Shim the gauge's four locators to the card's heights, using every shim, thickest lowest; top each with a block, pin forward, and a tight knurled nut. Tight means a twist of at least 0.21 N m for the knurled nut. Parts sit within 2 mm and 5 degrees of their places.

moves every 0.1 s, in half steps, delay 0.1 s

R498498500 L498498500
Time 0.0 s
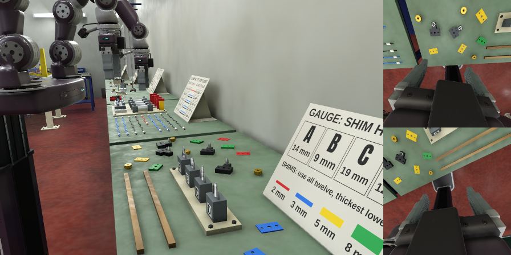C513 R438518507501600500500500400094e384418495 L449537584500600500500500400094e405426586

R500500502 L504496502
R505502509 L511496509
R514528518500502500500 L532514521500494500500
R527566529500504500500 L557546536500486498500
R536598538500508500500 L574574546500476498500
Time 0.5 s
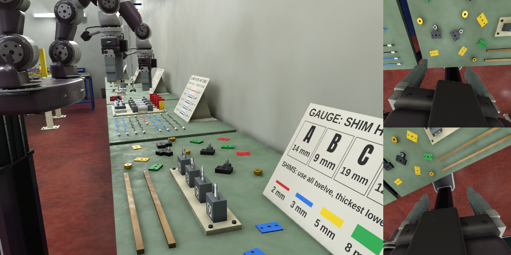C513 R441525510500600500499500400094e392420498 L456541589500600500504500400094e412430588

R540612542500512500477 L581586551500464496477
R538616542500516498500 L583590553501454494500
R536616542502516498500 L581590553503450494500
R534614540502516496500 L577588550503448494500
R534616538500518496500 L577588550503448492500
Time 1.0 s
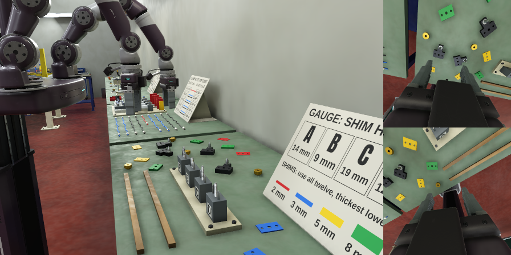C513 R452556521499600500485499401071e420438510 L478565602502600501543500410071e434452596

R534616540500518498500 L579590551505450492500
R536618540502516498500 L579592551505450494500
R534614538502514498500 L575590548503456494500
R531608533502510496500 L570588546503466494500
R523588527502506496500 L553572534502480496500
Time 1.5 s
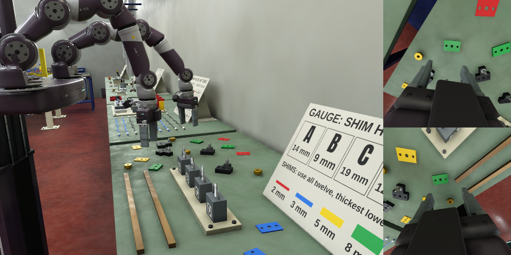C513 R461587532499600499472499404071e436465521 L498589615503600504575500434071e447482603

R514564518 L534552522502490496500
R507538509 L519532512
R502522502 L508520505
R500512500 L502510500
R498504498500502500500
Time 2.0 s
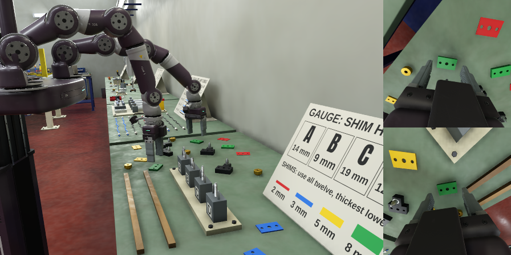C513 R464597534500600500471500404071e439475523 L504598619504600505578500438071e449496604

R500500498
hold
hold
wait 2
R496496498 L496496496
L494494495
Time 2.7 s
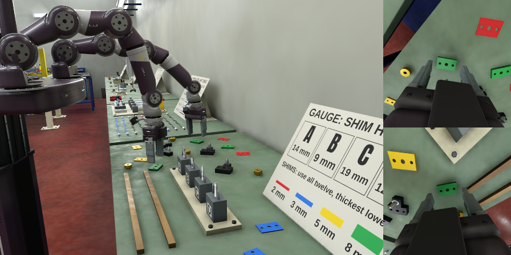C513 R464598534500600500470500405071e439475523 L504598619504600505578500438071e449496604

hold
R496498498
hold
R498498498
hold
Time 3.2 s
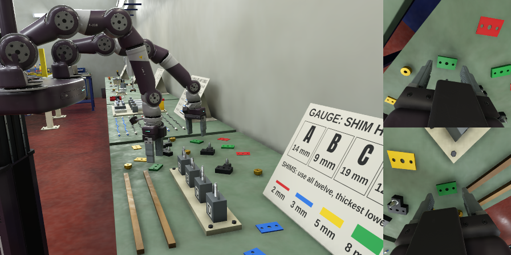C513 R464597534500600500470500405071e439475523 L503598618504600505578500438071e449495604

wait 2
R498510498 L496508496
R498522498 L494520495
R498528500 L494528495
R500526500 L496526496
R498522498 L496522498
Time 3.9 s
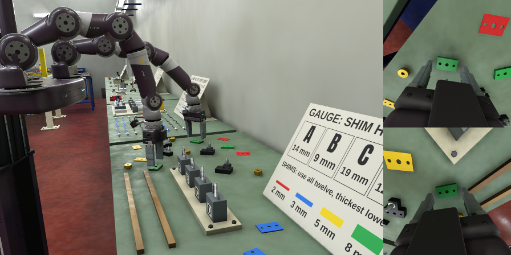C513 R464602534500600500470500405071e440480524 L503603618504600505578500438071e449500604

R498516498 L496514498
R496510498 L496508498
R498506500 L498504498
hold
hold
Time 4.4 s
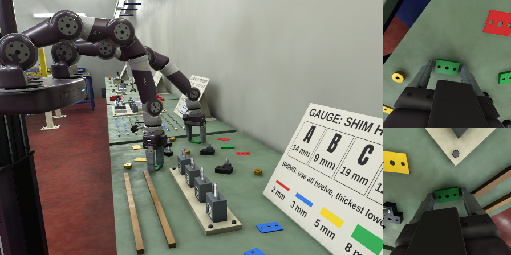C513 R464606534500600500470500405071e441483524 L503606618504600505578500438071e449503604

R498498498 L498498498
hold
R498498498500498498474 L496498498500500500474
hold
R498498498500500500500
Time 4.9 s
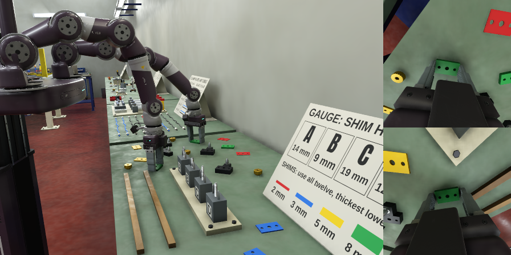C513 R464606534500600500471500404055e441483524 L503607618504600505578500438055e449503604

hold
R498496498 L498494500
R496480496 L492480501
R495460493 L481460504
R486430482500498500500 L459438510500508500500
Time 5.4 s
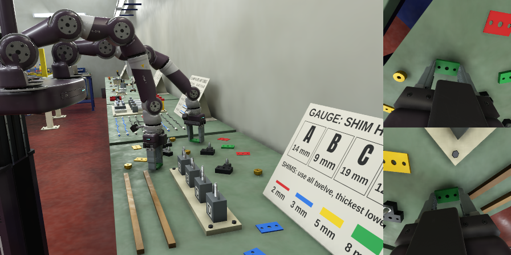C513 R464602534500600500471500404055e440479523 L502603618505600505578500438055e448498604

R479404472 L434420517500516502500
R472386463500496500500 L415410521500528504500
R470382461500492502500 L407408524497538506500
R470380459500492502500 L405408526497544506500
R470380459500492502500 L405410526497546506500
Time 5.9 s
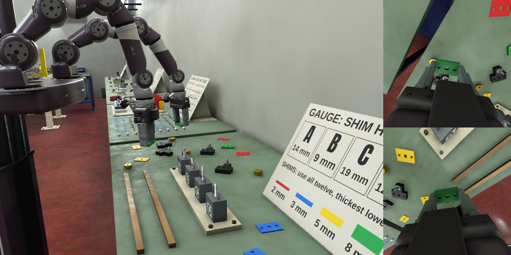C513 R457573525501600501475501403055e430452514 L481581624505600503558499419055e439467610

R470380457498492502500 L403412526497546508500
R470382457498492502500 L403412526499546508500
R468382456500494502500 L403412526499542506500
R470386459500494502500 L405418526499536506500
R474406463 L419434522500524504500
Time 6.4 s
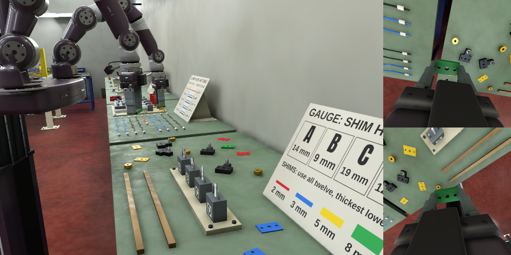C513 R450542514501600501482501402055e409429503 L456559632502600500523500403055e420443613

R481432472 L440452518500512504500
R490464481 L463478512
R495490489 L481496506
R498500496
R498498498 L498500500
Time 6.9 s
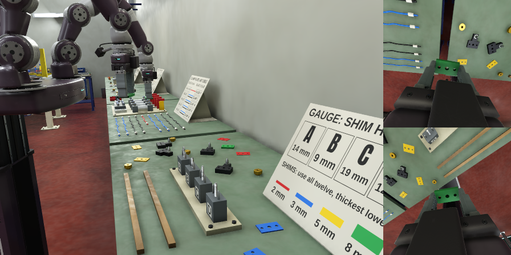C513 R447534510500600500482500402055e402424499 L447553635500600500518500402055e414438614

hold
hold
hold
hold
B502498501
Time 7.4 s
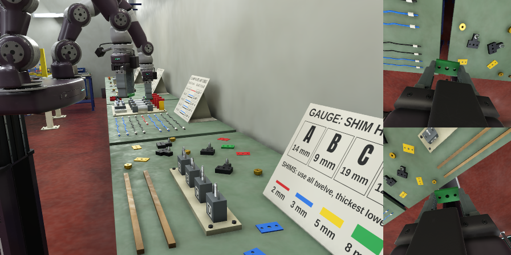C513 R447533510500600500482500402055e401424499 L447554635500600500518500402055e414438614

B507492505
B515484510
B523476515
B531469520
B537463524
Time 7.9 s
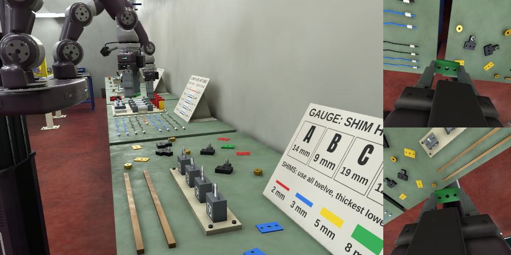C513 R457533504501600500486500401055e412424491 L452553629500600500522500402055e420438606

B542458527
B545455529
B547453531
B548452532
B547453531
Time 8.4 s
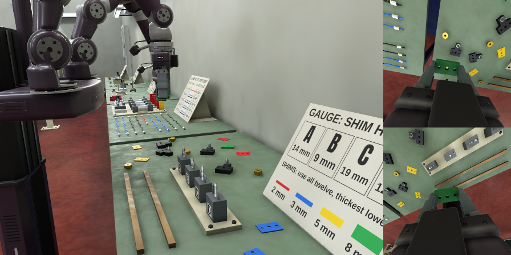C513 R485533492500600500497500400055e442424475 L467554616500600500533500405055e437438590

B544456528
B540460526
B534465523
B527472518
B520479513
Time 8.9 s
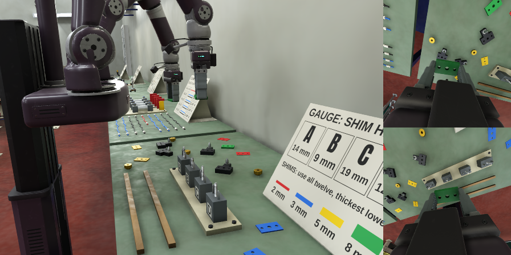C513 R510534484500600501506501400055e467424463 L480553605500600500541500409055e452438577

B512487508
hold
hold
hold
hold
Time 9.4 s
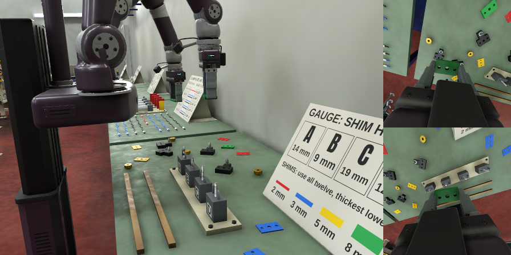C513 R513533483500600500508500400055e471424461 L481553604500600500542500409055e454438575

hold
hold
hold
hold
hold
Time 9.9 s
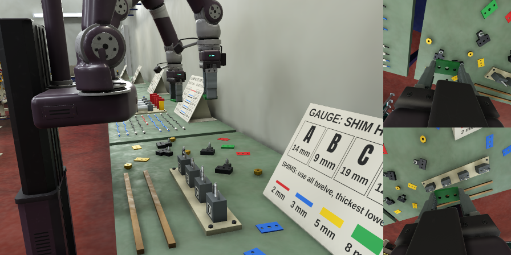C513 R513533483500600500508500400055e472424462 L482554604500600500542500409055e454438576

hold
hold
R499504497 L499502497
R499514497e500516500 L499514497e500516500
R499528497e498532499 L499528497e499532497
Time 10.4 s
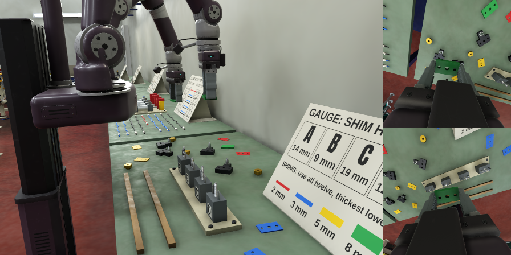C513 R513535483500600500508500400055e472426462 L482555604500600500542500409055e455440576

R497542497e500544500 L499540497e500544500
R497552497e506548502 L498550499e505548504
R499550497e506548502 L497550497e505548504
R498542499e502544501 L499542497e500544500
R498538499e498542499 L499538497e499542497
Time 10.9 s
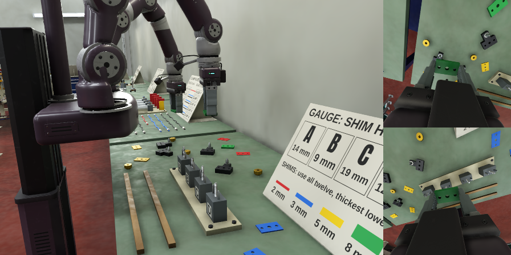C513 R513548483500600500508500400055e473438462 L482568604500600500542500409055e455452576

R497540497e500544500 L496540499e500544500
R497542497e502544501 L497540497e500544500
R499542497e502542501 L499540497e500542500
R499540497e500542500 L499538497e500542500
R499538497e498542499 L498538499e500542500
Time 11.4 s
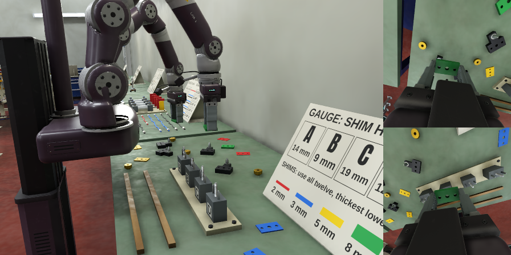C513 R513559483500600500508500400055e473449462 L482579604500600500542500409055e455463576

R499532497e494540498 L498532499e497538497
R498520499e491530496 L499518497e496528494
L499504497
hold
hold
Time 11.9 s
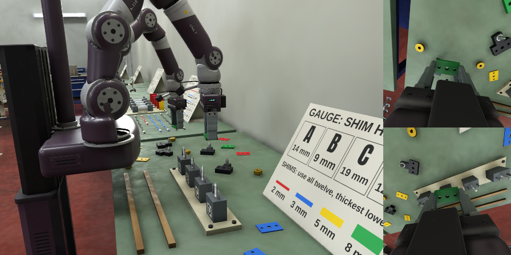C513 R513564483500600500508500400055e471455462 L482584604500600500542500409055e454469576

R499500497
hold
R496494494 L498494495
R493484485 L499482487
R487486465500496500500 L502472467
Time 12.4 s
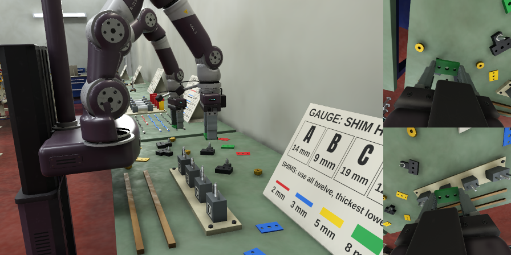C513 R513563482500600500508500400055e470454460 L482583604500600500542500409055e454468574

R479508432500486500500 L505472429500502500500
R472530410500478500500 L508476398501504498500
R470540405500478500500 L512480383501506498500
R474540422498482499500 L513484376499508497500
R482536451497488501500 L511486374499508497500
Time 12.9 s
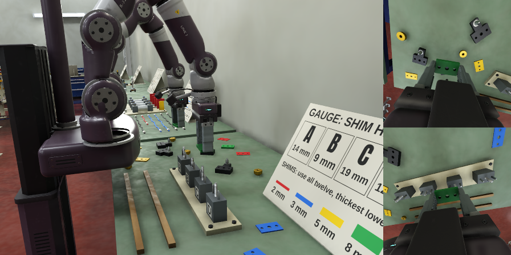C513 R507570462500600501523501403055e470454453 L485577578501600502539501408055e452460558

R488528474 L511486374497508497500
R495518490 L511488374497510497500
R497510497 L511488374498510495500
L511488374498510495500
R497500501501500498500 L512490372497510497500
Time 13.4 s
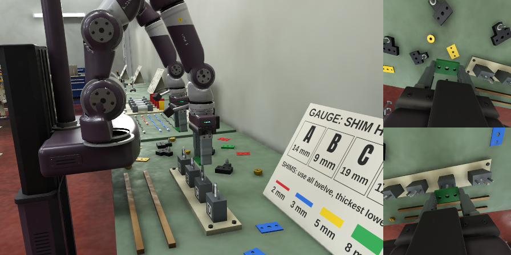C513 R506575459499600500526500403055e473456453 L488574546505600503531501405055e449457541

L512492372497510497500
R498498499 L512494378
L509496392496504499500
L507500413498504499500
L503506441
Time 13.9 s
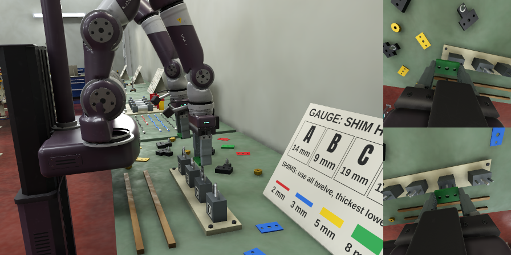C513 R506575459500600500526500403055e473456453 L491573517507600503526501403055e451458528

L502510467
L501512487
L499510497
hold
hold
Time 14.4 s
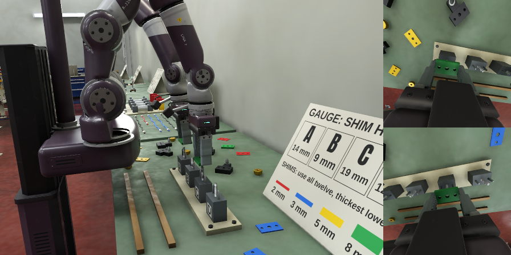C513 R506575459500600500526500403055e473456453 L492576512507600502526501403055e453460525

hold
hold
hold
R499498504 L499500504
hold
hold
R497498501 L497498501
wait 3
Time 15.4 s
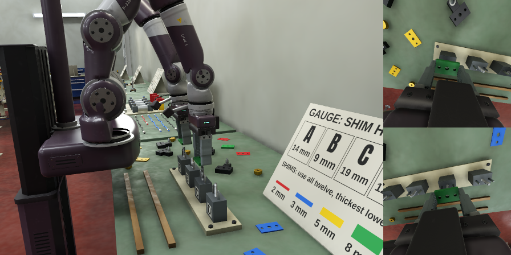C513 R506575459500600500526500403055e473456453 L492576513507600502526501403055e453460526

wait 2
R498504499 L494502498
R496510499 L491506496499500502500
R496510499501500498500 L491510496
R498508499 L494512498
R497506501 L496512499
R499506502 L496508500
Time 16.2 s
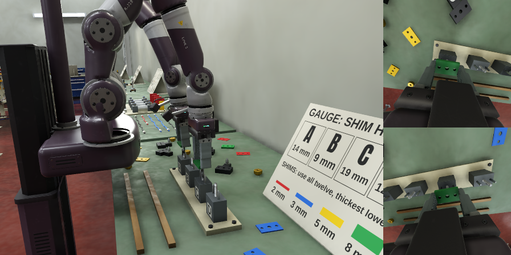C513 R506578459501600501526501403055e475457453 L490579512506600502526501403055e455461524

L497504501
L497504501
L498502499
hold
hold
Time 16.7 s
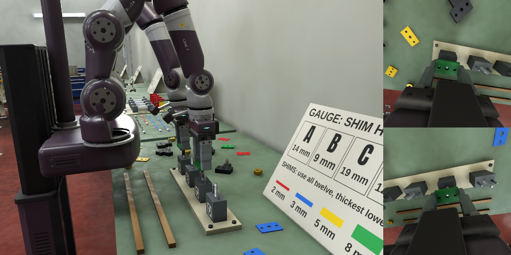C513 R506578459501600501526500403055e476458453 L490581512506600502526501403055e456462524

hold
R497510501 L499510502
R497524501 L497520501
R498532499 L499526502
R498530499 L500526500
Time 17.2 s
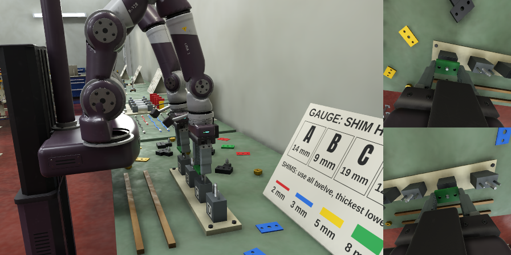C513 R506583459501600501526500403055e480461454 L490584512506600502526501403055e458464523

R497526501 L498524499
R497520501 L498518499
R497512501 L497510501
R498506499500500500513 L497504501500500500513
hold
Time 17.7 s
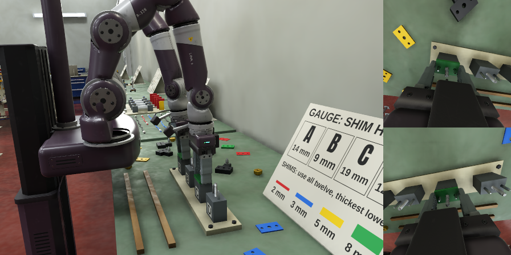C513 R506588459501600501526500403058e485464455 L490589512506600502526500403068e462467522

L497500501
R497498501
L499496502
L497480501
L494460504500498500500
L484434520500488500500
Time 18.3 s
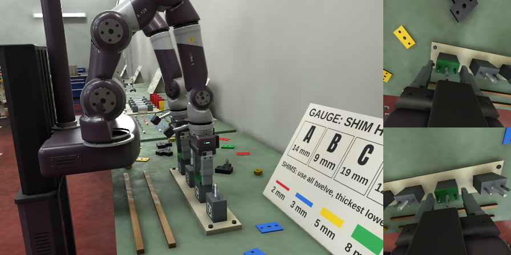C513 R506588459500600501526501403068e485464455 L490586512506600502526500403068e459464523

R497494501 L471420543500472500500
R497478501 L453434572499448502500
R495458507 L442462591499428502500
R488438532497502501500 L439486593499416502500
R479430561499504504500 L445500584499410502500
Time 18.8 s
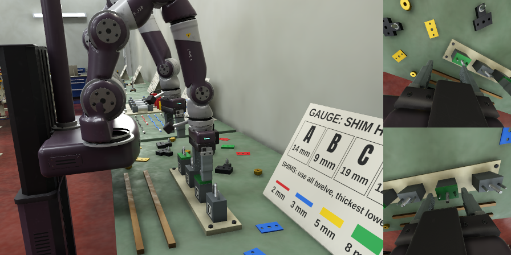C513 R505582460501600501525500403068e478459455 L481572528505600503563499423068e441454535

R470446591498508506500 L449508579501408503500
R463468614498512510500 L449512577501408503503
R460490624499516515500 L452516576499408502500
R456502627500520517483 L455520575499408502500
R454510628500520517500 L453522574501410503500
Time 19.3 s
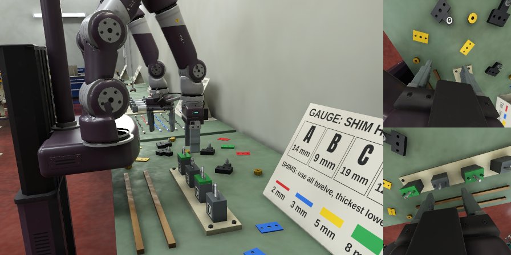C513 R496573487493600498515499401068e471457468 L468575548501600502600499495071e438455543

R450512627502520518500 L453522574502410501500
R443514624502522518500 L451524573502408501500
R438514620504522519500 L452524572502408501500
R432514618504522519500 L453524572502408501500
R426514615504522519500 L453524572502410501500
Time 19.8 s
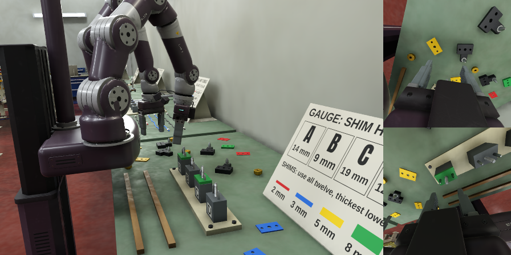C513 R482576520478598499496499400051e471466488 L456581567499600500571501570071e439458555

R418514610506522517500 L452524572502410501500
R410516603506522517500 L451526573503408499500
R404522594506520517500 L447530578503408499500
R404530590505518515500 L444532586502414501500
R415546579505514510500 L440536591502430501500
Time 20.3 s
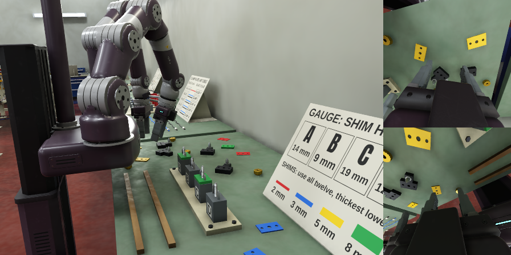C513 R459581548465593507478499402051e463476503 L443589587500600499496501600071e434465572

R428558565505508508500 L443536588504448501500
R454558542 L456532567504470501500
R478548519504504501500 L469524542504486501500
R494534504 L484516520
R499520497 L493512508
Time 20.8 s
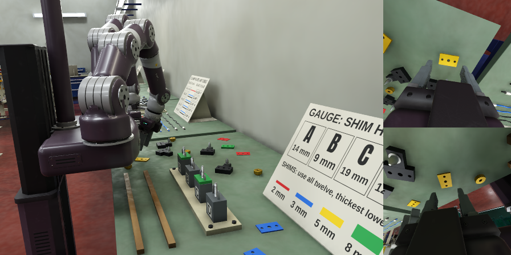C513 R446595560462592510472499404051e459487513 L432597605501600500463501593071e428473585

R499510497502500501500 L497508501
hold
hold
R501498498
hold
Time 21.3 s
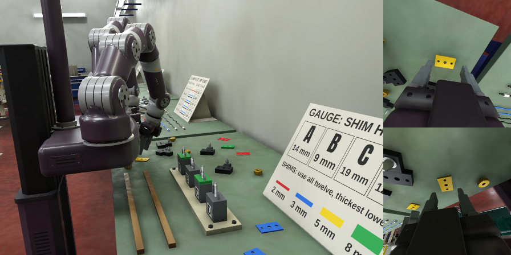C513 R446597560461592511472500404051e460488513 L432599606500600500464500593071e428474586

hold
R501500496 L501498496
hold
R501498496
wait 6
R498510499 L502508494
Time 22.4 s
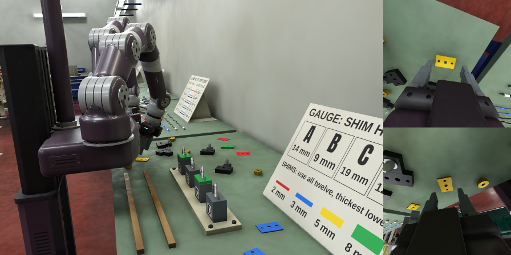C513 R446597560461592511472500404051e460488513 L432599605500600500464500593071e429474586

R496520500 L505518493
R496526500 L505524493
R496526499 L503524497
R499522497 L501520496
R501514498 L499514497500500500500
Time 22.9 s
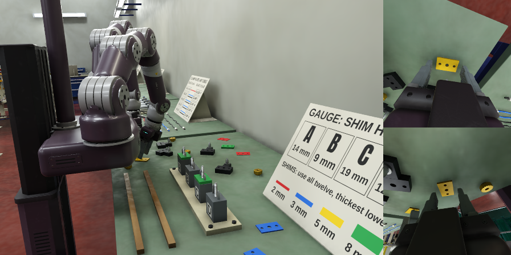C513 R446603560461592511472500404051e460493515 L433604605500600500464500593071e430479589

R501510498 L499508497
R499506497 L501504498
R499502497 L501502498
hold
hold
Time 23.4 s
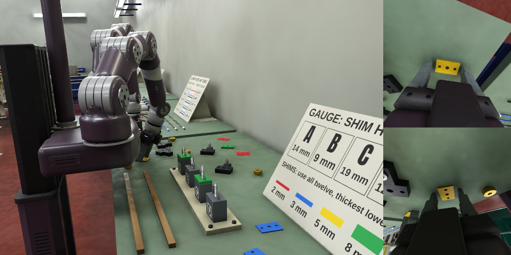C513 R446605560461592511472500404051e460494516 L433607604500600500464500593071e430480590

hold
R499498497500500500474 L499498497500500500474
hold
hold
hold
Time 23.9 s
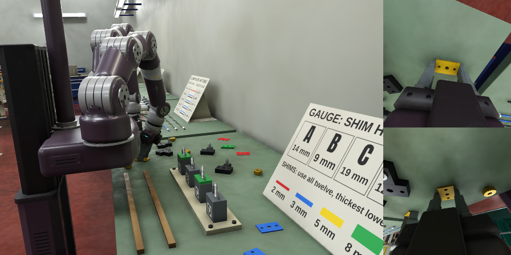C513 R446605560461592511472500404035e460494516 L433607604500600500464500593055e430480590

R501488498 L501488498
R501470498 L502468494500502500500
R505440487500502500500 L512444475500508500500
R513412471500504500500 L528428444500518500500
R524400447500508500500 L542426417500538500500
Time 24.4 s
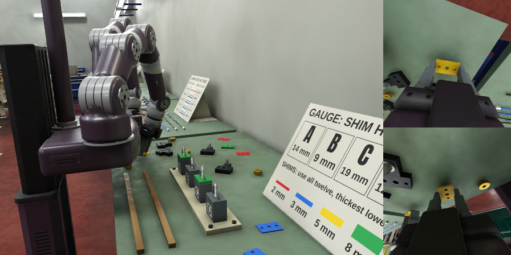C513 R447593558462592512470500404035e460484510 L436597599500600501470500595055e431471581

R538408422499514502500 L554436396498560499500
R547424404499520502500 L559450390498576499500
R553442394497526501500 L557462395498588499500
R555456388498530499500 L553468398496594500500
R556470385498530499500 L553472400496596500500
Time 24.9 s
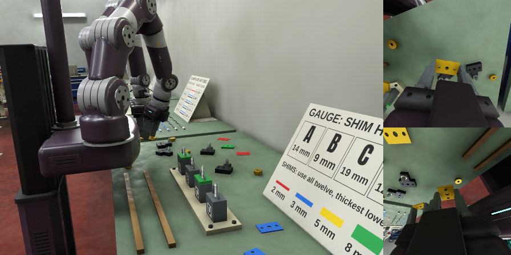C513 R460575534464591521452501413035e464464487 L450584573499600501538499592055e437459557

R558478381496532500500 L553476400496596499500
R559484379496532500500 L553478398496596499500
R561490380498532499500 L553480398496594499500
R560496381498532499500 L552482398496596499500
R560500381496532499500e515488437 L552482398496596500500
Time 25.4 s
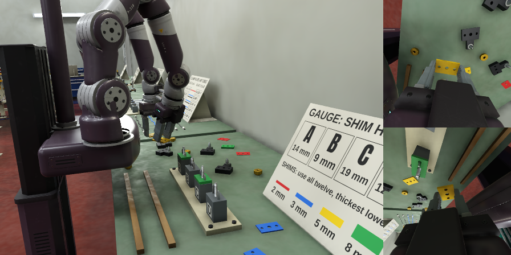C513 R476571503471591531428501431035e467457465 L464578548500600502595500530055e438456542

R560502381496534499500e520490441 L553482398496596500500
R561502380496534500500 L553484398496596500500
R562502380496532500500 L553486398496596500500
R562504382496532499500 L552486398496596500500
R562504382496532499500 L552486398496596500500
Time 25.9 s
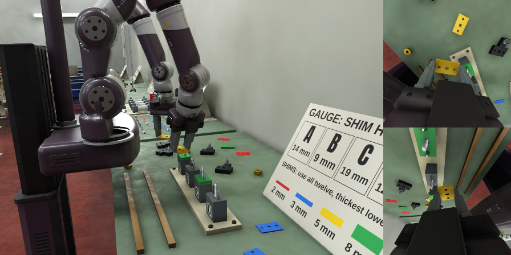C513 R493571471482591538410501455035e473456448 L478575522500600501584501445055e445456531

R562504380496528500500 L556488393496592500500
R561506380496522500500 L561490384497584501500
R558508385497516501500 L561496384498568499500
R553508394498512499500 L559504390496548499500
R543508416 L546512413496528499500
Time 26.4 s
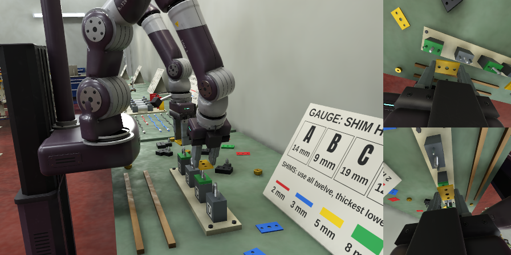C513 R509572440489591540404500473035e481461432 L493573493500600501531501405055e455462517

R528510442 L528518444498514499500
R514512469 L512520475
R504512491498502499500 L503518493
R498508499 L498512499
hold
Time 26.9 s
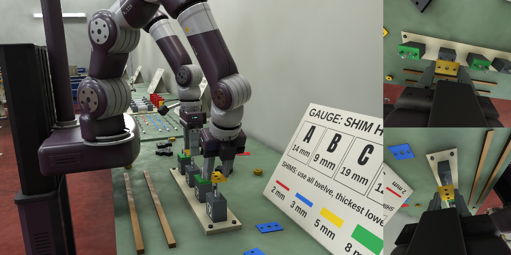C513 R513576432489591540403500475035e485465426 L497578485500600500526500403055e460467511

hold
hold
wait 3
R496498505 L496498505
hold
R496496505
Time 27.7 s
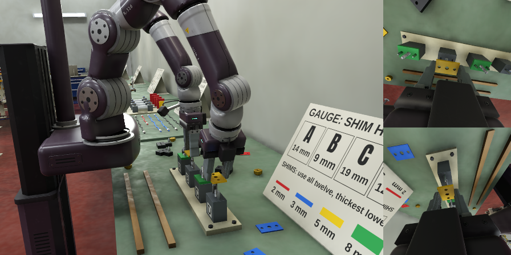C513 R513576432489591540403500475035e485465427 L497578485500600500526500403055e460467511

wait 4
R497498501
hold
hold
R498504499 L499504502
R497510497 L499512504
R499512497498500499500 L497514503
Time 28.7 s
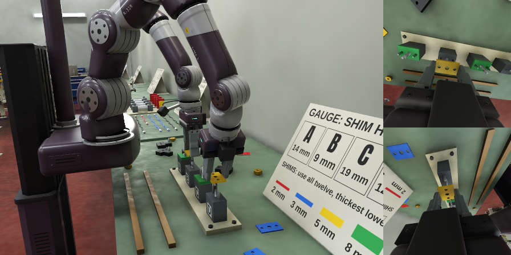C513 R513577432489591540403500474035e486465426 L497579485500600500526500403055e461468511

R498510499 L497510501
R497508501 L497508501
R497506501 L497506501
L497504501
hold
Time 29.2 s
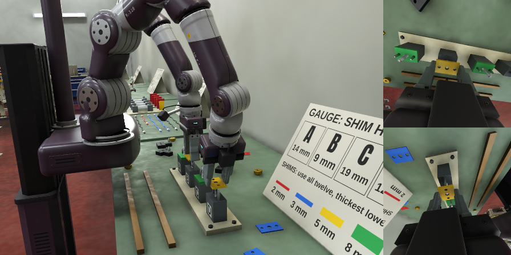C513 R513579432490592539403500475035e487467425 L497582485500600500526500403055e462470510

hold
hold
R497508503 L497506501
R497520501 L497516501
R497526501 L499522502
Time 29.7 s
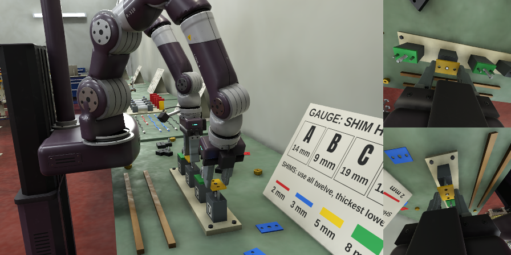C513 R513582432490592539403500474035e488468425 L497584485500600500526500403055e463471510

R497526501 L499524502
R497520501 L497520501
R497516501 L497514501
R497508501 L497508501
R497504501500500500513 L497504501499500502513
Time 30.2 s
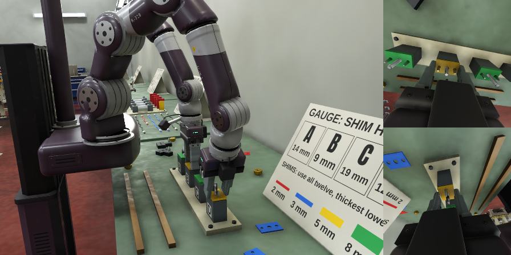C513 R513587432490592539403500475035e491472423 L497589485500600500526500403055e465474508

hold
hold
hold
R497494501 L497496503
R497478503 L497478503
R496460509500496500500 L494458511
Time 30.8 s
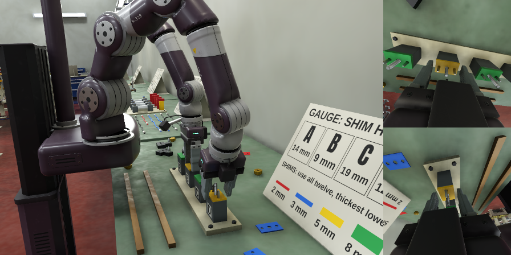C513 R513587432489591539403500475048e491471424 L497589485499600500526500403068e465473509

R490444537498486499500 L485440539
R482436570496472499500 L475432572
R475446595494450498500 L463442604500498500500
R470466606495428496500 L457458620500496500500
R474482597495416496500 L456472627502494501500
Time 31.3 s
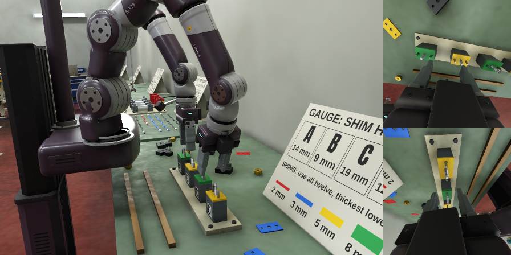C513 R509574447481593531414500449048e484461440 L492574502500600499527499404068e453460524

R480490582496412494500 L456482629504492501500
R482496575498412493500 L456488629504492501500
R483498573498412493500 L453492630502492501500
R483500573499412491500 L452496632503492499500
R485500573502410490523 L452498632504492500500
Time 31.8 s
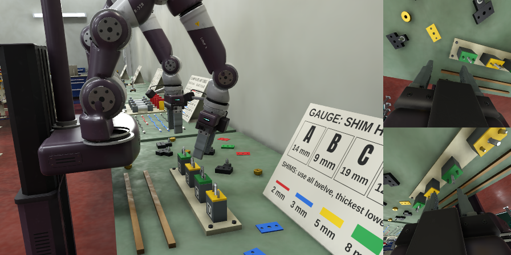C513 R504572469471596506477499403048e482460458 L481570536500600498533498406068e441454539

R488502572504410491500 L452500632506492502500
R488504572504412491500 L455500630504492501500
R489504575505412491500 L455500630504494501500
R491504576507412494500 L455500630506494502500
R490506577508412495500 L452502632506494502500
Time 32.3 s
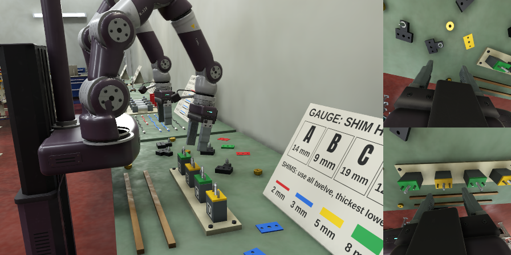C513 R501573489483598488555499417071e477461473 L469570570501600498539498408068e437454552

R490508577508412495500 L454504626
R490510577510410495500 L462506607504496501500
R487510579511410498500 L469510582
R489512579513412499500 L480512548
R487514579513412501500 L489512524
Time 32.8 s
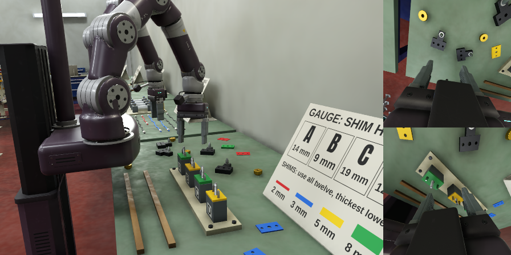C513 R498575510498599487599500483071e472464484 L460572597501600498542498409068e437458565

R487516579512410502500 L497508507
R487520580511410504500
R485528591511412504500
R482538598511414504500
R481556595509428505500
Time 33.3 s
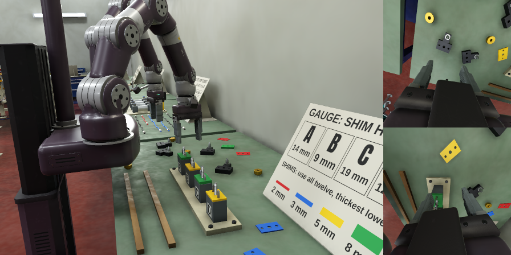C513 R495581532502600496580501559071e471473496 L459574599500600499542499409068e438459566

R482570583507448505500
R488564553506470502500 L499498497
R495550524504486501500
R497534507
R497522501
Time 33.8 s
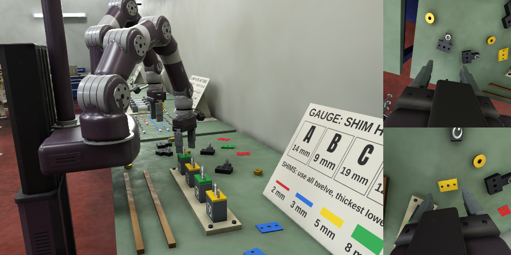C513 R492596548500600499556501583071e473486507 L459574599500600499542499409068e438459566

hold
R499502497
hold
hold
hold
hold
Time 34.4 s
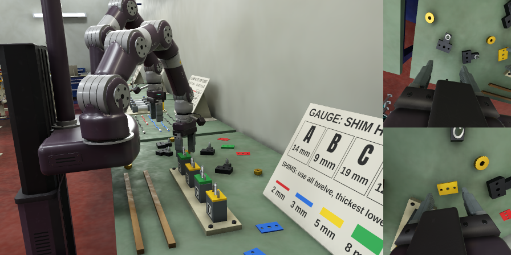C513 R492598548500600500556500583071e473487508 L459574599500600499542499409068e438459566

R499498497 L500498496
R500498496 L500498494
hold
R500500496
hold
hold
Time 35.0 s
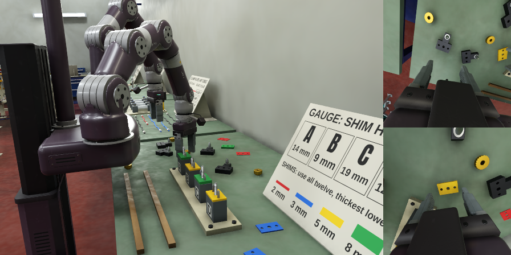C513 R492598547500600500556500583071e473487507 L459574599500600499542499409068e438458566

hold
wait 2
R497508501
R496518505
R496524505
R497522503
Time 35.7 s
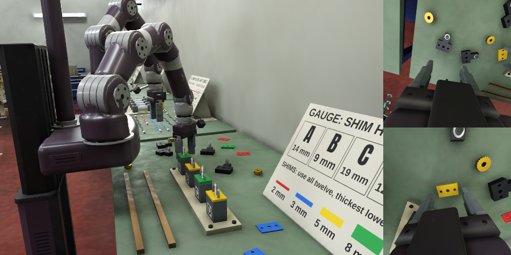C513 R491602548500600500556500583071e473490509 L459574599500600499542499409068e438458566

R498518499
R499514497
R499510497
R499506497
hold
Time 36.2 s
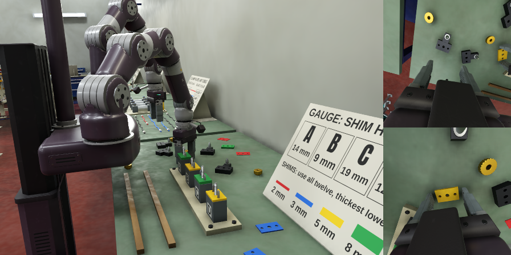C513 R491606549500600500556500583071e474493510 L459574599500600499542499409068e438458566

hold
hold
R498498499500500500474
hold
R499498497
hold
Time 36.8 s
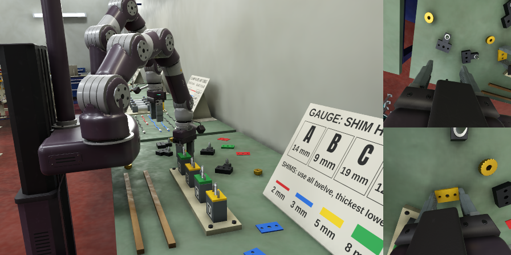C513 R491606549500600500556500583055e474493510 L459574599500600499542499409068e438458566

R502490494 L503492499
R509476488 L512484502
R529462468500506500500 L538488512503498499500
R557458440500516500500 L573504523503494499500
R579458421500530500500 L601520534501488496500
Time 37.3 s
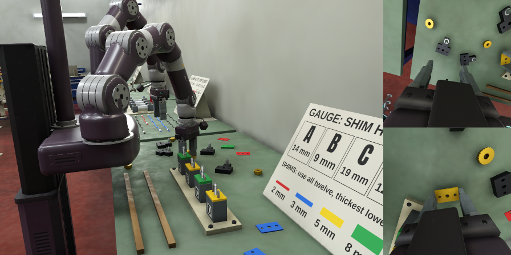C513 R498599542500600500560500580055e477487505 L468573602500600500544500410068e442460568

R591462412498548499500 L614530539502480494500
R588464403498564499500 L617534542505474493503
R580464396498578499500 L617534542505472491500
R565464385498586499500 L616534539506470489500
R547464377498590499500 L616536539506470489500
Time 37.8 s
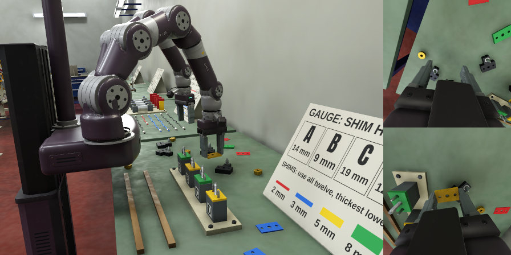C513 R520590517499600501595500531055e488477487 L498582613504600504563500422071e460474577

R530466370496590499500 L615538541507472492500
R516468367496590499500 L615538541507472492500
R502470364497590501500 L611540540507476492500
R490472364497590501500 L604540537507482494500
R479474364497590501500 L585534530504488495500
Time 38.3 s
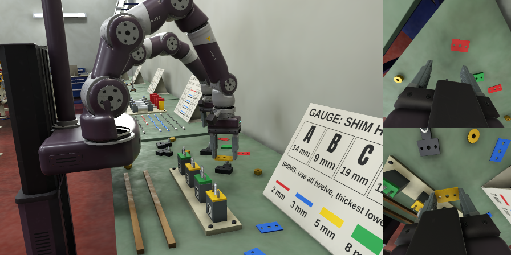C513 R524582482500600501588500452055e487466466 L528593624506599510579501439071e478497583

R472476365497590501500 L558528522504494495500
R469476366497584501500 L532520512
R467478366497574501500 L513516505
R467482372497558501500 L504510500
R471486380497540501500
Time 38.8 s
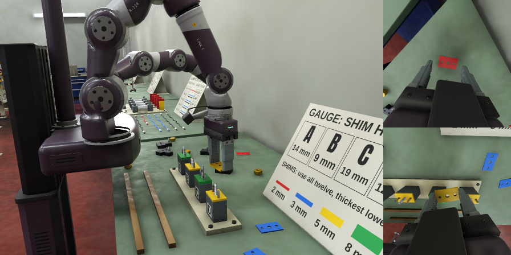C513 R516576447501600502536502407055e480459447 L536599627508599511581500441071e482508585

R477492403496522500500 L500500500
R484500434496510500500
R491506462
R496510483
R498508495
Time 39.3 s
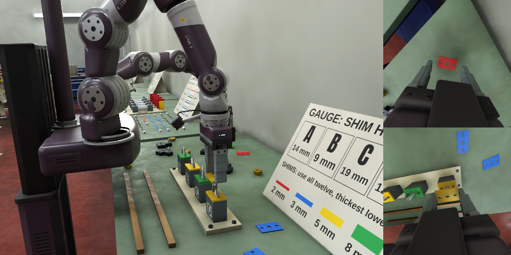C513 R513577432500600500526500403055e478459439 L537599627508599511581500441071e482509585

R498504499
hold
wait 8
L497498501
hold
L498498499
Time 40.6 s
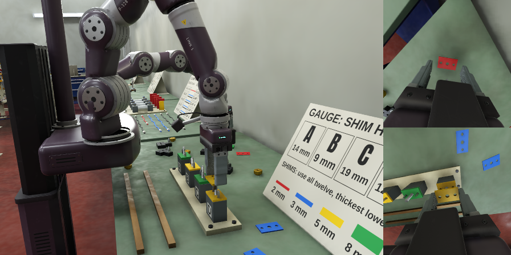C513 R513578432500600500526500403055e479460439 L537599627508599511581500441071e482509585

hold
L499500497
R500502500 L498508495500498500500
R499506502502500501500 L498520495
R499506502 L500526496
R500506500 L501526498
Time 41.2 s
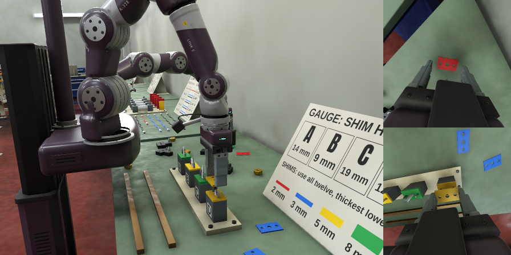C513 R513579432500600501526501403055e480461439 L537603627508599511581500441071e483511585

R499506497 L499522497
R498506499 L498516499
R498504499 L496510499
L498506499
hold
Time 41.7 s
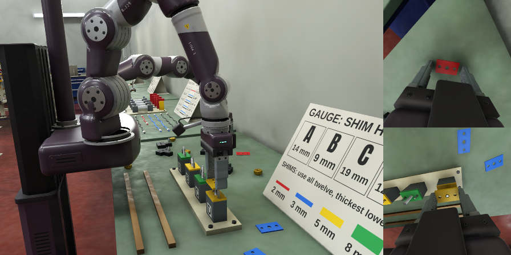C513 R513580432500600501526501403055e481461439 L537607626508599511581500441071e483515585

hold
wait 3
R497498501
hold
hold
hold
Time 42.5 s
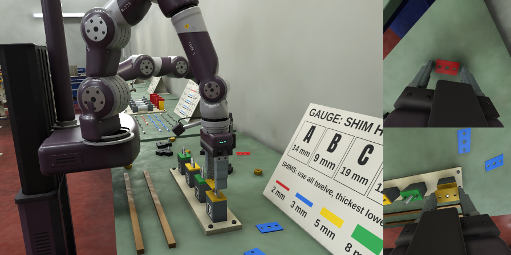C513 R513580432500600501526501403055e481461439 L537607626508599511581500441071e483515585

R500508500 L498502499500500500492
R498516499
R498520499 L498502499500500500492
R498520499
R498518499 L498502499500500500492
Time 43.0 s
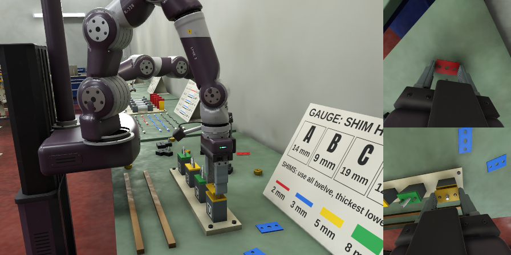C513 R513585432500600501526501403055e484464438 L537607626508599511581500441057e483515585

R498514499
R500508500
R500504500500500500513
L498502499500500500492
hold
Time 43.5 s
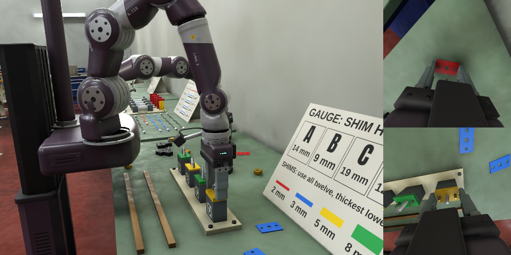C513 R513587432500600501526501403068e486466438 L537607626508599511581500441055e483515585

hold
R497496501 L497500497
R498480499500502500500 L494488487
R503466497500508500500 L490476470
R528468489499532497500 L481464437500502500500
R549482482500558496503 L471464401500506500500
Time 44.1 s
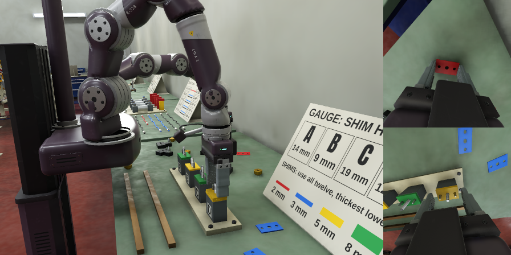C513 R514583432500600500521500402068e484463438 L536604622508599511581500441055e483506581

R557500479500576496500 L467464378500510500500
R554516482500584496500 L464466369499514502500
R549522484498588493500 L462470368497518503500
R546524485497588492500 L461472370497522503500
R544526485494586493500 L461472370497524501500
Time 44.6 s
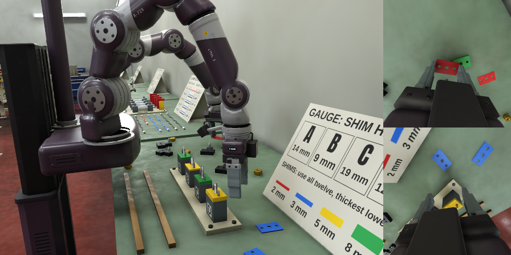C513 R529585427504600498450500413071e492469437 L527596590510599511573500432055e478484563

R545526483493586495500 L462472368497524501500
R547530484495586496500 L462472368497524501500
R547534484495582496500 L462472368497524501500
R539532487495558496500 L462474368497524501500
R529528492497532497500 L462474368497524501500
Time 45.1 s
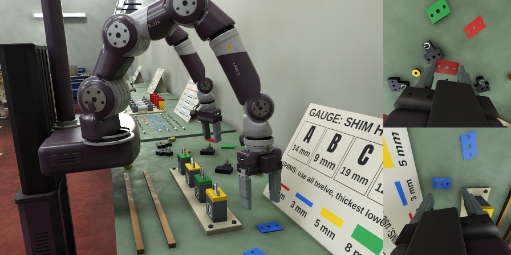C513 R541593423502600491404499472071e502479436 L517589556512599509557500418055e471472544

R515522495499514497500 L460474369497524501500
R504516500 L462474368497526501500
R499508502 L462474368497526501500
L462476368497524501500
L462476368497520503500
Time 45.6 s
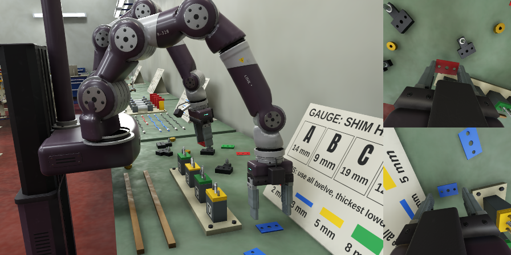C513 R544598422502599490402500482071e505483436 L508582521514599506537501407055e461466526

L462478370497516503500
L463480377497512501500
L467484389497508501500
L475492418
L484500447497502501500
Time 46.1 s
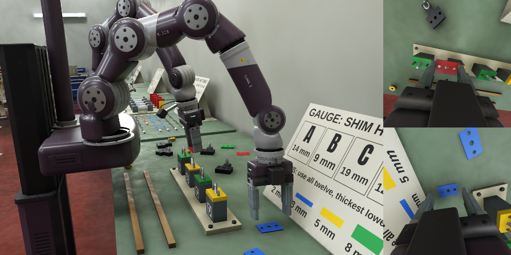C513 R544598422502599490402500482071e505483436 L499577490514599505526501404055e455466513

L492506476
L498510493
hold
hold
L497498501
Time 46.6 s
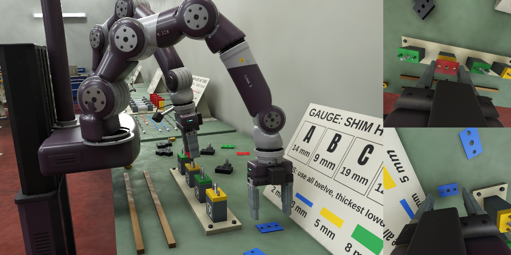C513 R544598422502599490402500482071e505483436 L498579485513599504526500403055e456468511

hold
hold
L497498501
hold
R497496503 L497498503
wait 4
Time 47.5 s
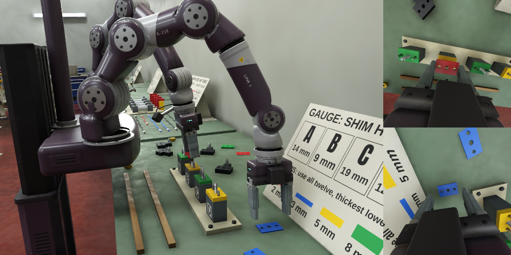C513 R544598422502599490402500482071e505483436 L498579485513599504526500403055e456467511

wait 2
R496508500500498500500 L497504501
R496520500500496500500 L497508501500502500500
R496526500 L497508501
R496526500498498499500 L497506501
R495522502 L497506501
R497514503 L497506501
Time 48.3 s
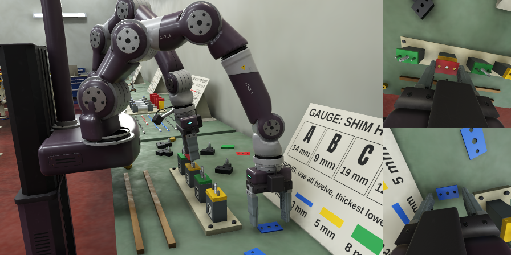C513 R544604422502599490402500479071e507487435 L497581485513599504525500403055e457469510

R499508502
R499506502
R497502501
hold
hold
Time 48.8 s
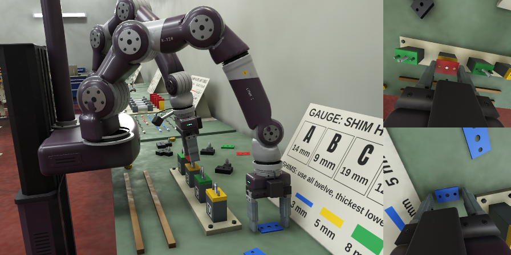C513 R544606422503599490402501479071e508489435 L497582485513599503525500403055e457469510

hold
R497500501499500502492 L499506502
L497514501
R497502501500500500492 L497520501
R496502500500500500500 L497518501
R496500500499500502492 L497516501
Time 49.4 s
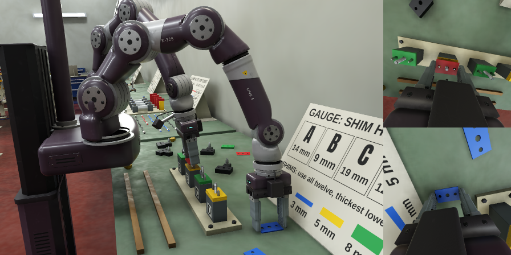C513 R544606422503599490402501479057e508489435 L497585485513599504525500403055e459471508

L499512502
L497506501
L497502501500500500513
R496502500500500500492
hold
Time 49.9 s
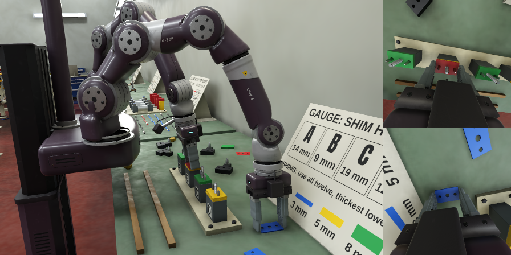C513 R544606422503599490402500479055e508489435 L497588485513599504525500403067e460473508

hold
R495498502 L499496502
R493484506 L499480502
R491466514499498502500 L503462510500498500500
R474448539500490500500 L520458544500494500500
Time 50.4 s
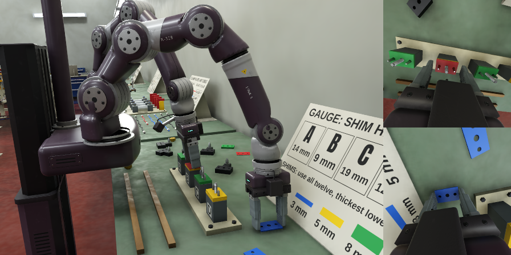C513 R543603423502599490402500479055e506486436 L498584486513599504525500403068e458470509

R457440569500482500500 L541468579499488502500
R446442593499466502500 L557492603499478502500
R440448601501450503500 L561514615499468502500
R437454604501438503500 L559524621499458504500
R436456606501432503500 L555522621499452504503
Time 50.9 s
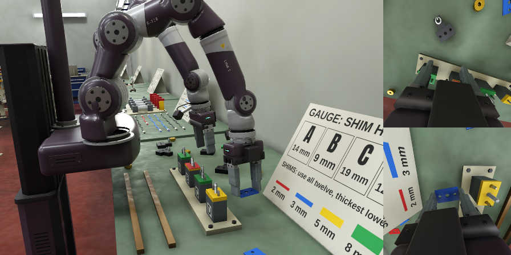C513 R530589446506599490416500446055e493471450 L512583512509600504547500412068e467471523

R434458607503428503500 L549520625499450504500
R434460607503428503500 L544520628499450504500
R435464610504428501500 L539518630499450504500
R435466610502428501500 L539518630497450501500
R433466609501426503500 L536516631497450501500
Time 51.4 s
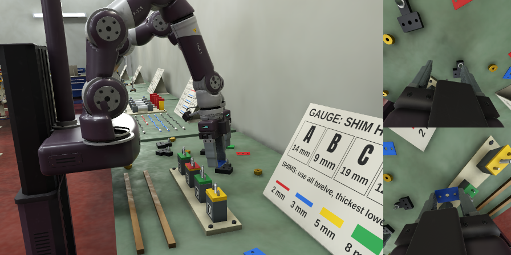C513 R514579475511599495467499406055e476461463 L524588545502600503581500441071e478478541

R433468609503428503500 L534516630497450501500
R432472611503434503500 L534516630497454501500
R433476609503444503500 L535518629497458501500
R438486601501460503500 L532520625500466500500
R448498587501474503500 L529522616501476498500
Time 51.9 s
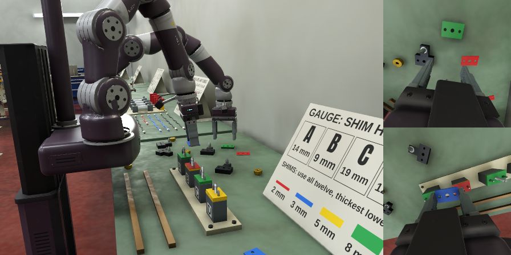C513 R497572503511599501520499402055e465458472 L534593578499600500597501477071e484490561

R463510559503486503500 L522520588501486498500
R480518531 L515518557
R490518509 L506516528
R496514500 L503514510
hold
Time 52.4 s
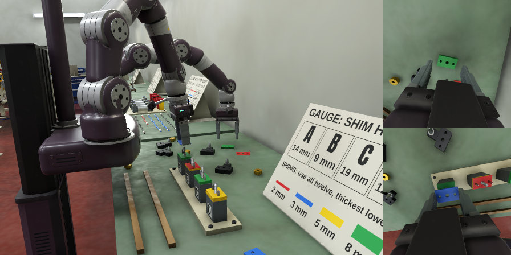C513 R491576512510599503526500403055e465461479 L538598592500600499599500483071e486499569

hold
hold
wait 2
R500500496 L500498496
R500500494
L501498496
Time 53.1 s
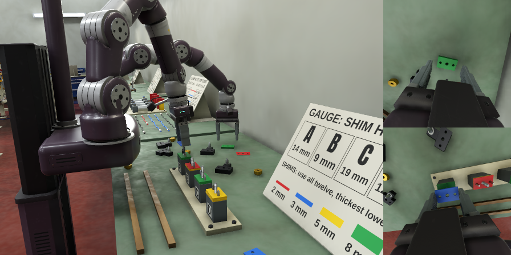C513 R492577512510599503526500403055e465461479 L538599592500600500599500483071e486499569

hold
hold
hold
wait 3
R497502501 L496508494500504500500
R496504505 L495518492500508500500
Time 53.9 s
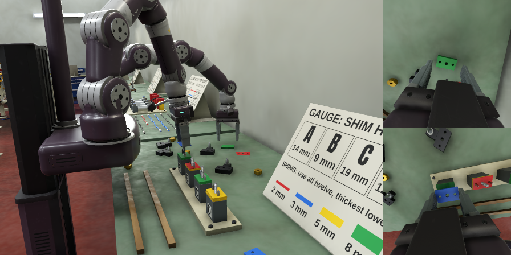C513 R492577512510599503526500403055e465461479 L538599592500600500598500482071e487500569

R494506504 L497526492500508500500
R496508500 L498526495500506500500
R498508499 L499522497
R498506499 L499514497
R499506497 L499508497
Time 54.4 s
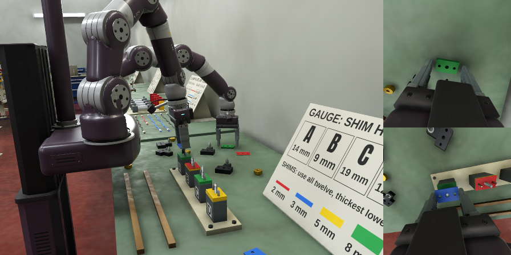C513 R491579513510599503526500403055e466462481 L537606591500600500597500478071e488504569

R499506497 L499504497
hold
L498500499
hold
hold
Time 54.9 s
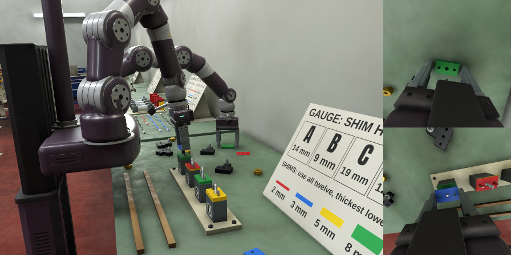C513 R491580513510599503526500403055e466463481 L537607591500600500598500478071e488505570

R499506497500500500490 L499496497500500500474
R499516497
R498520499
R498520499
R497518497
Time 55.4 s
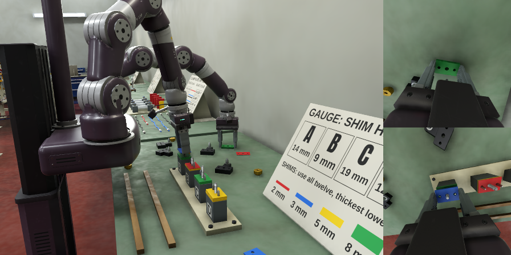C513 R491584513510600502526500403055e468465484 L537607591500600500598500478055e488505570

R497512497
R499506497
R499504497501500498513
hold
hold
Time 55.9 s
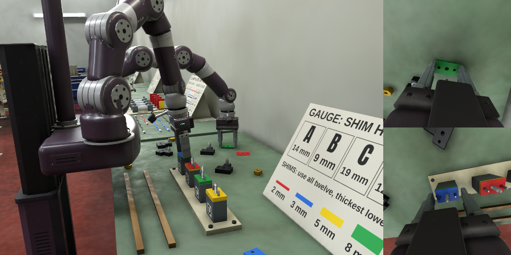C513 R491587513510599503526500403068e468467485 L537607591500600500598500478055e488505570

hold
R498496499 L497496497
R499482497 L496484488
R499462491500502500500 L493472474
R508444462499508502500 L484464440500504500500
R519438432501518503500 L475462407500508500500
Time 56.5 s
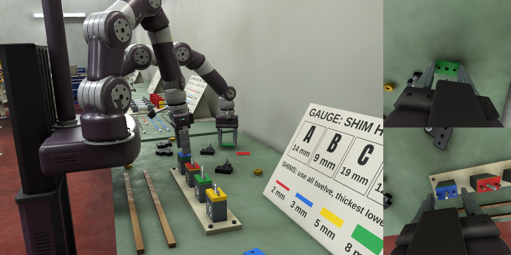C513 R492580510510599502523500403068e466462479 L536603585500600500597500477055e487499566

R530450402501536503500 L471462384500516500500
R535466385499554504500 L470464375499522502500
R536480383498572506500 L468466375499530502500
R534488387498584506500 L468466377499534502500
R533494391498588506500 L466466376499538502500
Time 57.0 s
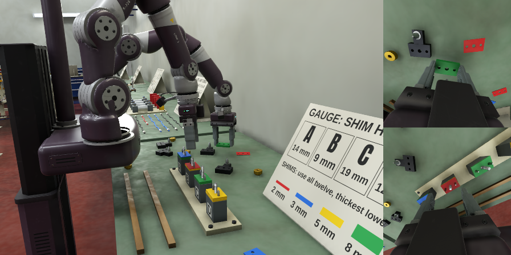C513 R501571482506600500471502404068e466455462 L528594554501600501590500456055e482484547

R530498394499588504503 L466468374497538501500
R531500396500588504500 L466468374497540501500
R531502396500590504500 L466470374497540501500
R533504397501590503500 L466470374499540502500
R533506397502588501500 L468470377499538502500
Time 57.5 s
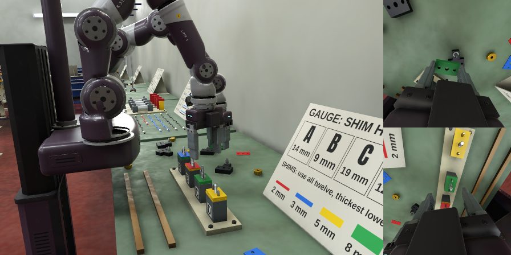C513 R510572455500600501411501455071e472456450 L520586521501600501569500427055e475475529

R533508397502588501500 L468470375497538501500
R532510399502590501500 L466470374497540501500
R534512399503590499500 L466470376497540501500
R534516399503588499500 L466470376497536501500
R534520399503588499500 L466472374497532501500
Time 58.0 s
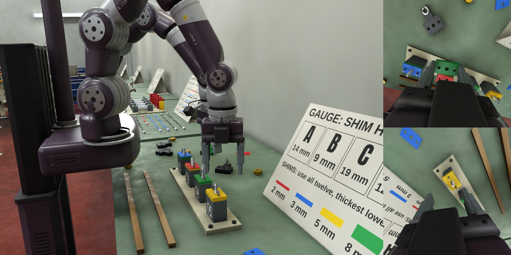C513 R520575428502600506406500533071e480460436 L512578488500600501540500408055e467473513

R534526398501588496500 L468474377499526502500
R536534394501582496500 L470478386499518502500
R536546394500574496500 L474484400498510499500
R532562405499556497500 L480492428498506499500
R524570426499538497500 L487500456
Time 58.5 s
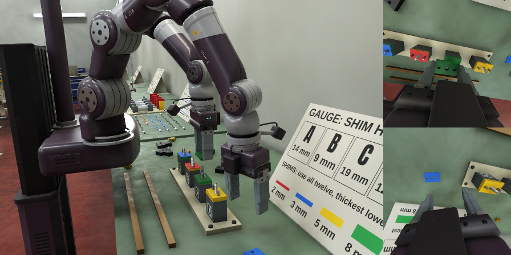C513 R529586401508600506448499585071e490472419 L505574461500600501526501403055e463476499

R515562454497520497500 L494506481
R506548479497508497500 L497508497
R500532494 L497504503
R496520499
R498508499
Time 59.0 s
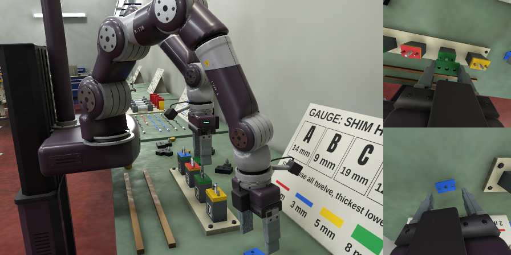C513 R531598394509599505456500590071e495482413 L504576458500600500526500403055e464477498

L498498499
hold
hold
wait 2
R497496503 L496498505
R496496505
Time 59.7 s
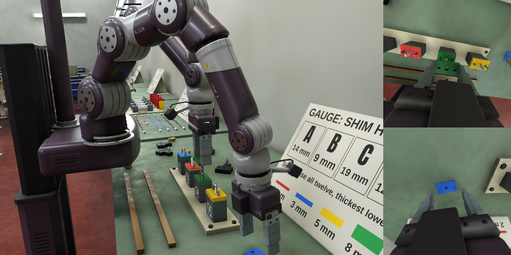C513 R531598394510599505456500590071e495482413 L504576458500600500526500403055e464478498

L496498505
hold
hold
hold
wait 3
L497504501
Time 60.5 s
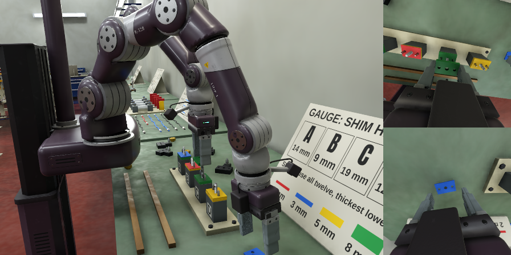C513 R531598395510599505456500590071e495482413 L504576459500600500526501403055e463477498

L499510502
L499512502
L499510502
L497508501
L497506501
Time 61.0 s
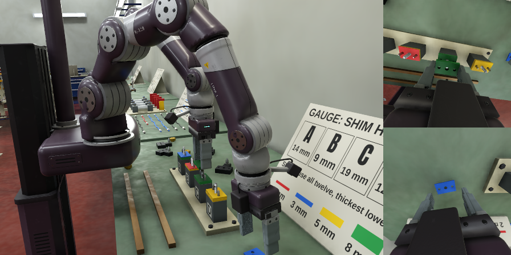C513 R531598395510599505456500590071e495482413 L504579459500600501526501403055e464479497

hold
hold
hold
L497508501
L497518501
L497524501
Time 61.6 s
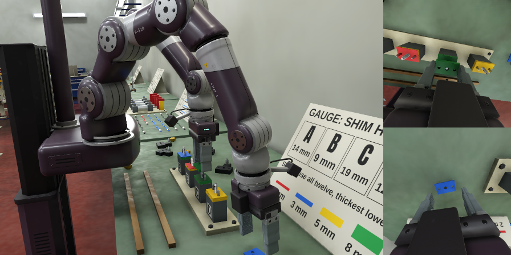C513 R531598395510599505456500590071e495482413 L504582459500600501526501403055e465481497

L497524501
L497520501
L497516501
L497510501
L497504501500500500513
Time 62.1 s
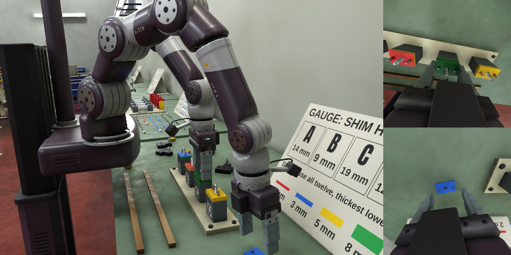C513 R531598395510599505456500590071e495482413 L504587459500600501526501403055e466484495

L497500501
hold
hold
L499494504
L500480504
L510466508500502500500
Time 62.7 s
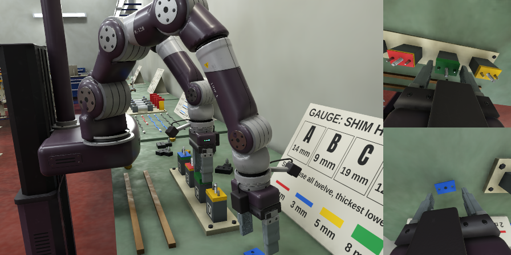C513 R531598395510599505456500590071e495482413 L505587459500600501526501403068e466483496

L544470525501510496500
L581482546501522492500
L605502557501538487500
L616516561500552483503
L619524560499560480500
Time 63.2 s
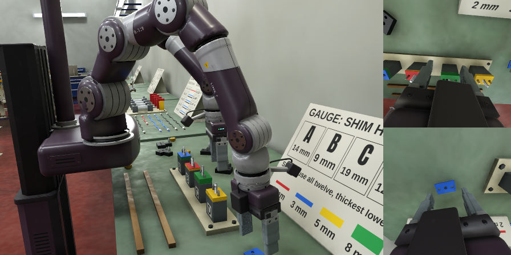C513 R531598395510599505456500590071e495482413 L523583468506600500505500400068e475486502

L617526559497564480500
L615530558495564479500
L615532556493560478500
L610532554494552483500
L599532550494540487500
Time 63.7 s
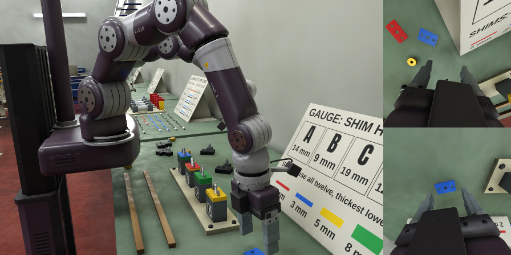C513 R531598395510599505456500590071e495481413 L554591483519598488451499413071e489500513

L573528538495524490500
L546522526
L523516513500502496500
L509514505
L502508501
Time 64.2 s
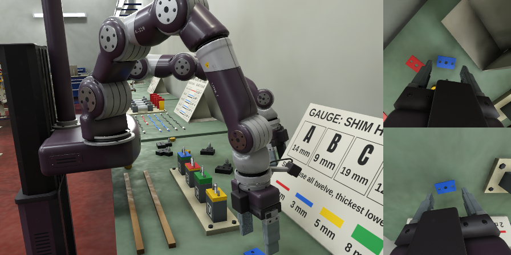C513 R531598395510599505456500590071e495481413 L568598490521596483438500421071e495514518

hold
L497498501
hold
hold
hold
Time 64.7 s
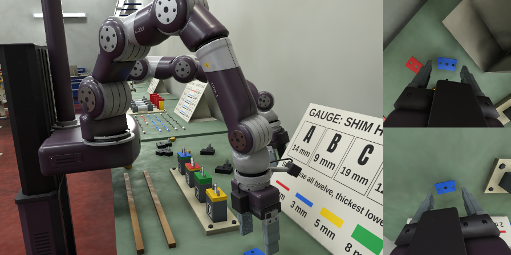C513 R531598395510599505456500590071e495482413 L569599490522596483438500421071e495514518

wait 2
R496510499500498500500 L497510501
R497520497500496500500 L496522500500498500500
R497528497500496500500 L496528499
R497526497500496500500 L498526499498498499500
R496522499 L499522502498498499500
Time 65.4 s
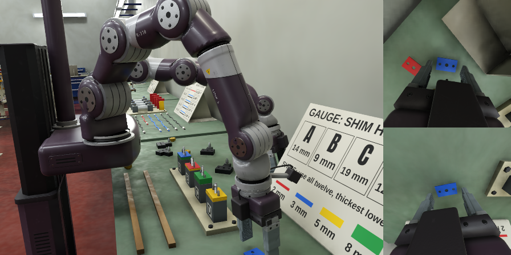C513 R531603394509599505454499589071e497486411 L568603490522596484439500421071e496518517

R497514501 L497516503
R497510503 L497510501
R497506501 L497504501
L497502501
hold
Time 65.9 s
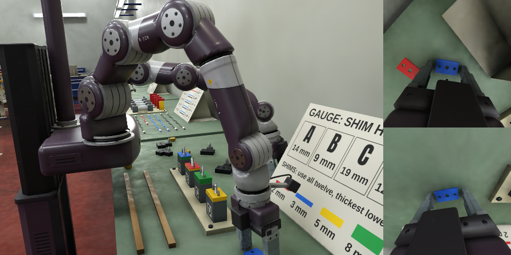C513 R531606394509599505453500588071e497488410 L569607490522596483440500420071e496520517

R499502502500500500500
hold
R497502501500500500492 L497502501500500500492
hold
L497502501500500500492
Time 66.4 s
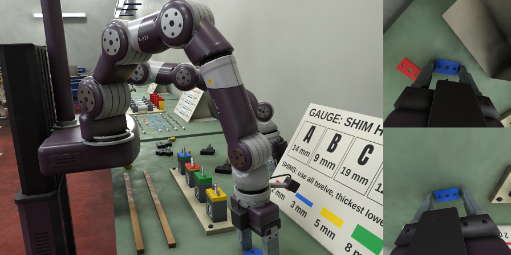C513 R531606394509599504453501588063e497488411 L569607490522596483440500420063e496520517

R499502502502500501492
L497502501500500500492
R497502501500500500492
hold
hold
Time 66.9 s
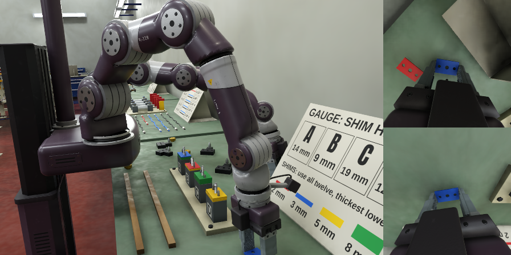C513 R531606394509599504453501588055e498488411 L569607490522596483440500420055e496520517

R497498501 L496500500
R497482503502498501500 L488488504
R495458509500492500500 L474472507500498500500
R488430525501472498500 L445454516500492500500
R480414548500448500500 L409446525499482502500
R475420559500426500500 L387444532499468502500
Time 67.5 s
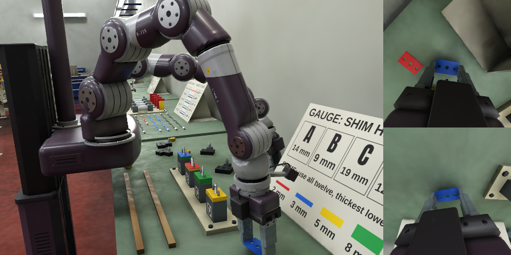C513 R530596397509599506441501581055e492478416 L561601492524596484443500418055e490502518

R474440563502412501500 L380448536501456503500
R475456561504406501500 L378452535501450503500
R475464561502406501500 L378452533501448503500
R474466563502406501500 L378454535501448503500
R473468565502406501500 L377454537501446503500
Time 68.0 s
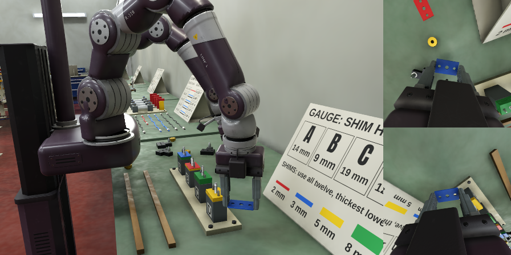C513 R524583413502599510401501513055e486467427 L530588501528596494482500402055e470476520

R471472564502406501500 L374454538501448503500
R471474564500406500500 L377458537501452503500
R471476564500406500500 L385464533501462503500
R473478565501406503500e489492524 L400472528501474503500e431462519
R473480565501406503500 L426486521499486502500
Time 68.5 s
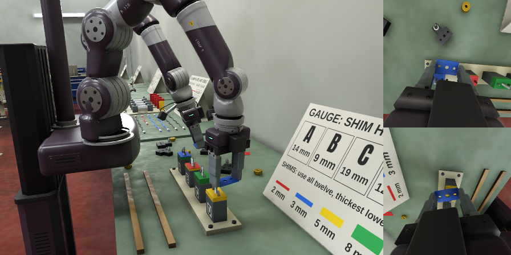C513 R517576429494600507426500433055e481462438 L499577510528596506522500402055e445464526

R473480565502406501500 L455498513
R475480567502406501500 L478506507
R473482571502408501500 L492508503
R470490580502420501500 L497506501
R467498586502436501500
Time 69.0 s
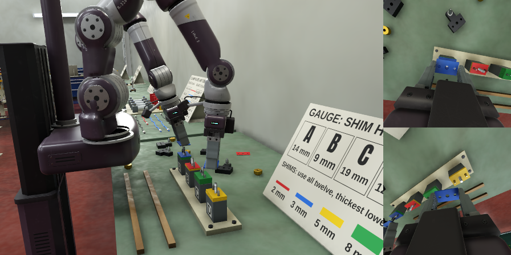C513 R510571447490599499501499400055e475458449 L490577512526596507525500403055e442463527

R475510565502460501500
R484520537502482501500
R494522515
R499516504
hold
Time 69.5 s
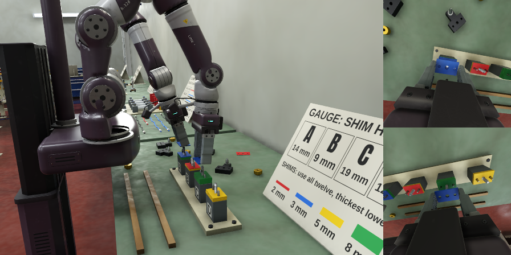C513 R506575459490599497526500403055e476459454 L490577512527596507525500403055e442463527

hold
hold
hold
hold
hold
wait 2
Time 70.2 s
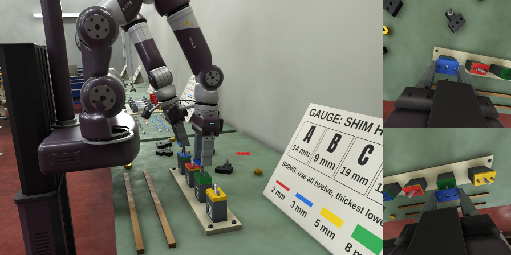C513 R506576459490599497525500403055e476459454 L490577512527596507525500403055e442463527

R500500500
hold
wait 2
R499504502 L500504500
R499508502 L501508498
R500508500 L501508498e510506495
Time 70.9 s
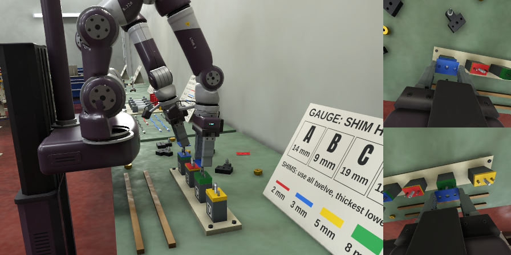C513 R506577459490599497525500403055e477460454 L490578512527596507525500403055e443464526

R500508500 L498506499e510502495
R500508500 L498506499e510502495
R497506501 L497508501e508504497
Le505504498
hold
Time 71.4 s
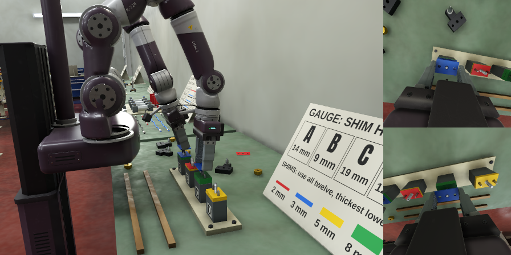C513 R506579459490599497525500403055e479461454 L490581512526596507525500403055e445465525

R500498500
hold
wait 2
L500498500
L501498498
hold
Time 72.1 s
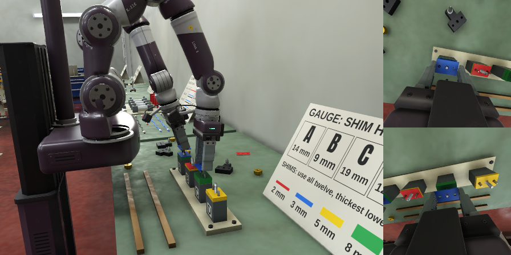C513 R506579459490599497525500403055e479461454 L490580512526596507525500403055e445464525

hold
R497506501502500501490 L500506500500500500490
R497514501 L500514500
R500518500 L500520500e510514495
R500518500 L500518500e512512492
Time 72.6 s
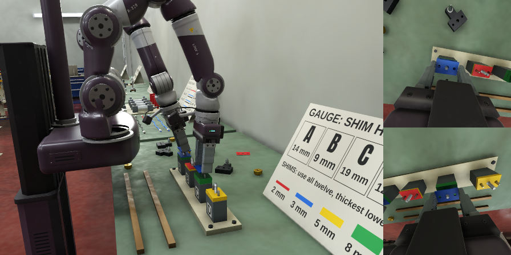C513 R506582459489599498525501403055e481462455 L490583512526596507525500403054e446466524

R500516500 L500516500e511510493
R499510502 L500510500
R497506501 L502508501501500498500
R500504500500500500513 L502504501501500498513
hold
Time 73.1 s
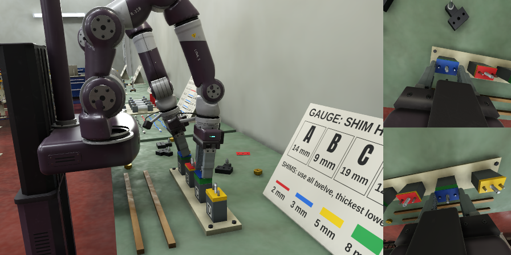C513 R506585459490599498525501403057e483465455 L490586511527596507525500403066e448469523

L500500500
R497500501
R497496501 L497496501
R502484505 L499480502
R515474512 L505466508500498500500
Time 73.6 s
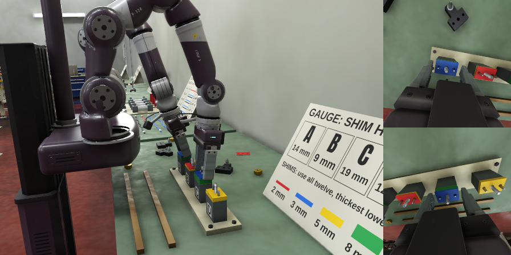C513 R507584460489599498525501403068e483464455 L491585512527596507525500403067e447467524

R547482535499498497500 L532468534499490502500
R579498558500498496500 L564480563499480504500
R600512574503496493500 L585496581498462506500
R609518580504496489483 L593510589497444507503
R611520580505494487500 L592520590495434507500
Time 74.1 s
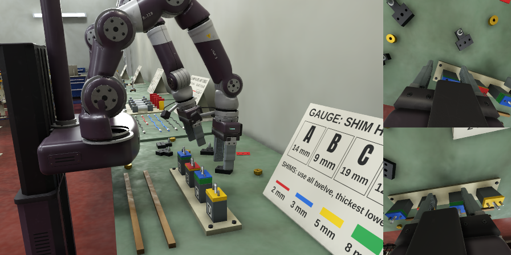C513 R527584474494600498528500404059e491470463 L507581527520597511550500413069e461465529

R609520580506494485500 L588524589495430507500
R606520581506494485500 L587526586496430505500
R606522581506494483500 L588528585494430504500
R609524580506494483500 L590530585492430503500
R609524580506496485500 L590532585493434502500
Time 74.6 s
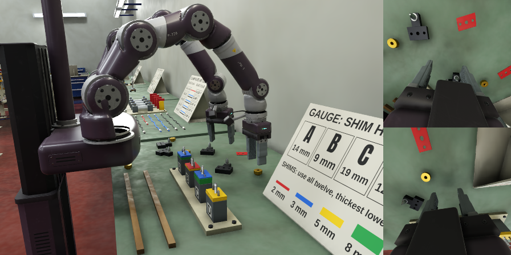C513 R556590495506600502533500406051e504486474 L531589550505599513592501460070e481480541

R603524578505496487500 L585532579494446500500
R593526570504496489500 L578532572496460499500
R571522550 L559526554499478497500
R546518532 L536522535501490496500
R521514517 L517516517
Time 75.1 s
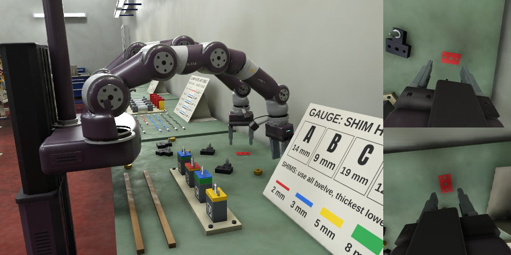C513 R577596511511599504535500406051e514508481 L549597566500600510600501490070e493499551

R509514505 L507512505
R503508499501500496500 L502506501
hold
R498498499
hold
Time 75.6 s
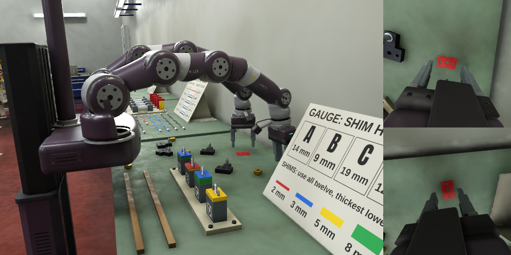C513 R578598512513599505535500406051e514511482 L550599567501599511600500491070e493501552

hold
hold
R497498497
L497498497
R497496497
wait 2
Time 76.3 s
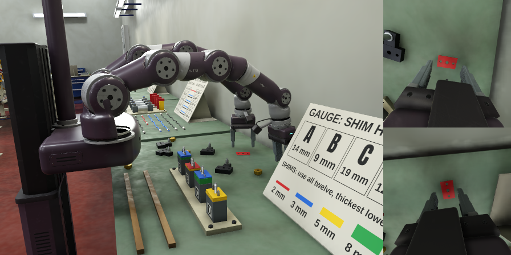C513 R578598512513599505535500406051e514511482 L550599567501599511600500491070e493501551

hold
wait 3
R498510499 L498508499
R499520497500502500500 L500520500
R499526497 L500528500
R499526497 L500528500
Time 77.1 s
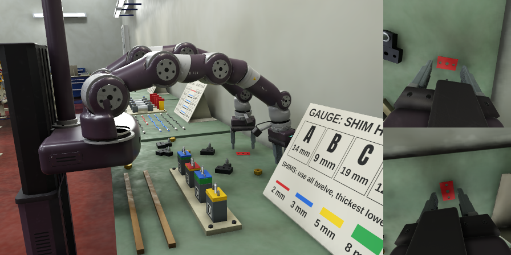C513 R578602512513599505535500406051e515514482 L551603567501599511600500491070e494504552

R496522499 L498522499500500500500
R496516499 L498516499
R498508499 L498508499
R498504499 L498506499
hold
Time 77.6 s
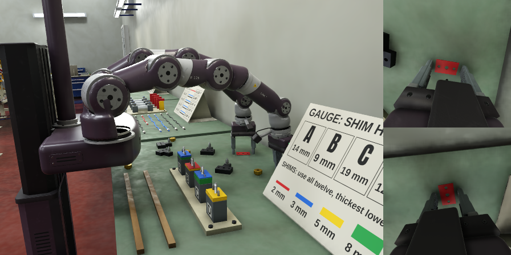C513 R578606512513599505534500406051e515517482 L551607567501599511600500491071e495507552

hold
R496502499500502500492 L498500499500500500492
hold
R499502497500500500492 L498500499500500500492
hold
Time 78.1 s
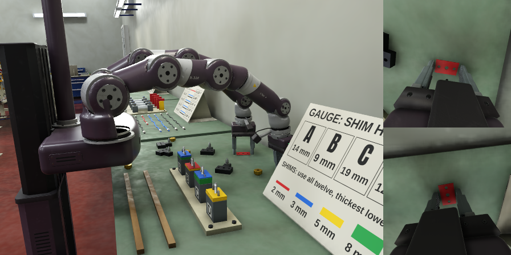C513 R578606512513599505534500406036e515517482 L551607567501599511600500491055e495508552

R499500497500500500492 L498500499500500500492
hold
R497498497 L497498497
R494484493 L491486490
R488466487500498500500 L483472478500502500500
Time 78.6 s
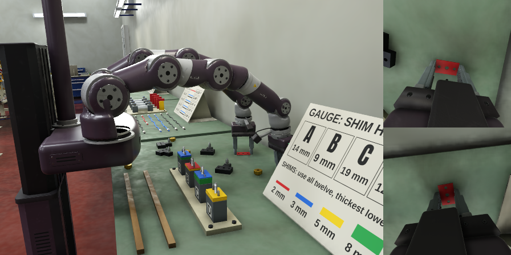C513 R578605511513599505534500406035e515516482 L550607566501599510600500491055e495506551

R470448465500492500500 L466460449500508500500
R446444439500482500500 L447456420500518500500
R429446417500468500500 L433454400500534500500
R421452408499454502500 L429456394499546502500
R420460406499444504500 L430458392499556502500
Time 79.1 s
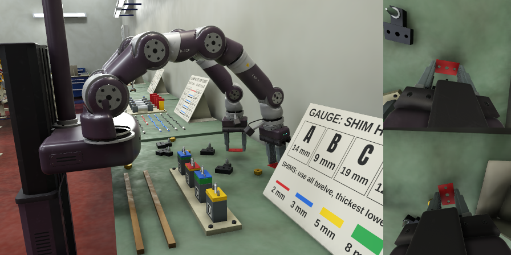C513 R565592495513599508554500416035e508490472 L537596546504599511595499468055e486487540

R420464406499438504500 L430460392499560502500
R418466405499434502500 L428460391499562502500
R418468405499432502500 L428462391499562504500
R418470405499432502500 L428462391499560504500
R418472405499434502500 L428464391499560502500
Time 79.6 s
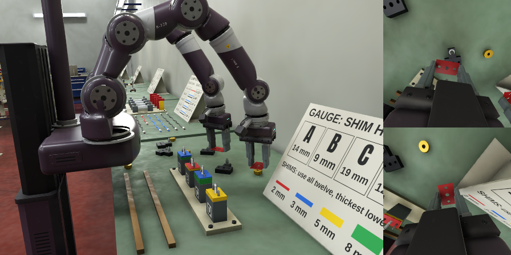C513 R544584470506599514592500461035e496474455 L518586517509599507564500423055e472473525

R416472404499434502500 L428464390497558501500
R416472404497434501500 L428466391497554501500
R416474404497440501500 L431470399499540502500
R420476406499448502500 L439478413499526504500
R427480415499462502500 L456488436
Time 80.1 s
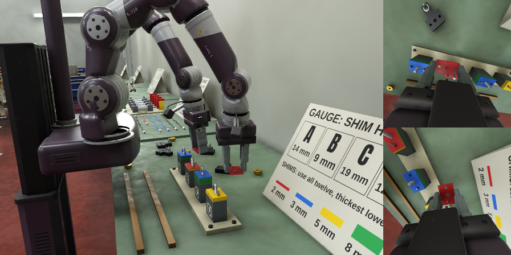C513 R523577444499599515599499515035e482465442 L501578491511599504528501404055e459466513

R438486427497478501500 L472498460497504501500
R455494449497490501500 L486506480
R473502470 L496510494
R488508487 L499506502
R495510496499498502500
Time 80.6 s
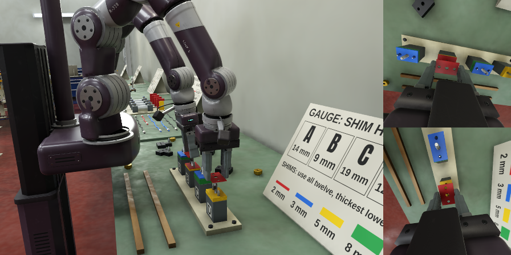C513 R513577432497599514597500525035e477463437 L497579485510599503526500403055e457467510

hold
hold
hold
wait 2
R499498502
R500498504 L499500504
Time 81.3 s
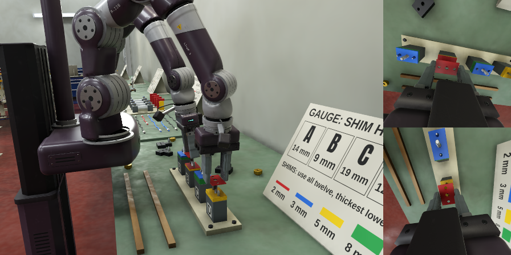C513 R513578432496599514597500526035e477464436 L497579485510599503526500403055e457467510

hold
hold
hold
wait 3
R497502503498500499500 L497502501500502500500
R495508502 L498506499
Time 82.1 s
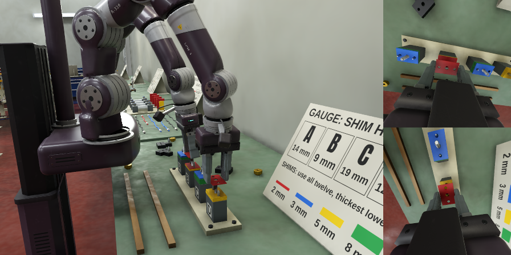C513 R513578432496599514597500526035e478464437 L497580485510599503526500403055e458467510

R497508501 L498508499
R497506501 L499508502
R497506501 L499506504
R497506503 L497506503
hold
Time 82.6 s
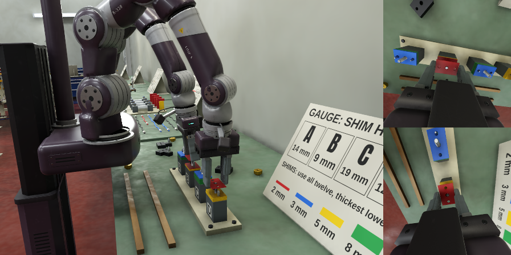C513 R512581432496599513597500526035e479465436 L498582485510599503525500403055e459468510

hold
hold
R497504501498500499490e498500499 L499504502500500500490e511500493
R497512501e508510497 L499512502
R499516502500500500500e513512494 L497518501
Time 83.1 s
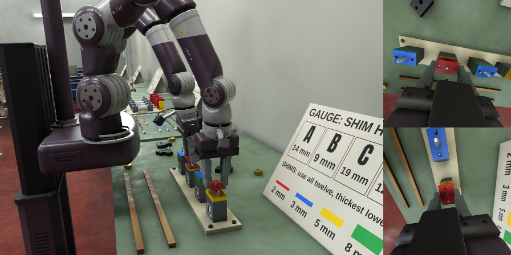C513 R512582432497599513597500526035e480466436 L498583485510599503525500403055e460469508

R499518502e513512494 L497518501
R497512501e508510495 L497514501
R497508501e508506497 L499510502500500500500
R497504501 L497506501
R497504501500500500513 L497504501500500500513
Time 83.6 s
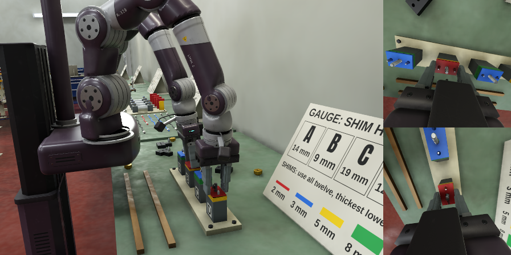C513 R513586432496599513597500526035e482468435 L498587485510599503525500403055e462471507

hold
hold
hold
hold
hold
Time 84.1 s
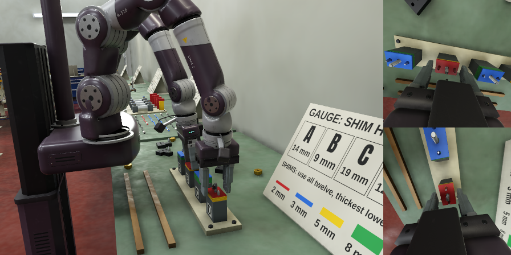C513 R512586432496599513597500526048e483468435 L498588485510599503525500403068e462472507

L497494501
L497480503
R499494502 L496462509500498500500
R499478504 L488448538500490500500
R498460512 L477444573499478502500
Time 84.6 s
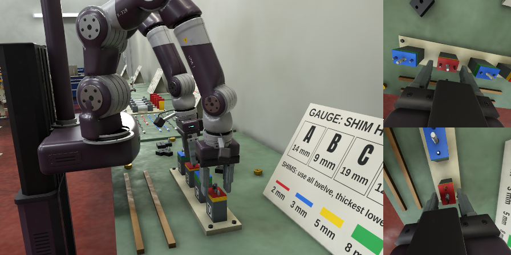C513 R513585432496599513597500526048e482467436 L497581488510599503528500404068e458467511

R496448544499502497500 L466460601499456502500
R497446580498504499500 L462480616499436502500
R499460609500506500500 L462496616499422502500
R502480625502510501500 L465502609501414503500
R502496631502514501500 L469506599501410503500
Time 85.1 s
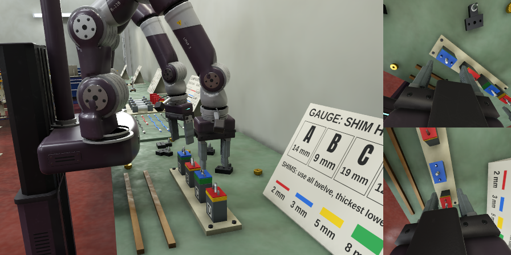C513 R513574454498599512598499521048e474460447 L488576516505600505576499435068e451459527

R501504633502516501500 L468510595499408502506
R501508633502518501500 L468512595499408502500
R501512633502520501526 L468512595499410502500
R501514633503520499500 L468514595499410502500
R501516633503520499500 L468516595500410500500
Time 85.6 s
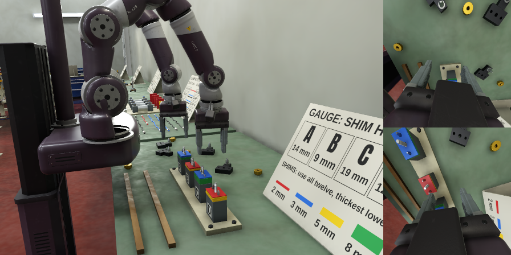C513 R514577489500599511600500505074e478463464 L480579541499600504599501512074e450459539

R501518633502518501500 L469516593501410498500
R501520633502518501500 L469516593501410498500
R501520633503520499500 L469516593500410500500
R502522631503520499500 L471516594501410498500
R502522631503518499500 L471516594503408499500
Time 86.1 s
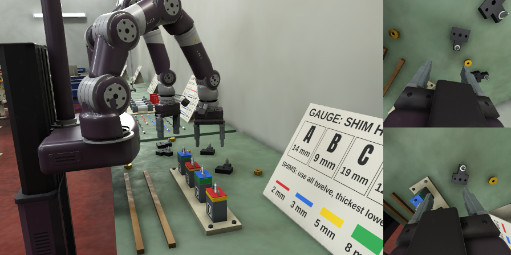C513 R514582524501600510599500487074e481473485 L473584565498600500558501581074e450461554

R502522631503518499500 L470516596503410499500
R501522633503518499500 L466520602503414499500
R502524631502514501500 L465522611503420499500
R502526625502510501500 L465524611503436499500
R502528614503506499500 L467524603504456500500
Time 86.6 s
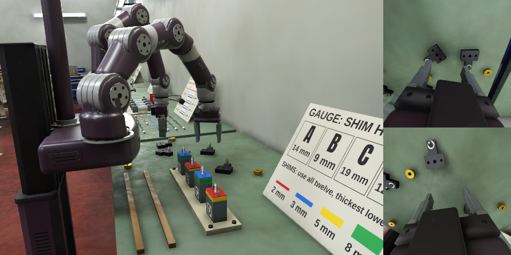C513 R515588559502600509596500473074e482491506 L465590593500600498489502599074e447468572

R500524585503504499500 L473520577504474500500
R500518556 L481516551504488501500
R500514528 L491512524
R500514511 L496512509
R499508502503500499500
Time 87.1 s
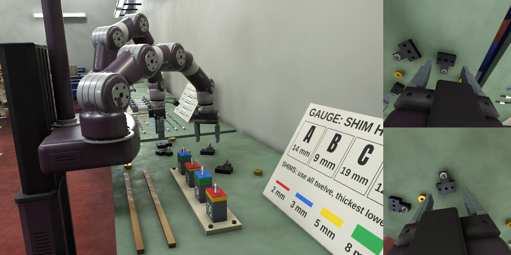C513 R515593573503600509596500472074e482505513 L461594605500600499477500597074e446473581

hold
hold
hold
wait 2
R500500494 L500498496
hold
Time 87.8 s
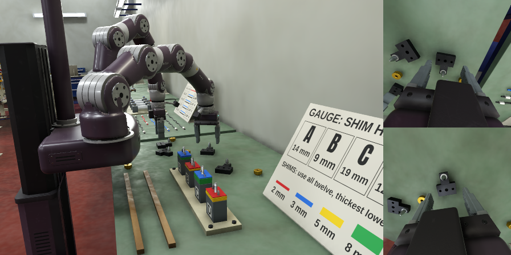C513 R515594573503599510596500472074e482505513 L461595606500600500477500597074e446473581

hold
hold
L499498497
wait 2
R496512499 L500512494
R494526500 L501528492
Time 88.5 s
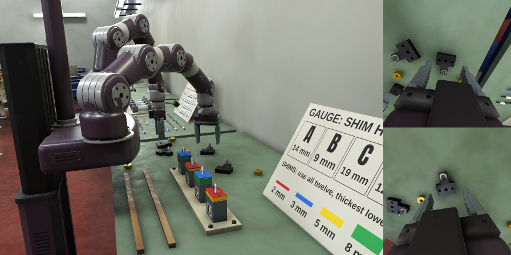C513 R515595572503599510596500472074e482506513 L461596605500600500477500597074e447474581

R494534500 L500538494
R496534500 L500536496
R498530499 L500530496501502498500
R499520497 L499520497
R500512496 L499514497
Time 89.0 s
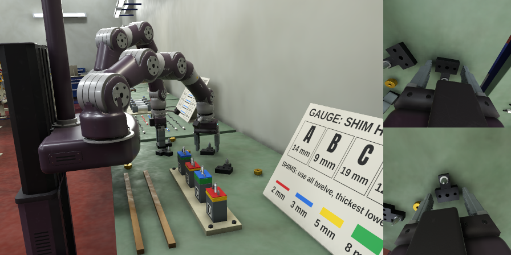C513 R514604573503599510596500472074e483512515 L461605604500600500478500598074e449480585

R497508497 L499508497
hold
hold
hold
R499498497500500500471 L499498497500500500471
hold
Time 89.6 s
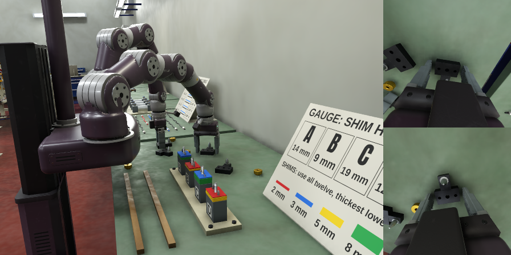C513 R514605573503599510596500472074e483513515 L461606604500600500478500597074e450482586

hold
R499498497
R499490491
R498478482
R500462460501508498500
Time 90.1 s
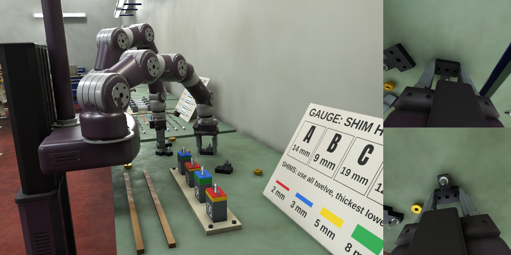C513 R514604572503600509596500472056e483510514 L461606604500600500478500597055e450482586

R499454423500520500500
R497452394500540500500
R498452380500562500500
R499456384499578502500 L499488497
R499462395497586501500 L500470496
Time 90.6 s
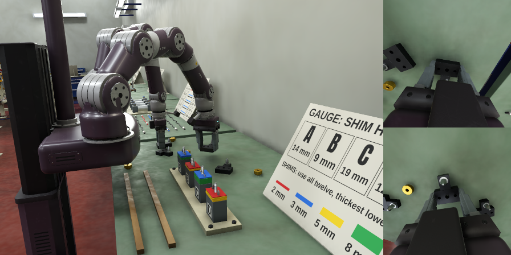C513 R514593549507599509580500440056e482486500 L461606604500600500478500597055e450481586

R498468403497590501500 L506446479500506500500
R498468409498590499500 L513426449500518500500
R499470412498592499500 L522422419500536500500
R498470414500592500500 L529432395500558500500
R498472414500592500500 L531446390498574499500
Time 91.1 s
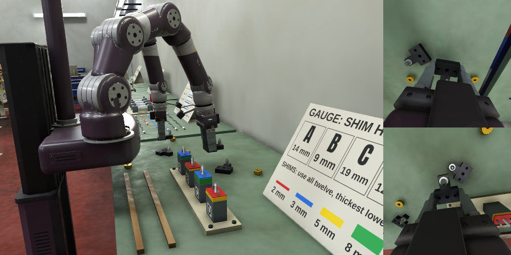C513 R514586525510599501510500400056e479474488 L465591592500600501497499600055e448467569

R498472416498590499500 L530460394498584499500
R497472418498590499500 L529468400498590499500
R496472415498592499500 L529472402498592499500
R496472415498592499500 L527474399496592499500
R496472415498592499500 L527476399496592500500
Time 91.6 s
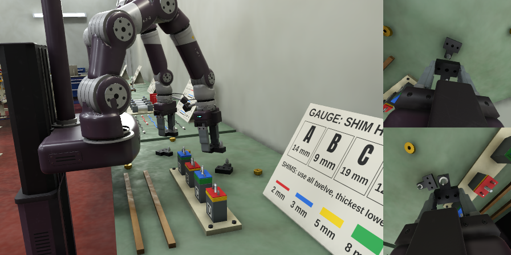C513 R514579503507600493433500426056e477467476 L473582566500600501569499573055e448460551

R496474415498592499500 L527478399497592501500
R496474415498592499500 L529480400498592499500
R497474418498592499500 L529480400496592499500
R495476417498592499500 L527480399496592500500
R495478417498590499500 L527482399496592499500
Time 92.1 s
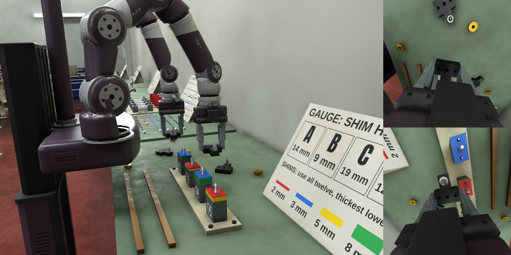C513 R514573481500600491400500501056e475462464 L481577540500600501600500497055e448458538

R495478417498590499500 L527484399496590499500
R494478414497592501500 L527484399497590501500
R495480411496592500500 L530486398497592501500
R494484402496588500500 L533488391498588499500
R497486390498584499500 L534490382496582499500
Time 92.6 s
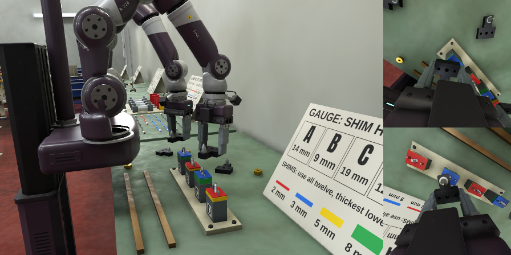C513 R513569458492600494433499574056e473458452 L489574513500600501565501424055e452459526

R496498385498570499500 L535494380496566500500
R497516396497548501500 L531502390497544501500
R497530424496526500500 L524510415498526499500
R498532461496512500500 L515518450
R498524489 L506518479496504499500
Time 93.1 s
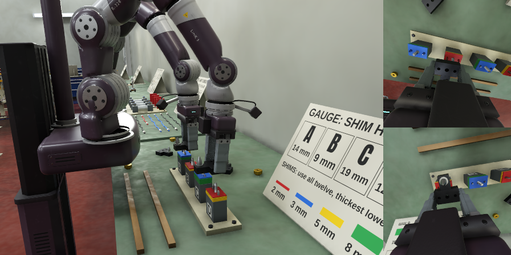C513 R513573432490599498474499596056e477461441 L497575486500600501527501404055e459466512

R498514499 L500514494
R497508501 L498508499
hold
hold
hold
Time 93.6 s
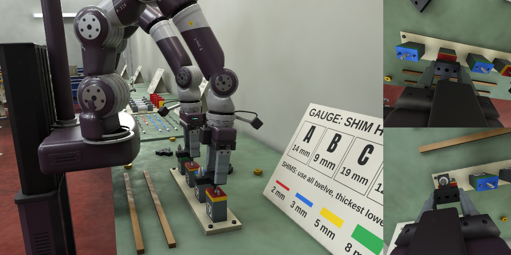C513 R513577431490599497474500597056e479463441 L497578485500600500526500403055e460468511

hold
hold
hold
R496496505 L496498505
hold
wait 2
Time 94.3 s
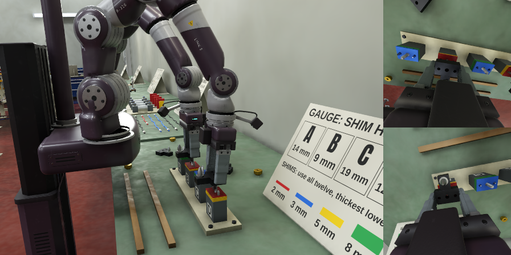C513 R513577432490599497474500597056e479463441 L497579485500600500526500403055e460468512

hold
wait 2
R497500503 L497500503500502500500
R496502505 L497504503502502501500
R497504503 L497506501
R497504501 L497506501
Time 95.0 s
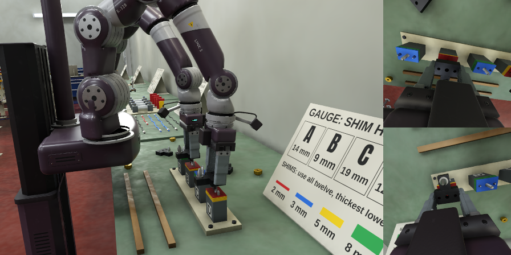C513 R512578432490599497474500597056e480463441 L497580485500600501525501403055e461469511

R497504501 L497504501
R497502503 L497504501
R495502502
R496498500
hold
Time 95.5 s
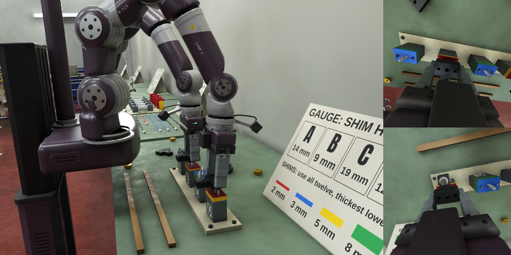C513 R513580432490599497474500597056e480464441 L497581485500600501525501403055e461469510

hold
R496506500 L495506502
R496516500 L497516501
R496518500 L497518501
R495514502 L497516501
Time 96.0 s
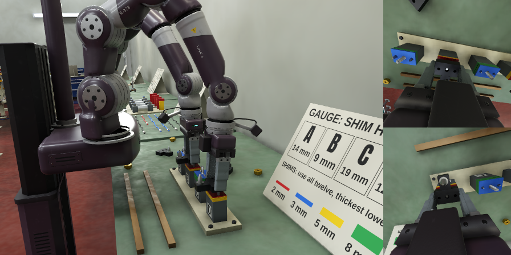C513 R513583432490600497474500597056e482466441 L497585485499600501525501403055e463471509

R495510502 L497510501
R495506502500500500512 L497504501501500498512
L497500501
hold
hold
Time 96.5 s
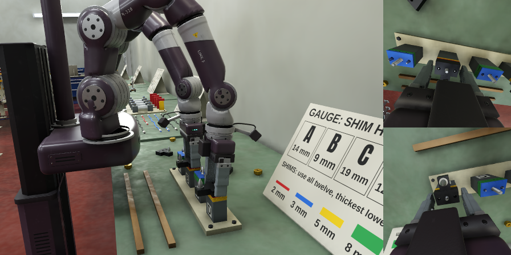C513 R512585432490600497474500597068e484467440 L497587485500600501525501403067e464472509

R499496502 L499496502
R499478502 L497480503
R502462511 L495462509498498499500
R522464545500494500500 L485446535498490499500
R542480580501484498500 L475444567500478500500
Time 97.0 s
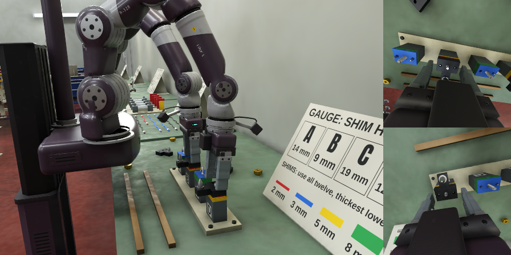C513 R514579436491600497473500596068e481464443 L496580488501600500528500404067e460467513

R550504606501470498500 L468462597500456500500
R548520621501460496506 L461484614501436503500
R537526627504454495500 L458502617501420503500
R523524631507450494500 L459512613502414501506
R511520635507450494500 L458518610502412501500
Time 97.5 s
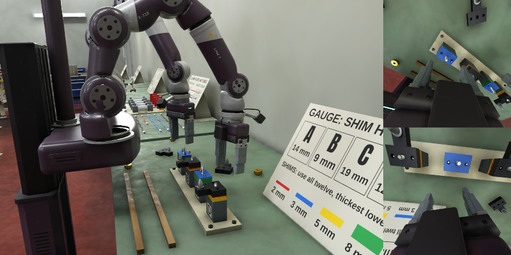C513 R525583467495600495441501581074e489470459 L487576516500600499576500435073e452459528

R506518637507450494500 L459520609502410501500
R503518638508450495500 L461524609502410501500
R502518636508450497500 L461526609502410501500
R500520630507460498500 L461526609502410501500
R499522621507470498500 L459528609504410501500
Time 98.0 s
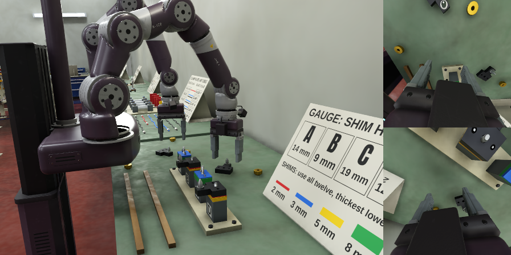C513 R527588503499600498413500548074e490478479 L478582544500600498599500512073e451460542

R497522593505482498500 L458528610504412501500
R498518561 L458530610504418501500
R499516532 L460530607504436501500
R500514511 L463530599504456500500
R498510499 L472526575504476500500
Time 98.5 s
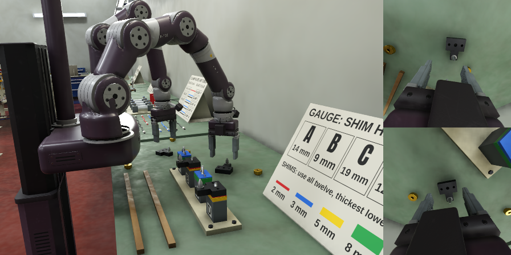C513 R526593518500600499409500541074e491484488 L468590572501600498573501569073e451466561

R499502497 L480522548504490501500
R499498497502498501500 L488516525
L494512511
L497508501
hold
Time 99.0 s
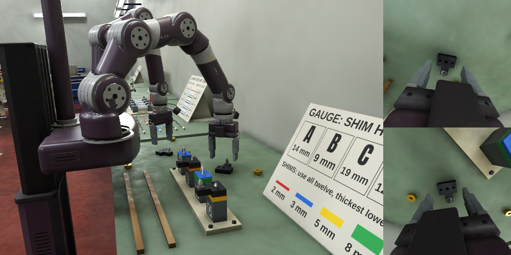C513 R526594518500600500409500541074e491485488 L466595579500600499570500572073e452470567

hold
hold
hold
hold
R500498496 L500498496
hold
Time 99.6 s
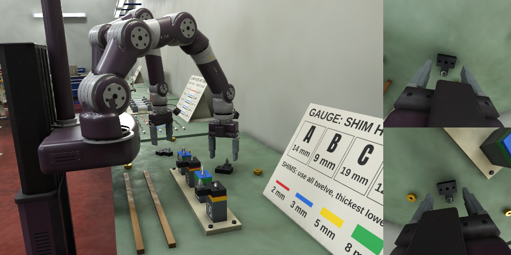C513 R526594518500600500409500541074e491485487 L466595579500600500570500572073e452470567

R500500496 L500498496
hold
hold
hold
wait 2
R498512499 L499512497
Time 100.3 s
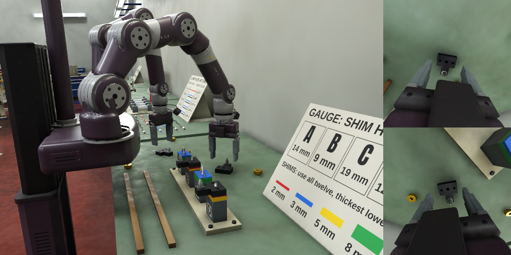C513 R526594518500600500409500541074e491485487 L466595579500600500570500572073e452470567

R496528500 L500526496
R496538500 L500536496
R497538501e508516507 L501536498e511534506
R498532499e510512508 L497530497500502500500e504530501
R497522497 L497520497
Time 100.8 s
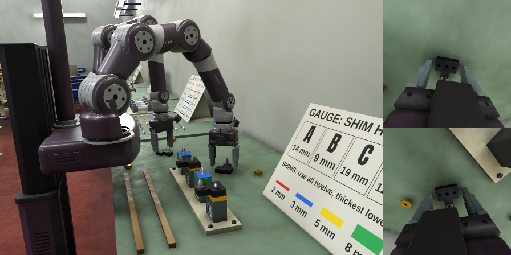C513 R526603518500600500409500541074e494490490 L466604578500600500570501571073e456477570

R499514497 L499512497
R499508497 L501508498
R499504497
hold
L497498497
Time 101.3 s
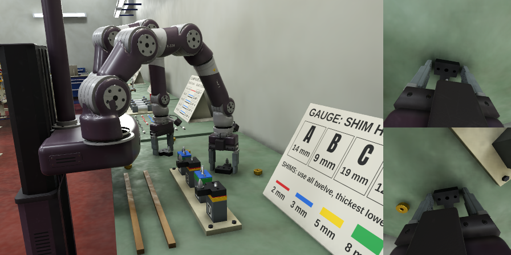C513 R526606518500600500409500541074e495492491 L466606578500600500570500571073e457479571

hold
hold
hold
R498498499500500500471 L499498497501500498471
hold
hold
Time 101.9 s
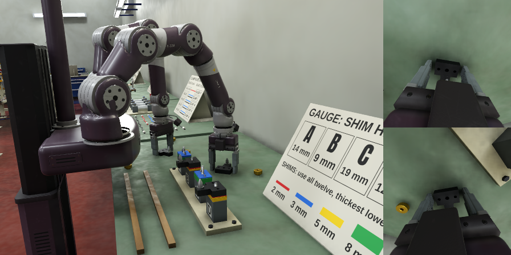C513 R526606518500600500409500541055e495492491 L466606578500600500570500571057e456479570

R499498497 L498498499500500500500
R498490495 L500490496
R493472491501498498500 L501474492500502500500
R483450477501482498500 L507452477500516500500
R467432458500456500500 L513432456500540500500e474450439
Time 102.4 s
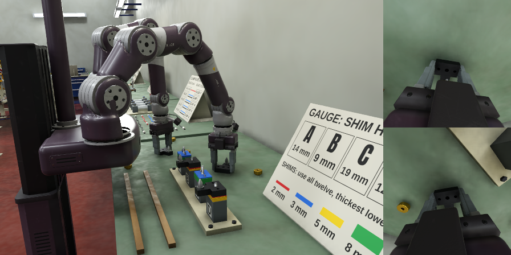C513 R525602517500600500408500539056e492487489 L466603577500600500572500570055e455475567

R458428446499434502500e459436455 L517428442501562498500e481468459
R458434446499418502500e476466472 L517436442500576500500e473456441
R463444452499410502500e462450458 L518444447500584500500e475462448
R464448454500408500500e474474473 L518446451500588500500e478464455
R464446454500408500500 L517448449498588499500
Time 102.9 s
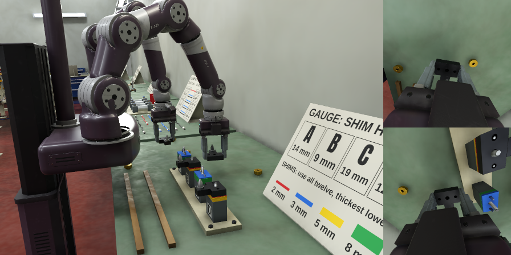C513 R515586504500600500404500472056e482471477 L471587564500600501599500514055e448462552

R463446452500408500500 L517448449498586499500
R461448451501408503500 L517448449498588499500
R462450454499408502500 L517448449500588500500
R461448451499408502500 L519446445499588502500
R458444448499406502500 L518444441497586501500
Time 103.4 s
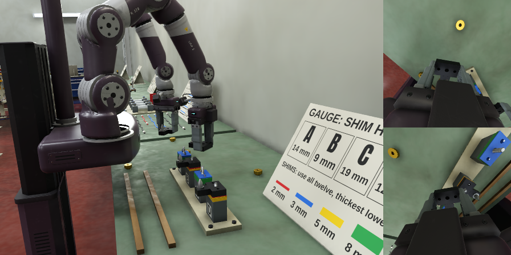C513 R506573492501600500457501410056e470460466 L476574551500600501579501439055e440455542

R457446445499420502500 L518446441498572499500
R458454448499446502500 L517454444498548499500
R466470459500470500500 L514468458498526499500
R479492475 L509490476
R491504490 L506502489
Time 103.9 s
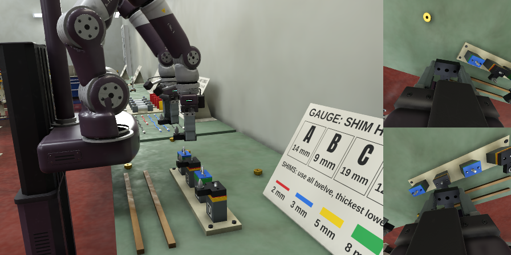C513 R496563480501600501508501400056e457453455 L480563538501600501543500410055e435452539

R497504497497500501500
hold
hold
hold
B496500500
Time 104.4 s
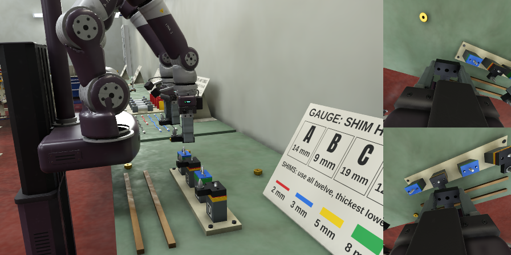C513 R496564479501600500508500400056e457454455 L480564537501600500543500410055e436452538

B484500500
L496496499 B468500500
L489494496500502500500 B455499500
B449499500
B451500500
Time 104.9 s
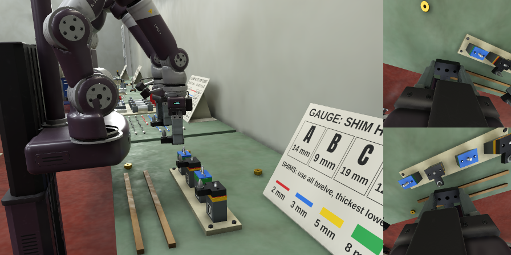C513 R482564475500600500508500400056e439453450 L467564533500600500542500409055e419452534

L504498501 B462500500
B478500500
hold
hold
hold
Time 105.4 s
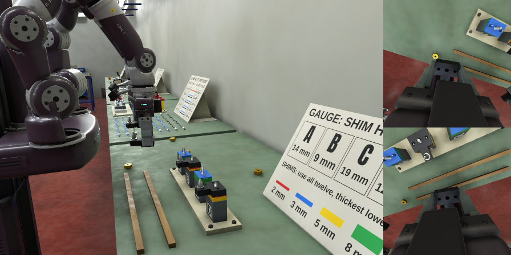C513 R468564472501600500508500400056e430454448 L453564530500600500542500409055e410453531

hold
hold
hold
hold
hold
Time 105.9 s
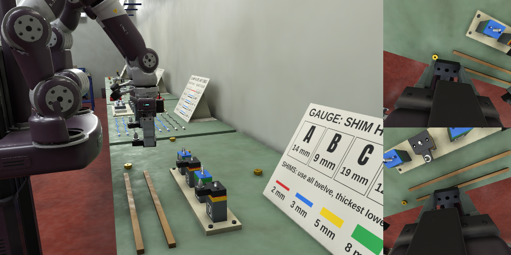C513 R468564472501600500508500400056e430454448 L453564530500600500542500409055e409452531

R510486497 L510486495
R521478491500498500500e497498497 L522478487500502500500e514490497
R552488481500494500500e500502496 L554492471500506500500e556496489
R584508470500488500500 L586512458500512500500e590516483
R608524464499484502500 L609528449500516500500
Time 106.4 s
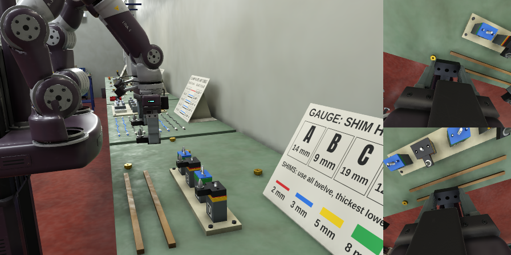C513 R476562469501600500511500401056e435456448 L461562526500600500539501408055e420453529

R615530462500482500500 L614534447498518499500
R603532464501484498500 L602538451498516499500
R584530470499488497500 L585536457499514497500
R553524479499492497500 L556530470
R528520489 L530522483
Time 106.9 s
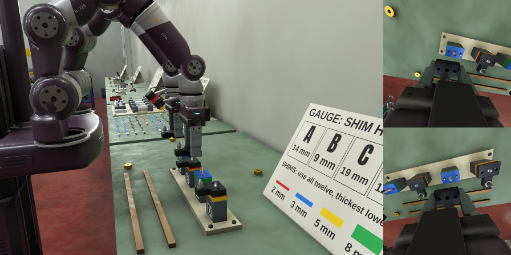C513 R503571460499600500525501403056e455465449 L488572513499600501526501403055e441465522

R510514497 L510514495
R501508503 L502510501
R497502503
R497500501
hold
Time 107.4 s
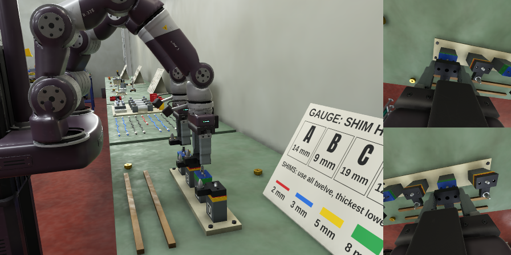C513 R505574459500600500525500403056e458467449 L491576512500600500526500403055e444468521

hold
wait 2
R497494503 L495498502
hold
R497496503 L497496503
hold
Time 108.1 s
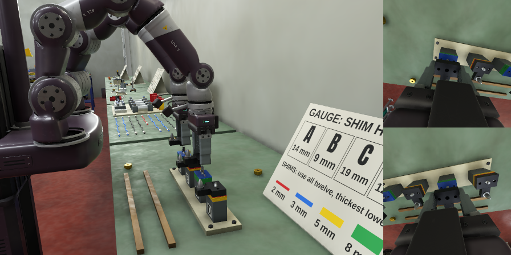C513 R505574459500600500525500403056e458467449 L490576512500600500526500403055e444467522

hold
hold
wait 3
R498498499 L496504499500502500500
R499502497499500497500 L497510497
R499508497 L497512497
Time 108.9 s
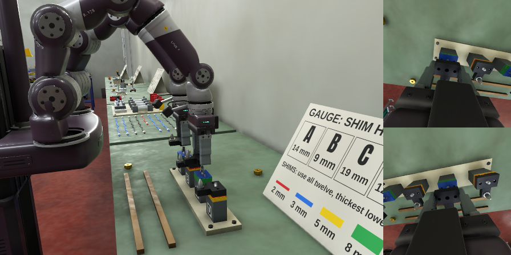C513 R505575459500600500525500403056e458467449 L490578512500600500525500403055e444468521

R498510499501500498500 L498510499
R498508499 L497508501
R498504499 L497504501
R497502501
R497502501
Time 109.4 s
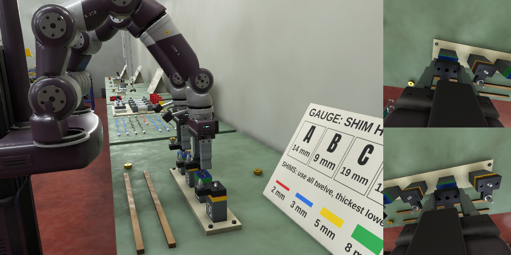C513 R506578459501600500525500403056e459468449 L491580512500600500525500403055e446470521

hold
hold
hold
R496506500 L497506501
R496516500 L497516501
R497518501 L497520501
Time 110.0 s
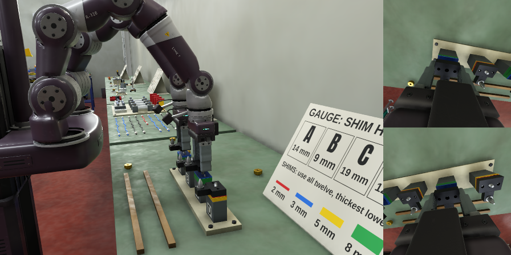C513 R505580459501600500525500403056e461470450 L490582512500600500525500403055e447471521

R497514501 L498516499
R496508500 L498510499
R497506501501500498512 L497506501500500500512
L497500501
hold
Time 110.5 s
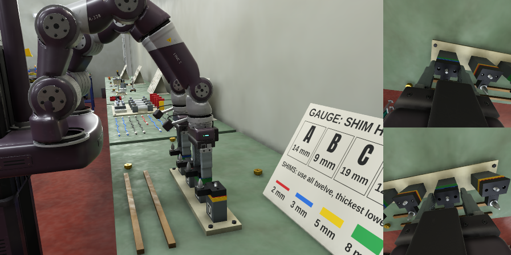C513 R505583459502600501525500403068e462471450 L490586512500600500525500403067e448473521

R498498499
L497496501
L497480501
R497494501 L495462507
R497478503 L490450537500494500500
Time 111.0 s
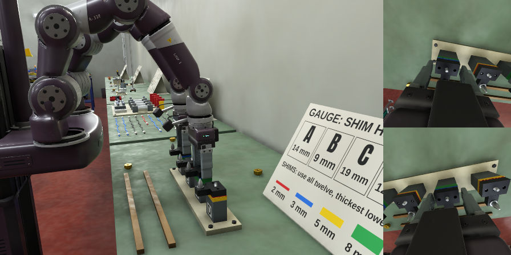C513 R506583459502600501525500403068e462471450 L490582512500600500525500403067e446470521

R496458511500498500500 L488448570500488500500
R494446545498496499500 L483464601500476500500
R490444584499492497500 L481486619502462501500
R487462615501484496500 L479504629502448501500
R485486631501476496500 L479512629502440501478
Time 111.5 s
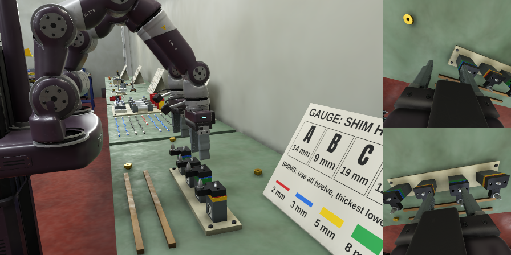C513 R504572475504600501532499405068e455466456 L487575538500600500550500414067e441465535

R484504637504470495500 L480518627502436501500
R484512637505468493478 L479522624502434501500
R483516637507466494500 L479526624502434501500
R483522637507464494500 L479528624502434501500
R484524637509464493500 L481528623503434499500
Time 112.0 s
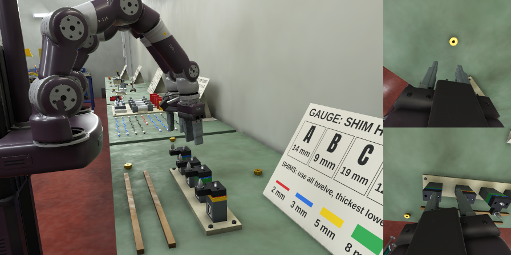C513 R500575511508600504558499418046e455472474 L482581571499600499590500457045e442470553

R484526637509464493500 L479528623503434499500
R483530637508464495500 L479530623502434501500
R483532635508466495500 L479530623502434501500
R483534635510468495500 L481532623504440500500
R482538632510470495500 L480532621504448500500
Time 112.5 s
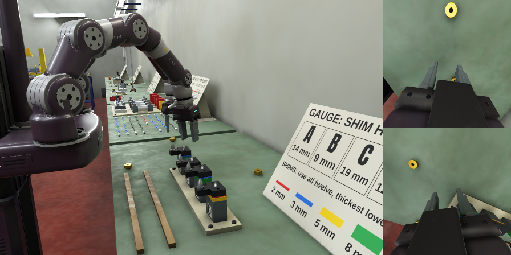C513 R496583547510599513580499440046e456487493 L477589604500600499599500514045e441481573

R484544627508474497500 L481532613503462499500
R485546614506482496500 L483530601502476501500
R489546581505490498500 L487526574502486501500
R492540548 L491520548
R497528520 L493514523
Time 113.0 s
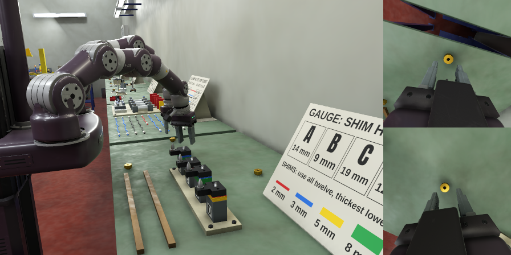C513 R492594573510598517588499452046e455510507 L474597627500600498594501534045e439494586

R500520506 L497510507
R500510500
L498502499
L498500499
hold
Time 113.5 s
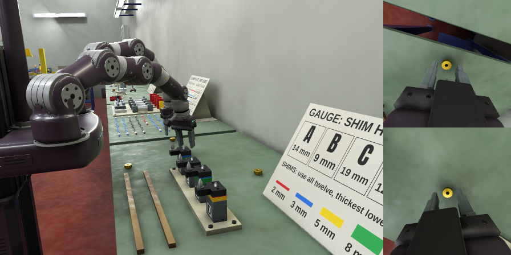C513 R492597574510598518588500452046e455514507 L473599628500600499594500534045e439496587

hold
hold
R498498493 L500496496
R499498491 L500496494
hold
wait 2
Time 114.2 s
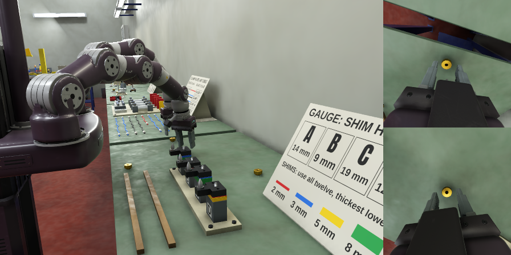C513 R493597573510598518588500452046e455513507 L474599628500600499594500534045e439496587

hold
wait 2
R497508497 L500510496
R496520499 L498522493
R496528499 L498530493
R496528499 L500530496
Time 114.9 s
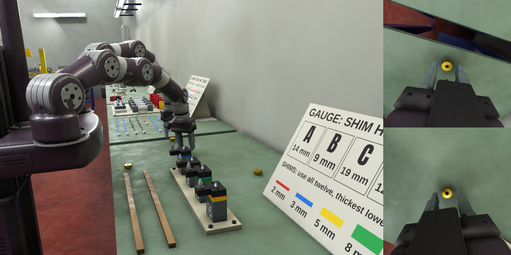C513 R492601573510598518588500452046e455516508 L474603627500600499594501534045e440498588

R496524499 L499524497
R499516497 L499516497
R499510497 L499510497503500499500
R499506497 L499506497
hold
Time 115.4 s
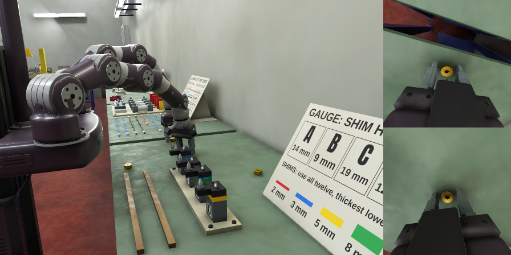C513 R492606573510598518588500452046e456520508 L474607627500600501594500534045e441501588

L499506497
hold
hold
R497498497 L499498497
R497494497 L499492497
R497492497 L499490497
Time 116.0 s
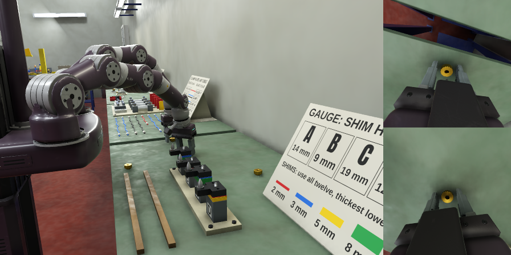C513 R492606573510598518588500452046e455519508 L474607627500600500594500534045e441501588

R500492496500500500474 L497490497500500500474
L497494497
R499498497
hold
R497496497 L500494496
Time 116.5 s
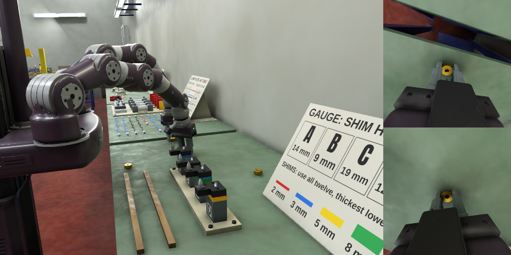C513 R492605573510598518588500452027e456519508 L474607627500600500594500534026e441501588

R500482489501500498492 L501484487500500500492
R506468479501498498500 L502470471
R519458449500494500500 L508460433500498500500
R533456418499488502500 L514458396500498500500
R543454399499476502500 L517458376500496500500
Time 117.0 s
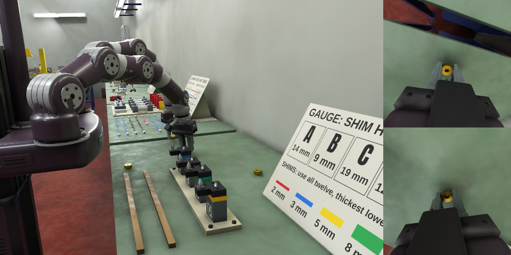C513 R495599567510598519589500454026e458506502 L475601617500600500594500535026e442490580

R544456388499464502500 L518460368
R541460385500454500500 L517462365497494501500
R536462383498448499500 L517464365497494501500
R528464380497446501500 L517464365498494499500
R521464377497444501500 L517464365498494499500
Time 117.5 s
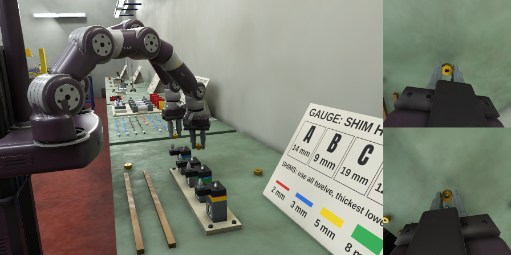C513 R506588538503598521600499490026e465489484 L480591583500600501592500539026e444476559

R513466375499442502500 L519466364497492501500
R507468374500442500500 L519466364497492501500
R501468374498444499500 L519466364498494499500
R494468374497444501500 L517466363496494499500
R491470372497444501500 L517468363496494500500
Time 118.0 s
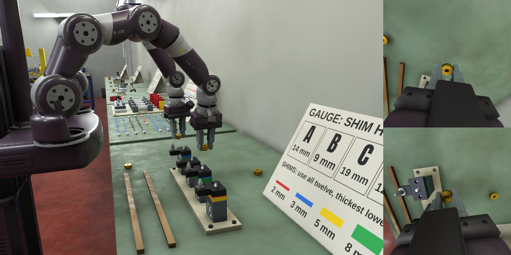C513 R509580505492598520591499541026e467478466 L485582548500600502590499545026e443468538

R489474372497444501500 L517472365497494501500
R488474374497450501500 L518474374
R487476375499460502500 L515480386498498499500
R487480386499472502500 L511488414
R489486404497482501500 L507498447
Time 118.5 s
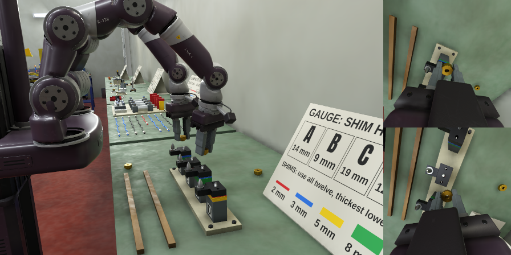C513 R507574472485598515566499575026e464471450 L490576516500600501588499548026e443467522

R493496433e506486472 L503506475e505508491
R496504460498496499500 L500510494
R496510481
R498510495 L499502502
hold
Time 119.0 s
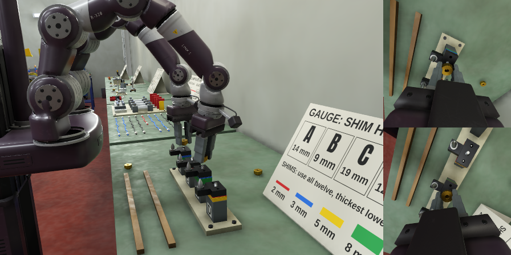C513 R506574459484598513562500579026e465470445 L491578511500600500588500548026e444469521

hold
R497498501
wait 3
R497498503 L497498503
R496498505 L496498505
hold
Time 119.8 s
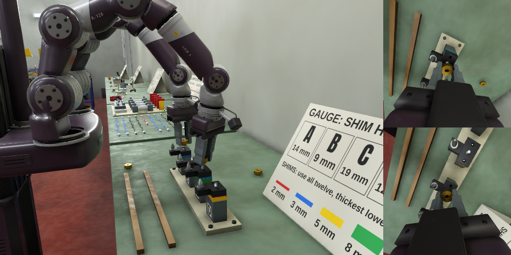C513 R506575459484598513562500579026e465470446 L491578511500600500588500548026e444469521

hold
hold
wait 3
R497502501 L497504501501500503500
R497506501 L499508504
R500506500 L499508504
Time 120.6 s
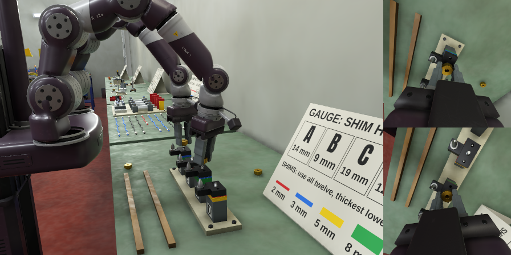C513 R506576459484598513562500579026e466471446 L491579512499600501588501548026e445470521

R500506500 L497506501500500500500
R497506501 L497506501
R496506500 L500506500
L500504500
hold
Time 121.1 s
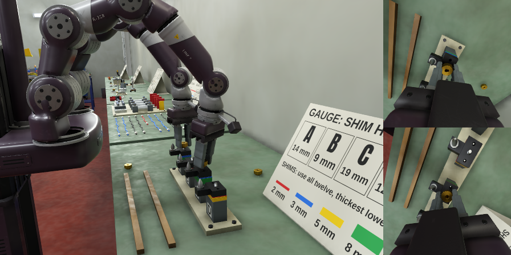C513 R506578459484598513562500579026e466472446 L490580512498600501588501548026e446471521

hold
R499498502500532500500 L500504500501548498500
R499500502500564500500 L500504500501594498500
R497500501500578500500 L501504498500614500500
R497500501500578500500 L501504498500616500500
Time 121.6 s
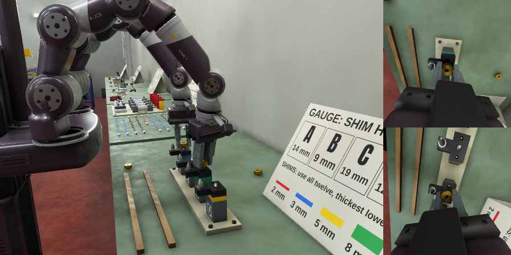C513 R506578459490598518586499551026e464470444 L490580512499600502600501496026e446471521

R497500501500578500500 L501504498498618499500
R497500501500574500500 L501504498498618499500
R497500501499546502500 L501504498500618500500
R497500501499516502500 L499504497500616500500
L499504497500616500500
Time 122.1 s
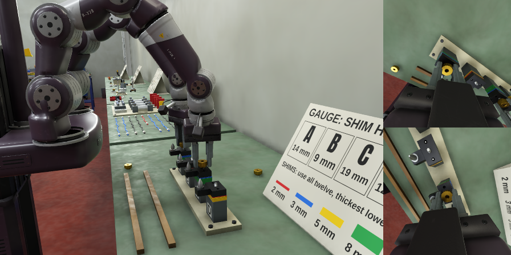C513 R506578459500598521600499504026e461468443 L490580512501600502545501411026e445470521

R497500501500500500500 L499504497500618500500
L499504497500618500500
L497504497500616500500
L497504497500616500500
L497504497500618500500
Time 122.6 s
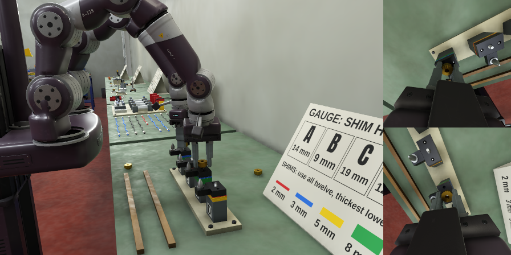C513 R506578459500598521600499503026e461468443 L490580512502600500444501417026e445470521

L496504499500618500500
L496504499500616500500
L496504499500616500500
L496504499500618500500
L496504500500618500500
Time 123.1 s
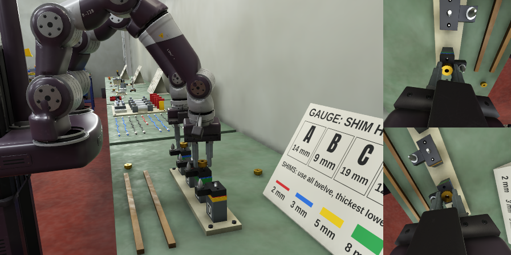C513 R506578459500598521600499503026e461468443 L490580512501600498400501510026e445470522

L496504500500616500500
L497504501500616500500
L497504501500616500500
L497504501500618500500
R497498501 L497504501500610500500
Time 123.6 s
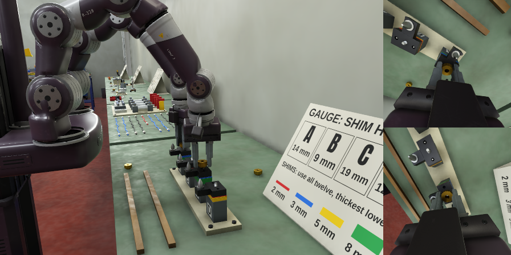C513 R506578459500598521600499503026e461468443 L490580512498600499461501592026e446470522

R497496501 L497500501500570500500
R497494501 L497498501
R497492501
hold
hold
L499496502
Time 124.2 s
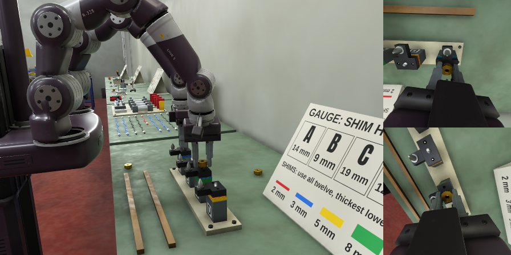C513 R506578459500598521600499503026e461468444 L490580512498600499490501600026e446470521

L499494502
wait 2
R497496501500500500510 L497496501500500500510
R497498501498498499508 L499498502501492498508
R496500500487488499500 L497498501501452498500
R496502500477476498500 L498498499501408498500
R499502502474470496500 L500498500501386498500
R499500502474470496500 L499498502502382501500
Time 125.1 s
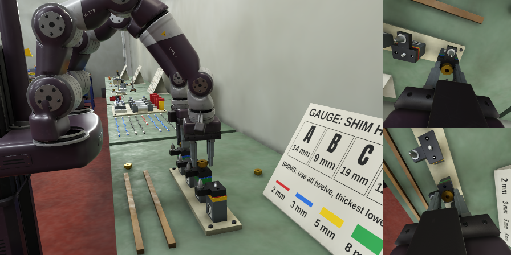C513 R506578459499599510599499515034e461467447 L490580512500600499448501585034e445470521

R497500501484470498500 L497498501502382501500
R497498501494470498500 L498498499500382500500
R498498499498470499500 L498498499500382500500
R498498499500470500500 L498498499500380500500
R497498501500470500500 L498498499500380500500
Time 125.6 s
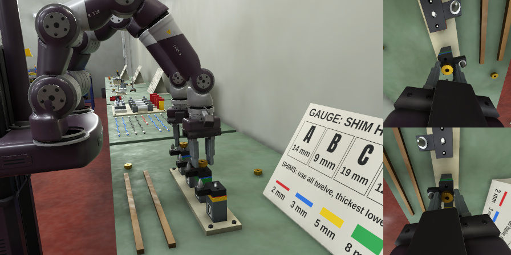C513 R506578459500600500591500542034e461468450 L490580512500600500400500493034e445470521

R497498501500470500500 L497498501500382500500
R497498501500470500500 L497498501500382500500
R498498499500470500500 L497500501500382500500
R498498499500470500500 L498500499498382499500
R497498501500470500500 L498498499498382499500
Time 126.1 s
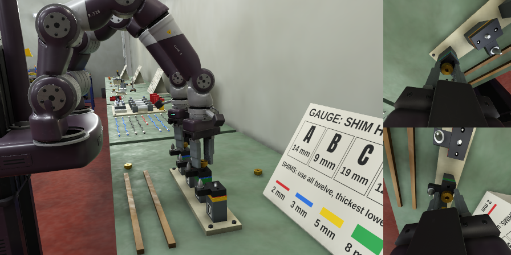C513 R506578459500600500576500566034e461468450 L490580512500600500461501408034e445470521

R497498501501472498500 L497498501499382502500
R497498501501472498500 L497498501499382502500
R498498499500470500500 L497498501500382500500
R498498499500470500500 L497498501500382500500
R497498501500470500500 L498498499500380500500
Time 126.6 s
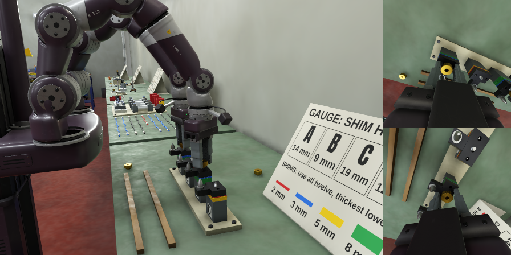C513 R506578459500600500555500584034e461467450 L490580512500600500563500423034e445470521

R497498501500470500500 L498498499500380500500
R497498501500470500500 L497498501501382498500
R498498499500470500500 L497498501501382498500
R498498499500470500500 L498498499498382499500
R497498501500470500500 L498500499498382499500
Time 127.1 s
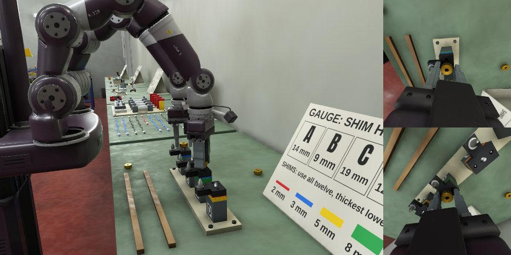C513 R506578459500600500529500596034e461467450 L490580512500600500598500521034e445470521

R499498502500470500500 L497500501500382500500
R499498502500474500486 L497498501500390500486
R498500499502484501500 L498498499500430500500
L498498499500474500500
hold
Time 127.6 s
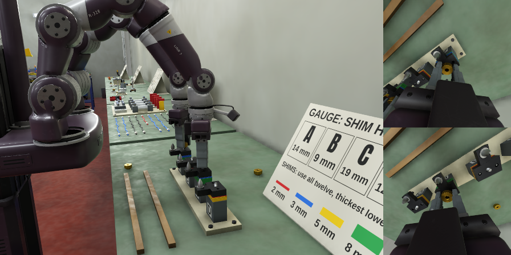C513 R506578459500600500508500600027e461467450 L490580512500600500548500588027e445470521

R497500501500508500500 L498498499500508500500
R497500501500548500491 L498498499500548500490
R497500501500592500500 L498498499500592500500
R497500501500616500500 L498498499501616498500
R497500501498620499500 L498498499501620498500
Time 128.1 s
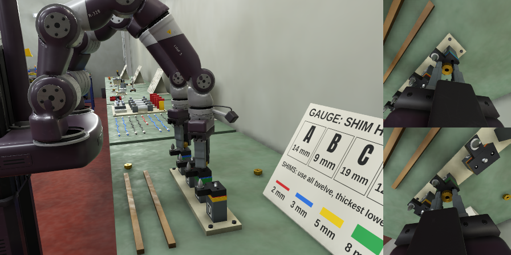C513 R506578459500600500550500586027e461467450 L490580512500600500581500559026e445470521

R497500503498620499500 L498498499500620500500
R497500503498620499500 L498498499500618500500
R497500503500620500500 L498498499500620500500
R497500503500620500500 L498498499500620500500
R499500504500620500500 L500498500498620499500
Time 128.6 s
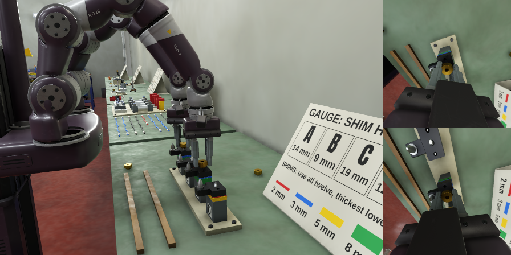C513 R506578459500600500600500495027e461467450 L490580512500600500589500454026e445470521

R499500504500620500500 L500498500500620500500
R499500502500620500500 L500498500501620498500
R499500502500620500500 L500498500498618499500
R499500502500622500500 L500498500500618500500
R499500502501622498500 L500498500501618498500
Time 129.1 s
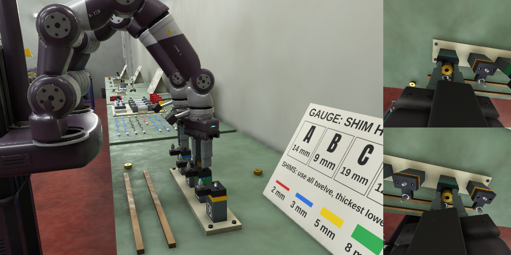C513 R505578459500600500541500409027e462467450 L490580512500600500500500400026e445470521

R499500502499620497500 L500498500498618499500
R499500502498620499500 L498498499500618500500
R499500502500620500500 L498498499501620498500
R499500502500620500500 L498498499500620500500
R499500502499620497500 L498498499500618500500
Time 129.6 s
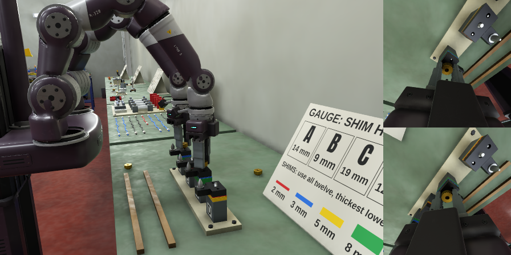C513 R506578459500600500438500422026e462467450 L490580512500600500411500454026e445470521

R499500502499620497500 L498498499498618499500
R497500501500620500500 L498498499498618499500
R497498501500620500500 L498498499501620498500
R497498501500620500500 L498498499501620498500
R497498501498618499500 L498498499500618500500
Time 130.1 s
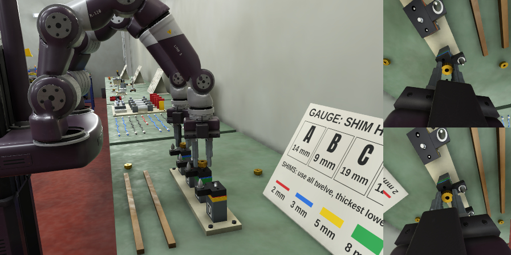C513 R506578459500600500402500520026e462467450 L490580512500600500419500558026e445470521

R497498501498618499500 L498498499500618500500
R497498501500612500500 L498498499498610499500
R497498501500572500500 L498498499498570499500
L498498499500526500500
hold
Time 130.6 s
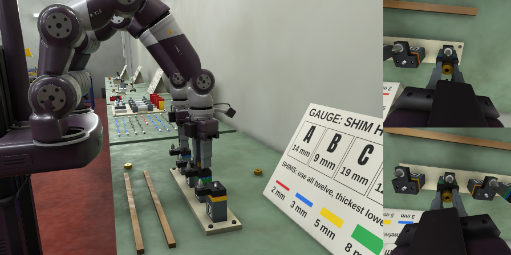C513 R506578459500600500451500587026e462467450 L490580512500600500490500600026e445470521

hold
R497498501500500500510 L498498499498500499510
R497498501500500500508 L498498499498500499508
hold
hold
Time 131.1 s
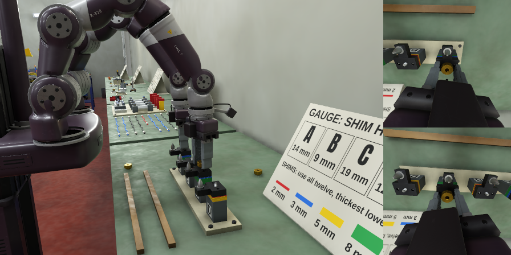C513 R506578459500600500451500587036e462467450 L490580512500600500491500600034e445470521

R498498499501492498500 L497498501500490500500
R498498499501452498500 L497498501500450500500
R497498501500408500500 L497498501500408500500
R499498502500386500500 L497496501500386500500
R499496502500380500500 L497496501500382500500
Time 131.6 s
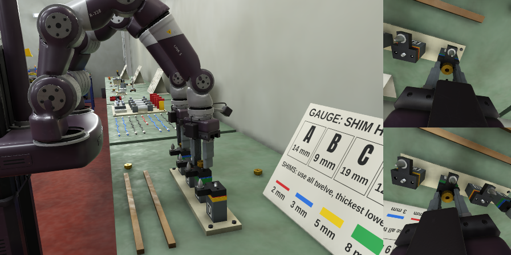C513 R506578459500600500418500557034e462467450 L490580512500600500448500585034e445470521

R498496499500380500500 L498498499500382500500
R498498499502382501500e496504499 L498498499500382500500
R497500501502382501500e497506497 L497498501500382500500e504498500
R497498501500382500500 L497498501499380502500
R497498501500382500500 L497500501499380502500
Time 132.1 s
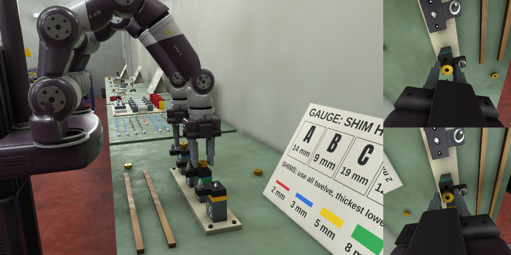C513 R506578459500600500412500453034e461467450 L490580512500600500400500493034e445469521

R497500501500382500500 L497500501500382500500
R498498499500380500500 L498498499500382500500
R498496499500380500500 L498498499500382500500
R498498499500382500500 L497498501500382500500
R497498501500382500500 L497498501498382499500
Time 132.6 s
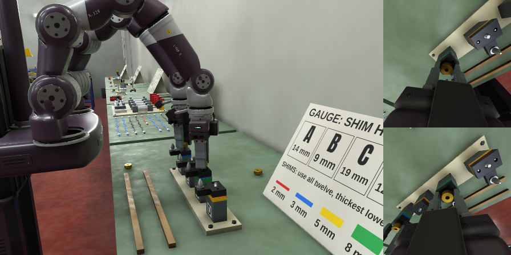C513 R506578459501600500501500400034e461467450 L491580512500600500460500408034e445470521

R497498501500382500500 L497498501498382499500
R497498501500382500500 L497500501500380500500
R498498499499382502500 L498498499499380502500
R498498499499382502500 L498498499500382500500
R497500501500382500500 L497498501500382500500
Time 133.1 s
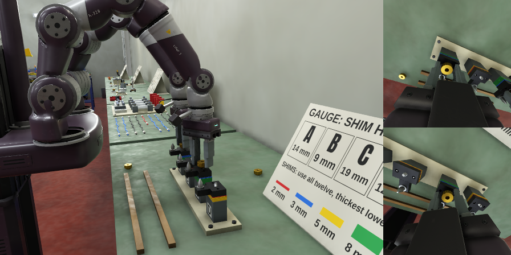C513 R506578459500600500589500455034e461467450 L491580512500600500564500423034e446470521

R497500501500380500500 L497500501498382499500
R497498501500380500500 L497498501498382499500
R497498501502382501500 L497498501500382500500
R498498499502382501500 L498498499500380500500
R498498499500382500500 L498498499500380500500
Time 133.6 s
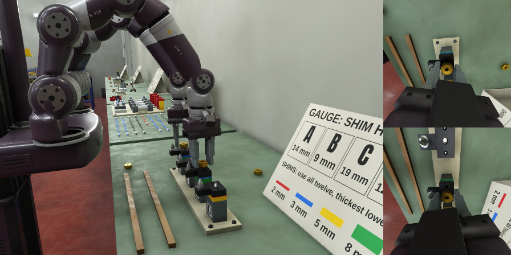C513 R506578459500600500581500559034e462467450 L490580512500600500598500521034e445470521

R497498501501382498500 L498498499500382500500
R497498501501390498486 L497498501500390500485
R498498499500430500500 L497498501500430500500
R499498502500474500500 L497498501500474500500
hold
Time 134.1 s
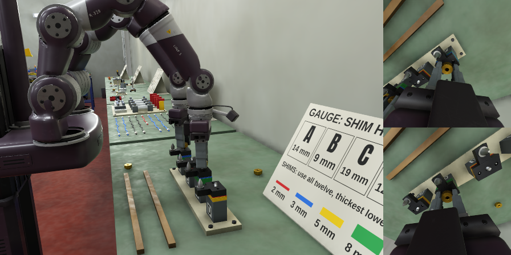C513 R505578459500600500509500600026e462467450 L490580512500600500548500588027e446470521

R499498502500508500492 L498500499500508500500
R499498502500550500500 L498500499500550500500
R499498502500594500500 L498500499501594498490
R499498502500616500500 L497500501501614498500
R499498502500620500500 L497500501500618500500
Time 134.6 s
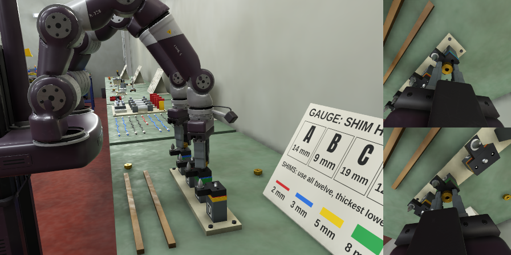C513 R505578459500600500550500586026e462467450 L490580512500600500581500558026e445470521

R499498502498620499500 L497500501500620500500
R500498500498620499500 L497500501501618498500
R498498499498620499500 L497500501501618498500
R498498499498620499500 L497500501500618500500
R498498499500620500500 L500500500500620500500
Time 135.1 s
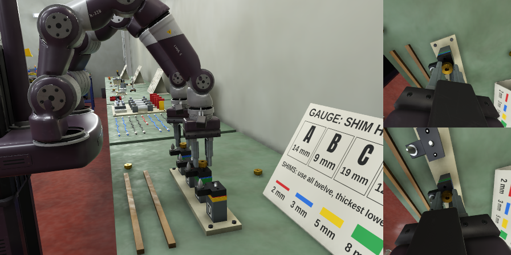C513 R506578459500600500600500494026e462467450 L490580512500600500589500454026e445470521

R497498501500618500500 L500500500500620500500
R497498501498618499500 L500500500500618500500
R497498501498618499500 L500500500498618499500
R497498501500618500500e497504501 L500500500499618497500
R497498501500620500500 L500500500499618497500
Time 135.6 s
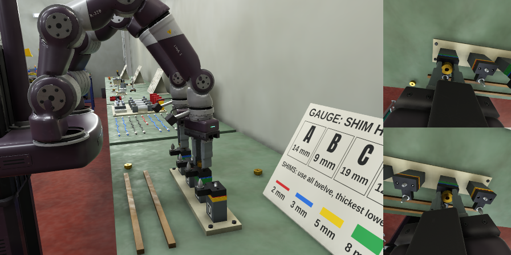C513 R506578459500600500541500409026e462467450 L490580512500600500500500400026e445470521

R497498501500620500500 L500500500500620500500
R497498501500618500500 L500500500500620500500
R497498501500618500500 L500500500500618500500
R497498501499620502500 L498500499498618499500
R497498501499620502500 L498500499498618499500
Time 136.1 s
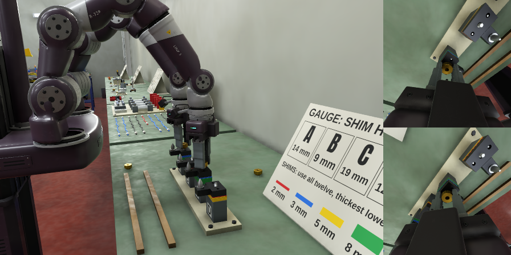C513 R506578459501600500437501422026e462467450 L490580512500600500411500454026e445470521

R497498501498618499500 L498500499500618500500
R497498501498618499500 L498500499501618498500
R497498501500620500500 L498500499501620498500
R497498501500620500500 L498500499500620500500
R499498502500618500500 L498500499498618499500
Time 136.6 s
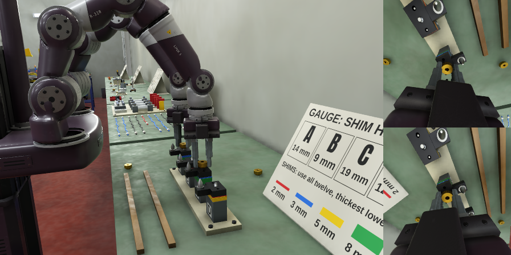C513 R506578459500600500402500520026e462467450 L490580512500600500419500558026e445470521

R499498502500618500500 L498500499498618499500
R499498502500612500500 L498500499500610500500
R499498502500570500500 L498500499498570499500
R499498502500526500500 L498500499498526499500
hold
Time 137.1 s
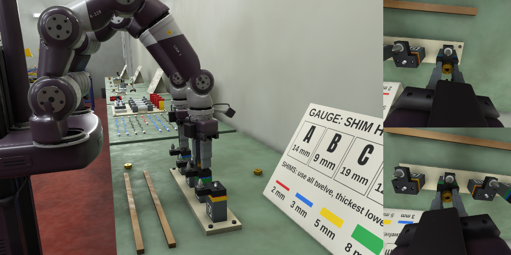C513 R505578459500600500451500587026e462467450 L490580512500600500490500600026e445470521

hold
R499498502500500500510 L498498499498500499510
R499498502500500500508 L498498499498500499507
hold
hold
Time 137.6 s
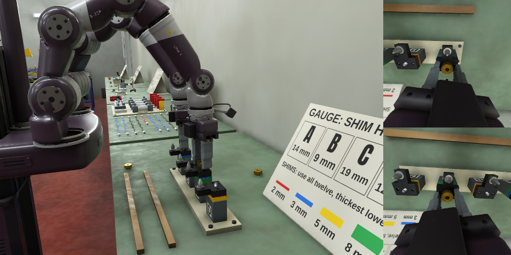C513 R506578459500600500452500588034e462467450 L491580512500600500491500600033e445470521

R496498500500490500500 L497498501500492500500
R496496500500450500500 L497498501500450500500
R498496499500408500500 L498498499500406500500
R500496500500386500500 L498498499500386500500
R497498501500382500500 L497498501500382500500
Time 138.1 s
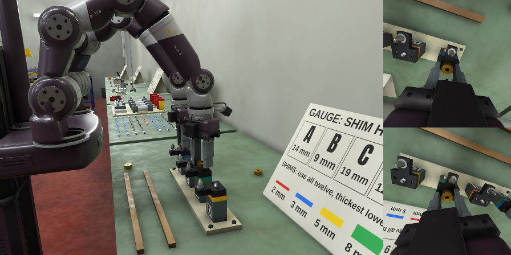C513 R506578459500600500418500557034e462467450 L490580512500600500448500585033e445470521

R497498501500382500500 L497498501500382500500
R497498501500382500500 L497498501500382500500
R498498499502380501500 L498498499500382500500
R498498499502380501500 L498498499499382502500
R498498499500382500500 L498498499499382502500
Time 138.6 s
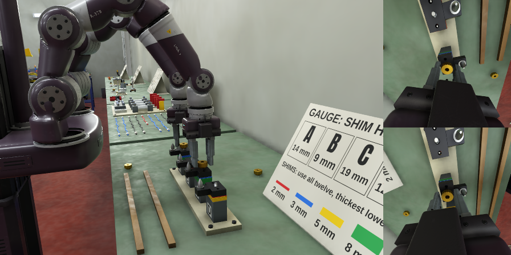C513 R506578459500600500412500453034e462467450 L490580512500600500400500493033e445470521

R497498501500382500500 L497498501500380500500
R497498501500382500500 L497498501500380500500
R497498501500382500500 L497498501500382500500
R497498501500382500500 L497498501500382500500
R497498501500380500500 L498498499498382499500
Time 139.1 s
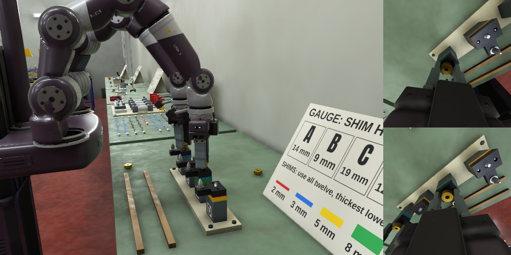C513 R506578459500600500501500400034e462467450 L490580512500600500460500408033e445470521

R498498499500380500500e496506499 L498500499498382499500e499498502
R498498499500382500500 L497500501500382500500
R498498499500382500500 L497498501499382502500
R497498501500382500500 L498498499499380502500
R497500501500382500500 L498498499500380500500
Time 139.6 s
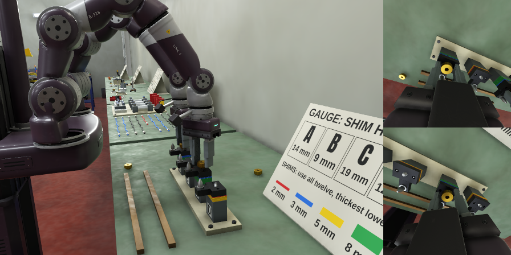C513 R506578459500600500589500455034e461467450 L490580512500600500563500423033e445470521

R497500501500382500500 L497498501500382500500
R498498499500382500500 L497498501498382499500
R497498501500382500500 L497498501500382500500
R497498501500380500500 L497498501500382500500
R498498499500380500500 L498498499500382500500
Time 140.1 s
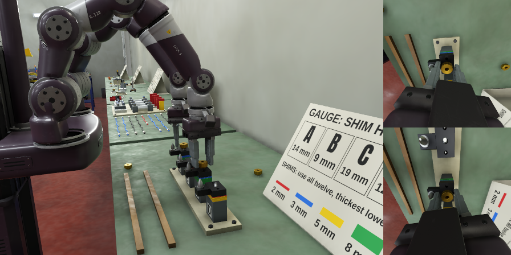C513 R506578459500600500581500559034e461467450 L490580512500600500598500521033e445470521

R498498499500382500500 L498500499500380500500
R497498501500390500486 L497500501500390500486
R497498501502430501500 L497498501500430500500
hold
R497498501501496498500 L498498499500496500500
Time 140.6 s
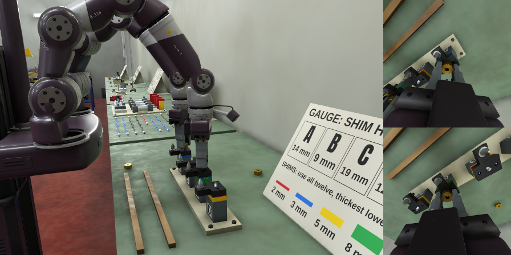C513 R506578459500600500508500600027e461467450 L490580512500600500548500588027e445470521

R497498501501508498492 L498498499500508500500
R497498501500550500500 L498498499500550500500
R497498501500594500500 L498498499501594498490
R497498501500614500500 L497498501501614498500
R497498501500618500500 L497498501501618498500
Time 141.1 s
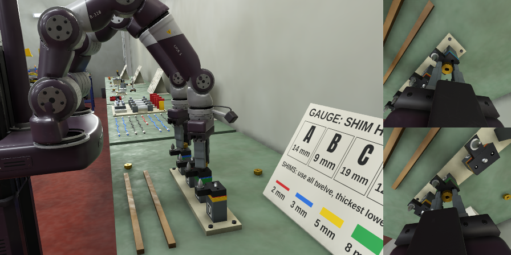C513 R506578459500600500551500586026e461467450 L490580512500600500582500558027e445470521

R497498501498618499500 L497498501501618498500
R497498501498620499500 L497498501501618498500
R497498501500620500500 L497498501501618498500
R497498501500618500500 L497498501501618498500
R497498501500618500500 L500498500499620497500
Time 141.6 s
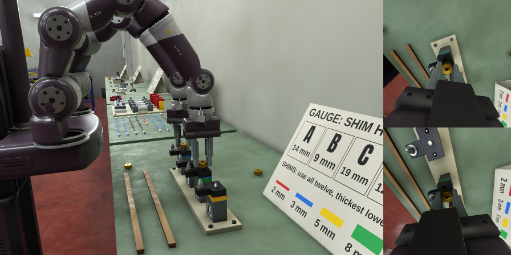C513 R506578459500600500600500494026e461467450 L490580512500600500589500455027e445470521

R497498501500618500500 L500498500498620499500
R497498501498618499500 L500498500498618499500
R497498501498618499500 L500498500499618497500
R497498501500620500500 L500498500499618497500
R497498501500620500500 L500498500498618499500
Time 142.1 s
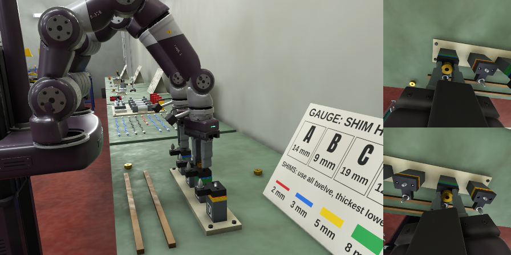C513 R506578459500600500541500409026e462467450 L490580512500600500500500400027e445470521

R497498501498618499500 L500498500498618499500
R497498501498618499500 L500498500498620499500
R497498501498618499500 L501498498498620499500
R497498501500618500500 L499498497498618499500
R497498501500620500500 L499498497498618499500
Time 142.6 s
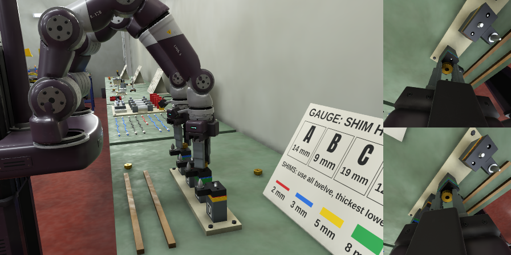C513 R506578459500600500437500422026e462467450 L490580512500600500411500454027e445470521

R497498501500620500500 L499498497498618499500
R497498501500618500500 L499498497500618500500
R497498501500618500500 L499498497501618498500
R497498501500618500500 L499498497499618497500
R497498501498618499500 L498498499498618499500
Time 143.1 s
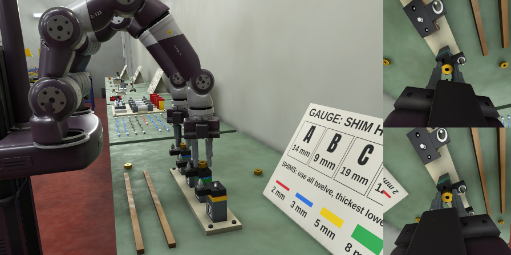C513 R506578459500600500402500520026e462467450 L490580512500600500418500558027e445470521

R497498501498620499500 L498498499498618499500e504498500
R497498501498612499500e497506501 L498498499498610499500e504496501
R497498501500570500500 L498498499498570499500
L498498499498526499500
R497498501500504500500
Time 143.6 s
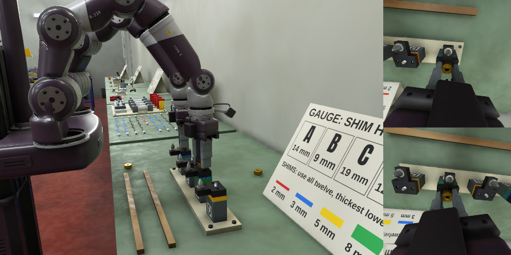C513 R506578459500600500451500587026e461468450 L491580512500600500490500599027e445470521

hold
L498498499498500499500
R497498501500500500510 L498498499498500499510
R497498501500500500508 L498498499498500499507
hold
hold
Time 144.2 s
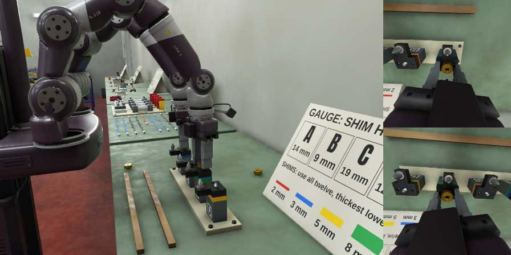C513 R506578459500600500451500587034e461468450 L491580512500600500490500600034e445470521

R498498499500492500500 L496498500500494500500
R498498499500452500500 L496498500500462500500
R497496501500408500500 L497498501500426500500
R497496501500386500500 L497498501500408500500
R497496501500380500500 L498496499500404500500
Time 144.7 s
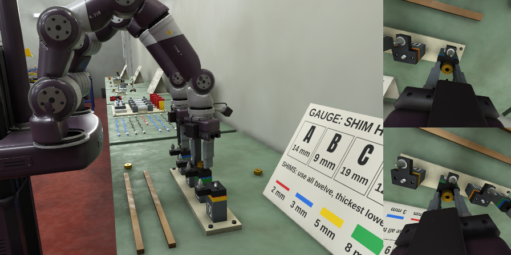C513 R506578459500600500418500557034e461468450 L490580512500600500456500590034e445470521

R497498501502380501500 L498496499500404500500
R500498500502382501500 L498498499500404500500
R500498500502382501500 L497500501500404500500
R497498501500382500500 L497500501499404502500
R497498501500382500500 L497498501499404502500
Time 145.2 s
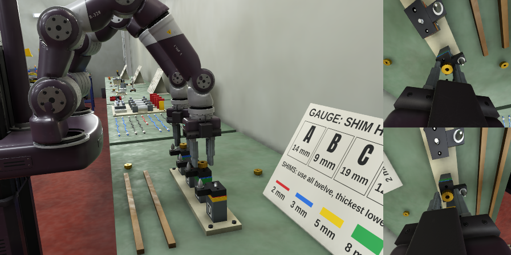C513 R506578459500600500412500453034e461467450 L490580512500600500402500522034e445470521

R497498501502382501500 L497498501500404500500
R498498499502380501500 L498498499500404500500
R498498499500380500500 L498498499500404500500
R498498499500382500500 L497498501500404500500
R497498501500382500500 L497498501500404500500
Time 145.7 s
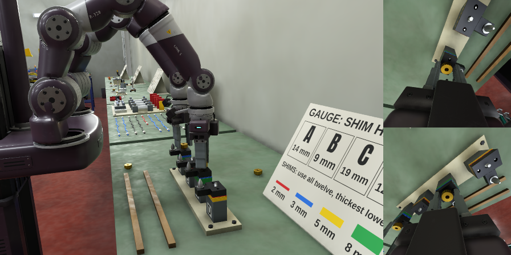C513 R506578459500600500501500400034e461467450 L490580511500600500421500438034e445470521

R497498501500382500500 L497498501498406499500
R497498501500382500500 L498498499498406499500
R497498501502382501500 L497498501500404500500
R498498499502382501500 L497498501499404502500
R498498499500380500500 L498500499499404502500
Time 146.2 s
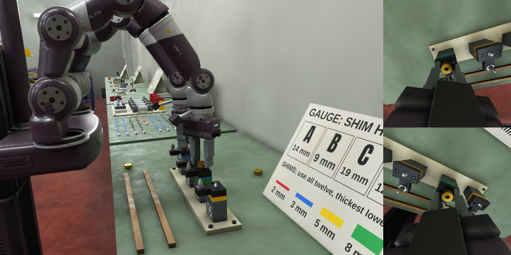C513 R506578459500600500589500455034e461467450 L490580512500600500498500400034e445470521

R497498501500380500500 L500500500500404500500
R497498501500382500500 L497498501500404500500
R497498501500382500500 L497498501498404499500
R497498501500382500500 L497498501500404500500
R498498499500382500500 L498498499500404500500
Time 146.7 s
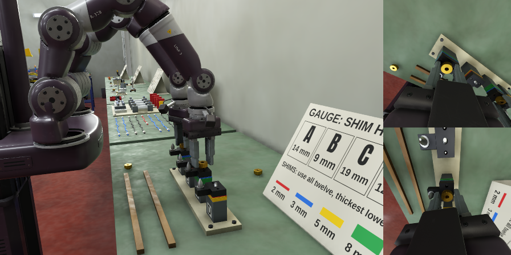C513 R506578459500600500581500559034e461467450 L490580512500600500576500435034e445470521

R498498499502382501500 L498498499500406500500
R498498499502388501486 L497498501500412500486
R497498501501430498500 L497498501500444500500
R497498501501474498500 L498498499500478500500
hold
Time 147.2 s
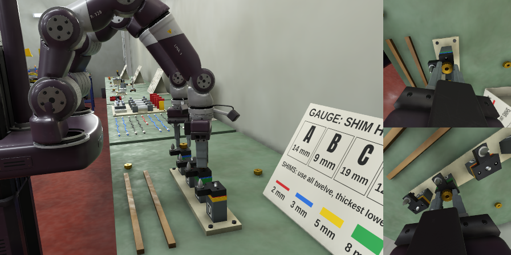C513 R506578459500600500509500600027e461467450 L490580512500600500600500498026e445470521

R497500501500508500500 L498498499498506499500
R497500501500548500492 L498498499498534499491
R497500501500588500500 L498498499501562498500
R497500501500608500500 L498498499501576498500
R497500501500614500500 L498498499500580500500
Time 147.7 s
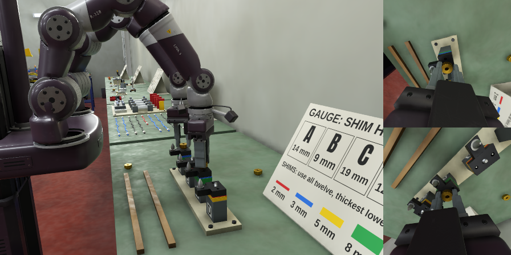C513 R506578459500600500548500588026e461467450 L490580512500600500595500469026e445470521

R497500501500614500500 L498498499500580500500
R497500501498612499500 L498498499500580500500
R497500501498612499500 L500498500500580500500
R497500501500612500500 L500498500500580500500
R497500501500612500500 L500498500498580499500
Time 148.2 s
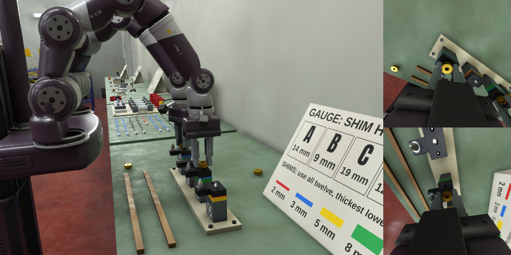C513 R506578459500600500600500503026e462467450 L490580512500600500550500413026e445470521

R497500501500612500500 L500498500499580497500
R497500501500614500500 L500498500499578497500
R497500501498612499500 L500498500500578500500
R497500501498612499500 L500498500500580500500
R497500501500612500500 L500498500501580498500
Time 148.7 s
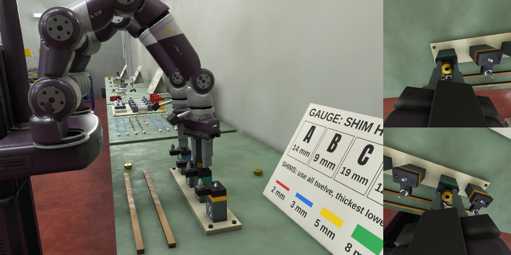C513 R506578459500600500553500415026e462467450 L490580512500600500479500402026e445470521

R497500501500612500500 L498498499499578497500
R497500501498612499500 L499498497500578500500
R497500501498612499500 L499498497500580500500
R497498501498612499500 L499498497500580500500
R497498501500612500500 L498498499499580497500
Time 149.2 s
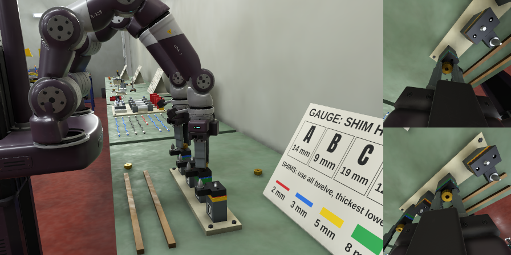C513 R506578459500600500454500411026e462467450 L490580512500600500419500441026e445470521

R497498501500612500500 L498498499499580497500
R497498501498612499500 L498498499500578500500
R497498501498612499500 L498498499501578498500
R497498501498612499500 L498498499501580498500
R497498501501612498500 L498498499500580500500
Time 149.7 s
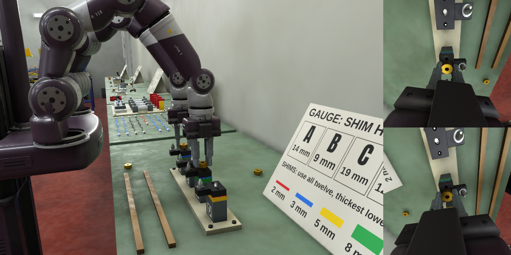C513 R506578459500600500400500494026e462467450 L490580512500600500401500511026e445470521

R497498501501612498500 L498498499498578499500
R497498501498610499500 L498498499498576499500
R497498501498592499500 L498498499501564498500
R497498501498570499500 L498498499501550498500
R497498501499548497500 L498498499498536499500
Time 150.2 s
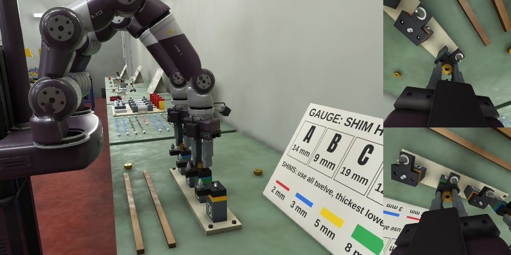C513 R506578459500600500435500576026e462467450 L490580512500600500427500568026e445470521

R497498501499530497500 L498498499498524499500
R497498501500514500500
L500498500501508498500
hold
hold
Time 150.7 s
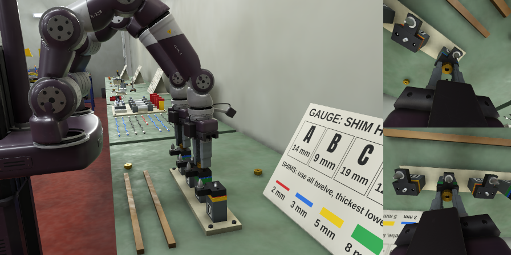C513 R506578459500600500451500587026e462467450 L490580512500600500437500578027e445470521

R497498501500500500510
R497498501500500500508
hold
hold
R498498499500492500500
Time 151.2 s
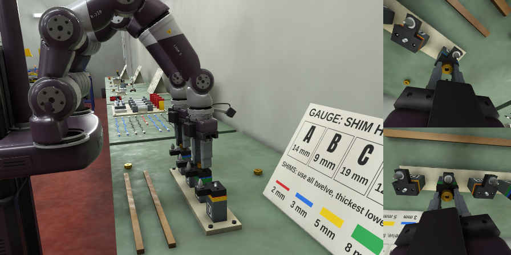C513 R505578459500600500452500587034e462467450 L490580512500600500437500578026e445470521

R498498499500456500500
R498498499500416500500
R499498502500396500500
R499498502500394500500
R498498499500394500500
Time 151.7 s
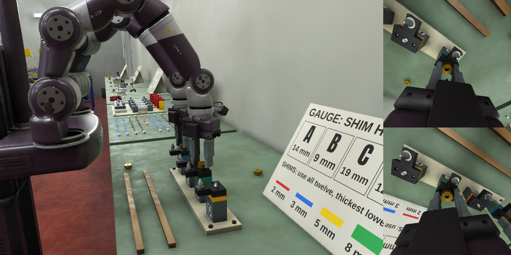C513 R506578459500600500410500544034e462467450 L490580512500600500438500578026e445470521

R498498499502392501500
R498498499502392501500
R498498499500394500500
R497498501500394500500
R497500501499392502500
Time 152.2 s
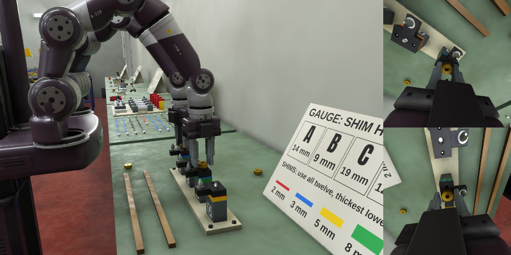C513 R506578459500600500414500449034e462467450 L490580512500600500438500578026e445470521

R498500499499392502500
R498498499502394501500
R498498499502394501500
R497498501500392500500
R497498501500392500500
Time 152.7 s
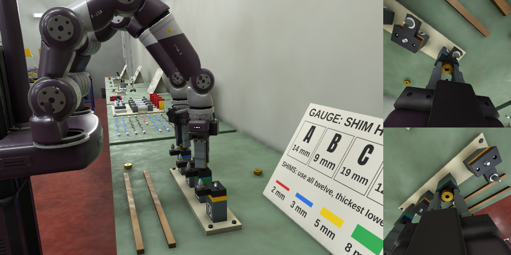C513 R505578459500600500495500400034e462467450 L490580512500600500438500578026e445470521

R498498499500400500486
R498498499500438500500
R499498502500478500500
hold
R499498502500508500500
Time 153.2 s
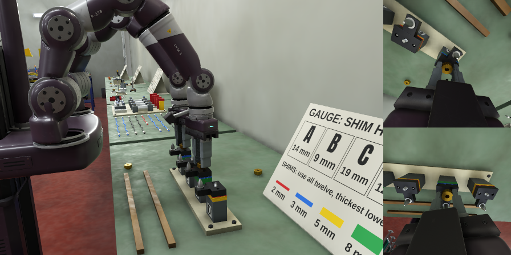C513 R505578459500600500550500414027e462467450 L490580512500600500438500578026e445470521

R499500502500542500490
R499500502500582500500
R499500502500602500500
R499500502498606499500
R499500502498606499500
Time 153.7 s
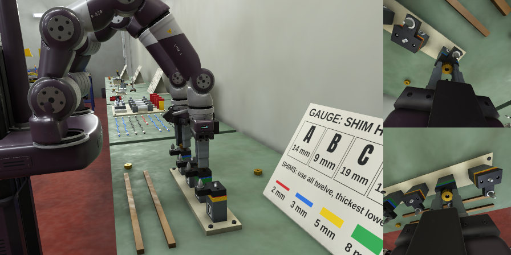C513 R505578459500600500495500400027e462467450 L490580512500600500438500578026e445470521

R499500502498606499500
R500500500498606499500
R498500499498606499500
R498500499498606499500
R498500499498606499500
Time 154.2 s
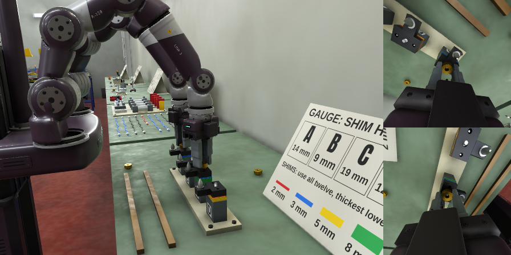C513 R506578459500600500415500447027e462467450 L490580512500600500438500578026e445470521

R498498499498606499500
R498498499498602499500
R498498499498584499500
R498498499498566499500
R498498499500546500500
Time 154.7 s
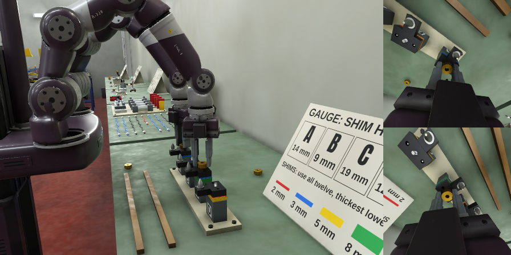C513 R506578459500600500404500529027e462467450 L490580512500600500438500578026e445470521

R497498501501530498500
R497498501501516498500
R497498501500508500500
hold
hold
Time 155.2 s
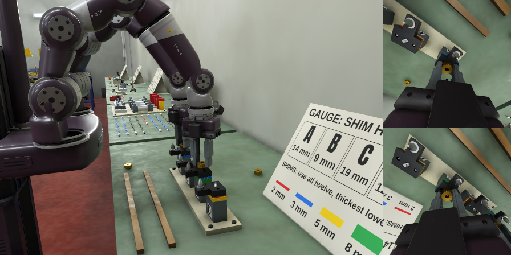C513 R506578459500600500411500546027e462467450 L490580512500600500438500578026e445470521

R498498499500502500510 L500498500500500500510
R498498499500502500507 L500498500500500500507
hold
hold
R497496501 L496496500
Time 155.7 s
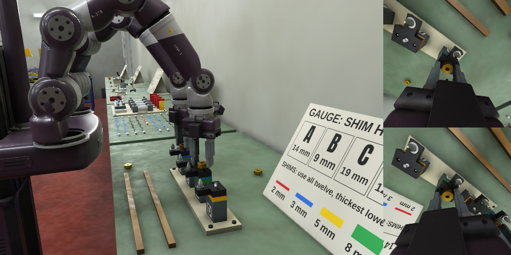C513 R506578459500600500412500547034e462467450 L491580512500600500438500578033e445470521

R502484507 L493480502498498499500
R511476515500494500500 L488464504498492499500
R533486536497470501500e514520520 L464466516500466500500e485482505
R555506557496442500500 L440480529502438501500
R557516558496422500500 L437494530500418500500
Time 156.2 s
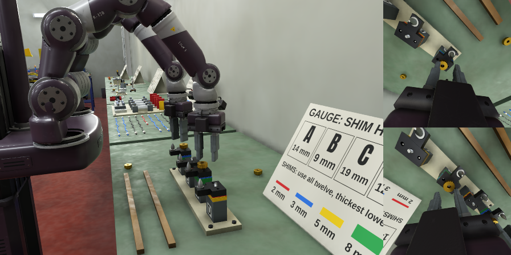C513 R513576466500600498404500527034e465470454 L484574514500600500421500562033e439464523

R550518549496412500500 L446502524499410502500
R543516540494408500500 L454508519499406502500
R539514538494406498512 L459508517499406502500
R539514538495406496500 L460510515499408502500
R541516539498406495500 L462510516501408503512
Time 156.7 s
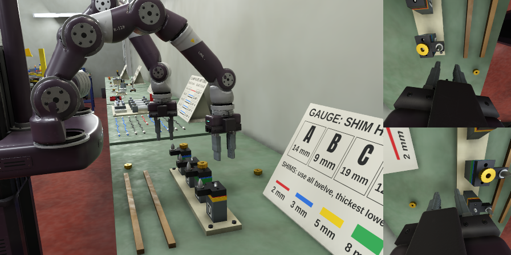C513 R525580478503600493415499447046e473479462 L472576520501600499402500481033e433461526

R541516539498406495500 L464510516502408501500
R541516539498408495500 L464510516500408500500
R541516539498408493500 L462510516499408502500
R538516540500406494500 L462512516499408502500
R538514542501406492500 L463512514500408500500
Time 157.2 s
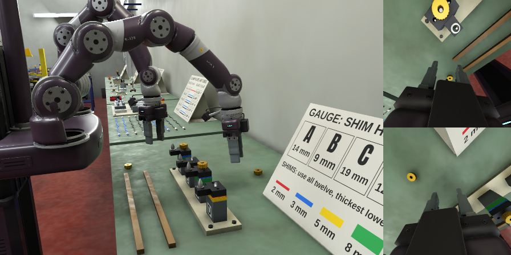C513 R536585488512599498485499401046e477487467 L463579524500600500449500414045e430460528

R540516541501408492500 L465512514500406500500
R539516543503408493500 L465512514499406502500
R539520543505408493500 L465512514499408502500
R546524549507410494500 L465514514500408500500
R550528555506418496500 L465516514500408500500
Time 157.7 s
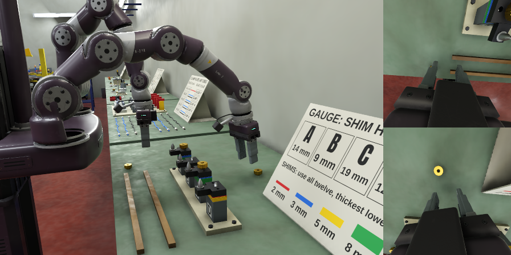C513 R547590500514598511564500423046e484498469 L454583528500600500533500405045e428460530

R546528549506444496500 L465514514500408500500
R533526536503470497500 L465516514499408502500
R518520520503488497500 L463518514500408500500
R506516507 L460520515500408500500
R502508501501500498500 L457528518500408500500
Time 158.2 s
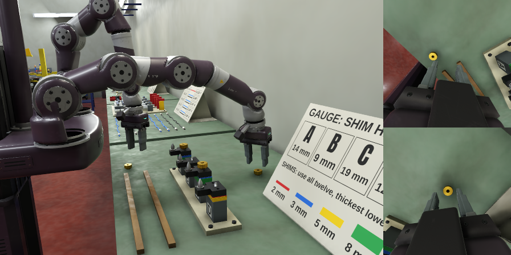C513 R554597508511598517583500444046e489515472 L445588532501600500593499462045e429462532

L454536519500414500500
L461540517500438500500
L470540510500466500500
L481530504500486500500
L494518500
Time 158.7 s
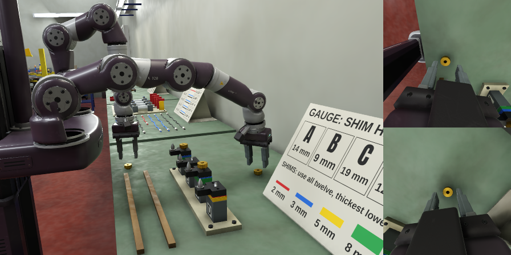C513 R554597509511598517583500444046e489516472 L436598536500600500599500511045e426471535

L498508499
hold
hold
hold
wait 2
R497498497 L499498497
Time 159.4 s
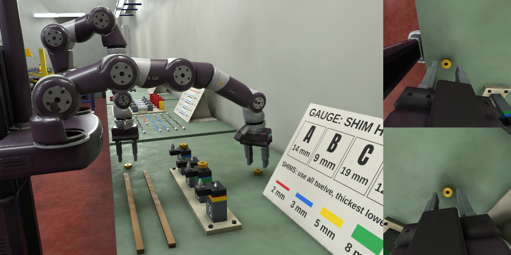C513 R554597508511598517583500444046e489516472 L436599536500600500599500510045e426472535

hold
hold
hold
hold
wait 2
R498508499 L498512499
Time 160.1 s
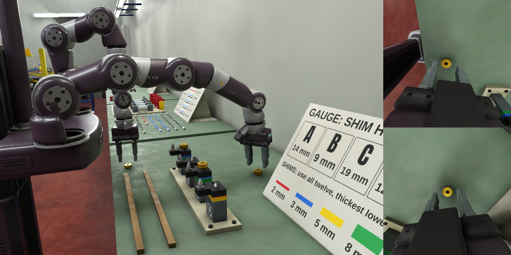C513 R554597508511598517583500444046e489515472 L436599536500600500599500510045e426472535

R498520499 L496524500
R498528499 L495528502
R498528499 L497528501
R499522497 L498524499
R499516497 L498516499
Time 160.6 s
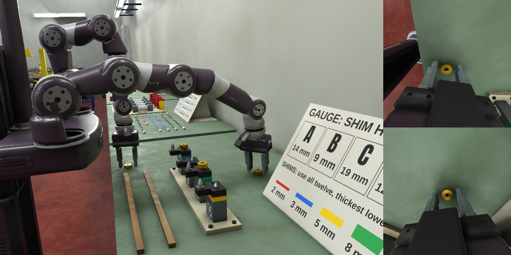C513 R554604508511598517583500444046e489521472 L436606536500600500599500510045e426479535

R498510499 L498510499
R498508499 L498506499
L498506499
hold
hold
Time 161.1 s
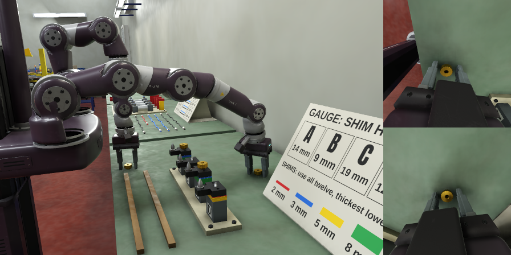C513 R554606508511598517583500444046e490522472 L436607536500600500599500510045e427480535

R498496499 L498498499
R498494499 L498492499
R498492499 L498490499
R498494499501500498474 L498492499500500500474
hold
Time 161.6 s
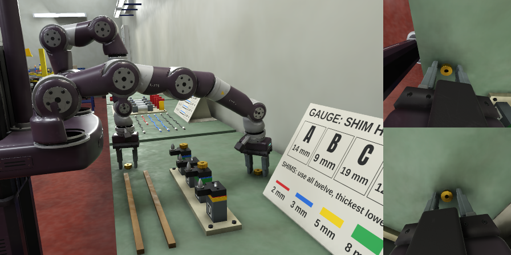C513 R554605508512598517583500444027e489521472 L436606536500600500599500510040e426479535

R498498499500500500500
hold
R497496497500500500492 L498496499
R492482488 L499480497500500500492
R485466477500498500500 L504458491
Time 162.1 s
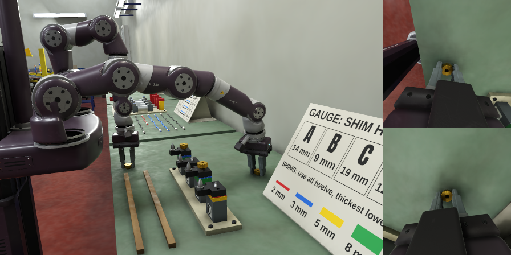C513 R554604507512598517583500444026e489519472 L436604536500600500599500510026e426477535

R469454446500488500500 L517436466500498500500
R454452418499478502500 L531426441500496500500
R455460421501474503500 L534440438500496500500
R463472439499472502500 L534464449498496499500
R471478453499472502500 L535476458497496501500
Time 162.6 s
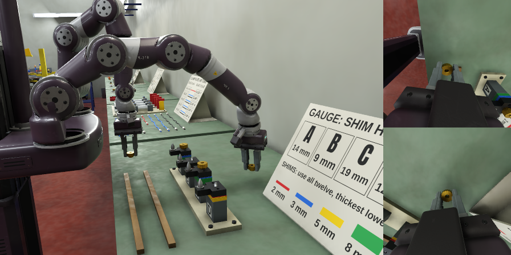C513 R545594491509598520592499460026e485498462 L443590524500600501599500513026e434463526

R472478455499472502500 L532476461497496501500
R472480455499474502500 L533478459498496499500
R472480455499474502500 L534480461500496500500
R473482458500476500500 L534482468500496500500e507492481
R474482460500476500500 L536484473501496498500
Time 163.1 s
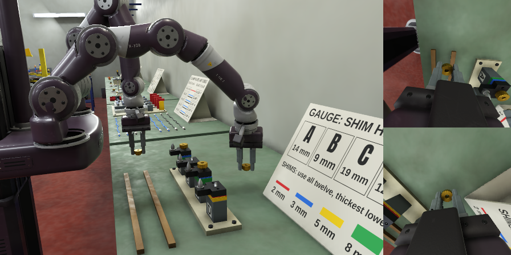C513 R539589479504598521598500483026e483490455 L452585515499600500599501516026e438459519

R476482461500476500500 L536486473
R476484461499476502500 L534488472500496500500
R469478447497468501500 L548484463500496500500
R453466416498450499500 L578478446498492499500
R438458393500436500500 L601472431498492499500
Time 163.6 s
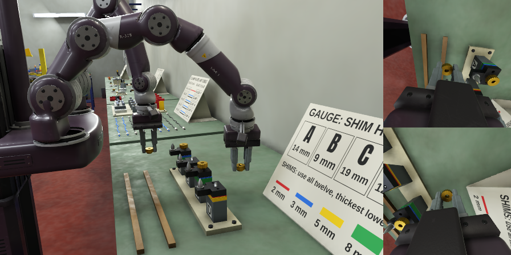C513 R531584465498598521599499513026e479482447 L466581505499600500598501521026e439460515

R433456383499434502500 L609472426499492497500
R434460385499442504500 L608476430499492497500
R440464394499456502500 L603480436
R449474414499472502500 L586488449499496497500
R462488441 L558500466
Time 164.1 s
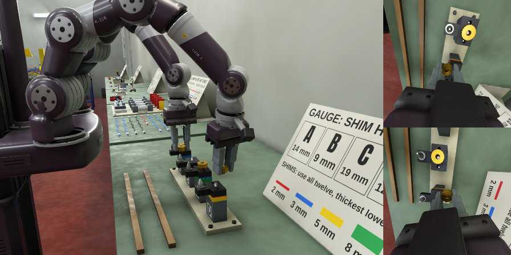C513 R515575436489598518583499555026e469473433 L493576487499600500596501527026e448469508

R479500466497496501500 L530508482
R490506486 L511510493
R494506498 L502508501
hold
R497500501 L497500501
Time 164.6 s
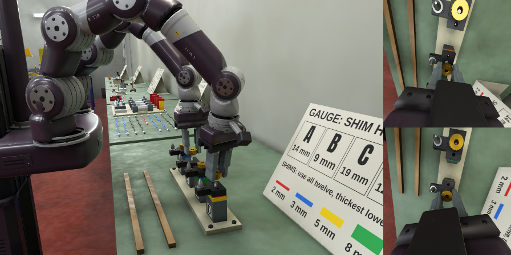C513 R513576432489598517582500557026e469472431 L498578485500600500596500527026e451473506

hold
hold
hold
L497498503
R498496506 L496498505
hold
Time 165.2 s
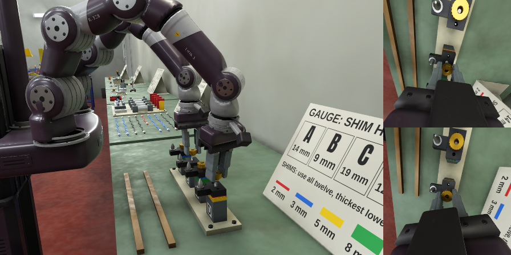C513 R513576432489598517582500557026e469473431 L498578485500600500596500527026e451473506

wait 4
R497498501
hold
hold
R496504500 L496502505501500503500
R495510502 L495506507
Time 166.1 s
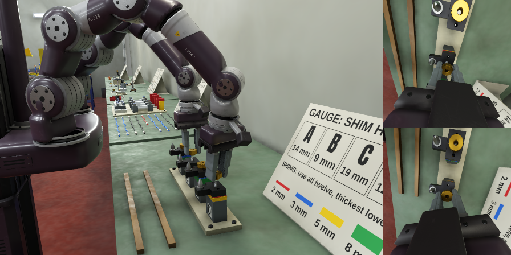C513 R513576432489598517582500557026e469473431 L498578485500600500596500527026e451473506

R497510503 L498508506
R497508501 L498510506
R497506501 L497508503
R497506501 L497506501
L497506501502500501500
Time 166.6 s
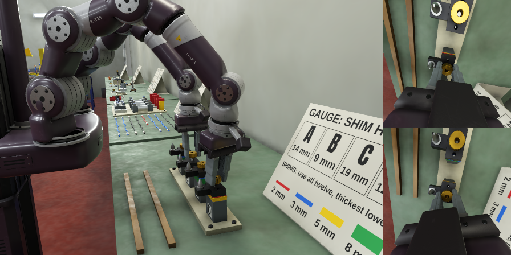C513 R513579432489598517582500557026e470474431 L497581486499600501596501527026e452475506

L499504502
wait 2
L499498504
L499494504
hold
L499492504502500501500
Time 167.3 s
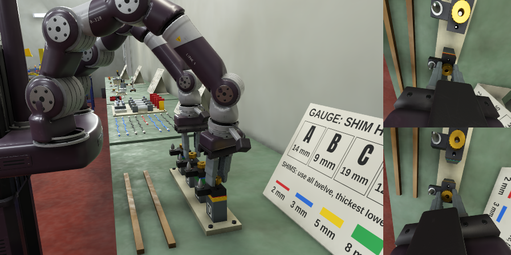C513 R513579432489598517582500557026e470474431 L497581486499600501596501527026e452475506

L499494504
L499498504
L499502502
L499504502
L499504504
hold
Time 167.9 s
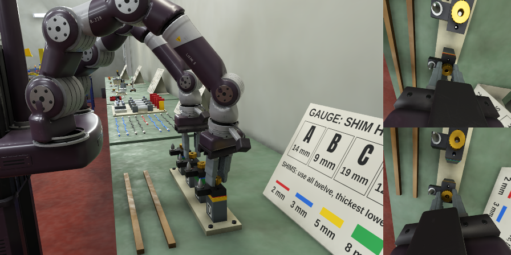C513 R513579432489598517582500557026e470474431 L497581486498600502596501527026e452475506

hold
L499498504
L499494504
hold
L499496502
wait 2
L499500504
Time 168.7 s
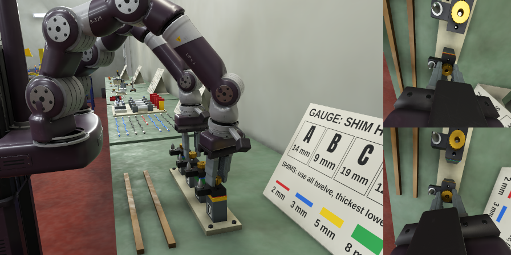C513 R513579432489598517582500557026e470474431 L497581486498600502596501527026e452475506

hold
L499502504
L499504502
hold
hold
L499504504
L499502504
L497502503
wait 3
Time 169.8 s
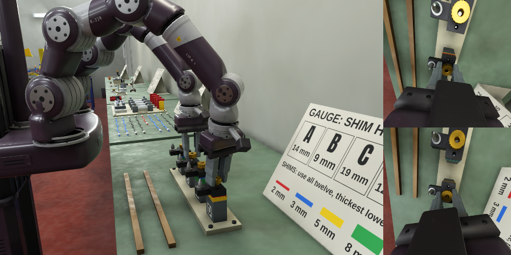C513 R513579432489598517582500557026e470474431 L497581486499600501596501527026e452475506

hold
L496504505
L499504504
L499502502
L497502501
hold
L496502500
L495504502
hold
L494502504
hold
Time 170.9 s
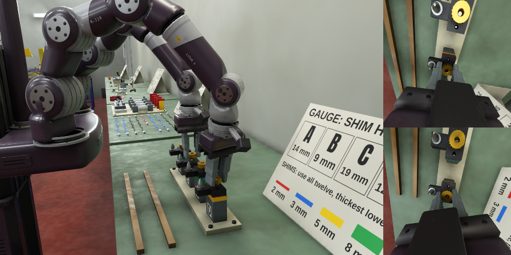C513 R513579432489598517582500557026e470474431 L497581486499600502596501527026e452475506

L495502507
L498504506
L500504506
hold
L500502506
L502502507
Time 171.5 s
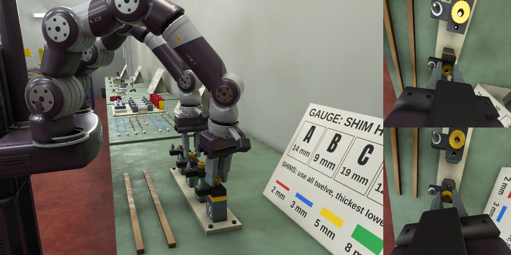C513 R513579432489598517582499557026e470474431 L497581486498600501596501527026e452475506

L504504506
L503502503
L502502501
L500502500
L496502499
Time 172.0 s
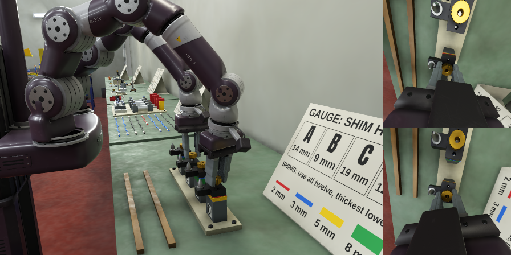C513 R513579432489598517582500557026e470474431 L497581486498600502596502527026e452475506

L494502498
hold
L494502500
hold
L493504502
L494504500
L494502498
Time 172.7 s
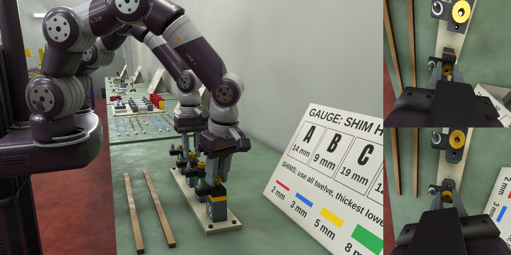C513 R513579432489598517582500557026e470474431 L497581486499600502596501527026e452475505

L493504495
L491504496
hold
L492502499
L493502502500500500500
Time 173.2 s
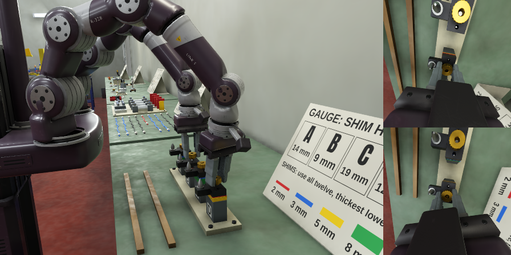C513 R513579432489598517582500557026e470474431 L497581486499600502596500527026e452475505

L495504502
L495502502503500499500
L497500503
L497496503
L499498504
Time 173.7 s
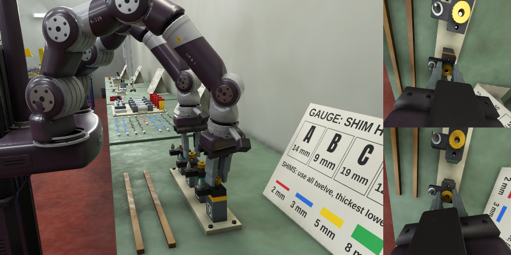C513 R513579432489598517582500557026e470474431 L497581486500600503596499527026e452475505

L499500504
L497504503
L497504503500500500500
hold
hold
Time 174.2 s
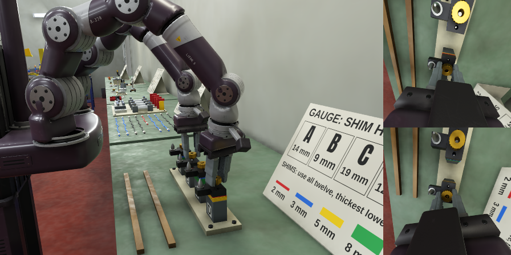C513 R513579432489598517582500557026e470474431 L497581486500600503596499527026e452475505

L495504502
L492504503
L492504505
hold
L491502507
L488504510
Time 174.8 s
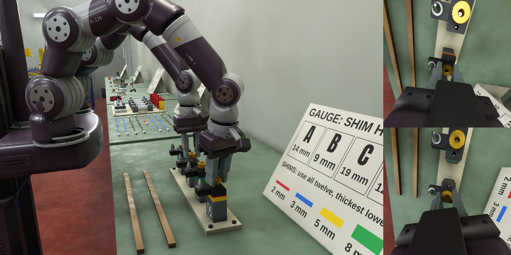C513 R513579432489598517582500557026e470474431 L497581486501600502596499527026e451474505

hold
L490504509
L493506506501500503500
L497506503500500500500
L497506501
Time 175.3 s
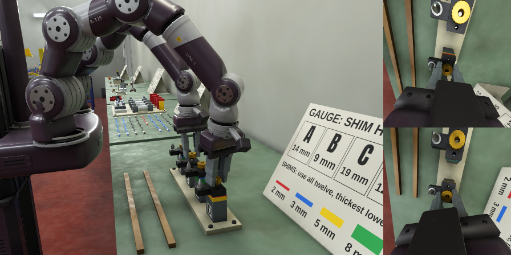C513 R513579432489598517582500557026e470474431 L497581486501600502596499527026e451474506

L498502499
L498500499498500499500
hold
L498500499
hold
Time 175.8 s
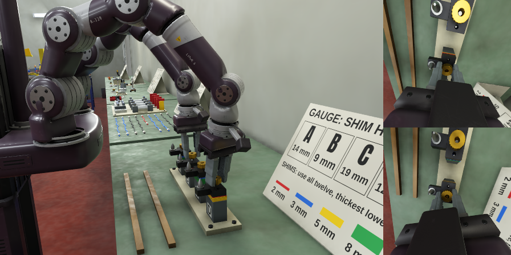C513 R513579432489598517582500557026e470474431 L497581486501600501596499527026e451474506

L499502502
hold
hold
L500502504
L502502505
L504502506
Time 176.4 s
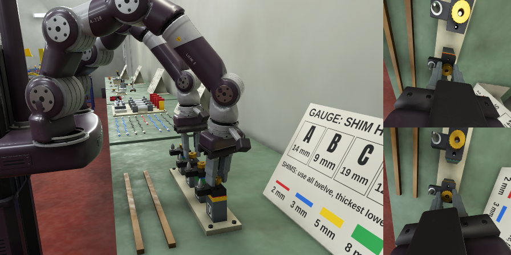C513 R513579432489598517582499557026e470474431 L497581486500600501596499527026e452474506

hold
L509502505
L507500505
L505498504
L501496503
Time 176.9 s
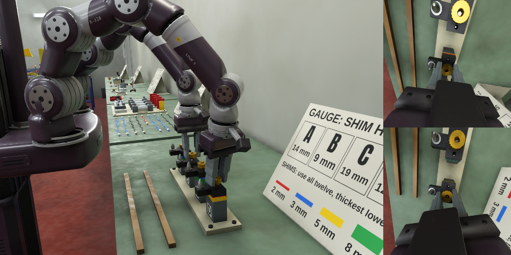C513 R513579432489598517582499557026e470475431 L497581486500600501596500527026e452475506

L500496500
L496498499
L496500499
L497502501
L497504501
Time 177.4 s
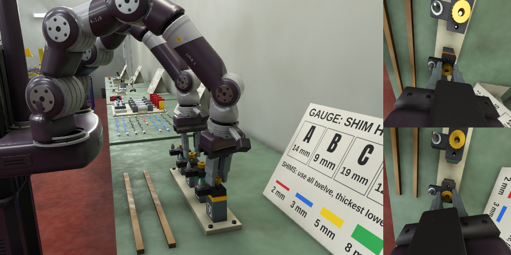C513 R513579432489598517582500557026e470474431 L497581486501600501596499527026e451474506

hold
L497502501
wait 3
L499502502
L500502500
L501502498
L501502496
L503502497
L505502493
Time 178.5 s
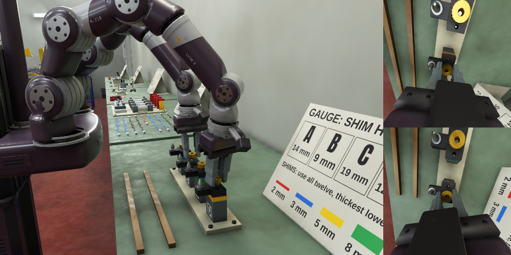C513 R513579432489598517582500557026e470474431 L497581486500600502596499527026e452475505

L504502491
L503502493
L501500496
L499500497
L497496501499500497500
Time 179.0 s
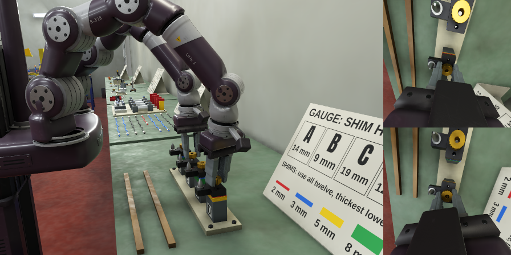C513 R513579432489598517582500557026e470474431 L497581486501600502596499527026e452475505

L496494505
L495494507
L496498505
L496502505
L496504505
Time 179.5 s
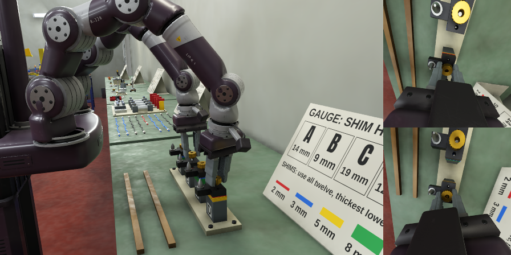C513 R513579432489598517582500557026e470474431 L497581486502600501596498527026e451474506

L496504505
L496504505
L497504503
hold
L497504501
hold
L496502500
hold
L494502498
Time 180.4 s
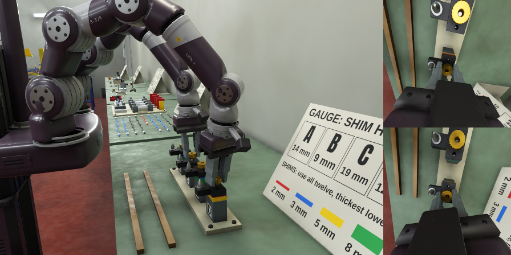C513 R513579432489598517582500557026e470474431 L497581486502600502596498527026e451474506

L495502496
L493504497
L491502496
L489502496
hold
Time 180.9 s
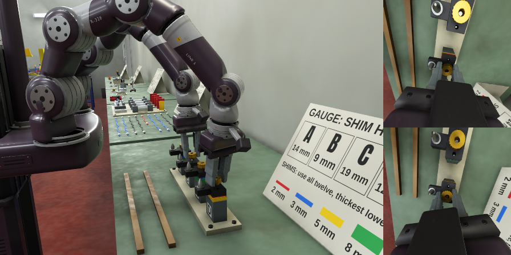C513 R513579432489598517582500557026e470474431 L497581486502600502596497527026e451474505

L492504499
L496504500
L497502503
L500502506
hold
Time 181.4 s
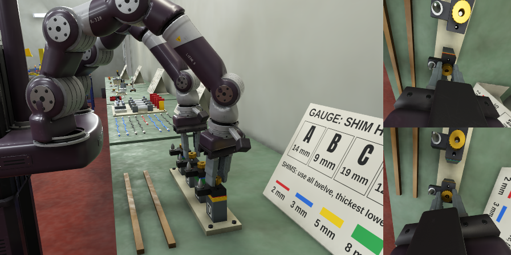C513 R513579432489598517582500557026e470474431 L497581486502600502596498527026e451474506

L500504504
L500502504
hold
L499502504
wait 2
L496504505
L493502506
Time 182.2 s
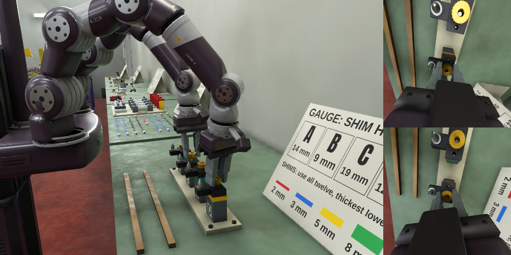C513 R513579432489598517582500557026e470474431 L497581486501600501596498527026e451474506

hold
L491504507
L490504509
L489504513
R497496501 L497498503500500500500
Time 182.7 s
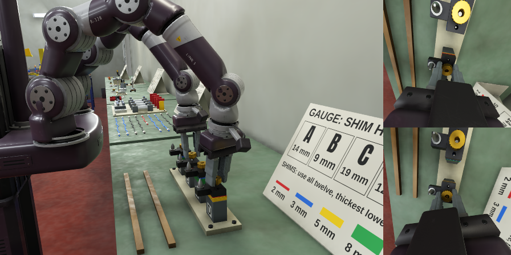C513 R513579432489598517582500557026e470474431 L497581486503600500596497527026e451473506

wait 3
L497498503
hold
L497496503
L497494503501500503500
L499496504504500506500
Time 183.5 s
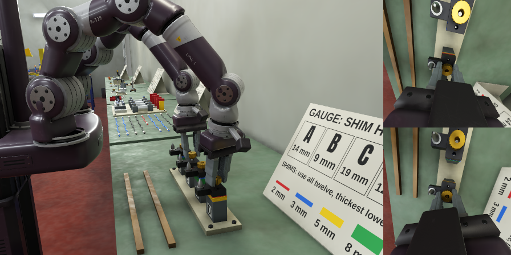C513 R513579432489598517582500557026e470474431 L497581486502600501596498527026e451473506

L499500504503500508500
hold
hold
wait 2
L499500504
L499502504
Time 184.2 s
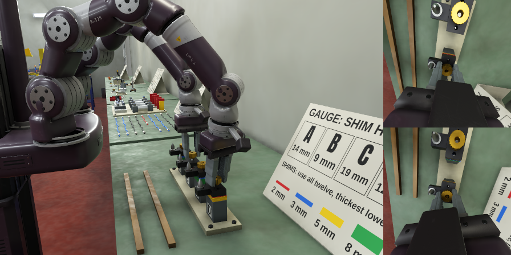C513 R513579432489598517582500557026e470474431 L497581486498600502596501527026e452475506

L499504504
L499504504
hold
hold
L497504501
hold
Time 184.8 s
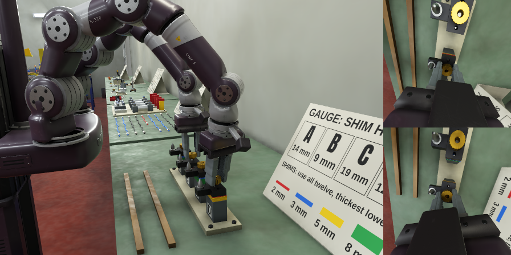C513 R513579432489598517582500557026e470474431 L497581486498600502596501527026e452475506

L497502501
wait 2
L497502503
hold
L499504502
R497498503
L497502501
L498502499
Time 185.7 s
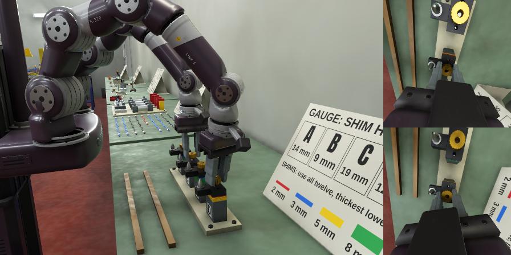C513 R513579432489598517582499557026e470474431 L497581486498600503596501527026e452475506

L496502500
hold
L495502502500500500500
hold
L494504504
L493502506
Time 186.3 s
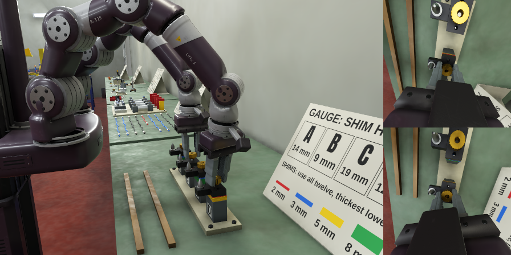C513 R513579432489598517582500557026e470474431 L497581486499600503596500527026e452475505

L495502507
L498504506
L500504506
L499504508
L502502507
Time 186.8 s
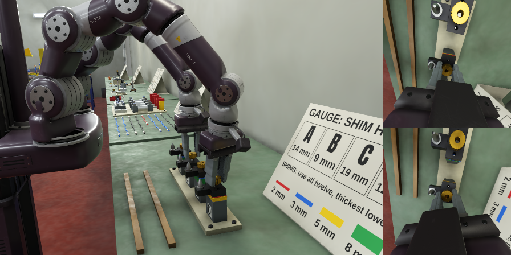C513 R513579432489598517582499557026e470474431 L497581486498600502596501527026e452475506

L502502505
L501504503
L500504500
L498502499
L496502499
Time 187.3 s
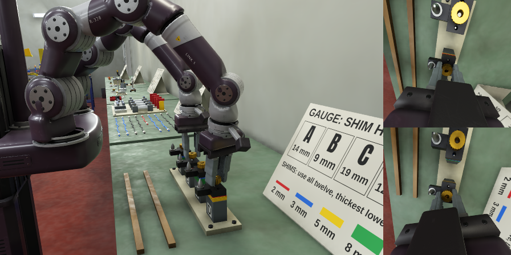C513 R513579432489598517582500557026e470474431 L497581486498600503596501527026e452475505

L494502498
hold
hold
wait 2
L495502496
L493504495
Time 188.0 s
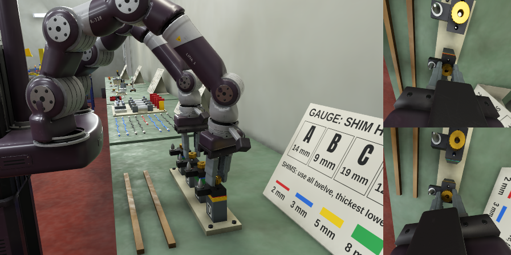C513 R513579432489598517582500557026e470474431 L497581486499600503596500527026e452475505

hold
L492502493
L494502498500500500500
L496502500
L496502500503500499500
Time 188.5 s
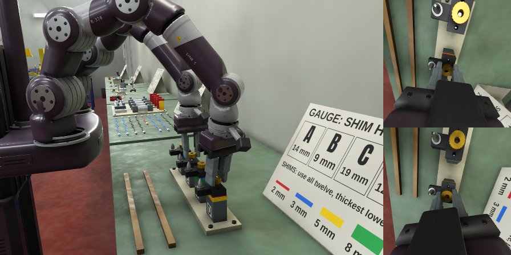C513 R513579432489598517582500557026e470474431 L497581486499600504596500527026e452475505

L497500503
L497498503
L498496506
hold
L497500503
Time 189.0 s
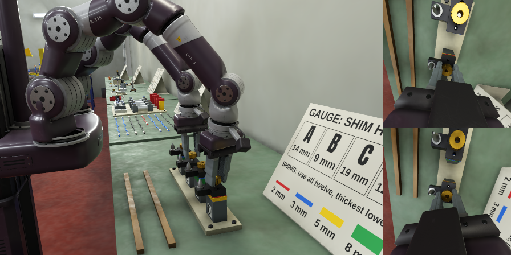C513 R513579432489598517582500557026e470474431 L497581486499600505596499527026e452475505

L497502503
L499504504
hold
L493504506
L490504509
L492504510
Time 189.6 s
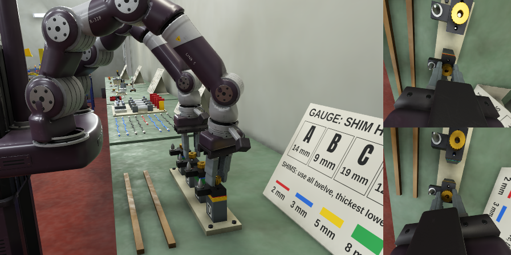C513 R513579432489598517582500557026e470474431 L497581486500600505596499527026e451475505

L491504512
L495504509
L496504505500500500500
L497504503
L497502501
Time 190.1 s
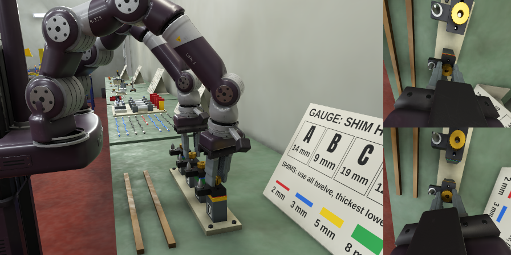C513 R513579432489598517582500557026e470474431 L497581486500600504596499527026e452475505

L496498499500500500500
L496496499
hold
L498500499
L498502499
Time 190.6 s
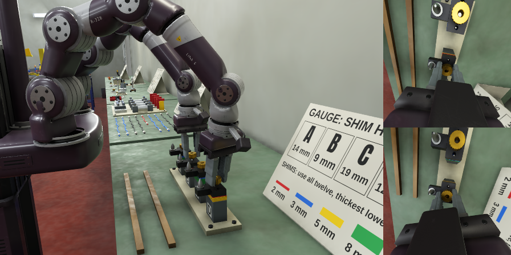C513 R513579432489598517582500557026e470474431 L497581486500600504596499527026e451475505

L498504499
hold
L498504495
L498502493
hold
L497500497
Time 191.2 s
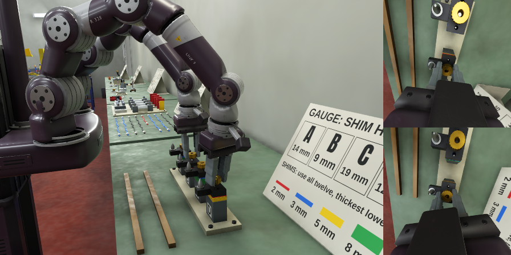C513 R513579432489598516582500557026e470474431 L497581486500600505596499527026e452475504

L496498499
L495496502
L496496505
L496498505
L496502505
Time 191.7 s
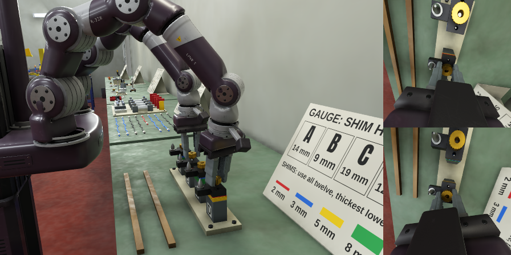C513 R513579432489598517582500557026e470474431 L497581486500600504596499527026e451474505

L496504505
L496504505
L497504503
hold
L497504501
hold
L497502503
L496502505
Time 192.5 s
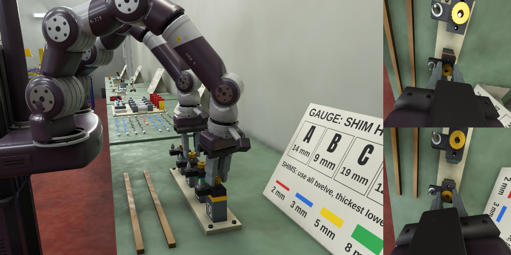C513 R513579432489598517582500557026e470474431 L497581486500600504596499527026e452475505

L497504507
hold
L496502509
L498502512
L500502513
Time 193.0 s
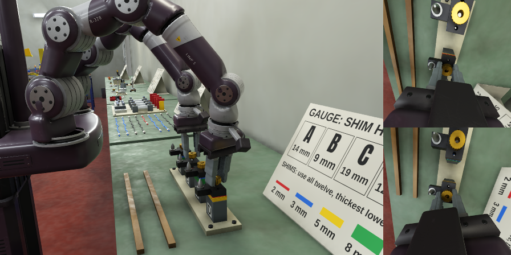C513 R513579432489598517582500557026e470474431 L497581486500600503596499527026e452475506

hold
L499498508
L498496506
L497496501
L498500499
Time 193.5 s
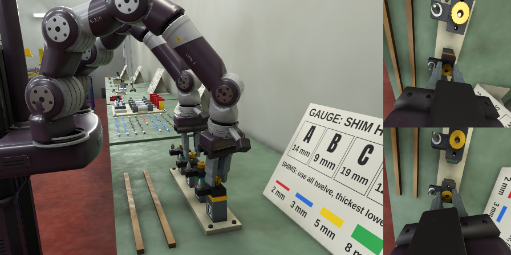C513 R513579432489598517582500557026e470474431 L497581486500600503596499527026e452475505

L498502499
L497504501
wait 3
L496502500
hold
L497502503
L499502502
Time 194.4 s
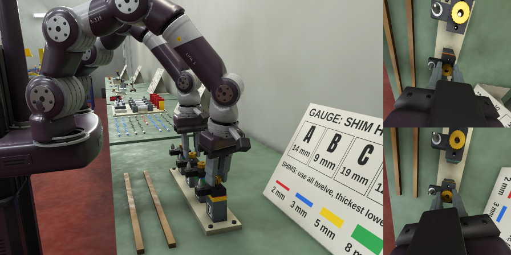C513 R513579432489598517582500557026e470474431 L497581486500600504596499527026e452475505

L501502503
hold
L504502501
L506502502
L508502501
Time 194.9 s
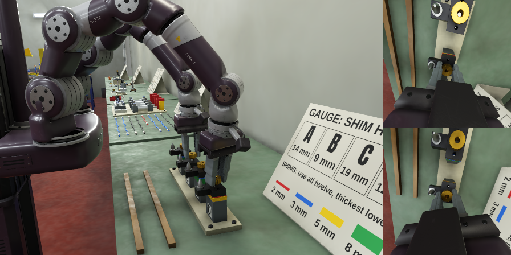C513 R513579432489598517582499557026e470474431 L497581486499600504596500527026e452476505

L509502499
hold
L505502498
L501500498
L498500499
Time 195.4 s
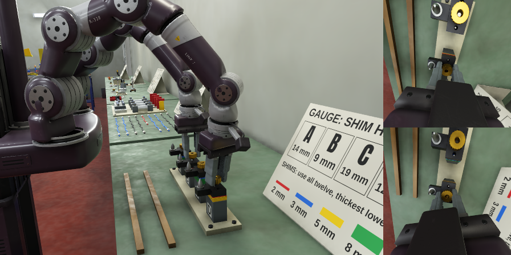C513 R513579432489598517582499557026e470474431 L497581486499600505596500527026e452476505

L496498500
L493496502
L493494502
L495496502
L495500502
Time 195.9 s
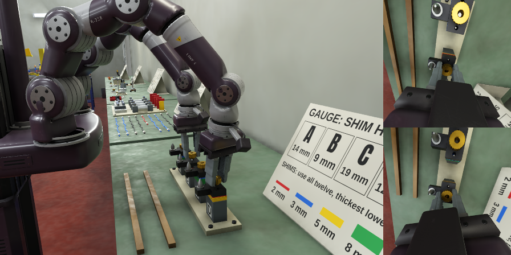C513 R513579432488598517582500557026e470474431 L497581486500600504596499527026e451474505

L495504502
L495504502
L495504502
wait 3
L496504500
L496504499
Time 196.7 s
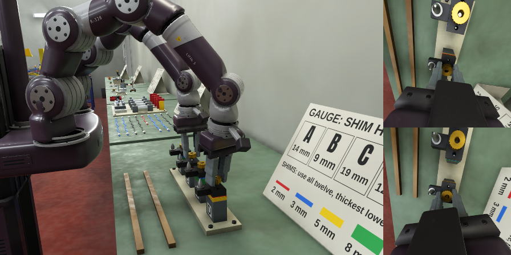C513 R513579432489598517582500557026e470474431 L497581486500600504596499527026e451475505

L496502499
L495502496
L496502494
L494502493
hold
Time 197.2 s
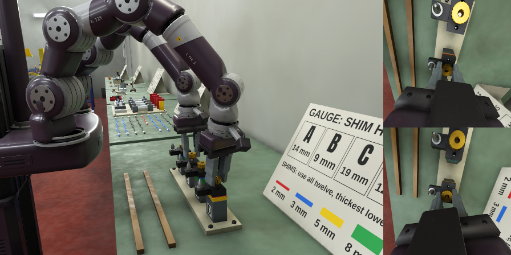C513 R513579432489598517582500557026e470474431 L497581486500600505596499527026e451475504

L493500495
L494496498
L497496501
L499498504
L498500506
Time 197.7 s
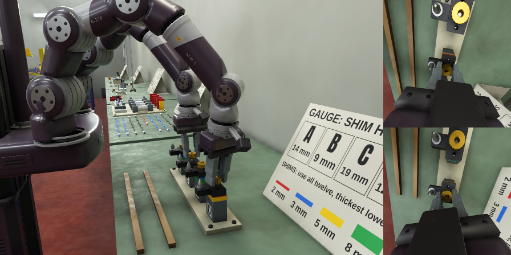C513 R513579432489598517582500557026e470474431 L497581486500600504596499527026e451475505

L499504504
L499504504
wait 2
L497504503
hold
L497502501
L495502502
hold
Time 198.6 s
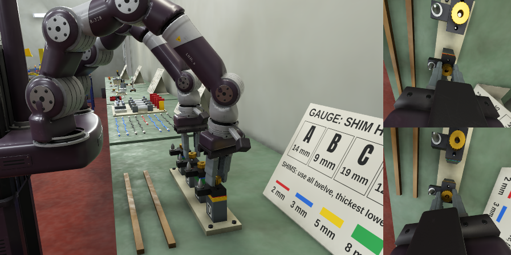C513 R513579432489598517582500557026e470474431 L497581486500600504596499527026e452475505

L494502500
hold
L491504501
L489504500
hold
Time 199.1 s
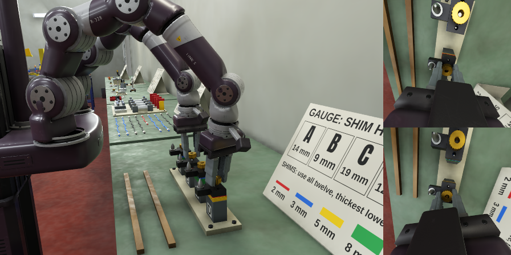C513 R513579432489598517582500557026e470474431 L497581486501600504596498527026e451474505

L487502501
hold
L489504502
L492504503
L494504504
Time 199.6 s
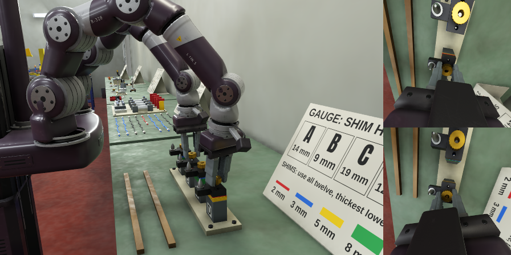C513 R513579432489598517582500557026e470474431 L497581486501600504596498527026e451474505

L498504506
L500504504
L500504504500498500500
L501504503
hold
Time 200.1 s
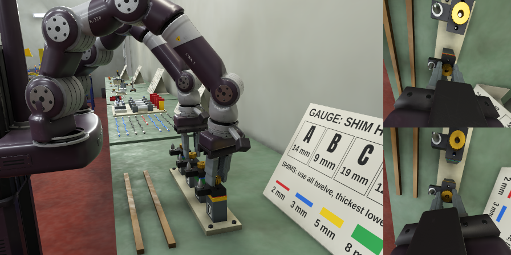C513 R513579432489598517582499557026e470474431 L497581486500600504596499528026e452475505

L499502502
hold
L499502504
L496502505
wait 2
R497498501500532500500 L498502506502548501500
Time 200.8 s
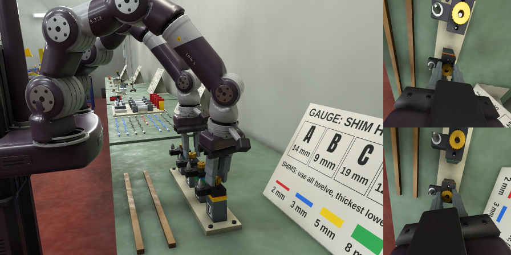C513 R513579432489598517582500557026e470474431 L497581486500600503596499528026e452475505

R497498501500564500500 L498502506502594501500
R497498503500578500500 L500502506500614500500
R497498503498578499500 L500502506500616500500
R497498503498578499500 L499502504500618500500
R497498503500572500500 L499502504500618500500
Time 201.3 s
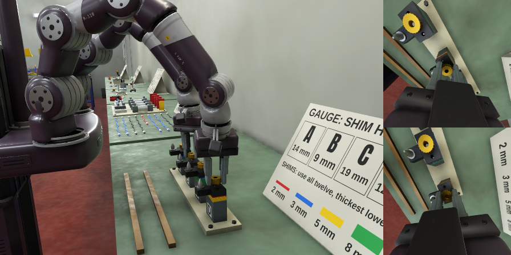C513 R513579432502598520600499494026e466471430 L498581486503600502577499437026e451474506

R497498503500546500500 L499502504500618500500
L499502504500616500500
L497502503500616500500
L497502503500616500500
L497502503500616500500
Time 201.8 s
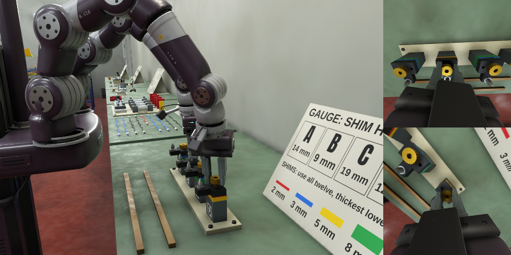C513 R513579432506598519596499474026e464470430 L498581485502600499482499402026e451474506

L495502502500618500500
L495502502500618500500
L494502504500616500500
L494502504500616500500
L494502504500618500500
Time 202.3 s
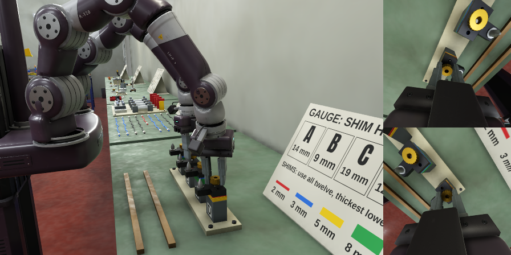C513 R513579432506598519596499474026e464470430 L498581484500600497405499468026e452475507

L493502506500618500500
L493502506500616500500
L493502506500616500500
L493502508500618500500
L493502508500618500500
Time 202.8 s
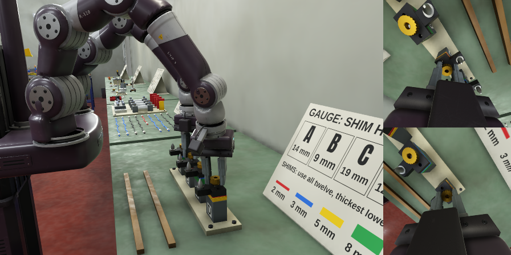C513 R513579432506598519596499474026e464470430 L497581485497600499426499568026e452475506

L495502509502616501500
L495502509502616501500
L495502509500610500500
R497494503 L495498507500570500500
R497492503 L495496507502526501500
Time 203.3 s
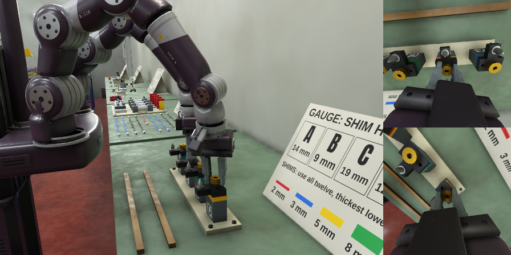C513 R513579432506598519596499474026e464470430 L497581485497600501510499600026e452476506

hold
hold
R497494503500500500510 L495498507500500500510
R497496503499498502508 L496498505500492500508
R497500503490488505500 L499500504501452498500
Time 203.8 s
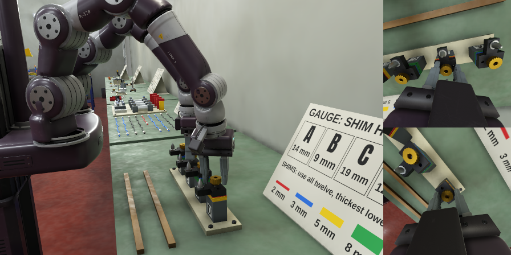C513 R512579432506598519597499474034e464470431 L496581486497600501510499600034e452475506

R498502499479478505500 L502500501501408498500
R500500500473472505500 L504500500501386496500
R499500502473470503500 L504500501501380496500
R499498502483468500500 L499498502501380496500
R497498501494468500500 L497498501501382498500
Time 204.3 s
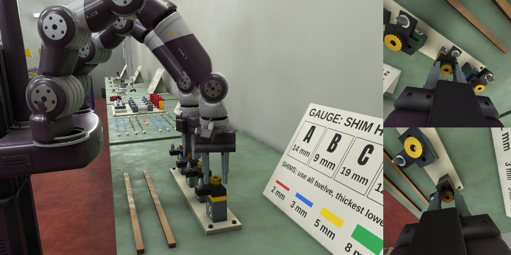C513 R513579432500600500600500499034e466470436 L497582486500600500423499563034e452475506

R496498500500470500500 L496498500500382500500
R497498501500470500500 L497498501500382500500
R499498502500470500500 L497498501500382500500
R499498502500470500500 L497498501500382500500
R497498501500470500500 L497498501500380500500
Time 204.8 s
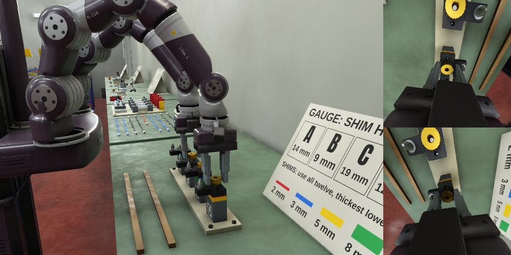C513 R513580432500600500596500527034e466470436 L497582486500600500408500461034e451475506

R497498501500470500500 L497498501500380500500
R497498501500470500500 L497498501500382500500
R497496501500470500500 L497498501500382500500
R497496501500470500500 L497500501500382500500
R497498501501470498500 L497500501500382500500
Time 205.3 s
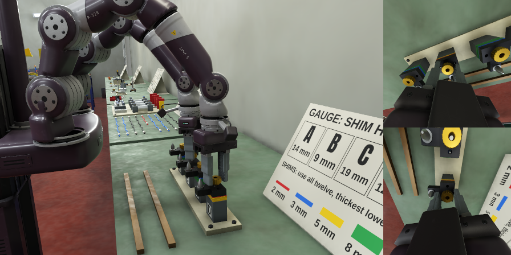C513 R513579432500600500585501553034e466470436 L497582486500600500493500400034e451475506

R497498501501470498500 L497498501500382500500
R497498501500470500500 L497496501500382500500
R497498501500470500500 L499498502501382498500
R497498501500470500500 L499498502501380498500
R497498501500472500500 L497498501500380500500
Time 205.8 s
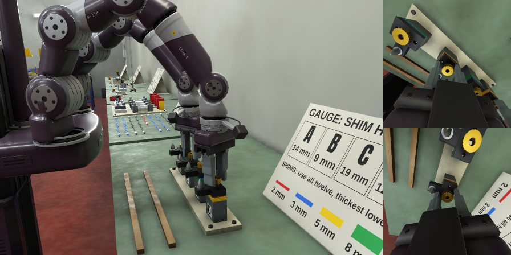C513 R513579432500600500567500574034e466470436 L497582486500600501585501448034e451476506

R497498501500470500500 L497498501500382500500
R497498501500470500500 L497498501501382498500
R497498501500470500500 L497498501501382498500
R497498501500470500500 L497498503500382500500
R497498501500472500486 L497500503500388500486
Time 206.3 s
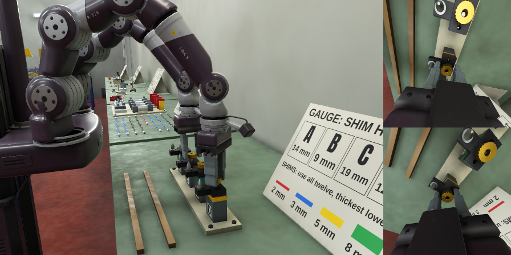C513 R513580432500600500544500590034e466470436 L497582486499600501586500552034e451476506

R499498502500482500500 L497500501501430498500
R497498501 L498498499501474498500
hold
R497498501500510500500 L501498503501508498500
R497498501500550500490 L501498503498550499500
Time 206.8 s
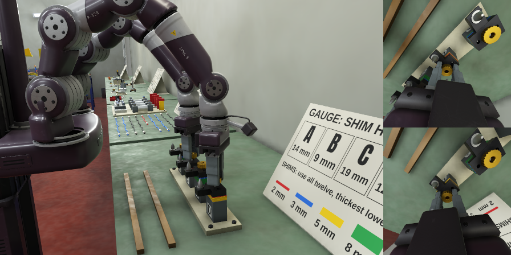C513 R513580432500600500539500592027e466470436 L497582486499600501566500575027e451476506

R497498501500592500500 L501498503498594499490
R497498501498614499500 L499498502501616498500
R497498501498618499500 L499498502500620500500
R497498501498618499500 L497498501500620500500
R497498501498618499500 L496498500498620499500
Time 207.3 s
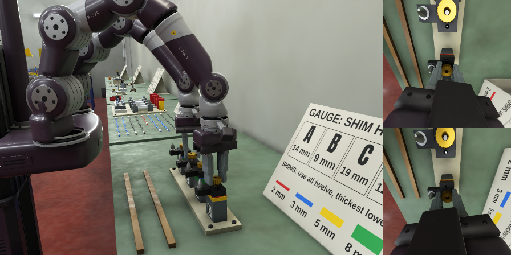C513 R513580432500600500598500519027e466470436 L497582486500600501599500486027e451476506

R497498501498618499500 L496498500500618500500
R497498501498618499500 L494498500500618500500
R497498501500618500500 L493498502499620502500
R497498501500618500500 L493498502499620502500
R497498501498620499500 L490498503499618502500
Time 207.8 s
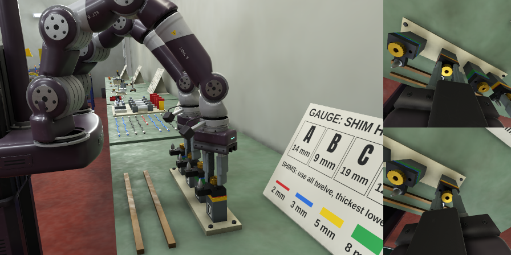C513 R513580432500600500563500422027e466470436 L498582485500600500533500405027e451476506

R497498501498620499500 L490498503499618502500
R497498501500618500500 L490498505501620503500
R497498501498618499500 L491498507501620503500
R497498501498620499500 L491498507501618503500
R497498501498620499500 L490498509502618501500
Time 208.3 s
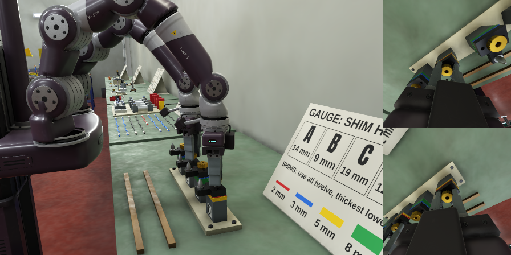C513 R513580432500600500459500409027e466470436 L498582485500600500431500428027e451476506

R497498501498618499500 L492498510502618501500
R497498501498618499500 L492498510502618501500
R497498501497618501500 L494498511502620501500
R497498501497618501500 L496498511502620501500
R497498501497618501500 L496498511502620501500
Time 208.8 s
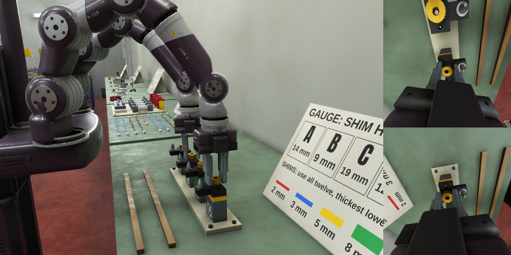C513 R513580432500600501400500494027e467470436 L497582484500600499404500528027e451476506

R497498501497618501500 L498498512503618499500
R497498501497620501500 L498498510503618499500
R497498501497620501500 L500498511503618499500
R497498503498618499500 L501498509503620499500
R497498503500610500500 L501498509501612498500
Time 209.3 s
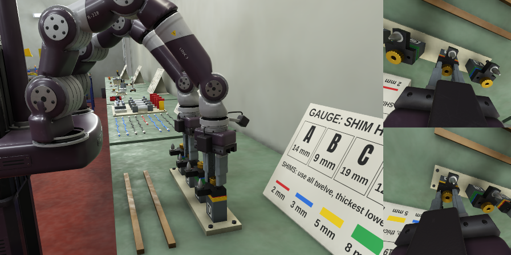C513 R513580432500600500449500586027e467470436 L497582485499600500481500598027e451476506

R497496501500570500500 L502498507501570498500
R497496501500528500500 L502498507501526498500
L502498505
hold
L497498501500500500500
hold
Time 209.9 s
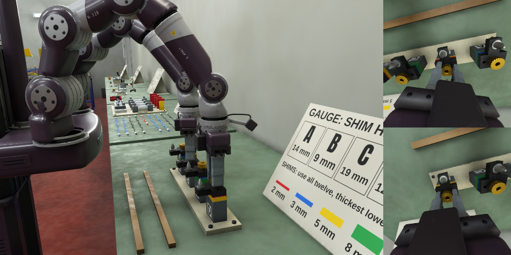C513 R513580432500600500479500598027e467470436 L497582485499600500513500599027e451476506

hold
hold
R499496502500498500510 L499498502500500500510
R499496502500500500508 L500498504500498500507
R497496501500500500500 L500500504501498498500
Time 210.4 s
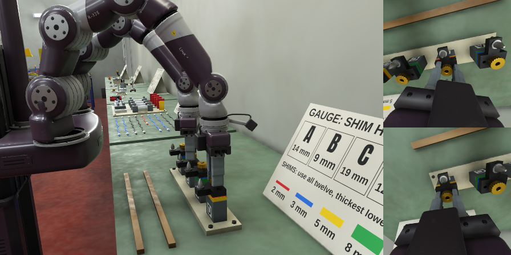C513 R513580432500600500478500598037e467470436 L497582485499600500513500599036e451476506

hold
R497498501500496500500 L497498501501496498500
R497498501500460500500 L497496501500460500500
R497498501500414500500 L499496502500414500500
R497498503500388500500 L499496502500388500500
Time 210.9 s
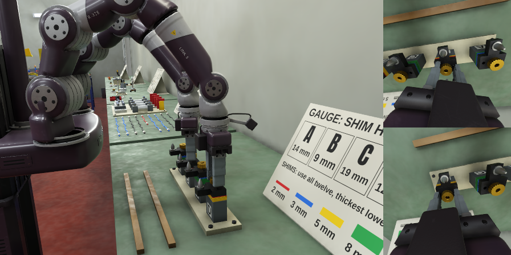C513 R513580432500600500459500591035e467470436 L497582486500600501492499600034e451476506

R497496503500382500500 L497496501500382500500
R497496501500382500500 L497498501500382500500
R497498501502382501500 L497498501501382498500
R497498501502382501500 L497498501501382498500
R500498500500382500500 L497498501500382500500
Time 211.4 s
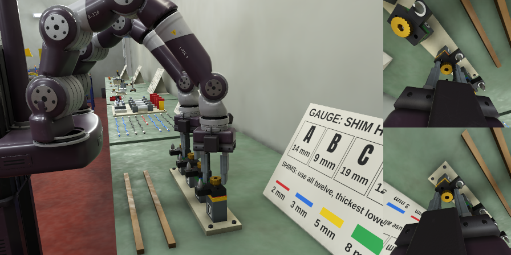C513 R512580432500600500400500507035e467470436 L497582486500600501408500540034e451476506

R499498502500380500500 L497498501500380500500
R497498501502380501500 L497498501500380500500
R497496501502382501500 L497498501500382500500
R497496501500382500500 L497498501500382500500
R497498501500382500500 L497498501500382500500
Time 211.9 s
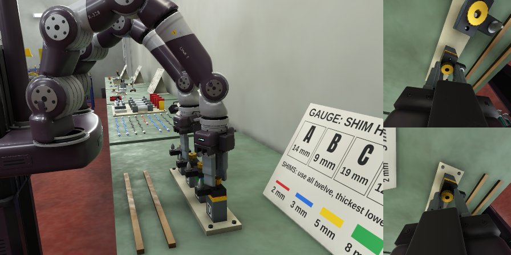C513 R513579432500600500448500414035e467469436 L497582486500600501423500437034e451476506

R497498501502382501500 L497498503500382500500
R497498501502382501500 L497498503500382500500
R497498501500380500500 L497498501500382500500
R497498501500382500500 L497498501500382500500
R497498501500382500500 L497498501500380500500
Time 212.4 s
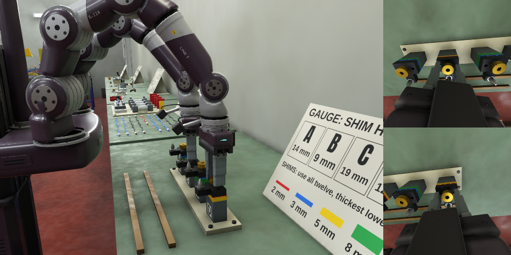C513 R513579432500600500552500415035e467469436 L497582486499600501521501402034e451477506

R497498501500382500500 L497498501501380498500
R497498501502382501500 L497498501501382498500
R497498501502380501500 L497498501500382500500
R497498501501382498500 L499498502500382500500
R497498501501382498500 L497498501501382498500
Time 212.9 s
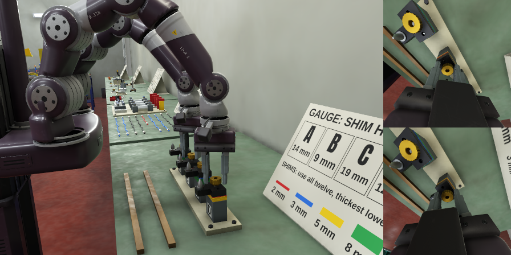C513 R513580432499600500600501508035e467469436 L497582486499600501596501474034e451477506

R497496501500382500500 L497498501501382498500
R497496501500382500500 L497498501501382498500
R497498501502384501486 L497500501500384500486
R497498501502420501500 L497498501498420499500
R497498501500466500500 L499498502501466498500
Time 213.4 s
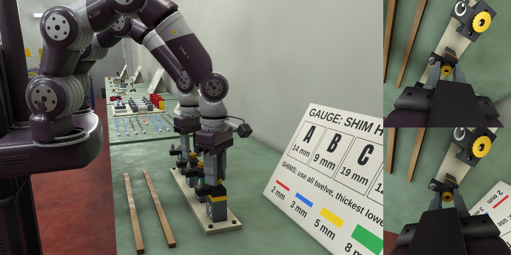C513 R513579432499600500543500590027e467469436 L497582486499600500571500571027e451477507

hold
R497498501500504500492 L499498502500504500500
R497498501500540500500 L499498502500542500490
R497498501498586499500 L499498502500588500500
R497498501498612499500 L499498502498612499500
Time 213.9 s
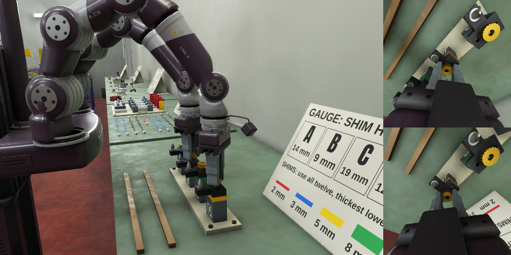C513 R513579432500600500554500584026e467469436 L497582486499600501579500561027e451477506

R497498501498618499500 L499498502498618499500
R497498501498620499500 L497498501500620500500
R497498501498618499500 L497498501500618500500
R497498501498618499500 L496498500499618502500
R497498501498618499500 L495498502499618502500
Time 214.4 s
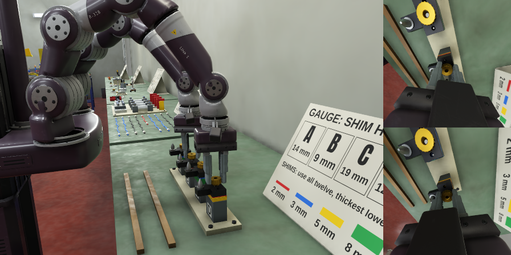C513 R513579432500600500600500491026e467469436 L498582486500600501591500459027e450477506

R497498501498618499500 L495498502499618502500
R497498501498620499500 L495498502499620502500
R497498501498620499500 L492498503499620502500
R497498501498618499500 L492498503500618500500
R497498501498618499500 L492498503500618500500
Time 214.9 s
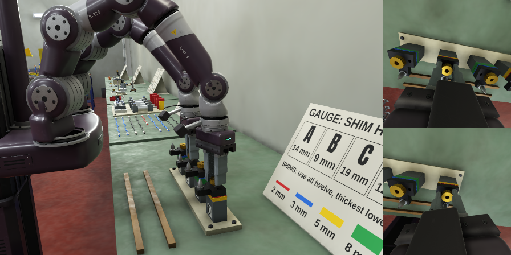C513 R513579432500600500538500407026e467469436 L498582485500600500505500400027e450477506

R497498501498618499500 L492498505501618503500
R497498501497618501500 L493498506501618503500
R497498501497620501500 L493498508502618501500
R497498501497620501500 L493498508502620501500
R497498501497618501500 L495498509502620501500
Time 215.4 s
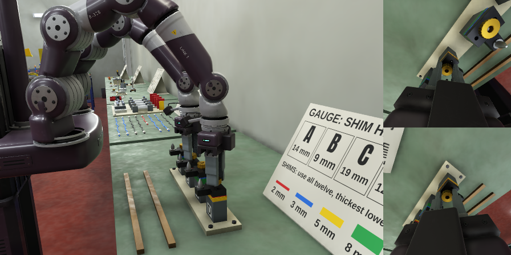C513 R513580432500600501435500424026e467469436 L498582485500600500414500450026e450477507

R497498501497618501500 L495498509502618501500
R497498501497618501500 L496498509502618501500
R497498501497618501500 L496498509502618501500
R497498501497618501500 L496498509503618499500
R497498501497620501500 L499498508503618499500
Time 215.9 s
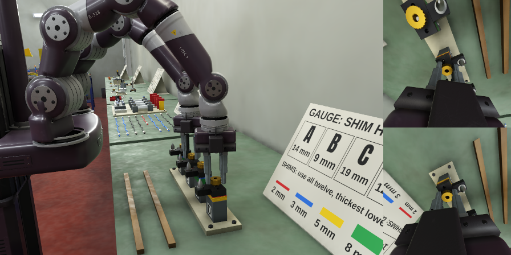C513 R513580432500600500403500522026e467469436 L497582485500600500416500554026e450477507

R497498501497620501500 L499498508503618499500
R497498501497618501500 L499498508501620498500
R497498501498616499500 L500498506501616498500
R497498501498580499500 L500498506501580498500
R497498501498534499500
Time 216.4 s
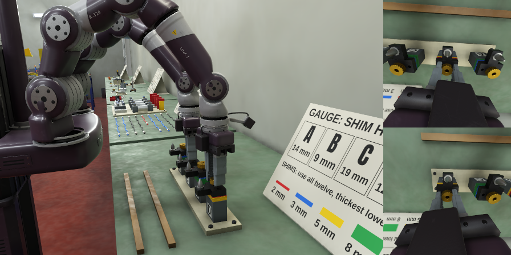C513 R513580432500600500472500596026e467469436 L497582485499600500505500600026e450477507

L500498504500506500500
hold
hold
L497498501500500500500
hold
hold
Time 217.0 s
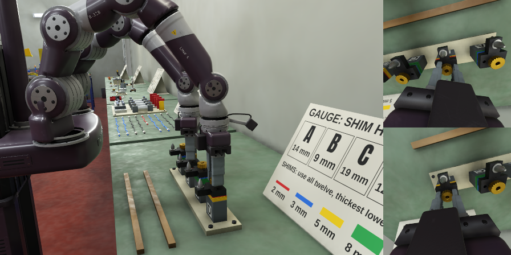C513 R513580432500600500479500598026e467469436 L497582485499600500513500599026e450477506

hold
R497498501500500500510 L497498501500500500510
R497498501500500500508 L499498504500500500507
L500500504501498498500
hold
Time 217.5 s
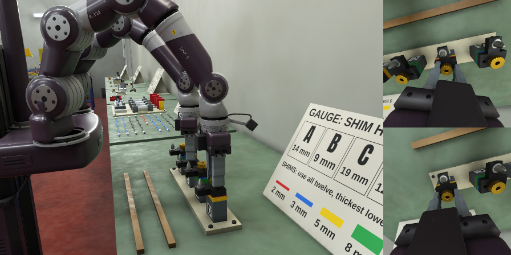C513 R513580432500600500479500598034e467469436 L497582486500600500512500599033e450477507

hold
R497498501500468500500 L497498501500470500500
R497498501500422500500 L497496501500422500500
R497496501500392500500 L497496503500392500500
R497496503500382500500 L497496503500382500500
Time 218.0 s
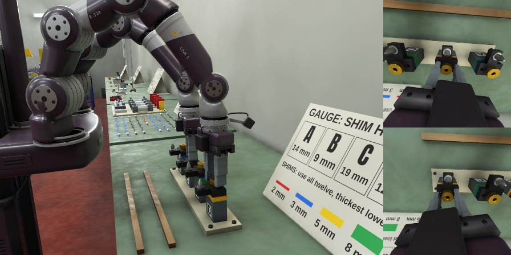C513 R513580432500600500436500577034e467469436 L497582486500600500466499594033e450477507

R497498501500382500500 L497496501500380500500
R497498501500382500500 L497498501501382498500
R497498501502382501500 L497498501501382498500
R497498501502380501500 L497498501500382500500
R497498501502380501500 L499498502500382500500
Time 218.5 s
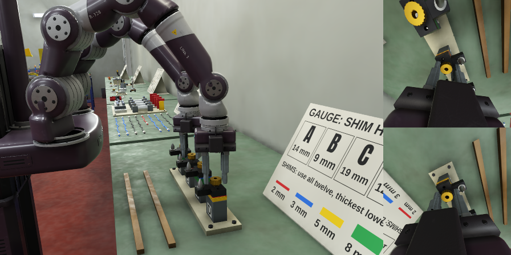C513 R513580432500600500402500478034e467469436 L497582486500600500401500512033e450477507

R497498501500382500500 L499498502500382500500
R499498502500382500500 L497498501500380500500
R497498501502382501500 L497498501500380500500
R497496501502382501500 L497498501500382500500
R497498501500382500500 L497498501500382500500
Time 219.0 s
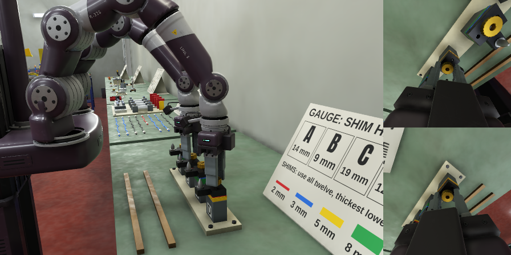C513 R513579432500600500474500403034e467469436 L497582486500600501443500418033e450477507

R497498501500380500500 L497498501500382500500
R497498501500382500500 L497500501500382500500
R497498501500382500500 L497500501500380500500
R497498501500382500500 L497498501501380498500
R497498501502382501500 L497498501501382498500
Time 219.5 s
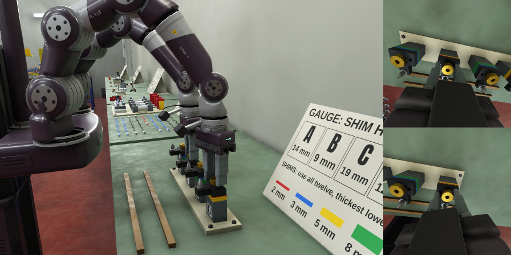C513 R513580432500600500574500433034e467469436 L497582486499600501548501412033e450477507

R497498501502382501500 L497498501501382498500
R497498501500380500500 L497498501498382499500
R497498501500380500500 L497498501498382499500
R497496501500382500500 L497498503500382500500
R499496502500382500500 L497498501500382500500
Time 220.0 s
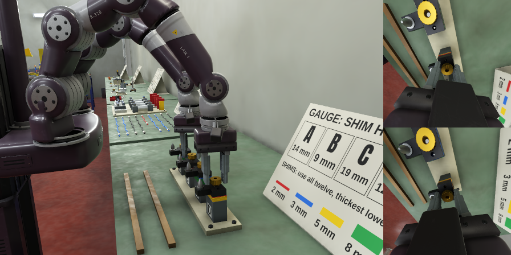C513 R512580432499600500594501535034e467469436 L497582486499600500600501502033e450477507

R499498502503382499500 L497498501501382498500
R497498501502382501486 L497498501501382498486
R497498501500412500500 L497498501500412500500
R497498501501458498500 L499498502500458500500
hold
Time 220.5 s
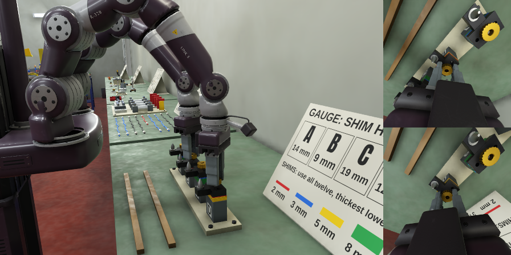C513 R513580432500600500536500593027e467469436 L497582486500600500566500576026e450477507

R497498501 L501498503500500500492
R497498501500532500500 L501498503500532500500
R497498501500578500490 L501498503500578500500
R497498501498610499500 L499498502500610500500
R497498501498618499500 L499498502500620500500
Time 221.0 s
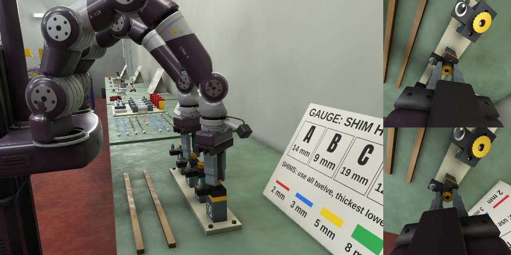C513 R513580432500600500575500566027e467469436 L497582486500600501592500538026e450477507

R497498501500618500500 L497498501500620500500
R497498501500618500500 L497498501500620500500
R497498501498618499500 L496498500500620500500
R497498501498618499500 L496498500499618502500
R497498501498620499500 L493498502499618502500
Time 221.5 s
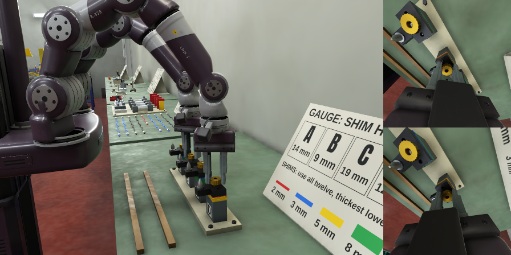C513 R513580432500600500593500464027e467469436 L498582486500600501576500435026e450477507

R497498501498620499500 L493498502499618502500
R497498501498618499500 L493498502499620502500
R497498501498618499500 L492498503499620502500
R497498501498618499500 L492498503499618502500
R497498501498618499500 L492498505501618503500
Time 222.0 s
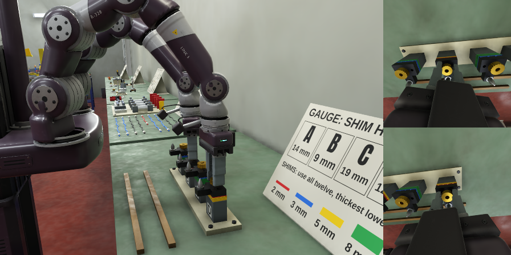C513 R513580432500600500511500401027e467469436 L498582485500600500477500403026e450477507

R497498501498618499500 L492498505502620501500
R497498501498618499500 L493498508502620501500
R497498501497620501500 L493498508502618501500
R497498501497620501500 L493498508502618501500
R497498501497618501500 L494498511502618501500
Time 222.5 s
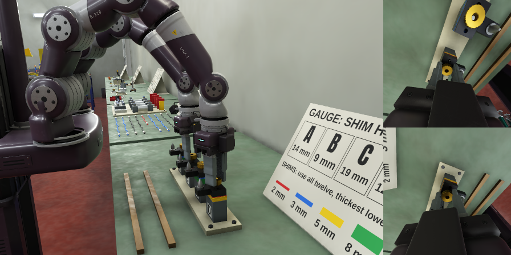C513 R513580432500600501416500445027e467469436 L497582485500600500403500476026e450477507

R497498501497618501500 L496498511502618501500
R497498501497618501500 L496498511502620501500
R497498501497618501500 L498498510502620501500
R497498501497618501500 L498498510503618499500
R497498501497620501500 L498498510503618499500
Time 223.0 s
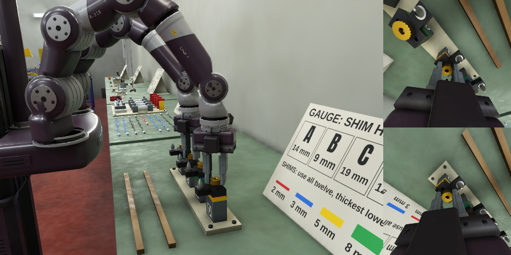C513 R513580432500600500413500549027e468469436 L497582485499600500434500575026e450478507

R497498503498620499500 L501498509501618498500
R497498503498618499500 L501498509501618498500
R497498501498588499500 L502498507501588498500
R497498501498542499500 L502498505501542498500
hold
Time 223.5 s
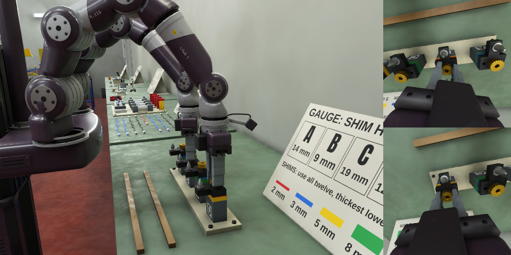C513 R513580432500600500478500598027e468469436 L497582485499600500512500599026e450478507

hold
L497498501500500500500
hold
hold
hold
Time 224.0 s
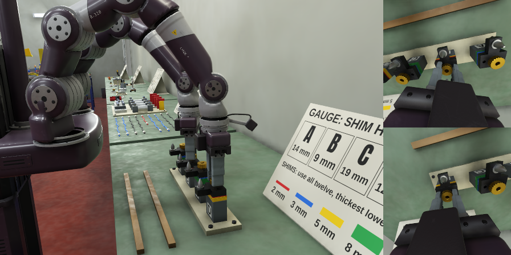C513 R513580432500600500478500598027e467469436 L497582485499600500513500599026e450478507

hold
R497498501500500500510 L499498502500500500510
R497498501500500500508 L500498504500498500508
L500500504
hold
R497496501500478500500 L497498501501482498500
R497496501500432500500 L497496501501446498500
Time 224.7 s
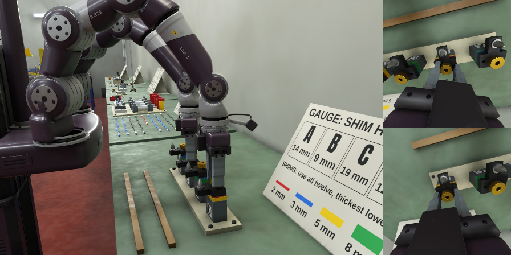C513 R513580432500600500477500597035e467469436 L497582486499600500511500599034e450478507

R499496502500396500500 L497496501500416500500
R499498504500384500500 L499496502500406500500
R497498501500382500500 L499496502500404500500
R497498501500380500500 L497498501500404500500
R497496501502380501500 L495498502501404498500
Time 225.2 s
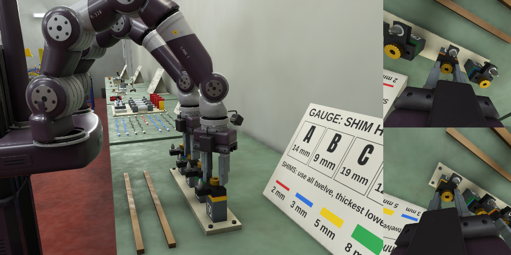C513 R513580432500600499407500537035e467469436 L497582486499600500438499578034e450478507

R497496501502382501500 L497498503501404498500
R497498501502382501500 L497498501500404500500
R497498501500382500500 L497500501500404500500
R497498501500382500500 L497498501500404500500
R497498501502382501500 L497498501500404500500
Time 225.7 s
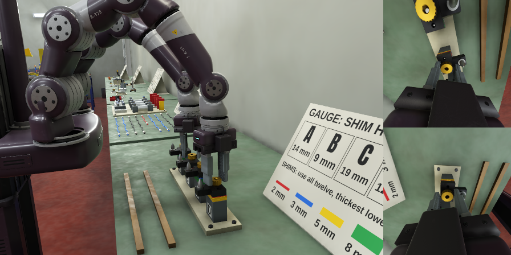C513 R513579432500600500425500434035e467469436 L497582486500600501400500501034e450477507

R497498501502382501500 L497498501500404500500
R497498501500382500500 L497498501500404500500
R497498501500380500500 L497498501500404500500
R497498501500380500500 L497498501500404500500
R497498501500382500500 L497500501500404500500
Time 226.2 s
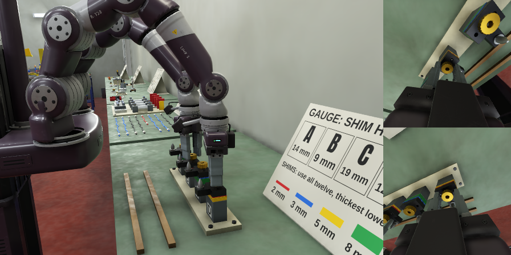C513 R513580432500600500525500403035e468469436 L497582486500600501436500423034e450477507

R497498501500382500500 L497498501500404500500
R497498501502382501500 L497498501500406500500
R497498501502382501500 L499498502501406498500
R497498501500382500500 L497498501501404498500
R497498501500382500500 L497498501498404499500
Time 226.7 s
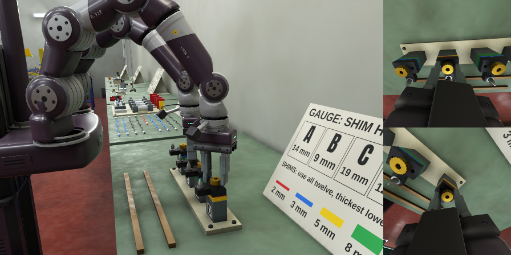C513 R513580432500600500597500477035e468469436 L497582486500600501519501402034e450478507

R497496503500380500500 L497498501498404499500
R497496501500380500500 L497498501500404500500
R497498501502382501500 L497498501500404500500
R497498501502382501500 L497498501500404500500
R497498501501404498486 L497498501500422500486
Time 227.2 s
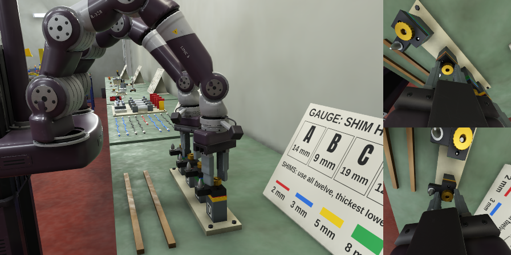C513 R513580432499600500565501576035e468469436 L497582486499600500588501453034e450478507

R497498501501450498500 L497498501501460498500
R497498501500486500500
L497498501500500500500
hold
R497498501500500500492
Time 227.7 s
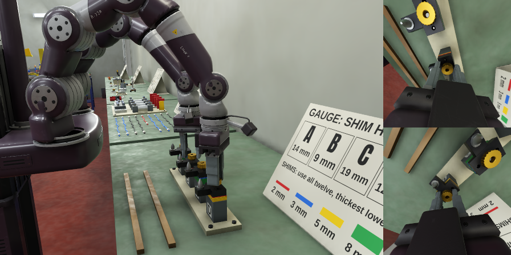C513 R513580432500600500536500593027e468469436 L497582486500600501597501478033e450478507

hold
hold
R497498501500522500500 L497498503500514500500
R497498501498564499500 L497498503500546500490
R497498501498598499500 L497498503500570500500
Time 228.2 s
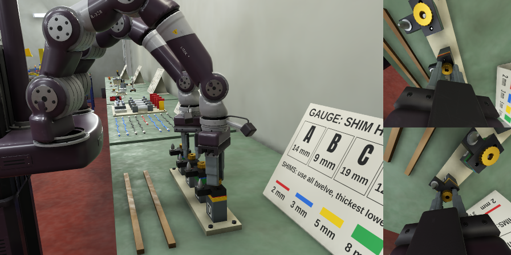C513 R513580432500600500555500584027e468469436 L497582485499600501593501464027e450478507

R497498501498610499500 L497498503500578500500
R497498501498612499500 L495498502498580499500
R497498501498612499500 L495498502498582499500
R497498501498612499500 L494498504500582500500
R497498501498612499500 L494498504500580500500
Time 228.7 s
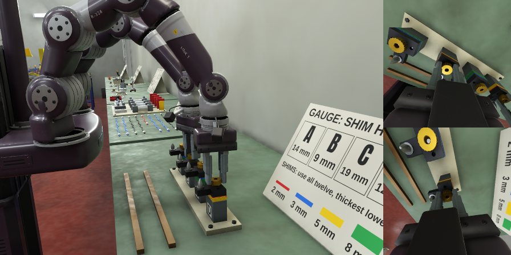C513 R513580432500600500600500496026e467469436 L498582485500600500546500411027e450478507

R497498501498612499500 L494498504500580500500
R497498501498612499500 L494498504500580500500
R497498501498612499500 L494498504500582500500
R497498501498612499500 L494498504500582500500
R497498501498612499500 L493498506500580500500
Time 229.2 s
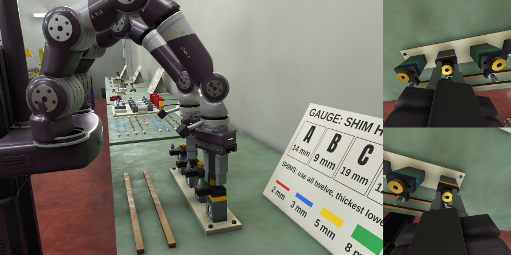C513 R513580432499600500548500412026e468469436 L498582485500600500474500403027e450478507

R497498501498612499500 L493498506500580500500
R497498501498612499500 L493498506501580503500
R497498501498612499500 L495498507501582503500
R497498501498612499500 L495498507502582501500
R497498503498612499500 L495498507502580501500
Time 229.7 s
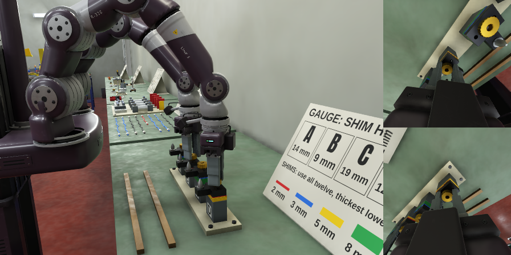C513 R513580432500600500449500414026e468469436 L498582485500600500416500445026e450478507

R497498503498614499500 L495498507502580501500
R497498503497612501500 L495498507502580501500
R497498503497612501500 L495498507502580501500
R497498503498612499500 L497498507502582501500
R497498503498612499500 L497498507502582501500
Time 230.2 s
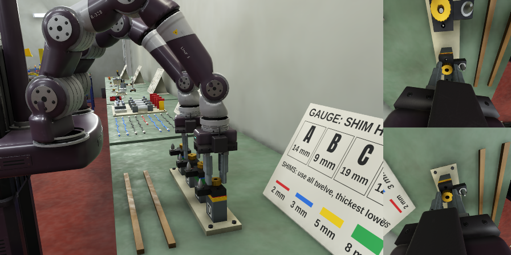C513 R513580432500600500400500500026e468469436 L497582485500600500401500515026e450478507

R497498503498612499500 L497498507502580501500
R497498503498612499500 L497498507500580500500
R497498503498612499500 L497498507500580500500
R497498503498604499500 L497498507502574501500
R497498501498584499500 L497498507503562499500
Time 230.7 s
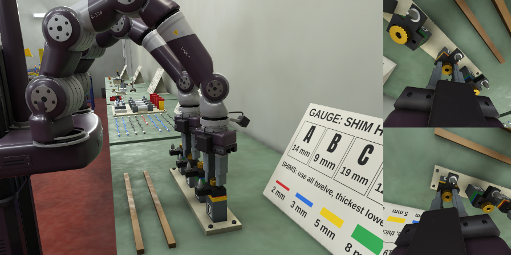C513 R513580432499600500447499585026e468469436 L497582485499600500435500576026e450478507

R497498501498560499500 L499498508503544499500
R497498501498540499500 L500498506500530500500
R499498502498524499500 L500498506500518500500
hold
hold
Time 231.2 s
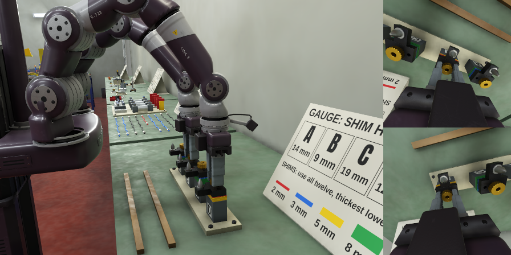C513 R513580432499600500478499598026e468469436 L497582485499600500456500590026e450478507

R499498502498500499510
R497498501498500499508
hold
hold
R499496504500494500500
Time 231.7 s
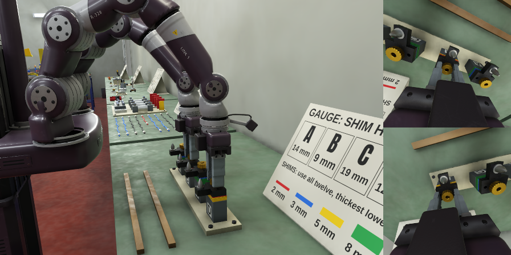C513 R512580432500600500478500598034e468469436 L497582485499600500456500590026e450478507

R499496504500460500500
R499496502500420500500
R497498501500398500500
R497498501500394500500
R497496503500392500500
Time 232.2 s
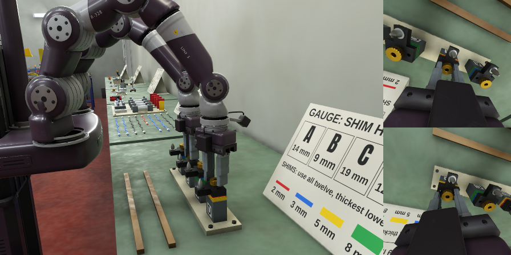C513 R513580432500600499421500562034e468469436 L497582485499600500456500590026e450478507

R497496503502394501500
R497498503502394501500
R499498502502394501500
R499498502500392500500
R497498501500392500500
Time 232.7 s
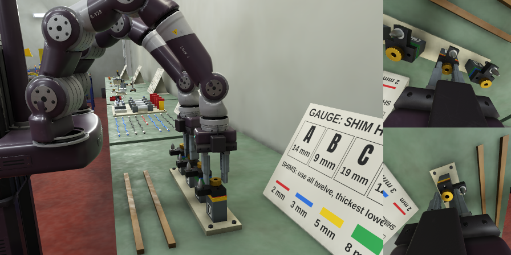C513 R513579432500600500405500468034e468469436 L497582485499600500456500590026e450478507

R497498503500392500500
R497498501502394501500
R499498502502394501500
R499498502500394500500
R497498503500394500500
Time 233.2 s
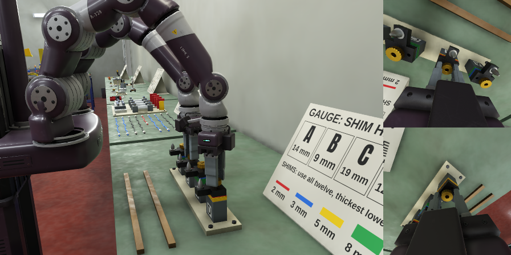C513 R513580432500600500474500403034e468469436 L497582485499600500456500590026e450478507

R497498503500398500486
R497498501500432500500
hold
R497498501500496500500
R497498501500504500500
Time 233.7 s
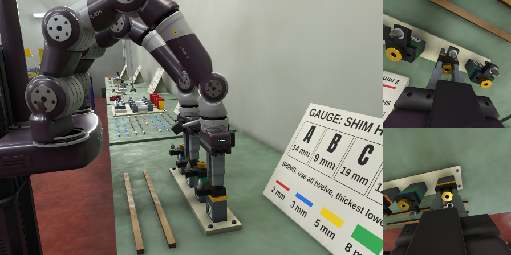C513 R513580432500600500524500403027e468469436 L497582485499600500456500590026e450478507

R499498502498538499491 L500498506503504499500
R499498502498578499500 L500498506503508499500
R499498502498600499500 L500498506501510498500
R497498501498604499500 L500498506501510498500
R497498501498604499500 L500498506501510498500
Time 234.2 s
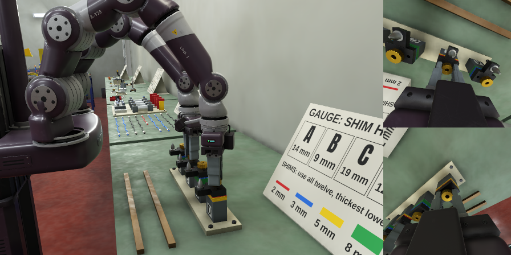C513 R513580432500600500458500409026e468469436 L497582485499600500461500592026e450478507

R497498501498604499500 L500498506501510498500
R497498501497602501500 L500498506501510498500
R497498501497602501500 L500498506501510498500
R497498501498604499500 L500498506501510498500
R497498501498604499500 L500498506500510500500
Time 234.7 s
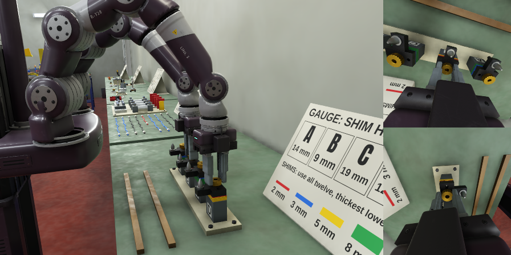C513 R513580432500600500402500481026e468469436 L497582485500600500470500595026e450478507

R497498501498604499500 L500498506500510500500
R497498501498602499500 L500498506501510498500
R497498501498586499500 L500498506501510498500
R497498501498566499500 L500498506501508498500
R497498501498546499500
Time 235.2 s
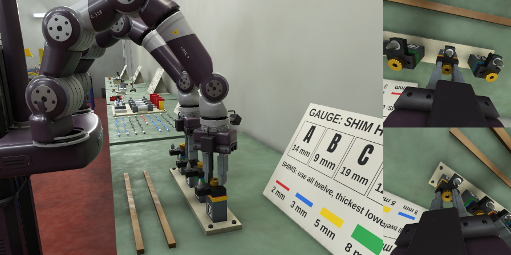C513 R513580432500600500419500559026e468469436 L497582485499600500478500597026e450478507

R497498501498530499500 L500498506501502498500
R497498501498514499500
hold
R497498501498502499500
hold
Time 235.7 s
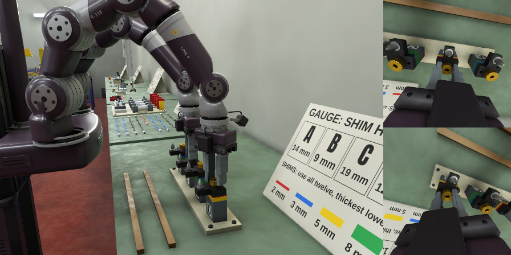C513 R513580432500600500428500570026e468469436 L497582485499600500478500598026e450478507

hold
L497498501500500500500
hold
hold
hold
L497498503500500500510
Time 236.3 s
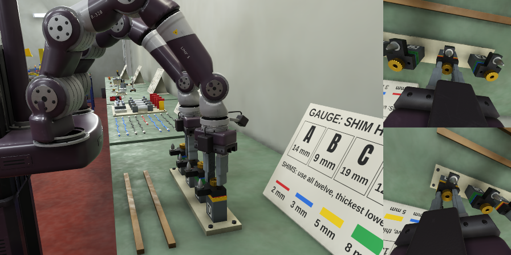C513 R513580432500600500428500570026e468469436 L497582485499600500478500598026e450478507

L499498504500500500507
L500500504
L499500504501472498500
L497498503501432498500
L497496503500406500500
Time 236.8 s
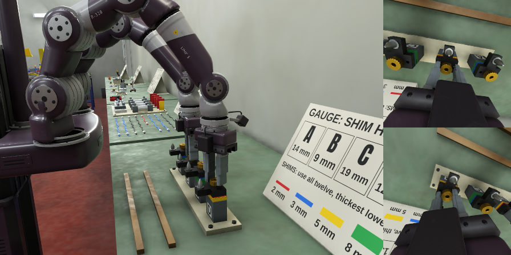C513 R513580432500600500429500570026e468469436 L497582486500600500464500593033e450478507

L497496501500400500500
L497496501500400500500
L497498501500400500486
L497498501500428500500
L497498501500470500500
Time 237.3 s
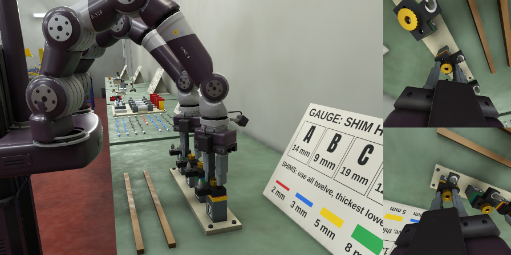C513 R513580432500600500429500570026e468469436 L497582486500600500405500530026e450478507

L495498502500494500500
hold
R497498501500510500500 L497498503500526500492
R497498501500522500500 L497498503500562500500
R497498501500530500500 L497498503500582500500
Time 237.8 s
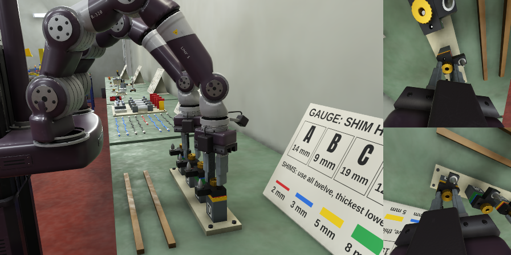C513 R513580432500600500432500573026e468469436 L497582486500600500407500536026e450478507

R497498501500532500500 L495498502500586500500
R497498501498528499500 L495498502500578500500
R497498503498522499500 L495498502500566500490
R497496503498516499500 L494498504502548501490
R497496503500512500500 L494498504502532501490
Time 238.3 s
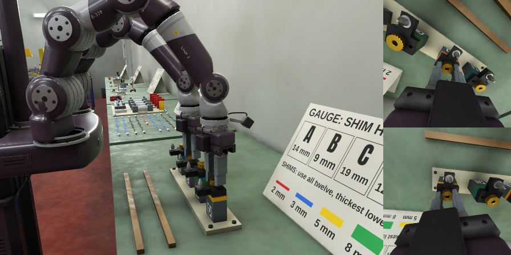C513 R513580432500600500450500587026e468469436 L498582485500600500446500584027e450478507

L494498504499518502500
hold
L494500504500504500500
hold
hold
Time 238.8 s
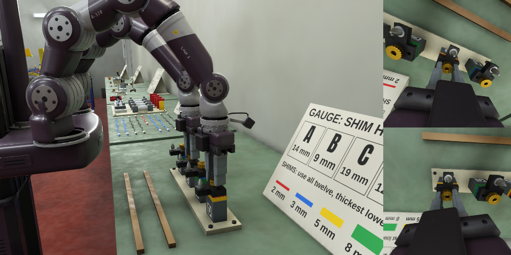C513 R513580432500600500453500588026e468469436 L498582485500600500455500589026e450477507

hold
L494500504500530500500
L494500504500552500500
L494498504502546501500
L494498504502530501500
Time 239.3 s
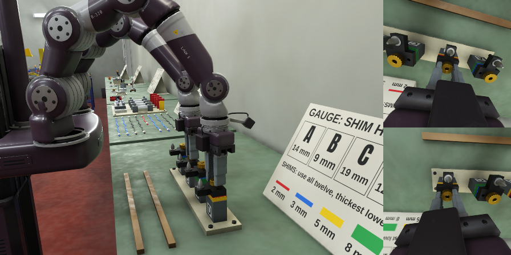C513 R513580432500600500453500588026e468469436 L498582485500600500477500597026e449477507

hold
hold
hold
L497498503500500500500
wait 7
R497496503500502500510 L497498501500500500510
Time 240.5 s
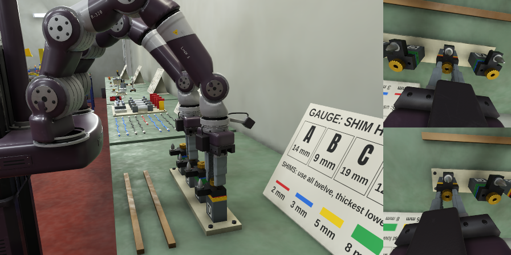C513 R513580432500600500453500588026e468469436 L497582485500600500481500598026e449478507

R497496503500502500508 L497498501500500500508
hold
L497498501
R498496499 L497496501
R498486499 L497486503500504500500
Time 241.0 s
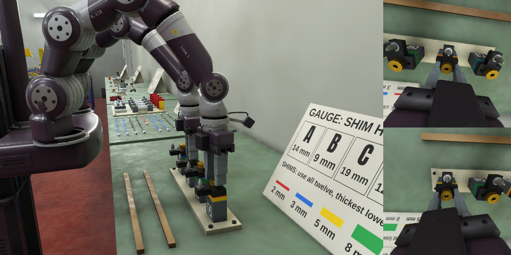C513 R513579433500600500454500589034e468469436 L497582485500600500481500598034e449478507

R497472501 L496472505500506500500
R496454500 L496454505
R497438497498500499536 L495438507500502500536
R502428488 L492428516
R504428478500500500500 L491428524
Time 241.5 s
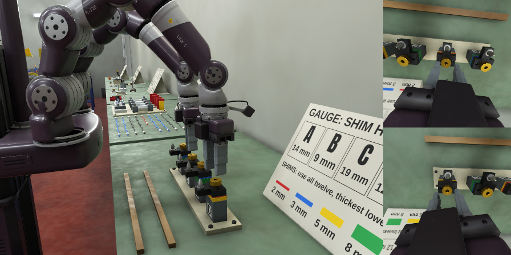C513 R513569432500600499454501589067e461462436 L497571486500600500484500599052e445470510

R505434474 L491434529
R507446477 L490446526
R504464482 L492464521
R502480488 L494480515
R500490496
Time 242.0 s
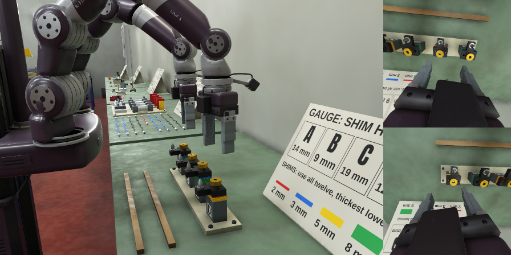C513 R514555426500600500454500589070e457459434 L495557492500600500484500599070e439464514

L497496503
L497498501
hold
hold
hold
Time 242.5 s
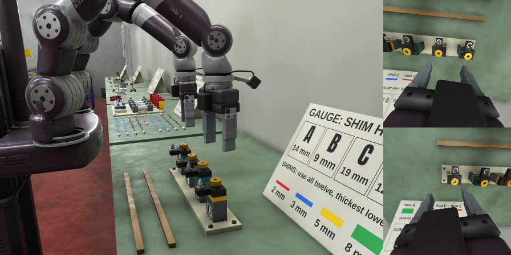C513 R514555425500600500454500589070e457459434 L495557493500600500484500599070e439464514

hold
hold
R497498501
hold
hold
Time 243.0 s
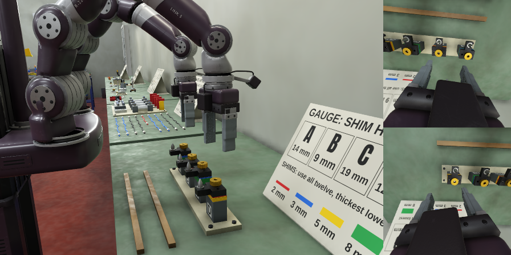C513 R514555425500600499454500589070e457459434 L495557493500600500484500599070e439464514

done
